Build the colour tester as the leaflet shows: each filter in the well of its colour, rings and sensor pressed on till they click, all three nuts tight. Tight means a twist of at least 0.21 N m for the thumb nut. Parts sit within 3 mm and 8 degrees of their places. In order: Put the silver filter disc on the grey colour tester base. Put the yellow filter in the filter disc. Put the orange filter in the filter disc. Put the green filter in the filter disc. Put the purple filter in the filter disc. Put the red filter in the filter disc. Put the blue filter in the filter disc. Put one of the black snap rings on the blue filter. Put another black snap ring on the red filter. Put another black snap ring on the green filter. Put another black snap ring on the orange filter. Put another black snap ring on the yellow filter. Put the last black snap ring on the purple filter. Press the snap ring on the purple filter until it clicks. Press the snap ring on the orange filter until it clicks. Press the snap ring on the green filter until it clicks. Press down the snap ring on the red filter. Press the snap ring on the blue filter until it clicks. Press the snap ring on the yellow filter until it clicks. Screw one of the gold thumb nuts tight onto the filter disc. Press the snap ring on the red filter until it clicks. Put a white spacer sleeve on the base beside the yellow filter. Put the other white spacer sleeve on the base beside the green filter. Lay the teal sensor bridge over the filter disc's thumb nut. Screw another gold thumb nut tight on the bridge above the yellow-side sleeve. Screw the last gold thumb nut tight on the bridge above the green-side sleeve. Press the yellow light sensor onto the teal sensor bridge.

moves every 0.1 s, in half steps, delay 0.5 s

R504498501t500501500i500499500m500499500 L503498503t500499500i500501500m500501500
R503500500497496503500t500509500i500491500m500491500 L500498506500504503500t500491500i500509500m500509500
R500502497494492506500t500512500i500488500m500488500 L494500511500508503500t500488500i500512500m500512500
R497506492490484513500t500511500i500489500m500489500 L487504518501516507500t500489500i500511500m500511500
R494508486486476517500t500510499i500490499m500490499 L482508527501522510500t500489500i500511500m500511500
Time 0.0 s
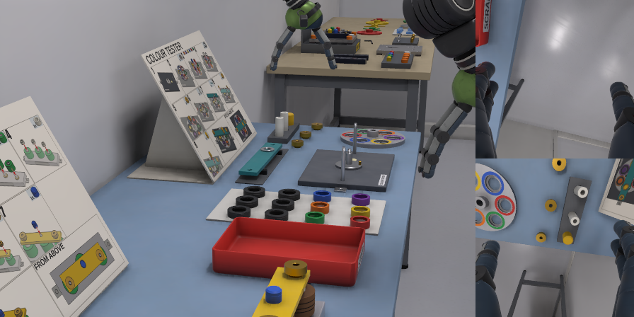C515 R538574739500600500400500499126t500425646i512574647m488574647e602488731 L584574519500600500600500501126t500575645i512426647m488426647e630501575

R494510483483470523500t500511500i500489500m500489500 L478510534502530513500t500489500i500511500m500511500
R496510479482466524500t500511500i500489500m500489500 L476508541502534513500t500489500i500511500m500511500
R498508479482464524500t500512500i500488500m500488500 L475506543502536513500t500489500i500511500m500511500
R501504479482462524500t500511500i500489500m500489500 L478506545503536511500t500489500i500511500m500511500
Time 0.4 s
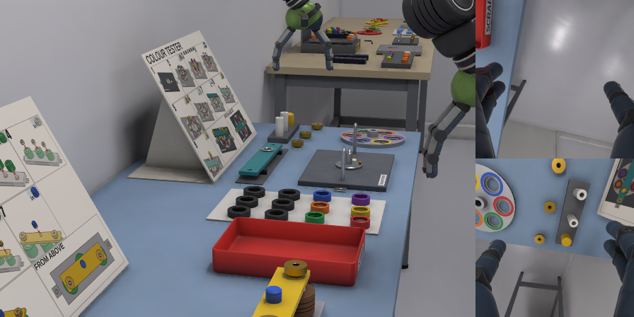C515 R538574738499600499400499497116t500433646i512566647m488566647e603489730 L583574519499600500600501499117t500568646i512434647m488434647e631501575

R504502479483460523500t500511500i500489500m500489500 L479506547503536511500t500489500i500511500m500511500
R508500480486460523500t500511500i500488500m500488500 L482506547501536510500t500489500i500511500m500511500
R513498479487458521500t500512500i500488500m500488500 L485504550501536510500t500489500i500512500m500512500
R517496480487458521500t500512500i500488500m500488500 L488502550503536508500i500507500m500507500
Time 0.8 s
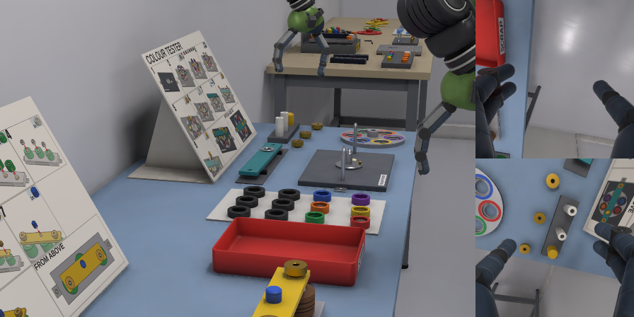C515 R536576735487598487403485480087t500447646i512551647m488551647e609495730 L579576525492600502598508481087t500553646i512449647m488449647e633504580

R521494481489458520500t500505499i500496499m500496499 L490500552501538507500t500490498i500507499m500507499
R524494481492458520500t500516496i500488497m500488497 L493500552501538507500t500496500i500504500m500504500
R528494483492456520500t500504499i500497499m500497499 L495498551501538507500t500491498i500507499m500507499
R531492483493456518500t500514496i500489498m500489498 L498498551501538507500t500480494i500516496m500516496
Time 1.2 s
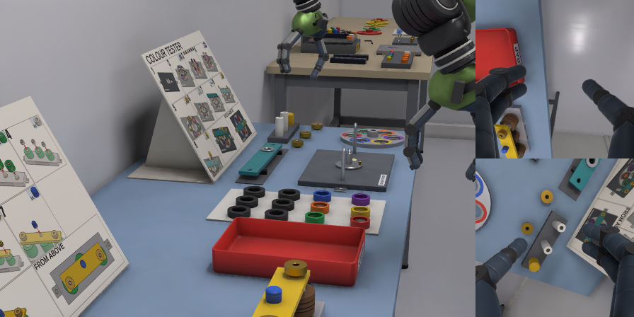C515 R536577731479594474413470460060t500461646i512538647m488538647e617502729 L574577533487599506591514461061t500540646i512461647m488461647e636508585

R534492486496456518500t500496502i500502502m500502502 L500496551500538506500t500494499i500505499m500505499
R535490487496456518500t500495502 L502496552500538506500t500506502i500497501m500497501
R540492488497454517500 L506496551500538503500
R544490490499454516500i500502500m500502500 L507494552500538503500
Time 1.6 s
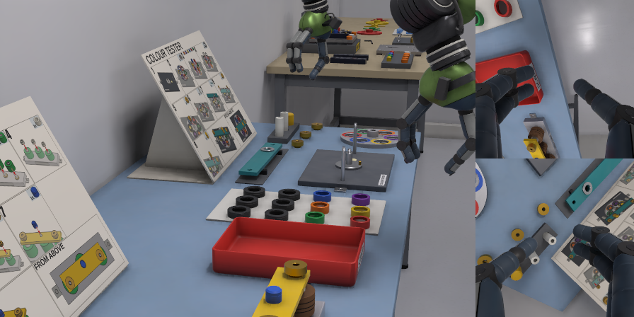C515 R539576727476590464428459445041t500471645i512529646m488529646e625507728 L572578541485598509581518444045t500531645i512469646m488469646e640511591

R548492491502454516500 L510492549500538503500
R549490493502454516500 L512492551499538501500
R549492495503454517500 L514490548497538503500t500501500
R551490497504454516500 L516488549497538503500
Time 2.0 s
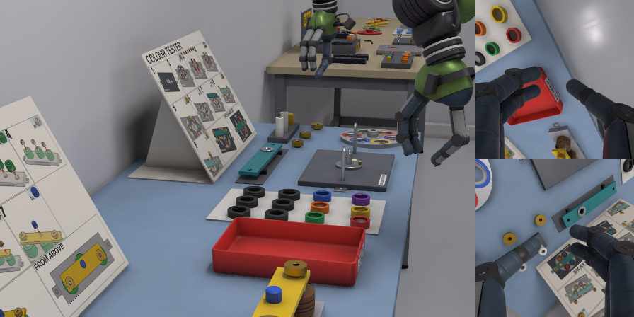C515 R545574724478586454452449428035t500474645i512526647m488526647e634512728 L572577550484598514563521425033t500525644i512475646m488475646e645514597

R552492498506454514500 L520488548497538503500
R554492500507456513500 L520486548497538500500
R555492504510456513500 L522486544497536500500
R557492505510456513500 L523484542496536499500
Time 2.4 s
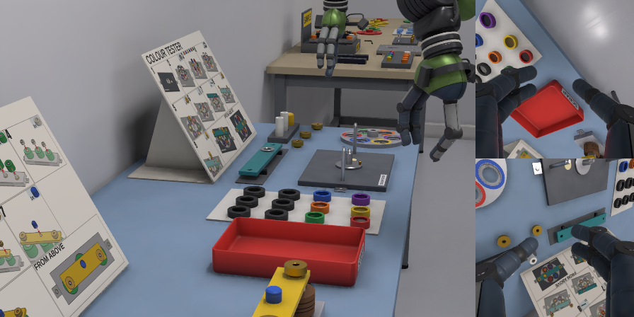C515 R553573722484584449479446418038t500472646i512527646m488527646e643515727 L573576559487598517545521413041t500529646i512472647m488472647e650517602

R557490508513454513500 L524484541494538500500
R557490508513454513500 L526482539494538500500
R555490512514456511500 L527482538494538500500
R555490512514456511500 L527480538494538500500
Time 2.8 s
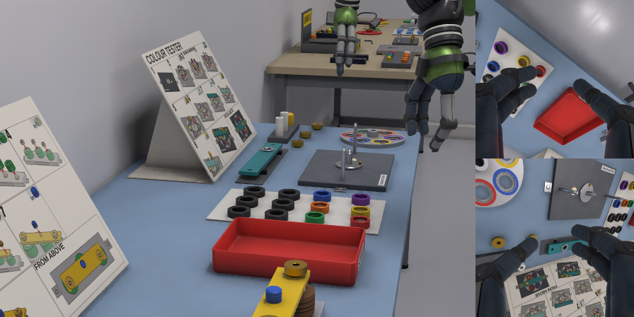C515 R562572722491585448506449414038t500472646i512527646m488527646e652518726 L576574567490598517524519405042t500530646i512472647m488472647e657519606

R555490515517456511500 L527478535494538500500
R554488517518456513500 L529478534492536500500
R554486519520458511500 L528476531492536500500
R552484521520458511500 L530474529492536500500
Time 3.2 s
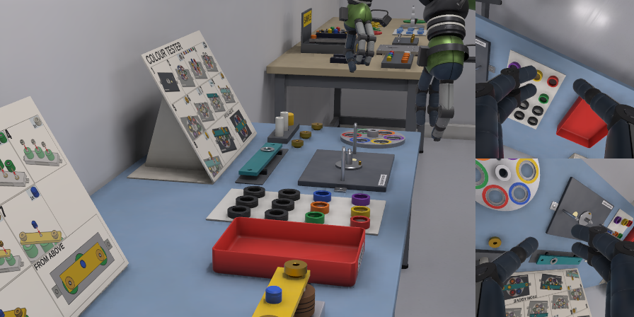C515 R571570724498588453533456416038t500472646i512527646m488527646e663520724 L580572574494599516502516401042t500530646i512472647m488472647e664520610

R551484522521460510500 L530474527492536500500
R548482522524460510500 L528472525489536500500
R545480525526460511500 L527472524489536500500
R544476527526460511500 L527472521489534500500
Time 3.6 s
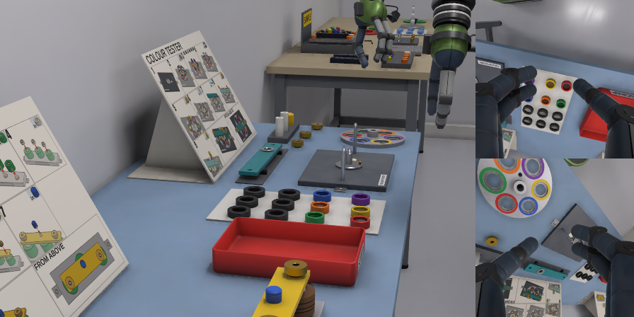C515 R580569726503593462556468424038t500472646i512527646m488527646e673520723 L585568580497599512481511403042t500530646i512472647m488472647e672520612

R543474528527462510500 L524474518490530501500
R540472528527464510500 L520478514493524501500
R536474527526470508500 L514486508494516500500
R530476521520476506500 L507492504
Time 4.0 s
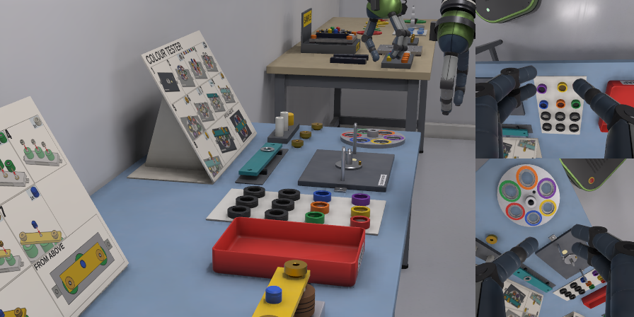C515 R588566731504597476575481436038t500472646i512527646m488527646e683520722 L590564585500600506460506408042t500530646i512472647m488472647e679520614

R520484514513484504500
R511492508
hold
R501498501
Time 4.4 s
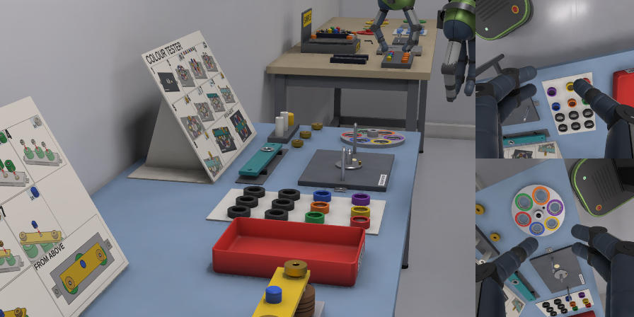C515 R595562736502600492588495453038t500472646i512527646m488527646e693518720 L593560587500600501445501416042t500530646i512472647m488472647e686519615

hold
hold
hold
hold
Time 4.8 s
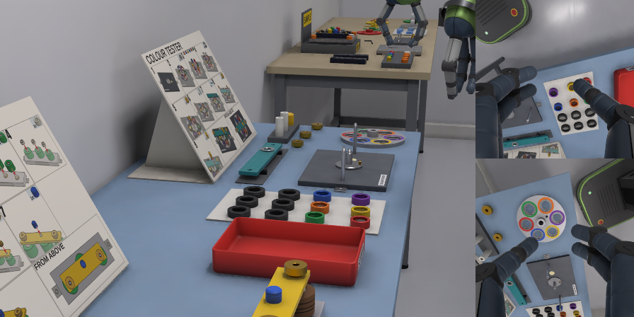C515 R598559738500600500592500461038t500472646i512527646m488527646e699516719 L594559588500600500443500418042t500530646i512472647m488472647e687519615

R503500500 L503498500
hold
R506500500
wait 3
L503500500
R500504500 L503504500
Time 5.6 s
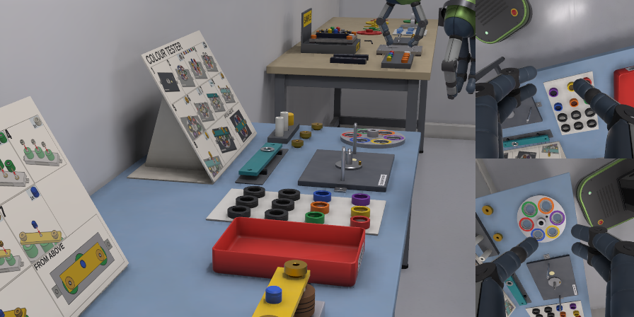C515 R598559738500600500592500461038t500472646i512527646m488527646e699516719 L594559588500600500443500418042t500530646i512472647m488472647e687519615

R500518500e500518500 L503518500e503518500
R500536500e500536500 L503536500e501536501
R503554500e501550501 L503554500e503550500
R503562500e503552500 L503560500e503554500
R503560500e503552500 L501558501e501552501
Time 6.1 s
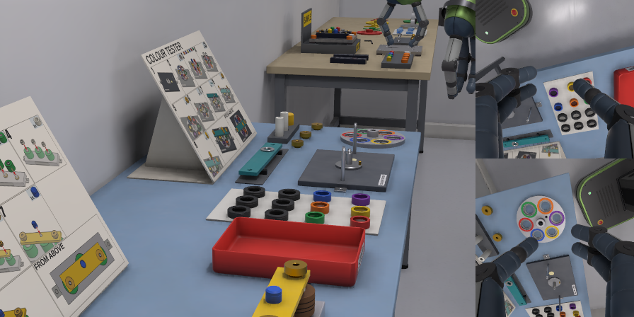C515 R599559738500600500592500461038t500472646i512527646m488527646e699516719 L594559588500600500443500418042t500530646i512472647m488472647e687519615

R501550501e500552500 L500550500e500552500
R500534500e499550501 L500534500e497550500
hold
hold
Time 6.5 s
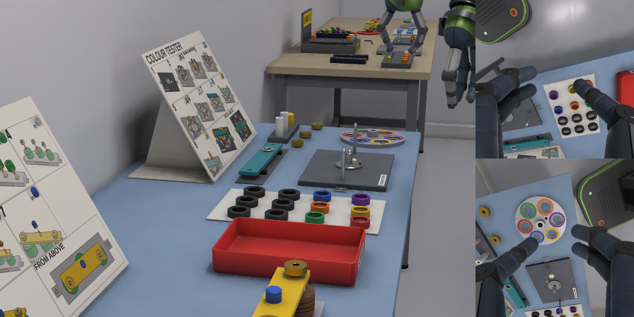C515 R599564738500600500592500461038t500472646i512527646m488527646e699521719 L594564588500600500443500418042t500530646i512472647m488472647e688524615

L503500500
hold
R503500500
hold
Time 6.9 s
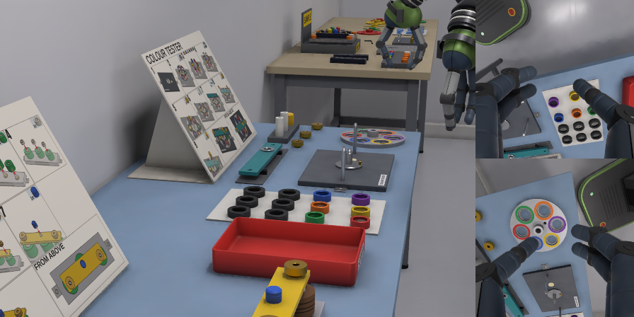C515 R599574738500600500592500461038t500472646i512527646m488527646e699530719 L594574588500600500443500418042t500530646i512472647m488472647e688533615

hold
B505505495
B514513485
B526523473
R493500493 B535531464
B542537458
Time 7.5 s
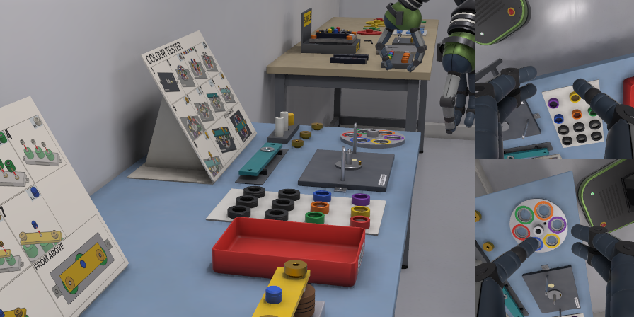C515 R599574738500600500592500461038t500472646i512527646m488527646e699532719 L594574588500600500443500418042t500530646i512472647m488472647e688534615

B545539455
B545539454
B541536457
B535531463
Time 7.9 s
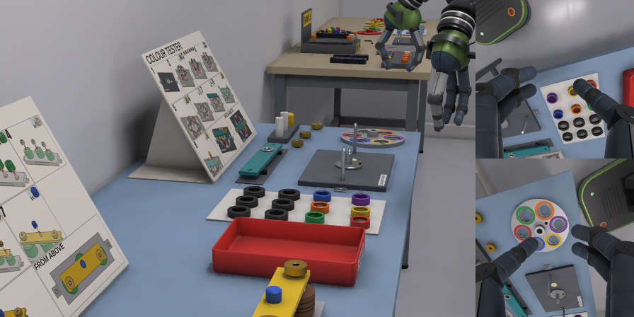C515 R598574739499600499591500458038t500472646i512527646m488527646e696532714 L589573588500600499441499419042t500530646i512472647m488472647e680534610

B526523473
B515514484
hold
hold
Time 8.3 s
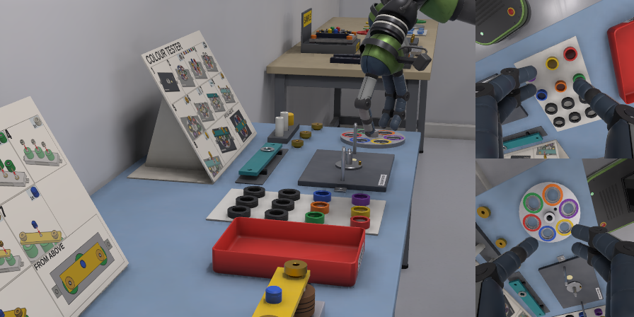C515 R586574733500600500584500446038t500472646i512527646m488527646e683532697 L556575585500600500430500429042t500530646i512472647m488472647e653534596

hold
hold
hold
hold
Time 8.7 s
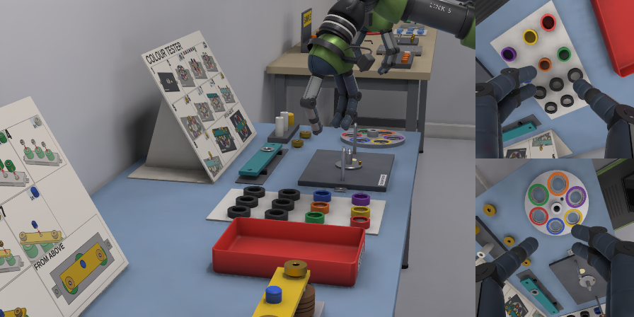C515 R580575731500600500579500439038t500472646i512527646m488527646e674531687 L537575587501600500424500435042t500530646i512472647m488472647e636534589

hold
hold
hold
R508518500
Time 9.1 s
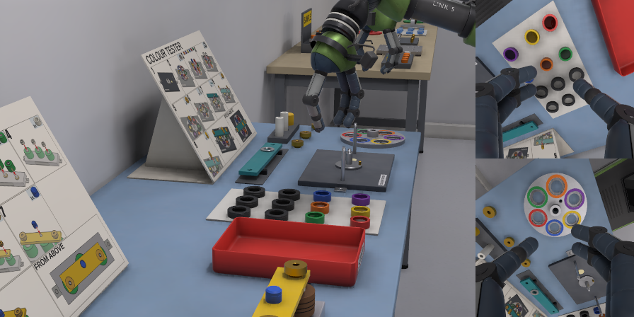C515 R582574732499600500579500439038t500472646i512527646m488527646e674532687 L539574587500600500424500435042t500530646i512472647m488472647e636534589

R508542500500498500500
R507576499500496500500
R504600499500494500500
R503616497500494500500
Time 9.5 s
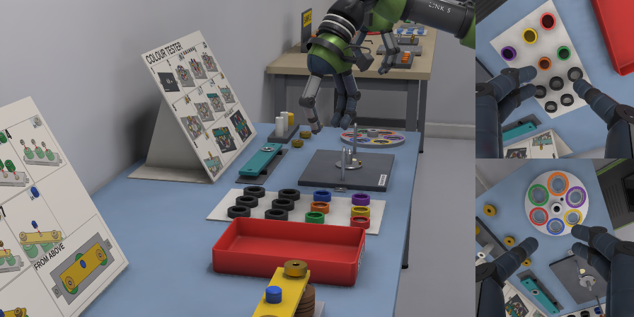C515 R581574731500600500579500439038t500472646i512527646m488527646e674532687 L538575587500600500424500435042t500530646i512472647m488472647e636534589

R503618500501494501500
R503598500
R503574500501496501500
R501542499
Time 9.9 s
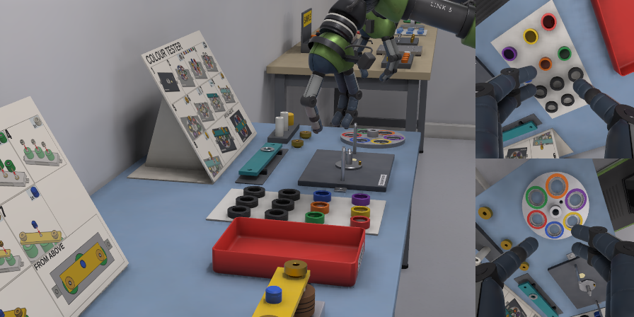C515 R582580732500600500580500440038t500472646i512527646m488527646e675531687 L538574587500600500424500435042t500530646i512472647m488472647e636534589

hold
hold
hold
hold
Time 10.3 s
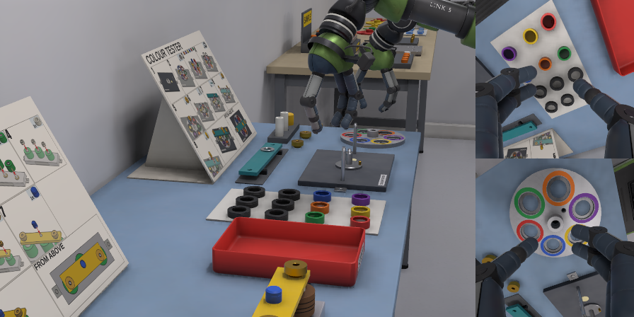C515 R582600731500600500582500442038t500472646i512527646m488527646e674531687 L538574587500600500424500435042t500530646i512472647m488472647e636534589

R500512500
R500524500499500501500
R500536500
R501538499
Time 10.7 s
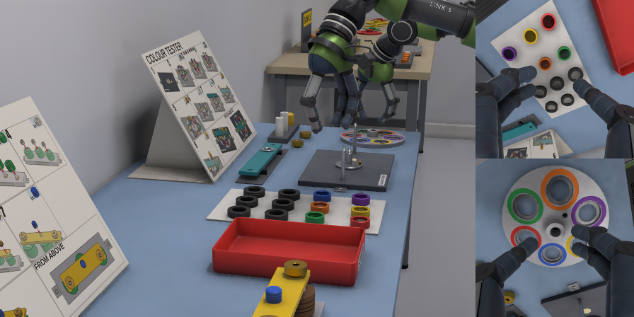C515 R582605731500600500582500443038t500472646i512527646m488527646e674532687 L538574587500600500424500435042t500530646i512472647m488472647e636534589

R501534499
R501526499
hold
hold
hold
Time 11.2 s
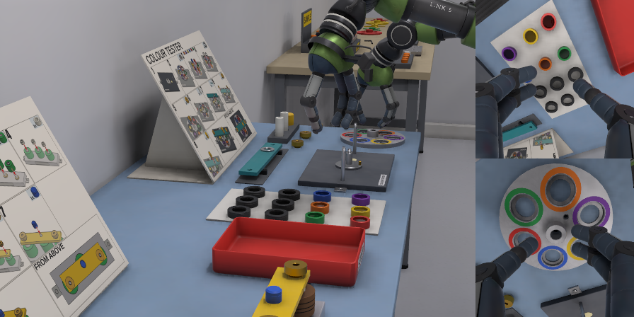C515 R582609731500600500582500443038t500472646i512527646m488527646e673532687 L538574587500600500424500435042t500530646i512472647m488472647e636534589

hold
R503502500t500505500i500495500m500495500
R503504500501500499500
Rt500505500
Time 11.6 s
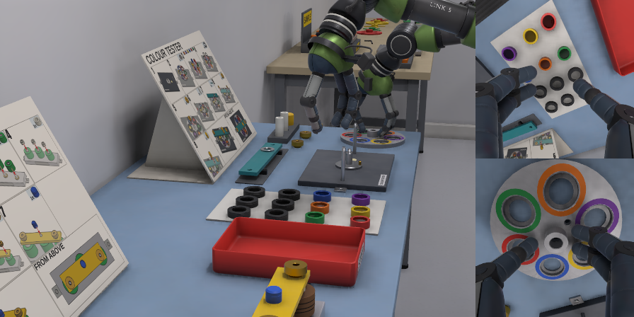C515 R582614731500600499582500443038t500472646i512527646m488527646e672532688 L538574587500600500424500435042t500530646i512472647m488472647e636534589

R500500500t500505500i500495500m500495500
Rt500505500i500495500m500495500
Rt500505500i500495500m500495500
Rt500505500i500495500m500495500
Rt500500499i500495500m500501500
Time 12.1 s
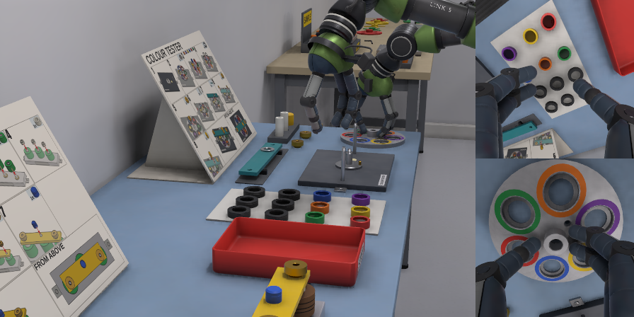C515 R582614731500600500582500443030t500476646i512523646m488523646e672532688 L538574587500600500424500435042t500530646i512472647m488472647e636534589

Rt500512495i500492497m500491497
R503498500t500523489i500483493m500482493
R501482499500502500500t500526488i500482492m500480492
R501462499501504501500t500522490i500484493m500483493
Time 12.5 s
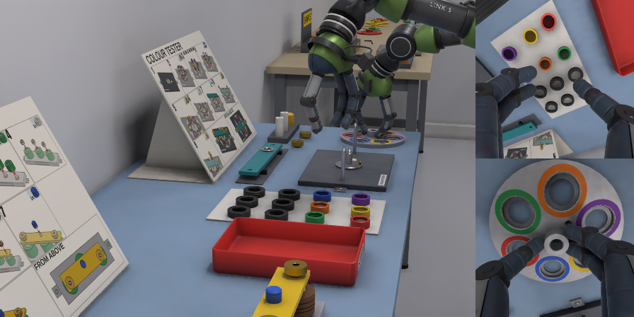C515 R582614731500600500582500443021t500480646i512518647m488519647e672532688 L538574587500600500424500435042t500530646i512472647m488472647e636534589

R497432494501508501500t500524489i500481492m500479492
R497406486500512500500t500526487i500479491m500477490
R490390468500516500500t500529484i500477489m500475488
R484390448500520500500m500474488
R474412421500520500500t500528485
R467438400500520500500
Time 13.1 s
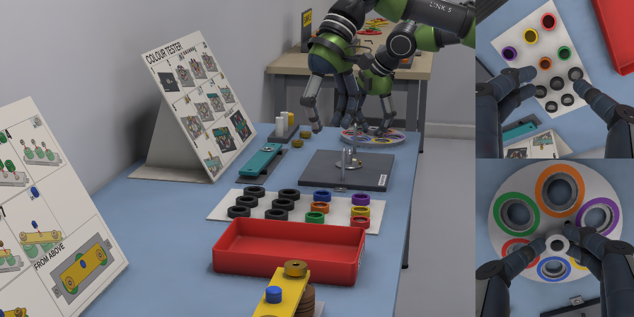C515 R582612731500600500582500443017t500483644i512516646m488518646e672532688 L538574587500600500424500435042t500530646i512472647m488472647e636535589

R460466384500520500500
R457482379499522501500
R455494374499522501500
R455496374497522500500
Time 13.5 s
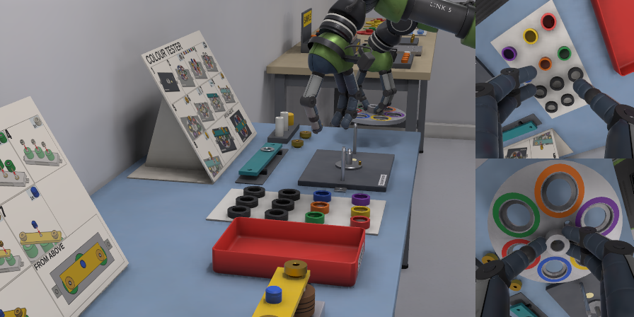C515 R580596727500600501577501436016t500484644i512516646m488518647e676531690 L538574587500600500424500435042t500530646i512472647m488472647e636534589

R457498373499520499500
R457498373499520499500
R457502373499520499500
R457508376500520500500
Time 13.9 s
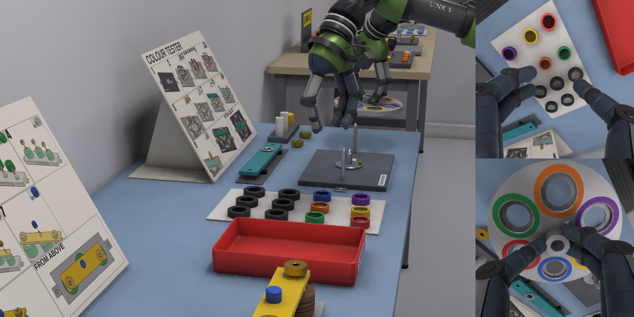C515 R574588709500600501568501427016t500484644i512516646m488518647e673533699 L538574587500600500424500435042t500530646i512472647m488472647e636534589

R462526387499520501500
R470542408499518501500
R481552439497514500500
R491548469499508499500
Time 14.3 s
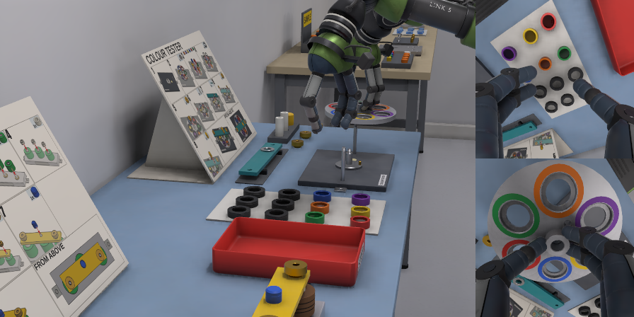C515 R566588688500600501559501419016t500484644i512516646m488518647e659535701 L538574587500600500424500435042t500530646i512472647m488472647e636534589

R497532489499504499500
R501514499
hold
hold
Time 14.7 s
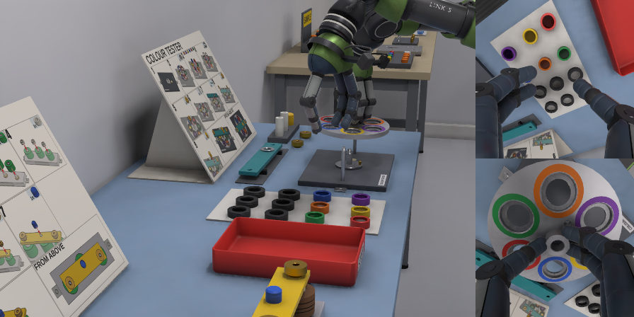C515 R560593668499600501549501413016t500484644i512516646m488518647e644535695 L538574587500600500424500435042t500530646i512472647m488472647e636534589

hold
Rt500527486i500477489m500473487
hold
R501494501
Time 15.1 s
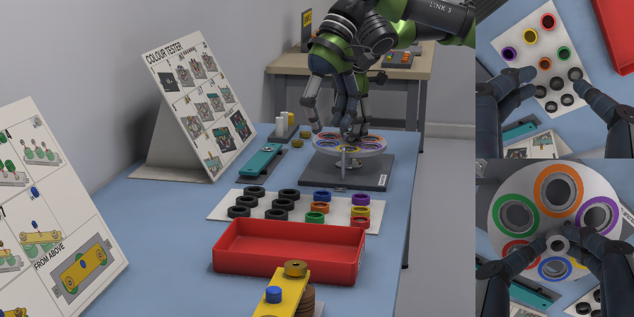C515 R558599664500600501546500411016t500484644i512516646m488518647e640535692 L538574587500600500424500435042t500530646i512472647m488472647e636534589

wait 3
R503498503493508501500
R504502504489516500500
R504508504489516500500
R503514503
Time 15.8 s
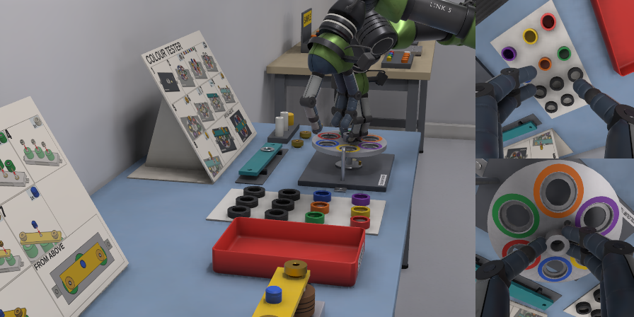C515 R558599664500600500546500411016t500484644i512516646m488518646e640535692 L538574587500600500424500435042t500530646i512472647m488472647e636534589

R503524503
R501530501
R503534500
R501534499
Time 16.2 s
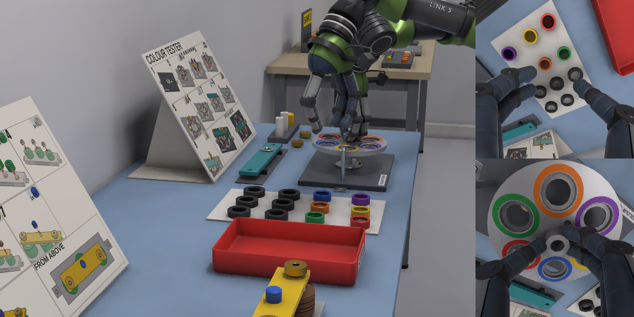C515 R558600664500600496541497409016t500484644i512516646m488518646e640535693 L538574587500600500424500435042t500530646i512472647m488472647e636534589

R503528500
R501520501
R501510501t500526487i500476489
hold
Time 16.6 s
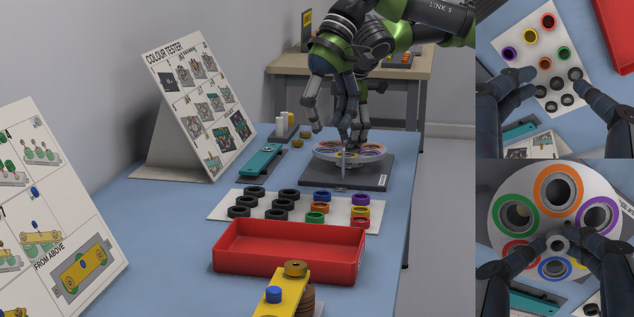C515 R558604665500600495538495408016t500484644i512516646m488518646e640535693 L538574587500600500424500435042t500530646i512472647m488472647e636534589

hold
hold
Rt500514494i500488495m500485494 L517498506500502500500
Rt500499500i500499500m500499500 L535500510500506500500
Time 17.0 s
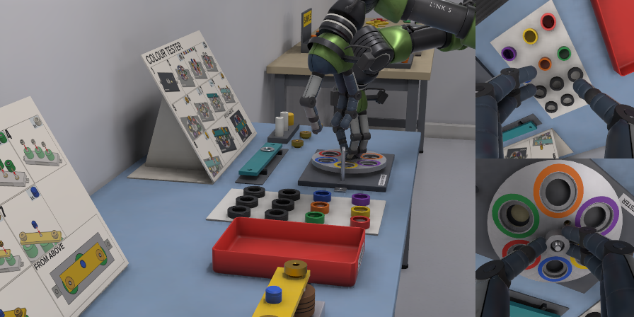C515 R558610665500600495538495408016t500484644i512516646m488518646e639535692 L538574587500600500424500435042t500530646i512472647m488472647e636534589

Rt500498500i500501500m500501500 L560508517500510500500
R503494500t500498500i500502500m500502500 L572520521500514500500
R503480500t500497500i500503500m500503500 L568550519500518500500
R501460501t500493500i500508499m500507499 L552580515501520501500
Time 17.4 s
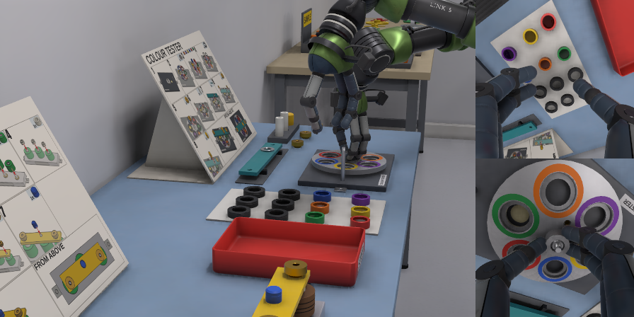C515 R558610665500600495538495408016t500484644i512516646m488518646e639535692 L538574587500600500424500435042t500530646i512472647m488472647e636534589

R503432506t500491501i500508500m500506500 L535604510501520501500
R504410516t500494501 L523612506501520501500
R509396537503498500500t500497501 L513608504500518500500
R513398561 L509598503500516500500
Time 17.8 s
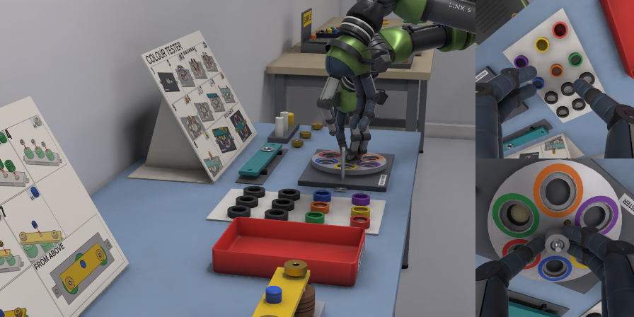C515 R558609665500600495538495408022t500481644i512519647m488521647e639535692 L548577590500600500420500440042t500530646i512472647m488472647e644533587

R519420589 L506576503501514501500
R523448613501498499500 L504556501501510501500
R525474629503498500500 L503532500
R525488634503498500500
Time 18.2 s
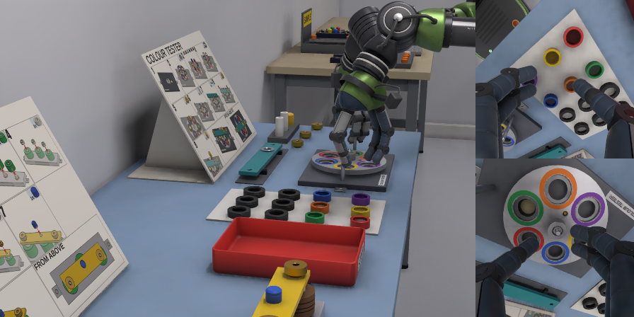C515 R558598666500600495538495408036t500473645i512526646m488527647e641535693 L553594591500600500414500450042t500530646i512472647m488472647e653530585

R526496636
R526500636504498501500
R526500636
R525500634504498501500
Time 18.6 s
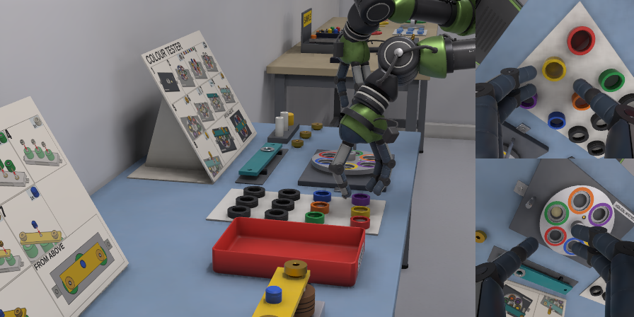C515 R561585678500600495539496408037t500472645i512527646m488527647e647536697 L554606592500600500410500456042t500530646i512472647m488472647e652530586

R524500636
R524500636506498500500
R525500637
R525500634
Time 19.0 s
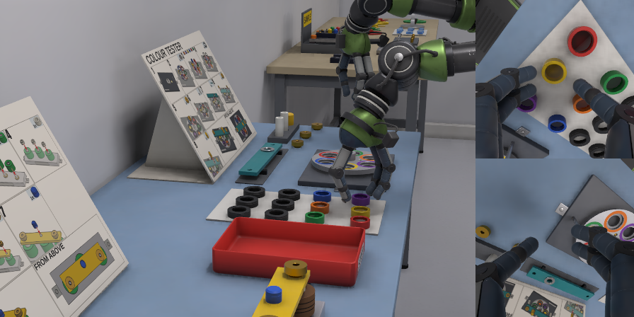C515 R565584704500600496541497409037t500472645i512527646m488527647e657535699 L554608592500600500410500457042t500530646i512472647m488472647e652530586

R524500630504498501500
R522500620
R518500599
R513500575
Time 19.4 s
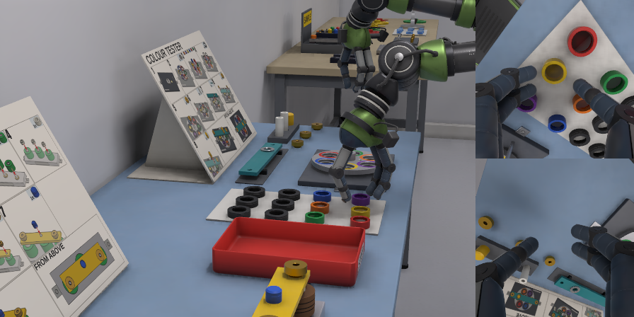C515 R568584724500600497541497409037t500472645i512527646m488527647e661535696 L554608592500600500410500457042t500530646i512472647m488472647e652530586

R509500542503500500500
R506500520
hold
hold
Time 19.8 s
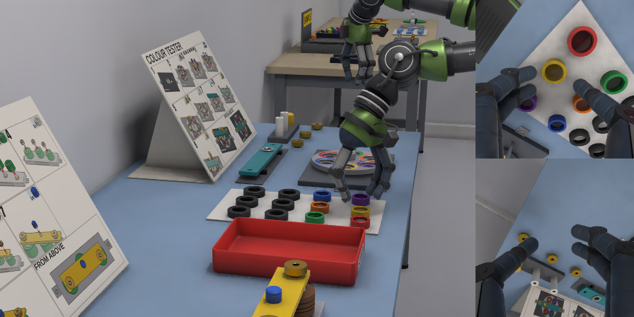C515 R572584749499600499543499409037t500472645i512527646m488527647e657535694 L554608592500600500410500457042t500530646i512472647m488472647e652530586

hold
hold
hold
hold
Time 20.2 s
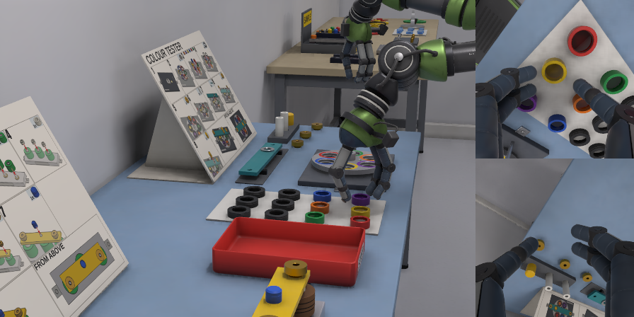C515 R574584756499600499543500410037t500472645i512527646m488527647e654535695 L554608592500600500410500457042t500530646i512472647m488472647e652530586

R500500497
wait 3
L501508499499502501500
L501520499
L501530499
L501532499
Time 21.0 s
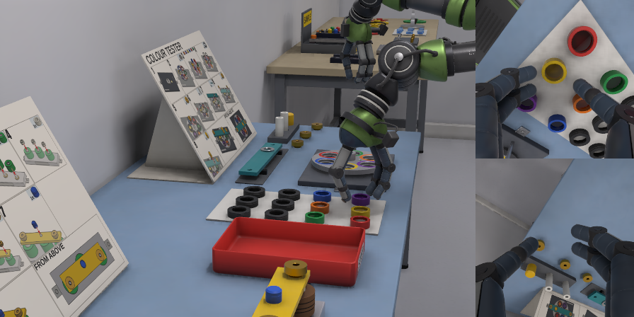C515 R574584756499600500543500410037t500472645i512527646m488527647e654535695 L554608592500600500410500457042t500530646i512472647m488472647e652530586

L501526499
L501520499
L501512499
hold
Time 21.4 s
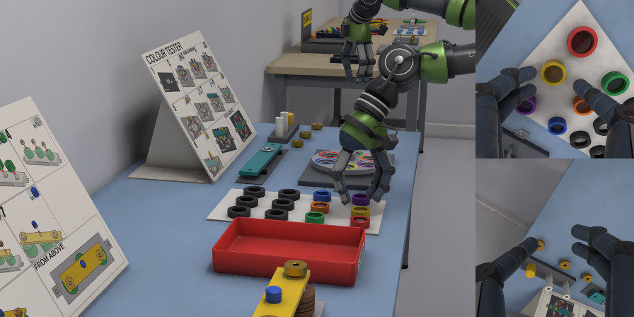C515 R574584756499600500543500410037t500472645i512527646m488527647e654535695 L554610592499600500410499457042t500530646i512472647m488472647e652530586

hold
hold
L501500499501500499500t500496500i500504500m500504500
L501502499t500495500i500505500m500505500
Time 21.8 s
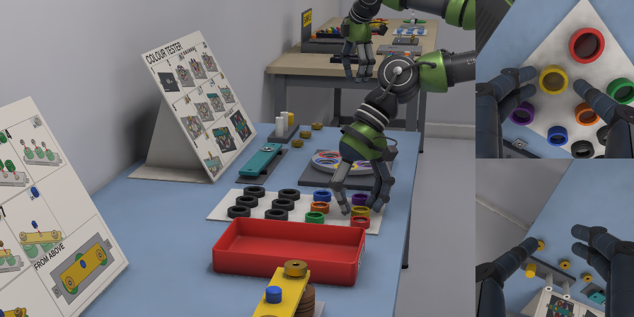C515 R573584756499600500543500410037t500472645i512527646m488527647e654535695 L554614591500600500410499457042t500530646i512472647m488472647e651531586

Lt500495500i500505500m500505500
Lt500495500i500505500m500505500
Lt500495500i500505500m500505500
L501496501t500498500i500505500m500505500
L501482501t500498499i500501499m500501499
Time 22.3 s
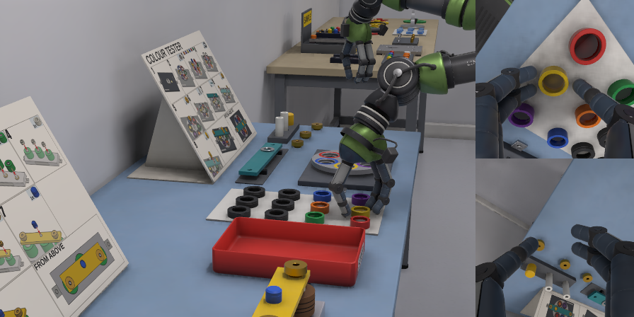C515 R574584756499600500543500410037t500472645i512527646m488527647e654535695 L554615591500600500410500457039t500528646i512473647m488473647e651531586

L501462501t500494498i500503499m500503499
L501432507t500490497i500505498m500505498
L503408517i500506498m500506498
L503394540i500507498m500507498
L505398564
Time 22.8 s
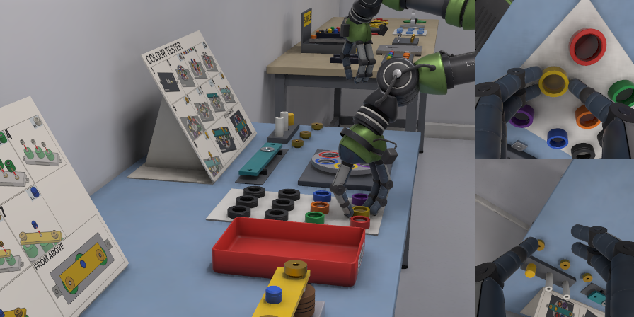C515 R574584756499600500543500410037t500472645i512527646m488527647e654535695 L554615591500600500410500457029t500524646i512478647m488478647e650531587

L503422593
L502450615
L502476629
L502490634
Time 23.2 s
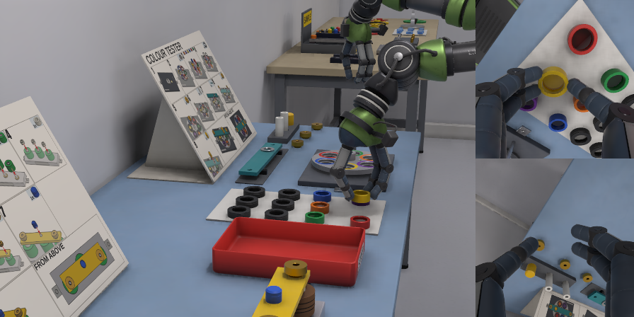C515 R573584756499600500543500410037t500472645i512527646m488527647e654535695 L554606593500600500410500457028t500522645i512478646m488478647e653530586

L504498639
L504502639
L504514636
L505532629
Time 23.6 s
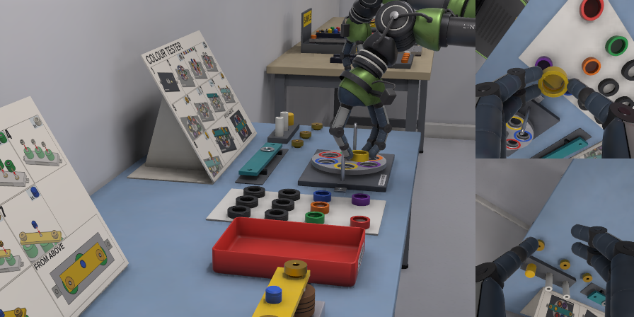C515 R574584756499600500543500410037t500472645i512527646m488527647e654535695 L554591606500600500410500457028t500522645i512478646m488478646e649531579

L505558603
L503576576
L503578542
R501498499 L503564520
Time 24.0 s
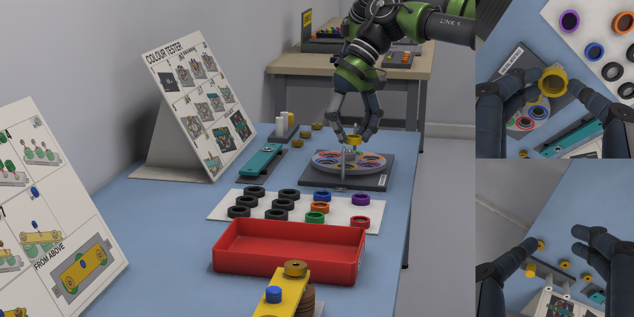C515 R573584756499600500543500410037t500472645i512527646m488527647e654535695 L554590629500600500410499457028t500522645i512478646m488478646e635534579

L503540506
hold
hold
hold
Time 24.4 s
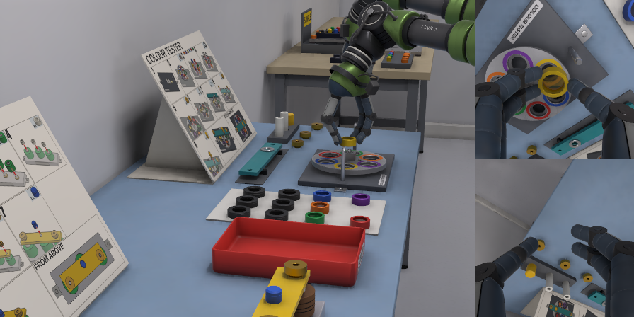C515 R573584756499600500543500410037t500472645i512527646m488527647e654535695 L555598648500600499410500457028t500522645i512478646m488478646e624536588

hold
hold
hold
L500498497
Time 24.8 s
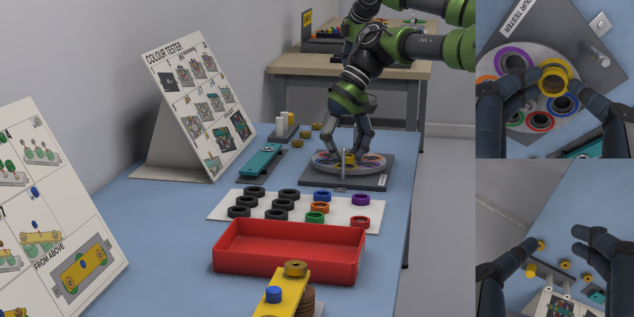C515 R573584756499600500543500410037t500472645i512527646m488527647e654535695 L555607651500600500410500457028t500522645i512478646m488478646e622536591

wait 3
L501502499
L503506500
L503512500
L503514500
L501512499
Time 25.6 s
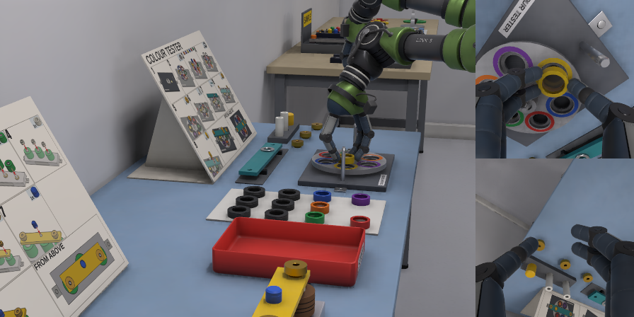C515 R573584756499600500543500410037t500472645i512527646m488527647e654535695 L555607651500600500410500457028t500522645i512478646m488478646e622536591

L501510499
hold
hold
L501502499
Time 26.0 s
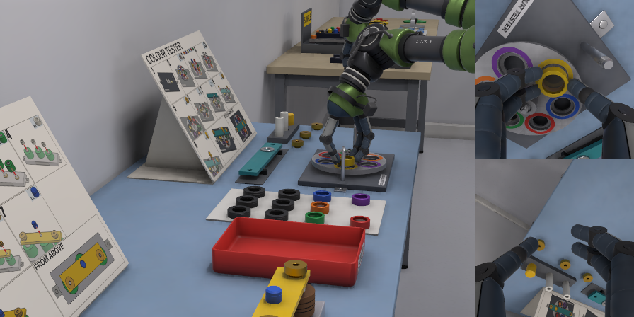C515 R573584756499600500543500410037t500472645i512527646m488527647e654535695 L555608651500600500410500457028t500522645i512478646m488478646e622536591

hold
hold
L501500499t500496499i500504499m500504499
L501498499t500501500i500501500m500501500
Lt500502500i500498500m500498500
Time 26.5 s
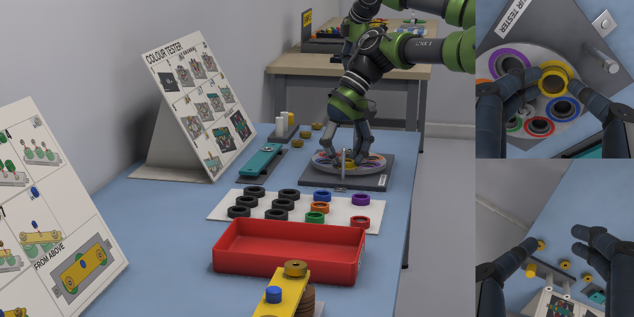C515 R573584756499600500543500410037t500472645i512527646m488527647e654535695 L555610651500600500410500457028t500522645i512478646m488478646e621536591

L501494499t500503500i500497500m500497500
L503480497t500503500i500496500m500496500
L501462496t500504500i500495500m500496500
L497436483
L490420465t500503500m500498500
L478424431
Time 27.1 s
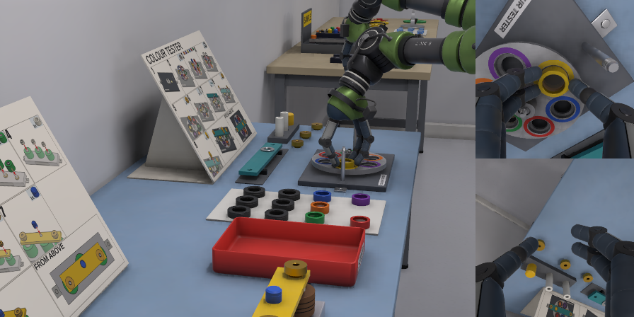C515 R573584757499600500543500410037t500472645i512527646m488527647e654535695 L555610651500600500410500457031t500524645i512477647m488477647e621536591

L470442403
L460466381499498501500
L457484373
L457494370
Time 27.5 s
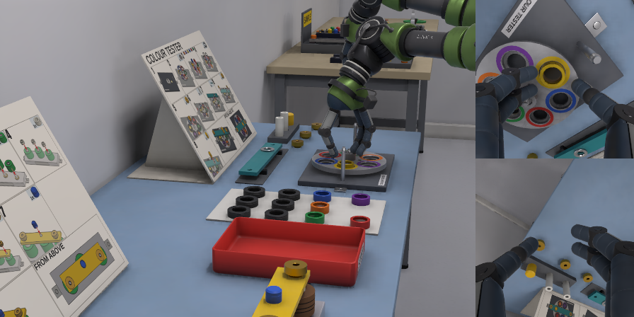C515 R573584757499600500543500410037t500472645i512527646m488527647e654535695 L555604651500600500409500457038t500528645i512472647m488473647e622536590

L457500370
L458508372
L460522376
L465544393
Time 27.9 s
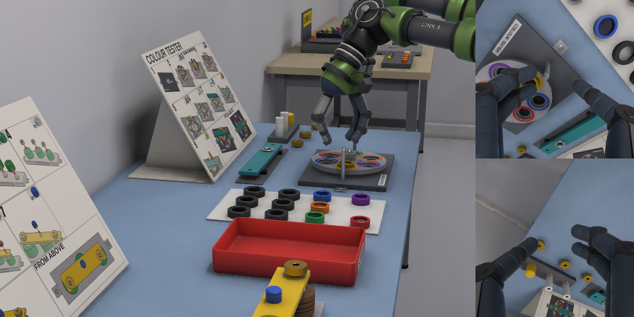C515 R573584756499600500543500410037t500472645i512527646m488527647e654535695 L549593634500600501410501457041t500530645i512471647m488472647e628535585

L473566414
L481570445
L490562470
L497540489
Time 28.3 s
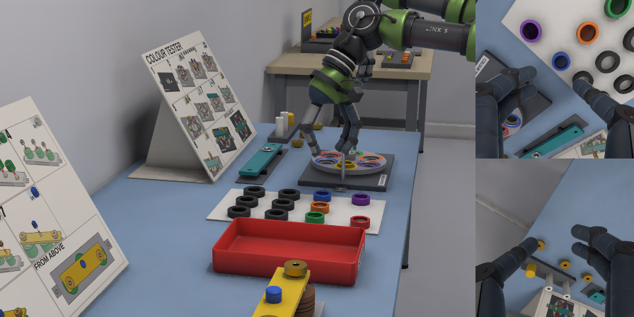C515 R573584756499600500543500410037t500472645i512527646m488527647e654535695 L541594612500600501410501457041t500530645i512471647m488472647e635534584

hold
hold
hold
hold
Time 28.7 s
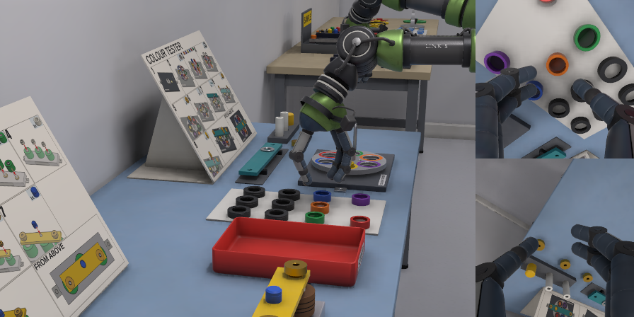C515 R573584756499600500543500410037t500472645i512527646m488527647e654535695 L537602599500600500410500457041t500530645i512471647m488472647e636534588

L500510500
L500520500
L500530500
L503532500
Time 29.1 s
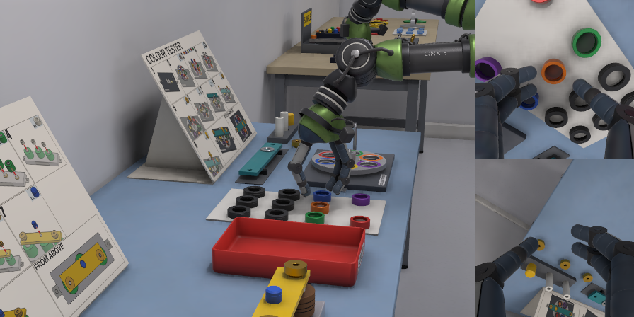C515 R573584756499600500543500410037t500472645i512527646m488527647e654535695 L536607598500600500410500457041t500530645i512471647m488472647e635535588

L503528500
L501520499
L500512500
hold
hold
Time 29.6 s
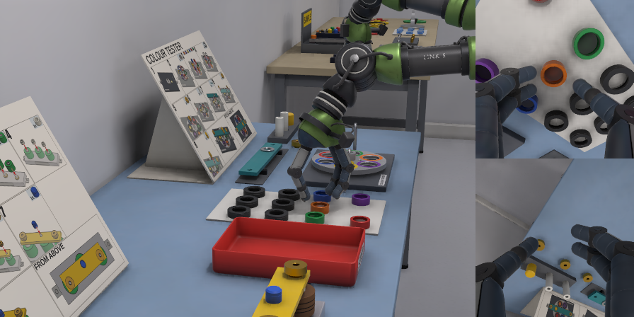C515 R573584756499600500543500410037t500472645i512527646m488527647e654535695 L536610598500600500410500457041t500530645i512471647m488472647e634535588

L503500500
hold
hold
hold
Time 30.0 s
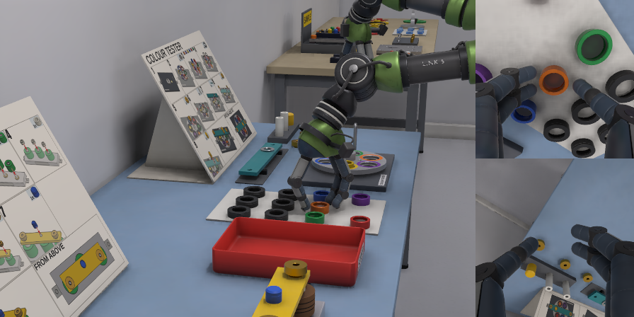C515 R573584756499600500543500410037t500472645i512527646m488527647e654535695 L536614598500600500410500457041t500530645i512471647m488472647e633535589

L501500499501502499500t500496500i500504500m500504500
Lt500495500i500505500m500505500
Li500505500m500505500
Lt500495500i500505500m500505500
L501500499t500495500i500505500m500505500
L501498499i500505500m500505500
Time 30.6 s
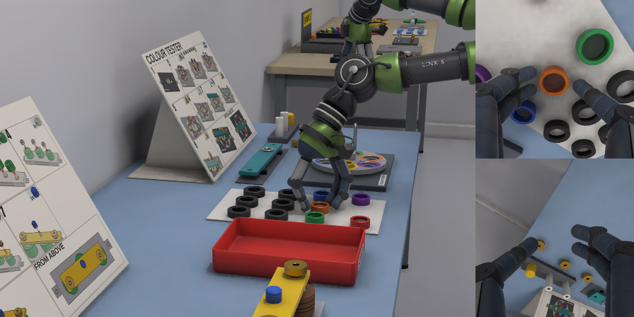C515 R573584756499600500543500410037t500472645i512527646m488527647e654535695 L536615598500600500410500457041t500530645i512471647m488472647e633535589

L501484499500498500500t500499500i500501500m500501500
L501464501t500496499i500503499m500503499
L503434506500494500500t500492497i500505498m500505498
L507412513500492500500t500491497i500506498m500507498
L516398530500490500500t500491497i500507498m500507498
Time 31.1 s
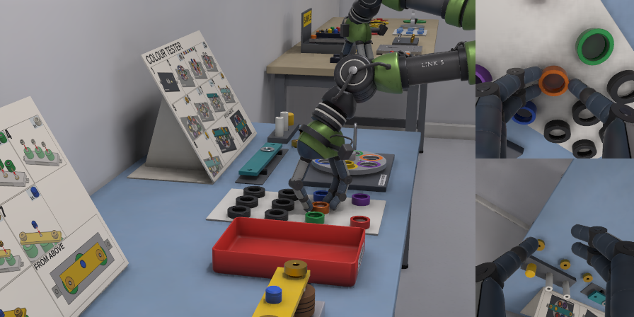C515 R573584756499600500543500410037t500472645i512527646m488527647e654535695 L536615598500600501410501457029t500524645i512478647m488478647e633535589

L529398551500488500500m500508498
L542418575500488500500
L550444594500488500500
L557472607501488499500
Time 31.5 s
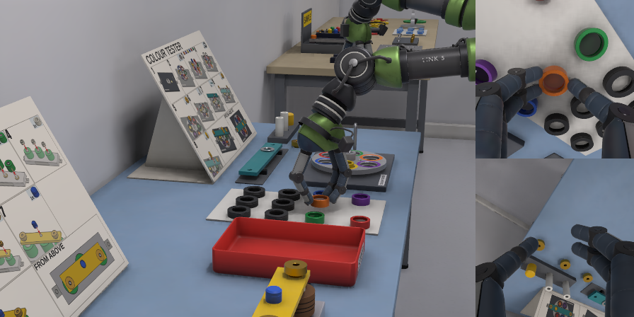C515 R573584756499600500543500410037t500472645i512527646m488527647e654535695 L536610598500600500410500456027t500523645i512478647m488479647e634535588

L560488613501486499500
L560496616501486499500
L560498618501486499500
L560500618500488497500
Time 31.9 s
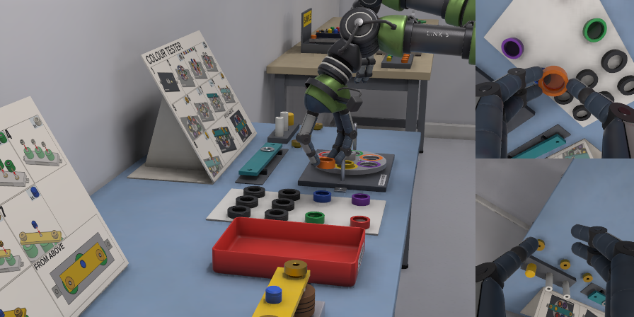C515 R573584756499600500543500410037t500472645i512527646m488527647e654535695 L540593605500600500413500450026t500522645i512478647m488479647e637534586

L562500617500488497500
L562500617501488499500
L562504617501486499500
L562518614501486499500
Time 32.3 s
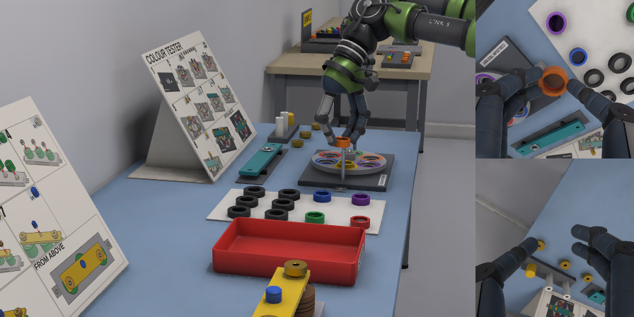C515 R573584756499600500543500410037t500472645i512527646m488527647e654535695 L549590624499600500417500444026t500522645i512478647m488479647e633534582

L557534607501488499500
L546560587501488499500
L532576562501490499500
L520576534501492499500
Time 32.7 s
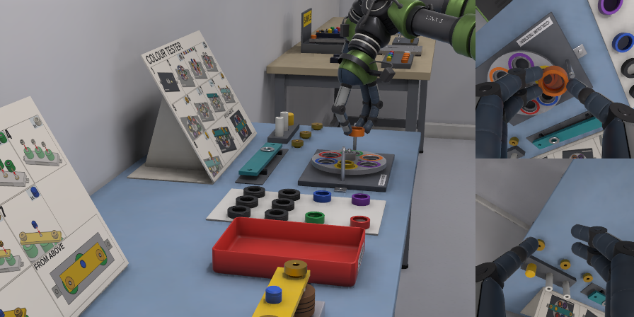C515 R573584756499600500543500410037t500472645i512527646m488527647e654535695 L559590644500600500422500438026t500522645i512478647m488479647e625535586

L510562515501494499500
L506538503
hold
hold
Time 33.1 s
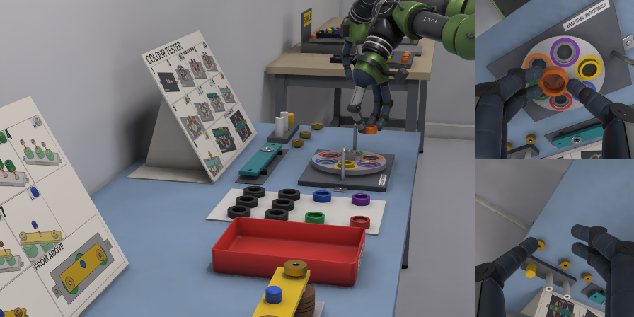C515 R573584757499600500543500410037t500472645i512527646m488527647e654535695 L569595662500600500426500432026t500522645i512478647m488479647e619535596

hold
hold
L500502500499500501500
L499506501
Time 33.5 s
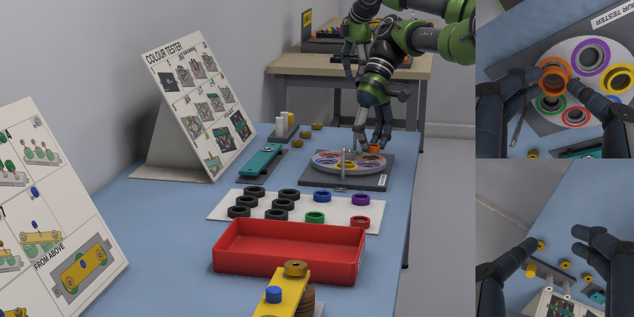C515 R573584757499600500543500410037t500472645i512527646m488527647e654535695 L571606667500600500429500429026t500522645i512478647m488479647e617535601

L499510501
L500512500
L501514499
L501512499
L501508499
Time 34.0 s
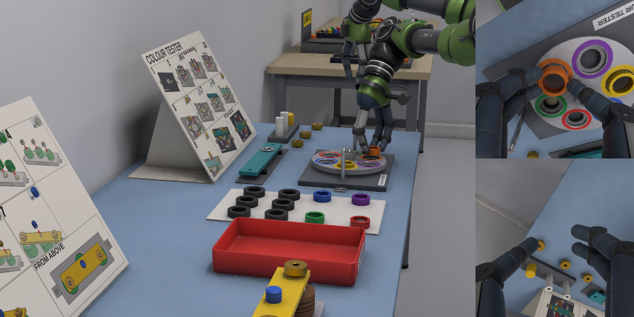C515 R573584757499600500543500410037t500472645i512527646m488527647e654535695 L571607667500600501429501429026t500522645i512478647m488479647e617535601

hold
hold
L501500499t500494498i500506498m500506498
L501498499t500498500i500502500m500502500
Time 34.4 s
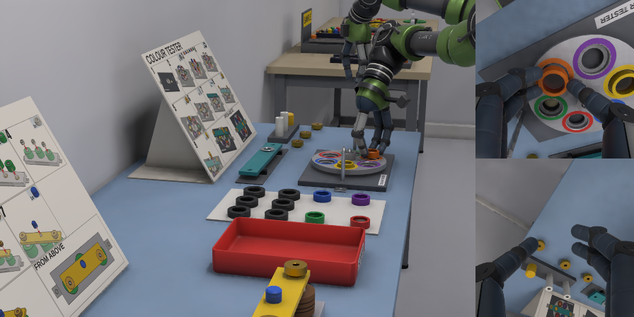C515 R573584757499600500543500410037t500472645i512527646m488527647e654535695 L571609667500600500430500429026t500522645i512478647m488479647e617535603

R501498499 L501496499t500501500i500499500m500499500
L500494497t500502500i500497500m500497500
L500482497500498500500t500503500i500496500m500496500
L500464494500494500500t500504500i500495500m500496500
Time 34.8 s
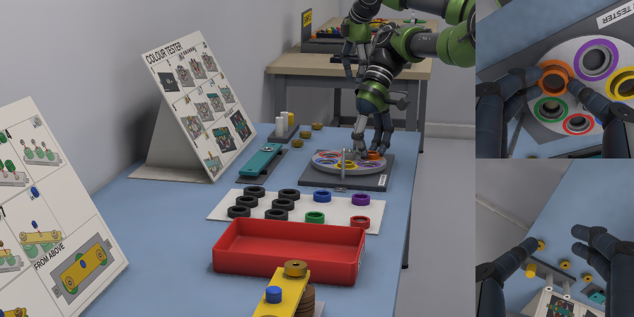C515 R573584756499600500543500410037t500472645i512527646m488527647e654535695 L571610667500600500429500429026t500522645i512479647m488479647e616535603

L497442486500484500500t500504500i500495500m500495500
L491426472500472500500t500503500
L478426445500462500500t500502500
L466438421500456500500
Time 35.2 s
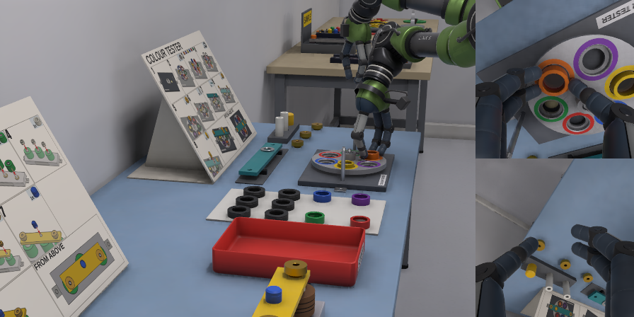C515 R573584757499600500543500410037t500472645i512527646m488527647e654535695 L571609667500600500429500429030t500524645i512477647m488478647e617535603

L457460398500454500500
L453480389500454503500
L450492383500454503500
L448496382500454503500
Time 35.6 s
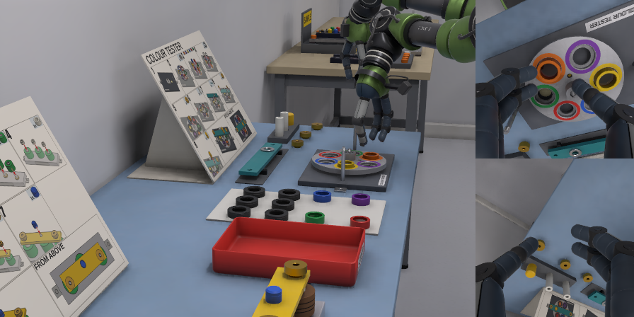C515 R574584757499600500543500409037t500472645i512527646m488527647e654535695 L569599665500600500438500422040t500529645i512472647m488472647e617535601

L448498382500454503500
L450500383499454501500
L451500384499454501500
L450500386499454501500
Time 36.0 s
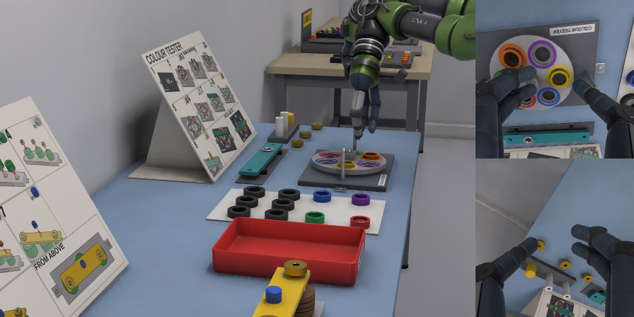C515 R573584757499600500543500410037t500472645i512527646m488527647e654535695 L562593648500600501461501408041t500529645i512471647m488472647e619535595

L450500386499454501500
L448500384499454501500
L448500384499454501500
L450502386499454501500
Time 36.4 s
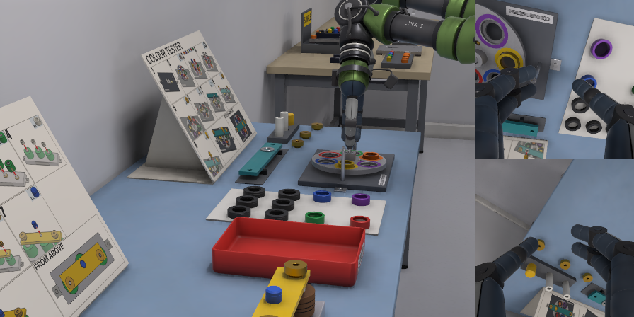C515 R573584756499600500543500410037t500472645i512527646m488527647e654535695 L553593628499600501487501401041t500529645i512471647m488472647e622536590

L453512391499454499500
L455526400497454497500
L461548417497456497500
L470564437499460499500
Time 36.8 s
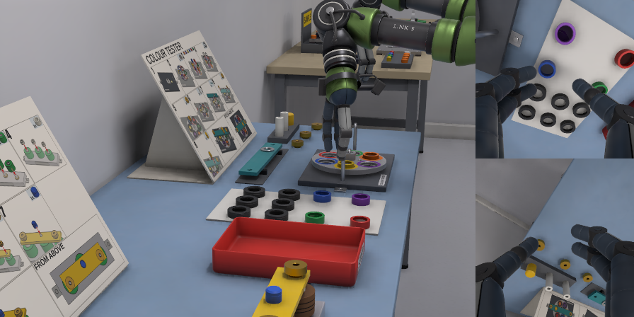C515 R573584756499600500543500410037t500472645i512527646m488527647e654535695 L544593609499600501514501401041t500529645i512471647m488472647e622536591

L483566461499468501500
L493554479499476501500
L499534490499486501500
hold
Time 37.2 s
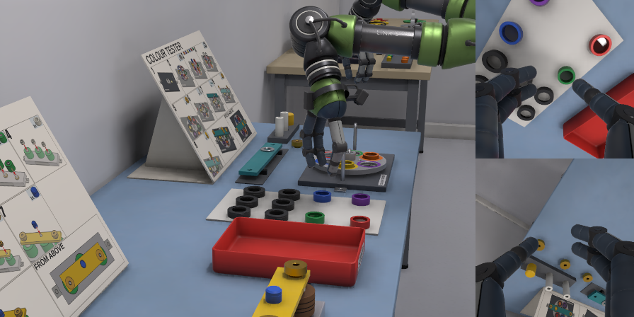C515 R573584756499600500543500410037t500472645i512527646m488527647e654535695 L536595591500600501541501409041t500529645i512471647m488472647e616535592

hold
hold
hold
L501510501
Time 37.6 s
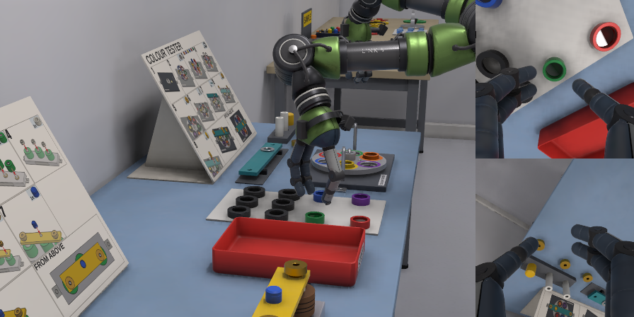C515 R573584756499600500543500410037t500472645i512527646m488527647e654535695 L533606584500600500557500418041t500529645i512471647m488472647e608535592

L501520501
L501530501
L501532501
L501528501
L503522500
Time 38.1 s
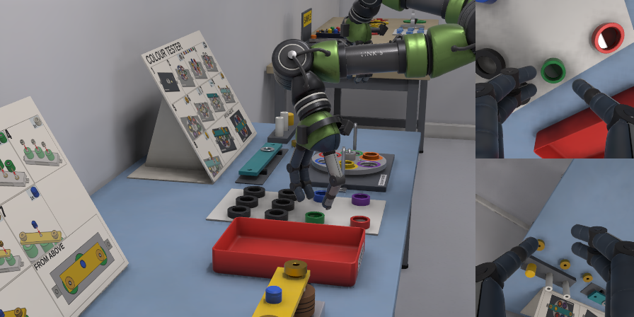C515 R573584756499600500543500410037t500472645i512527646m488527647e654535695 L533607584500600500558500419041t500529645i512471647m488472647e607534592

L501512499
hold
hold
hold
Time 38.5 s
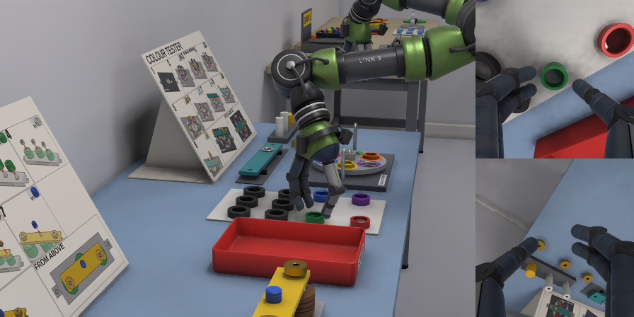C515 R573584756499600500543500410037t500472645i512527646m488527647e654535695 L533612584500600500558500419041t500529645i512471647m488472647e606534592

L503500500t500495500i500505500m500505500
L504502499
Li500505500m500505500
Lt500495500i500505500m500505500
Lt500495500i500505500m500505500
L500496500t500498500i500505500m500502500
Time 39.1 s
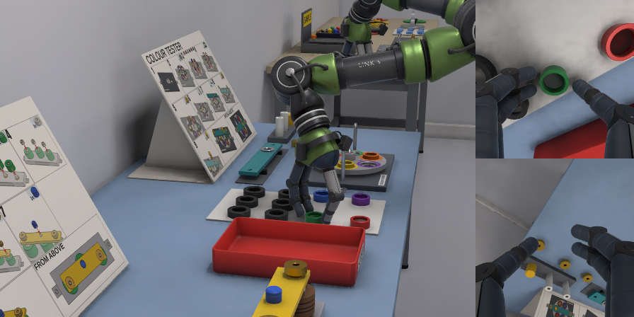C515 R573584756499600500543500410037t500472645i512527646m488527647e654535695 L533615584500600500558500419041t500529645i512471647m488472647e605534592

L501480501500496500500i500501499m500502499
L501460501500490500500t500495498i500503498m500505498
L506434506501486507500t500491497i500505498m500507498
L509416511503482517500t500491497i500506498
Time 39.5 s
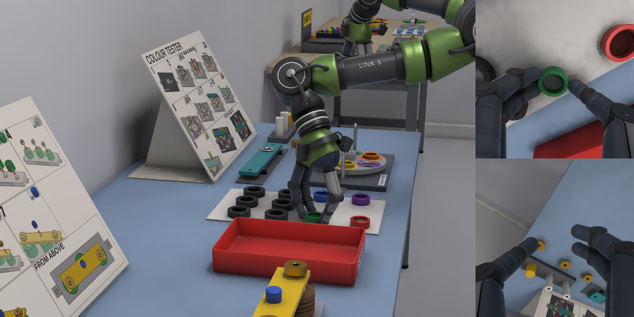C515 R573584756499600500543500410037t500472645i512527646m488527647e654535695 L533615584500600500558500419030t500524645i512477647m488477647e606534592

L514408525506484528500m500507498
L519412538506486537500
L524426558512484540500
L530442575516478538500
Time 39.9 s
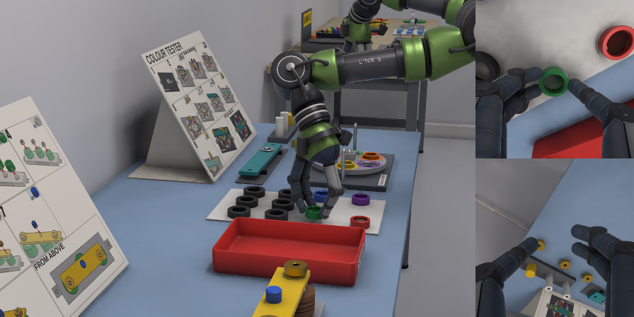C515 R573584756499600500543500410037t500472645i512527646m488527647e654535695 L533611584499600500561500420028t500523645i512478646m488478647e606534592

L532462585520472531500
L533480589523466522500
L530494589526464514500
L529500587528462508500
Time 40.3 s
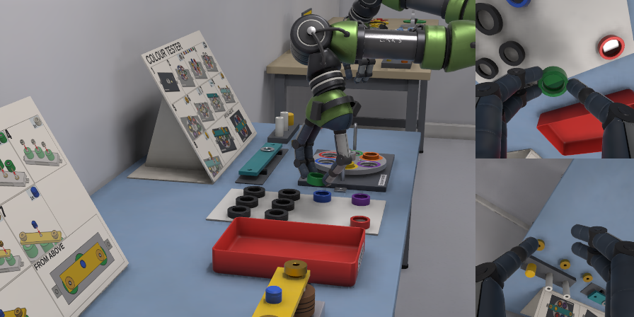C515 R573584756499600500543500410037t500472645i512527646m488527647e654535695 L534598587486599502566511426027t500522645i512478646m488478647e616535591

L529500585528460503500
L529500582530458498500
L529500582527458493500
L529500582525458489500
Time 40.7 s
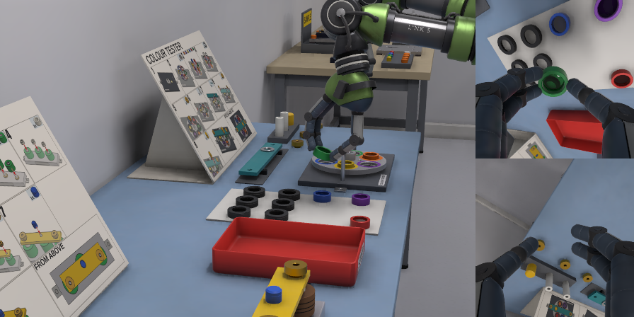C515 R574584756499600500543500409037t500472645i512527646m488527647e654535695 L539590601466594507573531438027t500522645i512478646m488478647e629535589

L527500583523460486500
L526500585521460481500
L527500589517460477500
L529498593515462473500
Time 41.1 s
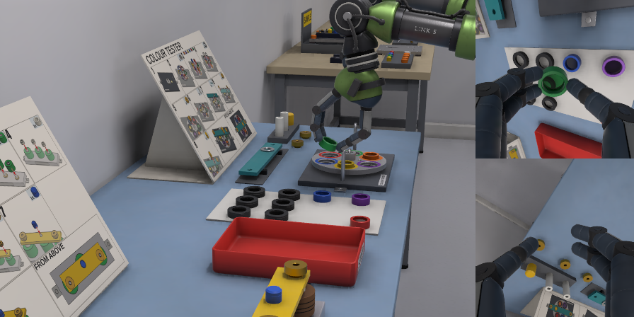C515 R573584756499600500543500410037t500472645i512527646m488527647e654535695 L544590618460591513584542466027t500522645i512478646m488478647e632535587

L532500599510464470500
L530498606505466466500
L533500614497468463500
L533502620493472462500
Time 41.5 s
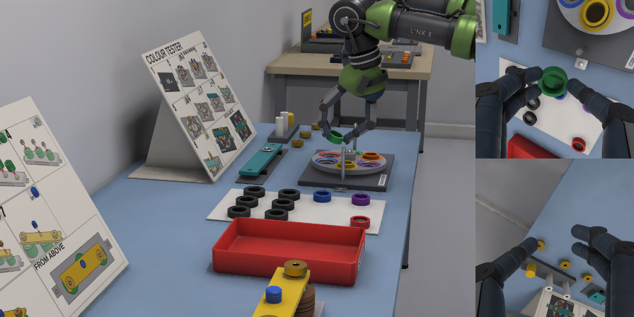C515 R573584756499600500543500410037t500472645i512527646m488527647e654535695 L548590630463592515592538489027t500522645i512478646m488478647e630535587

L536512623486476463500
L535526619481480468500
L530554600486476477500
L525576575493470487500
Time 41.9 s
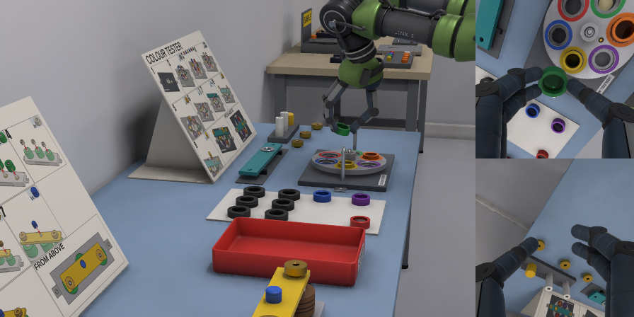C515 R573584756499600500543500410037t500472645i512527646m488527647e654535695 L553590649478597513597520514027t500522645i512478646m488478647e622536591

L516580544499470496500
L510566521501476499500
L503542506
hold
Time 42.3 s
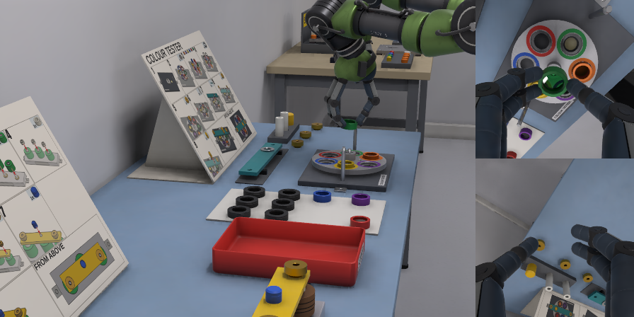C515 R573584757499600500543500410037t500472645i512527646m488527647e654535695 L559593669497600502596503527027t500522645i512478646m488478647e609534602

hold
hold
hold
hold
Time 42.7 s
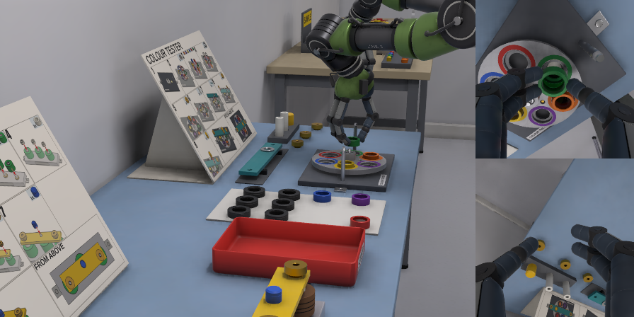C515 R573584757499600500543500410037t500472645i512527646m488527647e654535695 L562604677500600499591500541027t500522645i512478646m488478647e605532608

L501502499
L503506497
L503510497
L501512499
L501510499
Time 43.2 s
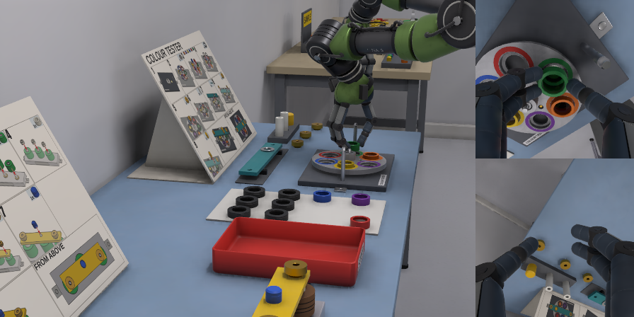C515 R573584757499600500543500410037t500472645i512527646m488527647e654535695 L562607677500600500590500543027t500522645i512478646m488478647e605532608

L501508499
L501504499
hold
hold
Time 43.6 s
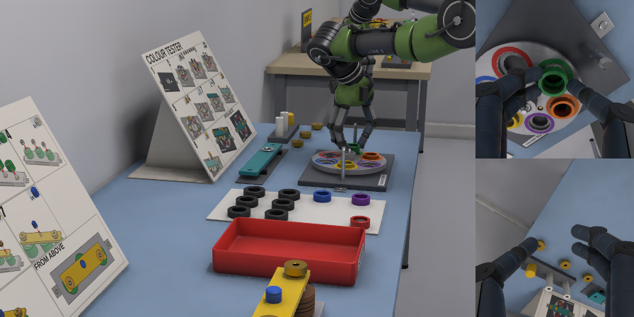C515 R573584757499600500543500410037t500472645i512527646m488527647e654535695 L562608677500600500590500543027t500522645i512478646m488478647e605532609

Lt500494498i500504499m500506498
L501498499t500498500i500502500m500502500
L501496499t500501500i500499500m500499500
L501494499t500502500i500498500m500498500
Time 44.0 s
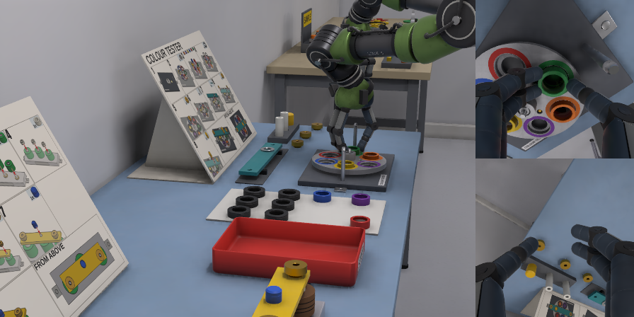C515 R573584757499600500543500410037t500472645i512527646m488527647e654535695 L562610677500600500590500543027t500522645i512478646m488478647e604532609

L501480499500498500500t500503500i500496500m500497500
L501462496500492500500t500504500i500495500m500496500
L501436482500482500500t500505500m500495500
L500420460500470500500i500497500
L497424429501460501500
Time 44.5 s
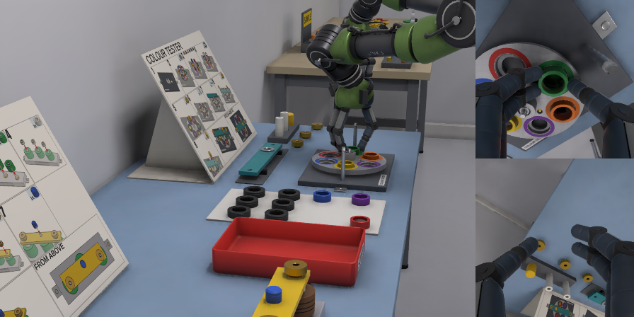C515 R573584757499600500543500410037t500472645i512527646m488527647e654535695 L562610677500600500590500543029t500523645i512477646m488477647e604532609

L494442398500454500500
L493466376500452500500
L493484367500452500500
L493496364500452500500
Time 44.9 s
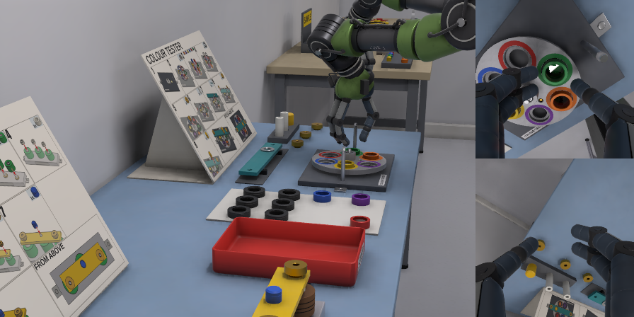C515 R573584757499600500543500410037t500472645i512527646m488527647e654535695 L562604676500600500588500547037t500527645i512473646m488474647e606533607

L492500366499452501500
L491500364497452500500
L491502364497450500500
L492510366497450500500
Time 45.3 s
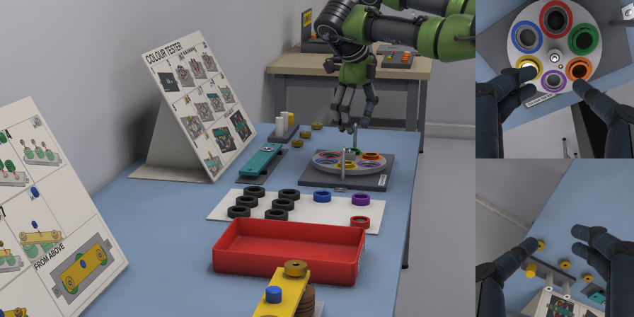C515 R574584757499600500543500410037t500472645i512527646m488527647e654535695 L561593662500600501574500567041t500529645i512472646m488471647e616535596

L493522370499452501500
L494546387499454501500
L495566411497456500500
L498572442497464500500
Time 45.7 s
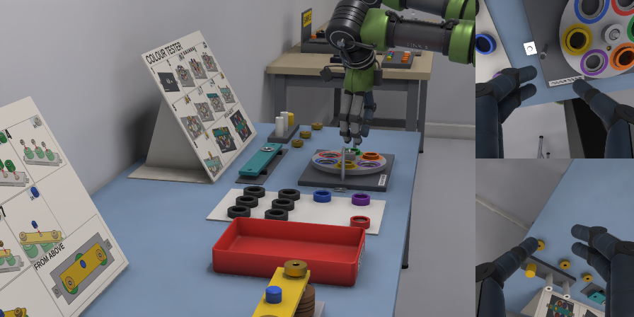C515 R573584756499600500543500410037t500472645i512527646m488527647e654535695 L559593636500600501549499587041t500529645i512472646m488471647e629535588

L500564469497474500500
L501540487499486501500
L501520496
L503506497499498501500
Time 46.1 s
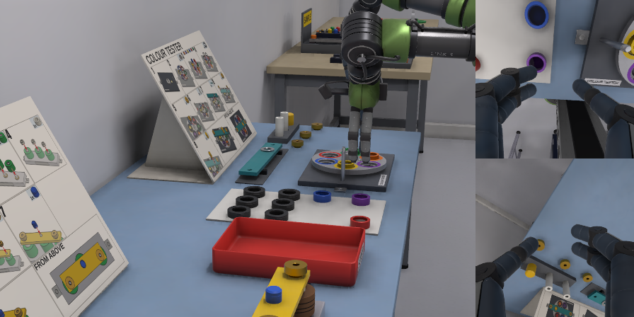C515 R573584756499600500543500410037t500472645i512527646m488527647e654535695 L558597615500600501523499597041t500529645i512472646m488471647e639534589

L501500499
hold
hold
L500510500
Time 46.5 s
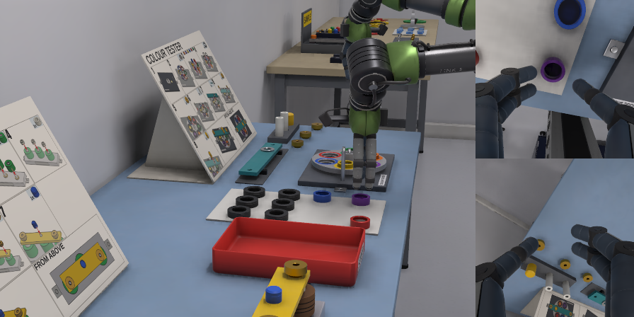C515 R573584756499600500543500410037t500472645i512527646m488527647e654535695 L557607610500600501509499600041t500529645i512472646m488471647e640534591

L500520500
L500530500
L501532499
L501528499
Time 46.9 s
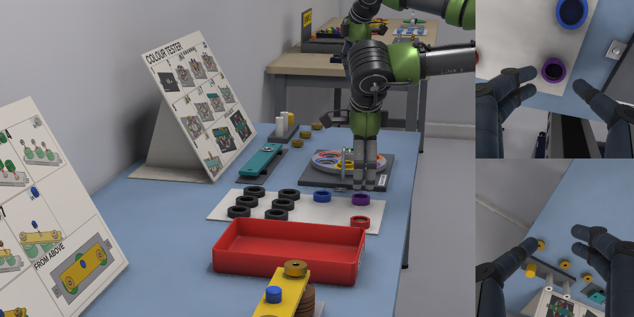C515 R573584756499600500543500410037t500472645i512527646m488527647e654535695 L557607610500600500508500600041t500529645i512472646m488471647e640534591

L501520499
L501512499
hold
hold
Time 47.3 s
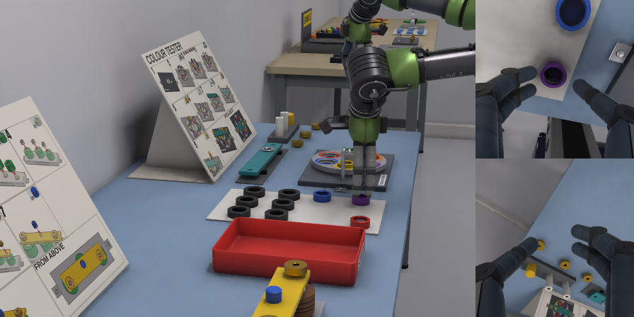C515 R573584756499600500543500410037t500472645i512527646m488527647e654535695 L557611610500600500508500600041t500529645i512472646m488471647e639534591

hold
L503500500t500496500i500504500m500505500
Li500505500
Lt500496500m500505500
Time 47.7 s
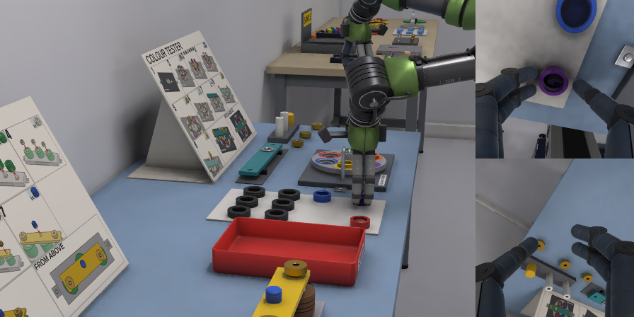C515 R573584756499600500543500410037t500472645i512527646m488527647e654535695 L557615610500600500508500600041t500529645i512472646m488471647e638534591

L503500500t500496500i500505500m500505500
Lt500496500i500505500m500505500
L503496500500498500500t500496500i500505500m500505500
L501482501500496500500t500499500i500501500m500501500
L503464508500494500500t500496499i500502499m500503499
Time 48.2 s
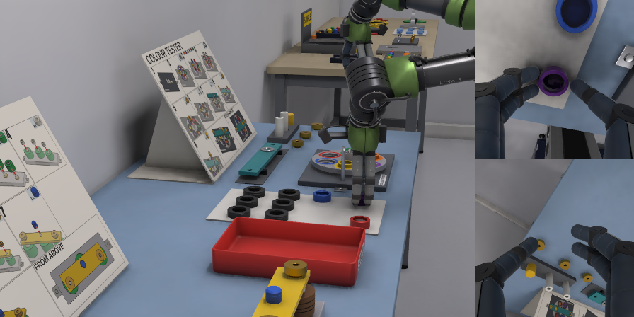C515 R573584756499600500543500410037t500472645i512527646m488527647e654535695 L557615610500600500508500600034t500526645i512475646m488475647e638534591

L510448535500488500500t500492497i500505498m500506498
L519442566500482500500t500491497i500506498m500507497
L525454597501478501500t500491497i500507498m500508497
L529470619501474501500t500492498
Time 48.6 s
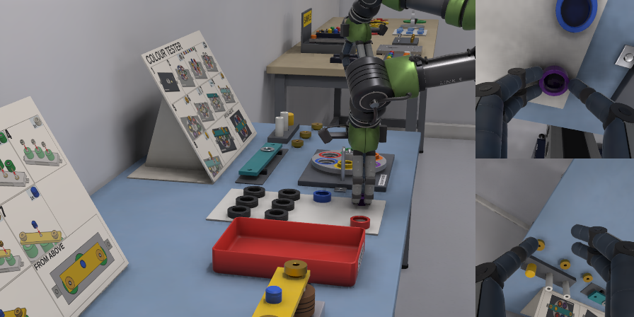C515 R573584756499600500543500410037t500472645i512527646m488527647e654535695 L557615610500600500507500600029t500524646i512479647m488479647e638534591

L532486630503474500500m500507498
L533494634503472500500
L533500631503474500500
L531506623503476500500
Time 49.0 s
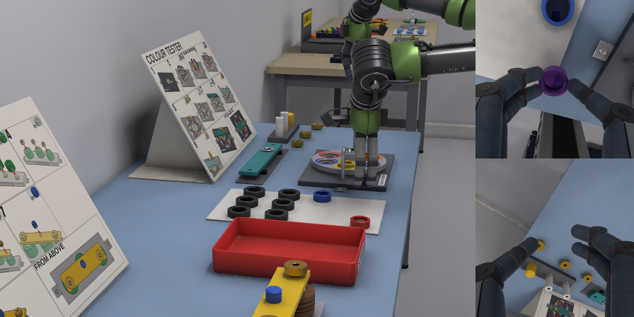C515 R573584756499600500543500410037t500472645i512527646m488527647e654535695 L558608615500600499501501600027t500523645i512479646m488479647e642533589

L523512596503482500500
L516518566501486501500
L510516535
hold
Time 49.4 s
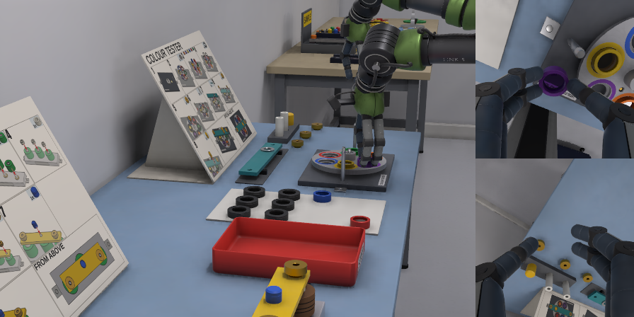C515 R573584756499600500543500410037t500472645i512527646m488527647e654535695 L564604639500600499484501599027t500523645i512479646m488479646e642533581

hold
L501500499503500500500
hold
hold
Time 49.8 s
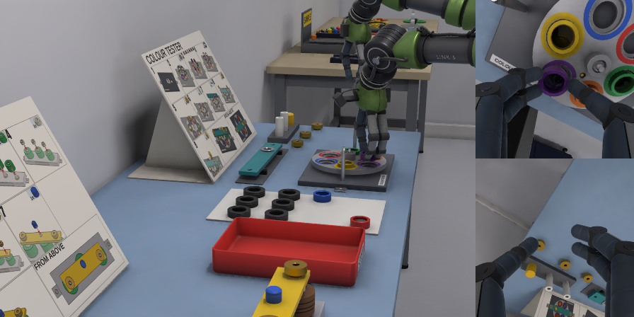C515 R573584757499600500543500410037t500472645i512527646m488527647e654535695 L567606654500600499474501597027t500523645i512479646m488479646e634534579

hold
L501502499
L503506497
L503510497
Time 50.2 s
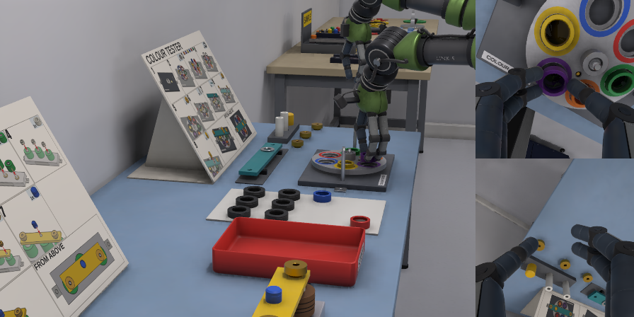C515 R573584756499600500543500410037t500472645i512527646m488527647e654535695 L568607655500600500473500596027t500523645i512479646m488479646e633534580

L503510497
L501510499
L503508500
L503506500
hold
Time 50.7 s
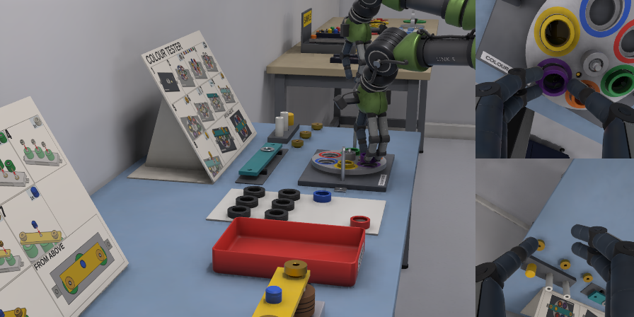C515 R573584756499600500543500410037t500472645i512527646m488527647e654535695 L567607655500600500473500596027t500523645i512479646m488479646e633534580

hold
L501500499
hold
hold
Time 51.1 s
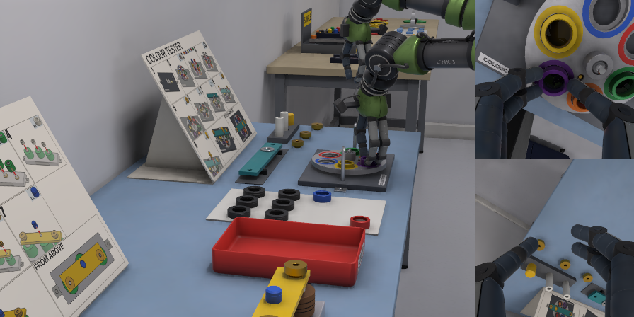C515 R573584756499600500543500410037t500472645i512527646m488527647e654535695 L568609655500600500473500596027t500523645i512479646m488479646e633534580

Lt500496499i500504499m500503499
L501498499t500499500i500500501m500500501
L501496499t500501500i500498500m500498500
L501494499t500503500i500497500m500497500
L501484496t500504500i500496500m500496500
L500474486500502500500t500505500i500495500m500495500
L494472458499508501500
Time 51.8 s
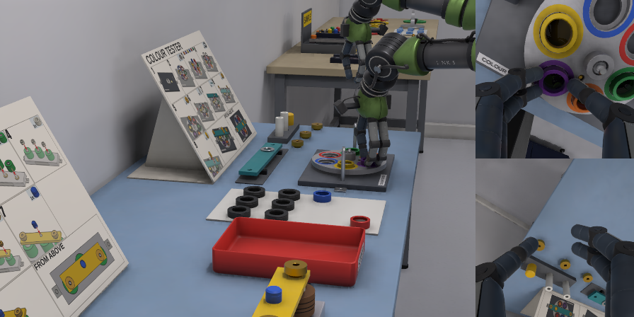C515 R573584756499600500543500410037t500472645i512527646m488527647e654535695 L568610655500600500473500596027t500523645i512479646m488479646e633534580

L488480427499514499500m500497500
L481488400500520500500
L478494383500524500500
L477496376500524500500
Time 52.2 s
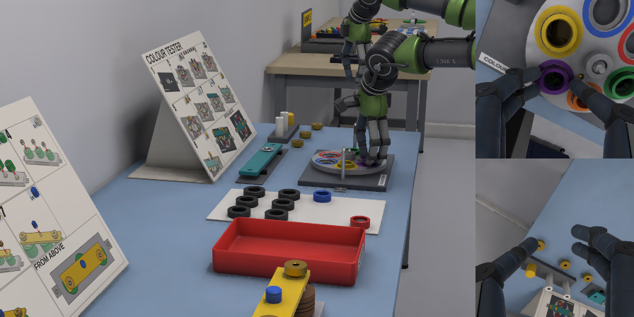C515 R573584756499600500543500410037t500472645i512527646m488527647e654535695 L568608655500600500473500596034t500527645i512475647m488475647e633534580

L475498374499524501500
L475498374499526501500
L475500374497526500500
L475500371497526500500
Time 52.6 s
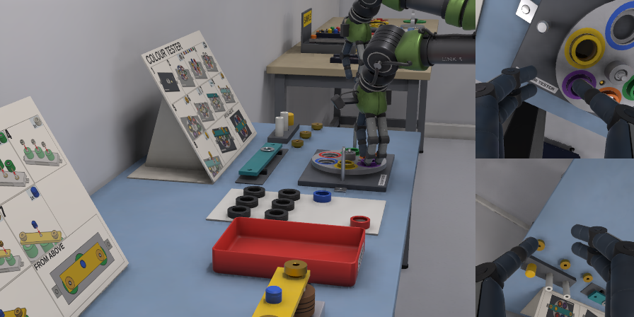C515 R573584756499600500543500410037t500472645i512527646m488527647e654535695 L565605642500600500481500598040t500529645i512472647m488472647e639533579

L475500371497524500500
L475500371497524500500
L474500373499524499500
L477502379499524499500
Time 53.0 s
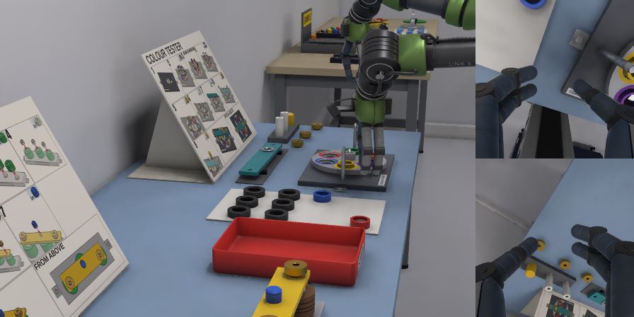C515 R573584756499600500543500410037t500472645i512527646m488527647e654535695 L561605624500600501494499600041t500529645i512472647m488472647e645532585

L479506387497522497500
L484510411496518499500
L488514435496514499500
L494512463
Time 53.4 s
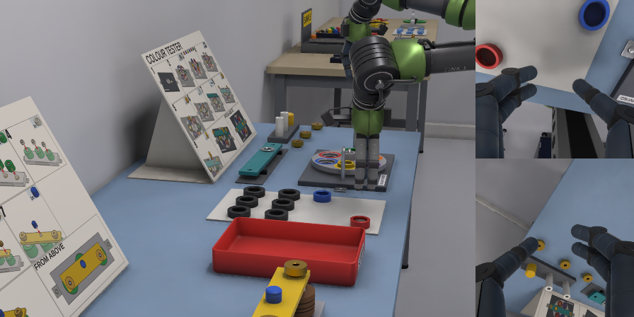C515 R573584756499600500543500410037t500472645i512527646m488527647e654535695 L557605602499600501509499600041t500529645i512472647m488472647e640534593

hold
hold
hold
hold
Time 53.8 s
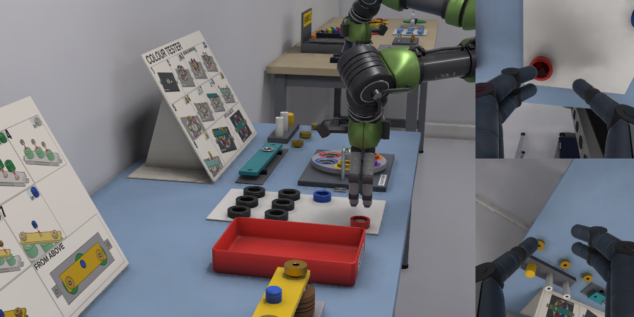C515 R573584756499600500543500410037t500472645i512527646m488527647e654535695 L553606582500600501522499597041t500529645i512472647m488472647e630535594

L500510500
L500520500
L501530501
L503532500
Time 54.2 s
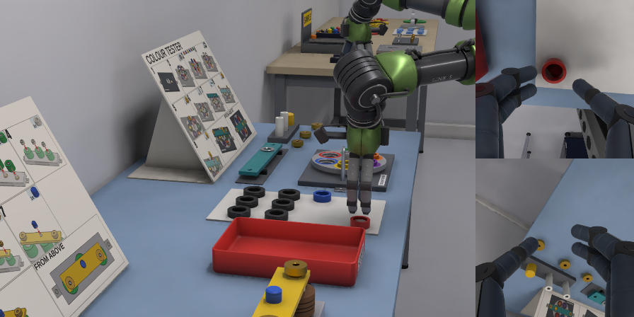C515 R573584756499600500543500410037t500472645i512527646m488527647e654535695 L552607579500600500525500597041t500529645i512472647m488472647e627535593

L503528500
L501522499
hold
hold
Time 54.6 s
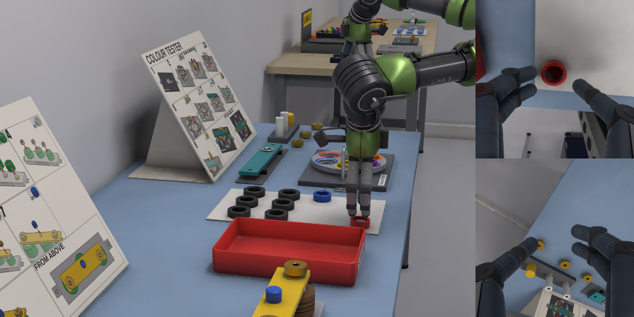C515 R573584756499600500543500410037t500472645i512527646m488527647e654535695 L552609579500600500525500597041t500529645i512472647m488472647e626535593

hold
hold
L503500500t500495500i500506500m500506500
L503502500501500501500
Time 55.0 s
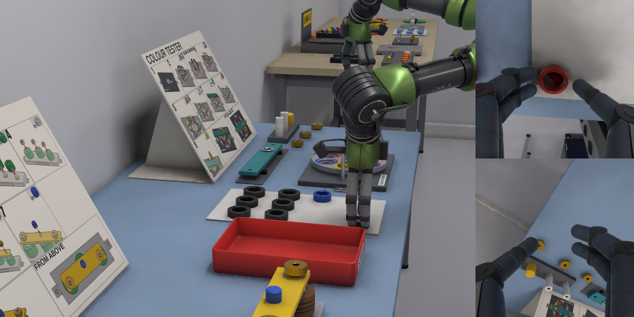C515 R573584756499600500543500410037t500472645i512527646m488527647e654535695 L552614579500600500525500597041t500529645i512472647m488472647e625535592

hold
Lt500496500i500506500m500506500
Lt500496500i500506500m500506500
L501498501t500499500i500501500m500501500
L501482501500502500500t500497499i500503499m500502499
L501462501t500493498i500505498m500505498
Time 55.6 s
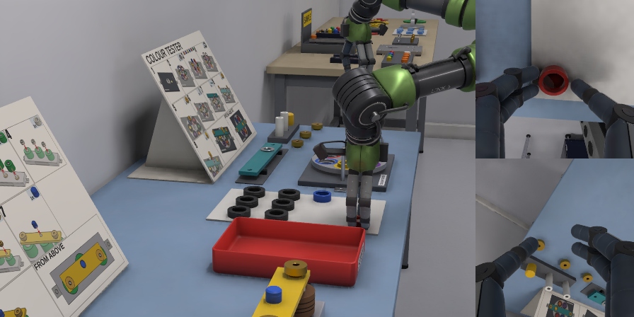C515 R573584756499600500543500410037t500472645i512527646m488527647e654535695 L552615579500600500525500597036t500527645i512474647m488474647e625535592

L501430507500506500500t500491497i500507497m500507497
L503408517499508501500
L502396541499508504500t500491497i500507498m500507498
L502398564500506506500
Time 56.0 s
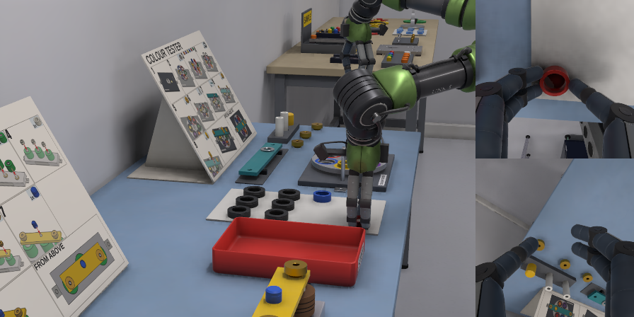C515 R573584756499600500543500410037t500472645i512527646m488527647e654535695 L552615579500600500525500597029t500525646i512478647m488479647e625535592

L501422593501510501500
L499450615501514496500
L498476630501514496500
L498490636501514496500
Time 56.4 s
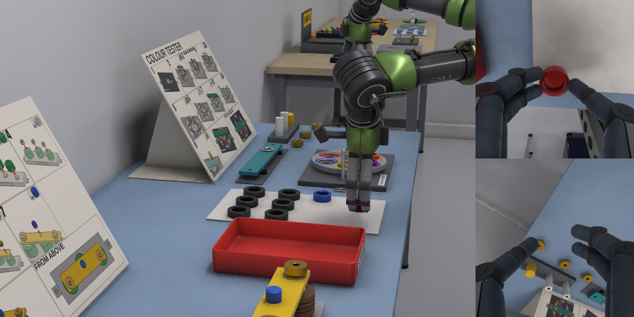C515 R573584756499600500543500410037t500472645i512527646m488527647e654535695 L552605580499600500528500596028t500524645i512479646m488479646e627535593

L500496637501512499500
L500500637503512500500
L500500637503512500500
L498500639503512500500
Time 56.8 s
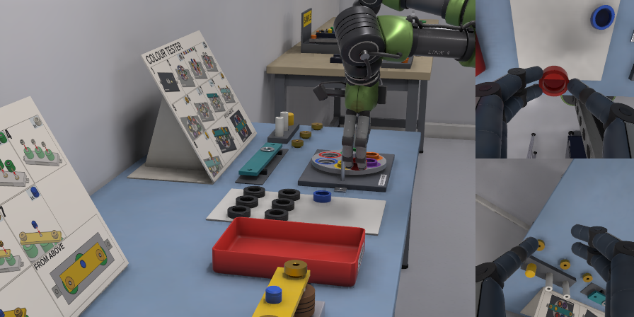C515 R574584756499600500543500409037t500472645i512527646m488527647e654535695 L552591594498600500533501594028t500523645i512478647m488479647e632535593

L498500639503510500500
L497498637503510500500
L497500637503510500500
L498502636503512500500
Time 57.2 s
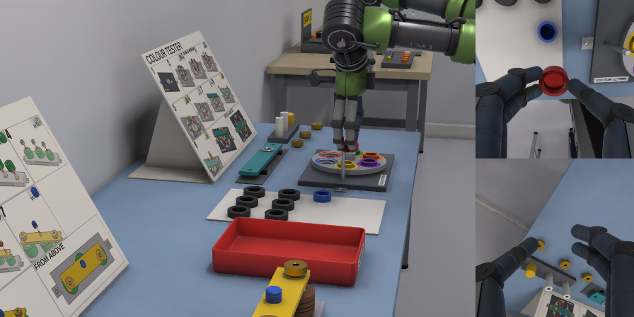C515 R573584756499600500543500410037t500472645i512527646m488527647e654535695 L551590617500600499540501592028t500523645i512478647m488479647e630535590

L500514634503512500500
L499530629501512501500
L498556605501510501500
L498576576501510501500
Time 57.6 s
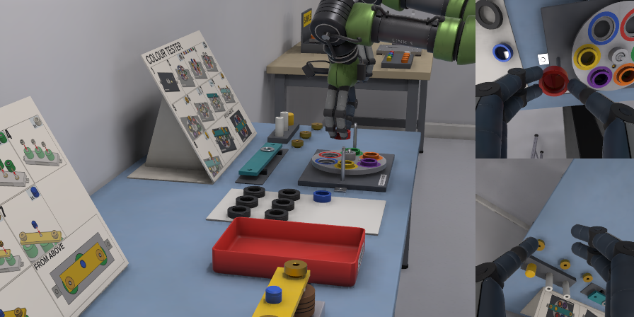C515 R573584756499600500543500410037t500472645i512527646m488527647e654535695 L551590640500600499546501589028t500523645i512478647m488479647e622536591

L499578544503508500500
L500566520
L500540506
L503520500
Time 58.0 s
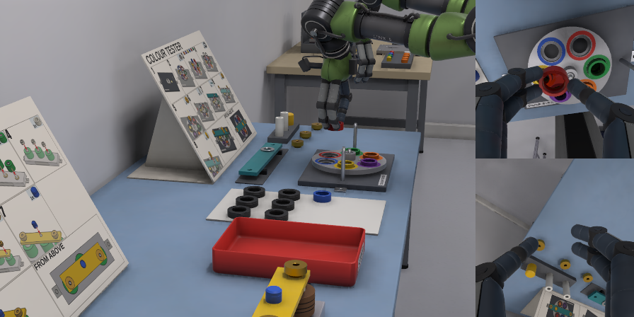C515 R573584756499600500543500410037t500472645i512527646m488527647e654535695 L550592663500600499552501585028t500523645i512478647m488479647e611535598

hold
hold
hold
hold
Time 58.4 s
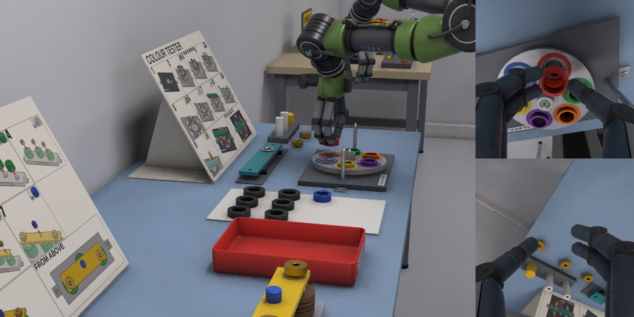C515 R573584757499600500543500410037t500472645i512527646m488527647e654535695 L550604673500600499556501583028t500523645i512478647m488479647e605533605

L499502496
L497506494
L499510496
L500510497
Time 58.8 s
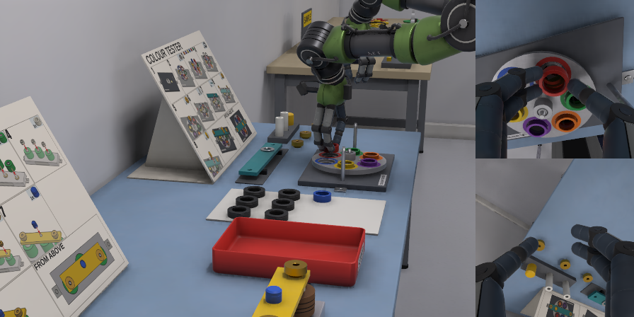C515 R574584757499600500543500409037t500472645i512527646m488527647e654535695 L550607674500600500557500582028t500523645i512478647m488479647e605533605

L501510499
L501508499
L501506499
hold
hold
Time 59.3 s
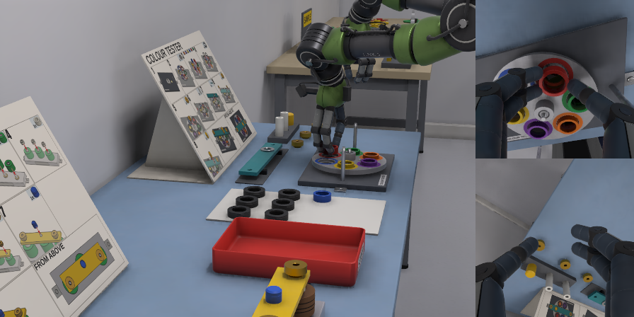C515 R573584757499600500543500410037t500472645i512527646m488527647e654535695 L549608673500600500557500582028t500523645i512478647m488479647e605533605

L501498499t500494499i500506499m500506499
Lt500498500i500502500m500502500
Lt500501500i500499500m500499500
L501494499t500502500i500498500m500498500
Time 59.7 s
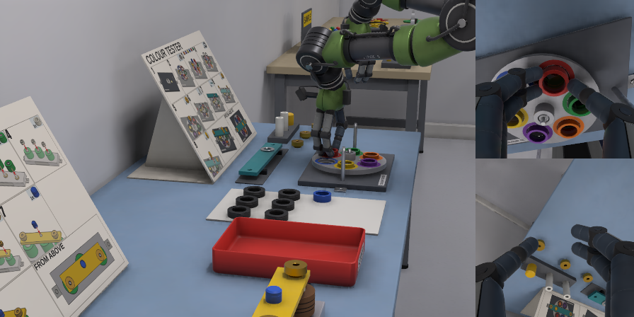C515 R573584757499600500543500410037t500472645i512527646m488527647e654535695 L549610673500600500556500583028t500523645i512478647m488479647e604533605

L501482499t500503500i500496500m500496500
L501466496500502500500t500504500i500495500m500495500
L500444486500504500500i500495500m500495500
L497428472500506500500
L491426443500506500500
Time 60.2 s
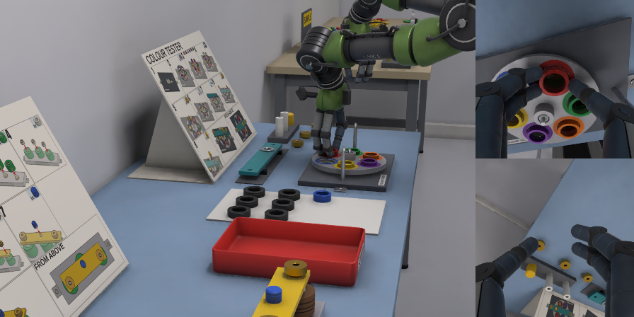C515 R573584757499600500543500410037t500472645i512527646m488527647e654535695 L549610673500600500557500582029t500524645i512478647m488478647e604533605

L487436417500508500500
L482458393500508500500
L481478380500508500500
L481492374499508499500
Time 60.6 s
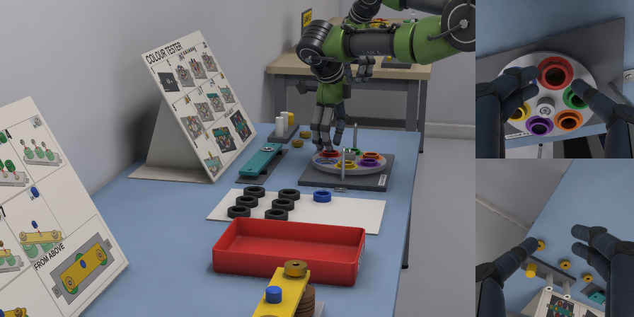C515 R573584757499600500543500410037t500472645i512527646m488527647e654535695 L549605673500600500557500582038t500528645i512473647m488474647e605533604

L479498376497508500500
L479500376497508500500
L479502376497508500500
L481514377499508499500
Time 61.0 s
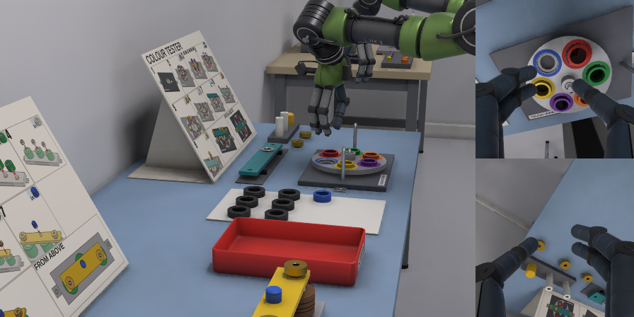C515 R573584757499600500543500410037t500472645i512527646m488527647e654535695 L547594661499600501561500579040t500529645i512471647m488472647e609534599

L481528383499508499500
L484550403499508501500
L488566427499508501500
L494568455
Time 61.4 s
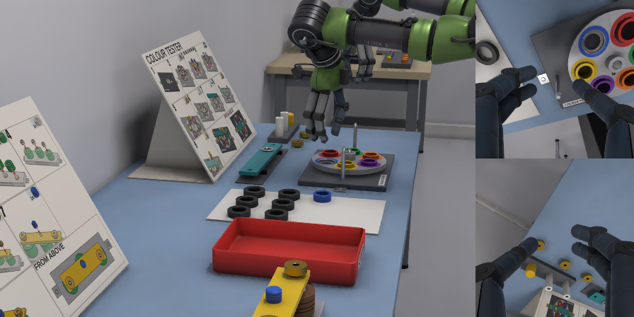C515 R573584756499600500543500410037t500472645i512527646m488527647e654535695 L543593640499600501564500577040t500529645i512471647m488472647e613535594

L497556477497506500500
L500534492
hold
hold
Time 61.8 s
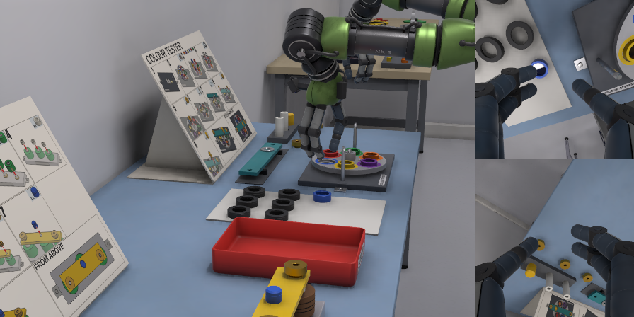C515 R573584756499600500543500410037t500472645i512527646m488527647e654535695 L540597620500600501568499574040t500529645i512471647m488472647e613535592

hold
L503510500
L504520499500498500500
L504530499
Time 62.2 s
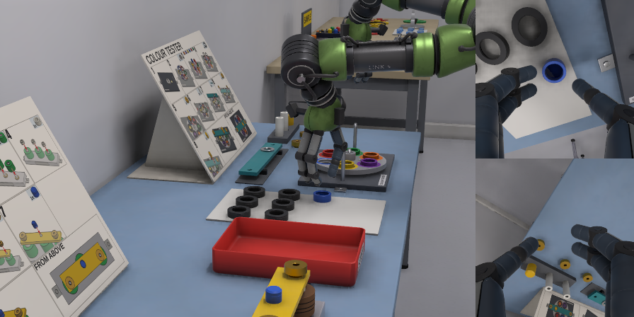C515 R573584756499600500543500410037t500472645i512527646m488527647e654535695 L539607614500600500570500571040t500529645i512471647m488472647e611535592

L503532500
L501528501
L500522500501500501500
L501512499
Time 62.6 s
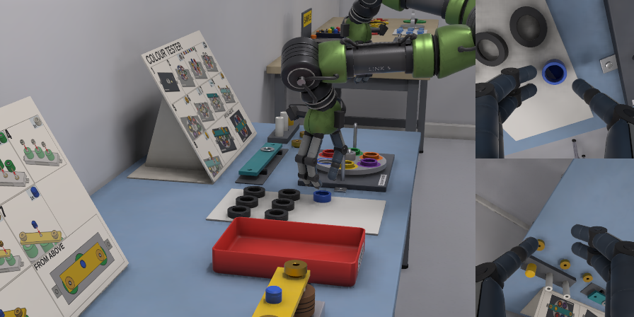C515 R573584756499600500543500410037t500472645i512527646m488527647e654535695 L539608614500600500571500571040t500529645i512471647m488472647e611535592

hold
hold
hold
hold
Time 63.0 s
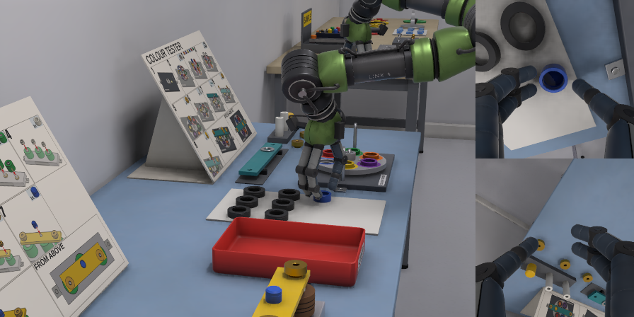C515 R573584756499600500543500410037t500472645i512527646m488527647e654535695 L539614614500600500570500571040t500529645i512471647m488472647e610535592

L501500501t500495500i500506499m500506499
L501502501499500499500
Li500506500m500506500
Lt500496500i500505500m500505500
Lt500496500i500505500m500504500
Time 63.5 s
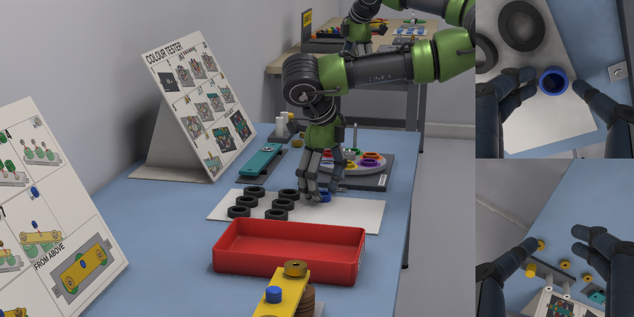C515 R573584756499600500543500410037t500472645i512527646m488527647e654535695 L539615614500600500570500571040t500529645i512471647m488472647e610535592

L501496499t500500501i500501500m500501500
L503484500t500497499i500502499m500503499
L503466500t500493497i500504498m500505498
L504440507t500490497i500506498m500507498
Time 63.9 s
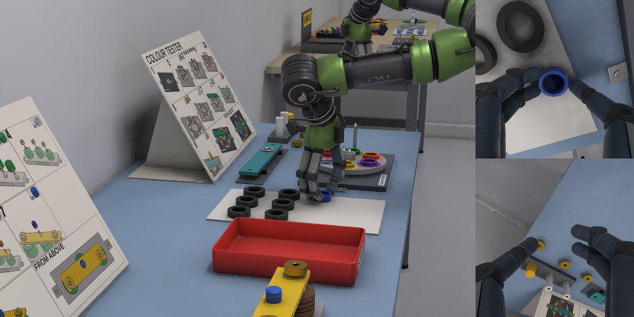C515 R573584756499600500543500410037t500472645i512527646m488527647e654535695 L539615615500600500570500571031t500525645i512477647m488477647e609535592

L504420518t500492497
L507412541t500492498i500507498m500507498
L510416566
L516436592
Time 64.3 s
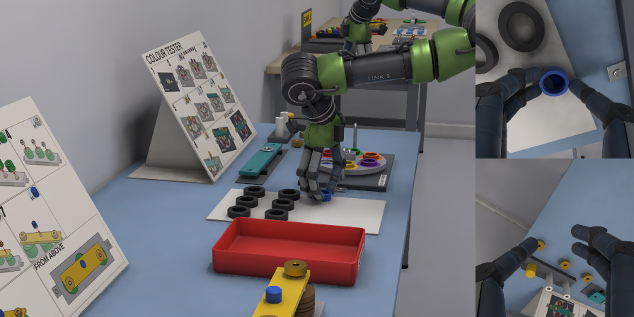C515 R573584756499600500543500410037t500472645i512527646m488527647e654535695 L539614615500600500570500572029t500524646i512478647m488478647e609535592

L519460609
L521480619
L521494621
L519506623
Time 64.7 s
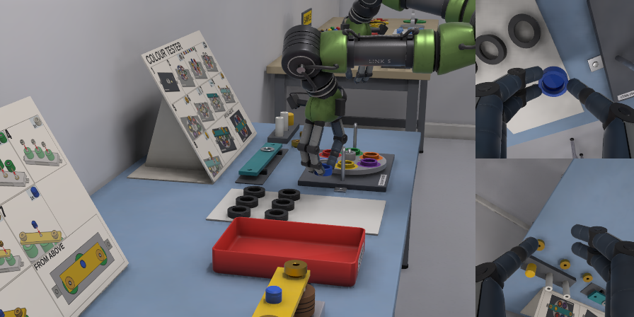C515 R573584756499600500543500410037t500472645i512527646m488527647e654535695 L540601619500600500570500572027t500522645i512479646m488478646e612535592

L519520617
L516540600
L513558578
L510562547
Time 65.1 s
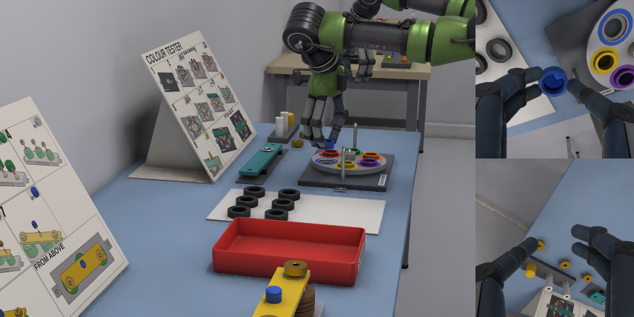C515 R573584756499600500543500410037t500472645i512527646m488527647e654535695 L542594635500600499570501571027t500523645i512479646m488478646e612535594

L504554521
L503534506
hold
L501504499
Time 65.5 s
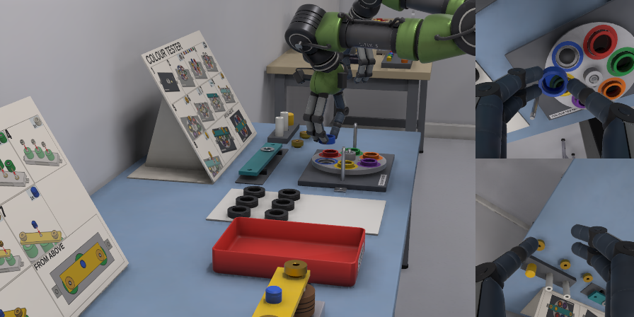C515 R573584756499600500543500410037t500472645i512527646m488527647e654535695 L545597655500600499570501571027t500523645i512479646m488478646e607534599

hold
hold
L501502499501500501500
L500506497
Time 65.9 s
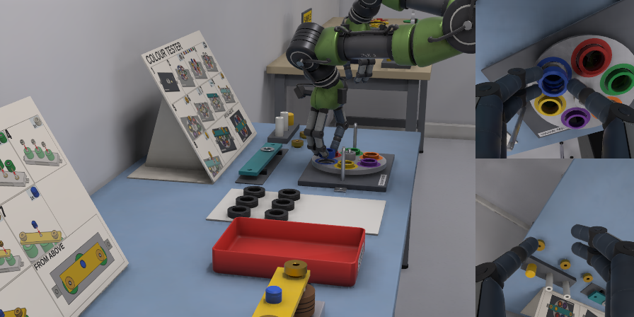C515 R573584757499600500543500410037t500472645i512527646m488527647e654535695 L546607661500600499570500571027t500523645i512479646m488478646e605533602

L501510496
L500512497
L501512499
L501508499
L501504499
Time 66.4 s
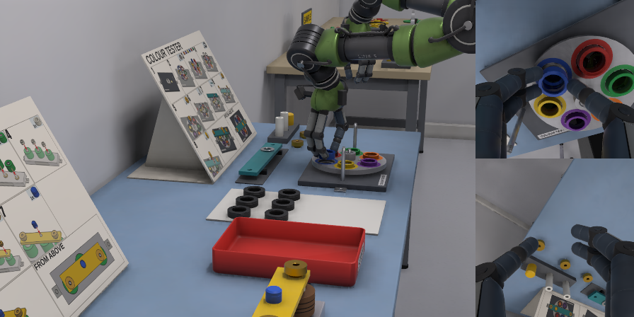C515 R573584757499600500543500409037t500472645i512527646m488527647e654535695 L546607661500600500570500571027t500523645i512479646m488478646e605533602

hold
hold
Lt500494499i500505499m500506499
L501498499t500498500i500502500m500502500
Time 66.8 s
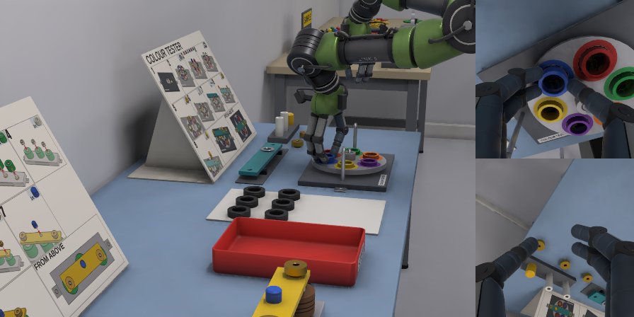C515 R573584756499600500543500410037t500472645i512527646m488527647e654535695 L546610661500600500570500572027t500523645i512479646m488478646e604533602

Lt500501500i500499500m500499500
L501496499t500502500i500498500m500498500
L501486499500502500500t500503500i500496500m500496500
L499476496500508500500t500504500i500495500m500496500
L490474487500518500500t500504500m500495500
L480480478500530500500i500497500
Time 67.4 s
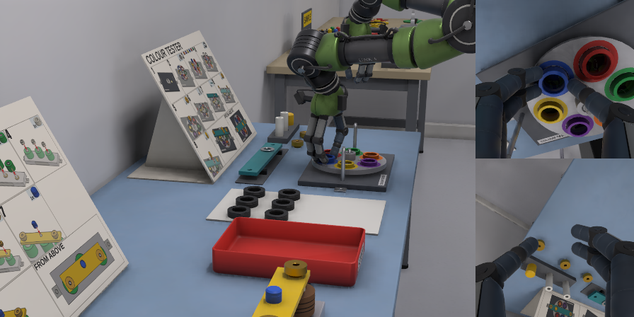C515 R573584756499600500543500410037t500472645i512527646m488527647e654535695 L546610661500600500570500571028t500523645i512478647m488478647e604533602

L470486468500538500500i500498500
L466492463500544500500t500501500
L463496463500546500500
L464496462500548500500
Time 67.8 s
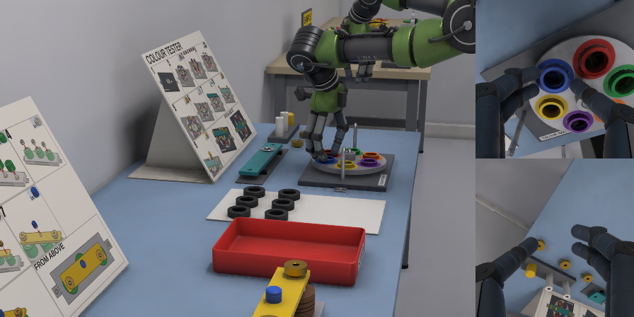C515 R573584756499600500543500410037t500472645i512527646m488527647e654535695 L546607660500600500572500570036t500527645i512474647m488474647e604533602

L464496462500546500500
L463498461500546503500
L463498461501544510500
L463498461503542517500
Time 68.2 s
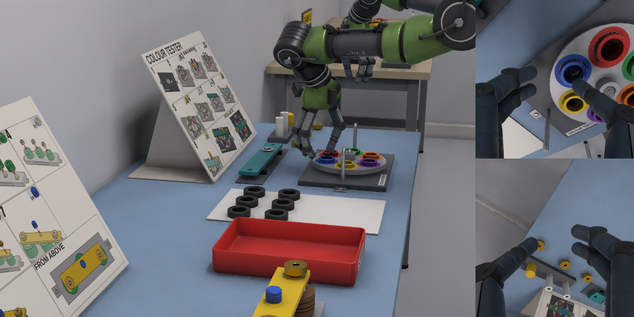C515 R573584756499600500543500410037t500472645i512527646m488527647e654535695 L541605655499600501585500552041t500529645i512472647m488471647e600532603

L466498461503542520500
L467500462502542521500
L467498462500542520500
L467498465499544518500
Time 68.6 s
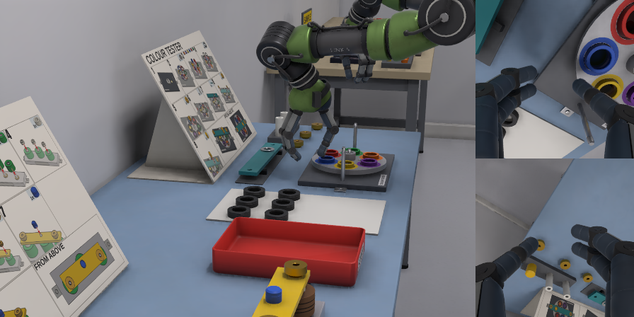C515 R573584756499600500543500410037t500472645i512527646m488527647e654535695 L534605649499600501596501527041t500529645i512472647m488471647e594530605

L469498466497544514500
L469500466496546513500
L469500466493546507500
L469500466492546503500
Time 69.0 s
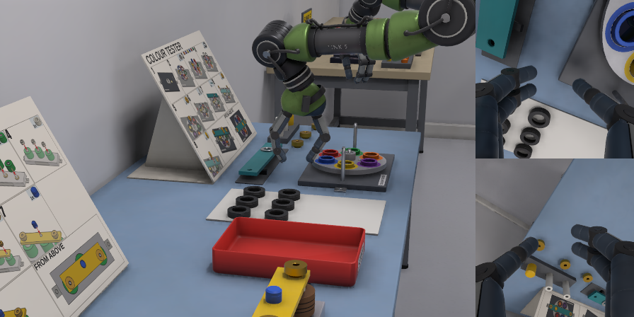C515 R573584756499600500543500410037t500472645i512527646m488527647e654535695 L528605642488599505599512502041t500529645i512472647m488471647e593530604

L467498468490546499500
L467498468490544496500
L467500468489544492500
L467500468486542486500
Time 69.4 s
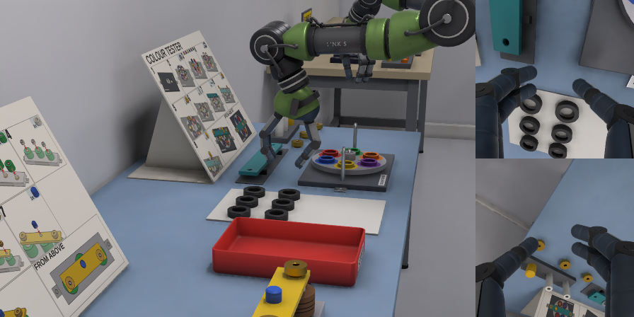C515 R573584756499600500543500410037t500472645i512527646m488527647e654535695 L522605638482598508596519479041t500529645i512472647m488471647e593530603

L466502469486538480500
L467502471486534477500
L469504469490534485500
L473506470494536492500
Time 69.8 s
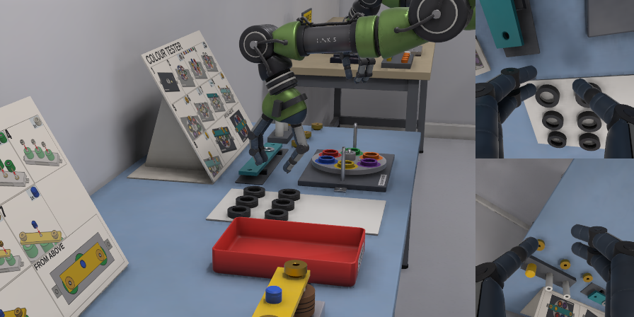C515 R573584756499600500543500410037t500472645i512527646m488527647e654535695 L516605631485599507585517450041t500529645i512472647m488471647e589529604

L480510475497532497500
L487510482499526499500
hold
hold
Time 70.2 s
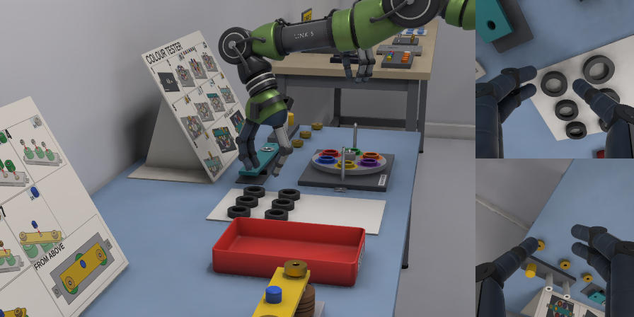C515 R573584756499600500543500410037t500472645i512527646m488527647e654535695 L510606626497600502573503431041t500529645i512472647m488471647e577523608

hold
hold
L501510499500500503500t500504500i500496500m500496500
L503520497
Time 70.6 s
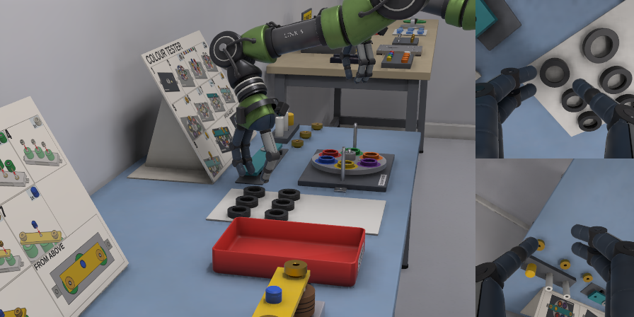C515 R573584756499600500543500410037t500472645i512527646m488527647e654535694 L507608622500600500559500419041t500529645i512472647m488471647e572519609

L501530496
L500532497
L501528499
L501520499
L503512500
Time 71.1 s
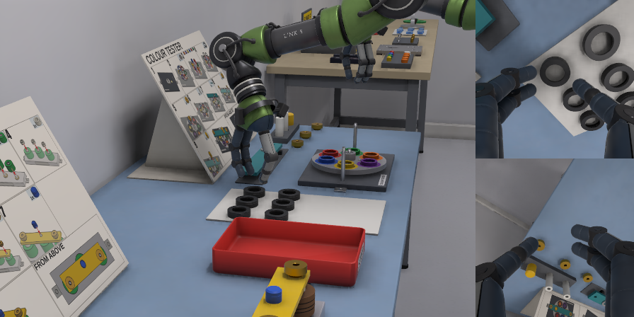C515 R573584756499600500543500410037t500472645i512527646m488527647e654535694 L506608622500600500558500418041t500529645i512472647m488471647e571519609

hold
hold
hold
hold
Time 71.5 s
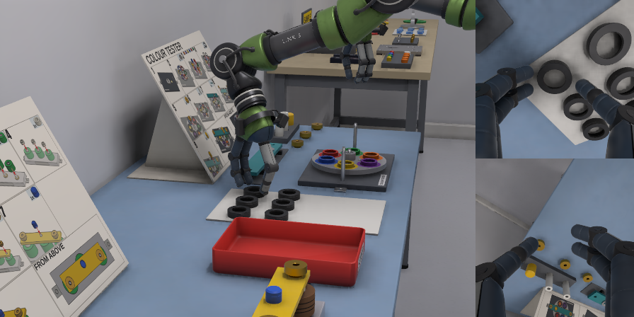C515 R573584756499600500543500410037t500472645i512527646m488527647e654535694 L506614622499600500558501418048t500533645i512468647m488468647e568516610

L503498497t500495500i500505500m500505500
L503500497499500499500
Lt500495500i500505500m500505500
L503498497t500495500i500505500m500505500
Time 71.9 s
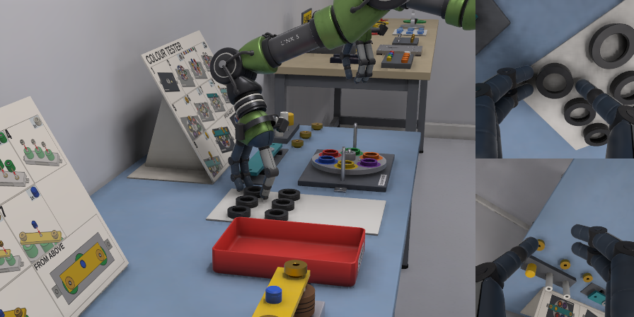C515 R573584756499600500543500410037t500472645i512527646m488527647e654535694 L506616622499600500558501418048t500533645i512468647m488468647e566515611

Lt500495500i500505500m500505500
L504496499t500501500i500501500m500505500
L503484500500504500500t500498499i500502499m500501499
L507468504500510500500t500494498i500504499m500503499
L520452517500520500500t500490497i500506498m500505498
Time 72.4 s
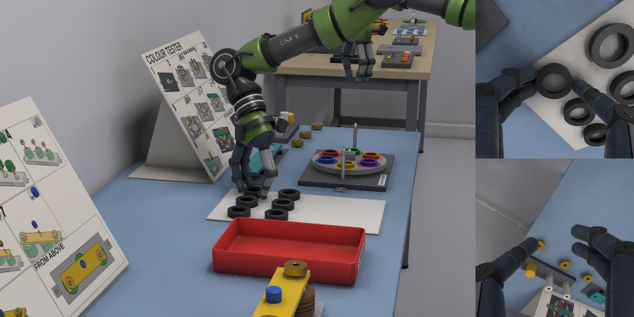C515 R573584756499600500543500410037t500472645i512527646m488527647e654535694 L506616622500600500558500418039t500528645i512472647m488472647e566514611

L537444531500530500500t500490497i500507498m500506498
L557452551500538500500t500491498
L571466565500544500500
L580482573500546500500m500507499
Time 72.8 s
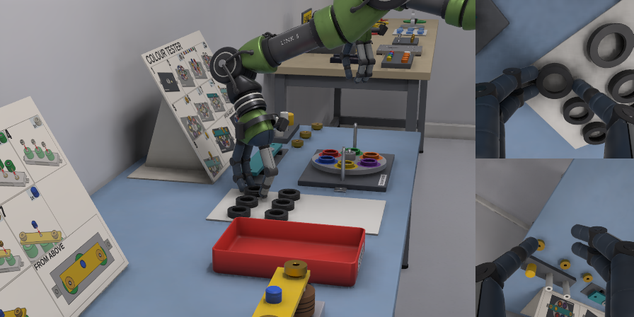C515 R573584756499600500543500410037t500472645i512527646m488527647e654535694 L506614622500600500557500418037t500528646i512474647m488475647e567515611

L583492576500548500500
L581498577500548500500
L581498577500548500500
L581498577500546500500
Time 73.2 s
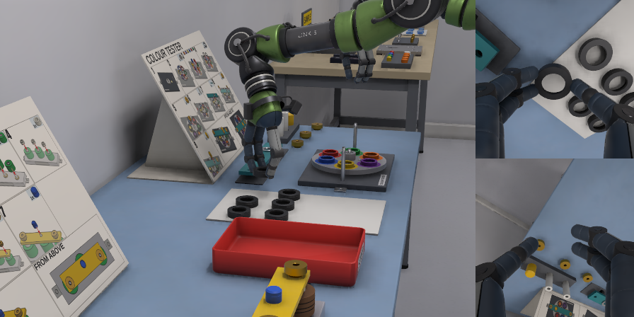C515 R573584756499600500543500409037t500472645i512527646m488527647e654535694 L513606627500600500542500409035t500526645i512474646m488475646e579523609

L583500576501546499500
L578500572501544499500
L573500566501540499500
L557504551500532500500
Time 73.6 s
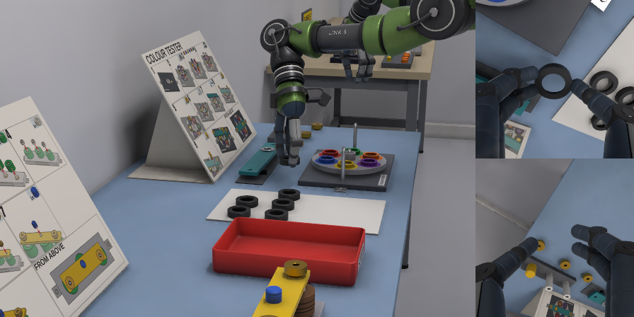C515 R573584757499600500543500410037t500472645i512527646m488527647e654535695 L526605641499600499515499401035t500526645i512474646m488475647e592529610

L538506535500522500500
L521506518
L510504507501506499500
hold
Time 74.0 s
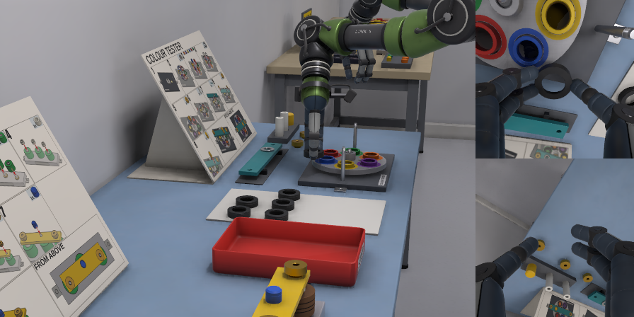C515 R573584757499600500543500410037t500472645i512527646m488527647e654535695 L540605654500600499488499401035t500526645i512474646m488475647e601531611

hold
hold
L501502499501500501500
L499506499
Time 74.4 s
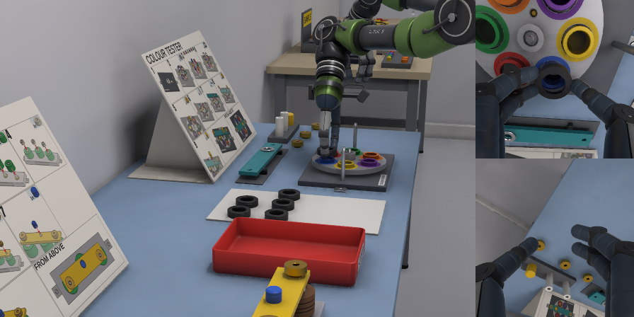C515 R573584757499600500543500410037t500472645i512527646m488527647e654535695 L546606660499600499476499403035t500526645i512474646m488475647e604531612

L499512499
L499514499
L501514499
L501512499
hold
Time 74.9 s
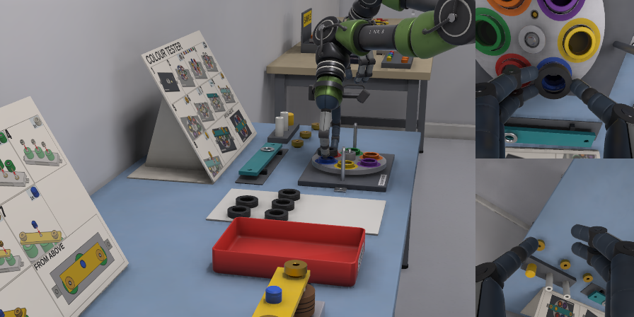C515 R573584757499600500543500410037t500472645i512527646m488527647e654535695 L546606660500600500475500403035t500526645i512474646m488475647e604531612

hold
hold
hold
L501498499t500496499i500504499m500504499
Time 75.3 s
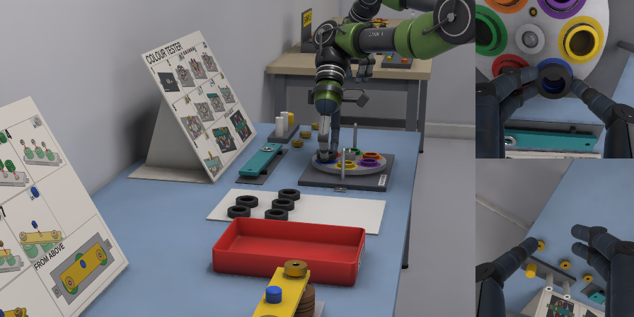C515 R573584757499600500543500410037t500472645i512527646m488527647e654535695 L546608660500600500475500403035t500526645i512474646m488475647e604531613

L501496499t500501500i500501500m500501500
Lt500502500i500498500m500498500
L501494499t500502500i500497500m500497500
L501482496500502500500t500503500i500496500m500496500
L499470490500506500500t500502500
L487466468500516500500i500499500m500497500
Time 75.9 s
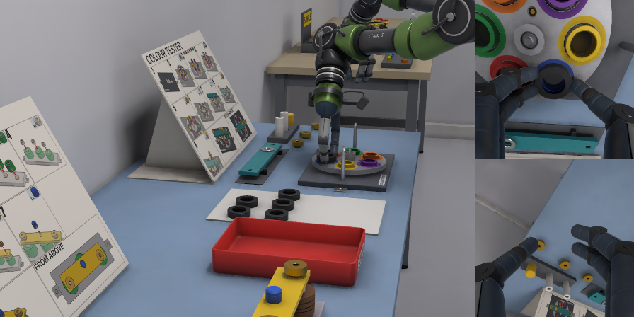C515 R573584757499600500543500410037t500472645i512527646m488527647e654535695 L546609660499600500475500403035t500526645i512474646m488475647e604531613

L473470442500526500500t500501500
L460478418500536500500m500499500
L451486404500540500500t500501500
L448492396500544500500
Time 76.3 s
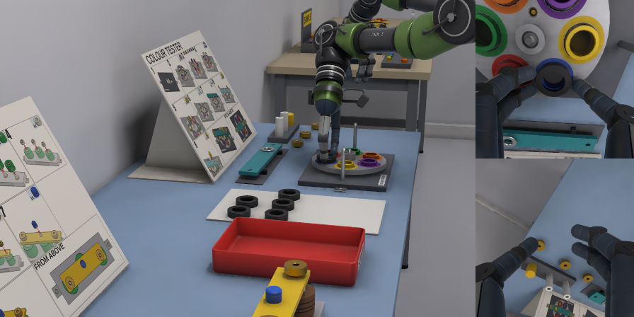C515 R573584757499600500543500410037t500472645i512527646m488527647e654535695 L546608660499600500474500403042t500530645i512470647m488471647e604531613

L447496394500544503500
L447500394500546503500
L447504394500546503500
L450510400499544501500
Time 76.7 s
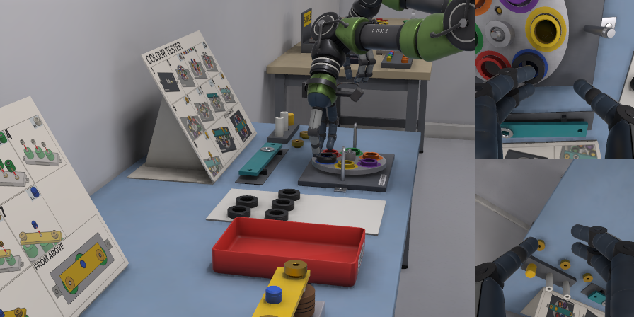C515 R573584757499600500543500410037t500472645i512527646m488527647e654535695 L542603653500600500462500407044t500531645i512470647m488469647e607533607

L456518411499540501500
L467524434500532503500
L480528458500524503500
L490522479
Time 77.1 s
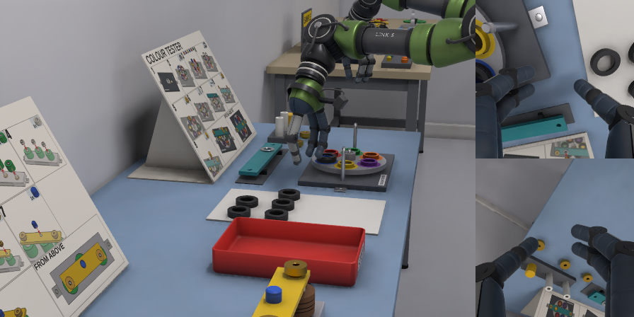C515 R573584756499600500543500410037t500472645i512527646m488527647e654535695 L531602633500600501437501422045t500531645i512470647m488469647e612535598

hold
hold
hold
hold
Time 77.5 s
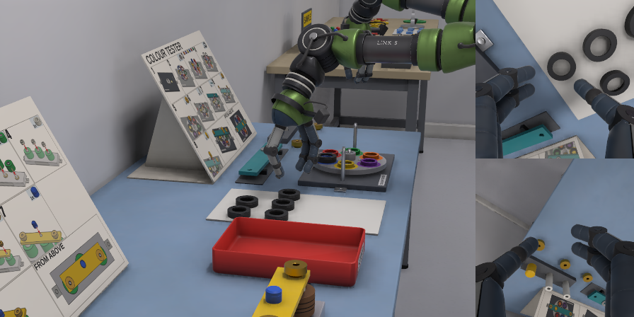C515 R573584756499600500543500410037t500472645i512527646m488527647e654535695 L524606619500600501421501439045t500531645i512470647m488469647e615535594

L503510500t500502500i500498500m500498500
L501520501
L501530501500502500500
L501532501
L501530501
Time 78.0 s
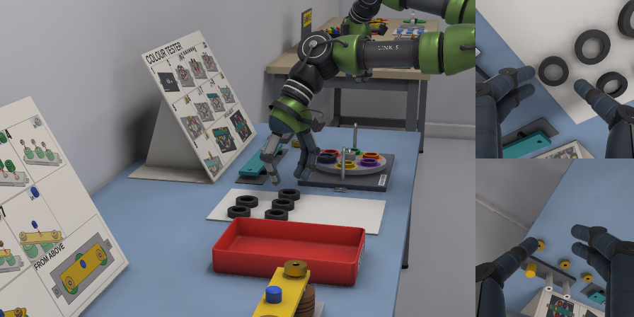C515 R573584756499600500543500410037t500472645i512527646m488527647e654535695 L523608617500600500419500442045t500531645i512470647m488469647e615535594

L501522499
L501512499
hold
hold
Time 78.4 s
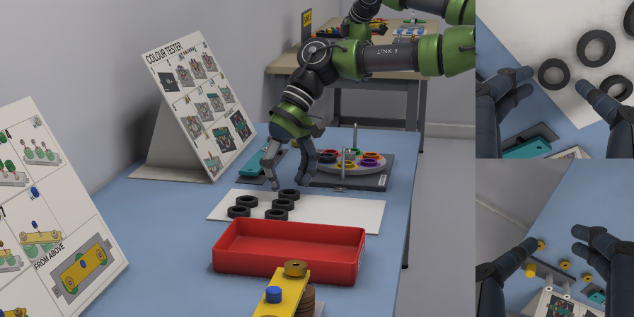C515 R573584756499600500543500410037t500472645i512527646m488527647e654535695 L523611617500600500418500442048t500533645i512468646m488468647e615535594

hold
L501502499499498499500t500496501i500505500m500505500
hold
L501502499t500495500i500505500m500505500
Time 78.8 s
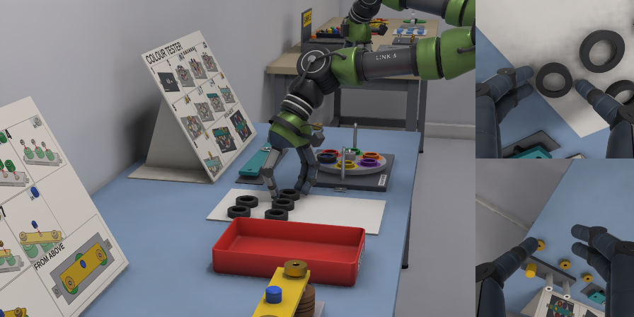C515 R573584756499600500543500410037t500472645i512527646m488527647e654535695 L523615617500600500418500442048t500533645i512468646m488468647e614535594

Lt500494500i500505500m500505500
Lt500494500i500505500m500505500
L501496499t500499500i500500501m500505500
L503484500500502500500t500497499i500502499m500502499
L504468504500504500500t500494498i500505499m500504499
L511446523500508500500t500490497i500507498m500506498
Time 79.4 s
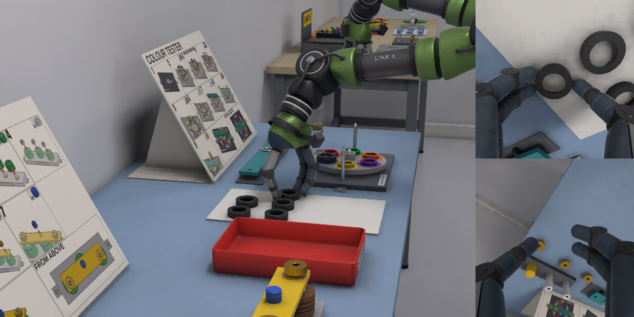C515 R573584756499600500543500410037t500472645i512527646m488527647e654535695 L523616617500600500419500442040t500529646i512472646m488472647e613535595

L520434542500512500500i500507498m500507498
L534442570500516500500m500508498
L546458593500518500500t500491498i500508498
L553478609500518500500i500507498
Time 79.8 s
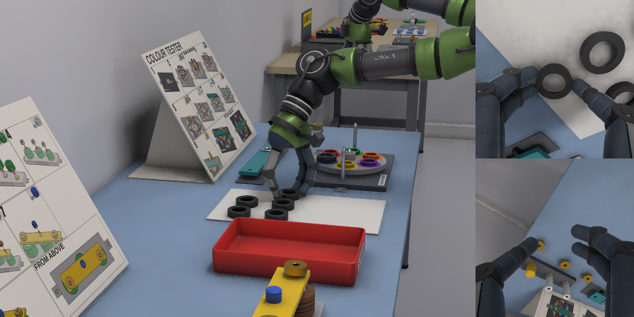C515 R573584756499600500543500410037t500472645i512527646m488527647e654535695 L523615617500600500419500442037t500528646i512473647m488474647e613535595

L553490614500518500500
L555496616501518499500
L555498616501520499500
L557500616501520499500
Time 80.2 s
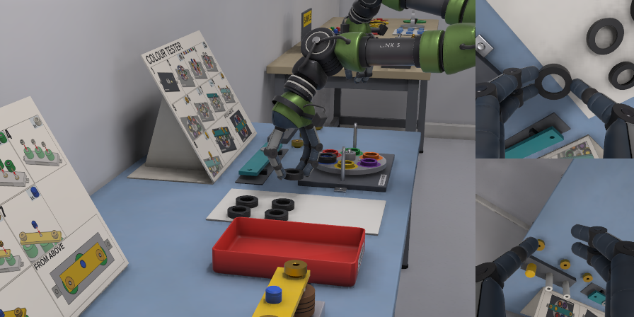C515 R573584756499600500543500410037t500472645i512527646m488527647e654535695 L526606623500600500415500447035t500526645i512474647m488474647e616535594

L556500614501520499500
L553502609503518500500
L549506599503516500500
L537514573501512499500
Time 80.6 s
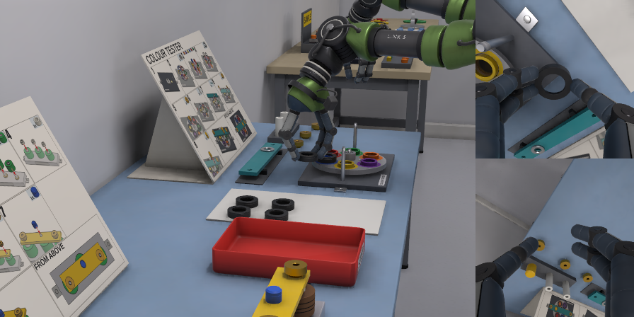C515 R573584756499600500543500410037t500472645i512527646m488527647e654535695 L533603640499600499411499455035t500526645i512474646m488474647e616535596

L526518551501508499500
L514514525
hold
hold
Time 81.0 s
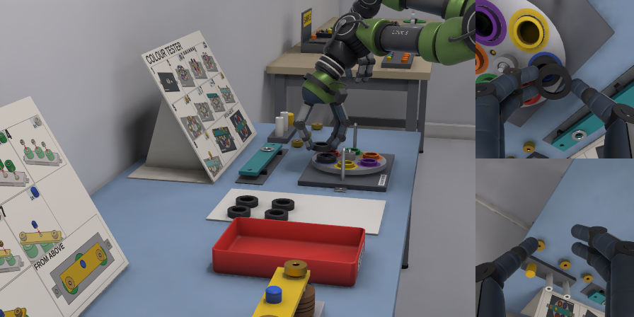C515 R573584756499600500543500410037t500472645i512527646m488527647e654535695 L544603662500600499406499467035t500526645i512474646m488474647e613535601

hold
L501504496
L501508496
L503514497
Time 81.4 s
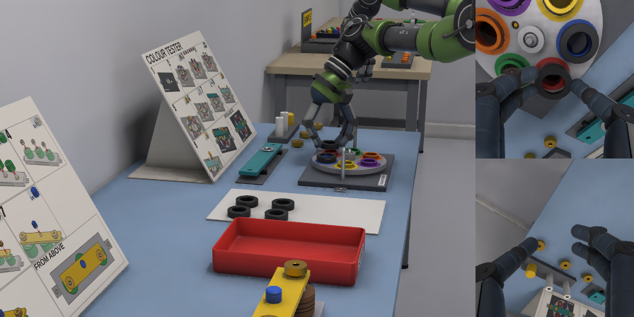C515 R573584757499600500543500410037t500472645i512527646m488527647e654535695 L549606673500600499404500472035t500526645i512474646m488474647e612534607

L501514499
L501514499
L501512499
hold
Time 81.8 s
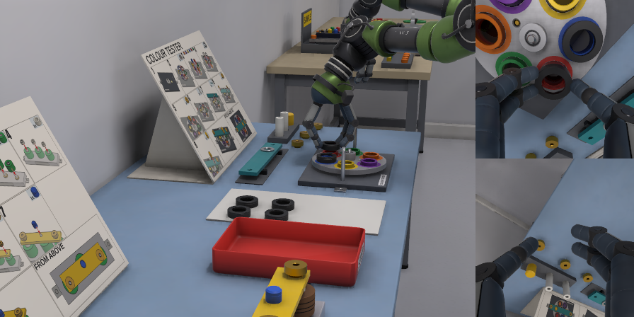C515 R573584757499600500543500410037t500472645i512527646m488527647e654535695 L549606673500600500404500473035t500526645i512474646m488474647e612534607

hold
hold
L501498499t500494499i500505499m500506499
Lt500498500i500502500m500502500
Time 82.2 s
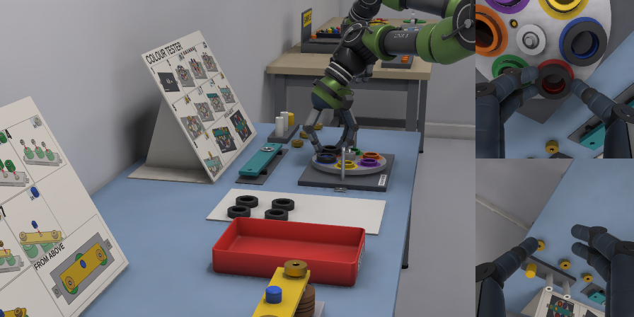C515 R573584757499600500543500410037t500472645i512527646m488527647e654535695 L549609673500600500404500473035t500526645i512474646m488474647e611534607

L501496499t500501500i500499500m500499500
L501494499t500502500i500498500m500498500
L501482496t500503500i500497500m500496500
L499468490501502501500t500503500i500497500
L488456466501504501500m500497500
L476456437500506500500
L463466407500506500500
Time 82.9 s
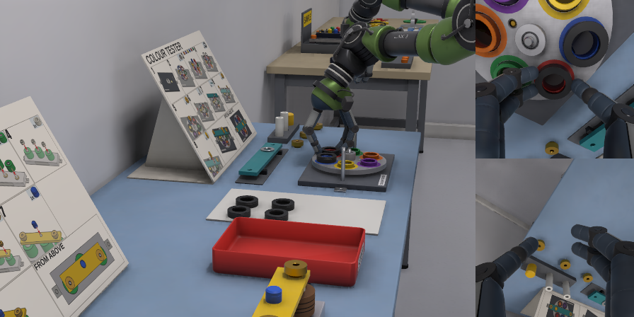C515 R573584757499600500543500410037t500472645i512527646m488527647e654535695 L549609673500600500404500473037t500527646i512474647m488474647e611534607

L454480387500508500500t500501500
L451492379500508500500
L448496376500508500500
L450498377499508501500
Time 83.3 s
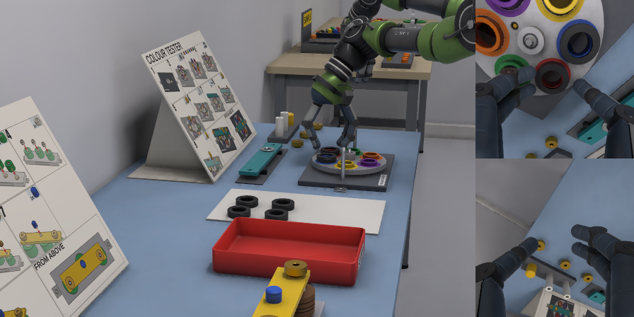C515 R573584757499600500543500410037t500472645i512527646m488527647e654535695 L548605671500600500404500474043t500530646i512470647m488470647e612534605

L450498377499508501500
L450500377499508501500
L448500376499508501500
L448500376500508503500
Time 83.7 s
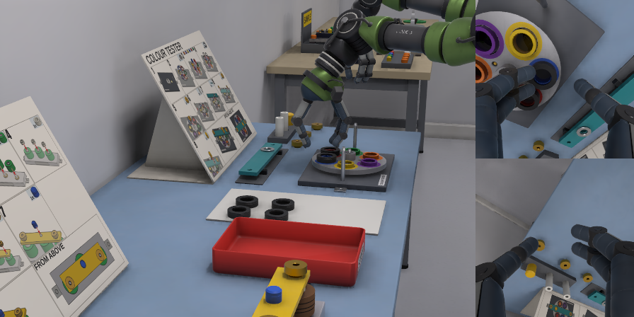C515 R573584757499600500543500410037t500472645i512527646m488527647e654535695 L542601657500600500403500477044t500531646i512470647m488470647e617535596

L450504377500508503500
L454514384499508501500
L460524398499508501500
L470534425499506501500
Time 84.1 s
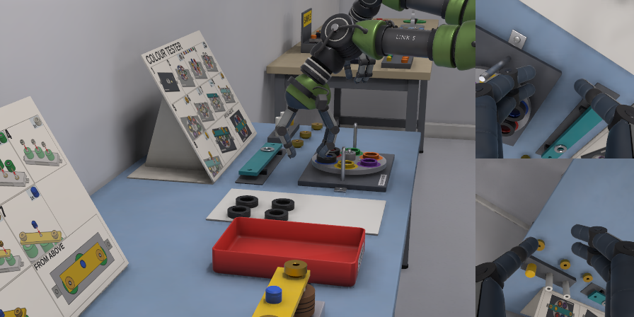C515 R573584756499600500543500410037t500472645i512527646m488527647e654535695 L533601636501600500402501482045t500532646i512470647m488470647e622536591

L481538453
L493528479499502501500
hold
hold
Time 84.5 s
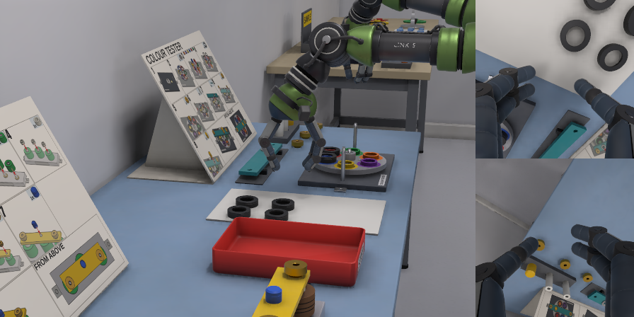C515 R573584756499600500543500410037t500472645i512527646m488527647e654535695 L523602613500600501401500488045t500532646i512470647m488470647e623536591

hold
hold
hold
L501510501t500502500i500498500m500498500
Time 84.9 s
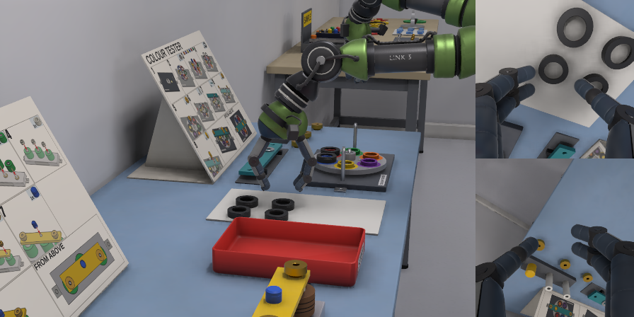C515 R573584756499600500543500410037t500472645i512527646m488527647e654535695 L519608603500600500400500490045t500532646i512470647m488470647e620536591

L501520501
L503530500i500498500
L503532500
L501528499
L501520499
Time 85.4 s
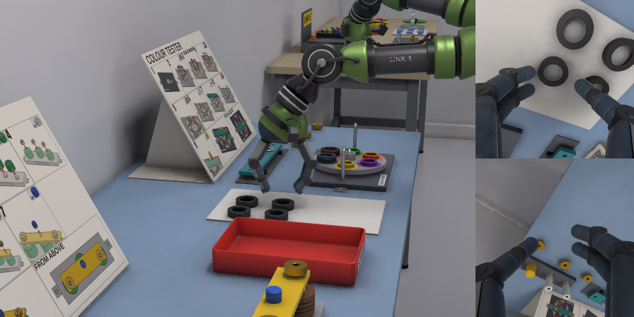C515 R573584756499600500543500410037t500472645i512527646m488527647e654535695 L519608603500600500400500491045t500532646i512470647m488470647e620536591

L501512499
hold
hold
hold
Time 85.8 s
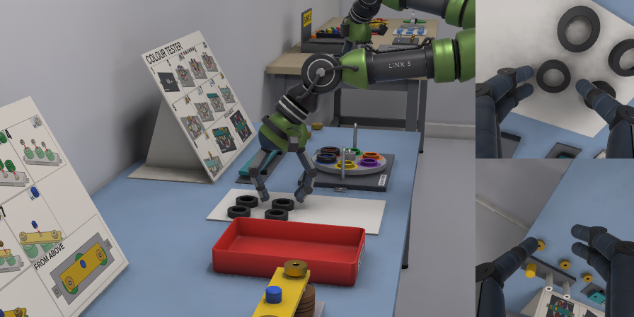C515 R573584756499600500543500410037t500472645i512527646m488527647e654535695 L519613603500600500400500491048t500533646i512468647m488468647e619536591

Lt500496500i500504500m500505500
L503500500t500495500i500505500m500506500
Lt500495500i500505500
Lt500495500i500505500m500506500
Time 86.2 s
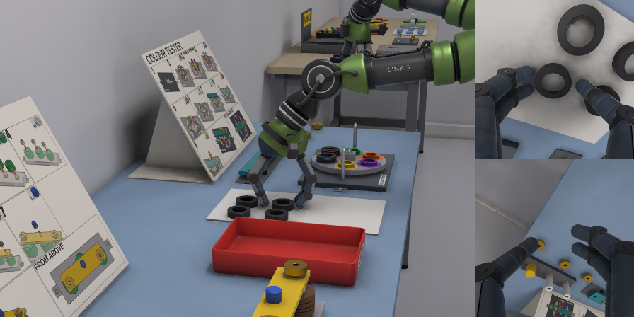C515 R573584756499600500543500410037t500472645i512527646m488527647e654535695 L519615603500600500400500491048t500533646i512468647m488468647e619536591

Lt500495500i500505500m500506500
L501496501t500499500i500501500m500502500
L501482501500502500500t500496499i500502499m500503499
L503462503500506500500t500493498i500504499m500505498
L506434506500514500500t500490497i500507498m500507498
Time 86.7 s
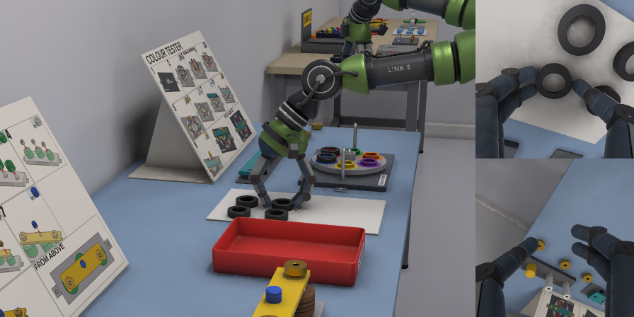C515 R573584756499600500543500410037t500472645i512527646m488527647e654535695 L519615603500600500400500491039t500529646i512472647m488473647e619536591

L511412514500520500500
L524402535500526500500m500508498
L539406561500528500500
L551430585500530500500
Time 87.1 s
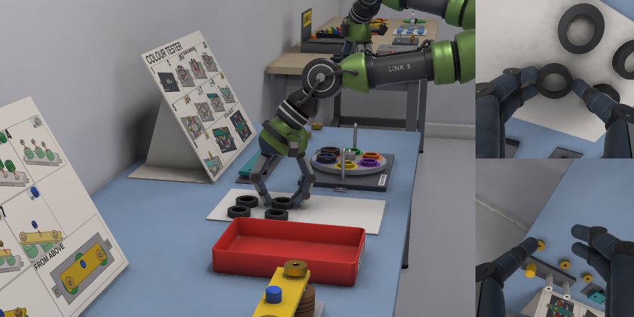C515 R573584756499600500543500410037t500472645i512527646m488527647e654535695 L519614603500600500400500491037t500528646i512474647m488475647e619536591

L560458601501532499500
L566482610501534499500
L567494614501534499500
L569498615501532499500
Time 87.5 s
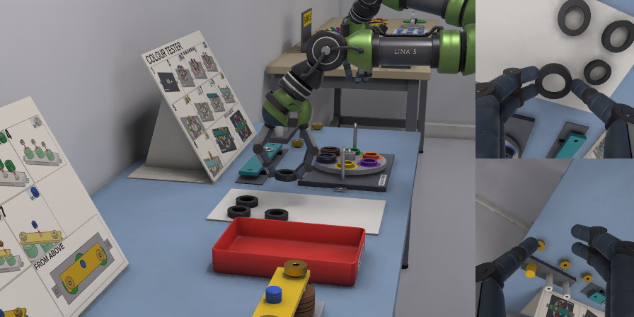C515 R573584756499600500543500410037t500472645i512527646m488527647e654535695 L521600607500600500400500503035t500526645i512474646m488475647e623536591

L569500615501532499500
L570500617503532500500
L570500617503532500500
L569500615503532500500
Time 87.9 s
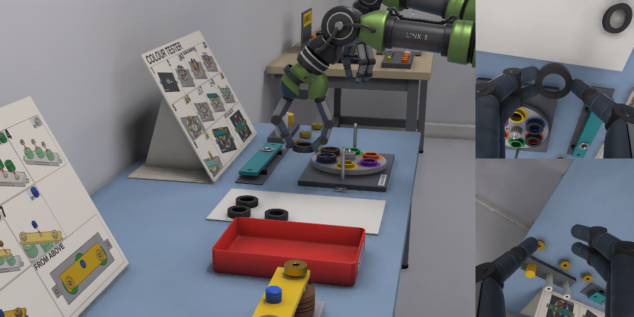C515 R573584756499600500543500410037t500472645i512527646m488527647e654535695 L531592624499600500402500522035t500526645i512474646m488475647e628535588

L567502617501532499500
L569508615501532499500
L566516613501530499500
L559538597501530499500
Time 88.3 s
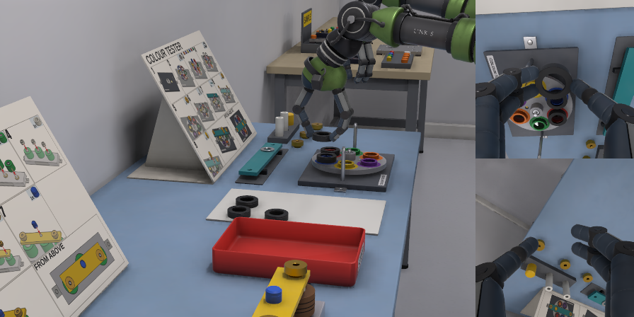C515 R573584756499600500543500410037t500472645i512527646m488527647e654535695 L543592644499600500408500540035t500526645i512474646m488475647e629535586

L546558579501528499500
L531564551501522499500
L516558527503514500500
L509538508503508500500
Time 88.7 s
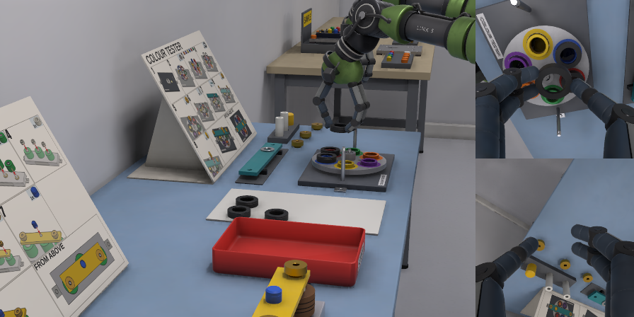C515 R573584756499600500543500410037t500472645i512527646m488527647e654535695 L553593661499600500416500555035t500526645i512474646m488475647e625535587

hold
hold
hold
hold
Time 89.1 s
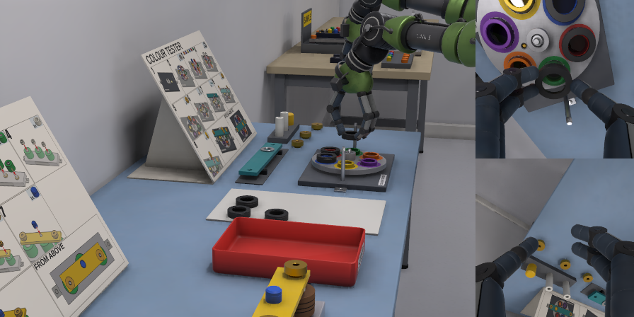C515 R573584757499600500543500410037t500472645i512527646m488527647e654535695 L561602676500600499427500568035t500526645i512474646m488475647e621536592

L500504497
L500508497
L501514496
L501516499
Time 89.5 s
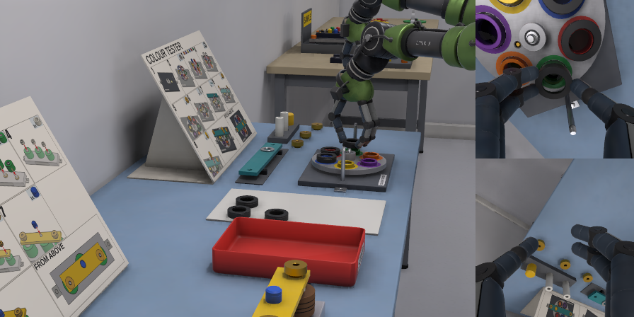C515 R573584756499600500543500410037t500472645i512527646m488527647e654535695 L562606677500600500429500570035t500526645i512474646m488475647e620536593

L501516499500500500500
L501512499
hold
L501502499
hold
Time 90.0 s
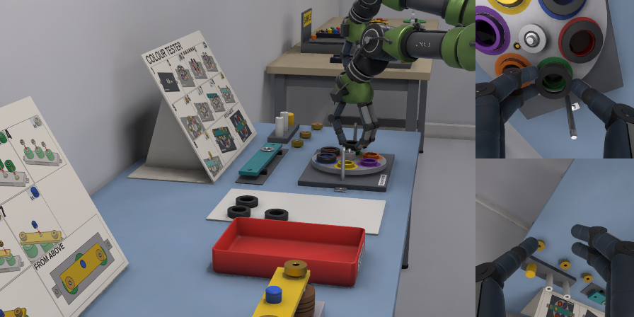C515 R573584757499600500543500410037t500472645i512527646m488527647e654535695 L562607677500600500429500570035t500526645i512474646m488475647e620536593

hold
Lt500496499i500504499m500504499
L501498499t500499500i500500501m500500501
L501496499t500501500i500498500m500498500
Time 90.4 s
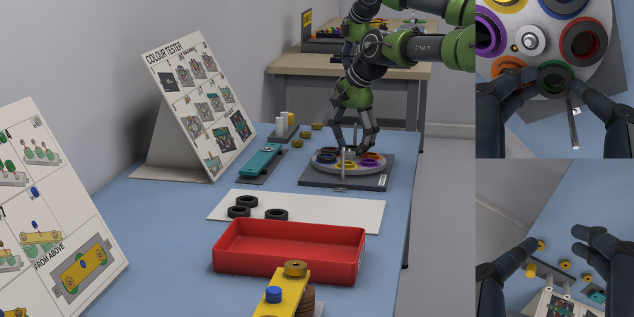C515 R573584757499600500543500410037t500472645i512527646m488527647e654535695 L562609677500600500429500570035t500526645i512474646m488475647e620536593

L501494499t500503500i500497500m500497500
L500480497500498500500t500504500i500497500m500497500
L496466493500494500500i500497500m500497500
L476456470500486500500i500498500m500497500
L454456444500478500500
L434468418500472500500
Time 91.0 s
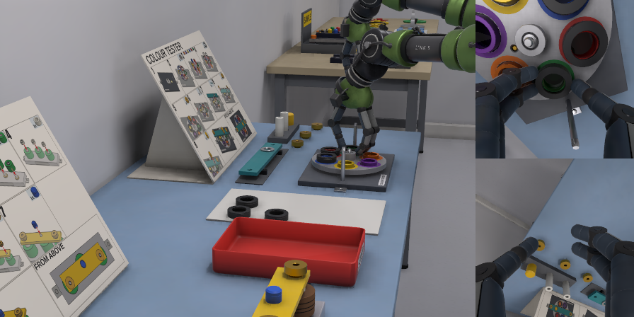C515 R573584756499600500543500410037t500472645i512527646m488527647e654535695 L562609677500600500429500570037t500527645i512473647m488474647e620536593

L422480403499468501500
L414492396499466501500
L413496395499464501500
L413498395499464501500
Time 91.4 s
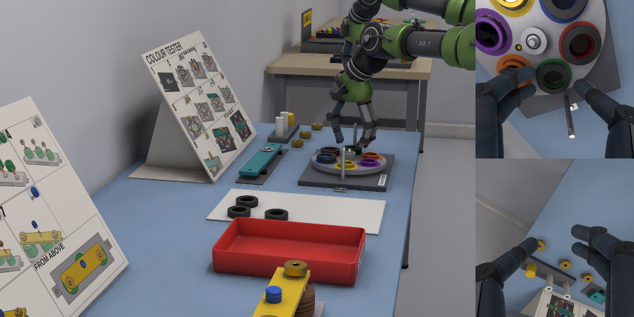C515 R573584757499600500543500410037t500472645i512527646m488527647e654535695 L561606676500600500427500569043t500531645i512470647m488471647e621536592

L413498395499464501500
L412500393499464501500
L412500393499464501500
L409500393499464501500
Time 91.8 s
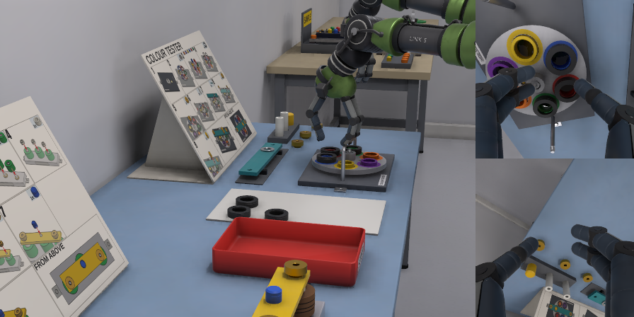C515 R573584756499600500543500410037t500472645i512527646m488527647e654535695 L548600661500600501416500554045t500531645i512470647m488469647e623536590

L410498395499464501500
L410500395497464500500
L412502396497464500500
L416512400499466501500
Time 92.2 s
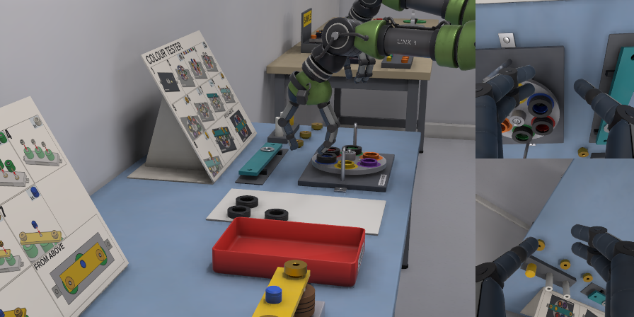C515 R573584756499600500543500410037t500472645i512527646m488527647e654535695 L533600643500600501406500535045t500531645i512469647m488469647e622536591

L426524410499468501500
L446534432499474501500
L467538459499482501500
L486528480499490501500
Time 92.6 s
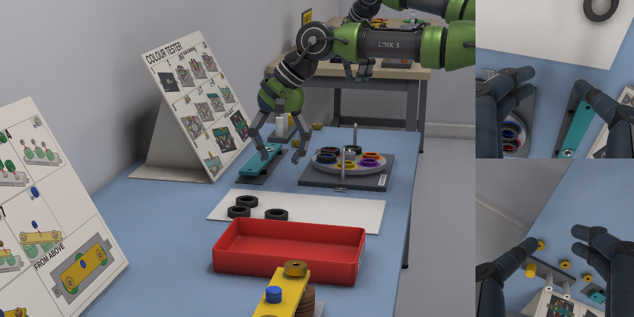C515 R573584756499600500543500410037t500472645i512527646m488527647e654535695 L517600625500600501401500514045t500531645i512469647m488469647e616535593

hold
L501504499
hold
hold
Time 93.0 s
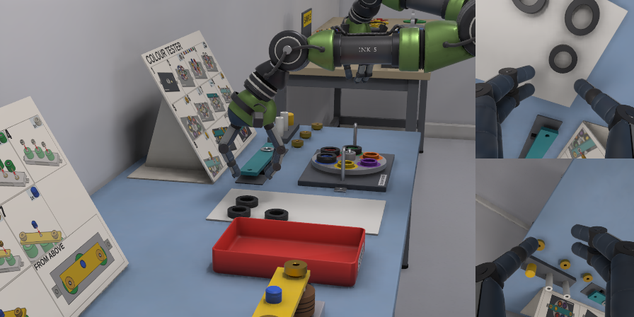C515 R573584756499600500543500410037t500472645i512527646m488527647e654535695 L504604610500600500400500495045t500531645i512469647m488469647e605534594

hold
L500510500t500502500i500498500m500498499
L501520501
L501530501t500502500
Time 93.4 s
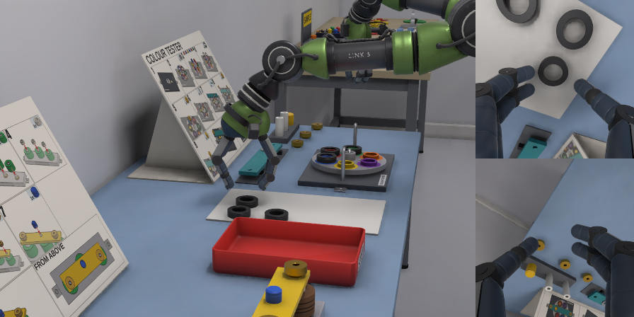C515 R573584756499600500543500410037t500472645i512527646m488527647e654535695 L502608607500600500400500491045t500531645i512469647m488469647e603534594

L503532500
L501528499
L501522499
hold
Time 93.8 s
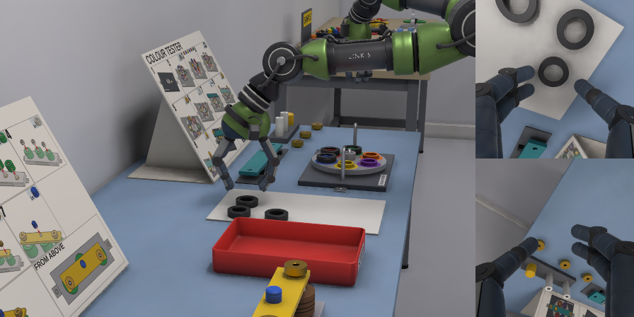C515 R573584756499600500543500410037t500472645i512527646m488527647e654535695 L502609607500600500400500491046t500532645i512469647m488469647e603534594

hold
hold
L503500500
hold
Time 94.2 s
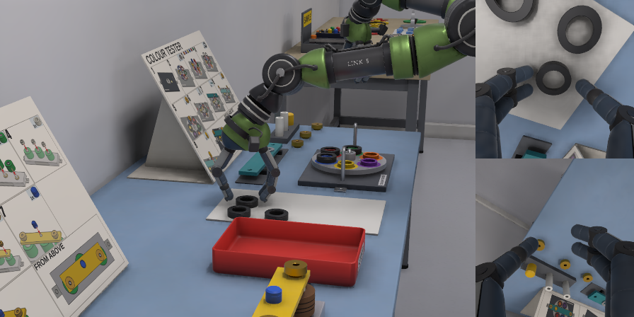C515 R573584756499600500543500410037t500472645i512527646m488527647e654535695 L502614607500600500400500491049t500533645i512468647m488467646e601533595

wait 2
L501500499501498501500t500496500i500504500m500504500
Lt500495500i500505500
Li500505500m500504500
L503500500t500495500i500505500m500504500
Lt500495500i500505500m500504500
L503496500t500498500i500505500m500504500
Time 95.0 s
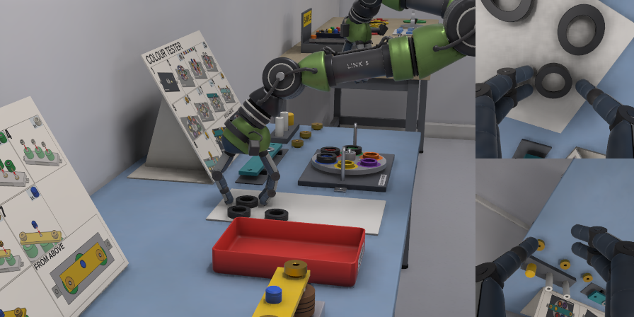C515 R573584756499600500543500410037t500472645i512527646m488527647e654535695 L502615607500600500400500491049t500533645i512468647m488467646e601533595

L503482500500498500500t500501500i500500499m500504500
L504462501500496500500t500497499i500502499m500501500
L510432507500490500500t500492498i500504498m500502499
L520410517500484500500t500490498i500506499m500503499
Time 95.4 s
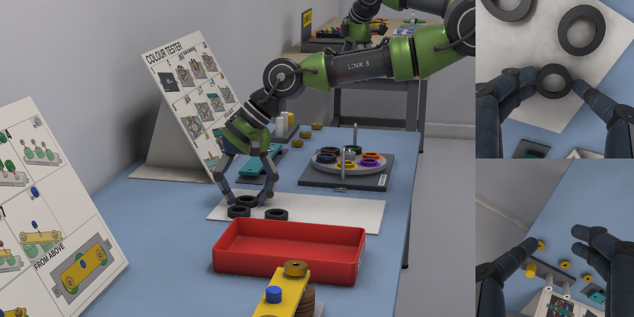C515 R573584756499600500543500410037t500472645i512527646m488527647e654535695 L502616607499600500401499490039t500528645i512473647m488471646e601533595

L543406536500478500500t500493498
L565416553500476500500t500493498i500507499m500505499
L587444572501474499500t500493498i500508498m500506498
L597468581501474499500
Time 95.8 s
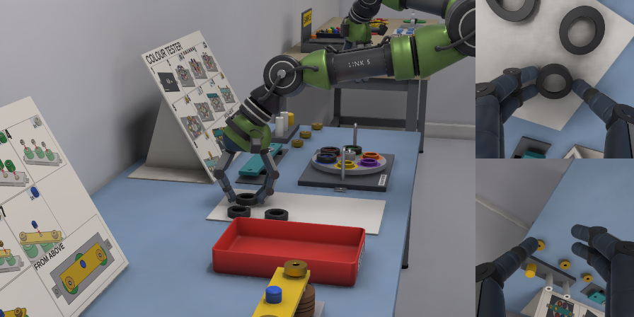C515 R573584756499600500543500410037t500472645i512527646m488527647e654535695 L502613607499600500401500489038t500528646i512474646m488474647e602533594

L602488587500474497500
L602496590499474499500t500492498m500506499
L602500590500474500500
L604500591501474499500
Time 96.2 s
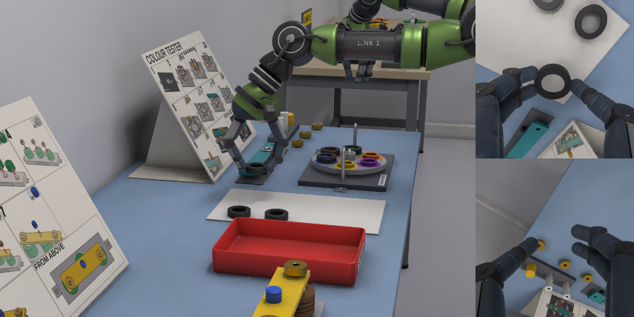C515 R573584756499600500543500409037t500472645i512527646m488527647e654535695 L508599613499600500402499478035t500526645i512473647m488473646e609535594

L605500590501476499500
L605500590501476499500
L605500590501476499500
L605500590500474497500
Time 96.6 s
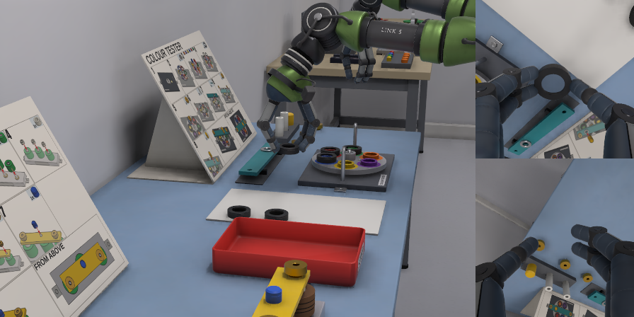C515 R574584756499600500543500410037t500472645i512527646m488527647e654535695 L525594627499600500407499463035t500526645i512474646m488474646e618535593

L605504590500474497500
L602510587500474497500
L592528580501476499500
L580546567501478499500
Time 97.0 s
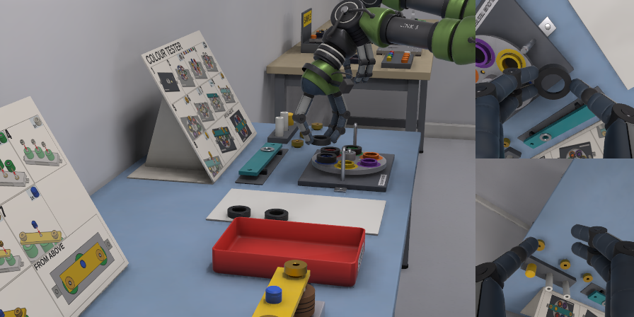C515 R573584756499600500543500410037t500472645i512527646m488527647e654535695 L542594643499600500413499450035t500526645i512474646m488474646e621536592

L555556546500482497500
L531554525500488497500
L511536508
hold
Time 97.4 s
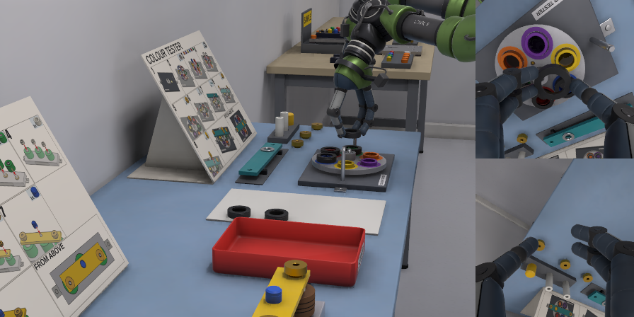C515 R573584756499600500543500410037t500472645i512527646m488527647e654535695 L560595658499600500422499437035t500526645i512474646m488474646e619535595

L501504499
hold
hold
L503504497
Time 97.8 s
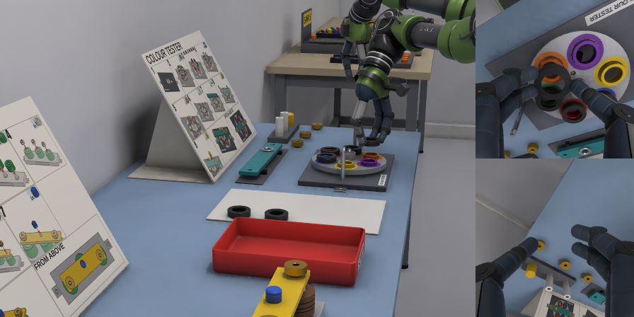C515 R573584757499600500543500410037t500472645i512527646m488527647e654535695 L570603667499600500430499429035t500526645i512474646m488474646e617535601

L504506496501500499500
L503510494
L503510494
L503512497
L501512499
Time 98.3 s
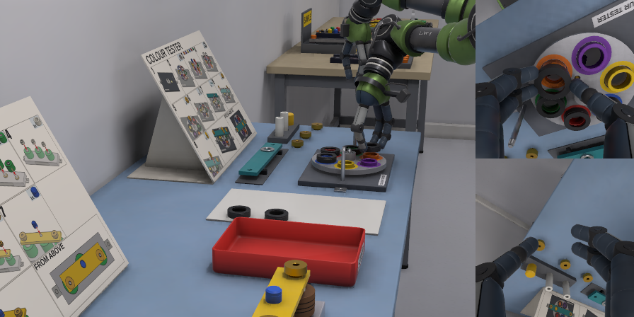C515 R573584757499600500543500410037t500472645i512527646m488527647e654535695 L570606668500600500430500428035t500526645i512474646m488474646e617535602

L501510499
L501508499
L501506499
hold
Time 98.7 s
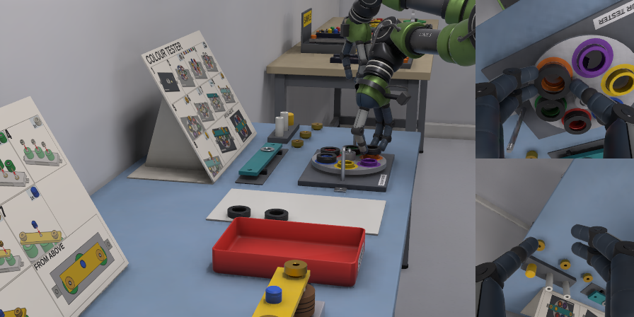C515 R573584757499600500543500410037t500472645i512527646m488527647e654535695 L571607667500600501430501428035t500526645i512474646m488474646e617535602

hold
hold
L501498499t500496499i500504499m500503499
Lt500501500i500501500m500501500
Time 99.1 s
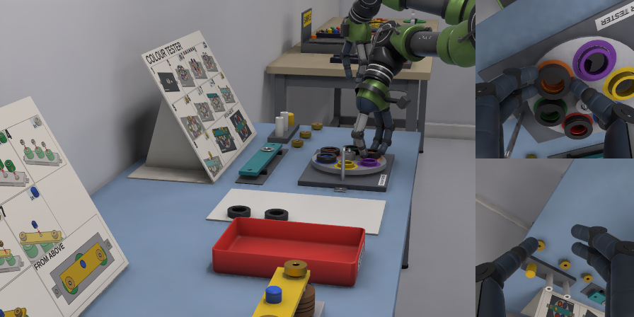C515 R573584757499600500543500410037t500472645i512527646m488527647e654535695 L571609667500600500430501428035t500526645i512474646m488474646e617535602

L501496499t500502500i500498500m500498500
L501494499t500502500i500497500m500497500
L501482499t500502500i500497500m500496500
L500466494500502500500
L494440486500506500500t500502500m500499500
L483424472500510500500t500502500i500499500
L464424448500514500500
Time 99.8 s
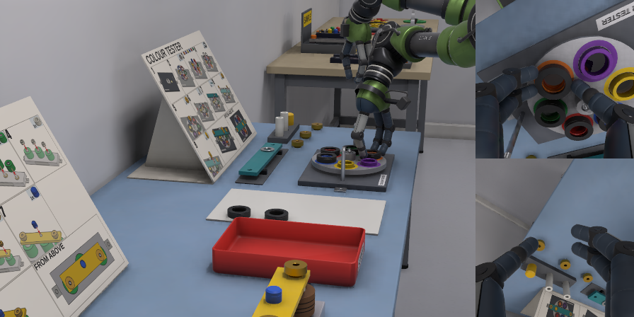C515 R573584757499600500543500410037t500472645i512527646m488527647e654535695 L571609667500600501430501428037t500528645i512473647m488473646e617535602

L450440423499516501500
L437462404499516501500
L431482396499516501500t500501500
L427494392500518500500
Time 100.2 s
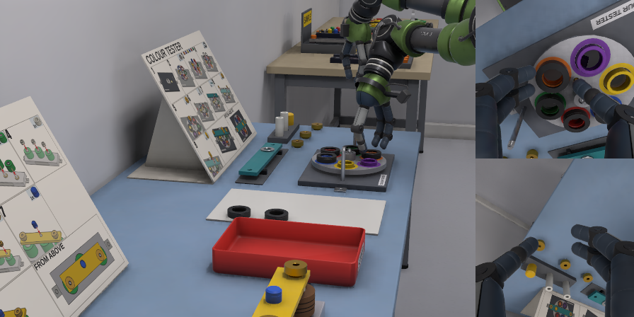C515 R573584757499600500543500410037t500472645i512527646m488527647e654535695 L571606667500600501430501429042t500529645i512471647m488470646e617535601

L427498392501518501500
L427500392500518503500
L427500392500518503500
L427500392500518503500
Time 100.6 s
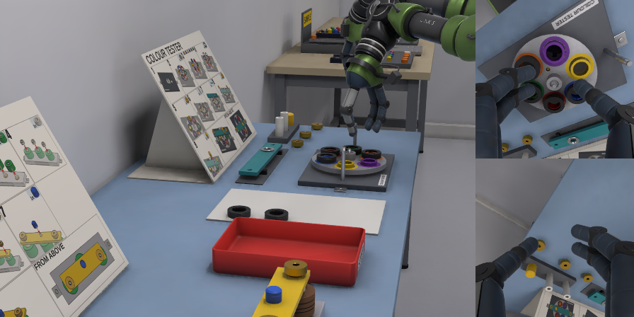C515 R573584757499600500543500410037t500472645i512527646m488527647e654535695 L563593656500600501423501436044t500531645i512470647m488470646e621536593

L427500392499518501500
L427500392497516503500
L426500390499516504500
L424500392500516503500
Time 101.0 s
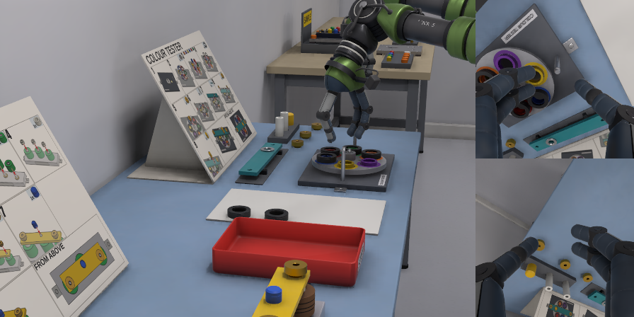C515 R573584756499600500543500410037t500472645i512527646m488527647e654535695 L550593638501600501417502444045t500532645i512470647m488470646e626535587

L427504392500518503500
L427514394499518501500
L431528399499518501500
L443552416499516501500
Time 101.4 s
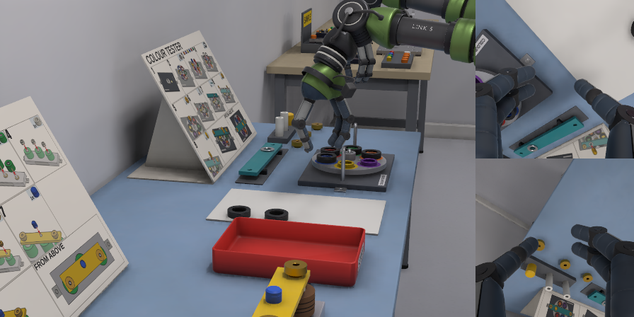C515 R573584756499600500543500410037t500472645i512527646m488527647e654535695 L538593619501600501412502453045t500532645i512470647m488470646e629535587

L457570438499514501500
L474570463500512503500
L489560483500510503500
L499536493
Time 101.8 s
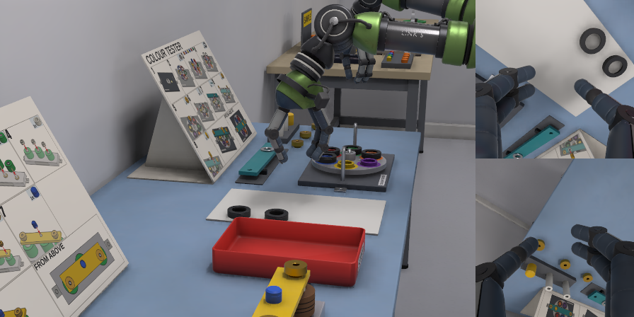C515 R573584756499600500543500410037t500472645i512527646m488527647e654535695 L526593603501600501408501461045t500532645i512470647m488470646e626535590

L501518499
hold
hold
hold
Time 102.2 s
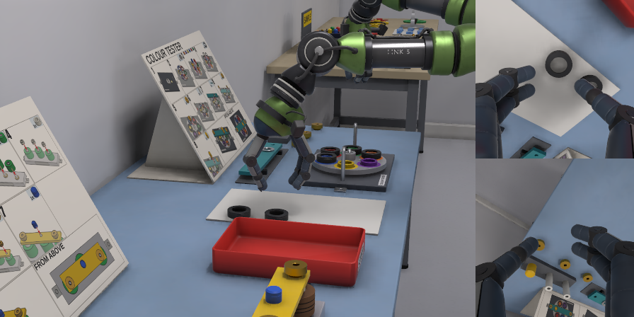C515 R573584756499600500543500410037t500472645i512527646m488527647e654535695 L516604589501600501404501471045t500532645i512470647m488470646e618536591

L500514500t500502500i500498500m500498500
L499530501
L500538503i500498500
L500532503
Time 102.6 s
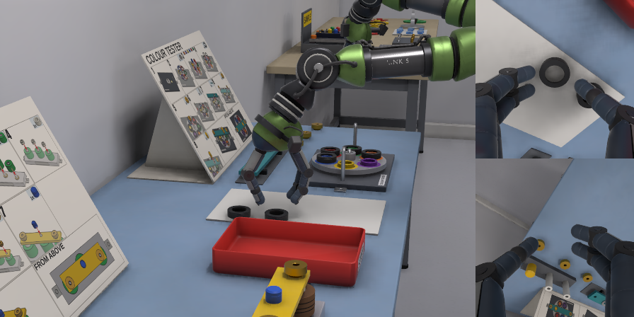C515 R573584756499600500543500410037t500472645i512527646m488527647e654535695 L516608588500600501404500473045t500532645i512470647m488470646e618535591

L501520501
hold
hold
hold
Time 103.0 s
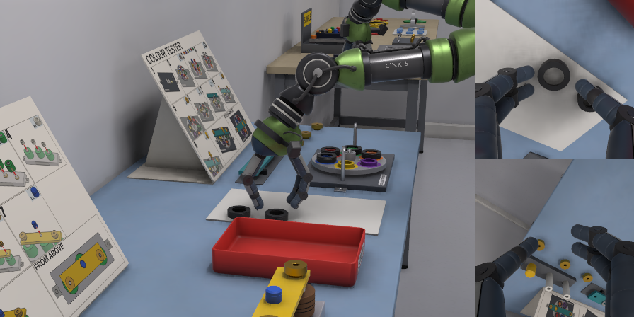C515 R573584756499600500543500410037t500472645i512527646m488527647e654535695 L515612588500600501404500473048t500533645i512469647m488468646e617535591

L501502499497500500500t500496500i500504500m500504500
L503502497i500505500
L501502499t500496500i500505500m500504500
Lt500496500i500505500m500504500
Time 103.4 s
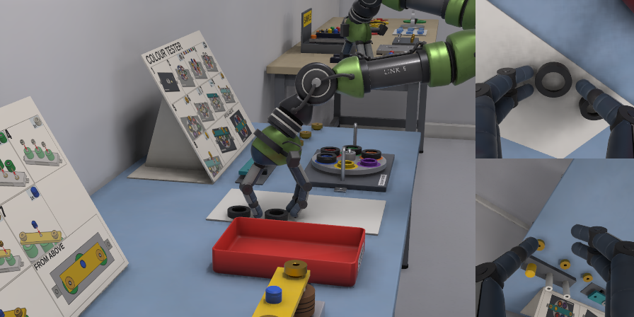C515 R573584756499600500543500410037t500472645i512527646m488527647e654535695 L515615589500600501404500473048t500533645i512468647m488468646e616535591

Lt500496500i500505500m500504500
L501496499t500496500i500505500m500504500
L503480500t500499500i500501500m500500501
L504460501t500496499i500503499m500502499
L507430507t500493498i500505498m500505498
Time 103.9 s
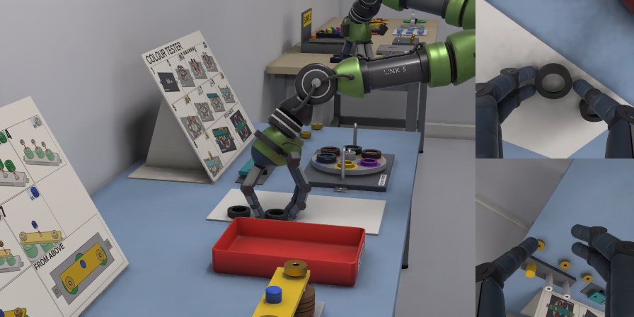C515 R573584756499600500543500410037t500472645i512527646m488527647e654535695 L515616588500600499404500473041t500530645i512472647m488471646e615535591

L510406515t500491498i500507498m500507498
L524394535m500506499
L539398558
L554424582
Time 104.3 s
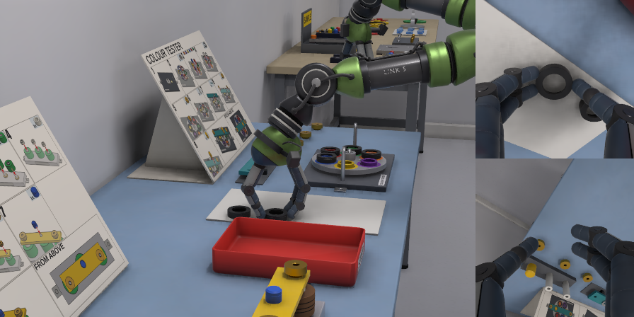C515 R573584756499600500543500410037t500472645i512527646m488527647e654535695 L515615588500600499404500473037t500528645i512474647m488474647e616535591

L564452600i500507498m500507498
L571478610
L573492614
L574500615
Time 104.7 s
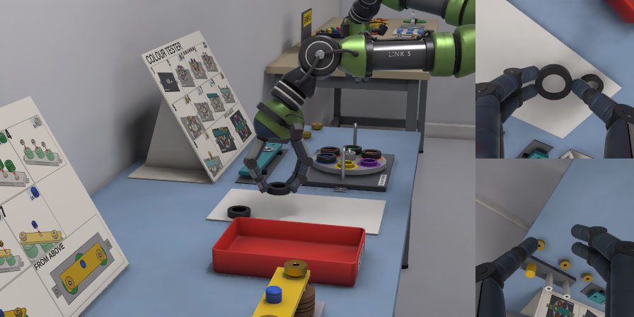C515 R573584756499600500543500410037t500472645i512527646m488527647e654535695 L517601591499600499404499473036t500527645i512475646m488474646e620536591

L576500617
L576500617
L576502617
L574510615
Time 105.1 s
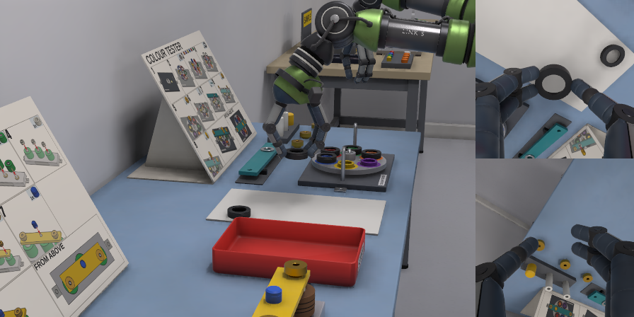C515 R573584756499600500543500409037t500472645i512527646m488527647e654535695 L527591606499600499404499473036t500527645i512475646m488474646e628535589

L571522613
L560548596
L549568573
L531574545
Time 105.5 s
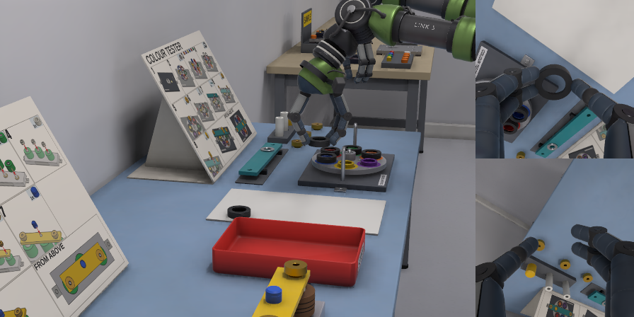C515 R573584756499600500543500410037t500472645i512527646m488527647e654535695 L539591626499600499404499473036t500527645i512475646m488474646e630535586

L517564523
L507540507
Lt500493498i500505499m500505499
Lt500495499i500504500m500504500
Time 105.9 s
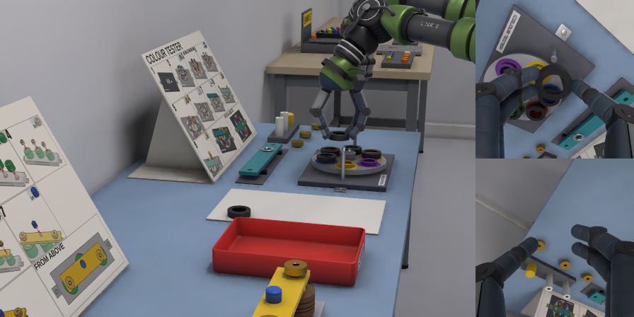C515 R573584756499600500543500410037t500472645i512527646m488527647e654535695 L551594645499600499404499473036t500527645i512475646m488474646e626535586

hold
Li500505499
Lm500505499
L501502499
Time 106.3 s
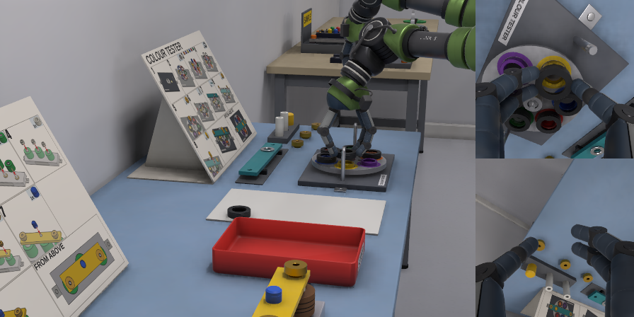C515 R573584757499600500543500410037t500472645i512527646m488527647e654535695 L555605651500600499404499473036t500527645i512475646m488474646e623536589

L500506497503500500500
L500510497
L500514497
L501514499
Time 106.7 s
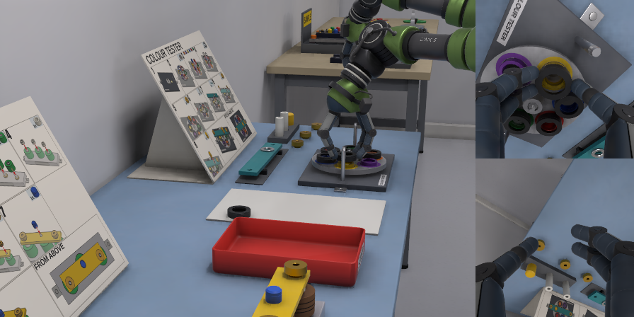C515 R573584756499600500543500410037t500472645i512527646m488527647e654535695 L555606651500600499404500473036t500527645i512474647m488473647e623536589

L500512500
L501508499
L501504499
hold
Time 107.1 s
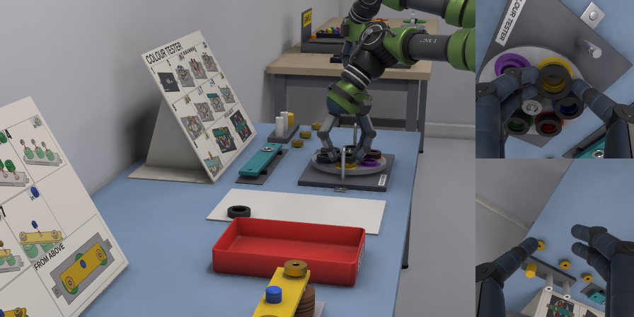C515 R573584756499600500543500410037t500472645i512527646m488527647e654535695 L555607651500600500404500473036t500527645i512474647m488474647e624536588

hold
Lt500496499i500503499m500504499
L501498499t500499500i500501500m500501500
L501496499t500501500i500499500m500499500
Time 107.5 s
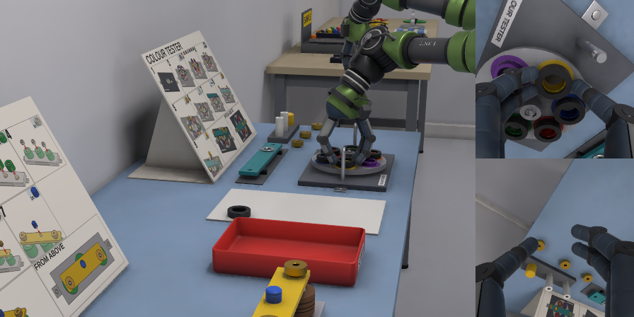C515 R573584756499600500543500410037t500472645i512527646m488527647e654535695 L555609651500600500404500473036t500527645i512474647m488474647e623536589

L501494499t500502500i500498500m500498500
L501480499t500503500i500497500m500496500
L499462496t500503500i500497500
L489436486500502500500t500502500i500497500
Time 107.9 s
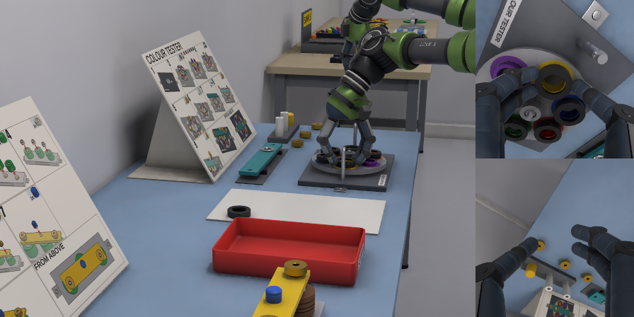C515 R573584756499600500543500410037t500472645i512527646m488527647e654535695 L555609651500600500404500473037t500527645i512474647m488474647e623536589

L474418472500504500500
L452424447500506500500
L430442423500508500500
L415468407500508500500
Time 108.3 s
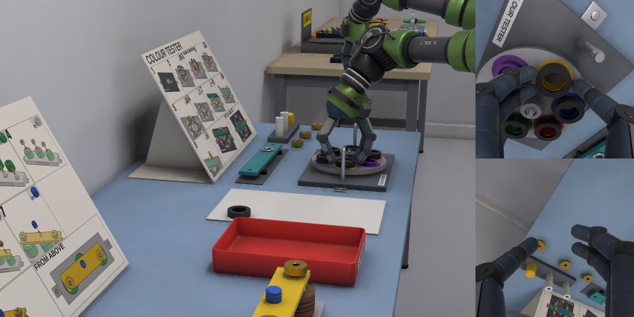C515 R573584756499600500543500410037t500472645i512527646m488527647e654535695 L555608651500600500404500473042t500530645i512472647m488471647e623536588

L406484402499508501500
L405494400499506501500
L406498399499506501500
L406500399499506501500
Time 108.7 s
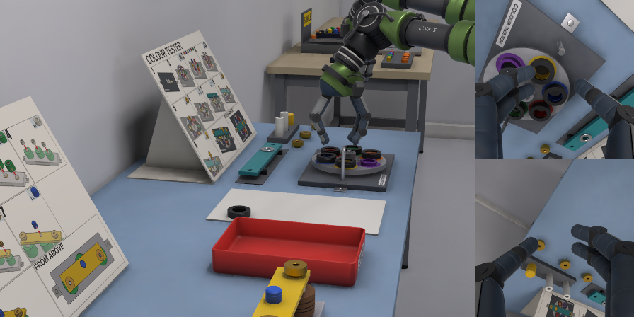C515 R573584757499600500543500410037t500472645i512527646m488527647e654535695 L551597647500600501403500475045t500531645i512470647m488469647e625535587

L405500397500508503500
L405498397500508503500
L403500399500508503500
L405508400499506501500
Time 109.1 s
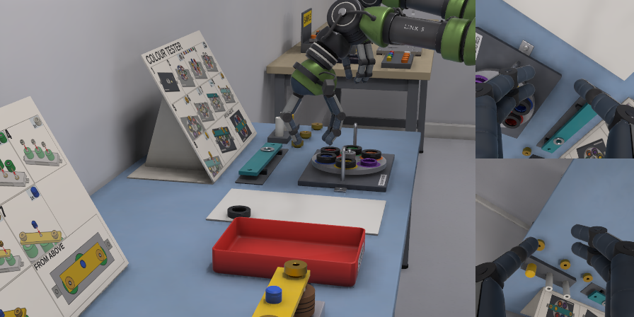C515 R573584756499600500543500410037t500472645i512527646m488527647e654535695 L533592629501600501402501480045t500531645i512469647m488469647e625535589

L409522404499506501500
L423548419499506501500
L442568437499506501500
L466574461499506501500
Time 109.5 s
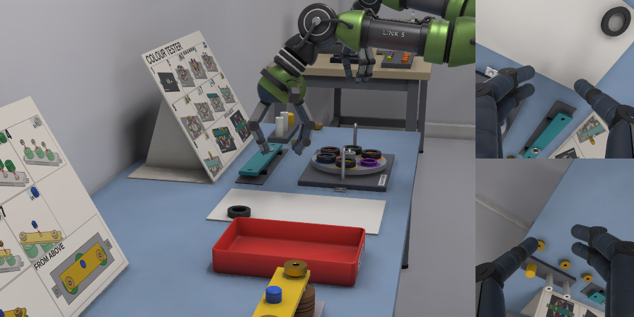C515 R573584756499600500543500410037t500472645i512527646m488527647e654535695 L517593612501600501401501484045t500531645i512469647m488469647e619536592

L486562480
L497540494
L501518499
hold
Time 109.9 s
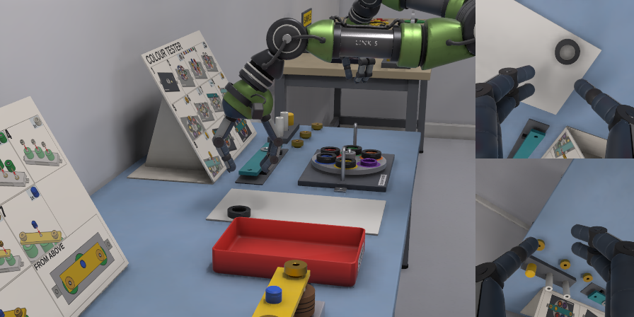C515 R573584756499600500543500410037t500472645i512527646m488527647e654535695 L502598596501600501401501488045t500531645i512469647m488469647e606534592

hold
hold
hold
L501508501t500502500i500498500m500498500
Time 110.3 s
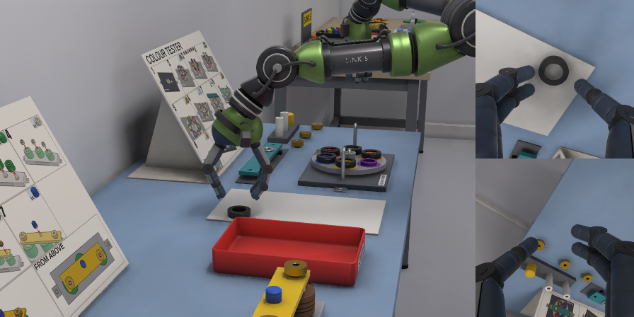C515 R573584756499600500543500410037t500472645i512527646m488527647e654535695 L498607593501600500400501490045t500531645i512469647m488469647e600533592

L503520503
L504528501
L503532500
L501526499
L500520500
L500512500
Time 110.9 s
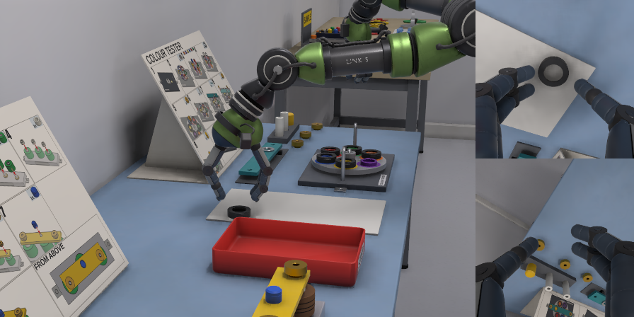C515 R573584756499600500543500410037t500472645i512527646m488527647e654535695 L498608593500600500400500490046t500532645i512469647m488469647e600533592

hold
hold
hold
L504500499t500496500i500505500m500505500
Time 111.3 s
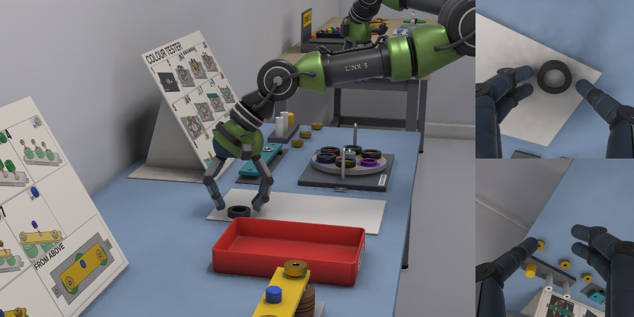C515 R573584756499600500543500410037t500472645i512527646m488527647e654535695 L499613593500600500400500490049t500533645i512468647m488468647e599533592

Lt500495500
L504500499500500503500i500505500m500506500
Lt500495500i500506500m500506500
Lt500495500i500506500m500506500
L501496499t500501500i500501500m500506500
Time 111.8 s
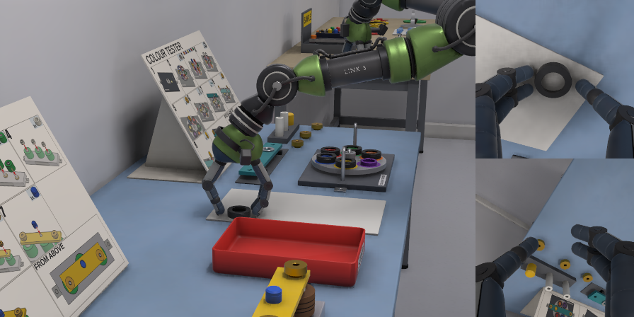C515 R573584756499600500543500410037t500472645i512527646m488527647e654535695 L498615593500600500400500490049t500533645i512468647m488468647e598533592

L501482499500502500500t500498499i500502499m500502499
L503462500t500494498i500505498m500504498
L507432504t500489497i500507498m500505498
L514410511500502500500
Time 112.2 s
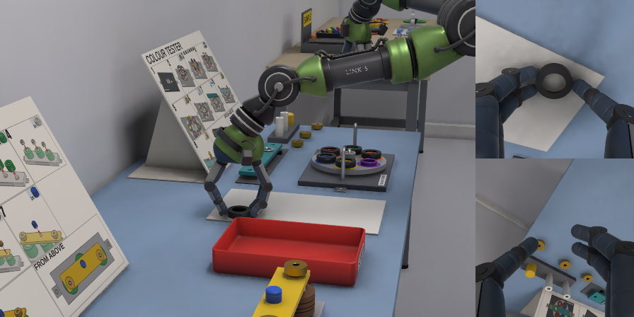C515 R573584756499600500543500410037t500472645i512527646m488527647e654535695 L499616593499600500400499490038t500528645i512473647m488474647e599533592

L530398524500504500500
L548398539500508500500t500492498m500506498
L570422558499514499500
L585448573499520499500
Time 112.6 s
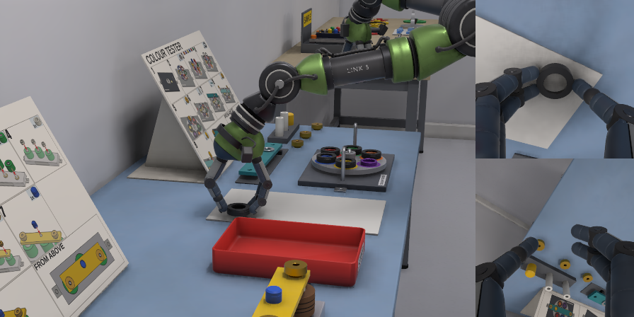C515 R573584756499600500543500410037t500472645i512527646m488527647e654535695 L499613593499600500400499491036t500528645i512475647m488476647e600533592

L595474583500524497500
L600490587501526499500
L601498588501526499500
L602500590501524499500
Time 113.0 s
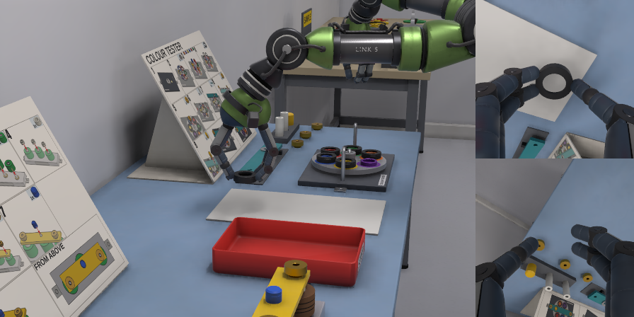C515 R573584756499600500543500410037t500472645i512527646m488527647e654535695 L503597596499600500400499493035t500527645i512475646m488475646e607534592

L602500590501522499500
L601500588501520499500
L601500588501518499500
L600500587501518499500
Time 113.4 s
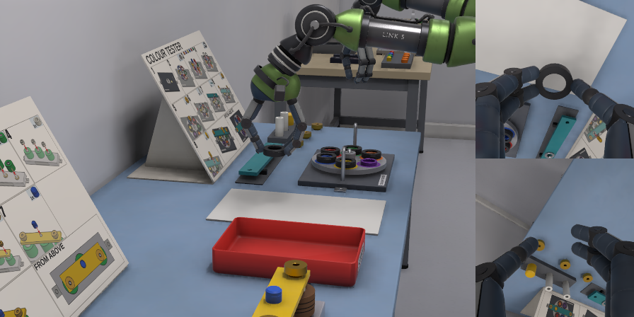C515 R573584756499600500543500409037t500472645i512527646m488527647e654535695 L515591608499600499400499504035t500527645i512475646m488475646e620536591

L601502588501516499500
L601504588501518499500
L600512587501516499500
L595524583501518499500
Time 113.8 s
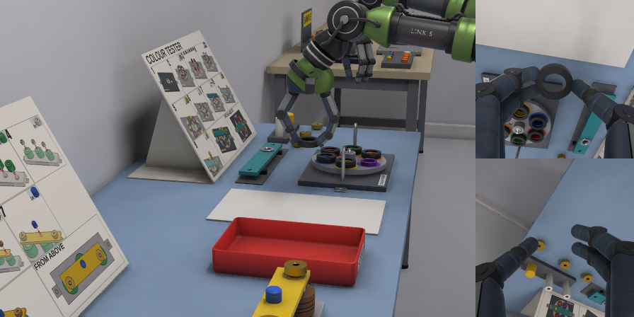C515 R573584756499600500543500410037t500472645i512527646m488527647e654535695 L532591623499600499402499518035t500527645i512475646m488475646e631535587

L581548569503516500500
L563568553503516500500
L538572532501512499500
L518562515501508499500
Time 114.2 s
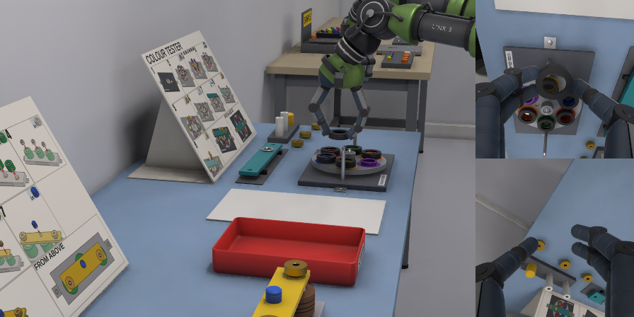C515 R573584756499600500543500410037t500472645i512527646m488527647e654535695 L551591640499600499404499529035t500527645i512475646m488475646e635534580

L509538506
hold
hold
L501500499
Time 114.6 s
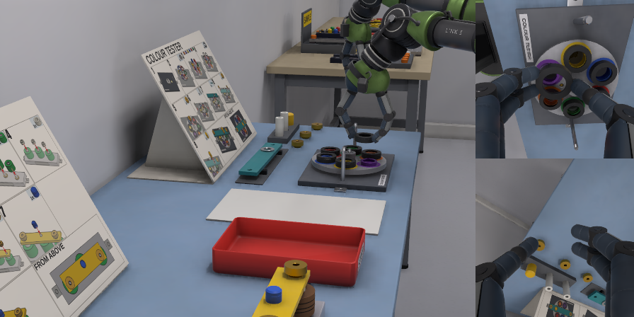C515 R573584756499600500543500410037t500472645i512527646m488527647e654535695 L566598653499600500408499538035t500527645i512475646m488475646e632534576

hold
hold
L500504497
L500508497
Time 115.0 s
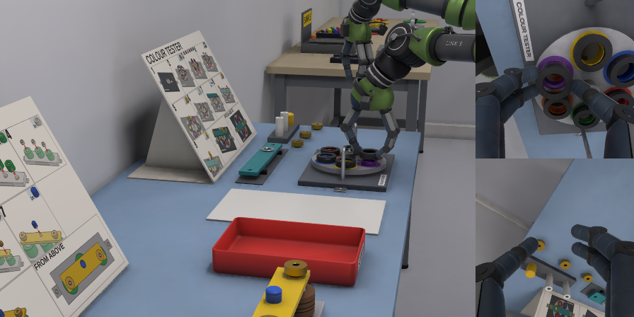C515 R573584756499600500543500410037t500472645i512527646m488527647e654535695 L568606655500600500409500541035t500527645i512475646m488475646e631534577

L500514497
L500514500
L501514499
L501512499
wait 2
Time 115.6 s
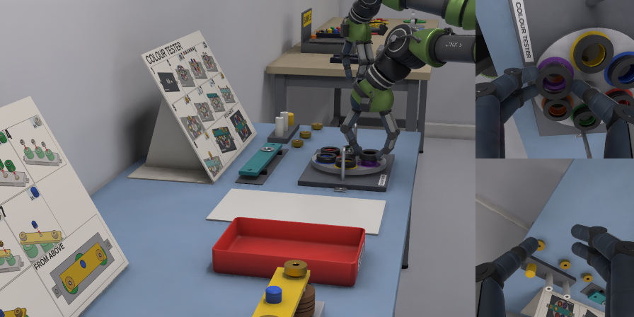C515 R573584756499600500543500410037t500472645i512527646m488527647e654535695 L568607655500600500409500542035t500527645i512475646m488475646e631534577

hold
Lt500494499i500505499m500504499
L501496499t500498500i500502500m500502500
L501486499t500501500i500499500m500499500
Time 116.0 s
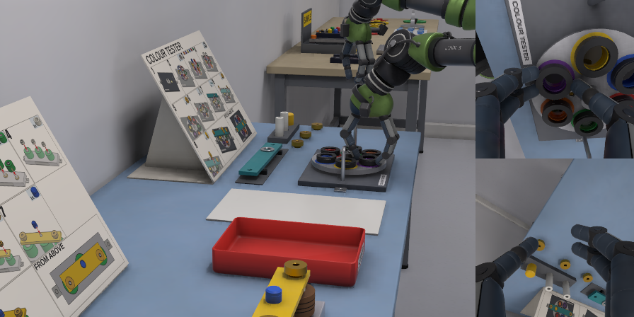C515 R573584756499600500543500410037t500472645i512527646m488527647e654535695 L568609655500600500409500542035t500527645i512475646m488476646e631534577

L503476500t500502500i500498500m500498500
L503470500t500503500i500497500m500497500
L501470499
L501476499i500497500m500497500
hold
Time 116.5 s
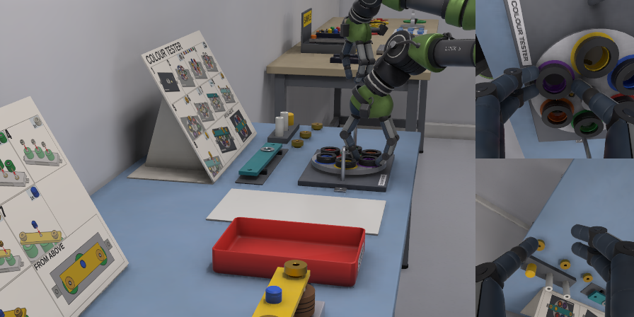C515 R573584756499600500543500410037t500472645i512527646m488527647e654535695 L568609655500600500409500542036t500528645i512474647m488475646e631534577

Lm500498500
hold
Lt500501500m500499500
hold
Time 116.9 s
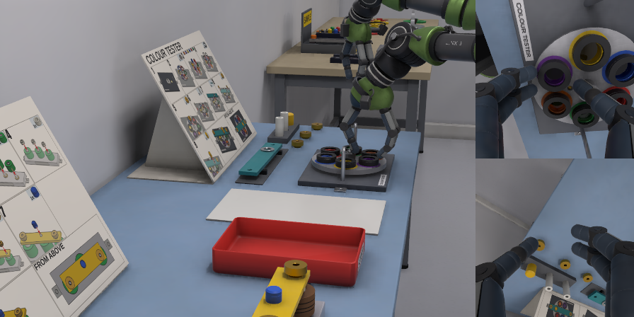C515 R573584756499600500543500410037t500472645i512527646m488527647e654535695 L567605655500600500409499542042t500530645i512472647m488472646e631534577

Lt500496500i500505500m500505500
L501502499m500505500
Li500505500
L500504500t500496500i500505500m500505500
Lt500496500i500505500m500505500
L500502500t500496500i500505500
L501502499t500496500i500505500m500505500
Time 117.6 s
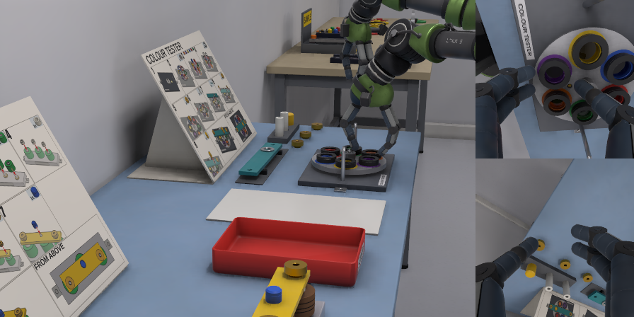C515 R573584756499600500543500410037t500472645i512527646m488527647e654535695 L568604655500600500409500542043t500531645i512470647m488471646e631534576

L501502499t500496500i500505500m500505500
L501502499t500496500i500505500
L500502500t500496500i500505500m500505500
L500504500t500496500i500505500m500505500
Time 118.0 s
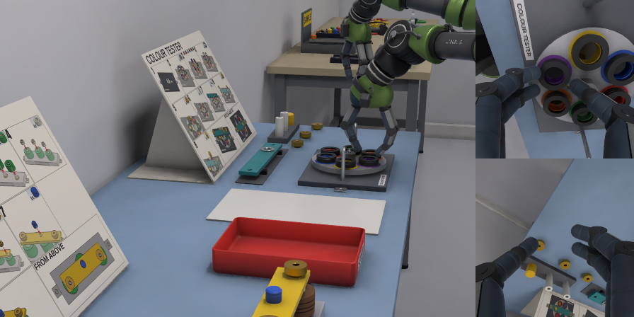C515 R573584756499600500543500410037t500472645i512527646m488527647e654535695 L567604655500600500409500542031t500525645i512477647m488477646e631534577

Lt500496500i500505500m500505500
L501506499t500496500i500505500m500505500
L501510499t500496500i500506500m500505500
L501514499t500496501i500506500m500505500
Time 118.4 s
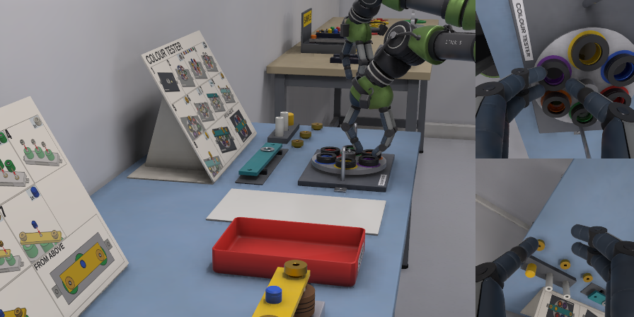C515 R573584756499600500543500410037t500472645i512527646m488527647e654535695 L567605655500600500409500542021t500520645i512482647m488482646e631534577

L501518499t500496501i500506500m500505500
L501522499t500496500m500505500
L503528497t500495500m500504500
L503530497t500495500
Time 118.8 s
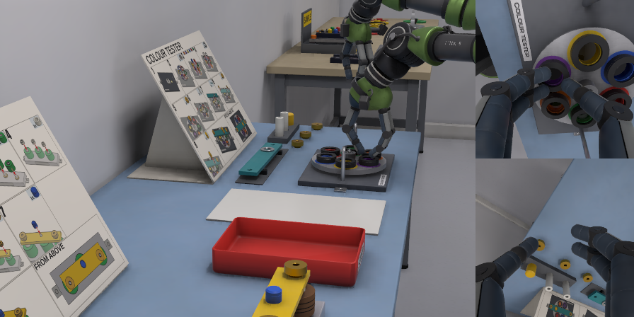C515 R573584756499600500543500410037t500472645i512527646m488527647e654535695 L567605655500600500409500542012t500516645i512487647m488487647e631534577

hold
L506520497t500496500
L507502496t500490495i500510496m500509496
L509490506t500479488i500519491m500518491
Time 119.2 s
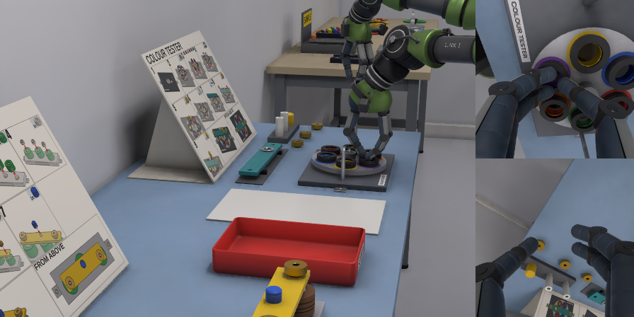C515 R574584756499600500543500410037t500472645i512527646m488527647e654535695 L567607655499600501409499541001t500511646i512494647m488493647e631534578

L514482523t500471480i500524485m500523486
L516480549t500475483i500521487m500520488
L520488571i500519488
L520502568t500481487m500517490
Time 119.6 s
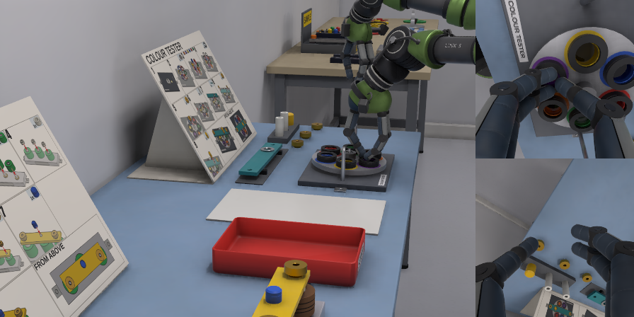C515 R574584756499600500543500410037t500472645i512527646m488527647e654535695 L566607655498600501409498541000t500509645i512494647m488493647e631534578

L513512544
L506518520
L503522503t500482489i500516491m500515491
L501522499t500488493i500511494m500510495
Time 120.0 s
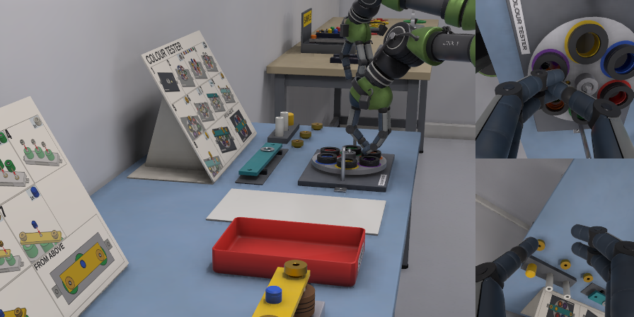C515 R573584757499600500543500409037t500472645i512527646m488527647e654535695 L568605659500600500409500542000t500500640i512502643m488501643e629535579

L503522497t500494496i500506497m500505497
L503524497t500499499i500501500m500501500
Lt500505502i500495503m500495503
L500510497t500506503i500494504m500494504
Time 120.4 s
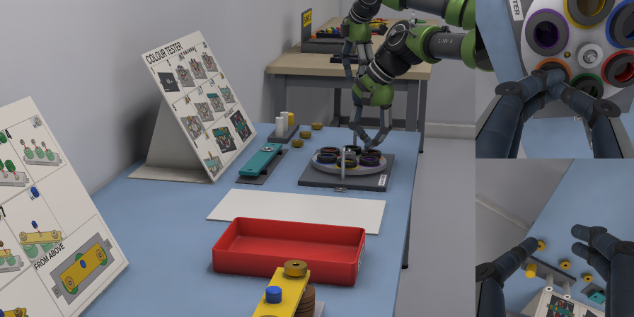C515 R573584757499600500543500410037t500472645i512527646m488527647e654535695 L570606668499600500409500542000t500500640i512502643m488501643e625535584

L500492497t500505502i500493504m500493504
L501484496
L503486497t500505502i500494503
hold
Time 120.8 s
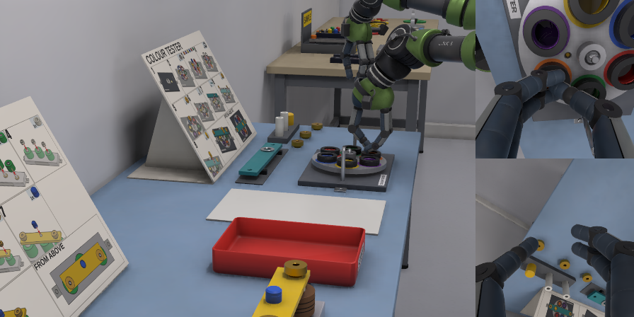C515 R574584756499600500543500410037t500472645i512527646m488527647e654535695 L570608668499600501409499541000t500502641i512502642m488501643e625535585

Lt500504501
Lt500496498i500503498m500503498
Lt500483491i500513493m500513493
L499498501t500474484i500521488m500521488
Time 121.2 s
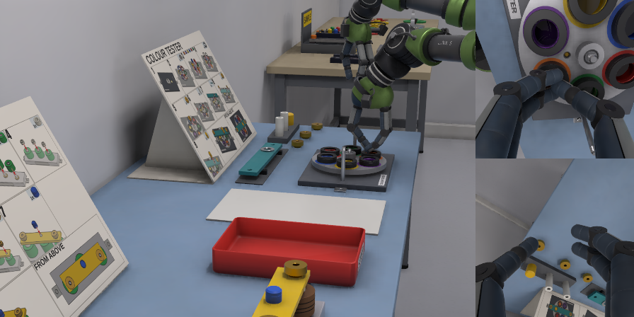C515 R573585757499600500543500409037t500472645i512527646m488527647e654535695 L570607668500600500409500541000t500505642i512499645m488499645e625535585

L487494513t500507503i500496502m500497502
L475488526t500508505m500495503
L458490543i500494503
L449496551
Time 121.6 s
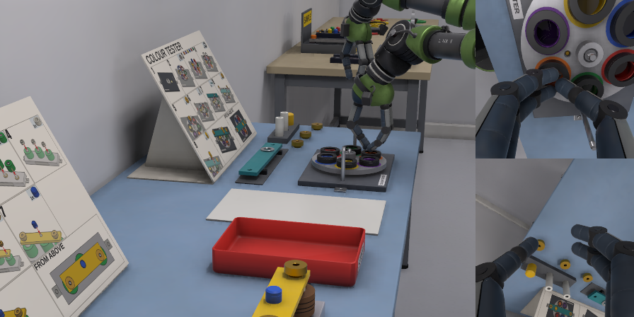C515 R574584756499600500543500409037t500472645i512527646m488527647e654535695 L570606668500600500409500542000t500509643i512496646m488495646e625535584

L461508540t500500501
L479516521t500498500
L494520506i500501500m500501500
L501520499t500501500
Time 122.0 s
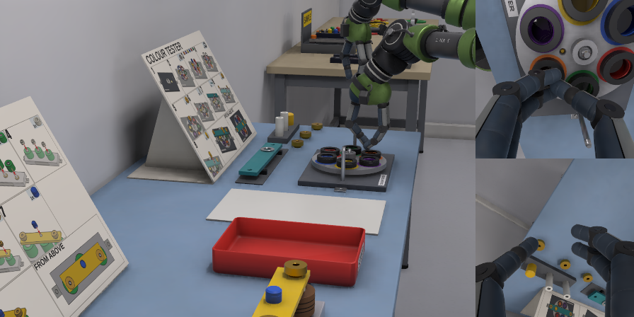C515 R573584756499600500543500410037t500472645i512527646m488527647e654535695 L569606669500600500409500542000t500504641i512499645m488498645e624535587

L503524497t500491495i500509496m500509496
L501528499t500480488i500518491m500517491
L499526499t500473481i500522487m500522487
L499520499t500481488i500516493m500516492
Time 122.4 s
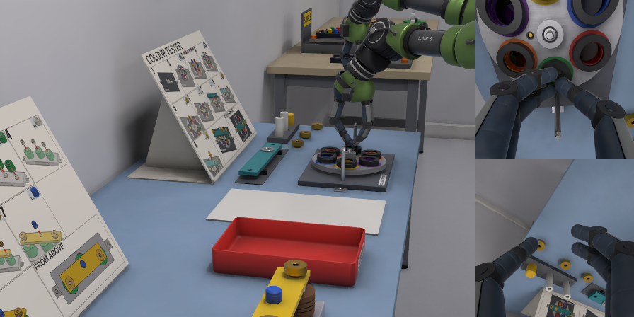C515 R573584757499600500543500410037t500472645i512527646m488527647e654535695 L561606677500600500409500541000t500509645i512494647m488495647e619535595

L497502497t500489494i500510497m500510496
L494484497t500496498i500504500m500504499
L479478493t500502501i500499502m500499501
L460476489t500506502i500496502m500495502
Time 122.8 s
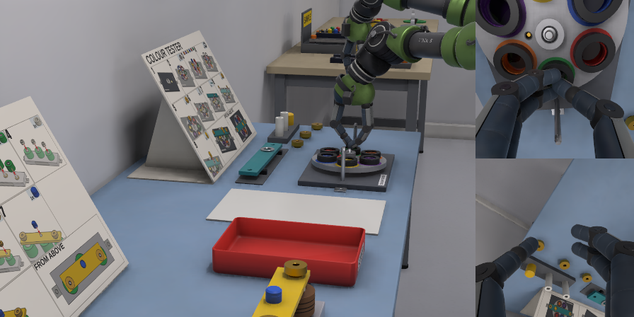C515 R574584756499600500543500410037t500472645i512527646m488527647e654535695 L562608677499600500409499541000t500505643i512499644m488499644e619535596

L440484483i500496502
L431494479
L446506483t500503501i500497501
L470514490
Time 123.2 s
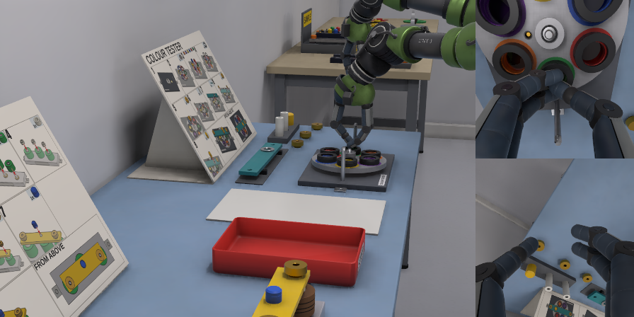C515 R574584756499600500543500409037t500472645i512527646m488527647e654535695 L561607677499600500409500541000t500503641i512500644m488501644e619535596

L491520497t500490495i500508496m500508496
L500522497t500479488i500517491m500517491
L503522497t500474483i500521487m500521487
L503522497t500482489i500515491m500515492
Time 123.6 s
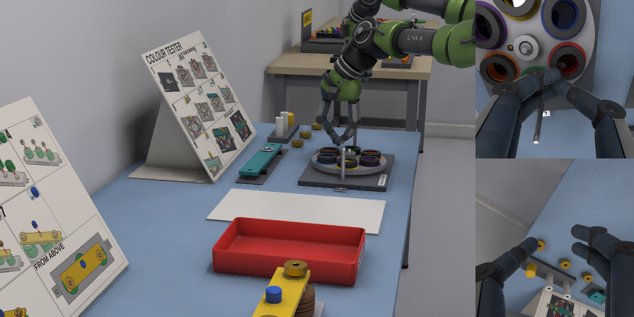C515 R573584757499600500543500410037t500472645i512527646m488527647e654535695 L553605675500600500409500541000t500508643i512497646m488497646e617535597

L500520497t500491496i500509496m500508497
L500514497t500498500i500503499m500502501
L501498496t500504502i500498501m500497503
L501482493t500508503i500495502m500493504
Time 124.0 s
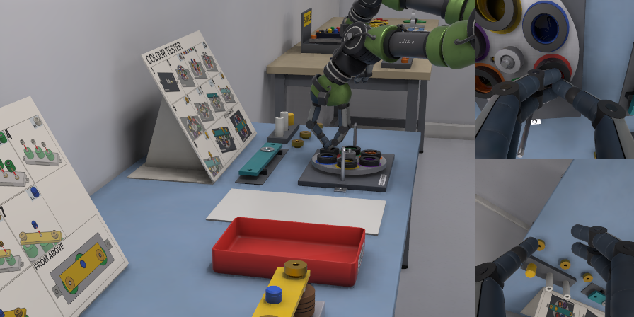C515 R573584757499600500543500410037t500472645i512527646m488527647e654535695 L548607674500600500409500542000t500504641i512499645m488499644e616535599

L497476477t500508503m500493504
L493476459
L487484434
L484494422t500496499i500503499m500503499
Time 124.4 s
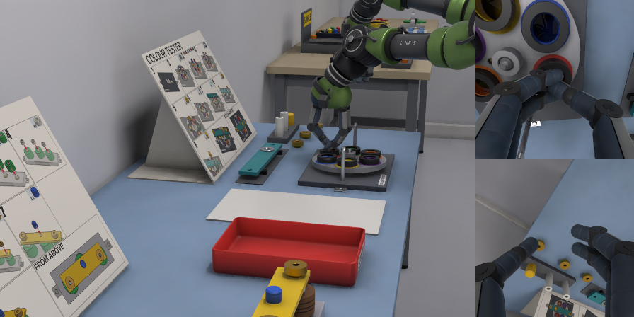C515 R574584756499600500543500410037t500472645i512527646m488527647e654535695 L549608674499600501409499542000t500502640i512500644m488502642e616535599

L487506439t500483491i500513493m500513493
L493516468t500474484i500521488m500522488
L497520489t500479487i500518490m500518490
L500524497t500488493i500511494m500512494
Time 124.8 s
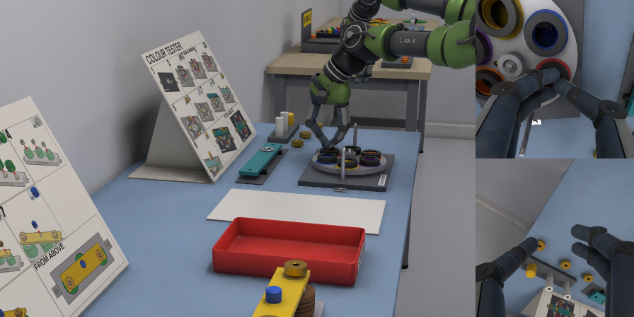C515 R573584757499600500543500410037t500472645i512527646m488527647e654535695 L548606671500600500409500542000t500509643i512496646m488495646e617535597

L501522499t500495498i500505498m500505498
L503522500t500501501i500501500m500501500
L503520497t500506503i500495503m500495503
L503518497t500507503i500494503m500494503
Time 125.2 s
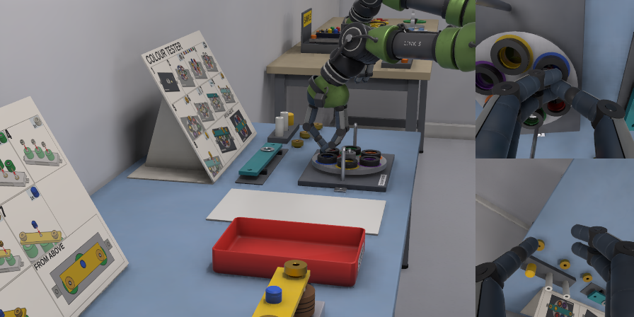C515 R574584756499600500543500409037t500472645i512527646m488527647e654535695 L545606661500600501409500541000t500503640i512500644m488499644e620536592

L503502497i500493503
L503486497t500506502m500494503
L504484496
L504486499
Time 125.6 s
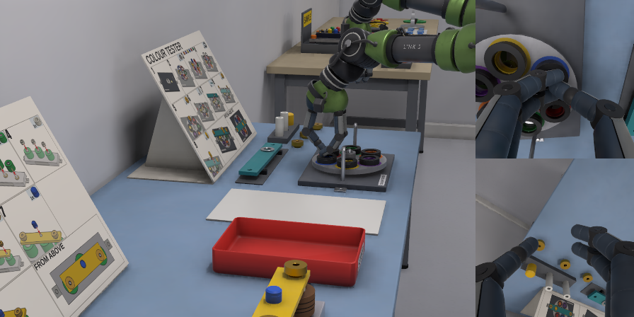C515 R574584756499600500543500410037t500472645i512527646m488527647e654535695 L545608661499600501409499542000t500503640i512501643m488501643e620535592

Lt500496499i500502499m500502499
L504496499t500484492i500513494m500513494
Lt500474485i500522488m500521488
Lt500477485m500519488
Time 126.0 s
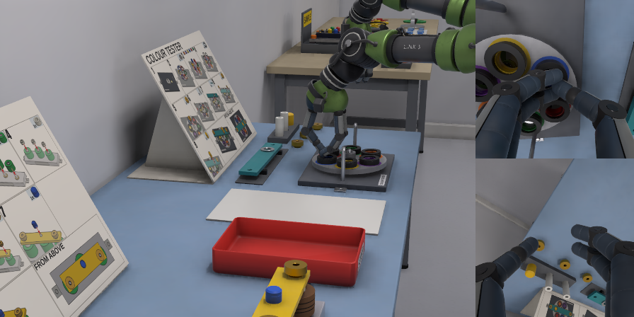C515 R573584756499600500543500410037t500472645i512527646m488527647e654535695 L545608661499600501409499542000t500506641i512499644m488499644e620536592

L508496491t500486492i500513493m500513493
L521490479t500494497i500507497m500507497
L538490462t500499500i500502499m500502500
L552494447t500505503i500497502m500497502
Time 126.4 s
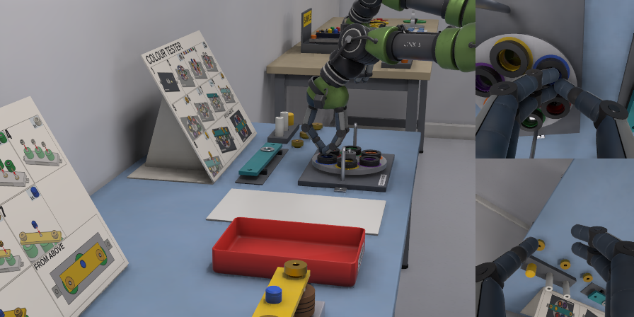C515 R574584756499600500543500409037t500472645i512527646m488527647e654535695 L545606661500600500409500542000t500506641i512498645m488498645e621536592

L551504449t500509504i500494503m500494503
L534512466t500508503i500495502m500495502
L514518486
L503522497t500497499i500503498m500503498
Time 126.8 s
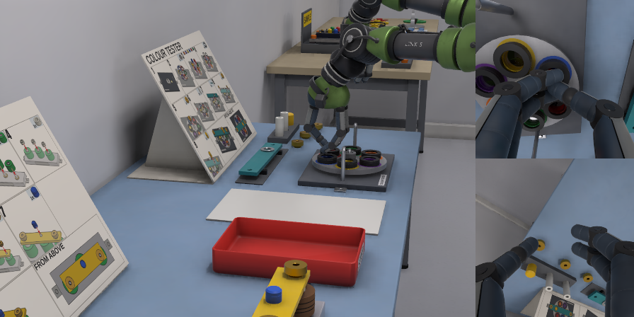C515 R573584757499600500543500410037t500472645i512527646m488527647e654535695 L546605660500600500409500541000t500501639i512501644m488501644e622536591

L500524500t500484492i500513493m500513493
L501526499t500474484i500521488m500521488
L501524499t500479487i500517491m500517491
Lt500487493i500511495m500511496
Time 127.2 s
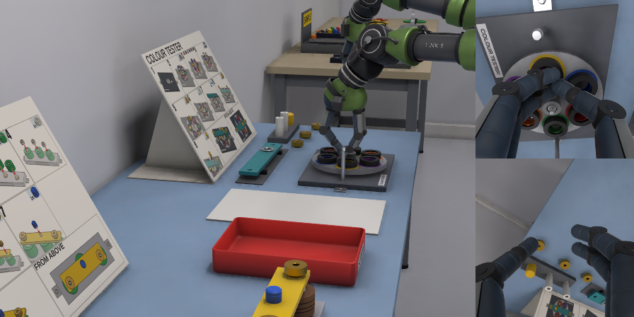C515 R574584756499600500543500410037t500472645i512527646m488527647e654535695 L554605652499600500409499542000t500508642i512496646m488496646e629535583

L500508500t500495498i500505498m500505499
L500490500t500501501i500500501m500500502
L500474500t500506503i500495503m500495504
L501460499t500507503i500494503m500494503
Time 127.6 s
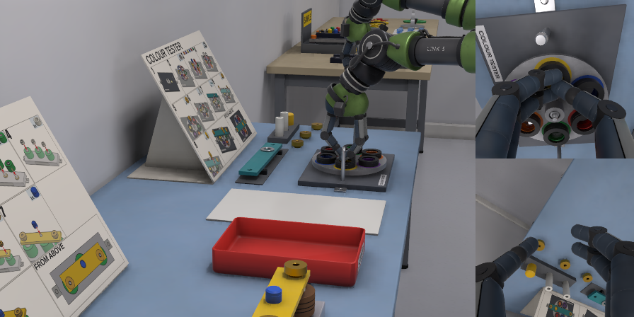C515 R574584756499600500543500410037t500472645i512527646m488527647e654535695 L554608652499600500409499542000t500504640i512500643m488500643e629535583

L501458499m500495502
L503472497t500505502
Lt500497499i500503499m500503499
Lt500484492i500513494m500513494
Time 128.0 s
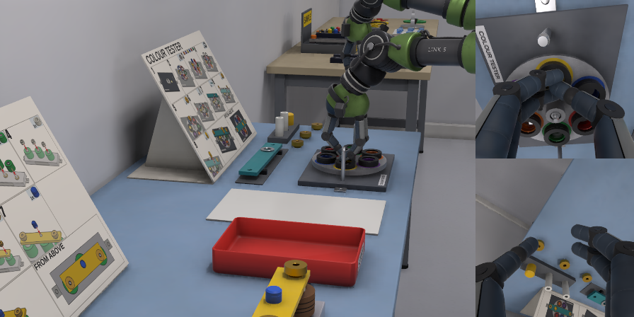C515 R574584756499600500543500410037t500472645i512527646m488527647e654535695 L554608652499600501409499542000t500503640i512500643m488500643e629535583

Lt500474484i500521488m500522488
Lt500479487m500518490
L504498501t500488494i500511494m500511494
L516498504500502500500t500496498i500505497m500505497
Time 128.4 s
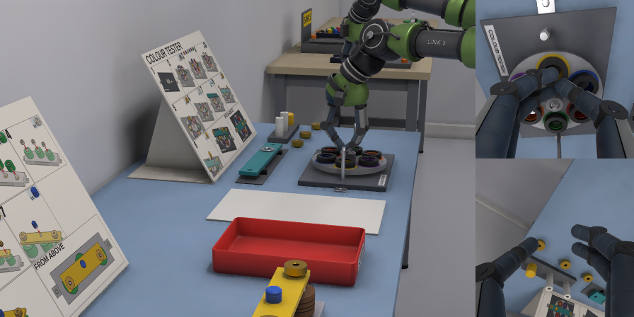C515 R573584757499600500543500409037t500472645i512527646m488527647e654535695 L554602652500600500409500542000t500509643i512495646m488495646e630535582

L533498510500504500500t500501501i500501500m500501500
L555500515500506500500t500507503i500496502m500496502
L574500522500506500500t500508503i500495502m500495502
L586506526500506500500t500507503
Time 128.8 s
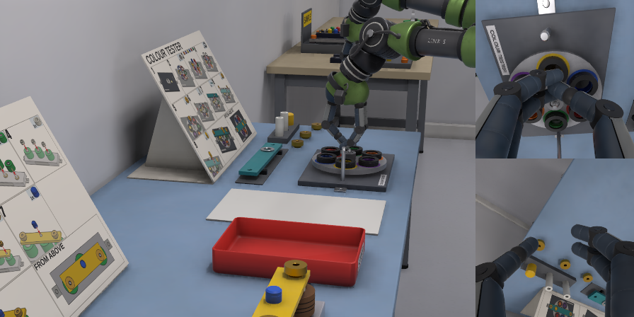C515 R573584756499600500543500410037t500472645i512527646m488527647e654535695 L554602652500600500409500541000t500501639i512501644m488501644e630535582

L586512526500508500500
L569520521t500497499i500503499m500503499
L548526511500506500500t500484492i500513494m500513494
L525530505t500474484i500521488m500521488
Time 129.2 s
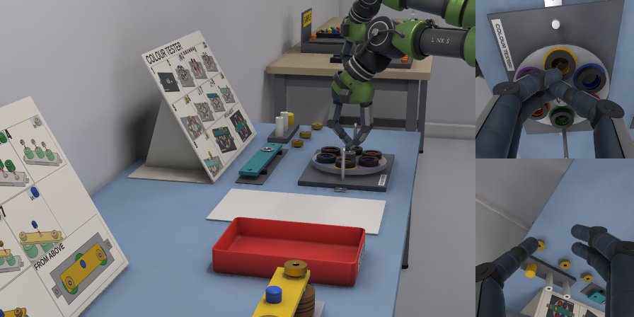C515 R573584756499600500543500410037t500472645i512527646m488527647e654535695 L559602653500600500410500543000t500503640i512499645m488499645e630535581

L510528501t500479487i500518489m500518489
L503524500t500488494i500511494m500511494
L501516501t500496498i500506497m500505497
L503512503t500501501i500500501m500501500
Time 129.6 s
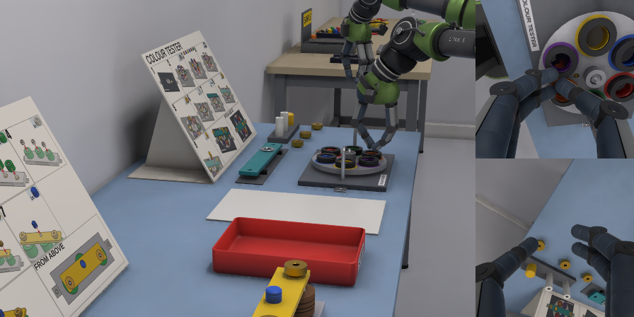C515 R573584756499600500543500410037t500472645i512527646m488527647e654535695 L571603657499600500411499546000t500509643i512495646m488495646e630534575

L504510507t500507503i500495503m500496502
L503508511t500508504i500494504m500495503
L504510513i500494504m500496502
L504510510t500507503i500494504
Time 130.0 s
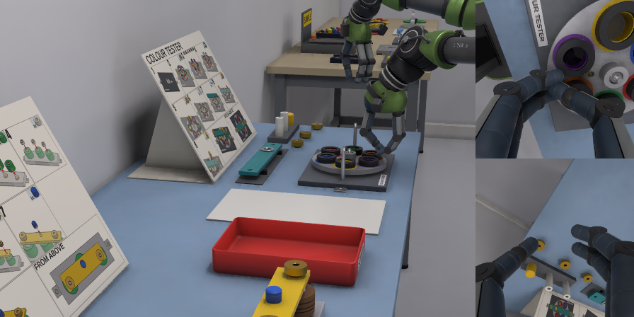C515 R573584756499600500543500410037t500472645i512527646m488527647e654535695 L575608658499600500412500548000t500501639i512501643m488501644e630534575

Lt500506502
L503506506
L503500503m500501500
L501488501t500496498i500497502m500505498
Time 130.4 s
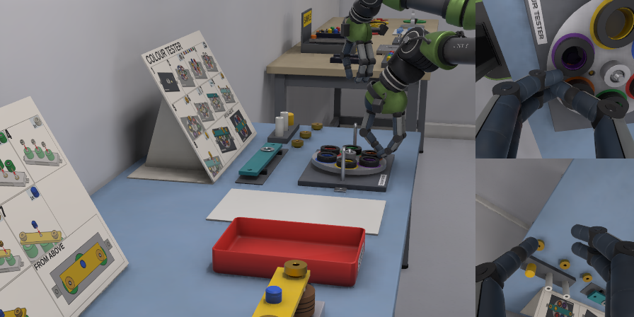C515 R574584756499600500543500410037t500472645i512527646m488527647e654535695 L576608659499600500412499548000t500504640i512500643m488498645e629534576

L501472499t500485492i500511494m500514492
L501462499t500475485i500521488m500521487
L503460497t500479487i500518489m500518489
L503472497t500489494i500510494m500511494
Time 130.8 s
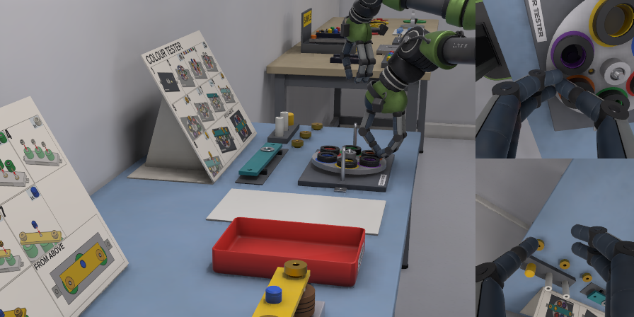C515 R574584756499600500543500410037t500472645i512527646m488527647e654535695 L576608660498600499412499548000t500509643i512500643m488495647e628534577

Lt500496499i500504498m500506498
Lt500502501i500500501m500501500
Lt500507504i500495503m500496502
Lt500508504i500495503m500495502
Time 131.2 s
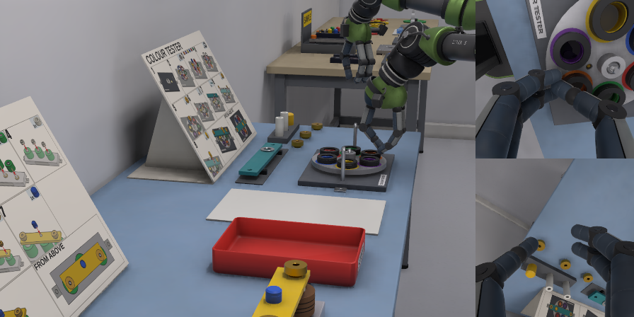C515 R573584757499600500543500409037t500472645i512527646m488527647e654535695 L576605661499600500412499548000t500503639i512500644m488501644e629534576

Lt500507503i500495502
L501504499500498500500i500497501
L500512497500494500500t500497498i500503498m500503498
L500518497501490499500t500484492i500514493m500513494
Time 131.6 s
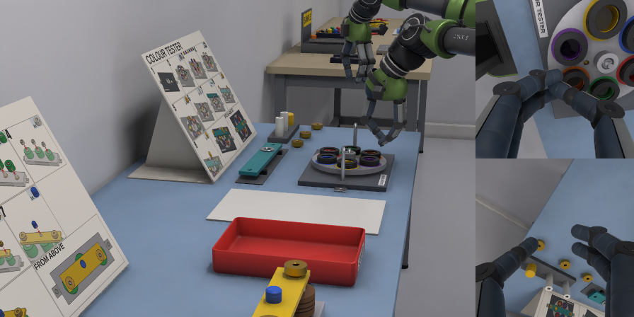C515 R573584756499600500543500410037t500472645i512527646m488527647e654535695 L576602660499600500412500548000t500503640i512500644m488500644e629534575

L501522499501486499500t500474484i500522487m500521488
L501526499t500479487i500518489m500518489
L501528499500492500500t500488494i500511494m500511494
L501526499t500495498i500505497m500505497
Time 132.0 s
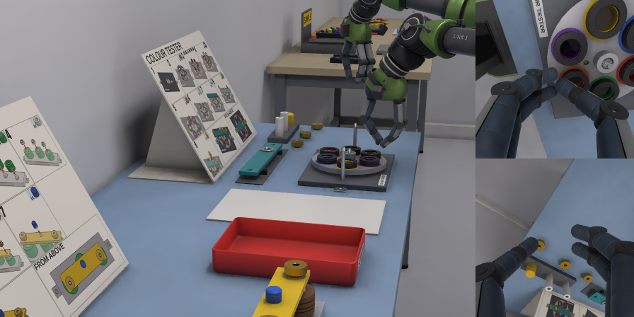C515 R573584756499600500543500410037t500472645i512527646m488527647e654535695 L576602660499600500412500548000t500510643i512495647m488496646e629534575

L501520499t500501501i500500501m500501500
L501512496t500507503i500495502m500496502
L501506493t500508503i500495502m500495502
L500502489t500507503i500496502
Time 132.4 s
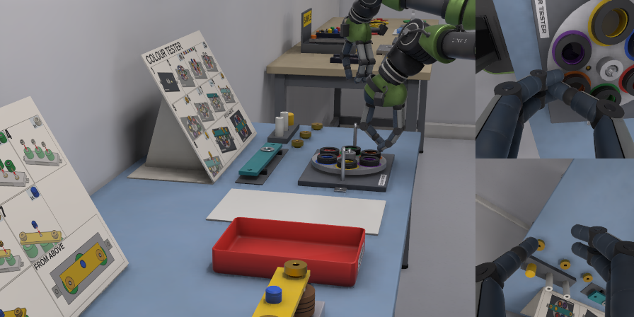C515 R573584756499600500543500410037t500472645i512527646m488527647e654535695 L576605660500600500409500542000t500501639i512501643m488501643e629534576

L497500486
Lt500498500i500503499m500502499
L500500492t500495499i500505498m500504499
L501498496t500494498i500506497m500505498
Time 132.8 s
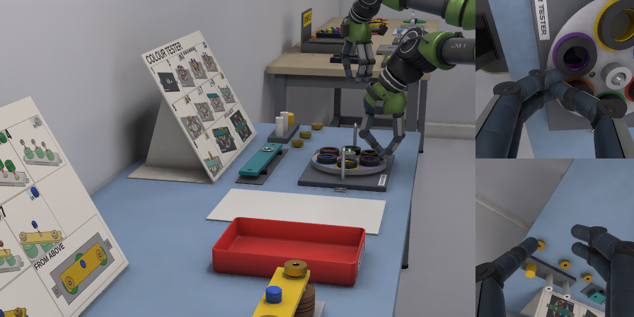C515 R573584756499600500543500410037t500472645i512527646m488527647e654535695 L576609660500600500409500541000t500503640i512499645m488500644e628534577

L503494500t500495498m500505498
L503484503t500501501i500500499m500501500
L501472501t500502502i500499501m500499501
L501464501
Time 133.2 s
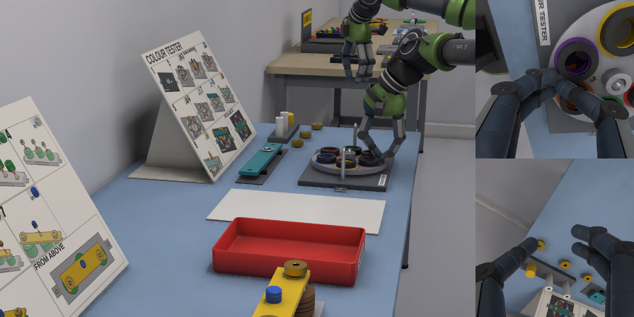C515 R573584756499600500543500410037t500472645i512527646m488527647e654535695 L575609658500600500409500541000t500509642i512496647m488496646e629534576

L501460499
L501466499t500490495i500509495m500509495
L501478499t500488494i500510495m500510495
Lt500488494i500510495m500510495
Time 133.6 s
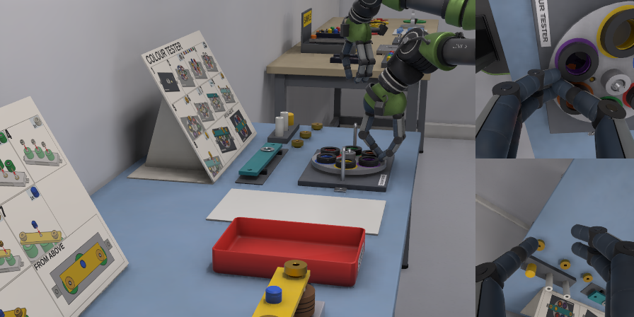C515 R573584756499600500543500410037t500472645i512527646m488527647e654535695 L575609658500600500409500541000t500506642i512498645m488498645e629534576

Lt500495498i500504498m500504498
Lt500502502i500499501m500499501
Lt500503502i500498501m500498501
R500498497500498500500t500501500m500499500 L501496499t500503501
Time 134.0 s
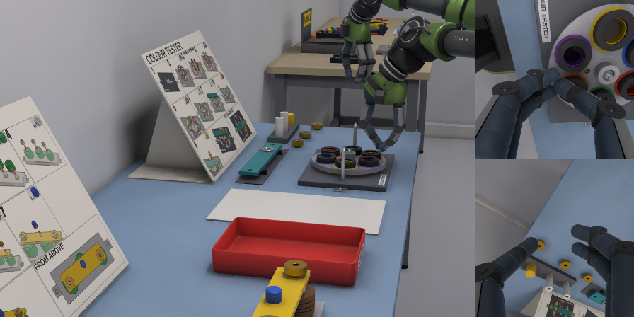C515 R573584756499600500543500410037t500472645i512527646m488527647e654535695 L575602658500600500409500541000t500507643i512498646m488498646e630534575

R489498486500494500500t500504499i500497500m500496499 L500478497500496500500t500507501i500493501m500493501
R473498470500488500500t500501500i500500501m500499500 L499456493500492500500t500517501i500482501m500482501
R453498448500480500500i500499500 L489430477500484500500t500522502i500476501m500476501
R434498430500474500500 L478414456500478500500i500479500m500479500
R423498416500470500500 L461424428500472500500i500488499
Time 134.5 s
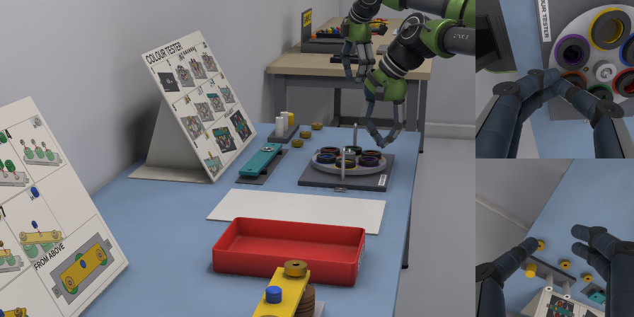C515 R573584756499600500543500410037t500472645i512527646m488527647e654535695 L575601658500600500409500541000t500507644i512497646m488497646e630534575

R416498409500466500500 L448444404499470501500
R413500406500464500500 L440470387499470501500i500498500m500498500
R412500404499464501500 L436486380499470501500
R412506407499464501500 L433496377499470501500
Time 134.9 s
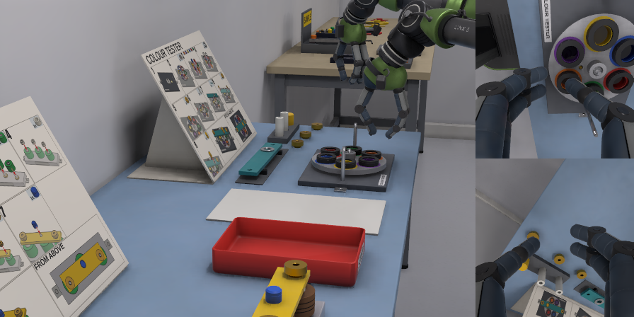C515 R568584751500600500550500413035t500474645i512526647m488525647e653535695 L574593657500600500406500535028t500524645i512480647m488480647e630534574

R415516410499464501500 L433500377499470501500
R423544419499464501500 L433500377499470501500
R436570431499464501500 L433500377499470501500
R456592451499466501500 L433500377499470501500
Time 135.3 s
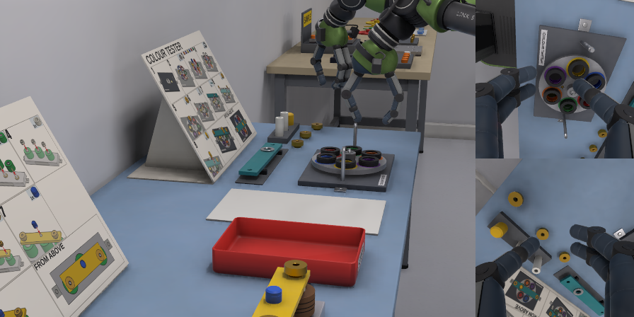C515 R553584736500600501566500425035t500474645i512525646m488525647e649536698 L565584641500600501402500519042t500530646i512471646m488471647e637532571

R473598470499468501500 L433500377499470501500
R489586486499474501500 L433498377499470501500
R497566494499482501500 L433498377497470500500
R501538499500490503500 L433500377497470500500
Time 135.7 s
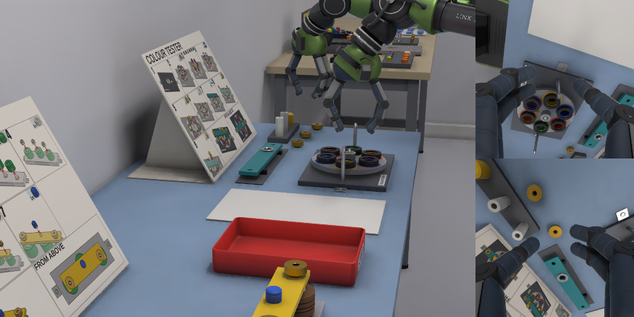C515 R539589721500600500580500440035t500474645i512525646m488525647e640535699 L553584620500600501400500501042t500530646i512471647m488471647e646531576

L433500377497470500500
L436500383496470501500
L440500390497472503500
R501498499500500500500 L451500410499478501500
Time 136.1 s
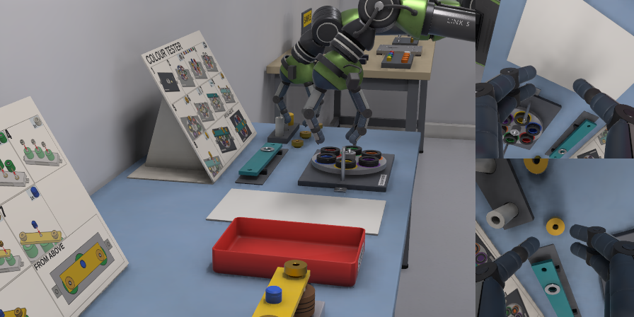C515 R534604716501600500590500456035t500474645i512525646m488525647e634534699 L542584599500600501401501483042t500530646i512471647m488471647e645532586

L463498432499484501500
L480498461
R501500501
hold
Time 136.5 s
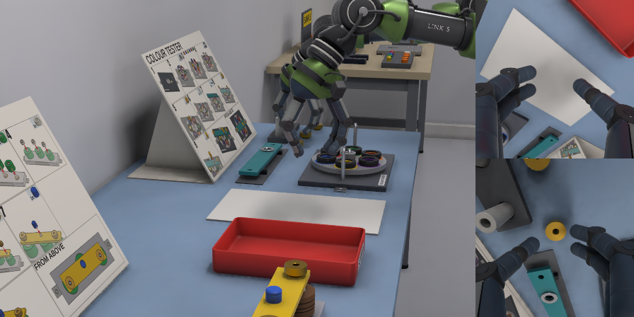C515 R534608715500600500591500458035t500474645i512525646m488525647e634534699 L530584579501600501406501466042t500530646i512471647m488471647e634535592

hold
hold
hold
hold
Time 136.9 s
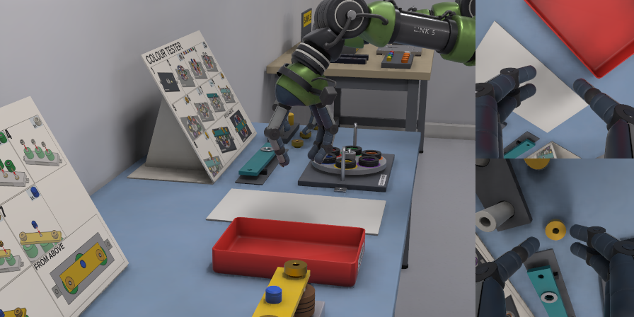C515 R534608715500600500591500458035t500474645i512525646m488525647e634534699 L524584568500600501409500458042t500530646i512471647m488471647e625535592

hold
R503498500 L501500501
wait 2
L501498501
hold
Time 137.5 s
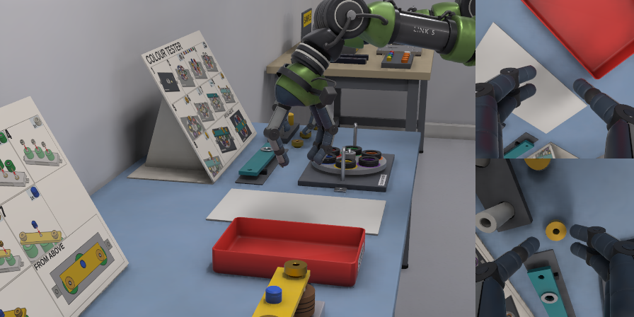C515 R534608715500600500591500458035t500474645i512525646m488525647e634534699 L524584568500600500409500458042t500530646i512471647m488471647e625536592

hold
R501510499
R501522499
R500534500
R501538501
R501532501
R503524500
hold
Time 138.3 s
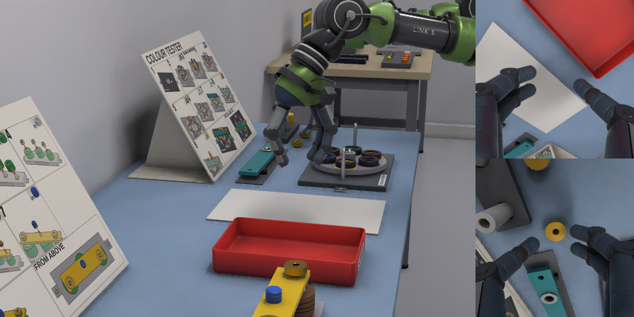C515 R534608715500600500591500458035t500474645i512525646m488525647e634534699 L524584568500600500409500458042t500530646i512471647m488471647e625536592

R503506500
hold
hold
hold
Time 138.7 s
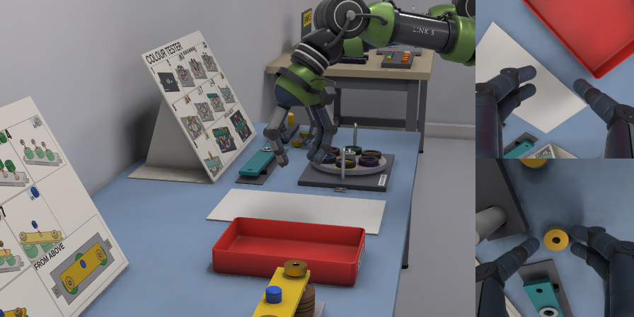C515 R534614715500600500591500459035t500474645i512525646m488525647e632534700 L524584568500600500409500458042t500530646i512471647m488471647e625536592

Rt500505500i500495500m500495500
R500500500
Rt500505500m500495500
Rt500505500i500495500m500495500
Rt500505500i500495500m500495500
Rt500501500i500501500m500494500
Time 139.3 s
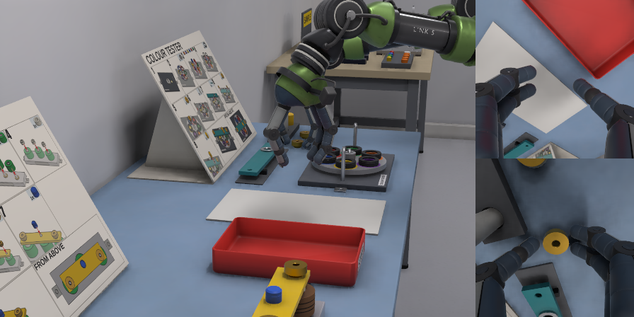C515 R534616715500600500591500458035t500474645i512525646m488525647e632534700 L524584568500600500409500458042t500530646i512471647m488471647e625536592

Rt500503499i500498499m500497499
R503498500t500508497i500494498m500494498
R503484500500496500500t500512495i500491497m500492496
R504466499500494500500t500509497i500493498m500494498
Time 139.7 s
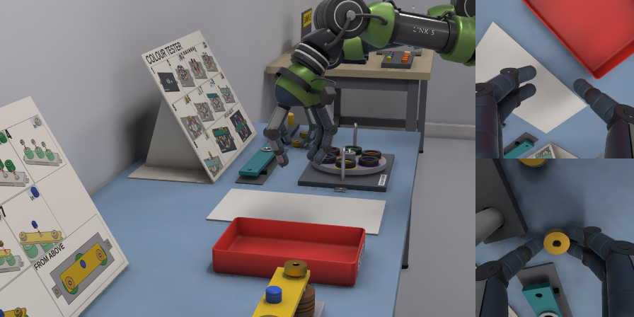C515 R534616715500600500591500458024t500479645i512521647m488520647e632534700 L524584568500600500409500458042t500530646i512471647m488471647e625536592

R507442487499486501500t500509497i500492498m500493498
R517428472500480500500m500493498
R528428443500472500500t500510497i500491497m500491497
R540440419500468500500t500511497i500490497
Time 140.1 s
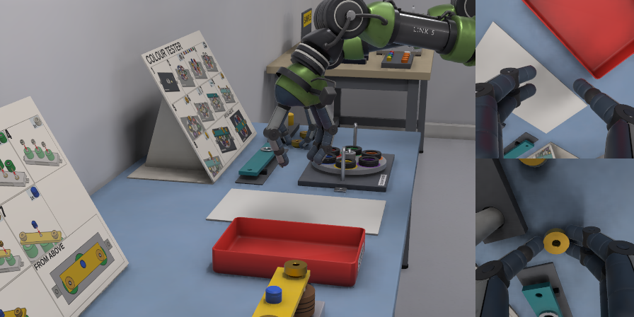C515 R534616715500600500591500458023t500480646i512520647m488519647e632534700 L524584568500600500409500458042t500530646i512471647m488471647e625536592

R549462402499466499500t500512495i500489496m500490496
R553480392499466499500
R554492388499466499500t500512496
R554498388500466500500
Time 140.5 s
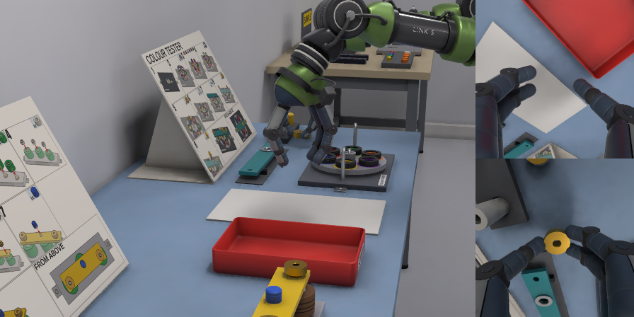C515 R535609714500600500594500465021t500481645i512520647m488518647e636535699 L524584568500600500409500458042t500530646i512471647m488471647e625536592

R554500388497464500500
R556500389497466500500
R552498394497468500500
R547500404499470499500
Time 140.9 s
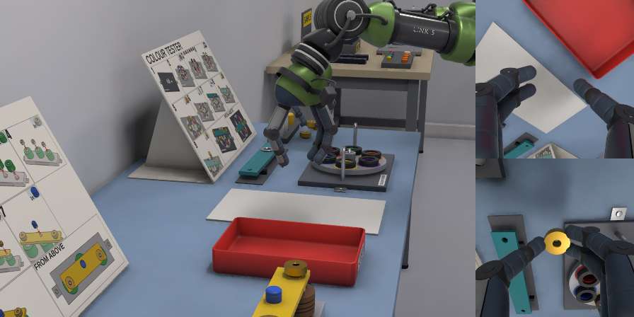C515 R542601698500600500599500483020t500482645i512520646m488518646e645535698 L524584568500600500409500458042t500530646i512471647m488471647e625536592

R536504426499478499500
R525506449499484499500
R515506473
R507502487499496501500
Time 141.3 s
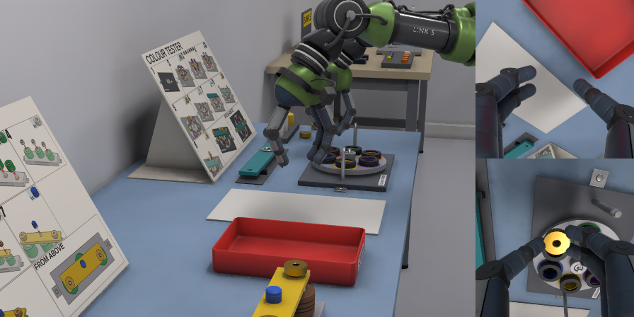C515 R551600679500600500600500504020t500481645i512519646m488518646e652535699 L524584568500600500409500458042t500530646i512471647m488471647e625536592

R503500497
hold
hold
R500502500
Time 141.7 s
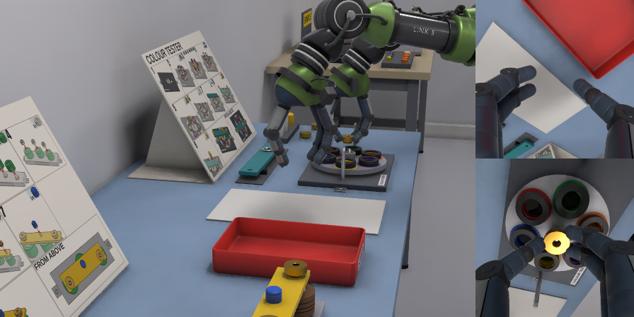C515 R557601665500600500598500518020t500481645i512519646m488518646e654535700 L524584568500600500409500458042t500530646i512471647m488471647e625536592

R501506499
R501510499
R501512499
R501512501
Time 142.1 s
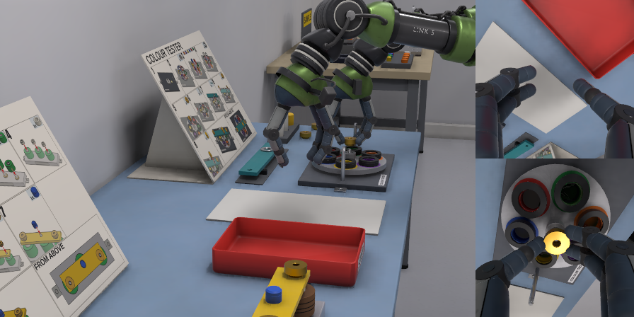C515 R558601664500600500598500520020t500481645i512519646m488518646e655535700 L524584568500600500409500458042t500530646i512471647m488471647e625536592

R501510501500506500500
R501508501499536499500
R501504501500572500500
R501502501500600500500
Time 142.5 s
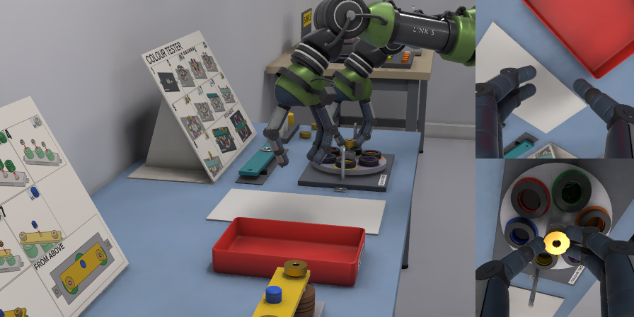C515 R558603663500600500598500520020t500481645i512519646m488518646e654535700 L524584568500600500409500458042t500530646i512471647m488471647e625536592

R501502501500614500500
R503502503500620500500
R503502503501616501500
R501500501501584501500
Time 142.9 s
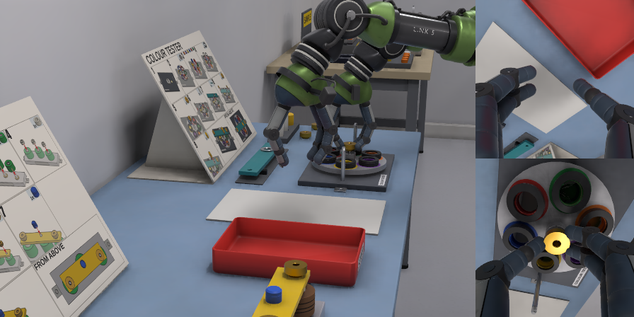C515 R558604664500600500600500509020t500481645i512519646m488518646e654535700 L524584568500600500409500458042t500530646i512471647m488471647e625535592

R501500501503548500500
hold
hold
R501502501500500500500
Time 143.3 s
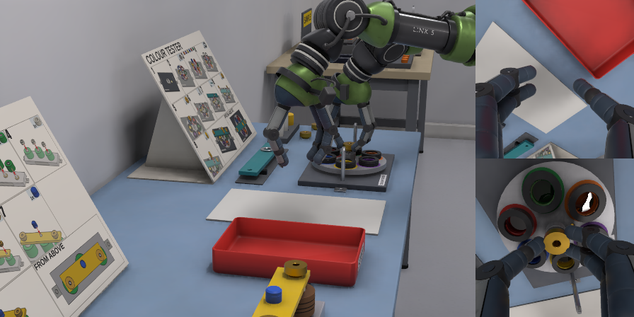C515 R558605664501600499589499455020t500481645i512519646m488518646e648536698 L524584568500600500409500458042t500530646i512471647m488471647e625535592

hold
hold
hold
R508500494t500507498i500494499m500495499
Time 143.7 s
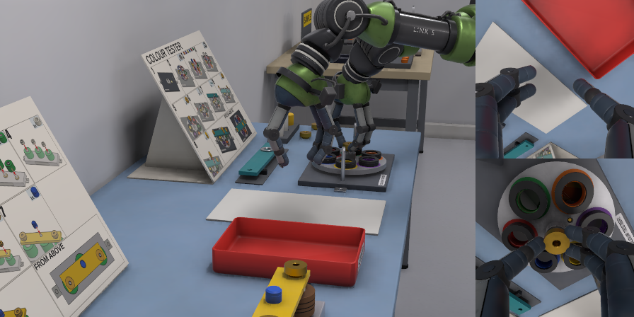C515 R558604664500600500566500425020t500481645i512519646m488518646e643535695 L524584568500600500409500458042t500530646i512471647m488471647e625536592

R515498490t500501500i500499500m500499500
R530498496t500499500i500502500m500502500
R545500503t500499499i500504500m500504500
R554500497t500500499i500506500m500505500
R552500484i500503500m500504500
R535500467m500503500
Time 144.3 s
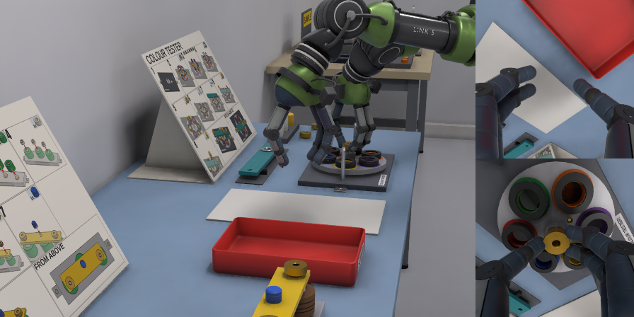C515 R558604664500600500566500425021t500480645i512519646m488517646e643535694 L524584568500600500409500458042t500530646i512471647m488471647e625536592

R515500456t500505498
R490500451t500506498
R469498452
R453498468t500501500
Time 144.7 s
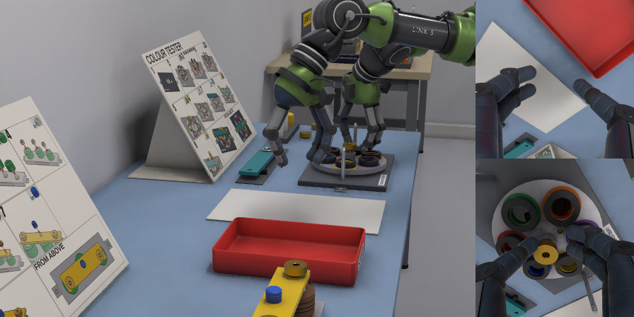C515 R564604664499600500566501425032t500472646i512523646m488521646e647536697 L524584568500600500409500458042t500530646i512471647m488471647e625536592

R450500490t500497501
R458500514t500496501
R471500533t500495502
R493500547
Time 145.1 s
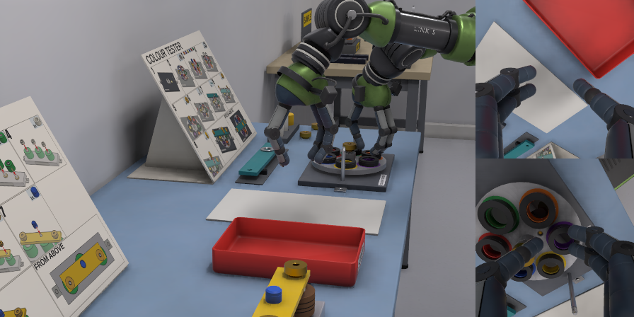C515 R567604657500600500566501425026t500480644i512523646m488523646e647536696 L524584568500600500409500458042t500530646i512471647m488471647e625535592

R514500551t500495502
R536500544t500495501
R551502534
R555502510t500502499
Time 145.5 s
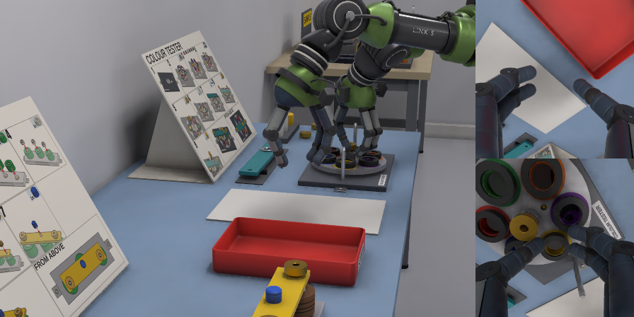C515 R559604655500600500566500425026t500480644i512523646m488523646e641535692 L524584568500600500409500458042t500530646i512471647m488471647e625536592

R549500487t500505499
R534500469t500506499
R514498455t500507499
R491498452
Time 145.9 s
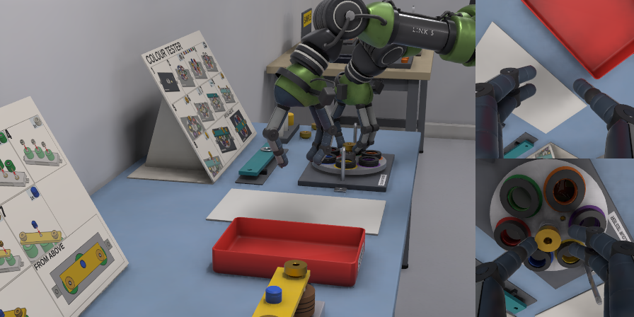C515 R559604662499600500567500425034t500472646i512523646m488523646e643535695 L524584568500600500409500458042t500530646i512471647m488471647e625536592

R469498452t500506499
R453498468
R449500489t500497500
R458500514t500495501
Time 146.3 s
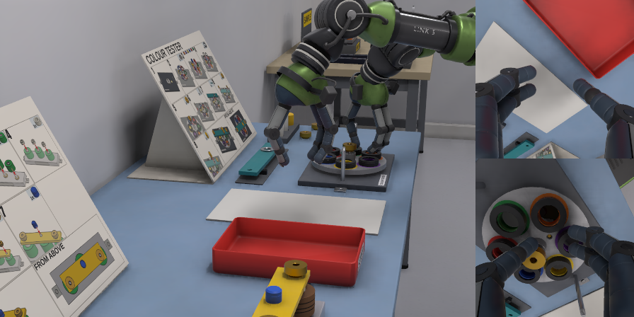C515 R567605661500600500566500425034t500473646i512523646m488523646e649536698 L524584568500600500409500458042t500530646i512471647m488471647e625536592

R471500533t500495501
R495500545t500494501
R514500548t500495501
R536500544t500496501
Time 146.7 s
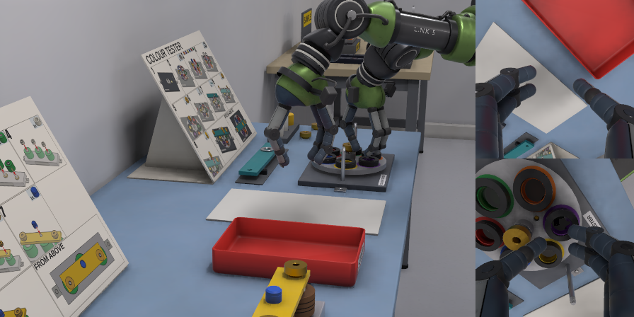C515 R563604654500600500566500425024t500482644i512523646m488523646e643535693 L524584568500600500409500458042t500530646i512471647m488471647e625535592

R550500532
R555500510
R549500487t500504499
R534500469t500505499
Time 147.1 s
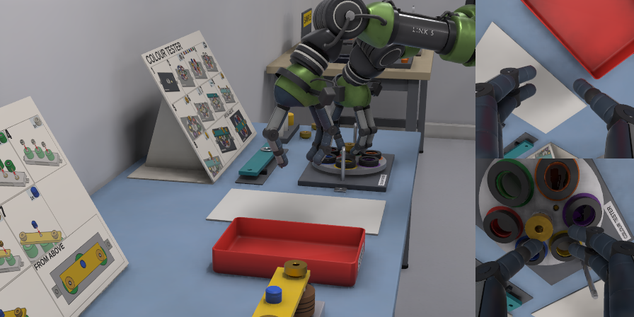C515 R557604659500600500567500425030t500476645i512523646m488523646e640535692 L524584568500600500409500458042t500530646i512471647m488471647e625536592

R514500455t500506499
R490498451t500507498
R470498451
R450496465t500502499
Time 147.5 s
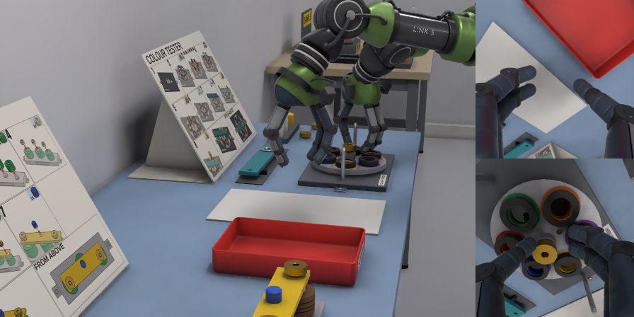C515 R563605664500600500566500425036t500470646i512523646m488523646e647536697 L524584568500600500409500458042t500530646i512471647m488471647e625536592

R448500488t500497501
R456500513t500495502
R471500533t500494502
R493500544
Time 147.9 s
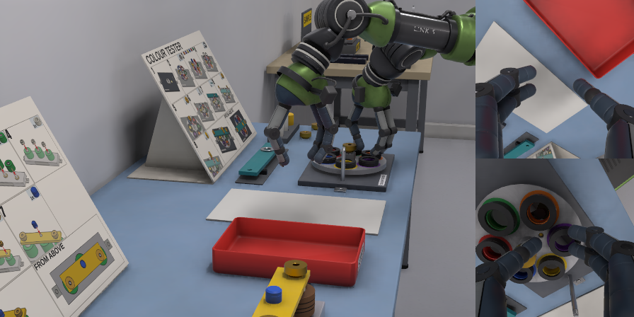C515 R568605659500600501566500425029t500477645i512523646m488523646e647536697 L524584568500600500409500458042t500530646i512471647m488471647e625535592

R512498548t500496501
R513500541t500496501
R509500531
R502500516
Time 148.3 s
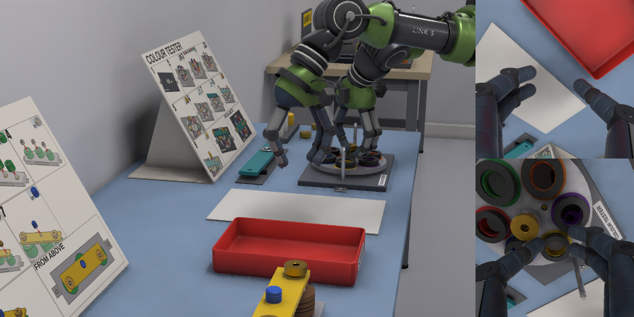C515 R559605655500600500566500425027t500479644i512523646m488523646e640535692 L524585568500600500409500458042t500530646i512471647m488471647e625536592

Rt500501500m500501500
Ri500501500
hold
hold
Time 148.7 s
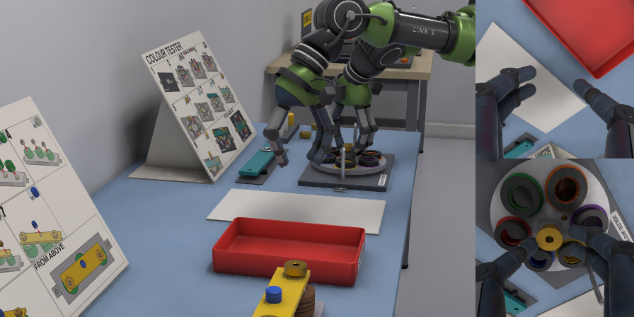C515 R558605663500600500566500425033t500473645i512523646m488523646e643535694 L524584568500600500409500458042t500530646i512471647m488471647e625536592

hold
hold
hold
R503498503
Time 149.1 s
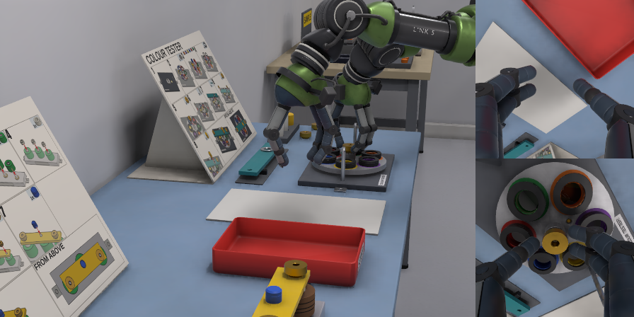C515 R558605664500600500566500425033t500474645i512524646m488524646e643535695 L524584568500600500409500458042t500530646i512471647m488471647e625536592

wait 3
R508500494
R514500491
R527500496
R540500503
R547500498
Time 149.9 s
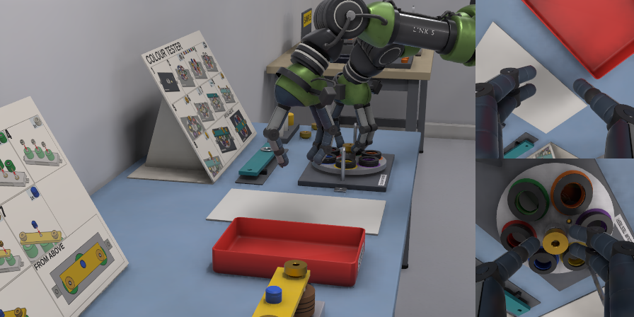C515 R558605664500600500566500425033t500474645i512524646m488524646e644535695 L524584568500600500409500458042t500530646i512471647m488471647e625536592

R547500487t500504499
R534500469t500506499
R515500456
R490498451t500506499
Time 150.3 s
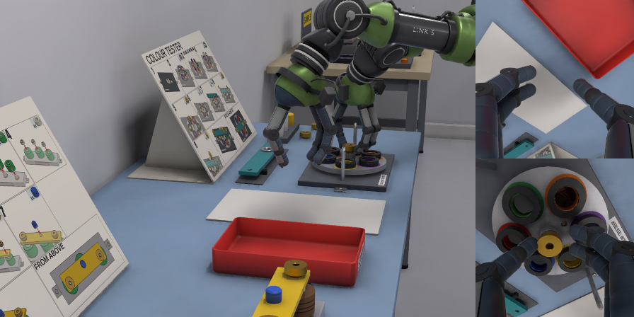C515 R561605663500600500566500425035t500472646i512524646m488524646e644535695 L524584568500600500409500458042t500530646i512471647m488471647e625536592

R469498455t500505499
R452498466
R449500489t500496501
R455500514t500495502
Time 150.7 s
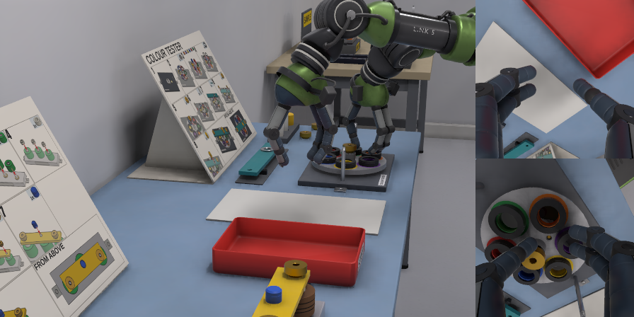C515 R568605661500600500566500425035t500472646i512524646m488524646e649536698 L524584568500600500409500458042t500530646i512471647m488471647e625536592

R468500533t500493502
R490500547t500492502
R510498549t500493501
R513500544
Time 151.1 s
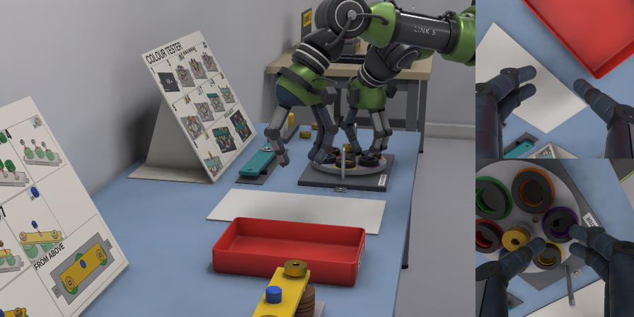C515 R563605654500600500566500425026t500481644i512524646m488524646e643535694 L524584568500600500409500458042t500530646i512471647m488471647e625535592

R507500532t500498500
Rt500501500
Rt500502500
Rt500503500
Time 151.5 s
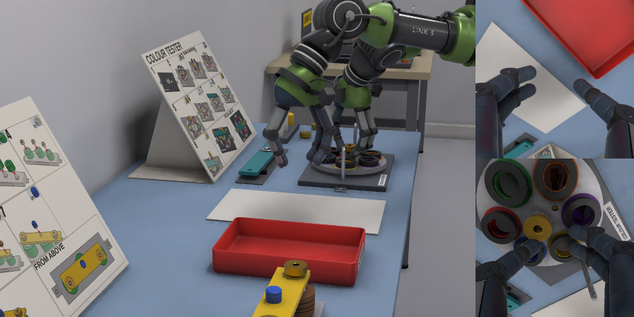C515 R558605658500600500567500425032t500475646i512524646m488524646e641535692 L524584568500600500409500458042t500530646i512471647m488471647e625536592

hold
hold
hold
R506500497
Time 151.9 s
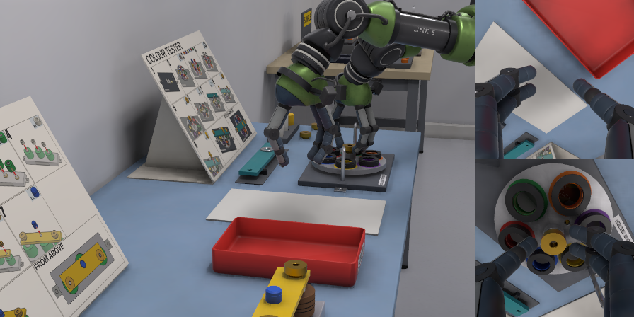C515 R559605664500600500566500425036t500471646i512524646m488524646e643535695 L524584568500600500409500458042t500530646i512471647m488471647e625536592

R513500496500502500500
R527500498
R540498505
R548500500t500502499
R548500486
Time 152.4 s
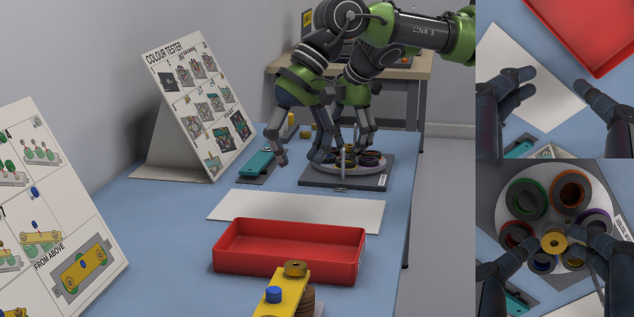C515 R558605664500600500566500425033t500474646i512524646m488524646e643535695 L524584568500600500409500458042t500530646i512471647m488471647e625536592

R537500466t500505498
R521498450t500505498
R495498439t500504499
R474498438t500502500
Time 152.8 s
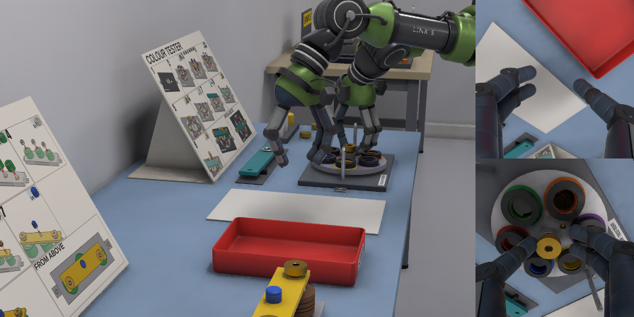C515 R562605663500600500566500425036t500471646i512524646m488524646e646535696 L524584568500600500409500458042t500530646i512471647m488471647e625536592

R449498458
R435500489t500498501
R437498527
R451498555
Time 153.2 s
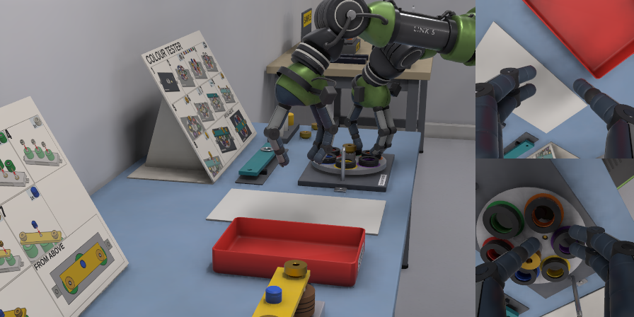C515 R568605660500600500566500424033t500474645i512524646m488524646e648536697 L524584568500600500409500458042t500530646i512471647m488471647e625536592

R488498567
R517498562t500499500
R527500541
hold
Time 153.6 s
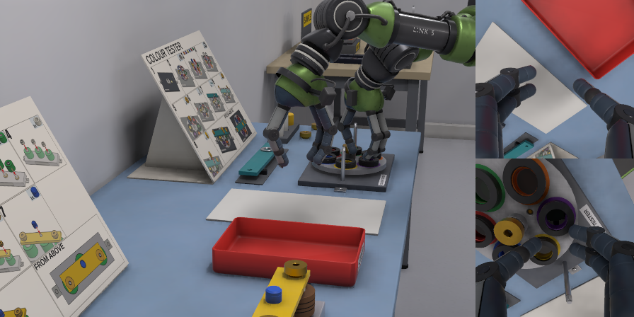C515 R561605652500600500566500425031t500476645i512524646m488524646e640535691 L524584568500600500409500458042t500530646i512471647m488471647e625536592

R506500506
hold
hold
R501498501
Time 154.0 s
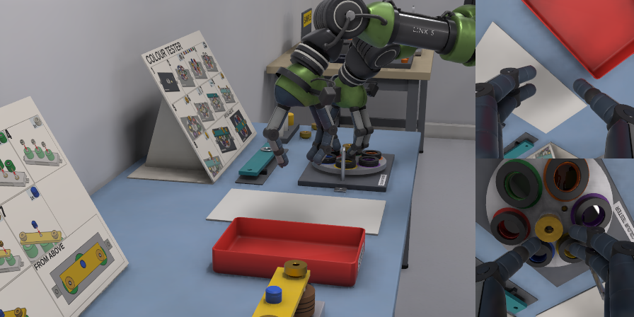C515 R557605661500600500566500425032t500475645i512524646m488524646e641535693 L524584568500600500409500458042t500530646i512471647m488471647e625536592

R506498500
R510496496500498500500
R521498496
R534498503
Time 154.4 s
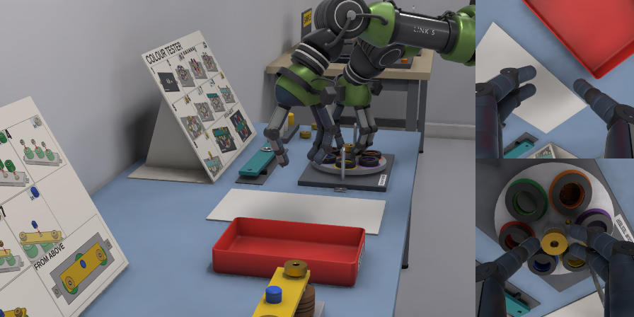C515 R558605664500600500566500425033t500474645i512524646m488524646e643535694 L524584568500600500409500458042t500530646i512471647m488471647e625536592

R544500504
R548500494t500503500
R542500477
R525498460t500505499
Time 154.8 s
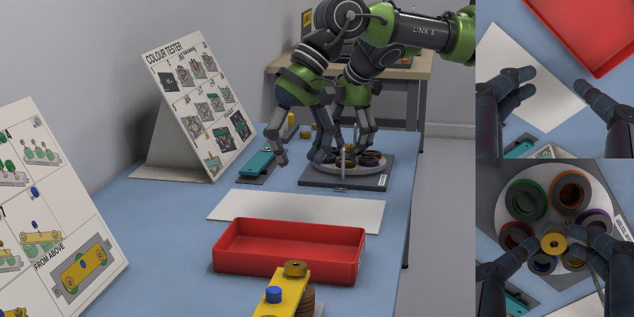C515 R559605664500600500566500425033t500474645i512524646m488524646e643535695 L524584568500600500409500458042t500530646i512471647m488471647e625536592

R502498452t500505499
R478498453
R459498462
R448500479t500497501
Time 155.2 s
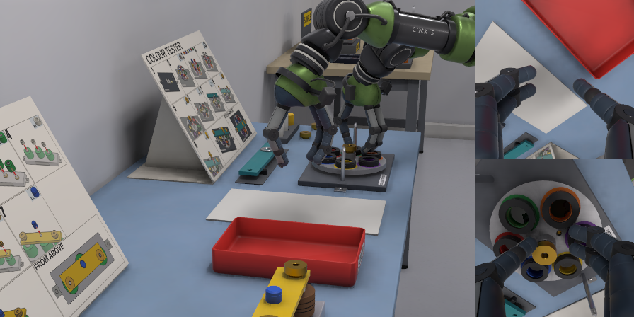C515 R565605664500600500566500425036t500471646i512524646m488524646e648536697 L524584568500600500409500458042t500530646i512471647m488471647e625536592

R448502502t500495501
R452500526t500493502
R472500545t500492502
R496500558t500492502
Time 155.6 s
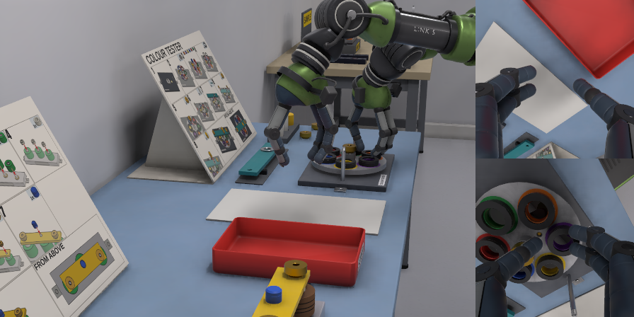C515 R567605657500600500566500425028t500479644i512524646m488524646e646535696 L524584568500600500409500458042t500530646i512471647m488471647e625535592

R512498551500478500500
R512498534500442500500t500499500
R506498514500408500500t500501499
R501498504501390501500t500502499
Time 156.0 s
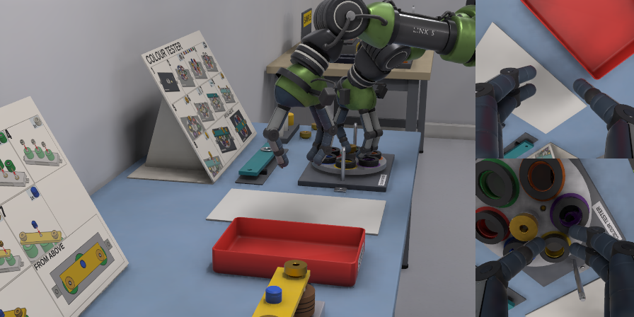C515 R559605655500600500566500425027t500480644i512524646m488524646e640535692 L524584568500600500409500458042t500530646i512471647m488471647e625536592

R500498500500386503500
R500498500499386501500t500501500
R500498500497404503500
R499498501499438504500
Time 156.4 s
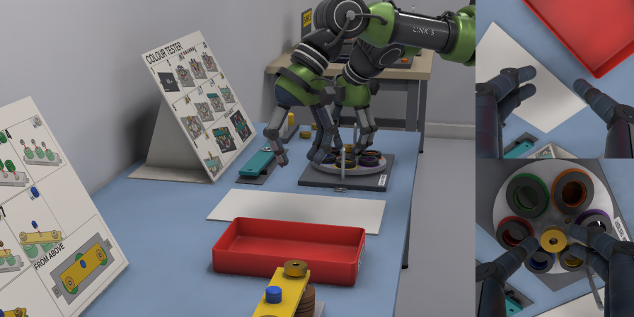C515 R558605663501600500575499434035t500472646i512524646m488524646e644535695 L524584568500600500409500458042t500530646i512471647m488471647e625536592

hold
hold
hold
hold
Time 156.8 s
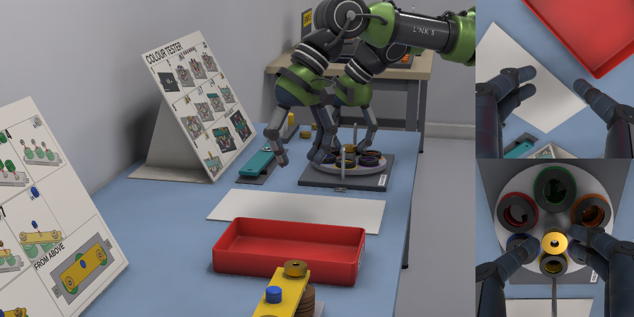C515 R558605664502600501600498493033t500474645i512524646m488524646e652536699 L524584568500600500409500458042t500530646i512471647m488471647e625536592

R503500500t500503500i500498500m500498500
R504502499t500505500i500496500m500496500
hold
Rt500505500i500496500m500496500
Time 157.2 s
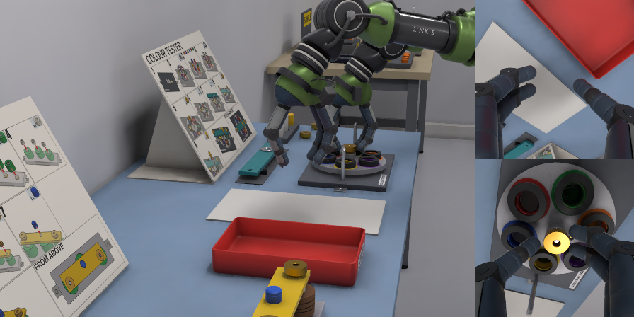C515 R558605664500600500598500520033t500474645i512524646m488524646e654535700 L524584568500600500409500458042t500530646i512471647m488471647e625536592

Rt500505500i500496500m500496500
Rt500499500i500501500m500496500
Rt500499500m500496501
R501500501500506500500t500506498i500496499m500497499
R501500501500532500500t500519493i500487496m500489496
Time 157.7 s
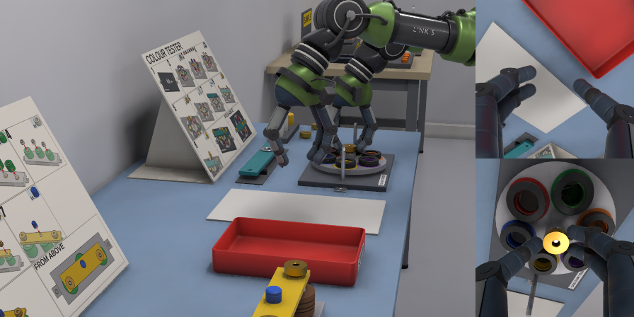C515 R558605664500600500598500520026t500478645i512521646m488521646e654535700 L524584568500600500409500458042t500530646i512471647m488471647e625536592

R503500503500564500500t500520491i500485495m500487494
R503498503500586500500t500517493i500488496m500488495
R503498503500596500500t500519492i500486495m500487495
R504498501500598500500t500522490i500484494m500485494
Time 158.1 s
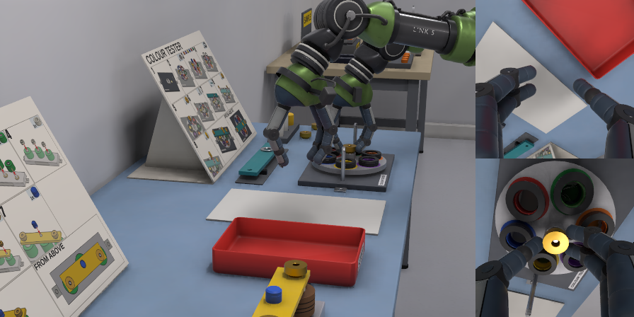C515 R558605663500600500598500520024t500479646i512521646m488518647e654535700 L524584568500600500409500458042t500530646i512471647m488471647e625536592

R504498501501598501500t500525488i500481493m500482493
R504498501501598501500t500528486i500479492m500480491
R506498503503594500500t500531484i500477491m500478490
R506498503501568499500
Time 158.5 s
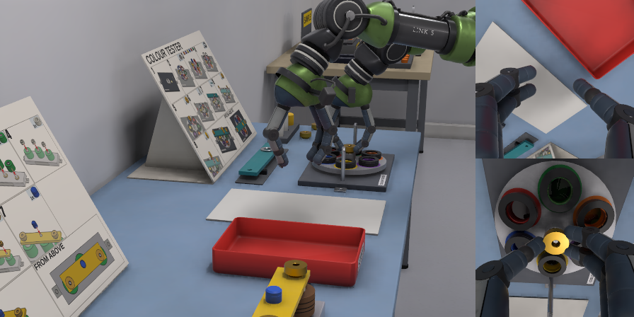C515 R558606664500600500599500485019t500481645i512519646m488516646e652536700 L524584568500600500409500458042t500530646i512471647m488471647e625536592

Ri500477490
hold
hold
hold
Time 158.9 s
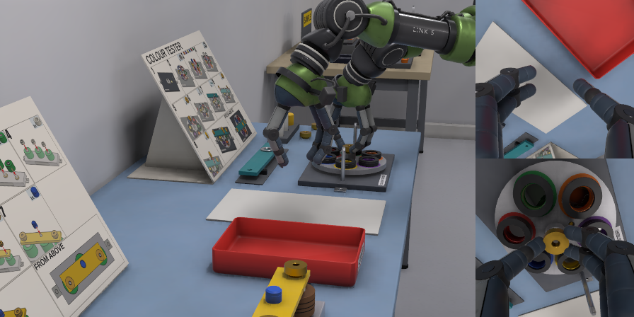C515 R558606664500600500575500434018t500482645i512518646m488516646e646536696 L524584568500600500409500458042t500530646i512471647m488471647e625536592

R507498501500532500500
R507498501500560500500
R507498501500582500500
R509498503501584499500
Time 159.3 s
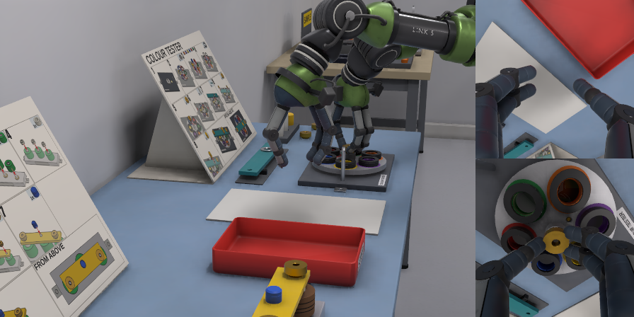C515 R558606664500600500559500419018t500482645i512518646m488516646e642535694 L524584568500600500409500458042t500530646i512471647m488471647e625536592

R513498504500562497500i500476490m500485494
R514498503500536497500
Ri500474489m500488495
hold
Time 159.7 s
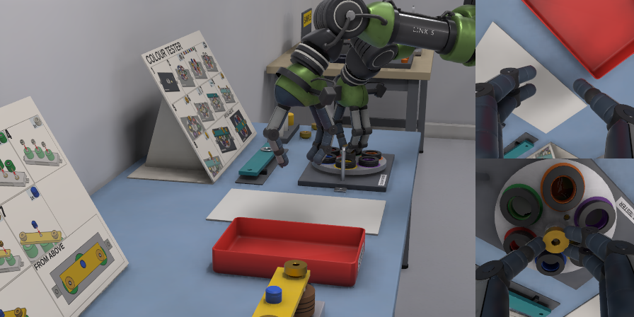C515 R557606664499600500542500409017t500482645i512518646m488514645e640535692 L524584568500600500409500458042t500530646i512471647m488471647e625536592

hold
hold
R514498500t500516493i500486495m500493497
R514496500t500501500i500499500m500499500
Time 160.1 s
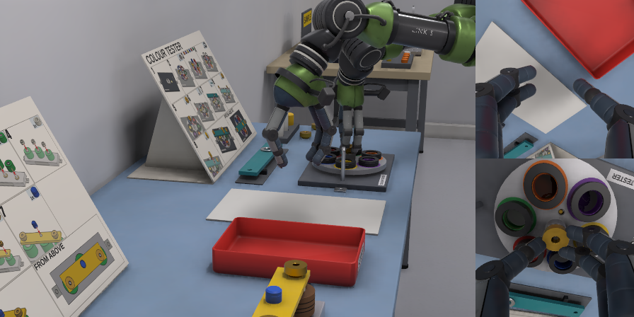C515 R557606664499600500512500401016t500482645i512520646m488511644e634534689 L524584568500600500409500458042t500530646i512471647m488471647e625535592

Rt500499500i500501500m500501500
R513494501t500498500i500503500m500502500
R510488501t500498500i500504500m500503500
R509480503t500496500i500506500m500508500
R507474501t500495500i500503500m500509500
R504474501t500496500m500509500
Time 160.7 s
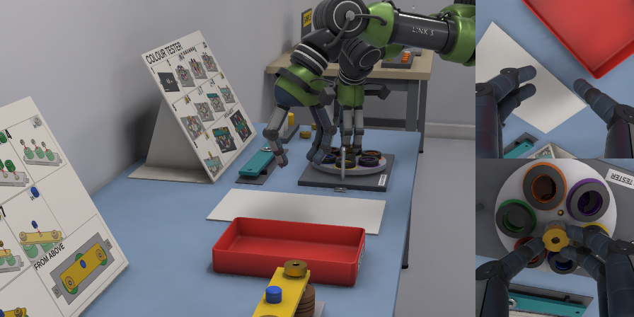C515 R557605664499600500510500401020t500480645i512520647m488513645e634534689 L524584568500600500409500458042t500530646i512471647m488471647e625535592

R500480500t500498500m500505501
R500490500
hold
Rm500499500
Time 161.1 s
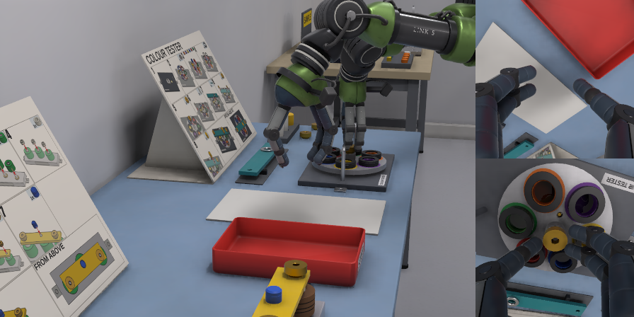C515 R559603664500600500509500400029t500476645i512525647m488519646e634534689 L524584568500600500409500458042t500530646i512471647m488471647e625535592

hold
hold
R513498504500502500500t500505500i500495500m500495500
R521498507500506500500
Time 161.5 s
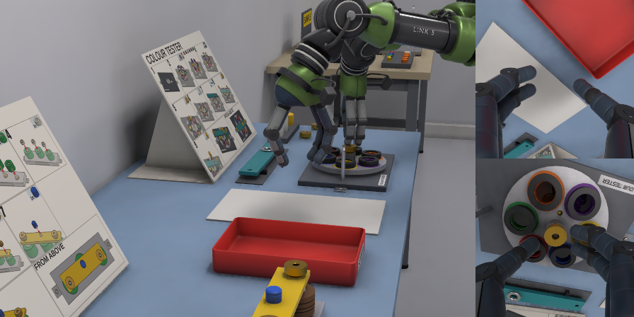C515 R559600664500600500509500400035t500473645i512525646m488526646e635534690 L524584568500600500409500458042t500530646i512471647m488471647e625536592

R530498510500508500500t500505500i500495500m500495500
R533500510500510500500t500505500i500495500m500495500
R535500510500510500500t500505500i500495500m500495500
R535500510500510500500t500505500i500495500m500495500
R535500510500512500500t500505500i500495500m500495500
R533504510500512500500t500505500i500495500m500495500
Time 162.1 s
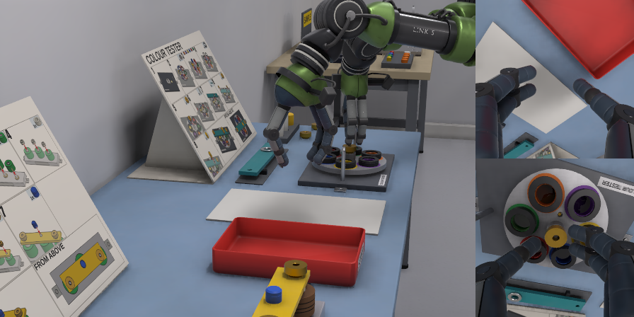C515 R560600664500600500508500400029t500477645i512522647m488523646e635534690 L524584568500600500409500458042t500530646i512471647m488471647e625536592

R530512510500512500500t500505500i500495500m500495500
R524520507500510500500t500505500i500495500m500495500
R516522504500508500500t500505500i500495500m500495500
R509522503500508500500t500505500i500495500m500495500
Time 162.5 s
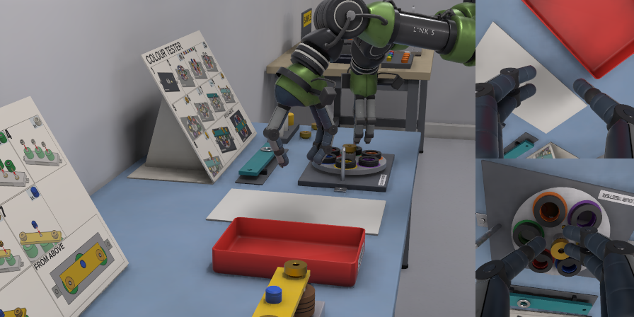C515 R565600666500600500502500400018t500482645i512517647m488517647e639535692 L524584568500600500409500458042t500530646i512471647m488471647e625536592

R504520501t500505500i500495500m500495500
R503520503t500501500i500499500m500499500
R501522501t500508496i500493497m500493497
R503524500t500518490i500485493m500485493
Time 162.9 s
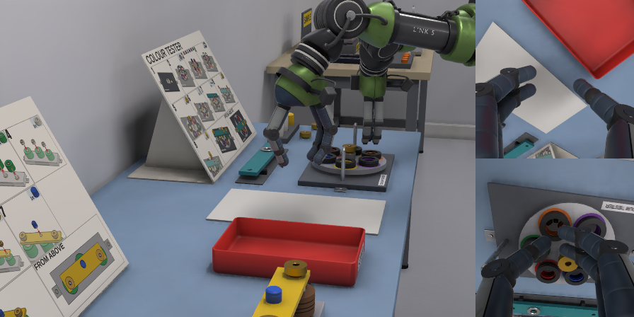C515 R570602667500600500495500400006t500488646i512511647m488512647e643535694 L524584568500600500409500458042t500530646i512471647m488471647e625536592

R503526500t500527482i500478488m500478488
R503530503t500520488i500484492m500484492
R504530507t500513493i500490496m500490496
Rt500505498i500497500m500497500
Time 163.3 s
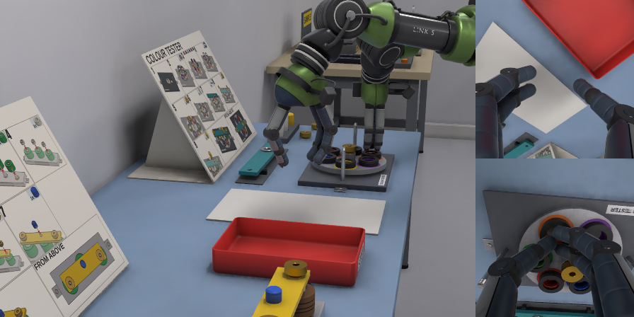C515 R571606668500600500492500400000t500493646i512506647m488507647e642535694 L524584568500600500409500458042t500530646i512471647m488471647e625536592

Rt500499501i500502503m500502503
R504522510t500497501i500505503m500505503
R504504510
R503484508t500498500i500505503m500505503
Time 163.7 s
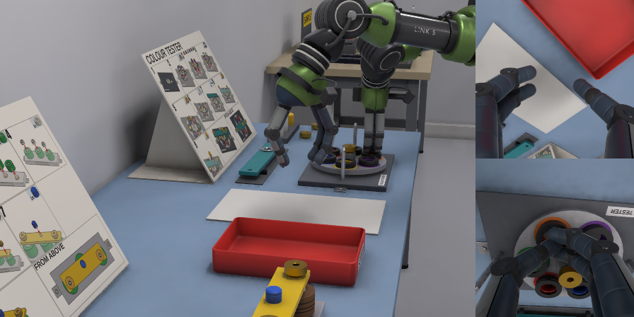C515 R571608666500600500492500400000t500500642i512501643m488501643e642535693 L524584568500600500409500458042t500530646i512471647m488471647e625535592

R497466509i500504503
R486454509
R458452514
R427464520t500505498i500496498m500496498
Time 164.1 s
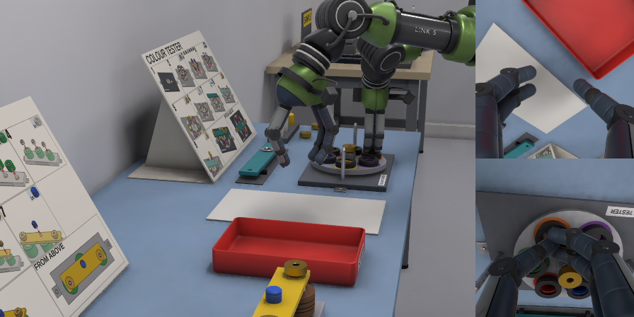C515 R571608667499600500492500400000t500496643i512501643m488501643e642535693 L525584568500600500409500458042t500530646i512471647m488471647e625535592

R404484526t500517492i500487494m500487494
R398506529t500526483i500479488m500479488
R422524525t500520487i500484491m500484491
R453534516t500511493i500489495m500490495
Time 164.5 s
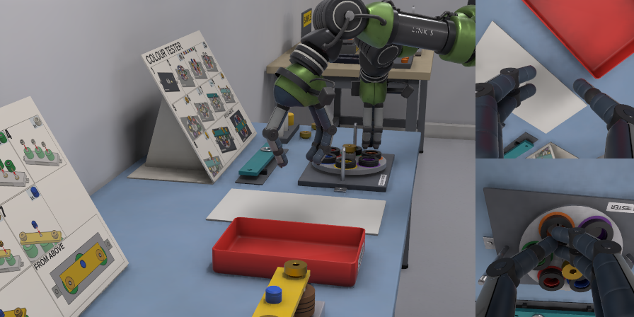C515 R570605668500600500492500400000t500495643i512505645m488505645e642535694 L524584568500600500409500458042t500530646i512471647m488471647e625536592

R482532507t500503498i500496498m500496498
R496526501t500497502i500501501m500501501
R501524501t500494503i500504502m500504502
R501524501t500494503m500504502
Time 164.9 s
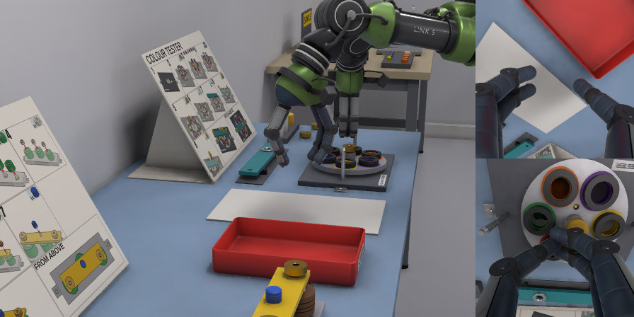C515 R556600672500600500492500400000t500499642i512503645m488503644e632534690 L524584568500600500409500458042t500530646i512471647m488471647e625536592

R501526501t500495502i500503501
R503530503
R503530503
R503528506i500505503m500505503
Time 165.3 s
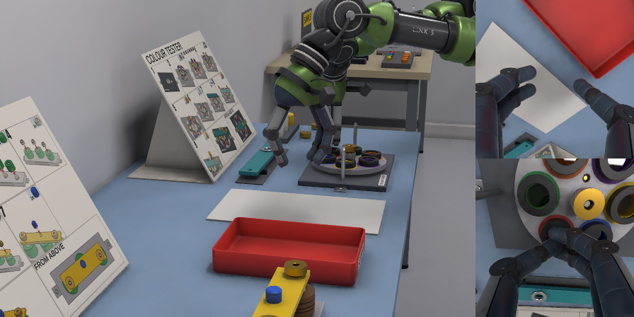C515 R549606674501600500492500400000t500499641i512503645m488503644e626532688 L524584568500600500409500458042t500530646i512471647m488471647e625536592

Rt500497501i500506504
R501522507t500497501i500507504m500507504
R501504507t500496501
R503482506
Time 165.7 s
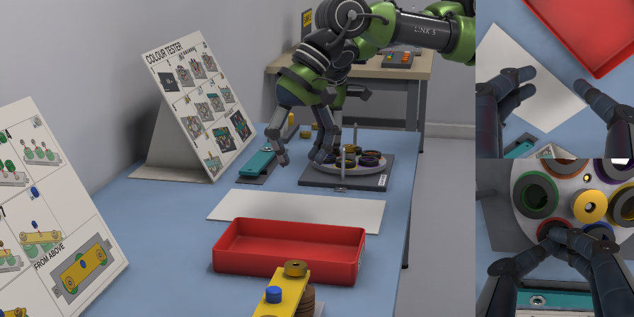C515 R549608673500600500492500400000t500496642i512502643m488502643e625532688 L524584568500600500409500458042t500530646i512471647m488471647e625535592

R503464506
R503452503
R504460501t500510495i500493496m500492496
Rt500497502i500500501m500499501
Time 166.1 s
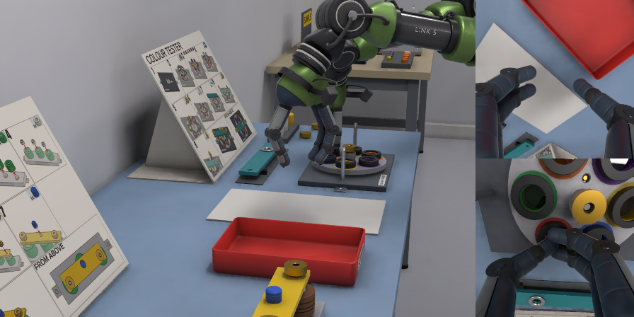C515 R549608673500600500492500400000t500496642i512501643m488502643e625532688 L525584568500600500409500458042t500530646i512471647m488471647e625535592

Ri500500501
Rt500495503m500501502
R500498500t500499501
Rt500502501i500499501
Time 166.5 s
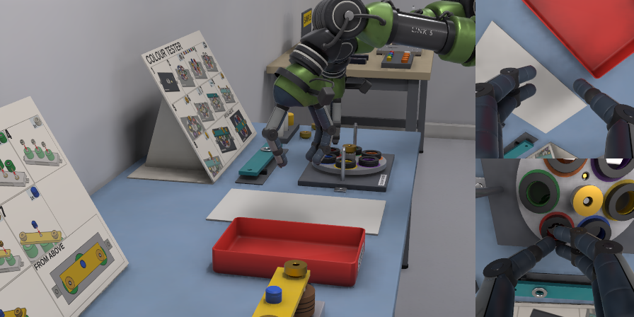C515 R549603674500600500492500400000t500492643i512507646m488508646e626533689 L524584568500600500409500458042t500530646i512471647m488471647e625536592

R499492507t500491500i500511500m500511499
R494482520t500485501i500516500m500516500
R483476545m500515500
R469478574m500509500
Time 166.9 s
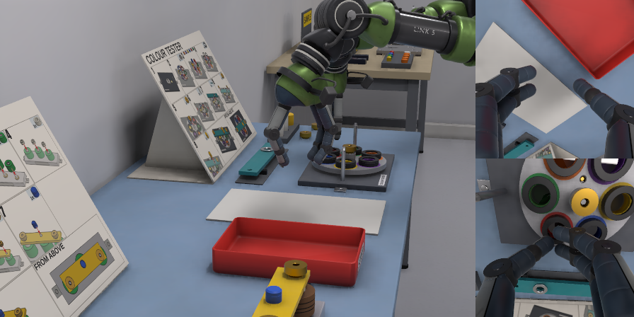C515 R550601674500600500492500400000t500491645i512507647m488506647e627533689 L524584568500600500409500458042t500530646i512471647m488471647e625536592

R458484596t500498500i500503500m500503500
R451490612
R450496619
R447498622
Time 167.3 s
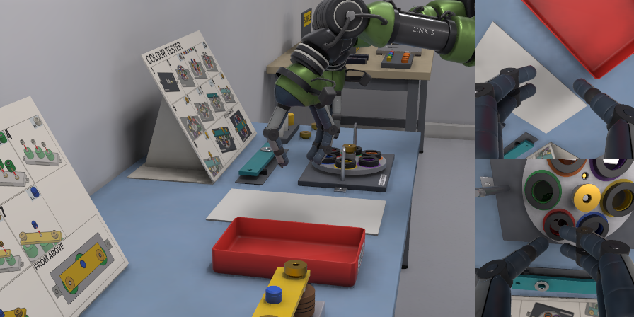C515 R549599675500600500492500400018t500481646i512517647m488516647e627533689 L524584568500600500409500458042t500530646i512471647m488471647e625536592

R447498622
R447498622
R450498619
R453498613
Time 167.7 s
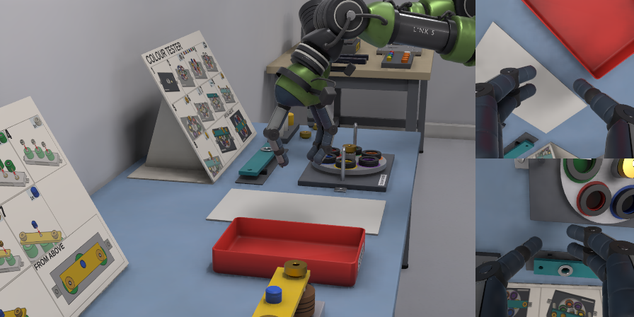C515 R541597691500600499492500400028t500477646i512522647m488522647e624532692 L524584568500600500409500458042t500530646i512471647m488471647e625536592

R460498598
R468498575
R479498550
hold
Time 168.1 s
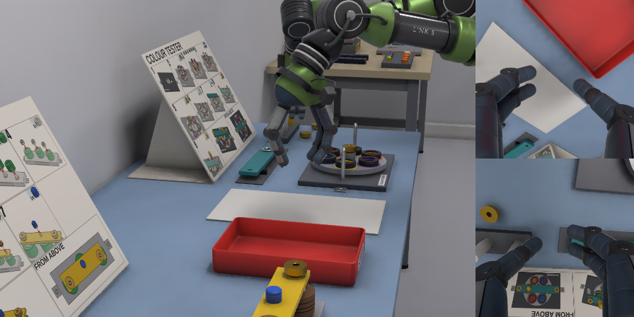C515 R532597712501600499492499400028t500477646i512522647m488522647e617530696 L524584568500600500409500458042t500530646i512471647m488471647e625535592

R499498510
hold
hold
hold
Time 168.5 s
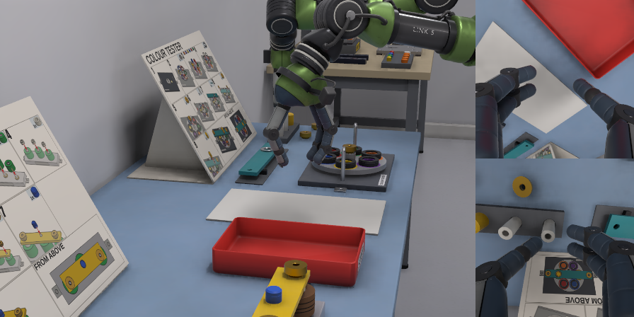C515 R525597728501600500492500400028t500477646i512522647m488522647e609526702 L524584568500600500409500458042t500530646i512471647m488471647e625536592

R501514499
R501528499500500503500
R501542499
R503548500
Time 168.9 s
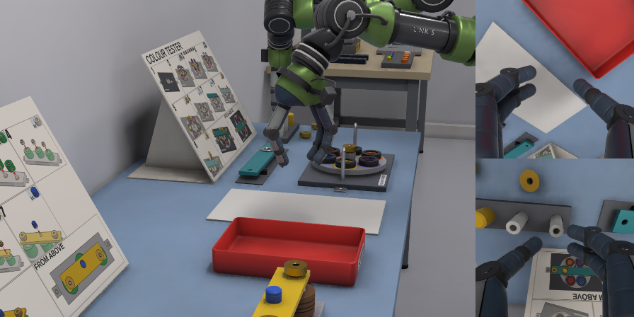C515 R524597730500600500492500400028t500477646i512522647m488522647e607526703 L524584568500600500409500458042t500530646i512471647m488471647e625535592

R503542500
R503532500
R501518501
hold
hold
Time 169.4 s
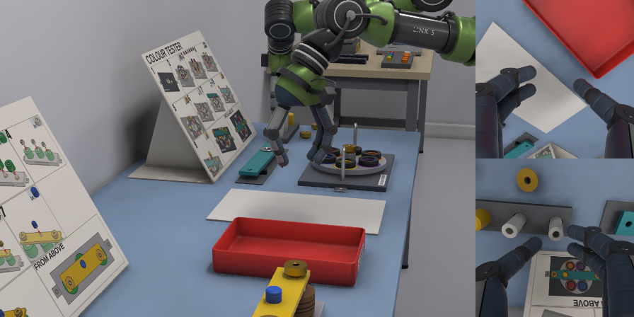C515 R524600730500600500492500400028t500477646i512522647m488522647e606525703 L524584568500600500409500458042t500530646i512471647m488471647e625536592

hold
R503500500501500499500t500505500i500495500m500495500
R503502500t500506500i500494500m500494500
Rt500506500m500494500
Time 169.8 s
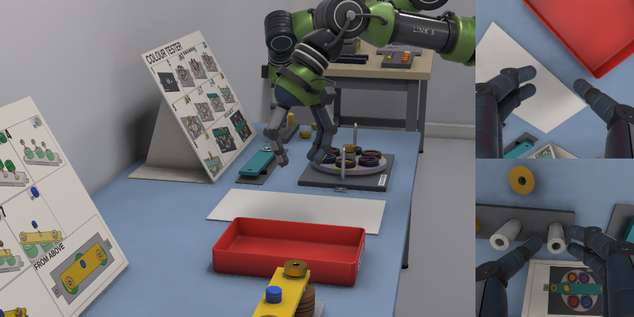C515 R524607730499600500492500400028t500477646i512522647m488522647e605524703 L524584568500600500409500458042t500530646i512471647m488471647e625535592

Rt500506500i500494500m500494500
Rt500506500i500494500m500494500
Rt500506500i500494500m500494500
Rt500503499i500498499m500498499
Rt500506497i500496498m500495498
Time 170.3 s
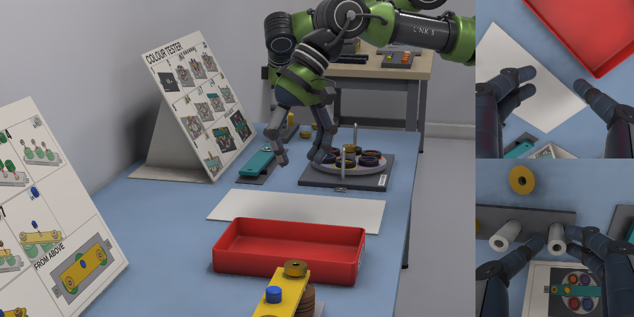C515 R524607730500600501492501400021t500480646i512519647m488518647e604524703 L524584568500600500409500458042t500530646i512471647m488471647e625535592

Rt500510495i500493496m500492496
R503496500t500511495i500491496m500491496
R503480500m500490496
R503460497500498500500t500510496
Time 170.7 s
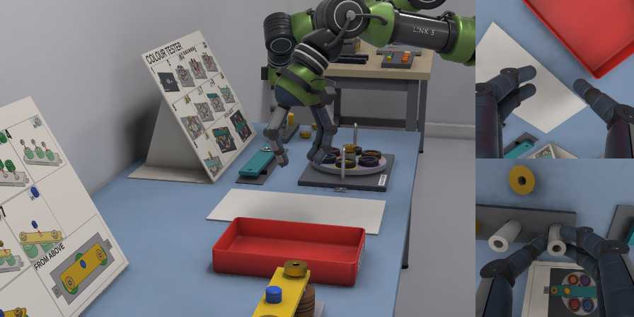C515 R524608730500600501492501400011t500485646i512514648m488513648e604524703 L524584568500600500409500458042t500530646i512471647m488471647e625535592

R506430491500494500500
R508406480500492500500
R517398455499490499500
R524406428499488499500
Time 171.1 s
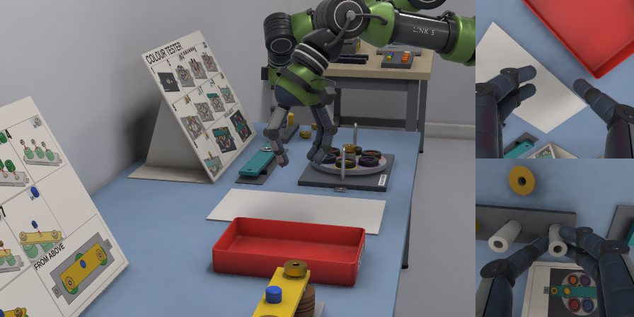C515 R524608730500600501492501400009t500487645i512513646m488513647e604524703 L524584568500600500409500458042t500530646i512471647m488471647e625536592

R533434398499486499500
R539462381500486500500
R543484371500488500500
R543494368500488500500
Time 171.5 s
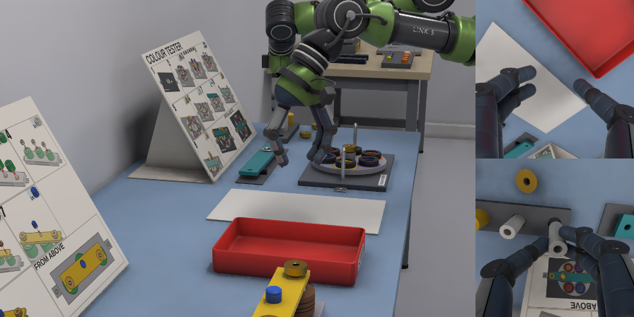C515 R524598729500600501495501400009t500487645i512513646m488513647e608526702 L524584568500600500409500458042t500530646i512471647m488471647e625535592

R543500368499488499500
R543500368499486499500
R543500368499486499500
R543500368499486499500
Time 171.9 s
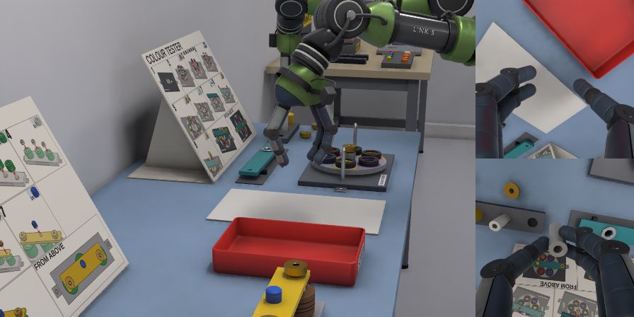C515 R529585714500600500502500400009t500487645i512513646m488513647e616530697 L524584568500600500409500458042t500530646i512471647m488471647e625535592

R543500368499488499500
R543500368499488499500
R543500368499488499500
R543500371499486499500
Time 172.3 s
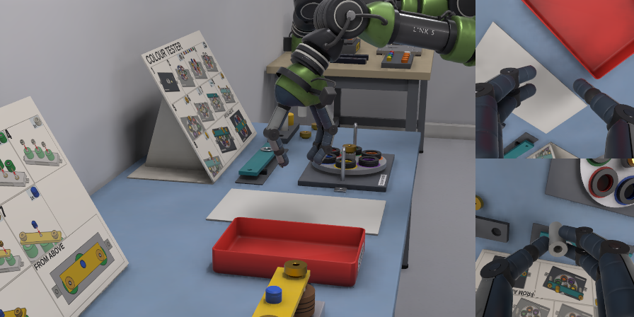C515 R535585694500600501508501400009t500487645i512513646m488513647e622531692 L524584568500600500409500458042t500530646i512471647m488471647e625536592

R542500375497488500500
R537500385499488501500
R530504409
R522506438499494499500
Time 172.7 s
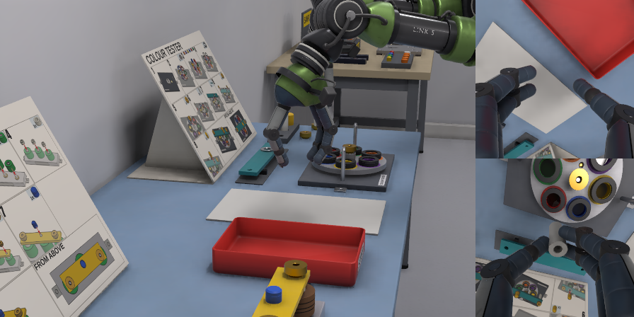C515 R543585669500600501517501401009t500487645i512513646m488513647e624532687 L524584568500600500409500458042t500530646i512471647m488471647e625536592

R512504465499496499500
hold
hold
hold
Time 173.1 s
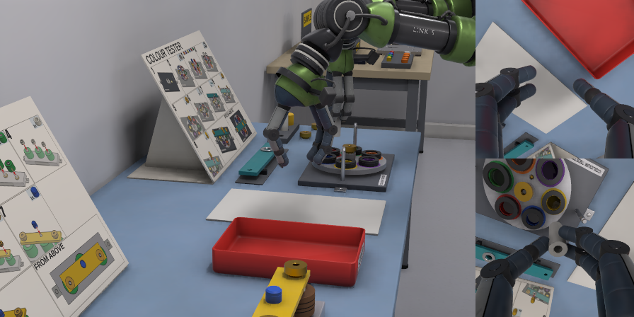C515 R549585647500600501524501403009t500487645i512513646m488513647e624530680 L524584568500600500409500458042t500530646i512471647m488471647e625536592

hold
R501500504493500501500
R499504507490500504500
R500512508490500504500
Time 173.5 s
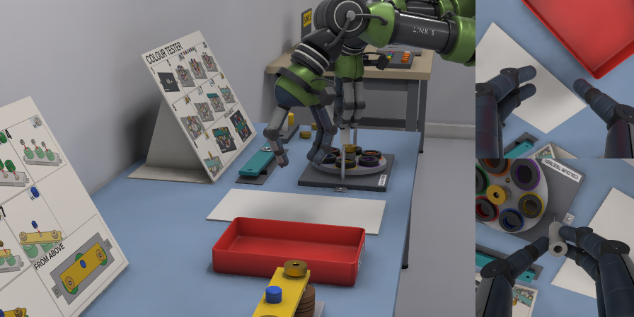C515 R552586639500600501527501404009t500487645i512513646m488513647e623529677 L524584568500600500409500458042t500530646i512471647m488471647e625536592

R503520506
R503526503
R501532501
R501546501
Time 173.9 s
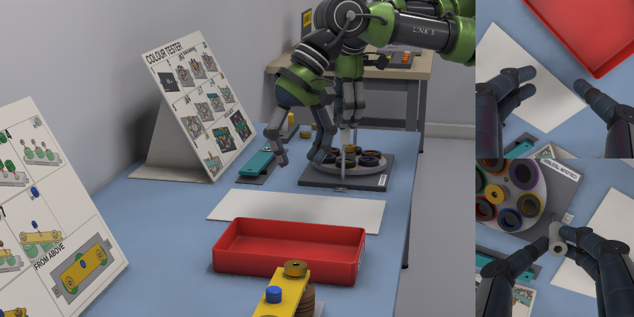C515 R552586639500600500527500404009t500487645i512513646m488513647e623530677 L524584568500600500409500458042t500530646i512471647m488471647e625536592

R500556500
R503564500
R503562500
R504552501
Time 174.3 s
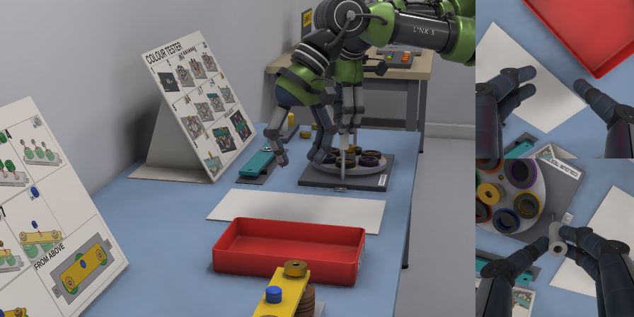C515 R552590639498600496527496404009t500487645i512513646m488513647e625530679 L524584568500600500409500458042t500530646i512471647m488471647e625536592

R503538503
R501522501
hold
hold
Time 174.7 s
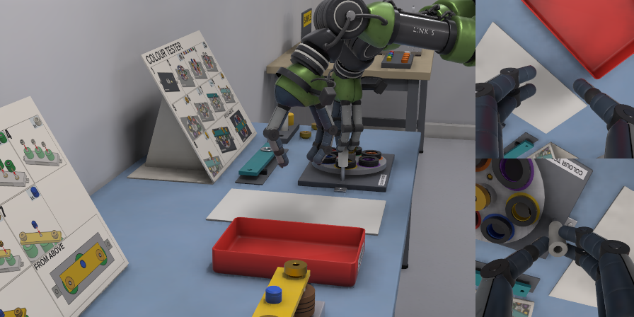C515 R552599639499600496527496404009t500487645i512513646m488513647e624530678 L524584568500600500409500458042t500530646i512471647m488471647e625536592

hold
Rt500507497i500494498m500492497
R501496501t500502499i500498499m500497499
Rt500499500i500501500m500501500
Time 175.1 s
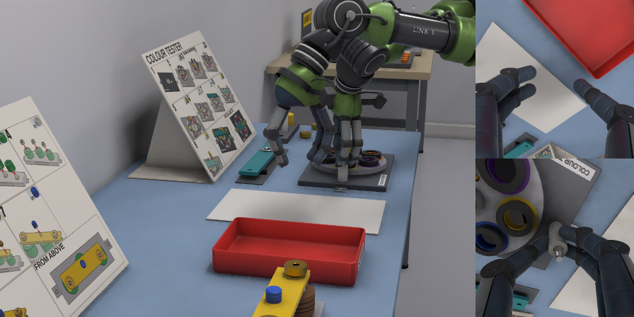C515 R552606639499600496527496404009t500487645i512513646m488513647e623530677 L524584568500600500409500458042t500530646i512471647m488471647e625536592

R501492501t500498500i500502500m500502500
R503480503t500497500i500503500m500504500
R503464503t500496500i500504500m500504500
R500446514t500493500i500508500m500507500
R496436533i500505500
R488448569
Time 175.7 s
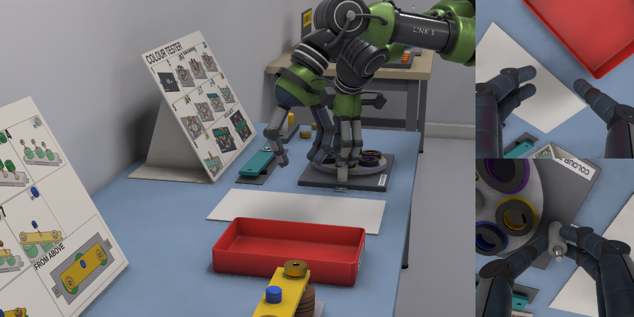C515 R552606639498600496527496404011t500486645i512514647m488513647e623530677 L524584568500600500409500458042t500530646i512471647m488471647e625536592

R479468601501500499500
R475488625
R473494630
R474498632503500500500
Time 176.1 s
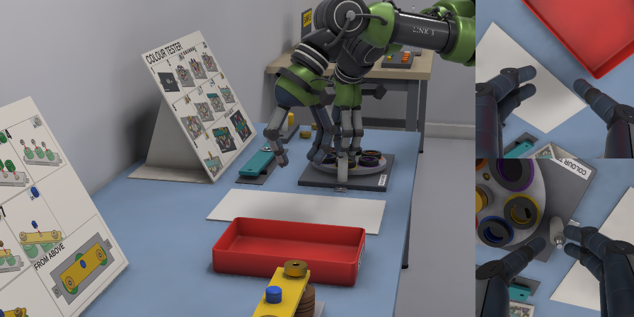C515 R551599640498600496527496404022t500480645i512520647m488519647e624530678 L524584568500600500409500458042t500530646i512471647m488471647e625536592

R473500630
R474500629
R473500630
R474500632
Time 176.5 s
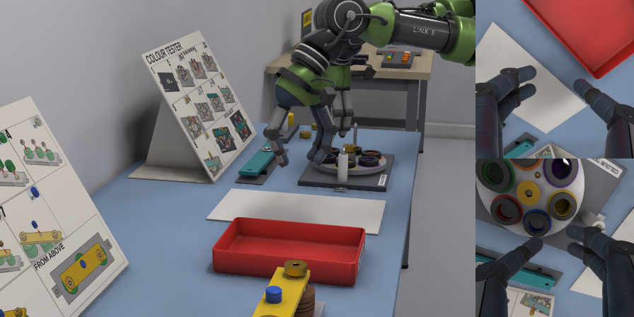C515 R548594657499600496527496404027t500478645i512521647m488522647e627532685 L524584568500600500409500458042t500530646i512471647m488471647e625536592

R473498630504500501500
R473498630
R473498630
R473500630
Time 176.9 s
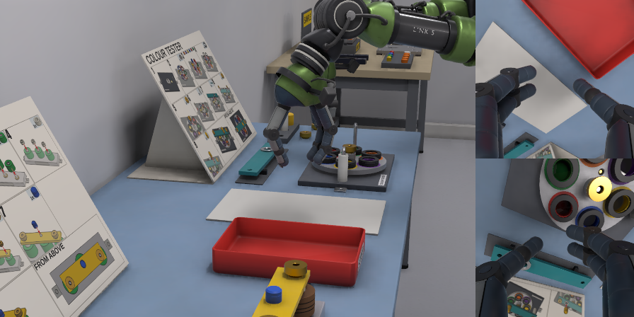C515 R542594679499600496527497404027t500478645i512521647m488522647e629533691 L524584568500600500409500458042t500530646i512471647m488471647e625536592

R473500630503502500500
R473500630
R473500630
R475502625503500500500
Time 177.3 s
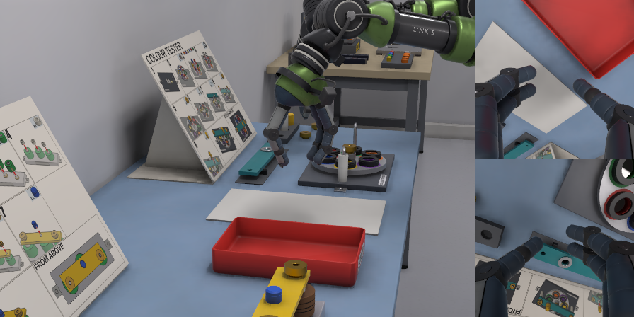C515 R537594701499600497527498404027t500478645i512521647m488522647e629533695 L524584568500600500409500458042t500530646i512471647m488471647e625536592

R478506613
R482512589
R489516562
R495512534
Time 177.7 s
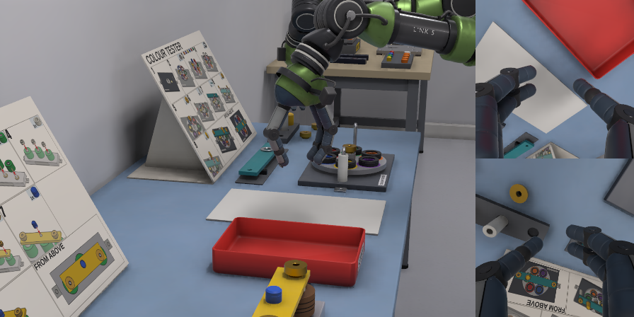C515 R533594721500600498527498404027t500478645i512521647m488522647e624532700 L524584568500600500409500458042t500530646i512471647m488471647e625535592

hold
hold
hold
R503514497503500500500
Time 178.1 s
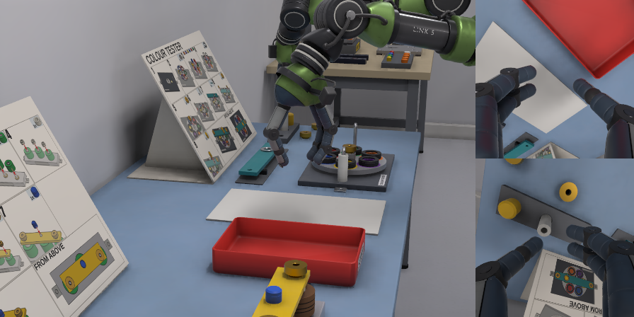C515 R528596742500600498527498404027t500478645i512521647m488522647e617530705 L524584568500600500409500458042t500530646i512471647m488471647e625536592

R503528497504500501500
R501542499
R501544499
R501540499
R501530499
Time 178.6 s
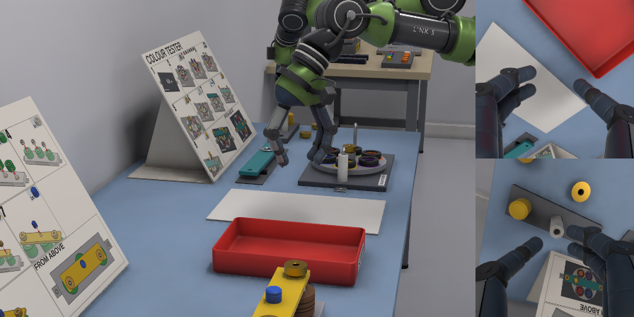C515 R527597745500600499527499404027t500478645i512521647m488522647e615529707 L524584568500600500409500458042t500530646i512471647m488471647e625535592

R501516501
R501506501
hold
hold
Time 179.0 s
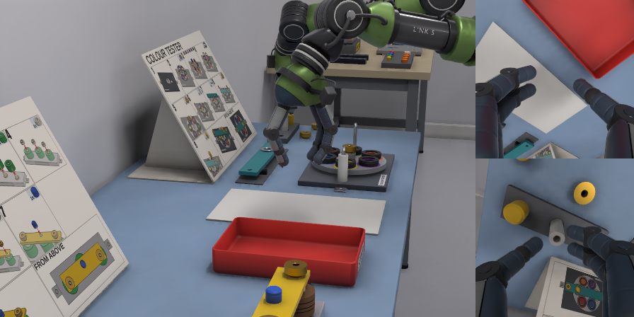C515 R527603745500600501527501404027t500478645i512521647m488522647e614529707 L524584568500600500409500458042t500530646i512471647m488471647e625536592

hold
R501500499t500505500i500495500m500494500
R501500499499500499500
Ri500495500m500494500
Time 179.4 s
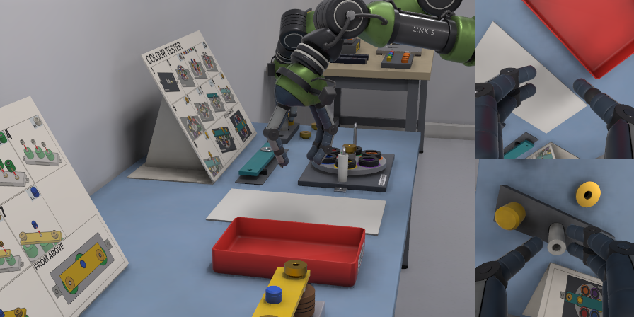C515 R527607745499600501527501404027t500478645i512521647m488522647e613528707 L524584568500600500409500458042t500530646i512471647m488471647e625535592

Rt500505500i500495500m500494500
Rt500505500i500495500m500494500
Ri500495500m500494500
Rt500499500i500499500m500494500
Rt500503499i500497499m500497499
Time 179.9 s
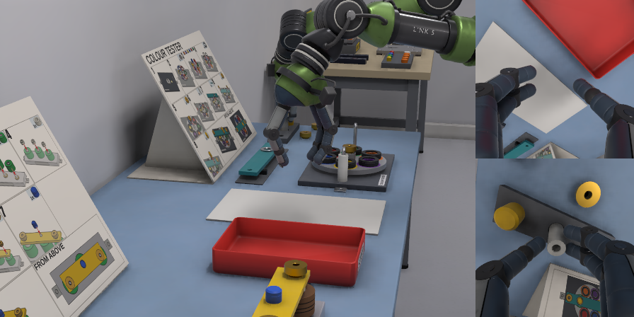C515 R527608744500600500527500404019t500482645i512518647m488517647e613528707 L524584568500600500409500458042t500530646i512471647m488471647e625536592

Rt500508497i500495498m500495497
R503496500t500511495i500493497m500495496
R503482500t500508497i500495498m500495498
R503462500i500493498m500494498
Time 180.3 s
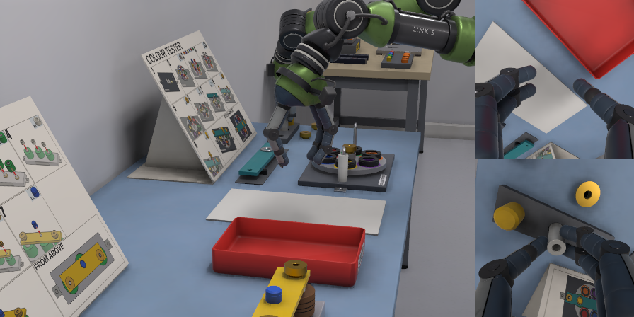C515 R527607744500600500527500404011t500485646i512514647m488512648e613528707 L524584568500600500409500458042t500530646i512471647m488471647e625535592

R504434496t500507498m500493498
R510412487
R525402466t500508497i500493497
R541406445t500509497i500492497m500493497
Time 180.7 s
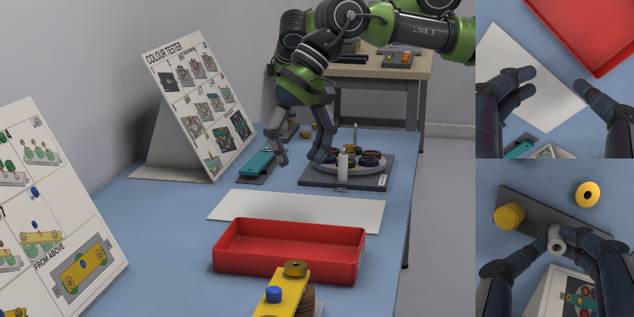C515 R527607744500600500527500404009t500486645i512513647m488512646e613528707 L524584568500600500409500458042t500530646i512471647m488471647e625536592

R556430420t500510496i500491496m500492497
R566456405
R573480395
R576492392
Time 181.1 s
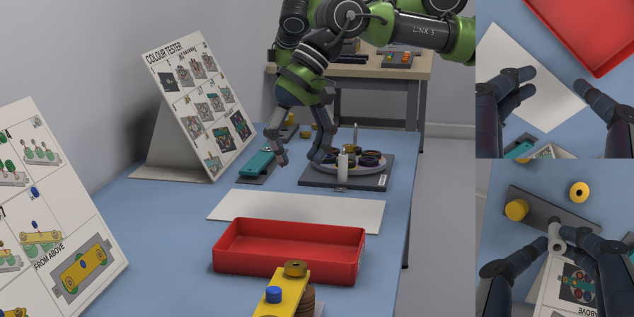C515 R528598744500600500527500404009t500486645i512513647m488511647e616529706 L524584568500600500409500458042t500530646i512471647m488471647e625535592

R576500392
R576502392
R576502392
R576500392
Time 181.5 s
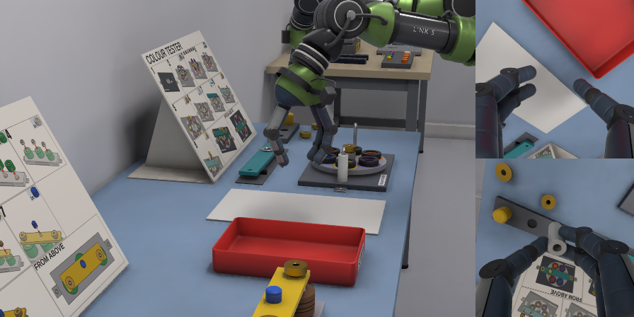C515 R537585730499600501527501404008t500486645i512513647m488511647e626533702 L524584568500600500409500458042t500530646i512471647m488471647e625536592

R574500396
R567502406
R552504428
R536508449
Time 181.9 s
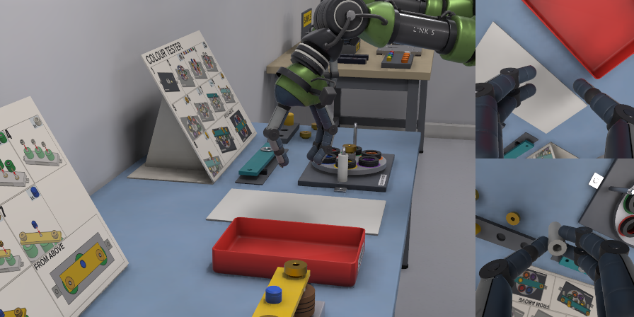C515 R550584712500600501527501404008t500486645i512513646m488511647e639535698 L524584568500600500409500458042t500530646i512471647m488471647e625536592

R520508472
hold
hold
hold
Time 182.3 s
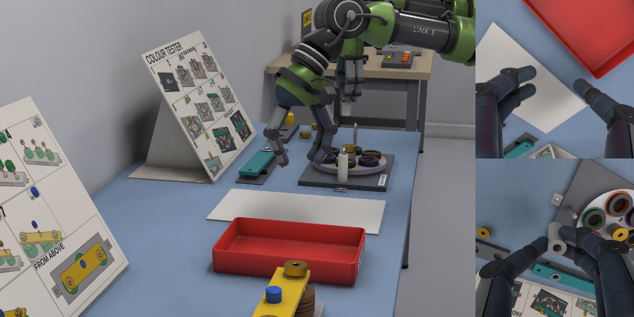C515 R562584695500600501527501404008t500486645i512513646m488511647e649536698 L524584568500600500409500458042t500530646i512471647m488471647e625536592

R503498500
hold
R501500501497500500500
R501506501494500497500
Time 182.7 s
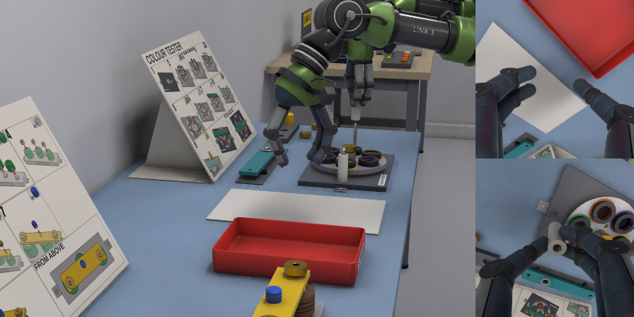C515 R565586690500600500527500404008t500486645i512513646m488511647e652536699 L524584568500600500409500458042t500530646i512471647m488471647e625536592

R500512503491500497500
R501518501
R501524501
R503530500
R503538500
R503550500
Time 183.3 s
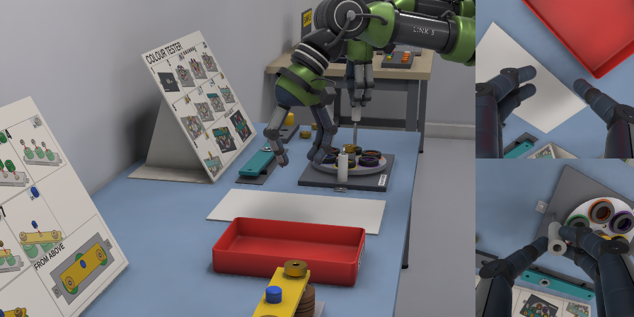C515 R565586690501600499527499404008t500486645i512513646m488511647e652536699 L524584568500600500409500458042t500530646i512471647m488471647e625536592

R503560500
R501562501
R501556501
R503544500
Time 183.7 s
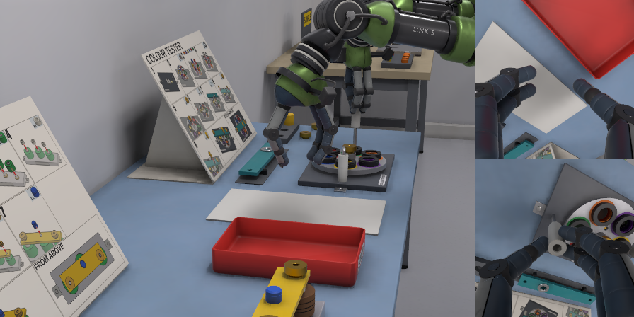C515 R565590690502600496527496404008t500486645i512513646m488511647e652536699 L524584568500600500409500458042t500530646i512471647m488471647e625536592

R503530500
hold
hold
hold
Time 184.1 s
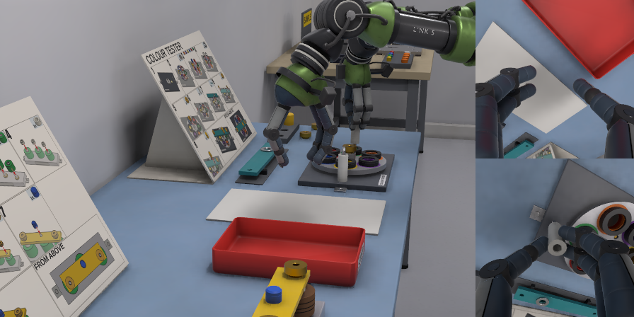C515 R565601690502600496527496404008t500486645i512513646m488511647e651536699 L524584568500600500409500458042t500530646i512471647m488471647e625536592

hold
Rt500505498i500496498m500496498
R501496499t500501500i500499500m500499500
Rt500498500i500501500m500502500
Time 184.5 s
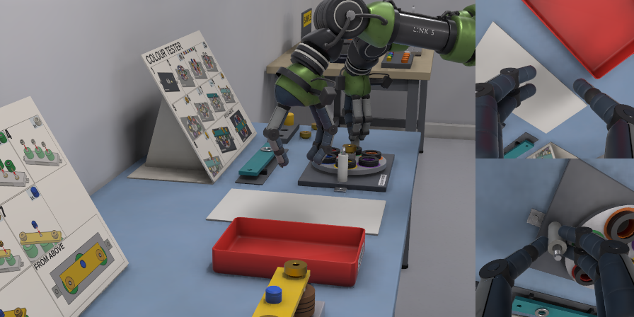C515 R565606690502600496526496404008t500486645i512513646m488511647e651536698 L524584568500600500409500458042t500530646i512471647m488471647e625536592

R501492499t500497500i500503500m500503500
R501482501t500496500i500504500m500504500
R500466500500498500500t500493500i500507500m500509500
R493452499500494500500t500495500
R480446494500488500500
R456460488501476501500t500499500m500502500
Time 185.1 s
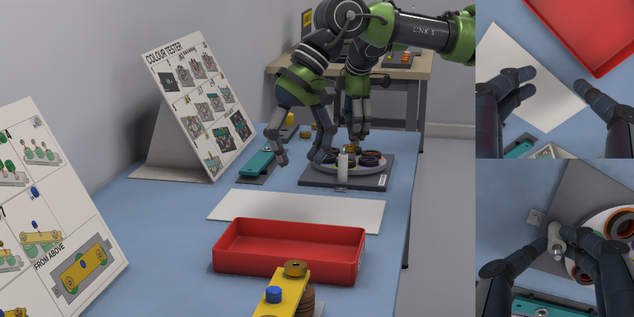C515 R565605690501600496527496404011t500485645i512514647m488512647e651536698 L524584568500600500409500458042t500530646i512471647m488471647e625536592

R433478482503466500500t500499500
R416492477501458501500
R412496475501456501500
R412498475501454501500
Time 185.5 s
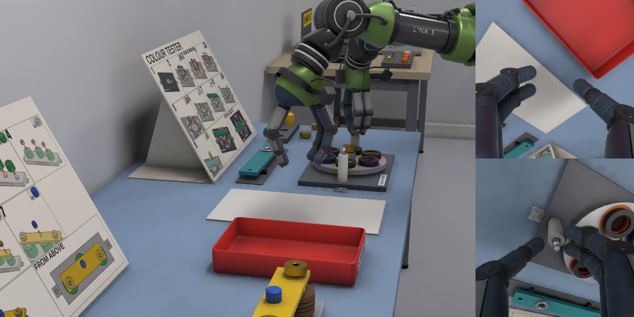C515 R564601689502600496528496404024t500479645i512520647m488519647e651536699 L524584568500600500409500458042t500530646i512471647m488471647e625536592

R414498477501454501500
R414498477500454503500
R414498477500454503500
R414498477501454504500
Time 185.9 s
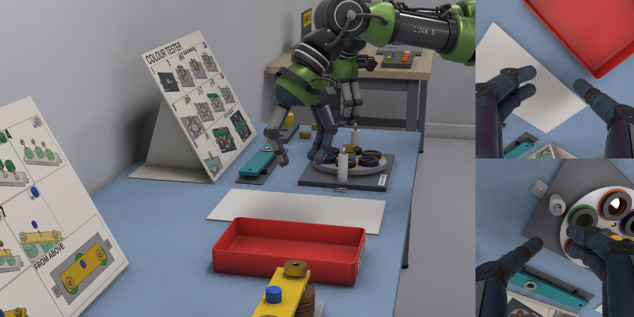C515 R554596687502600497544497410027t500478645i512521647m488522647e644535696 L524584568500600500409500458042t500530646i512471647m488471647e625536592

R414500477501454504500
R415506478500456503500
R418514478499456504500
R428526482499458504500
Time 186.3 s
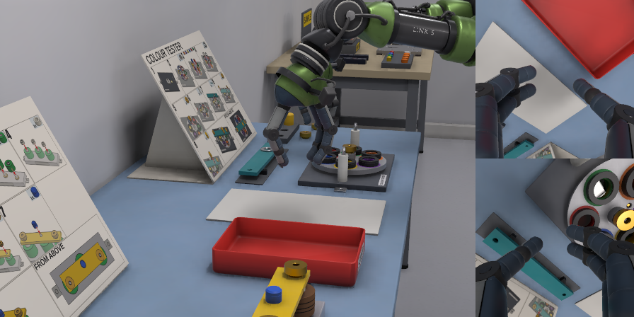C515 R541596683503600499564497423027t500477645i512521647m488522647e633534693 L524584568500600500409500458042t500530646i512471647m488471647e625536592

R440538483499460504500
R462540490500468503500
R480536494500476503500
R494524500500486503500
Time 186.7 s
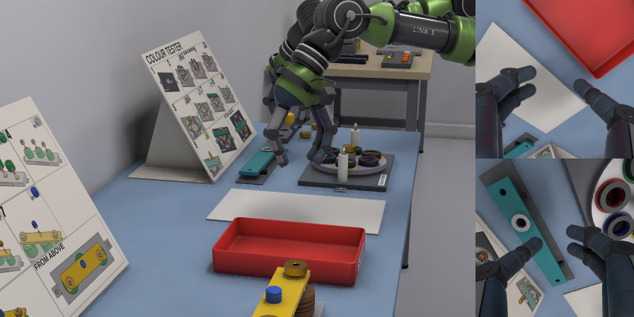C515 R524596678502600500584499446027t500477645i512521647m488522647e621531691 L524584568500600500409500458042t500530646i512471647m488471647e625536592

hold
hold
hold
hold
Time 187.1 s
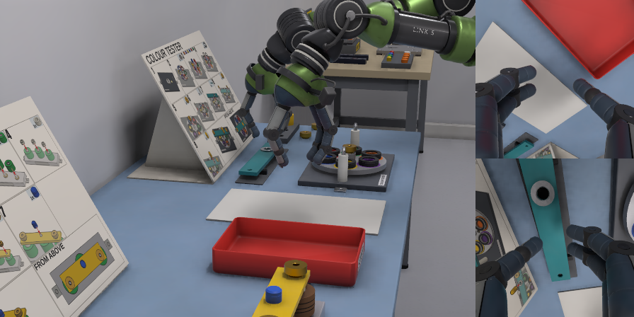C515 R513602675501600500595499467027t500477645i512521647m488522647e611527689 L524584568500600500409500458042t500530646i512471647m488471647e625536592

R501512501t500496500i500504500m500504500
R503524503t500488500i500513500m500512500
R503536503t500488500i500512500
R504540501
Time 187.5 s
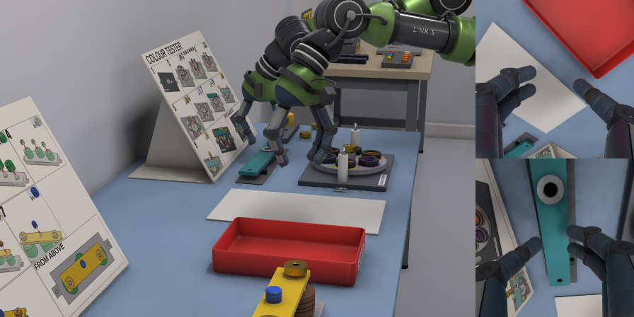C515 R511605675500600500596500473027t500477645i512521647m488522647e610527689 L524584568500600500409500458042t500530646i512471647m488471647e625535592

R503536500
R503528500
hold
R501506501
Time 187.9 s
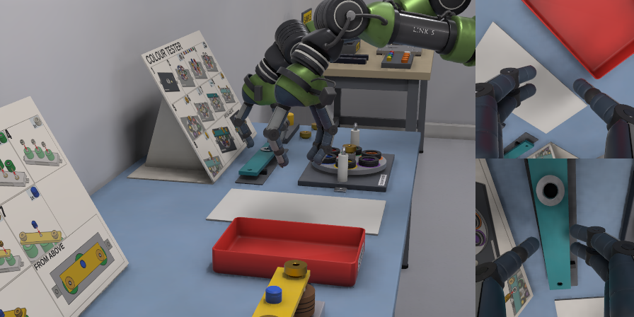C515 R511607675500600500596500473035t500473645i512525647m488525647e610527689 L524584568500600500409500458042t500530646i512471647m488471647e625536592

hold
hold
hold
R503500500499500499500t500505500i500495500m500494500
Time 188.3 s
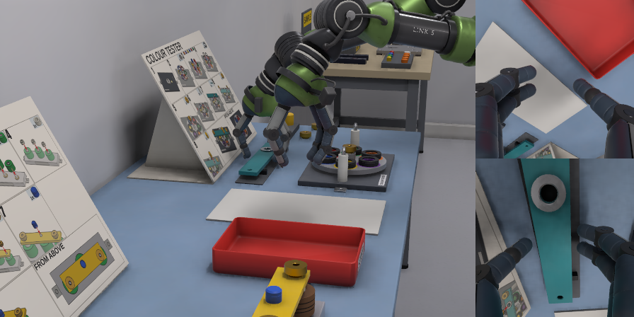C515 R512614675500600500596500473052t500465645i512534647m488533647e607525688 L524584568500600500409500458042t500530646i512471647m488471647e625536592

R503502503
R503502503t500505500i500495500
Rt500505500i500494499m500494499
Rt500505500i500494499m500494499
Rt500505500i500495500m500494500
Rt500501500i500501500m500499500
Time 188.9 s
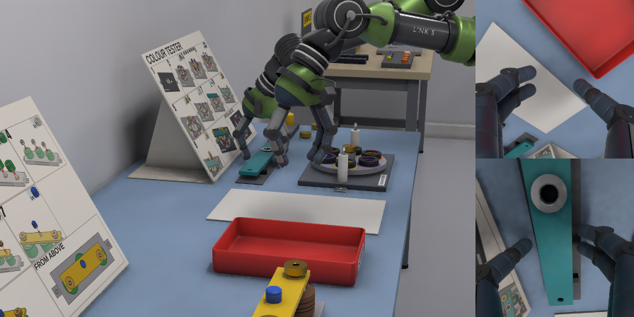C515 R512614675500600500596500473050t500466645i512533647m488533647e607525688 L524584568500600500409500458042t500530646i512471647m488471647e625535592

R503496500t500506498i500496499m500496498
R503482500t500512496i500492497m500491497
R504462499t500516495i500488497m500488496
R511432497t500514496
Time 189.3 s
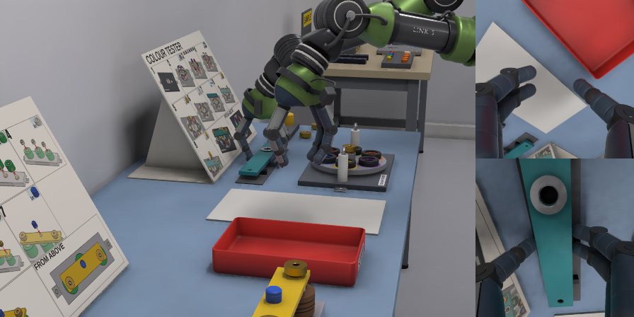C515 R512615675500600499596500473038t500471645i512527646m488526647e606525688 L524584568500600500409500458042t500530646i512471647m488471647e625536592

R527410496t500514496i500488497m500487497
R556406488
R583418481
R610444474500498500500
R623468469
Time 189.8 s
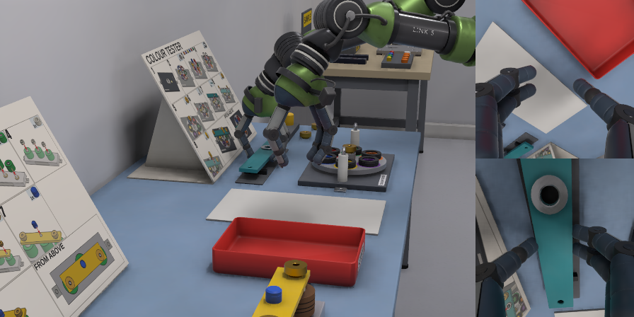C515 R512613675500600500596500473035t500474645i512526646m488526646e608526689 L524584568500600500409500458042t500530646i512471647m488471647e625536592

R630486468
R630496468
R626498469500498497500
R616500474
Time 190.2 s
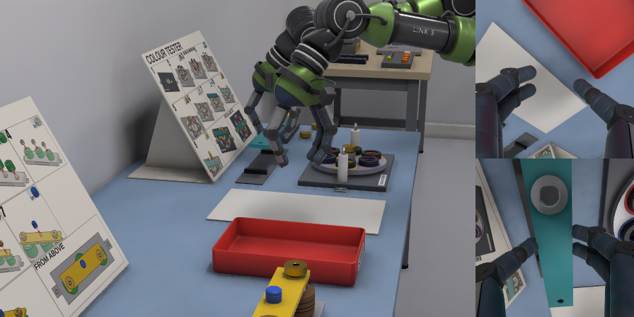C515 R519598673500600499596500473035t500474645i512526646m488525647e620531690 L524584568500600500409500458042t500530646i512471647m488471647e625536592

R590502480
R564506487
R535506493500500500500
hold
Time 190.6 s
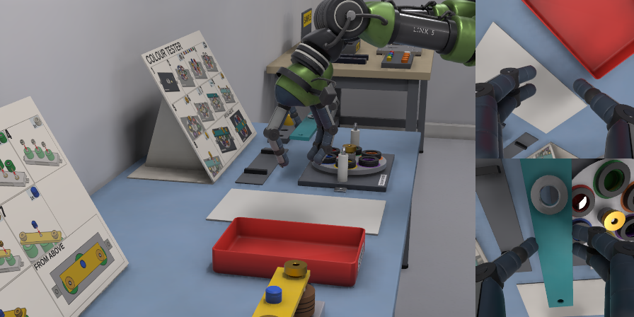C515 R540594668499600500597501474035t500474645i512526646m488525647e639535694 L524584568500600500409500458042t500530646i512471647m488471647e625536592

hold
hold
R503498500
hold
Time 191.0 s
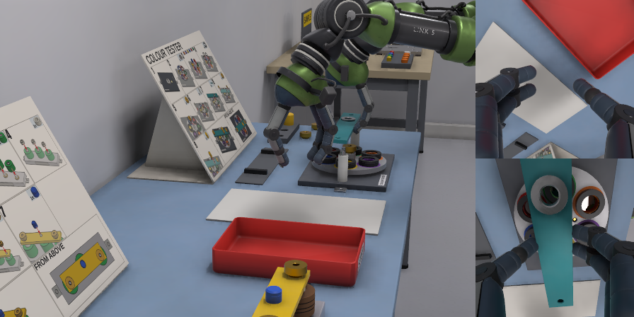C515 R557595664500600500597500475035t500474645i512526646m488525647e651536699 L524584568500600500409500458042t500530646i512471647m488471647e625536592

R503500500499500499500
R501502501499498496500
R501508501497498494500
R501512501
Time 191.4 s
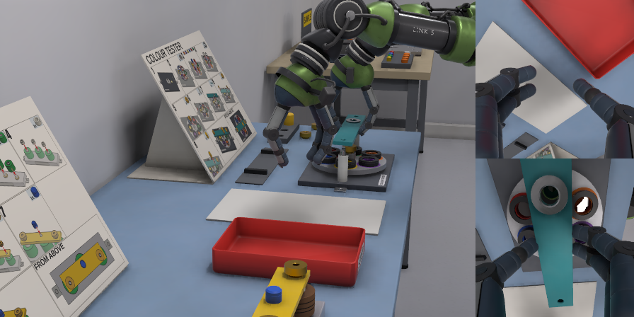C515 R558595664500600500597500475035t500474645i512526646m488525647e652535700 L524584568500600500409500458042t500530646i512471647m488471647e625536592

R503518500
R503520500
R503522500
R503518500
R503512500
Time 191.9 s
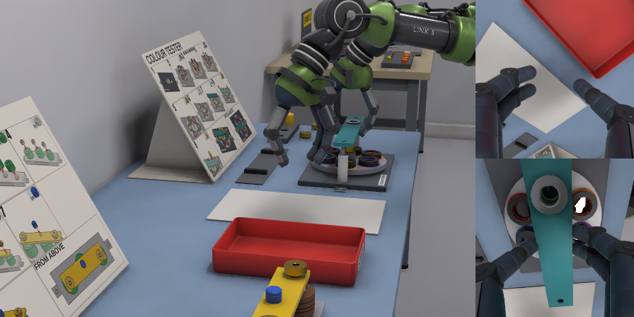C515 R559596664502600499597497475035t500474645i512526646m488525647e651536699 L524584568500600500409500458042t500530646i512471647m488471647e625536592

R503506500
hold
hold
Rt500510497i500491498m500490497
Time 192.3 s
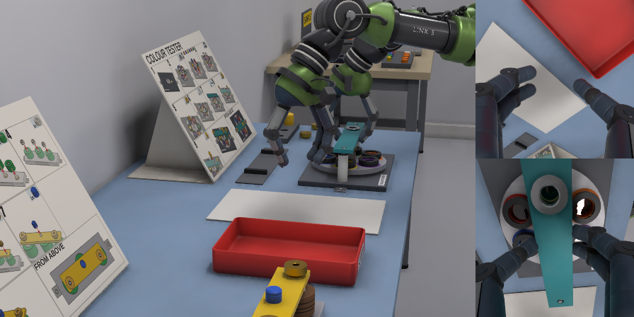C515 R559600664503600499597497476035t500474645i512525646m488525647e651536699 L524584568500600500409500458042t500530646i512471647m488471647e625536592

R503498500t500503499i500497499m500497499
Rt500499500i500501500m500501500
R501494501t500498500i500502500m500502500
R501480501t500497500i500503500m500503500
R500464506500502500500t500496500i500504500m500504500
R493456535500512500500t500494500i500506500m500507500
R484458571501524501500
R477470606501534501500m500504500
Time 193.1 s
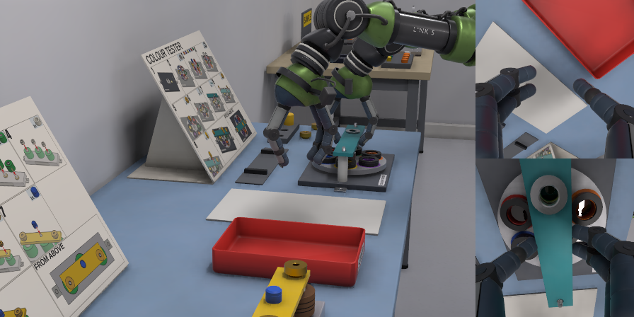C515 R559601664503600499597497476037t500472645i512526646m488526647e651536699 L524584568500600500409500458042t500530646i512471647m488471647e625536592

R473482625501538501500t500499501
R471492635501540501500
R470496636501542501500
R468498637501542501500
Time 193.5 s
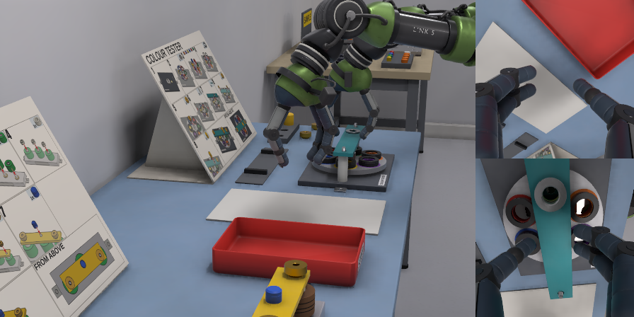C515 R558597665503600498596497474045t500468645i512530646m488530647e651536699 L524584568500600500409500458042t500530646i512471647m488471647e625536592

R468500637504542501500
R468500637504542501500
R468502637504542501500
R468508637503542500500
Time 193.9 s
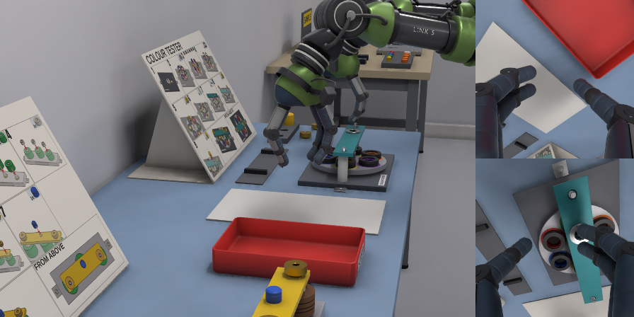C515 R554593682502600498590497457052t500465645i512533646m488534647e652536699 L524584568500600500409500458042t500530646i512471647m488471647e625536592

R471520632503540500500
R474544612504540501500
R481568588504538501500
R488574555504530501500
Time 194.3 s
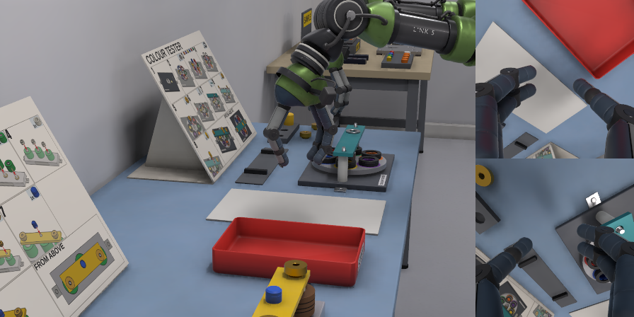C515 R548593708501600498575498434052t500465646i512533646m488534647e647536698 L524584568500600500409500458042t500530646i512471647m488471647e625536592

R493564530501522501500
R499540510501512501500
hold
hold
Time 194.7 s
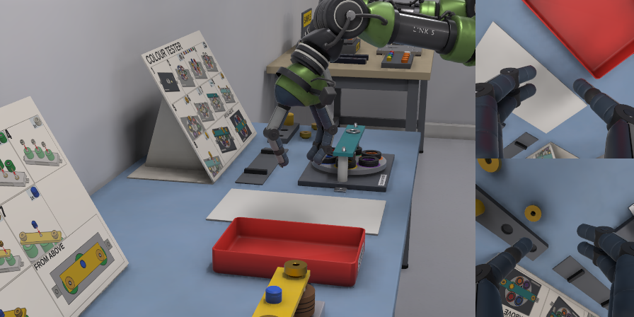C515 R542596730501600498557498418052t500465646i512533646m488534647e637535700 L524584568500600500409500458042t500530646i512471647m488471647e625536592

hold
R501510499t500505500i500496500m500496500
R500522500501502501500m500495500
R500532500t500505500i500495500m500495500
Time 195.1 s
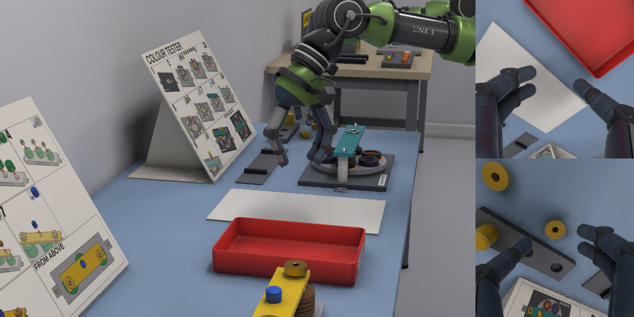C515 R541608737500600499544499410052t500465646i512533646m488534647e631534702 L524584568500600500409500458042t500530646i512471647m488471647e625536592

R501536501t500505500i500495500m500495500
R503532500t500501500i500499501m500499500
R503524500t500505498i500497499m500496499
Rt500502500i500498500m500497500
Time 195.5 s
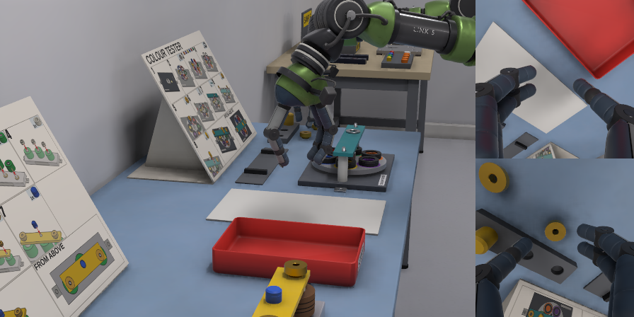C515 R541608737500600500543500410051t500465646i512533646m488534647e631534702 L524584568500600500409500458042t500530646i512471647m488471647e625535592

Rt500506498i500496499m500495499
Rt500510497i500492498m500492498
Rt500499500i500500501m500500501
R503500500m500502501
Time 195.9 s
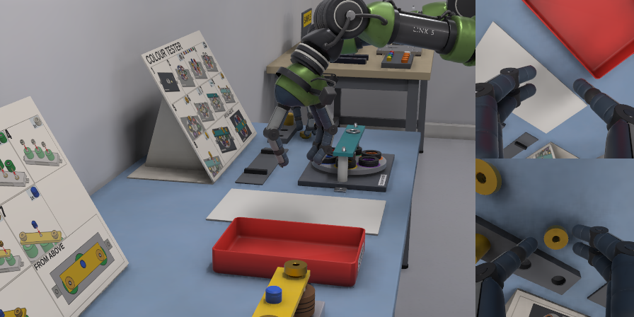C515 R541614737500600500543500410039t500472646i512528647m488528647e629533703 L524584568500600500409500458042t500530646i512471647m488471647e625536592

Rt500493502i500503501m500504501
Rt500502501i500495500m500495500
R501502499501498499500m500495500
Rm500495500
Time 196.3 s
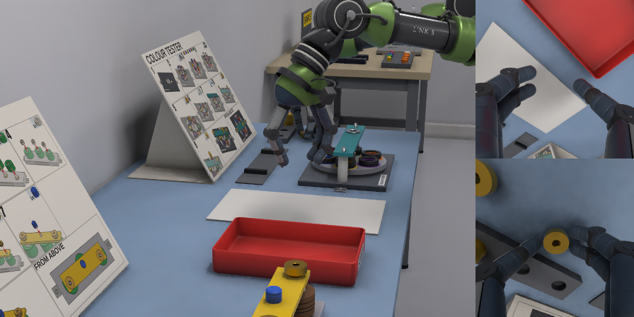C515 R541616737499600500543500410029t500478644i512524646m488523646e628533703 L524584568500600500409500458042t500530646i512471647m488471647e625536592

Rt500505500i500495500m500495500
Rt500505500i500495500m500495500
Rt500500501i500495500m500499500
Rt500503499i500498499m500497499
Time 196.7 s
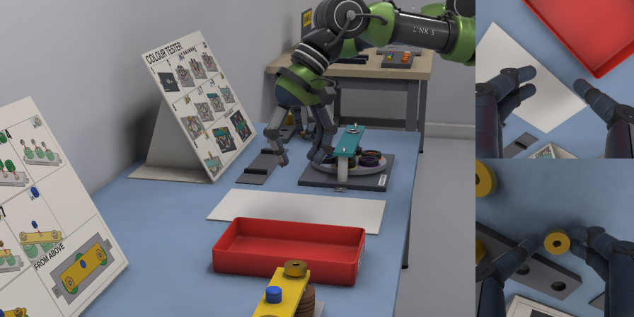C515 R541616737499600500543500410033t500474645i512524647m488524647e628533703 L524584568500600500409500458042t500530646i512471647m488471647e625536592

R501500501t500508497i500495498m500494498
R501490501500498500500t500514494i500492496m500490496
R503472500500494500500t500511496i500493497m500491497
R503446494500484500500t500511496i500492497m500490496
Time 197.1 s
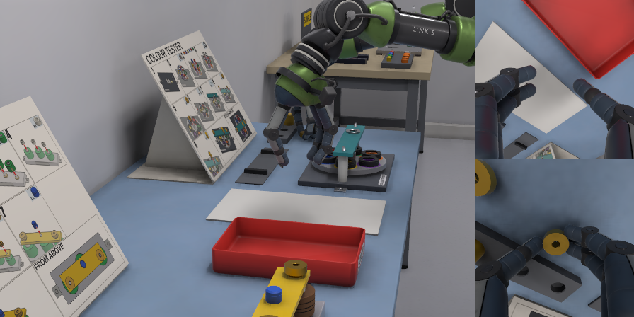C515 R541617737500600501543501410024t500479646i512519647m488520647e628533703 L524584568500600500409500458042t500530646i512471647m488471647e625535592

R504420487500474500500
R504404470499462501500i500491497m500489496
R508400449499456499500t500512496m500488496
R509414422499452499500
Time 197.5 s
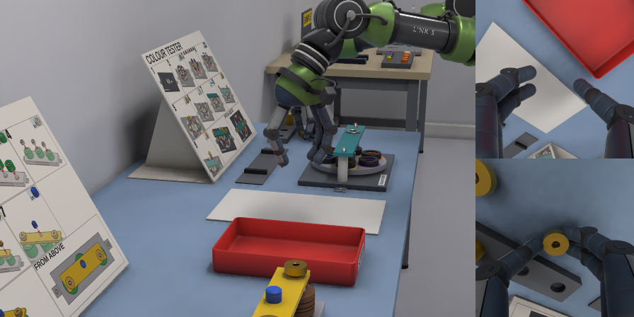C515 R541616737500600501544501410021t500480645i512517646m488519647e628533703 L524584568500600500409500458042t500530646i512471647m488471647e625536592

R512440400500452500500i500493498
R515468383500452500500
R516486375500452500500
R516494373497450500500
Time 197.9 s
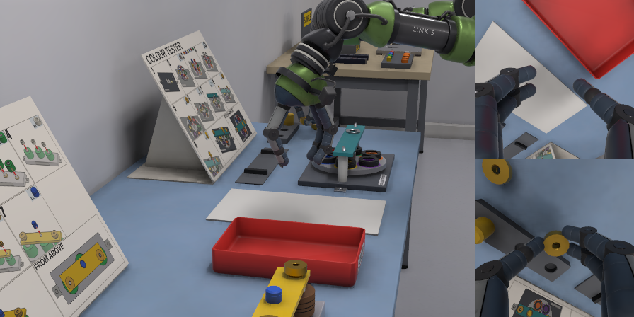C515 R541605735500600501555501416020t500481645i512516646m488519646e634534701 L524584568500600500409500458042t500530646i512471647m488471647e625536592

R516498373497450500500
R516500373497450500500
R515500371499452499500
R516500370499452499500
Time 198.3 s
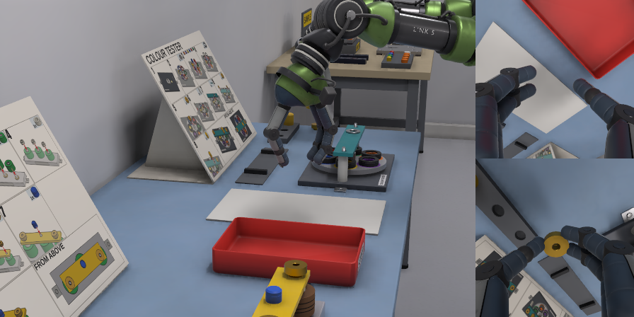C515 R542594720500600501576501435019t500481645i512515646m488519646e642535699 L524584568500600500409500458042t500530646i512471647m488471647e625536592

R516500370497452500500
R516500370497452500500
R516500373497452500500
R515500371497450500500
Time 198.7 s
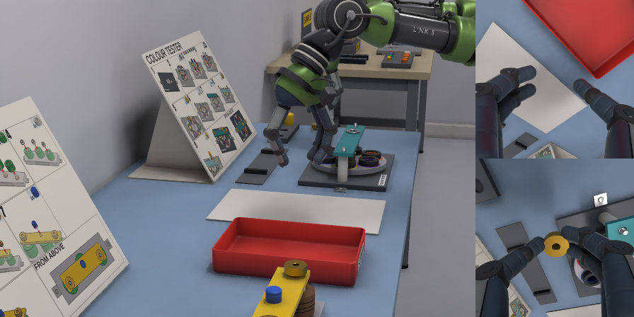C515 R545593701500600501590500457019t500481645i512515646m488519646e647536698 L524584568500600500409500458042t500530646i512471647m488471647e625536592

R515500371497450500500
R516500373497452500500
R516500378499454499500
R512502397499462499500
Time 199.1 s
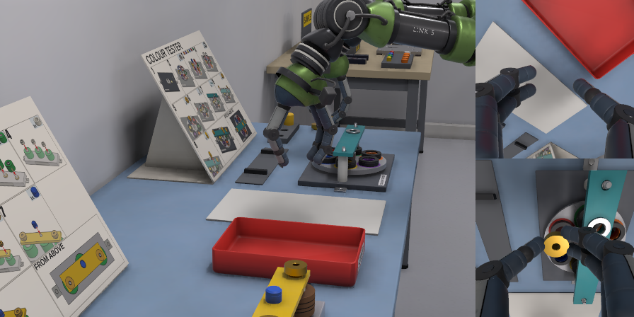C515 R547593676500600501599500488019t500481645i512515646m488519646e648536698 L524584568500600500409500458042t500530646i512471647m488471647e625536592

R509506422497472500500
R505506452497482500500
R506504477
hold
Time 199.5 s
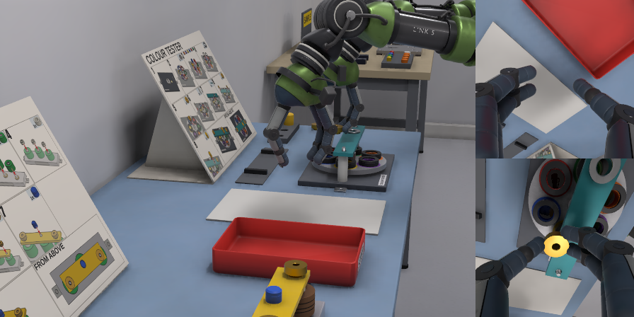C515 R550593654500600501599500517019t500481645i512515646m488519646e644535696 L524584568500600500409500458042t500530646i512471647m488471647e625536592

hold
hold
R501500504
R500502506499500501500
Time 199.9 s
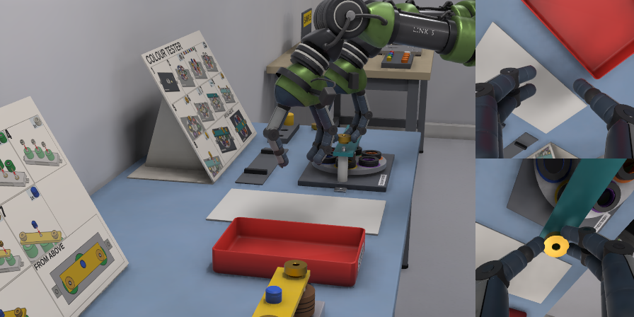C515 R552594639500600501594499535019t500481645i512515646m488519646e640535692 L524584568500600500409500458042t500530646i512471647m488471647e625536592

R500506506
R501510504
R503512503
R501512501501506501500
R504508501500538500500
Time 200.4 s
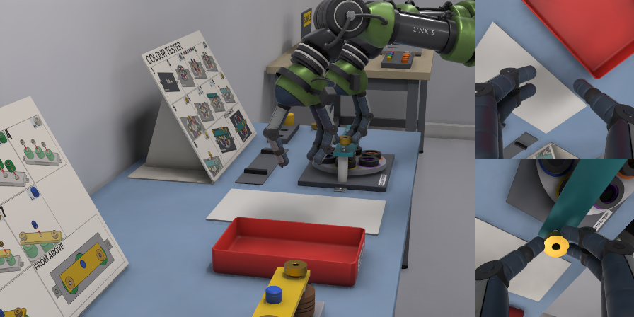C515 R552594638500600500593500537019t500481645i512515646m488519646e640535692 L524584568500600500409500458042t500530646i512471647m488471647e625536592

R503502500500576500500
R506502500500604500500
R504502499501616501500
R504502499501620501500
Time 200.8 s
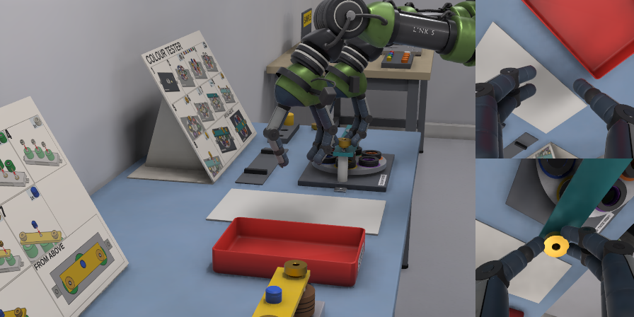C515 R551596639500600500593500537019t500481645i512515646m488519646e640535692 L524584568500600500409500458042t500530646i512471647m488471647e625536592

R504500499500614503500i500495499m500487496
R503500500500582503500
R503500500501544501500
hold
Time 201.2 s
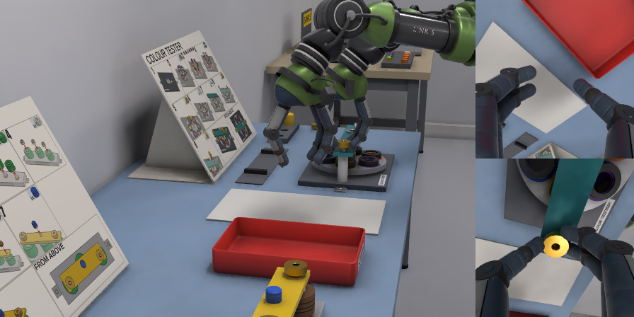C515 R552597639501600500599499512019t500481645i512515646m488519646e639535690 L524584568500600500409500458042t500530646i512471647m488471647e625535592

hold
hold
R504500493t500509497i500496499m500490497
R511498489t500503499i500499499m500497499
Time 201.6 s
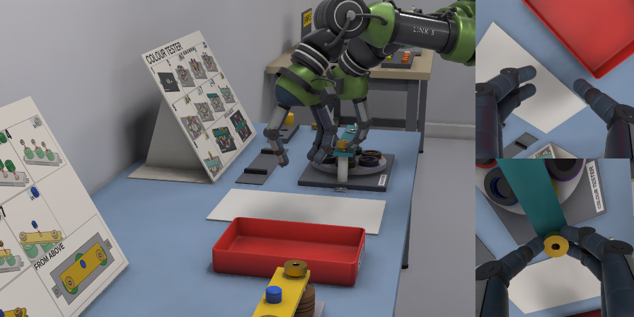C515 R552597639500600499582500443019t500481645i512515646m488519646e633533685 L524584568500600500409500458042t500530646i512471647m488471647e625536592

R525498497t500499500i500501500m500501500
R540498505t500499499i500503500m500503500
R551500502t500500499i500505500m500505500
R552500493t500501499i500505500m500505500
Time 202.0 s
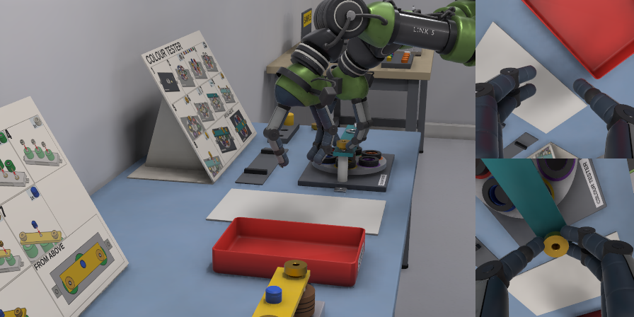C515 R552597639500600500578500438019t500481645i512515646m488519646e632533684 L524584568500600500409500458042t500530646i512471647m488471647e625536592

R541498473
R522498457t500504499
R500498449t500505498
R477498449
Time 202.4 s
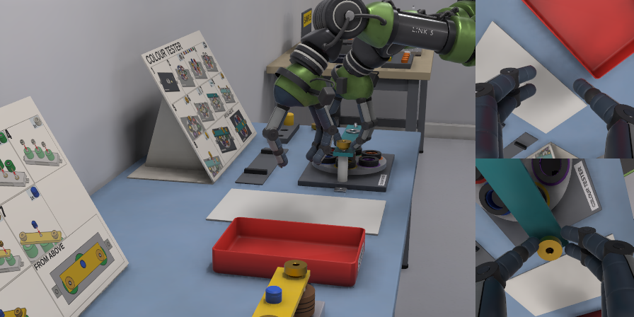C515 R554596639499600500578500438026t500474646i512515646m488519646e634533685 L524584568500600500409500458042t500530646i512471647m488471647e625536592

R457498461
R450500479t500497501
R455500506t500495502
R465500527t500494502
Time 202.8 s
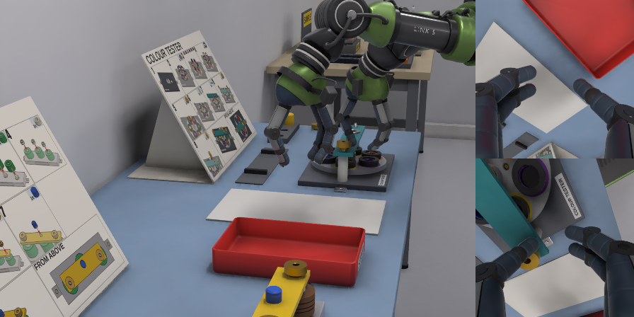C515 R562597636500600501578501437030t500474645i512520646m488523646e637534686 L524584568500600500409500458042t500530646i512471647m488471647e625536592

R485498544t500496502i500502501
R506498551
R527500549t500497501i500502500
R543502539
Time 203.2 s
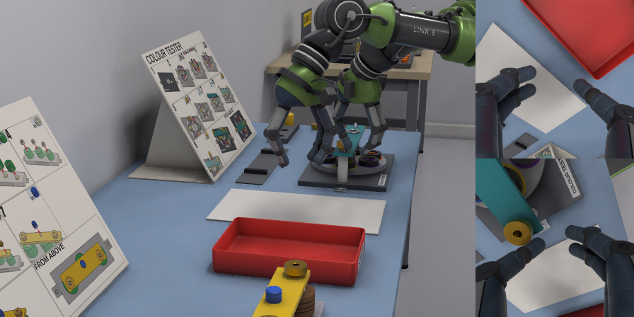C515 R556596629500600500578500438025t500480643i512520646m488523646e631532680 L524584568500600500409500458042t500530646i512471647m488471647e625536592

R552500518t500503500
R552500495t500505499
R538500473t500506499
R521500459
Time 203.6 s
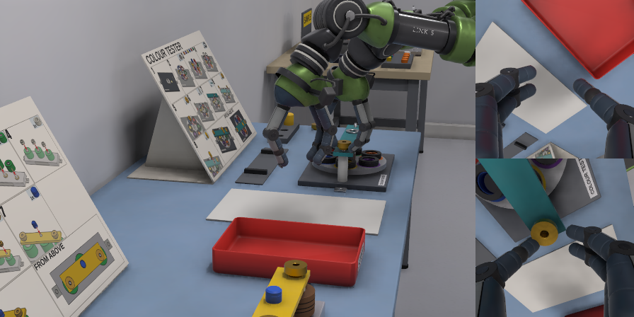C515 R552596634500600500579500438031t500474645i512521646m488523646e630532681 L524584568500600500409500458042t500530646i512471647m488471647e625536592

R498498451t500506498
R478496448
R459498459
R450500479t500496501
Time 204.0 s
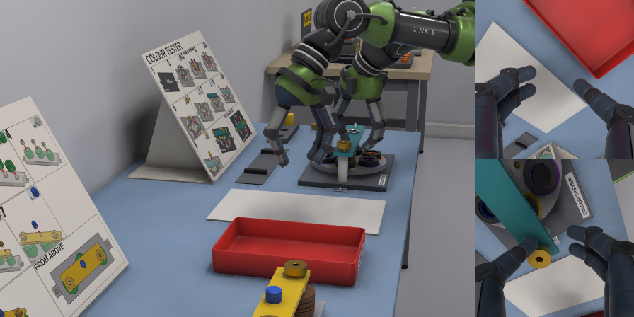C515 R560597639500600500578500438034t500472646i512522646m488523646e636534686 L524584568500600500409500458042t500530646i512471647m488471647e625536592

R455500506t500495502
R465498527t500494502
R486498543i500501500
R506498551t500496501
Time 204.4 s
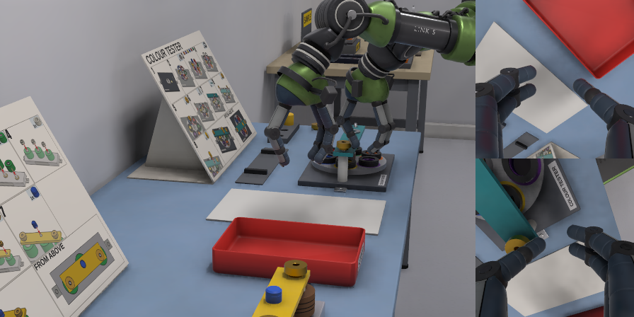C515 R560596631499600500578501437025t500481643i512522646m488523646e634533683 L524584568500600500409500458042t500530646i512471647m488471647e625535592

R527500549
R544502541
R552502518
R552500495t500504499
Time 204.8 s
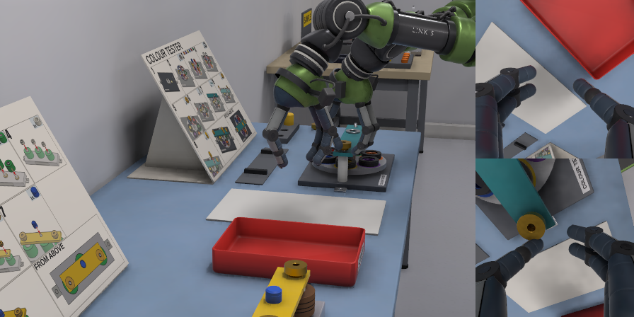C515 R552597631500600500578500438028t500478644i512522646m488523646e629532679 L524584568500600500409500458042t500530646i512471647m488471647e625536592

R538500473t500505499
R521498456t500505499
R498498451t500506499
R477496449
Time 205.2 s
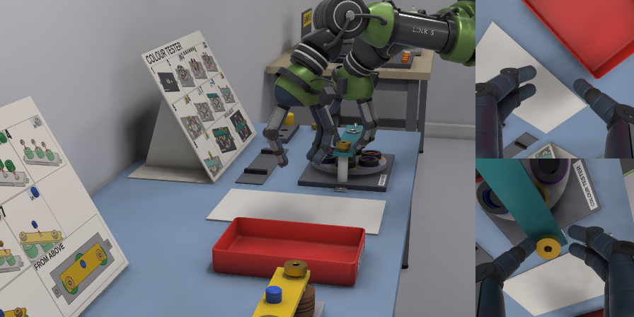C515 R556597639500600500578500438035t500471646i512523646m488523646e634533684 L524584568500600500409500458042t500530646i512471647m488471647e625536592

R459498462
R452500481t500497501
R455500506t500495501
R465500527t500494502
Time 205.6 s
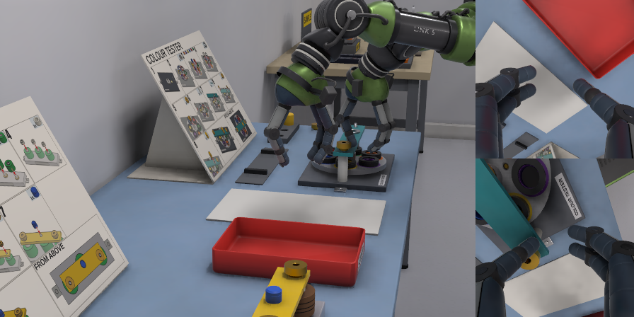C515 R562597637500600501578500437033t500474645i512523646m488523646e637534686 L524584568500600500409500458042t500530646i512471647m488471647e625535592

R486498543
R502498549t500495501
R506500542
R503502531t500499500
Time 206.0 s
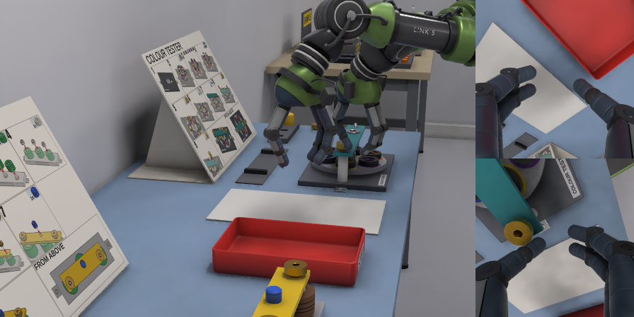C515 R556597629500600500578500438026t500481644i512523646m488523646e631532680 L524584568500600500409500458042t500530646i512471647m488471647e625536592

R500500517
Rt500502499
Rt500502500
Rt500501500i500501501m500501501
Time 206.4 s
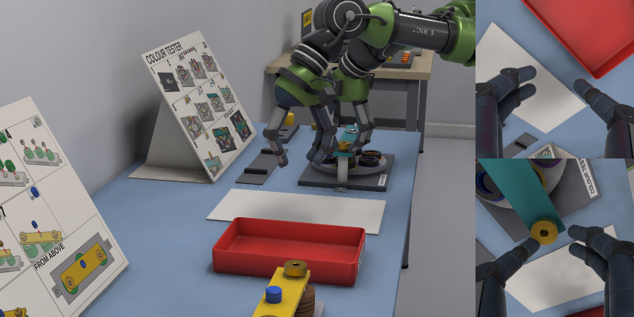C515 R552597635500600500579500438033t500473646i512523646m488523646e630532681 L524584568500600500409500458042t500530646i512471647m488471647e625536592

hold
R501498501
R504498499
R508500494
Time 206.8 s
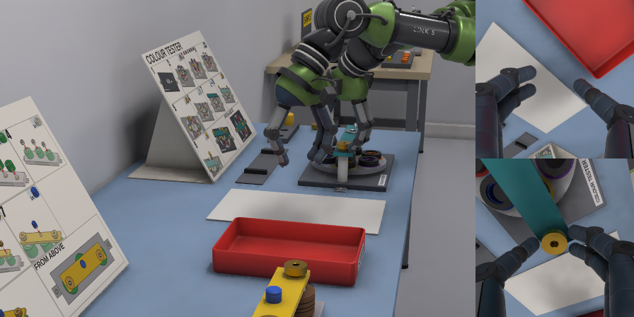C515 R552597638500600500578500438032t500474645i512523646m488523646e631533683 L524584568500600500409500458042t500530646i512471647m488471647e625536592

R518500498
R533500510
R544500512
R551500502
R547500484t500504500
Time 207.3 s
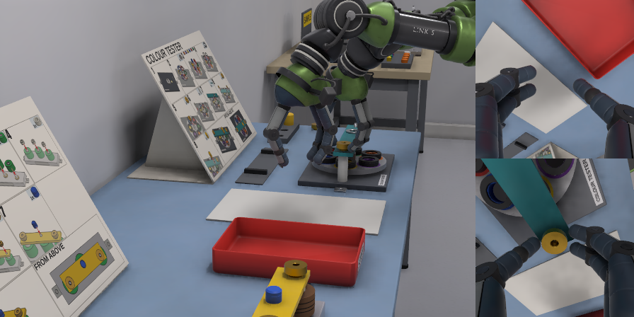C515 R552597638500600500578500438033t500475645i512524647m488525647e631533683 L524584568500600500409500458042t500530646i512471647m488471647e625536592

R534500466t500505499
R511498452t500506499
R487498448t500506499
R466496452
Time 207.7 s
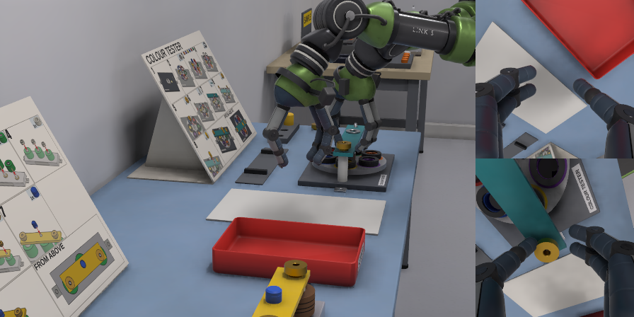C515 R556597639500600500578500438036t500471646i512524647m488525647e634534685 L524584568500600500409500458042t500530646i512471647m488471647e625536592

R452498469
R450500493t500495501
R456500519t500494501
R475500537t500495501
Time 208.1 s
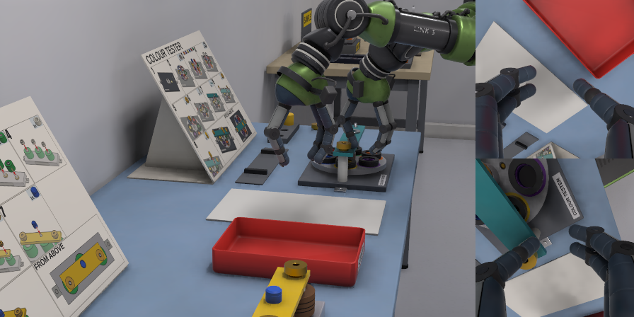C515 R562597635500600500578500437031t500477645i512524647m488525647e636534685 L524584568500600500409500458042t500530646i512471647m488471647e625535592

R496498550t500496501
R505500547t500497501
R503500537
R499500521
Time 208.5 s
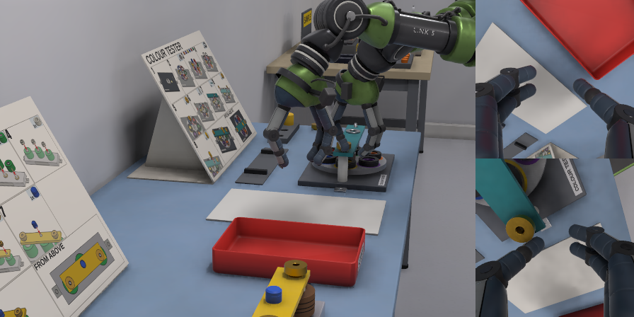C515 R554597629500600500578500438029t500478645i512524647m488525647e630532679 L524584568500600500409500458042t500530646i512471647m488471647e625536592

hold
Rt500501500
hold
hold
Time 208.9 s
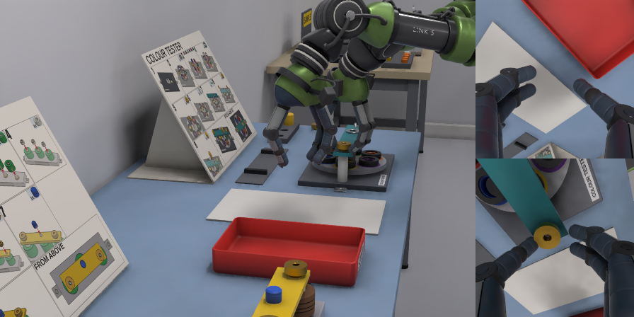C515 R552597636500600500578500438035t500472646i512524647m488525647e631532682 L524584568500600500409500458042t500530646i512471647m488471647e625536592

hold
R508498500
R516498498
R528500505
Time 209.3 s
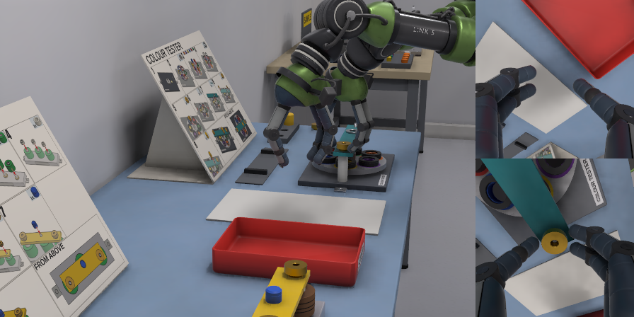C515 R552597638500600500578500438034t500473646i512524647m488525647e631533683 L524584568500600500409500458042t500530646i512471647m488471647e625536592

R540500511
R547500507t500501499
R548500494t500504499
R538500476
R524498459t500506499
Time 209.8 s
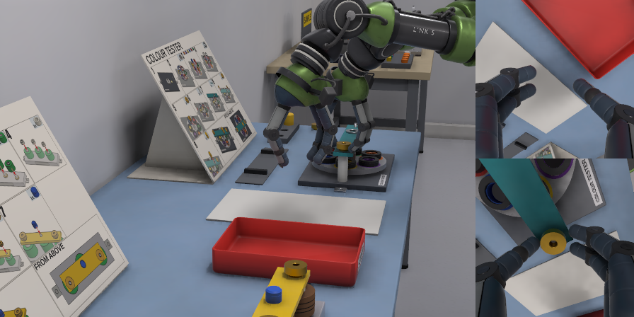C515 R553597638500600500578500438034t500474646i512524647m488525647e632533683 L524584568500600500409500458042t500530646i512471647m488471647e625536592

R500498449
R478496448t500505499
R457498461
R449500481
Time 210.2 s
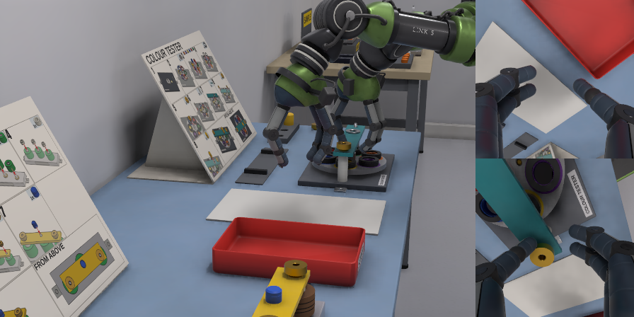C515 R559597639500600500578500438037t500470646i512524647m488525647e636534686 L524584568500600500409500458042t500530646i512471647m488471647e625536592

R452500506t500495501
R463500529t500493501
R483500545t500492501
R500500554t500492502
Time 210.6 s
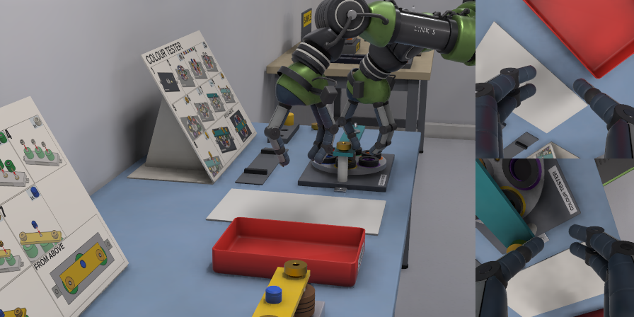C515 R562597634500600500578500437028t500479645i512524647m488525647e634533683 L524584568500600500409500458042t500530646i512471647m488471647e625535592

R506500545t500494501
R502500533500496500500
R496498516500462500500
R494498506500424500500t500502500
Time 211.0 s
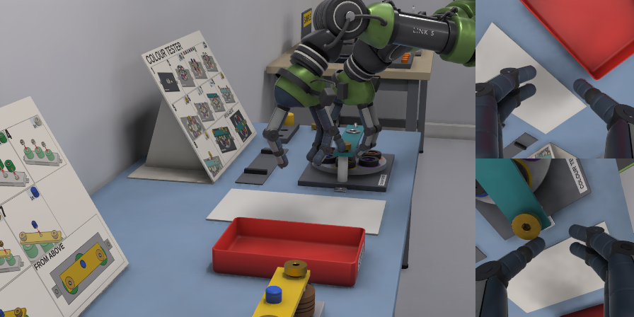C515 R553597630500600500578500438028t500480644i512524647m488525647e629532679 L524584568500600500409500458042t500530646i512471647m488471647e625536591

R497498503501396501500t500503500
R500498500501386501500
R501498501500384503500
R500496500499390501500
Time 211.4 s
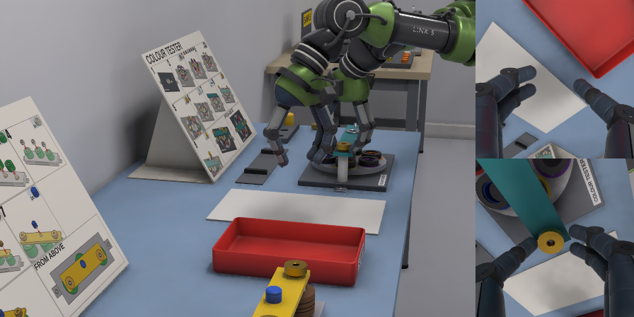C515 R553597638500600500579500438036t500471646i512524647m488525647e632533683 L524584568500600500409500458042t500530646i512471647m488471647e625536592

R500496500497422503500
R500496500497458503500
hold
R501500501
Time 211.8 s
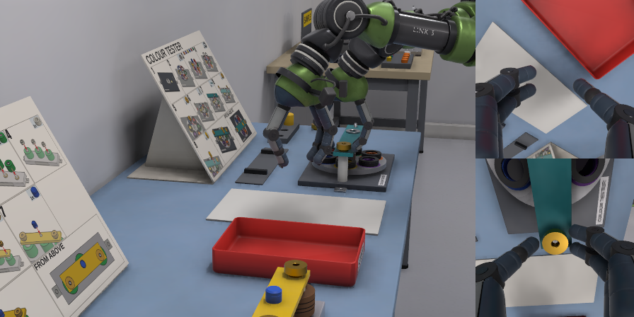C515 R552597638501600501599499485034t500474646i512524647m488525647e637534688 L524584568500600500409500458042t500530646i512471647m488471647e625536592

hold
hold
R501502501t500505500i500494500m500494500
R503504503501500499500
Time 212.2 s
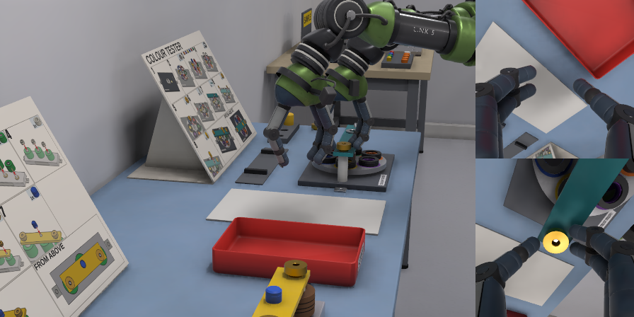C515 R552597638500600500594500535033t500474646i512524647m488525647e640535692 L524584568500600500409500458042t500530646i512471647m488471647e625536592

Rt500505500i500494500m500494500
Rt500505500i500494500m500494500
Rt500501500i500499500m500499500
Rt500512495i500490496m500490496
Rt500524489i500481492m500481492
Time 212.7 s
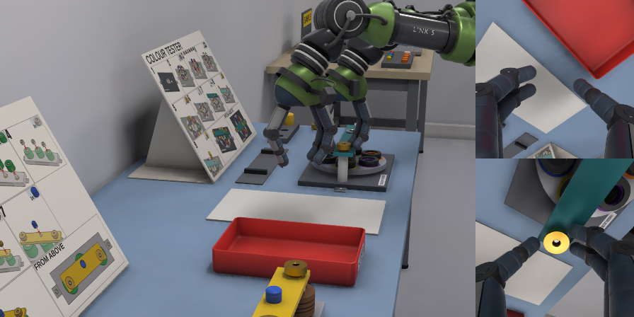C515 R551597638500600500593500536033t500474646i512524647m488524647e640535692 L524584568500600500409500458042t500530646i512471647m488471647e625536592

R503500500500504500500t500532482i500475488m500475488
R503498500500532500500t500530484
R504498501500562500500t500530484m500475489
R504498501500586503500
R504498501500594503500
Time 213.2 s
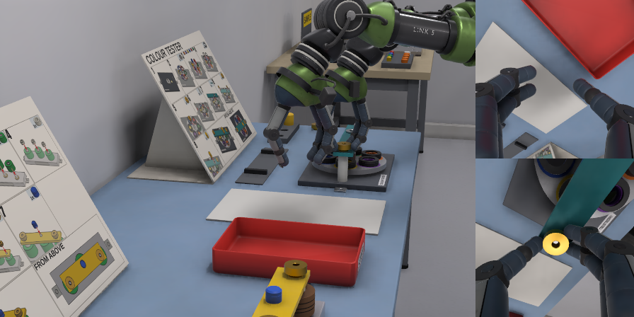C515 R552598638500600500593500536022t500479646i512518647m488518647e640535692 L524584568500600500409500458042t500530646i512471647m488471647e625536592

R504498501500598503500
R504498501501598501500
R503498500501600501500
R501496499501594501500
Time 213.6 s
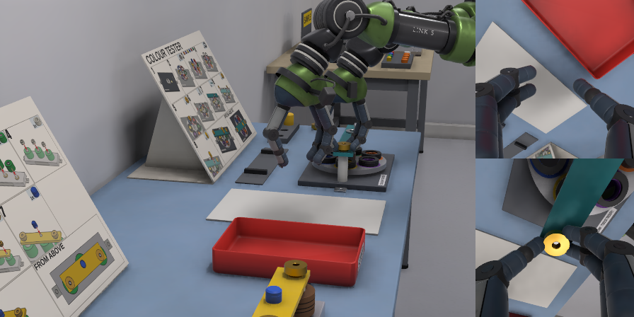C515 R551598638501600500598499522019t500481644i512517646m488517646e639535691 L524584568500600500409500458042t500530646i512471647m488471647e625536592

R500496500501568501500i500479491
hold
hold
Rm500473488
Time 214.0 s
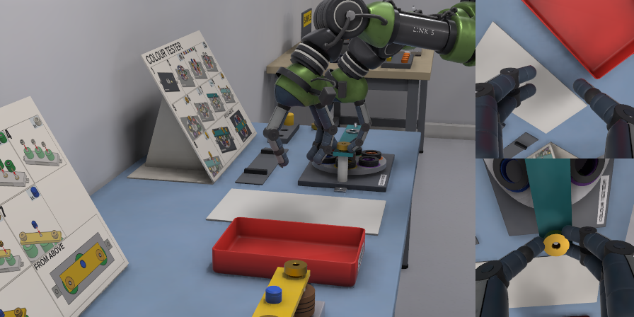C515 R552598639501600500594499467018t500481644i512515646m488518646e635534687 L524584568500600500409500458042t500530646i512471647m488471647e625535592

hold
hold
R499498499499530501500
R500498500499560501500
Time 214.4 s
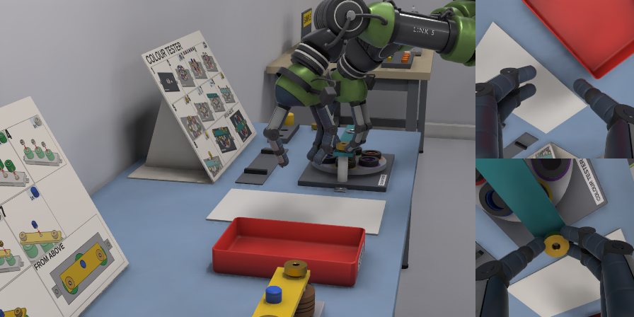C515 R552598639500600500572500431018t500482644i512515646m488518646e630532682 L524584568500600500409500458042t500530646i512471647m488471647e625536592

R500498500501582501500
R500496500501582501500
R499496499501560501500
R497496500501534501500
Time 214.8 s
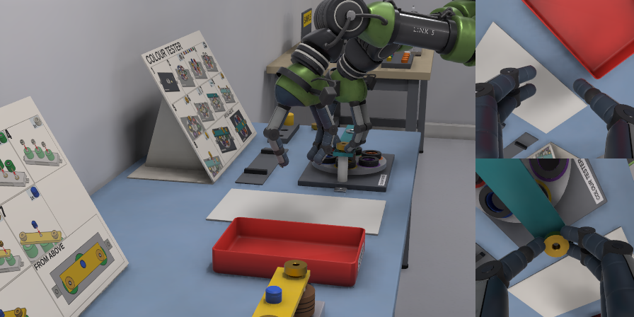C515 R552598639501600500571500430018t500482644i512515646m488518646e630532682 L524584568500600500409500458042t500530646i512471647m488471647e625536592

R497496500
hold
Rt500528486m500472487
hold
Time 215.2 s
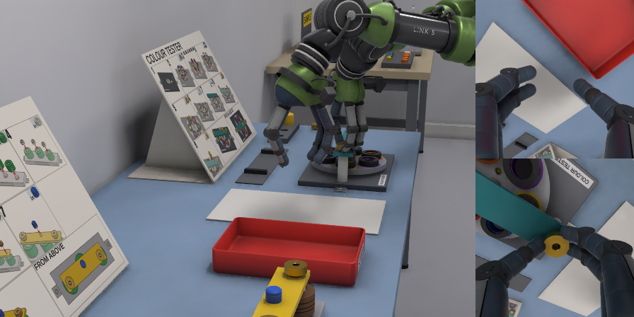C515 R552598639500600500536500407017t500482644i512514646m488519647e625530678 L524584568500600500409500458042t500530646i512471647m488471647e625535592

Rt500515494i500489496m500485495
R497494500t500501500i500499500m500499500
Rt500499500i500501500m500501500
Rt500497500i500502500m500502500
R497496500500482500500t500497499i500503499m500503499
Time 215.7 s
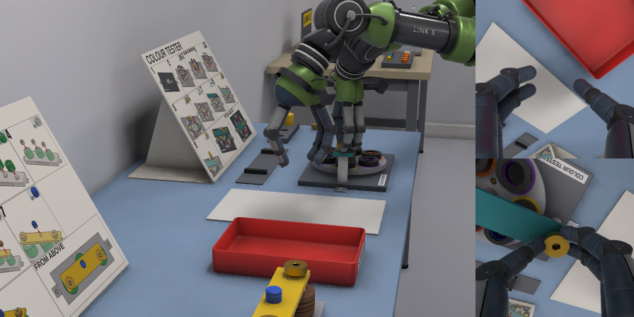C515 R552598639500600500527500404018t500482644i512514646m488519646e623529676 L524584568500600500409500458042t500530646i512471647m488471647e625536592

R500496500500448500500t500497499
R503498500500418500500t500498500i500502499
R504498501500402500500
R503498503499398501500t500501500
R501498501499396501500m500501500
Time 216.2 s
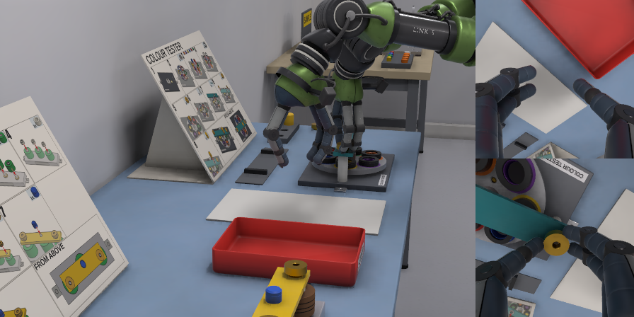C515 R552598639500600501527501404023t500480644i512518647m488521647e623529676 L524584568500600500409500458042t500530646i512471647m488471647e625536592

R501500501499416501500t500500501i500503501
R500500500500448503500t500498501
R501500501
Ri500502500
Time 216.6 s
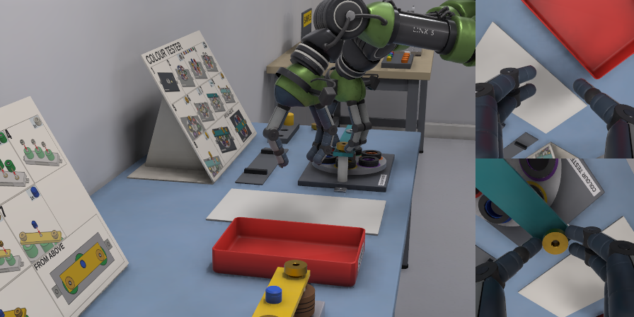C515 R552597638501600501561500421028t500477644i512520646m488523646e628531680 L524584568500600500409500458042t500530646i512471647m488471647e625536592

R504498501500498500500t500498500
hold
hold
R501500501t500503500i500496500m500497500
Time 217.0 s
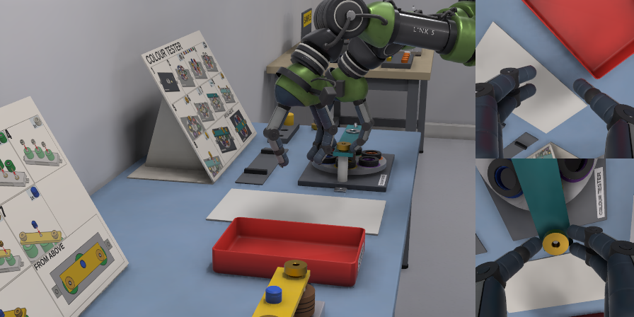C515 R552597639500600500592500461029t500477645i512522646m488524646e634534686 L524584568500600500409500458042t500530646i512471647m488471647e625536592

R501502501499502499500m500496500
Ri500496500
Rt500503500i500496500m500496500
Rt500503500i500496500m500496500
Rt500503500i500496500m500496500
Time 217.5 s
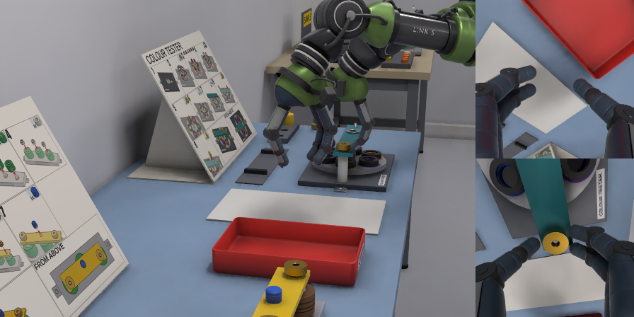C515 R552597638500600501593500464033t500474645i512524646m488524646e635534686 L524584568500600500409500458042t500530646i512471647m488471647e625536592

Rt500499500i500499500m500500501
R503500500499504501500t500511496i500491497m500492497
R501500501500528500500t500523490i500482493m500482493
R501500501500556500500t500530484i500476489m500476489
R501498501500578500500i500478490
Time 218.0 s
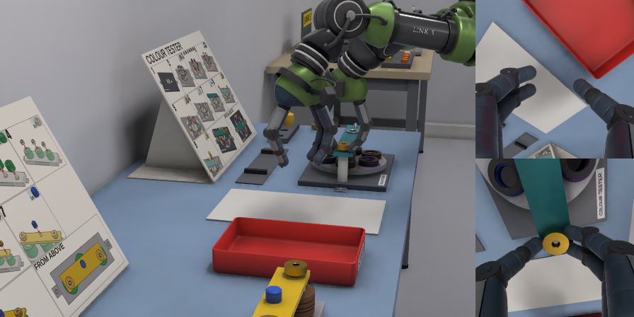C515 R552598638501600500593500463023t500479645i512519647m488519647e635534686 L524584568500600500409500458042t500530646i512471647m488471647e625536592

R503498500501586501500t500528486i500478490m500475489
R501496499501590501500
R501496499501586501500t500527487
R501496499500562500500
hold
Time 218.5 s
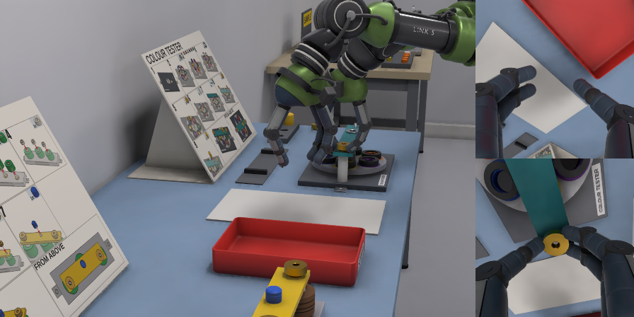C515 R552598639501600500589499455019t500481644i512516646m488518646e633533685 L524584568500600500409500458042t500530646i512471647m488471647e625536592

hold
hold
hold
R499496499500528500500
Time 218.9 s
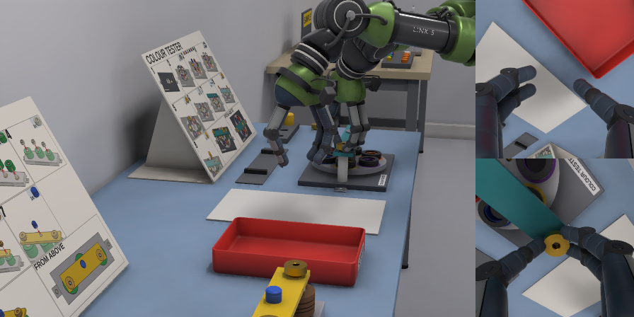C515 R552598639500600500552500415017t500482643i512515645m488518646e627531679 L524584568500600500409500458042t500530646i512471647m488471647e625536592

R499496499500556500500
R500496497500576500500
R500496497501580501500i500481492
R499496499501558501500
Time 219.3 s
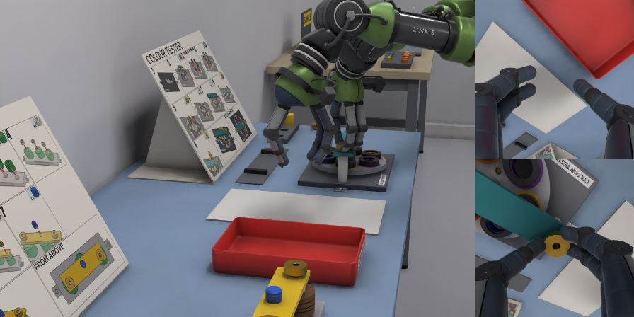C515 R552598639501600500540499408017t500482643i512514645m488518646e625530678 L524584568500600500409500458042t500530646i512471647m488471647e625536592

hold
Ri500483492m500473488
hold
Ri500486493m500472487
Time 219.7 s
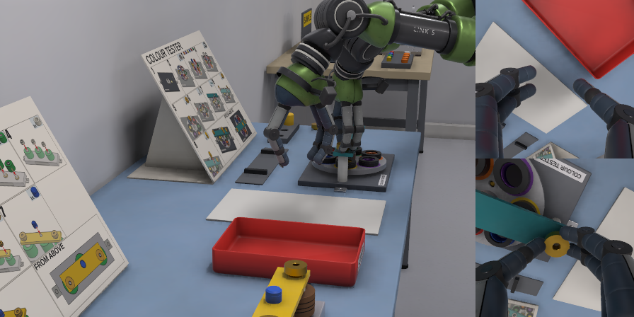C515 R552598639501600500518499402017t500482643i512514645m488518646e621529675 L524584568500600500409500458042t500530646i512471647m488471647e625536592

R493496501499502501500
hold
hold
Rt500514495i500493497m500485495
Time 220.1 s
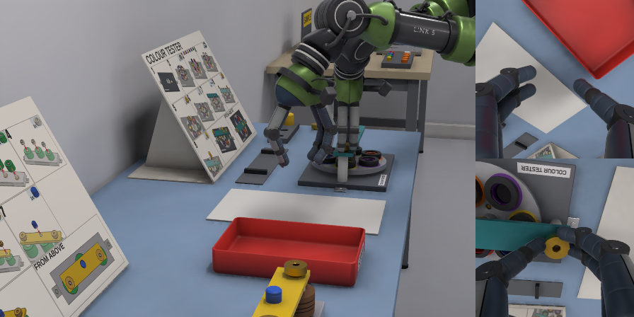C515 R553598639500600500493500400016t500482643i512511645m488519646e618527674 L524584568500600500409500458042t500530646i512471647m488471647e625536592

R494494500t500499500i500499500m500499500
Rt500498500i500501500m500501500
R494490500t500498500i500502500m500502500
R494478503496498504500t500497500i500504500m500503500
R494464511496494507500t500495500i500510500m500504500
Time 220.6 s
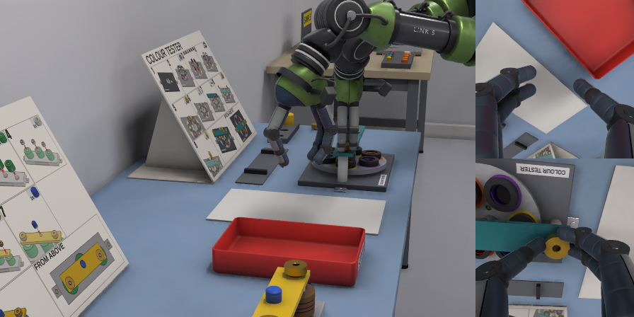C515 R553598639500600500492500400017t500482644i512511645m488520646e618527674 L524584568500600500409500458042t500530646i512471647m488471647e625536592

R497460542496492507500t500494501i500511500
R502464578499490504500t500496501i500509500
R504476610501492499500t500499501i500505501
R501486627504494496500i500501501
R500494637503494494500
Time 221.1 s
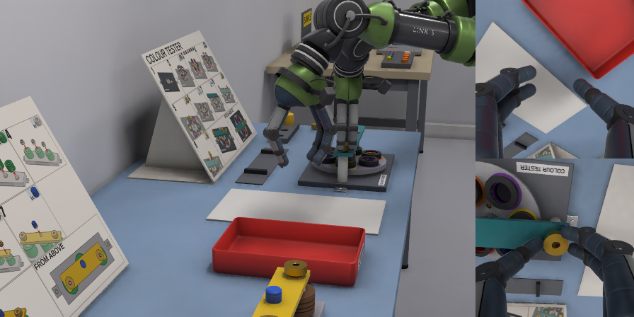C515 R552596639499600499492499400025t500478644i512517646m488523647e618527674 L524584568500600500409500458042t500530646i512471647m488471647e625536592

R500498640503492497500
R501500639501492499500
R502500640503490500500
R502500640503490500500
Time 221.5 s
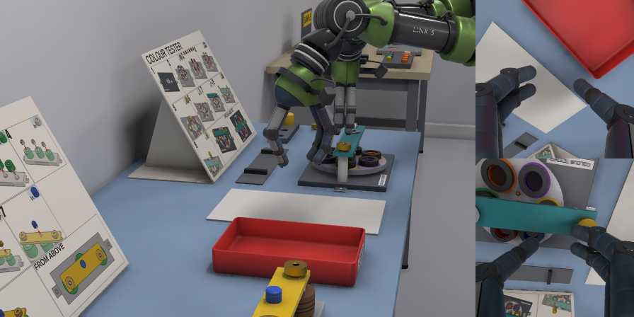C515 R552591652498600498497498400035t500473645i512526646m488525647e624531681 L524584568500600500409500458042t500530646i512471647m488471647e625535592

R502498640503490500500
R501498639501490501500
R501500639501490501500
R501500639501490501500
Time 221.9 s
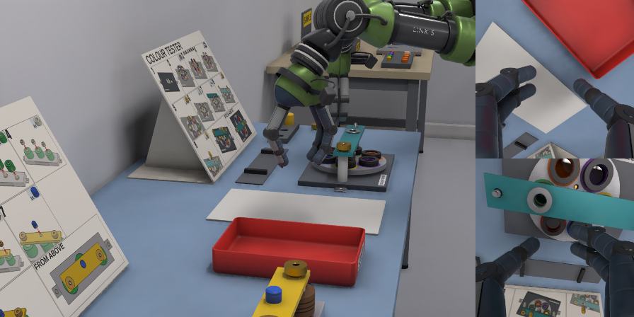C515 R551590675500600499502499400034t500474645i512526647m488525647e631533690 L524584568500600500409500458042t500530646i512471647m488471647e625536592

R501500639501490501500
R501500639501488501500
R501500639501488501500
R500500640501490501500
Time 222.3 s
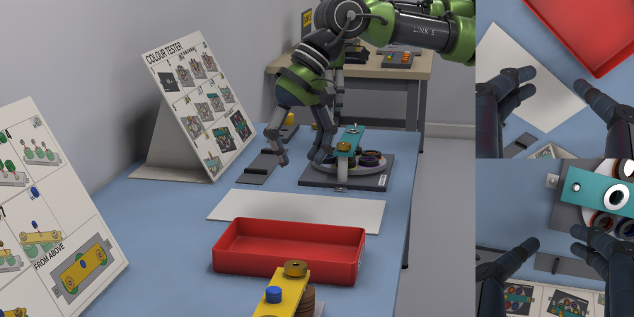C515 R551590699501600499508499400034t500474645i512525647m488525647e637535696 L524584568500600500409500458042t500530646i512471647m488471647e625536592

R498502639501490501500
R500516634503490500500
R499534626503490503500
R502562603501490501500
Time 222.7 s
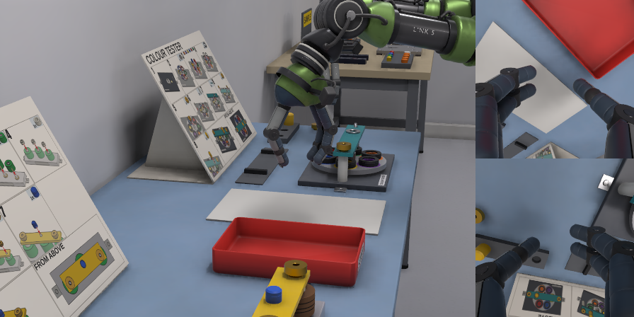C515 R551590723501600499514499401034t500474645i512525647m488525647e639535698 L524584568500600500409500458042t500530646i512471647m488471647e625536592

R501580576501490501500
R500582542501492501500
R500568520501494501500
R500542506
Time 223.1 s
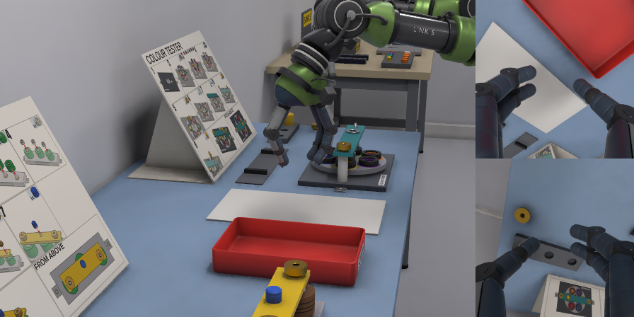C515 R551591743501600499520498402034t500474645i512525647m488525647e636535702 L524584568500600500409500458042t500530646i512471647m488471647e625536592

hold
hold
R501500499501500501500
hold
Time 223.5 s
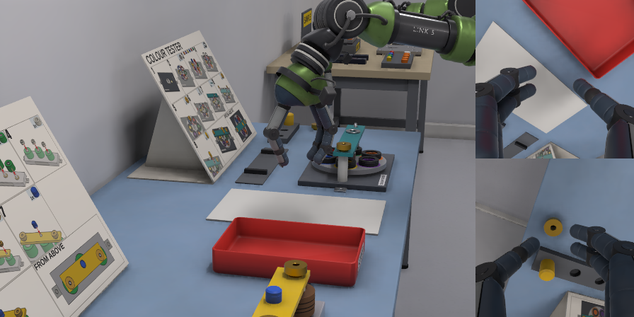C515 R551605759501600499525499403034t500474645i512525647m488525647e632534706 L524584568500600500409500458042t500530646i512471647m488471647e625536592

hold
R499510499
R496520499501500501500
R496530499
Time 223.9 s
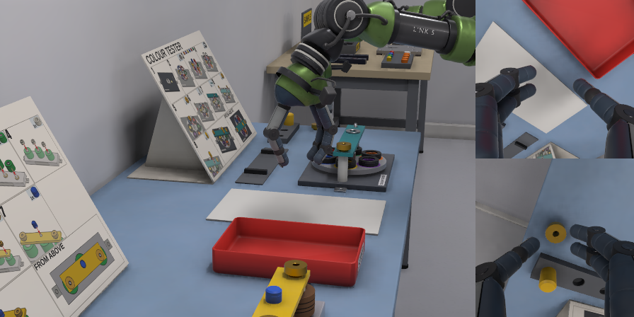C515 R551608759500600499526499404034t500474645i512525647m488525647e631534706 L524584568500600500409500458042t500530646i512471647m488471647e625535592

R499534499
R501530499
R501524499
hold
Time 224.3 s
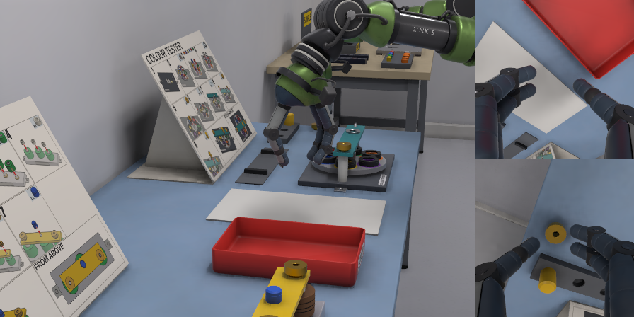C515 R551609759500600500526500404034t500474645i512525647m488525647e631534706 L524584568500600500409500458042t500530646i512471647m488471647e625535592

hold
hold
hold
R503500500t500504501i500494500m500495500
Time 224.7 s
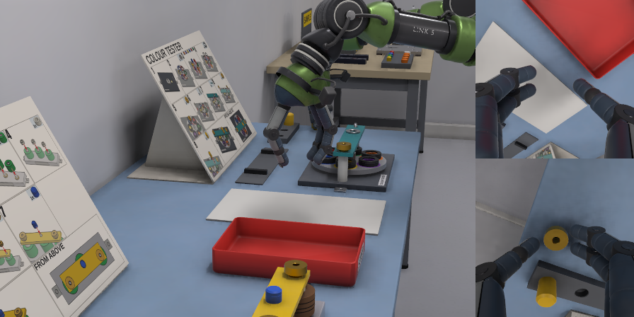C515 R550615759500600500526500404034t500474645i512525647m488525647e630533707 L524584568500600500409500458042t500530646i512471647m488471647e625536592

R504502501500498500500
Rt500505500i500494500m500495500
Rt500506500i500494500m500495500
Rt500506500i500494500m500495500
Rt500501500i500494500m500499500
Rt500505498i500496498m500496498
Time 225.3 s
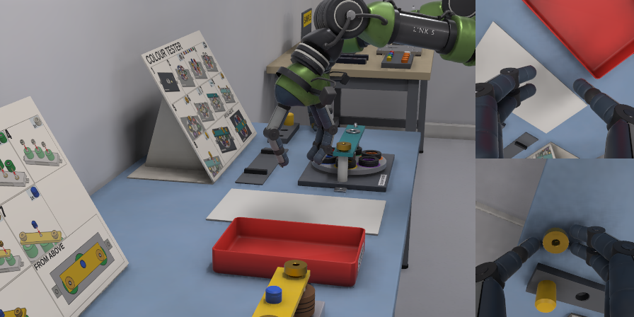C515 R550616759500600500526500404034t500474645i512525647m488525647e629533707 L524584568500600500409500458042t500530646i512471647m488471647e625536592

R501496499t500510496i500493497m500492497
R501484499500498500500
R501466499500492500500m500493498
R503438494500482500500
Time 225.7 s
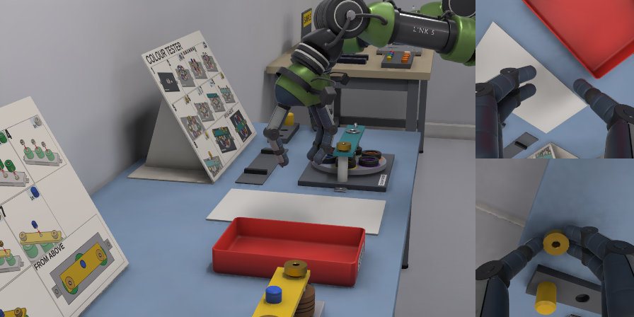C515 R550617759500600500527500404022t500480646i512518647m488520647e629533707 L524584568500600500409500458042t500530646i512471647m488471647e625535592

R506418486500472500500
R510404467500464500500i500493497
R514404446500458500500t500511496i500492497m500491497
R519422421499456501500t500512496i500491497m500490497
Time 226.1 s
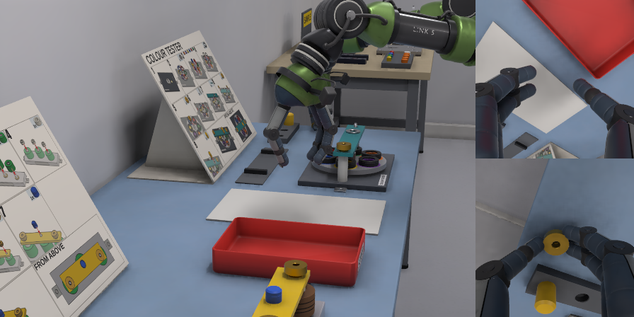C515 R550616759500600500527500404020t500481645i512517647m488519646e629533707 L524584568500600500409500458042t500530646i512471647m488471647e625536592

R523446402499456501500t500513495i500490497
R526470388499456499500
R526486382499456499500
R526496380500456500500
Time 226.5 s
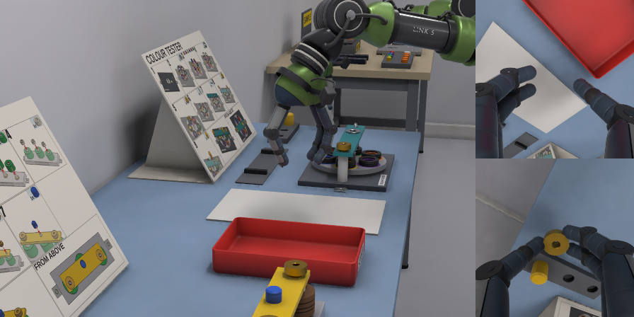C515 R551604757500600500540500409020t500481645i512517647m488519646e635534704 L524584568500600500409500458042t500530646i512471647m488471647e625536592

R526500380499456501500
R529500380499456501500
R529500380497454500500
R529500380499454499500
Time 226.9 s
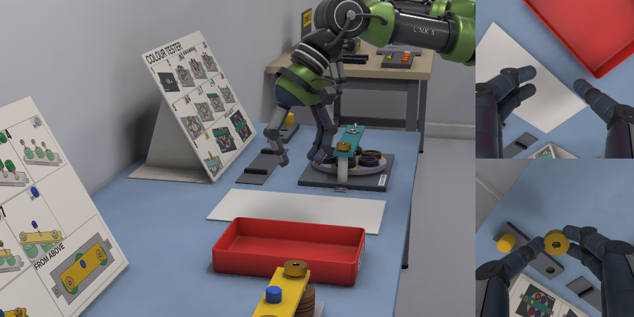C515 R554593742499600500563501422020t500482645i512517647m488519647e647536699 L524584568500600500409500458042t500530646i512471647m488471647e625536592

R527500381499456499500
R525500387497458500500
R523502397497462500500
R518504419497470500500
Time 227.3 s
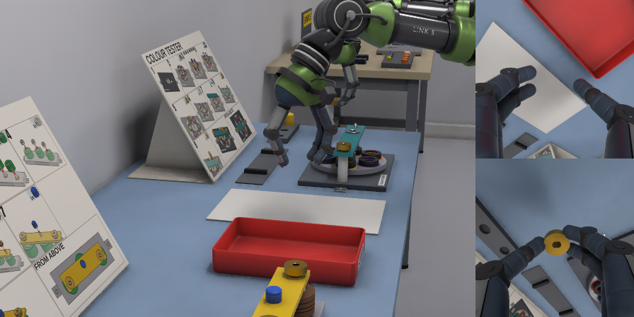C515 R558593724500600501579501438020t500482645i512517647m488519647e658535696 L524584568500600500409500458042t500530646i512471647m488471647e625536592

R514508443499480501500
R508506469
hold
R501500496499498499500
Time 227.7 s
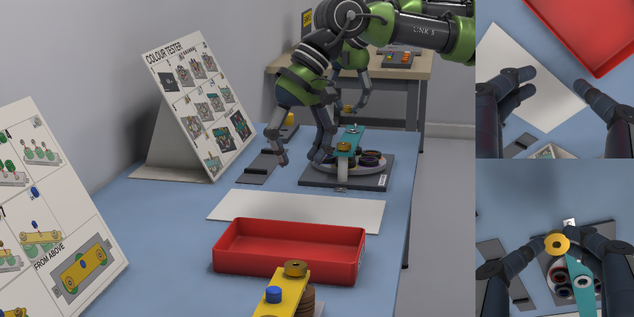C515 R563593701500600501593500464020t500482645i512517647m488519647e665534699 L524584568500600500409500458042t500530646i512471647m488471647e625536592

Rt500511496i500489496m500489496
hold
hold
R501502501
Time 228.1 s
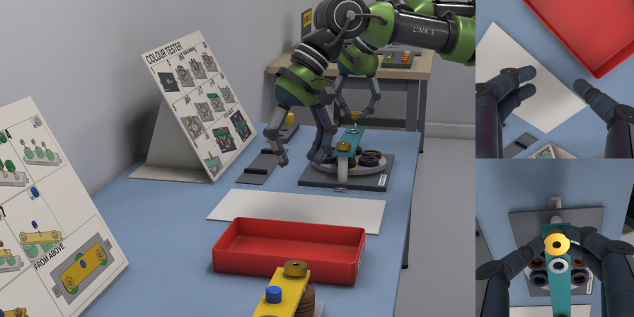C515 R565594690499600501598501478020t500482645i512517647m488519647e667534701 L524584568500600500409500458042t500530646i512471647m488471647e625536592

R500506500
R500510500499502501500
R500510500
R501510501
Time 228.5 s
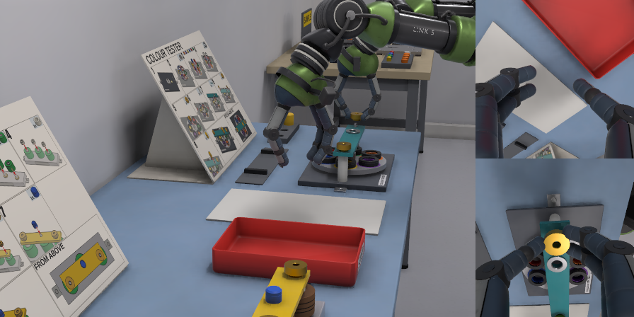C515 R565594689500600500598500479020t500482645i512517647m488519646e667534701 L524584568500600500409500458042t500530646i512471647m488471647e625536592

R503510500500506500500
R503508500500538500500
R503504500500576500500
R503500500500604500500
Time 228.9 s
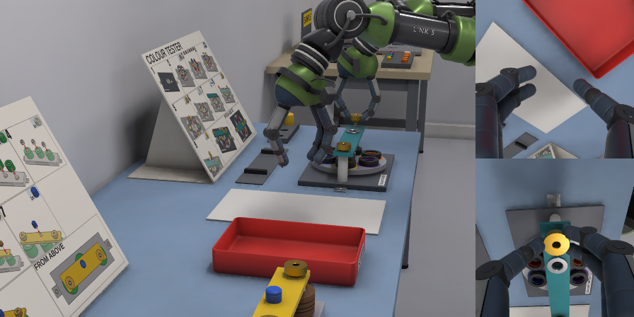C515 R565595689500600500598500479020t500482645i512517647m488519646e667534701 L524584568500600500409500458042t500530646i512471647m488471647e625536592

R503500500500616500500
R503500500503618500500
R504500501503614500500
R501500501503582500500
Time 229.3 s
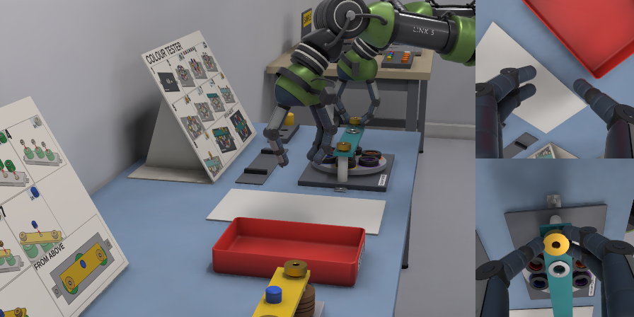C515 R565597689500600499596500472019t500481645i512517646m488519646e666534701 L524584568500600500409500458042t500530646i512471647m488471647e625536592

hold
R501500501
hold
hold
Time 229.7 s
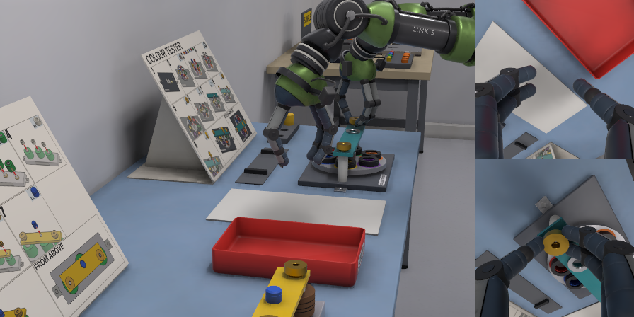C515 R565597689500600499562499421019t500481645i512516646m488518646e658535701 L524584568500600500409500458042t500530646i512471647m488471647e625536592

R504498493t500509497i500493498m500493498
R510496487t500503499i500498499m500498499
R524496484t500499500i500501500m500501500
R541498484t500500499i500503500m500503500
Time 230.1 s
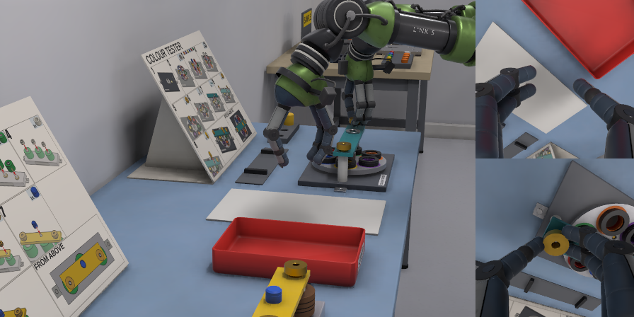C515 R565597689499600500530500405019t500481645i512516646m488518646e653535699 L524584568500600500409500458042t500530646i512471647m488471647e625536592

R547500476t500501499i500505500m500505500
R539500466t500501499i500506501m500505501
R518498456t500502499i500504500m500503500
R495498453t500504498
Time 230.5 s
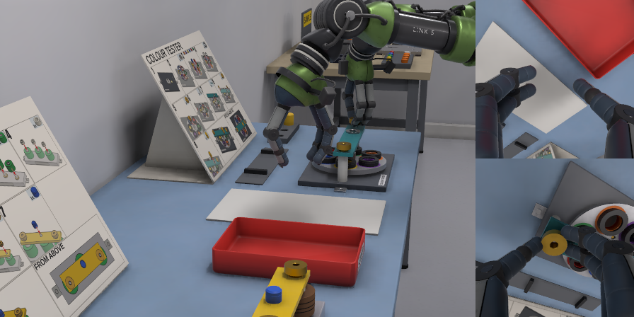C515 R565597689500600501530501405021t500479645i512516646m488518646e653536699 L524584568500600500409500458042t500530646i512471647m488471647e625536592

R471500461i500501500
R453498471t500504499
R445498490
R449500512t500496501
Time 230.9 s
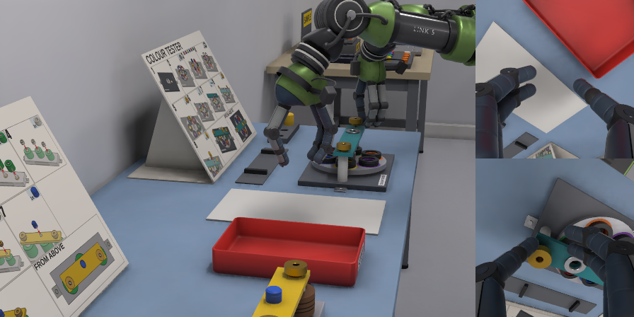C515 R572596685499600501530501405032t500472646i512520646m488522646e657535701 L524584568500600500409500458042t500530646i512471647m488471647e625536592

R466502531t500495502
R488502544t500494502
R512500545t500495502
R533498541t500494502
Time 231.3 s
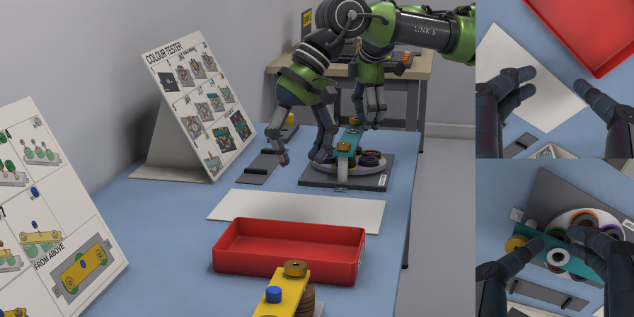C515 R568596678500600501530501405025t500480643i512522646m488523646e652535699 L524584568500600500409500458042t500530646i512471647m488471647e625535592

R551500528
R559500511
R552500487t500503499
R538500470t500505499
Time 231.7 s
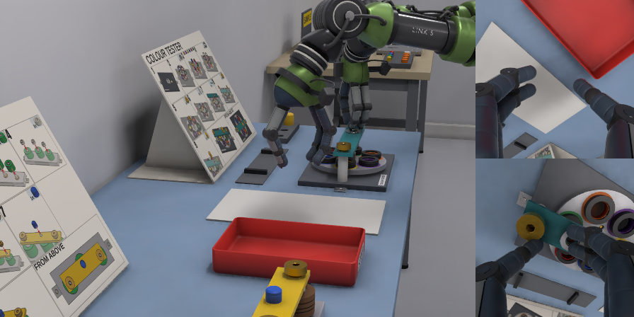C515 R562596683500600500530500405027t500478644i512522646m488523646e647536697 L524584568500600500409500458042t500530646i512471647m488471647e625536592

R515500459t500505499
R494500455
R471500461t500506498
R453498471t500505498
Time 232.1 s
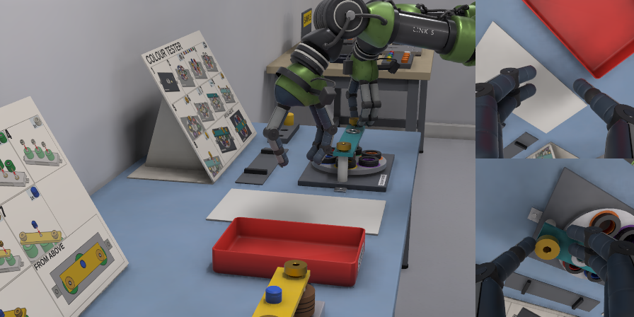C515 R569596687500600500530500405036t500470647i512522646m488523646e654535700 L524584568500600500409500458042t500530646i512471647m488471647e625536592

R442498490
R446500512t500497501
R466500531t500496502
R488502544t500495502
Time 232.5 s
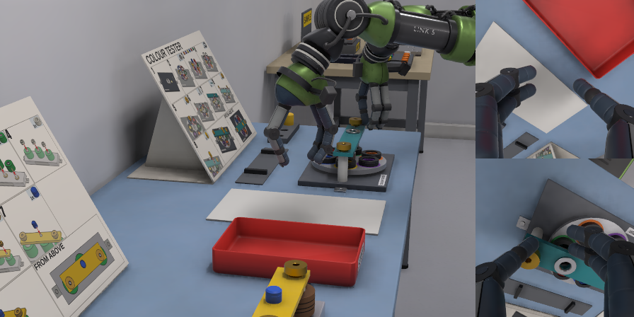C515 R572597682500600501529501404031t500474646i512522646m488523646e655535701 L524584568500600500409500458042t500530646i512471647m488471647e625536592

R512500545499500501500t500496501
R533500541t500495501
R551500528t500495501
R559500511
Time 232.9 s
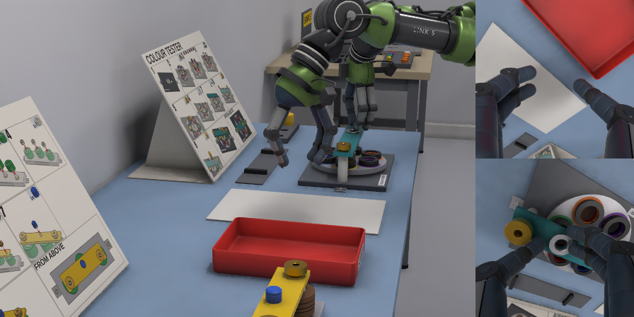C515 R563596679500600501530501405026t500480644i512522646m488523646e648536698 L524584568500600500409500458042t500530646i512471647m488471647e625536592

R554500488
R539500469t500504500
R515500456t500505499
R494500455t500505499
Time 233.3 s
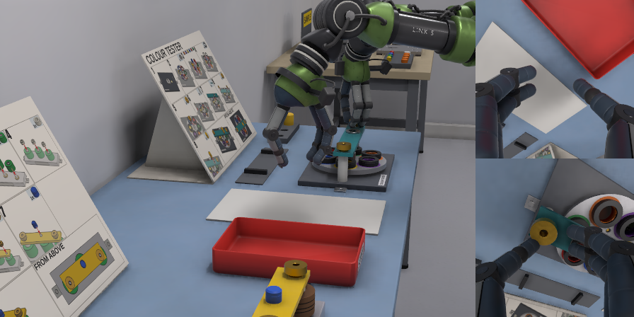C515 R563596686499600500530500405031t500474645i512522646m488523646e650536698 L524584568500600500409500458042t500530646i512471647m488471647e625536592

R471500461t500506499
R453498471t500505499
R443498492
R448500513t500497501
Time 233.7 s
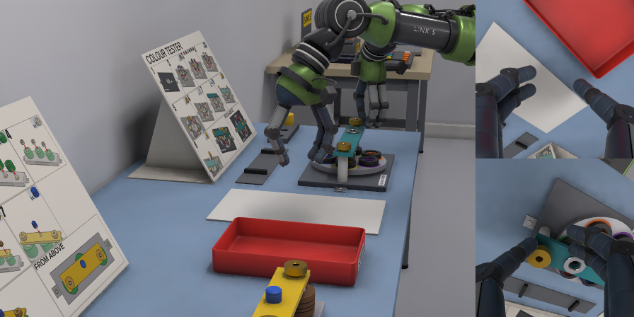C515 R572597685499600500530500405034t500471646i512522646m488523646e657535701 L524584568500600500409500458042t500530646i512471647m488471647e625536592

R465500533t500495501
R486500543t500494502
R512500545t500495501
R530500541t500494501
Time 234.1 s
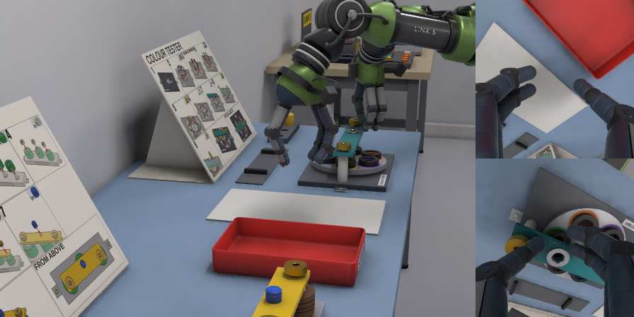C515 R568597678499600500529500404025t500480644i512522646m488523646e652535699 L524584568500600500409500458042t500530646i512471647m488471647e625535592

R530502535t500495501
R520500525
R507500516t500501500
R501498507t500502500i500502500
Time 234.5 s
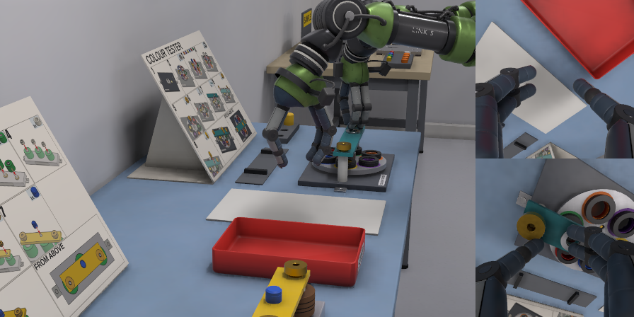C515 R561597683500600500530500405027t500478644i512522646m488523646e647536697 L524584568500600500409500458042t500530646i512471647m488471647e625536592

Rt500502500m500501501
Ri500502500
Rm500501501
Rm500501500
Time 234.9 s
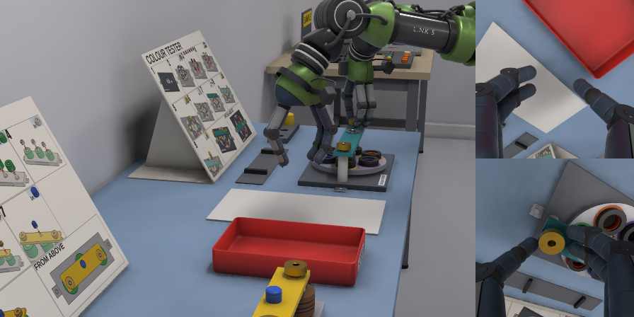C515 R565597689500600500530500405033t500472646i512522646m488523646e652535699 L524584568500600500409500458042t500530646i512471647m488471647e625536592

R503498497
R504500490
R515500487
R532500490
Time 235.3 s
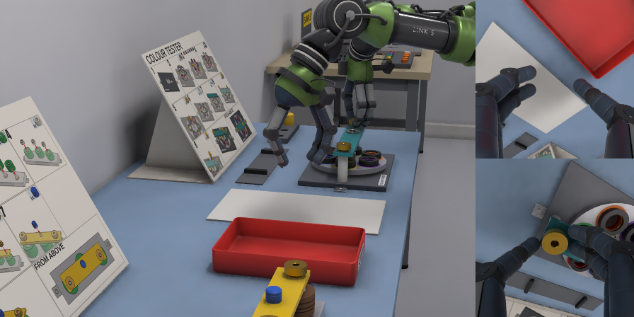C515 R565597689500600500530500405032t500474646i512524646m488524647e653535699 L524584568500600500409500458042t500530646i512471647m488471647e625536592

R542500486
R542500474t500503499
R528500463t500505499
R507498453
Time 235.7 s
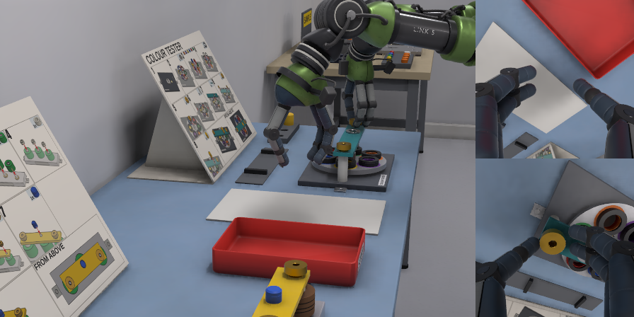C515 R565597688499600500530500405033t500474646i512524646m488524647e653535699 L524584568500600500409500458042t500530646i512471647m488471647e625536592

R484498456t500506498
R462498465t500506498
R445498479t500504499
R445500502t500499501
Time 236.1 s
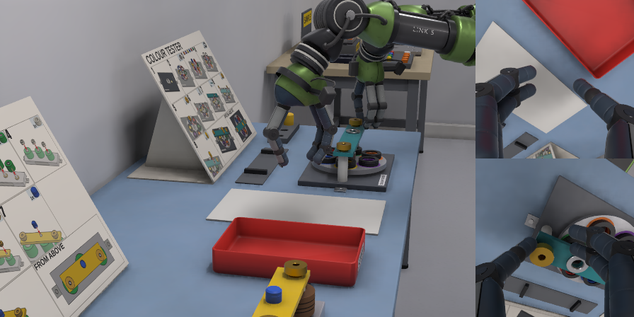C515 R571597686499600500530500405037t500470646i512524646m488525646e656535701 L524584568500600500409500458042t500530646i512471647m488471647e625536592

R458502523t500496502
R476502538t500495502
R500500545t500495501
R523500545t500494501
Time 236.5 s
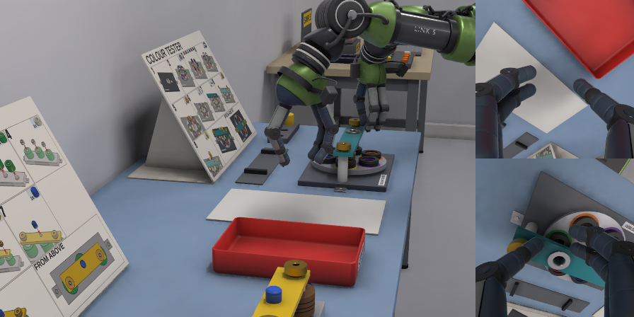C515 R569597679499600500529500404028t500480644i512524646m488525646e653535700 L525584568500600500409500458042t500530646i512471647m488471647e625535592

R541500535t500494501
R555502521501500499500t500496501
R557500500
R549500478t500503500
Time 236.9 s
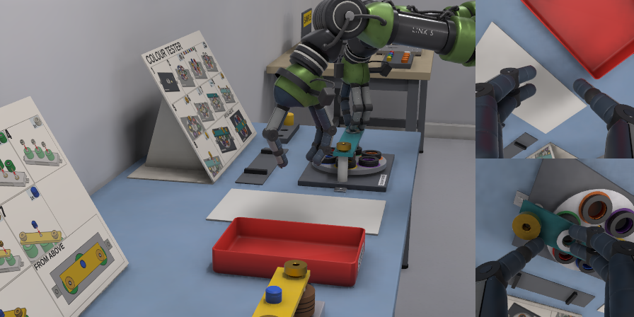C515 R561597682500600500530500405028t500479645i512524646m488525646e647536697 L524584568500600500409500458042t500530646i512471647m488471647e625535592

R531500460t500505499
R511500449t500505499
R487500445t500506499
R460498447t500506499
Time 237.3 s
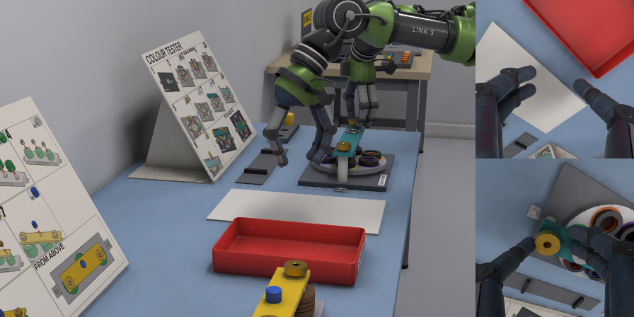C515 R567597687500600500530500405038t500469646i512524646m488525646e653535699 L524584568500600500409500458042t500530646i512471647m488471647e625536592

R440498466
R434500499
R444500534t500499500
R462498564t500498500
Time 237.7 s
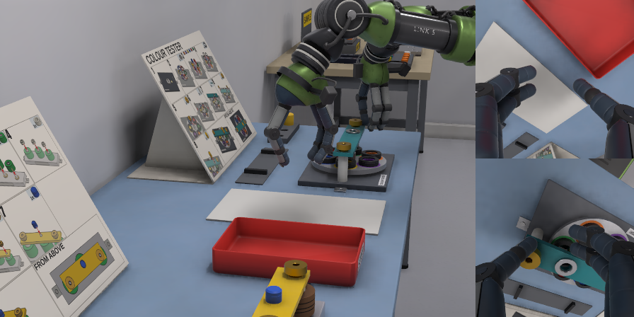C515 R572597681500600501530501405036t500472646i512524646m488525646e656535701 L524584568500600500409500458042t500530646i512471647m488471647e625536592

R496498572
R529500565m500494499
R543502551i500484497m500483497
R534502534i500482497m500473496
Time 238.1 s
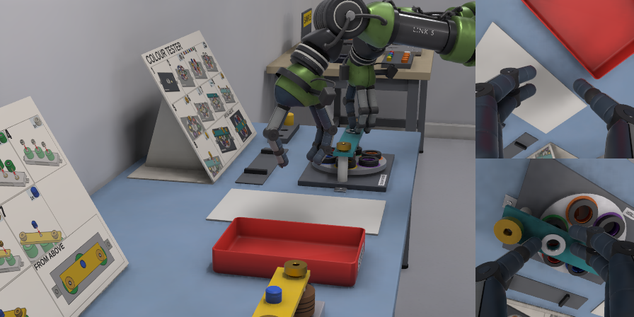C515 R564597676500600500530500405031t500476645i512524646m488525646e647536697 L524584568500600500409500458042t500530646i512471647m488471647e625536592

Ri500495499m500465495
Ri500500501m500460494
Rt500502500i500502501m500458492
Rt500501500i500502501m500472492
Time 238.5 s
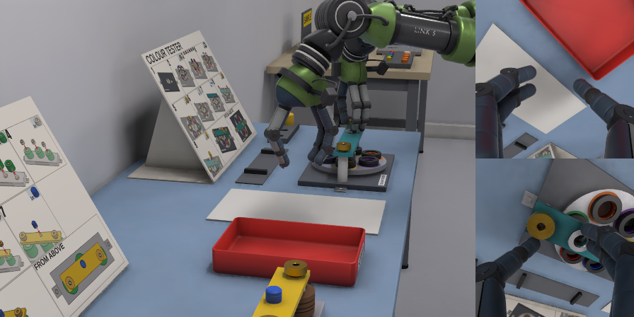C515 R562597686500600499530499405048t500474645i512532648m488548649e648536697 L524584567500600500409500458042t500530646i512471647m488471647e625535591

Ri500501500m500499500
Rm500502501
Rm500505501
R506498500m500505501
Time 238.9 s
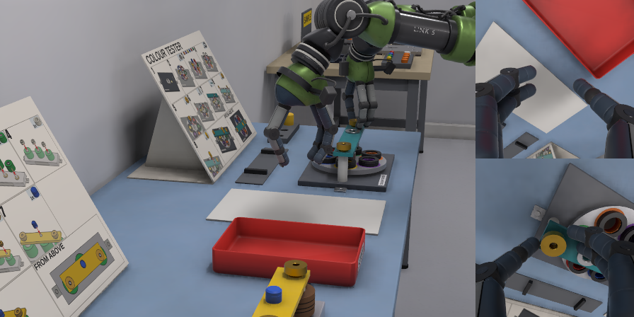C515 R565597689500600499531499405032t500474645i512523646m488523646e653535699 L524584568500600500409500458042t500530646i512471647m488471647e625536592

R508498494m500506501
R518500490m500505501
R532500490
R542500486t500501500m500502501
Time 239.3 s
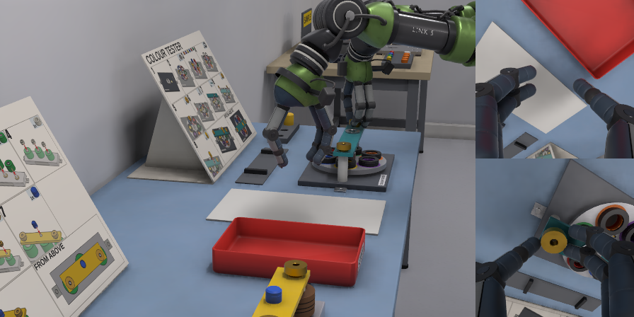C515 R565597689500600500530500405029t500475645i512524647m488517645e652536699 L524584568500600500409500458042t500530646i512471647m488471647e625536592

R542500474
R528500463t500503499
R505498455t500504499
R483498458t500503499
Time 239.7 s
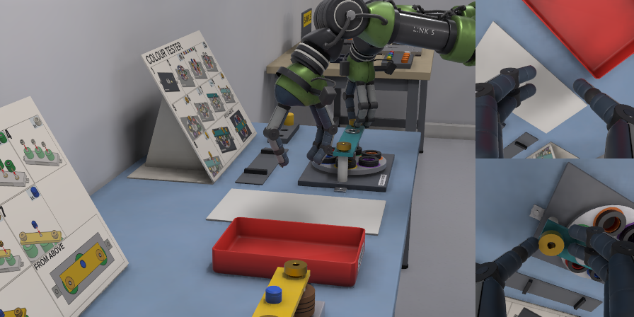C515 R566597688500600500530500405034t500473646i512524647m488523646e653535699 L524584568500600500409500458042t500530646i512471647m488471647e625536592

R462498465t500503500
R446498481t500502500
R439500499t500498501
R446502526500500500500t500495501
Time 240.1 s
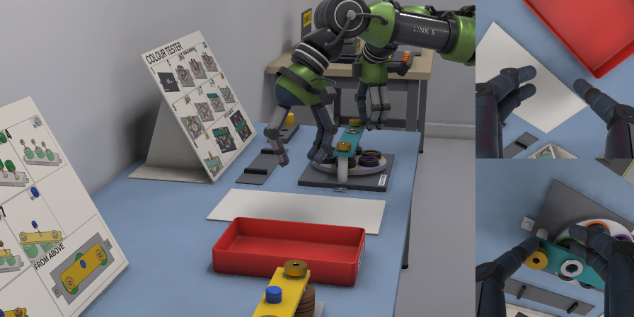C515 R572597684500600500530500405034t500473646i512524647m488525647e657535701 L524584568500600500409500458042t500530646i512471647m488471647e625536592

R458502551t500494502
R486500562t500496501
R520502559m500490499
R534504548503480503500i500487498m500481497
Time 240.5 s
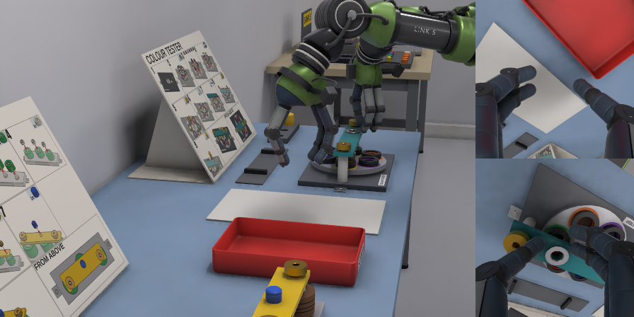C515 R567597678500600500530500405027t500480644i512524647m488525647e651536699 L524584568500600500409500458042t500530646i512471647m488471647e625535592

R531502534503442500500m500471496
R517500523503408500500i500497500m500463495
R506500511501390501500i500500499m500468494
R503498503501384501500i500501500m500496499
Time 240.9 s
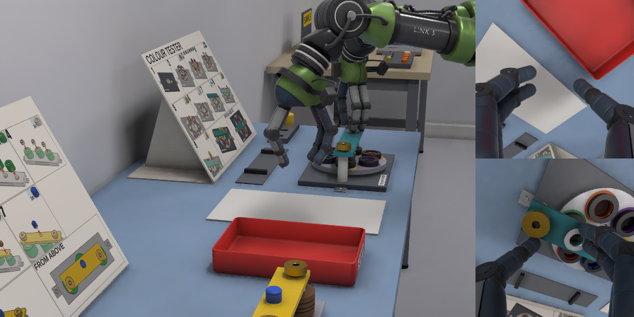C515 R561597683500600499530499405046t500475646i512536648m488540649e647535697 L524584568500600500409500458042t500530646i512471647m488471647e625535592

R503498500503382503500m500504501
R500496500501402504500m500506502
R500496500500440506500m500505501
hold
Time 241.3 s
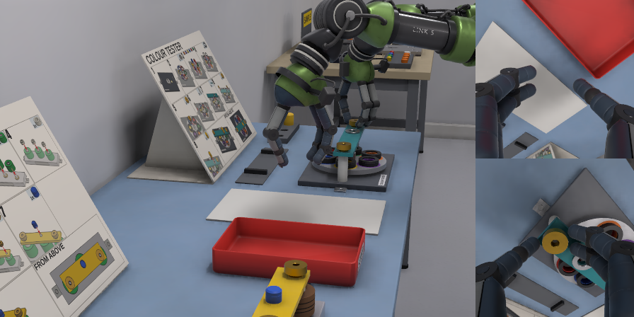C515 R565597690501600499561499421031t500474646i512524647m488520645e656535700 L524584568500600500409500458042t500530646i512471647m488471647e625536592

Rm500501500
hold
R503500500500500500500
Rt500505499i500496500m500496500
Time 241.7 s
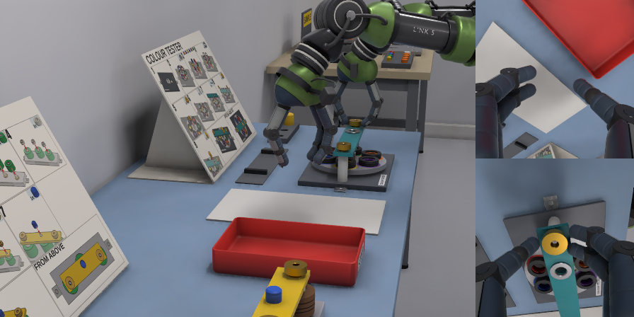C515 R565597689501600501596500472033t500474646i512524646m488523646e665534702 L524584568500600500409500458042t500530646i512471647m488471647e625536592

R501502499t500506500i500495500m500495500
R501502499499500499500i500495500
Rt500505500i500495500m500495500
Rt500499500i500495500m500495500
Ri500499500m500495500
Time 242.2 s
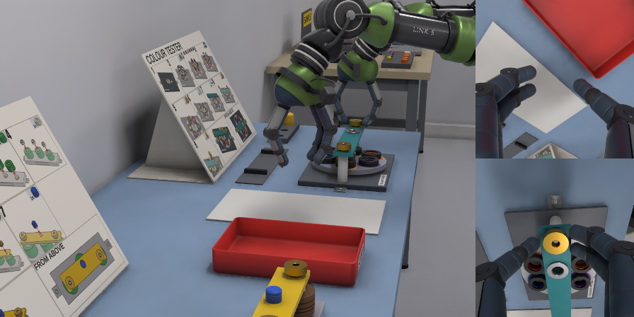C515 R565597689499600500598501478034t500474646i512524647m488525646e667534701 L524584568500600500409500458042t500530646i512471647m488471647e625536592

Rt500513495i500492497m500492497
Rt500526488i500483493m500485493
R500500500500504500500t500534482i500476489m500478489
R503500500500530500500t500532483m500478490
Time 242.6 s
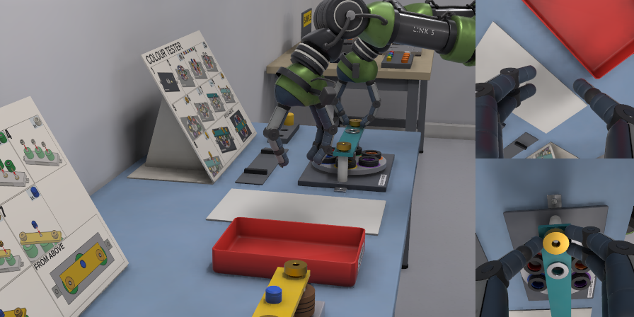C515 R565597689500600500598500478024t500479646i512520647m488520646e666534701 L524584568500600500409500458042t500530646i512471647m488471647e625536592

R503498500500562500500m500477490
R504498501500586500500t500530485
R504498501501596501500
R504498501503598500500
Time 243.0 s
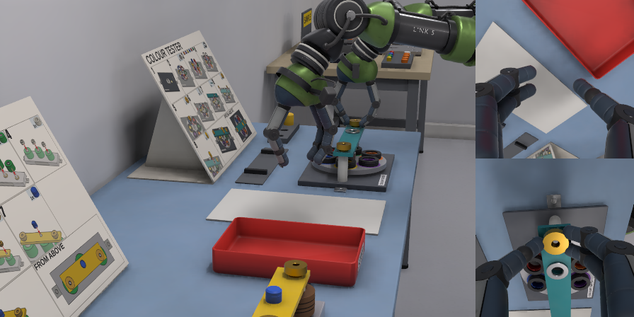C515 R565598689500600500598500478020t500480645i512518646m488517646e666534701 L524584568500600500409500458042t500530646i512471647m488471647e625536592

R504498499503598500500
R504498499503598500500
R504498499500594500500
R503498500500568500500
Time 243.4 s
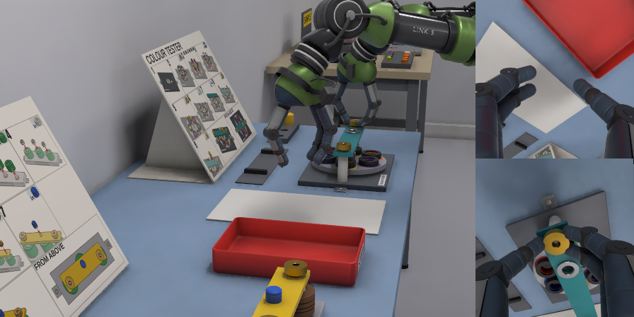C515 R565598689501600499584499446019t500481644i512517646m488517646e663534701 L524584568500600500409500458042t500530646i512471647m488471647e625536592

hold
hold
hold
hold
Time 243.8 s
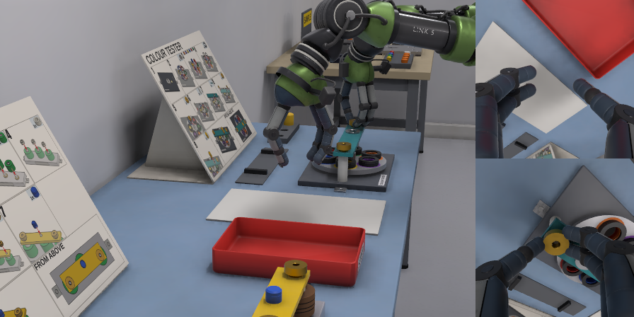C515 R565598690500600500548500412019t500481644i512517646m488517646e655535700 L524584568500600500409500458042t500530646i512471647m488471647e625536592

hold
R501498499500528500500
R501498499500554500500
R501498499500576500500
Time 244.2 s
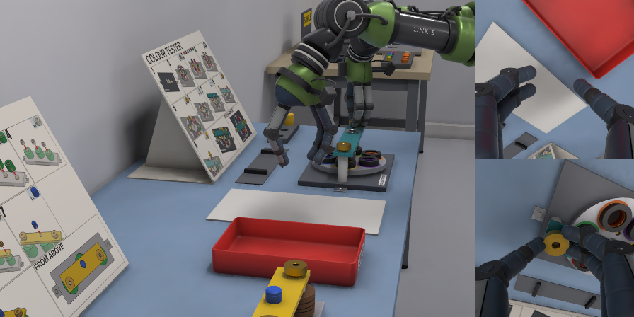C515 R565598690500600500520500402018t500481644i512516646m488518646e651536699 L524584568500600500409500458042t500530646i512471647m488471647e625536592

R501498499501578499500i500480491m500476489
R501498499501556499500
R500498500501530499500
hold
hold
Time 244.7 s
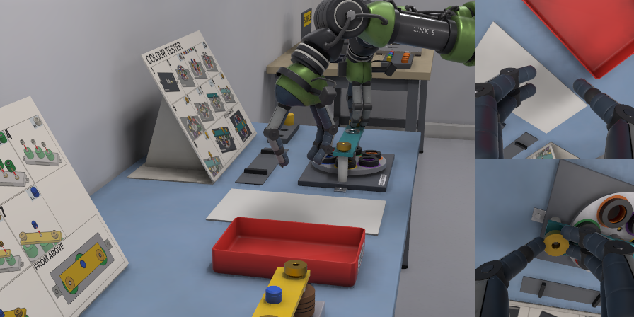C515 R565598690500600499513499401018t500481644i512516646m488518646e649536698 L524584568500600500409500458042t500530646i512471647m488471647e625536592

hold
R500498500
Rt500515494i500490496m500486495
R500496500t500499500i500499500m500499500
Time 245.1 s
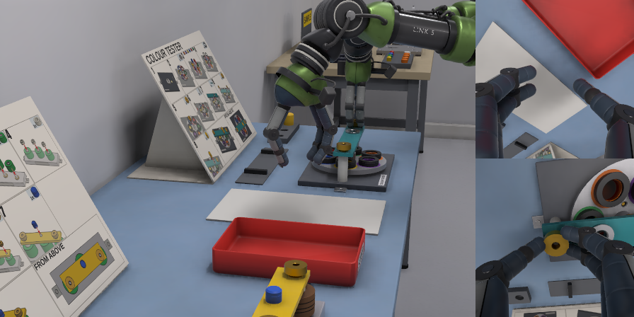C515 R565598689500600500473500404018t500482644i512515645m488518646e643535696 L524584568500600500409500458042t500530646i512471647m488471647e625536592

Rt500499500i500501500m500501500
Rt500498500i500503500m500502500
R501496501501482501500t500498500i500504500m500503500
R501498501500450500500t500498500m500503500
R503498500500420500500
R501498501500404500500
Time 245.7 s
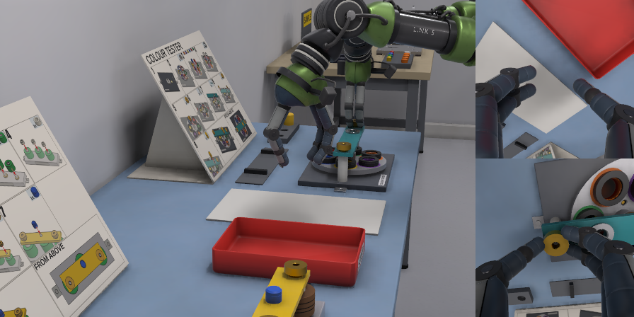C515 R565598689501600500472500404021t500480645i512516646m488520646e643535696 L524584568500600500409500458042t500530646i512471647m488471647e625536592

R503498500499398501500
R501500501499396501500i500501500
R500500500500414503500i500503500
R501500501500446503500t500499500m500501500
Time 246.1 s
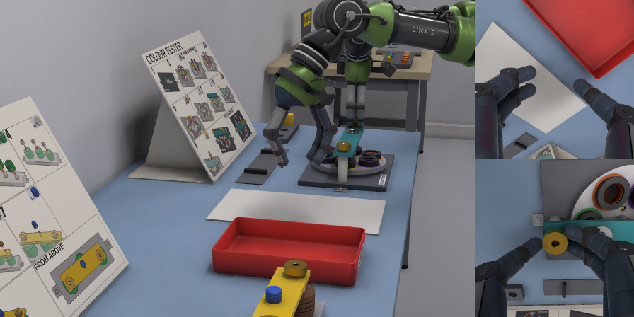C515 R565597689501600500488500401027t500477645i512520646m488522646e644535697 L524584568500600500409500458042t500530646i512471647m488471647e625535592

Rt500498500i500503500
hold
hold
hold
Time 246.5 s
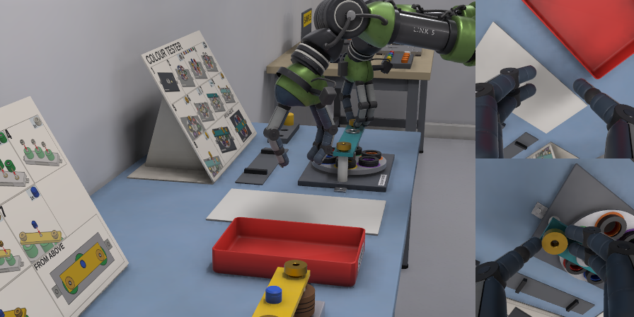C515 R565597689501600499546499411028t500477645i512521646m488523646e653535699 L524584568500600500409500458042t500530646i512471647m488471647e625536592

R503498500501502501500t500503500i500497500m500496500
R501500499i500496500m500495500
Rt500503500
Rt500503501i500496501m500495500
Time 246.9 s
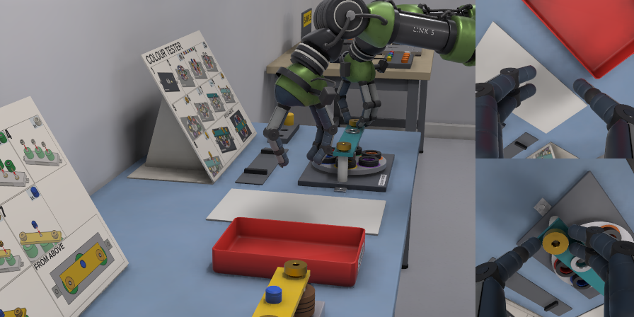C515 R565597689500600500560500420032t500475645i512523646m488524647e658535701 L524584568500600500409500458042t500530646i512471647m488471647e625536592

Rt500499500i500496500m500495500
Rt500498500i500496500m500495500
Ri500495500m500500499
R501498501500504500500t500507498i500496498m500495498
R503500503500530500500t500520493i500487494m500486494
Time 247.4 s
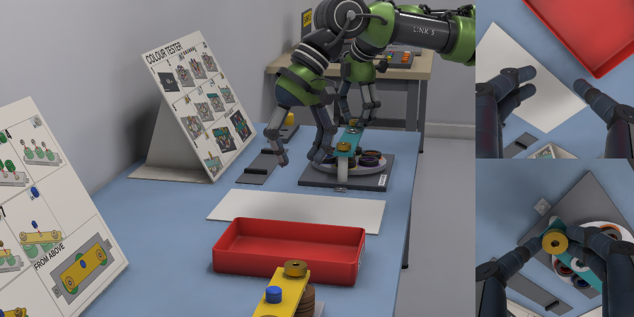C515 R565597689500600500559500419026t500477645i512521646m488520647e658535701 L524584568500600500409500458042t500530646i512471647m488471647e625536592

R503500503500558500500t500524491i500483493m500482493
R501498501500578500500t500521491m500481493
R503498500500586500500t500521491i500483493m500480492
R503498500500588500500t500523489i500481492m500478491
R503498500500584500500t500526487i500479491m500475489
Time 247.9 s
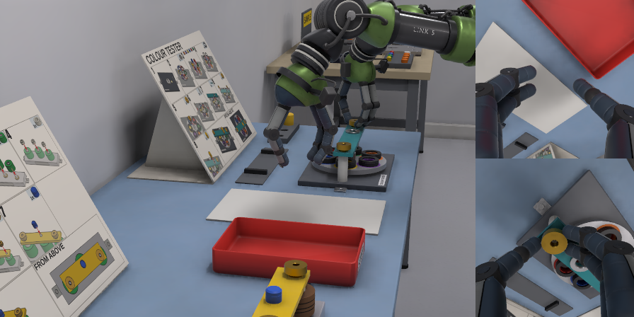C515 R565597689500600500559500419024t500477645i512517647m488518646e657535701 L524584568500600500409500458042t500530646i512471647m488471647e625536592

R500496500500560500500t500527486i500479490m500474488
R500496500
R500496500500514500500
hold
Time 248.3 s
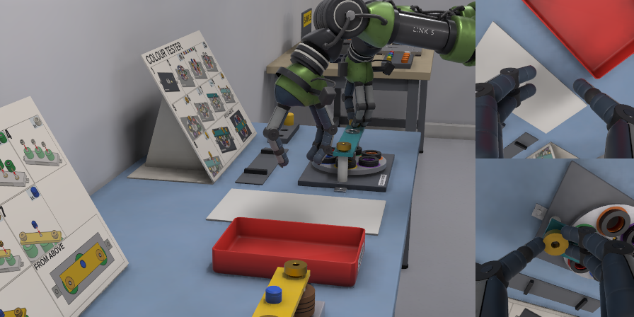C515 R565598689500600500524500403018t500481644i512515646m488517646e651536699 L524584568500600500409500458042t500530646i512471647m488471647e625536592

hold
hold
Rt500514494i500489496m500486495
R500494500t500499500i500499500m500499500
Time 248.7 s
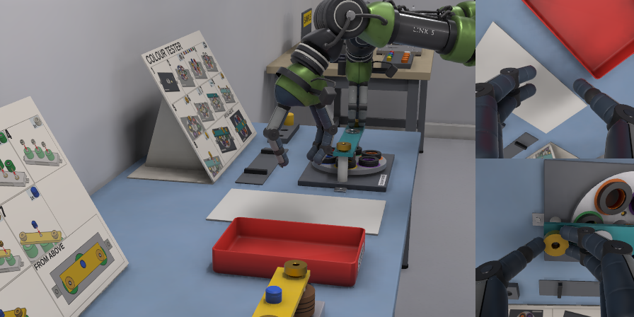C515 R565598689500600500487500401017t500481644i512514645m488517646e646536697 L524584568500600500409500458042t500530646i512471647m488471647e625536592

Rt500499500i500501500m500501500
R500494500501496501500t500498500i500503500m500502500
R499496501500466500500t500497500i500504500m500503500
R499498501500432500500
R501500501500408500500
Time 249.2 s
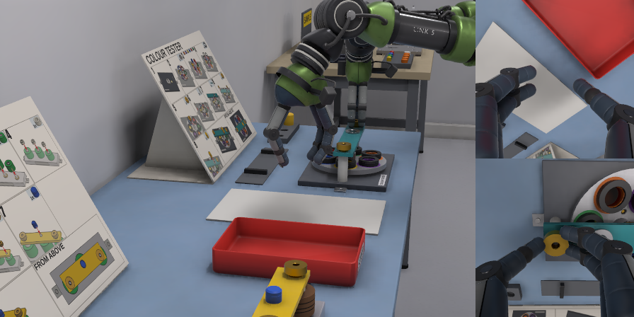C515 R565598689500600500485500401018t500481644i512514646m488518646e645535697 L524584568500600500409500458042t500530646i512471647m488471647e625536592

R503500500501400501500t500501499i500500499
R503500500501396501500t500502499
R503500500501402501500t500501501i500503500m500502500
R500498500500430503500t500500501
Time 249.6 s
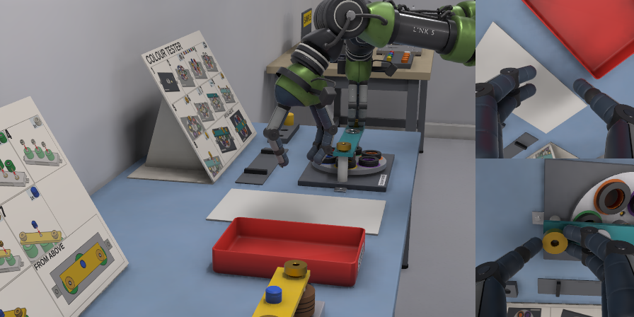C515 R565597689500600500495500400025t500477644i512519646m488521647e646535697 L524584568500600500409500458042t500530646i512471647m488471647e625535592

hold
R500498500499488501500t500499500i500502500
Rt500498501i500502501m500501500
Ri500502501
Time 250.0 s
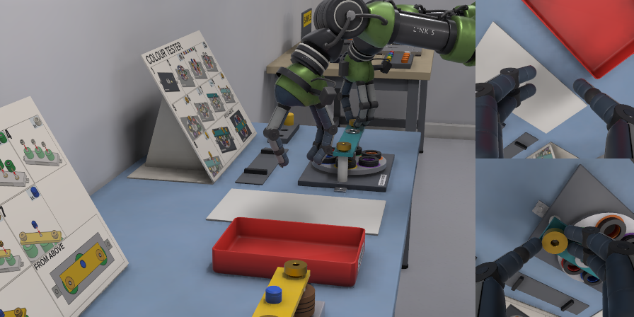C515 R565597689500600500545500410026t500477644i512519646m488522647e655535700 L524584568500600500409500458042t500530646i512471647m488471647e625536592

hold
R504500501t500504500i500495500m500494500
R504502501t500505500m500494500
R504504501500498500500t500505500i500495500
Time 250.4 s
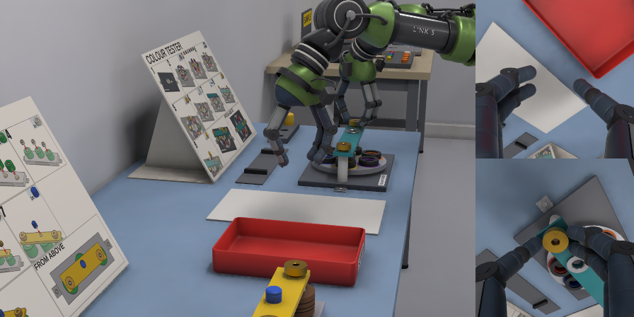C515 R565597689500600500570500428029t500477645i512522646m488523647e660535701 L524584568500600500409500458042t500530646i512471647m488471647e625536592

Rt500505500i500495500m500494500
Rt500499500i500495500m500499500
Rt500506498i500496498m500495498
Rt500518492i500487494m500486494
Rt500529485i500479490m500478490
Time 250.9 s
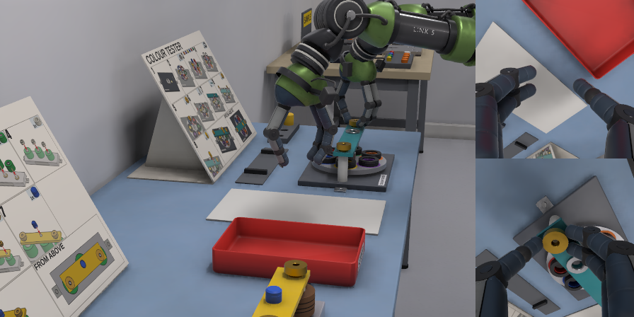C515 R565597689500600500570500428024t500479645i512520647m488520647e660535701 L524584568500600500409500458042t500530646i512471647m488471647e625536592

R501500501500516500500t500532483i500477490m500476489
R504498501500544500500t500530484
R506498500500570500500t500529485
R504498499500584500500
R503498500500588500500i500479491
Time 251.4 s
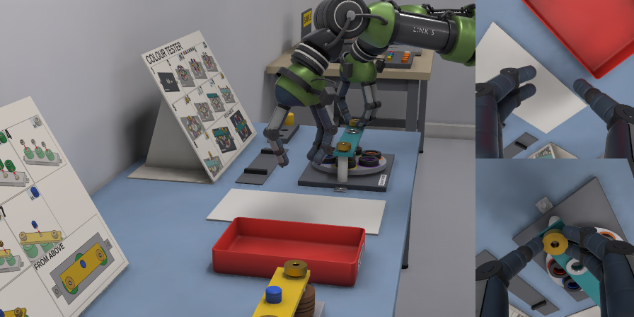C515 R565598689500600500570500429019t500481645i512516646m488517646e660535701 L524584568500600500409500458042t500530646i512471647m488471647e625536592

R503498500500590500500
R503498500500576500500
R501498499501548499500
Ri500482492m500472488
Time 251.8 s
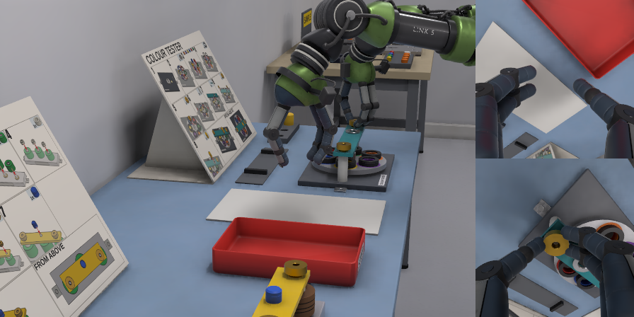C515 R565598690500600500550500413018t500482644i512515645m488517646e657535701 L524584568500600500409500458042t500530646i512471647m488471647e625536592

hold
hold
R494498500501502501500
hold
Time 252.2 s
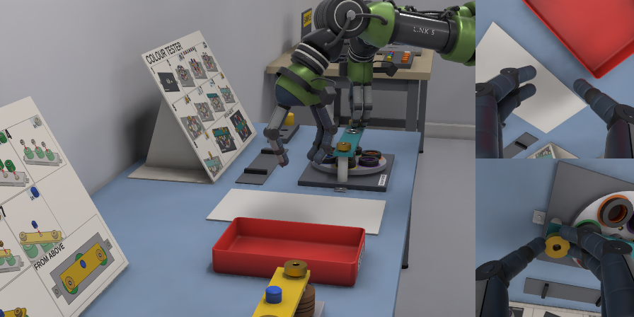C515 R566598690500600500505500400016t500483644i512513645m488519646e650536698 L524584568500600500409500458042t500530646i512471647m488471647e625535592

hold
R494496500t500521490i500489495m500478491
Rt500508498i500496499m500492498
R494494500499500501500t500499500i500501500m500501500
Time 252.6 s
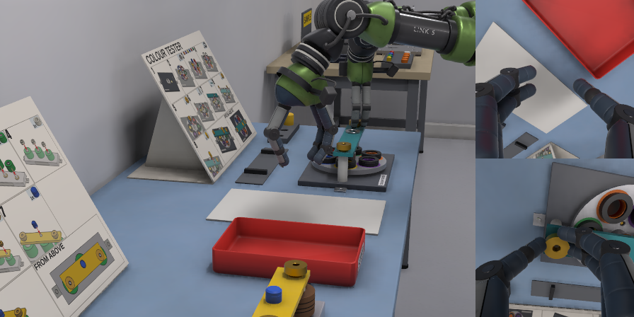C515 R566598690501600500500500400016t500483644i512512645m488519646e648536698 L524584568500600500409500458042t500530646i512471647m488471647e625536592

R494492500t500498500i500502500m500502500
R494478500t500497500i500503500m500503500
R490464507t500497500i500503500m500503500
R479458536501498501500t500493501i500509500m500504500
R467464568500496500500t500495501i500509500m500503500
R455476596500496500500
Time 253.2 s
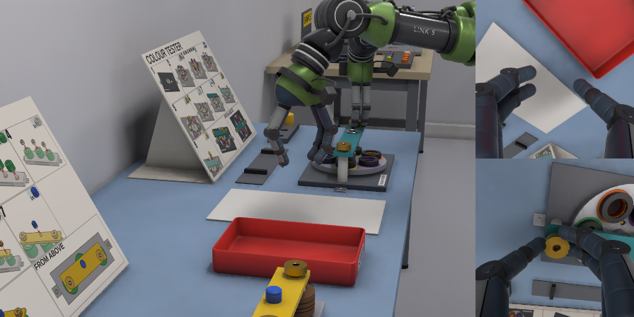C515 R566598690500600500499500400018t500482644i512513646m488520647e648536698 L524584568500600500409500458042t500530646i512471647m488471647e625536592

R450486613500496500500
R446494621501496501500i500501500
R443498623501494501500
R441498625501494501500
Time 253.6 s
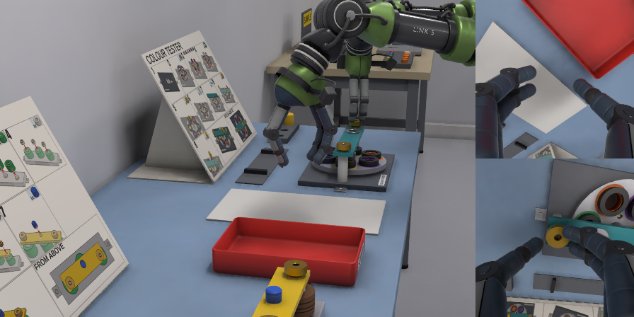C515 R565594690500600500499500400025t500478644i512517646m488523647e647536697 L524584568500600500409500458042t500530646i512471647m488471647e625535592

R441498625501494501500
R443498623
R444500625501494501500
R443502623
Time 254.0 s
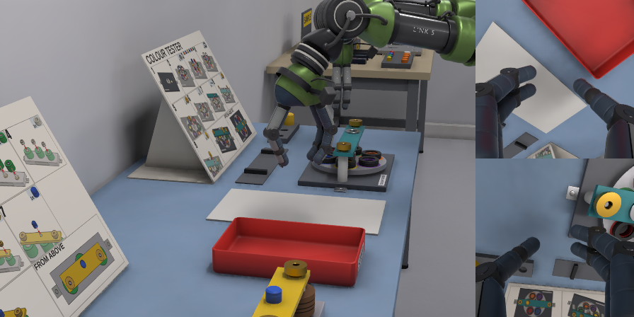C515 R556590709500600499501499400035t500474645i512526646m488526647e642535697 L524584568500600500409500458042t500530646i512471647m488471647e625536592

R444508622503494500500
R447524611
R457542595501496501500
R471552564501496501500
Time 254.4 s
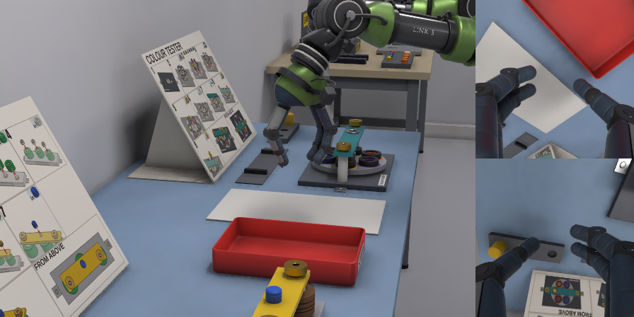C515 R545590730500600499505499400035t500474645i512526646m488526647e632534700 L524584568500600500409500458042t500530646i512471647m488471647e625536592

R485550535
R494534511
R500518503
hold
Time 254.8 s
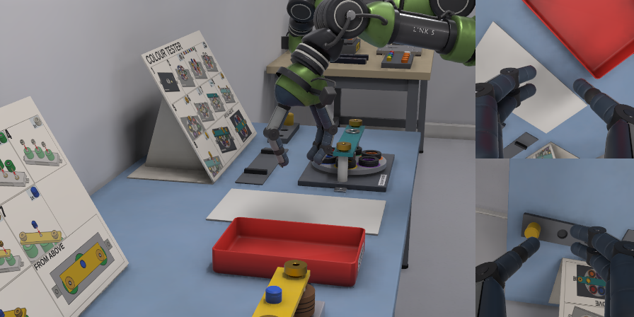C515 R536592750501600499507499400035t500474645i512526646m488526647e619530707 L524584568500600500409500458042t500530646i512471647m488471647e625535592

hold
hold
hold
hold
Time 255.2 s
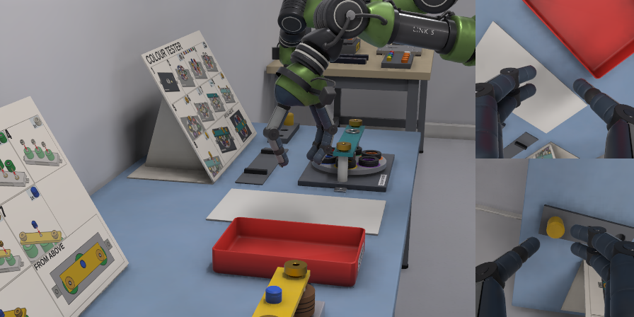C515 R532600759501600500509499400035t500474645i512526646m488526647e612527712 L524584568500600500409500458042t500530646i512471647m488471647e625535592

R501512499500498503500
R500526497
R501540499
R500542500
R500538500
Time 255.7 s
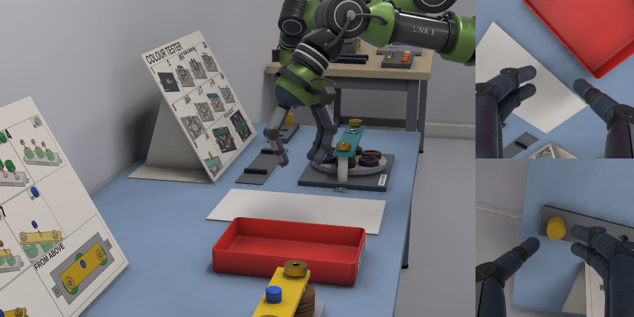C515 R531601759500600500509500400035t500474645i512526646m488526647e612527712 L524584568500600500409500458042t500530646i512471647m488471647e625535592

R501530499
R503518500
hold
hold
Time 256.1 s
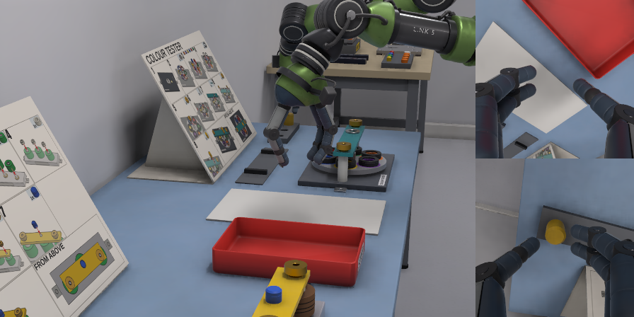C515 R531606759499600500510500401035t500474645i512526646m488526647e612527712 L524584568500600500409500458042t500530646i512471647m488471647e625536592

hold
R501500499t500504500i500497500m500495500
R501502499501502499500i500496500
Rt500505500i500496500m500495500
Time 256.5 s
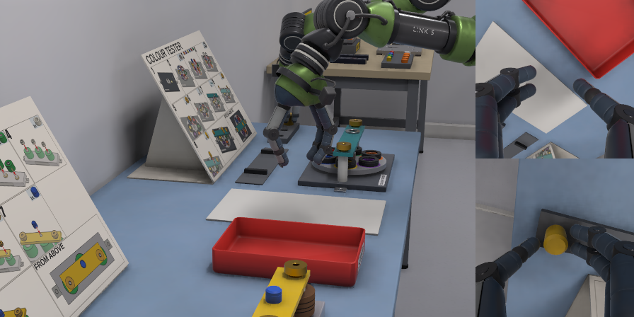C515 R531611759499600500510500401035t500474645i512526646m488526647e610526713 L524584568500600500409500458042t500530646i512471647m488471647e625536592

Rt500505500i500496500m500494499
Rt500504500i500496500m500494500
Rt500505500i500496500m500495500
Rt500499500i500496500m500501500
R503496500t500499500i500499501m500501500
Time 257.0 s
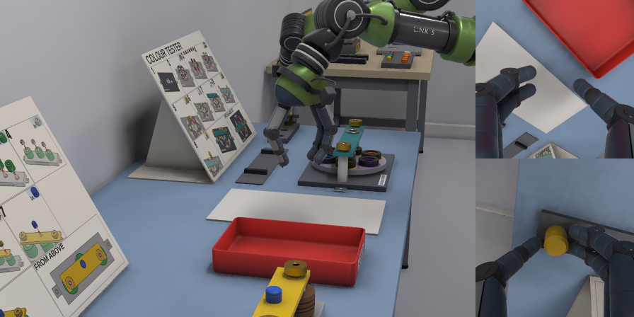C515 R531611759499600500510500400030t500477645i512524646m488523647e609526713 L524584568500600500409500458042t500530646i512471647m488471647e625535592

R503482500t500512495i500492497m500490496
R501462499t500524489i500484494m500481493
R503432494t500523489i500484493m500481493
R507408487t500521491
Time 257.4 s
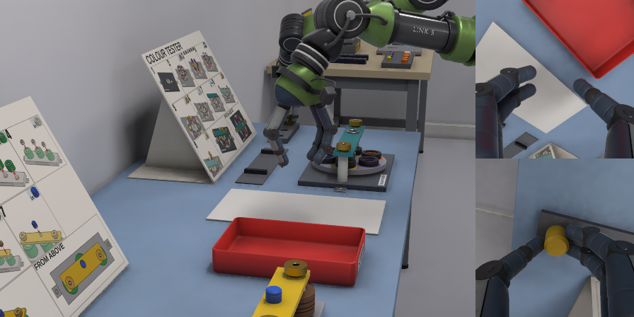C515 R531611759500600501509501400021t500481646i512520646m488518647e609525713 L524584568500600500409500458042t500530646i512471647m488471647e625535592

R514394469t500521490i500482493m500480492
R521394448t500524488i500480491m500478490
R531416418t500527486i500478490m500475489
R540442396t500528485i500477489m500474488
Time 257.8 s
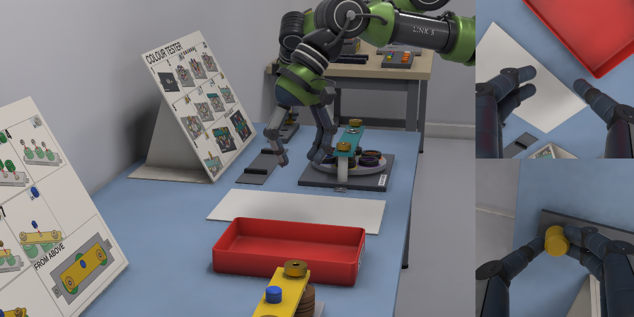C515 R531610759500600501509501400019t500482645i512518646m488517646e610526712 L524584568500600500409500458042t500530646i512471647m488471647e625536592

R544470381
R547488375
R549498374
R549500374
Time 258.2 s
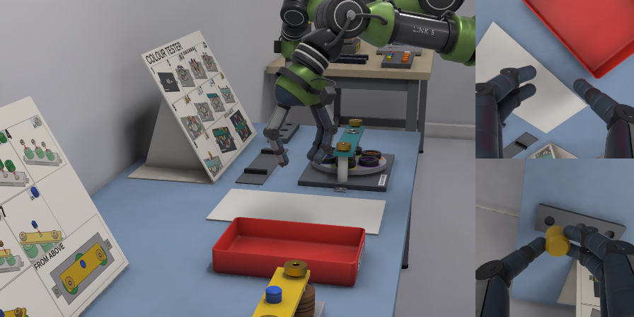C515 R533593755499600501509501400017t500484644i512518646m488517646e616529709 L524584568500600500409500458042t500530646i512471647m488471647e625535592

R549500374
R549500374
R549502374
R547502372
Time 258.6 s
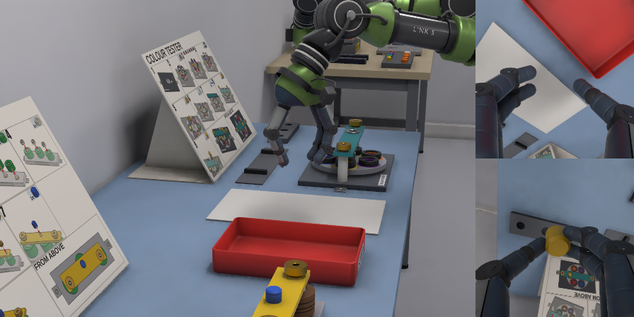C515 R539585736499600501509501400016t500484644i512518646m488517646e626533702 L524584568500600500409500458042t500530646i512471647m488471647e625536592

R550502372
R549502374
R546508379
R540514391
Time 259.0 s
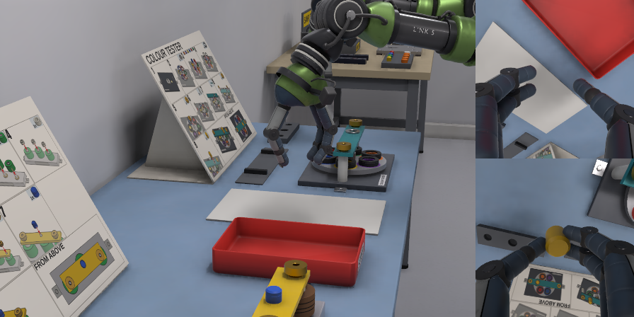C515 R547585715500600501509501400016t500484644i512518646m488517646e636535698 L524584568500600500409500458042t500530646i512471647m488471647e625535592

R531524418
R521530448
R511524474t500527486i500476489
hold
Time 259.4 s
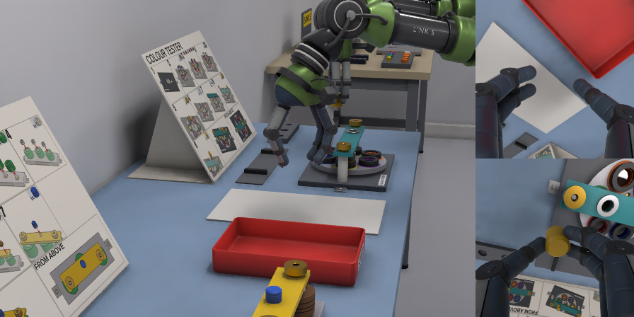C515 R556585693500600501509501400016t500484644i512518646m488517646e641535696 L524584568500600500409500458042t500530646i512471647m488471647e625536592

hold
hold
hold
R503502503490500501500
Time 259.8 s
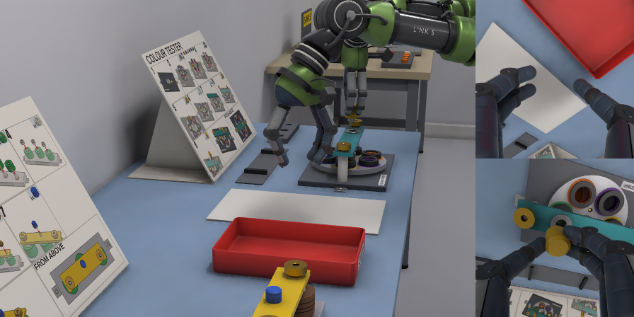C515 R561589678500600501509501400016t500484644i512518646m488517646e642535695 L524584568500600500409500458042t500530646i512471647m488471647e625536592

R503504506482500504500
R504506507
R503510506
R503512503
R501516501
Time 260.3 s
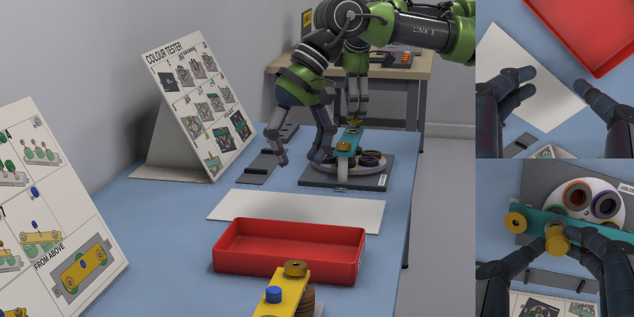C515 R561590676500600501509501400016t500484644i512517646m488517646e642535695 L524584568500600500409500458042t500530646i512471647m488471647e625536592

R500514500
R501512501
R503510500
R503512500
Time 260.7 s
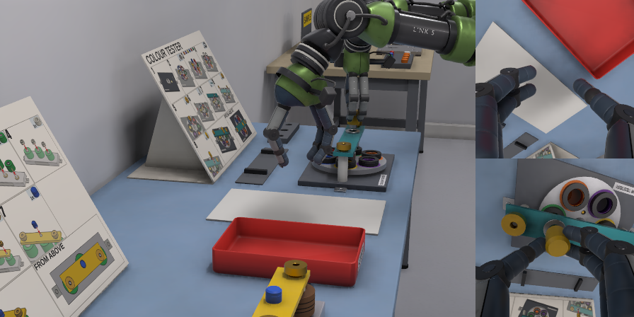C515 R562591677498600493509493401016t500484644i512517646m488517646e644535696 L524584568500600500409500458042t500530646i512471647m488471647e625536592

R503512500
R503514500
R503518500
R503520500
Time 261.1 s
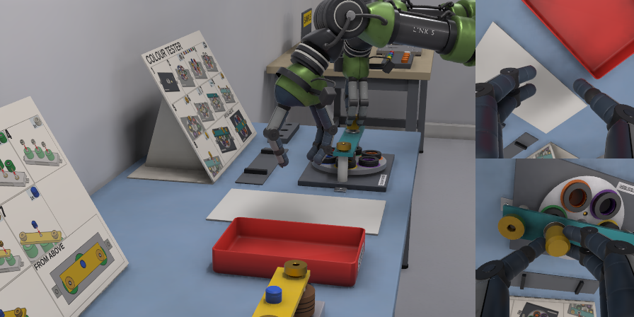C515 R561594677498600493509493401016t500484644i512517646m488517646e644535696 L524584568500600500409500458042t500530646i512471647m488471647e625536592

R503520500499500499500t500528485i500478490m500475489
R503518500
hold
hold
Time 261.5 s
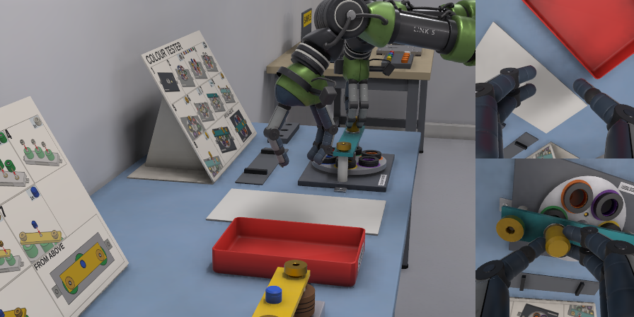C515 R562595677498600493509493401016t500484644i512517646m488517646e644535696 L524584568500600500409500458042t500530646i512471647m488471647e625535592

R503510500
R503504500
R503498500
R503494500
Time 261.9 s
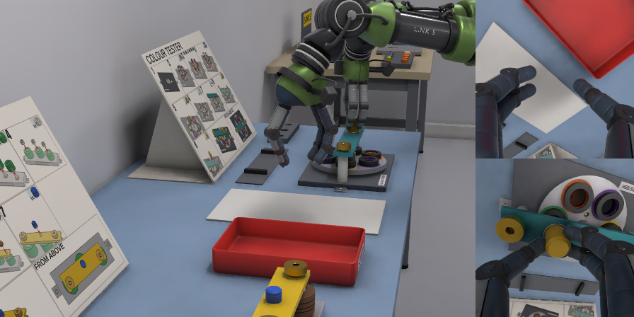C515 R561596677498600492509492401016t500484643i512518645m488517646e644535696 L524584568500600500409500458042t500530646i512471647m488471647e625535592

hold
R503494500
hold
hold
R503494500t500515494i500488496m500487495
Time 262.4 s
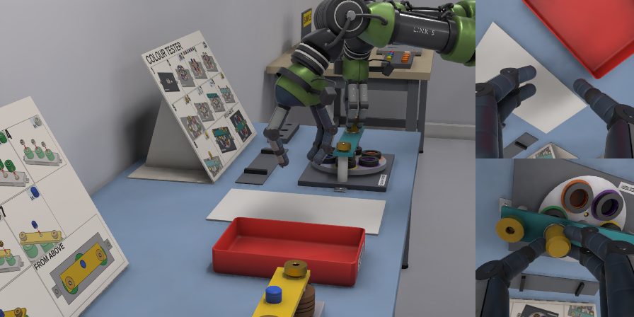C515 R561595677498600492509492401016t500484643i512518645m488517646e644536696 L524584568500600500409500458042t500530646i512471647m488471647e625536592

R503492500t500500499i500499500m500499500
Rt500499500i500501500m500501500
R503490500t500498500i500503500m500502500
R503480500t500498500i500504500m500503500
R501466501t500497500m500503500
R503444508
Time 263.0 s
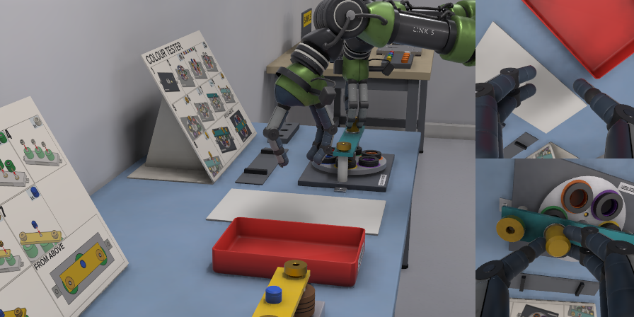C515 R561595677498600492509492401017t500484644i512518646m488517646e644535696 L524584568500600500409500458042t500530646i512471647m488471647e625536592

R506426520t500498500m500504500
R510424547t500497501i500501500
R515434576t500497501i500502500
R519456603t500497501
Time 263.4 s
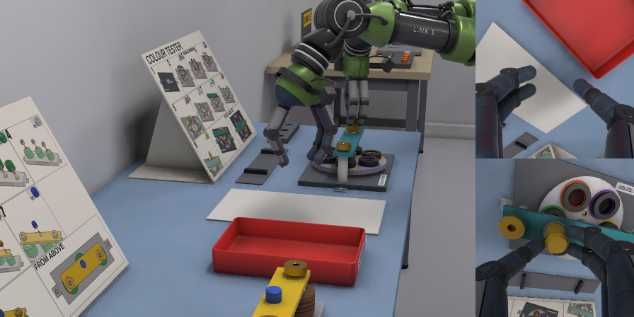C515 R562593677498600492509492401023t500481644i512521646m488520647e644535696 L524584568500600500409500458042t500530646i512471647m488471647e625535592

R521474616t500497501
R521490616
R522498609
R518500590
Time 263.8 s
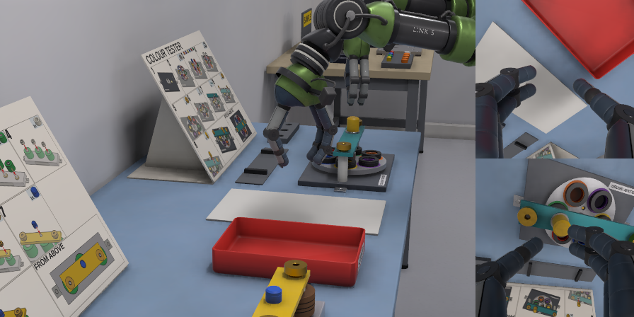C515 R562581682498600492509492401029t500477644i512523646m488524647e645535697 L524584568500600500409500458042t500530646i512471647m488471647e625535592

R515500568
R509500540
R506500520
R503500506
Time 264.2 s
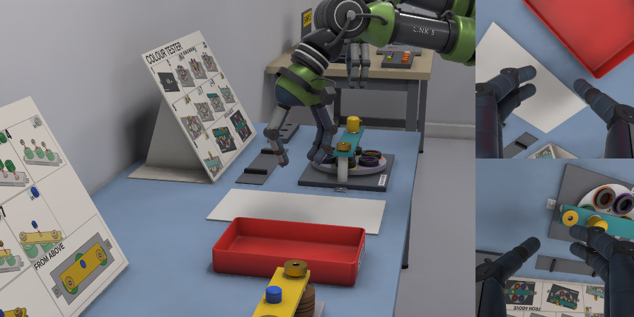C515 R565577701498600491509491401033t500474645i512525646m488525647e651536698 L524584568500600500409500458042t500530646i512471647m488471647e625536592

hold
hold
hold
hold
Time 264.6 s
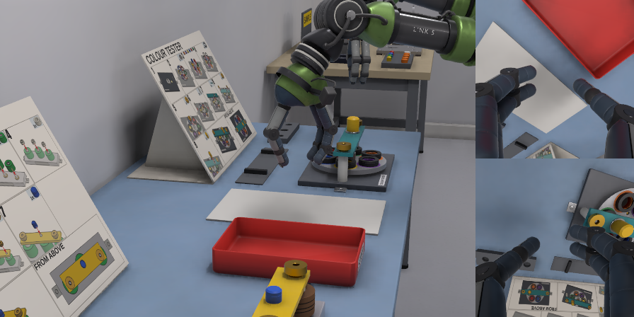C515 R567577712498600491509492401034t500474646i512525646m488525647e654535698 L524584568500600500409500458042t500530646i512471647m488471647e625536592

hold
hold
hold
hold
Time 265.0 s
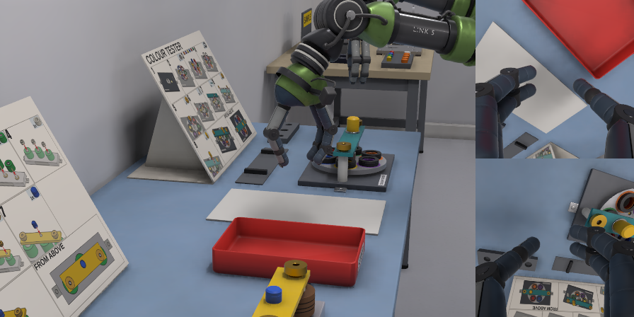C515 R567577712498600492509492401034t500474646i512525646m488525647e655535698 L524584568500600500409500458042t500530646i512471647m488471647e625536592

hold
hold
hold
hold
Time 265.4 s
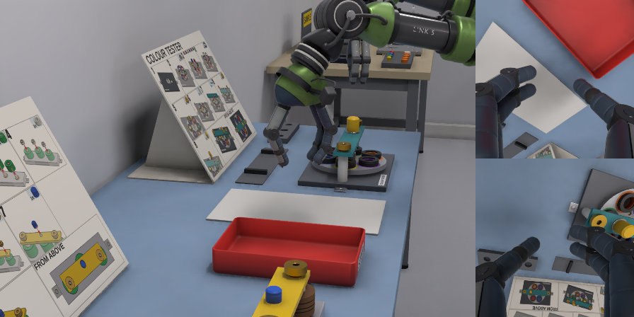C515 R567577712498600492509492401034t500474646i512525646m488525647e655535698 L524584568500600500409500458042t500530646i512471647m488471647e625536592

done
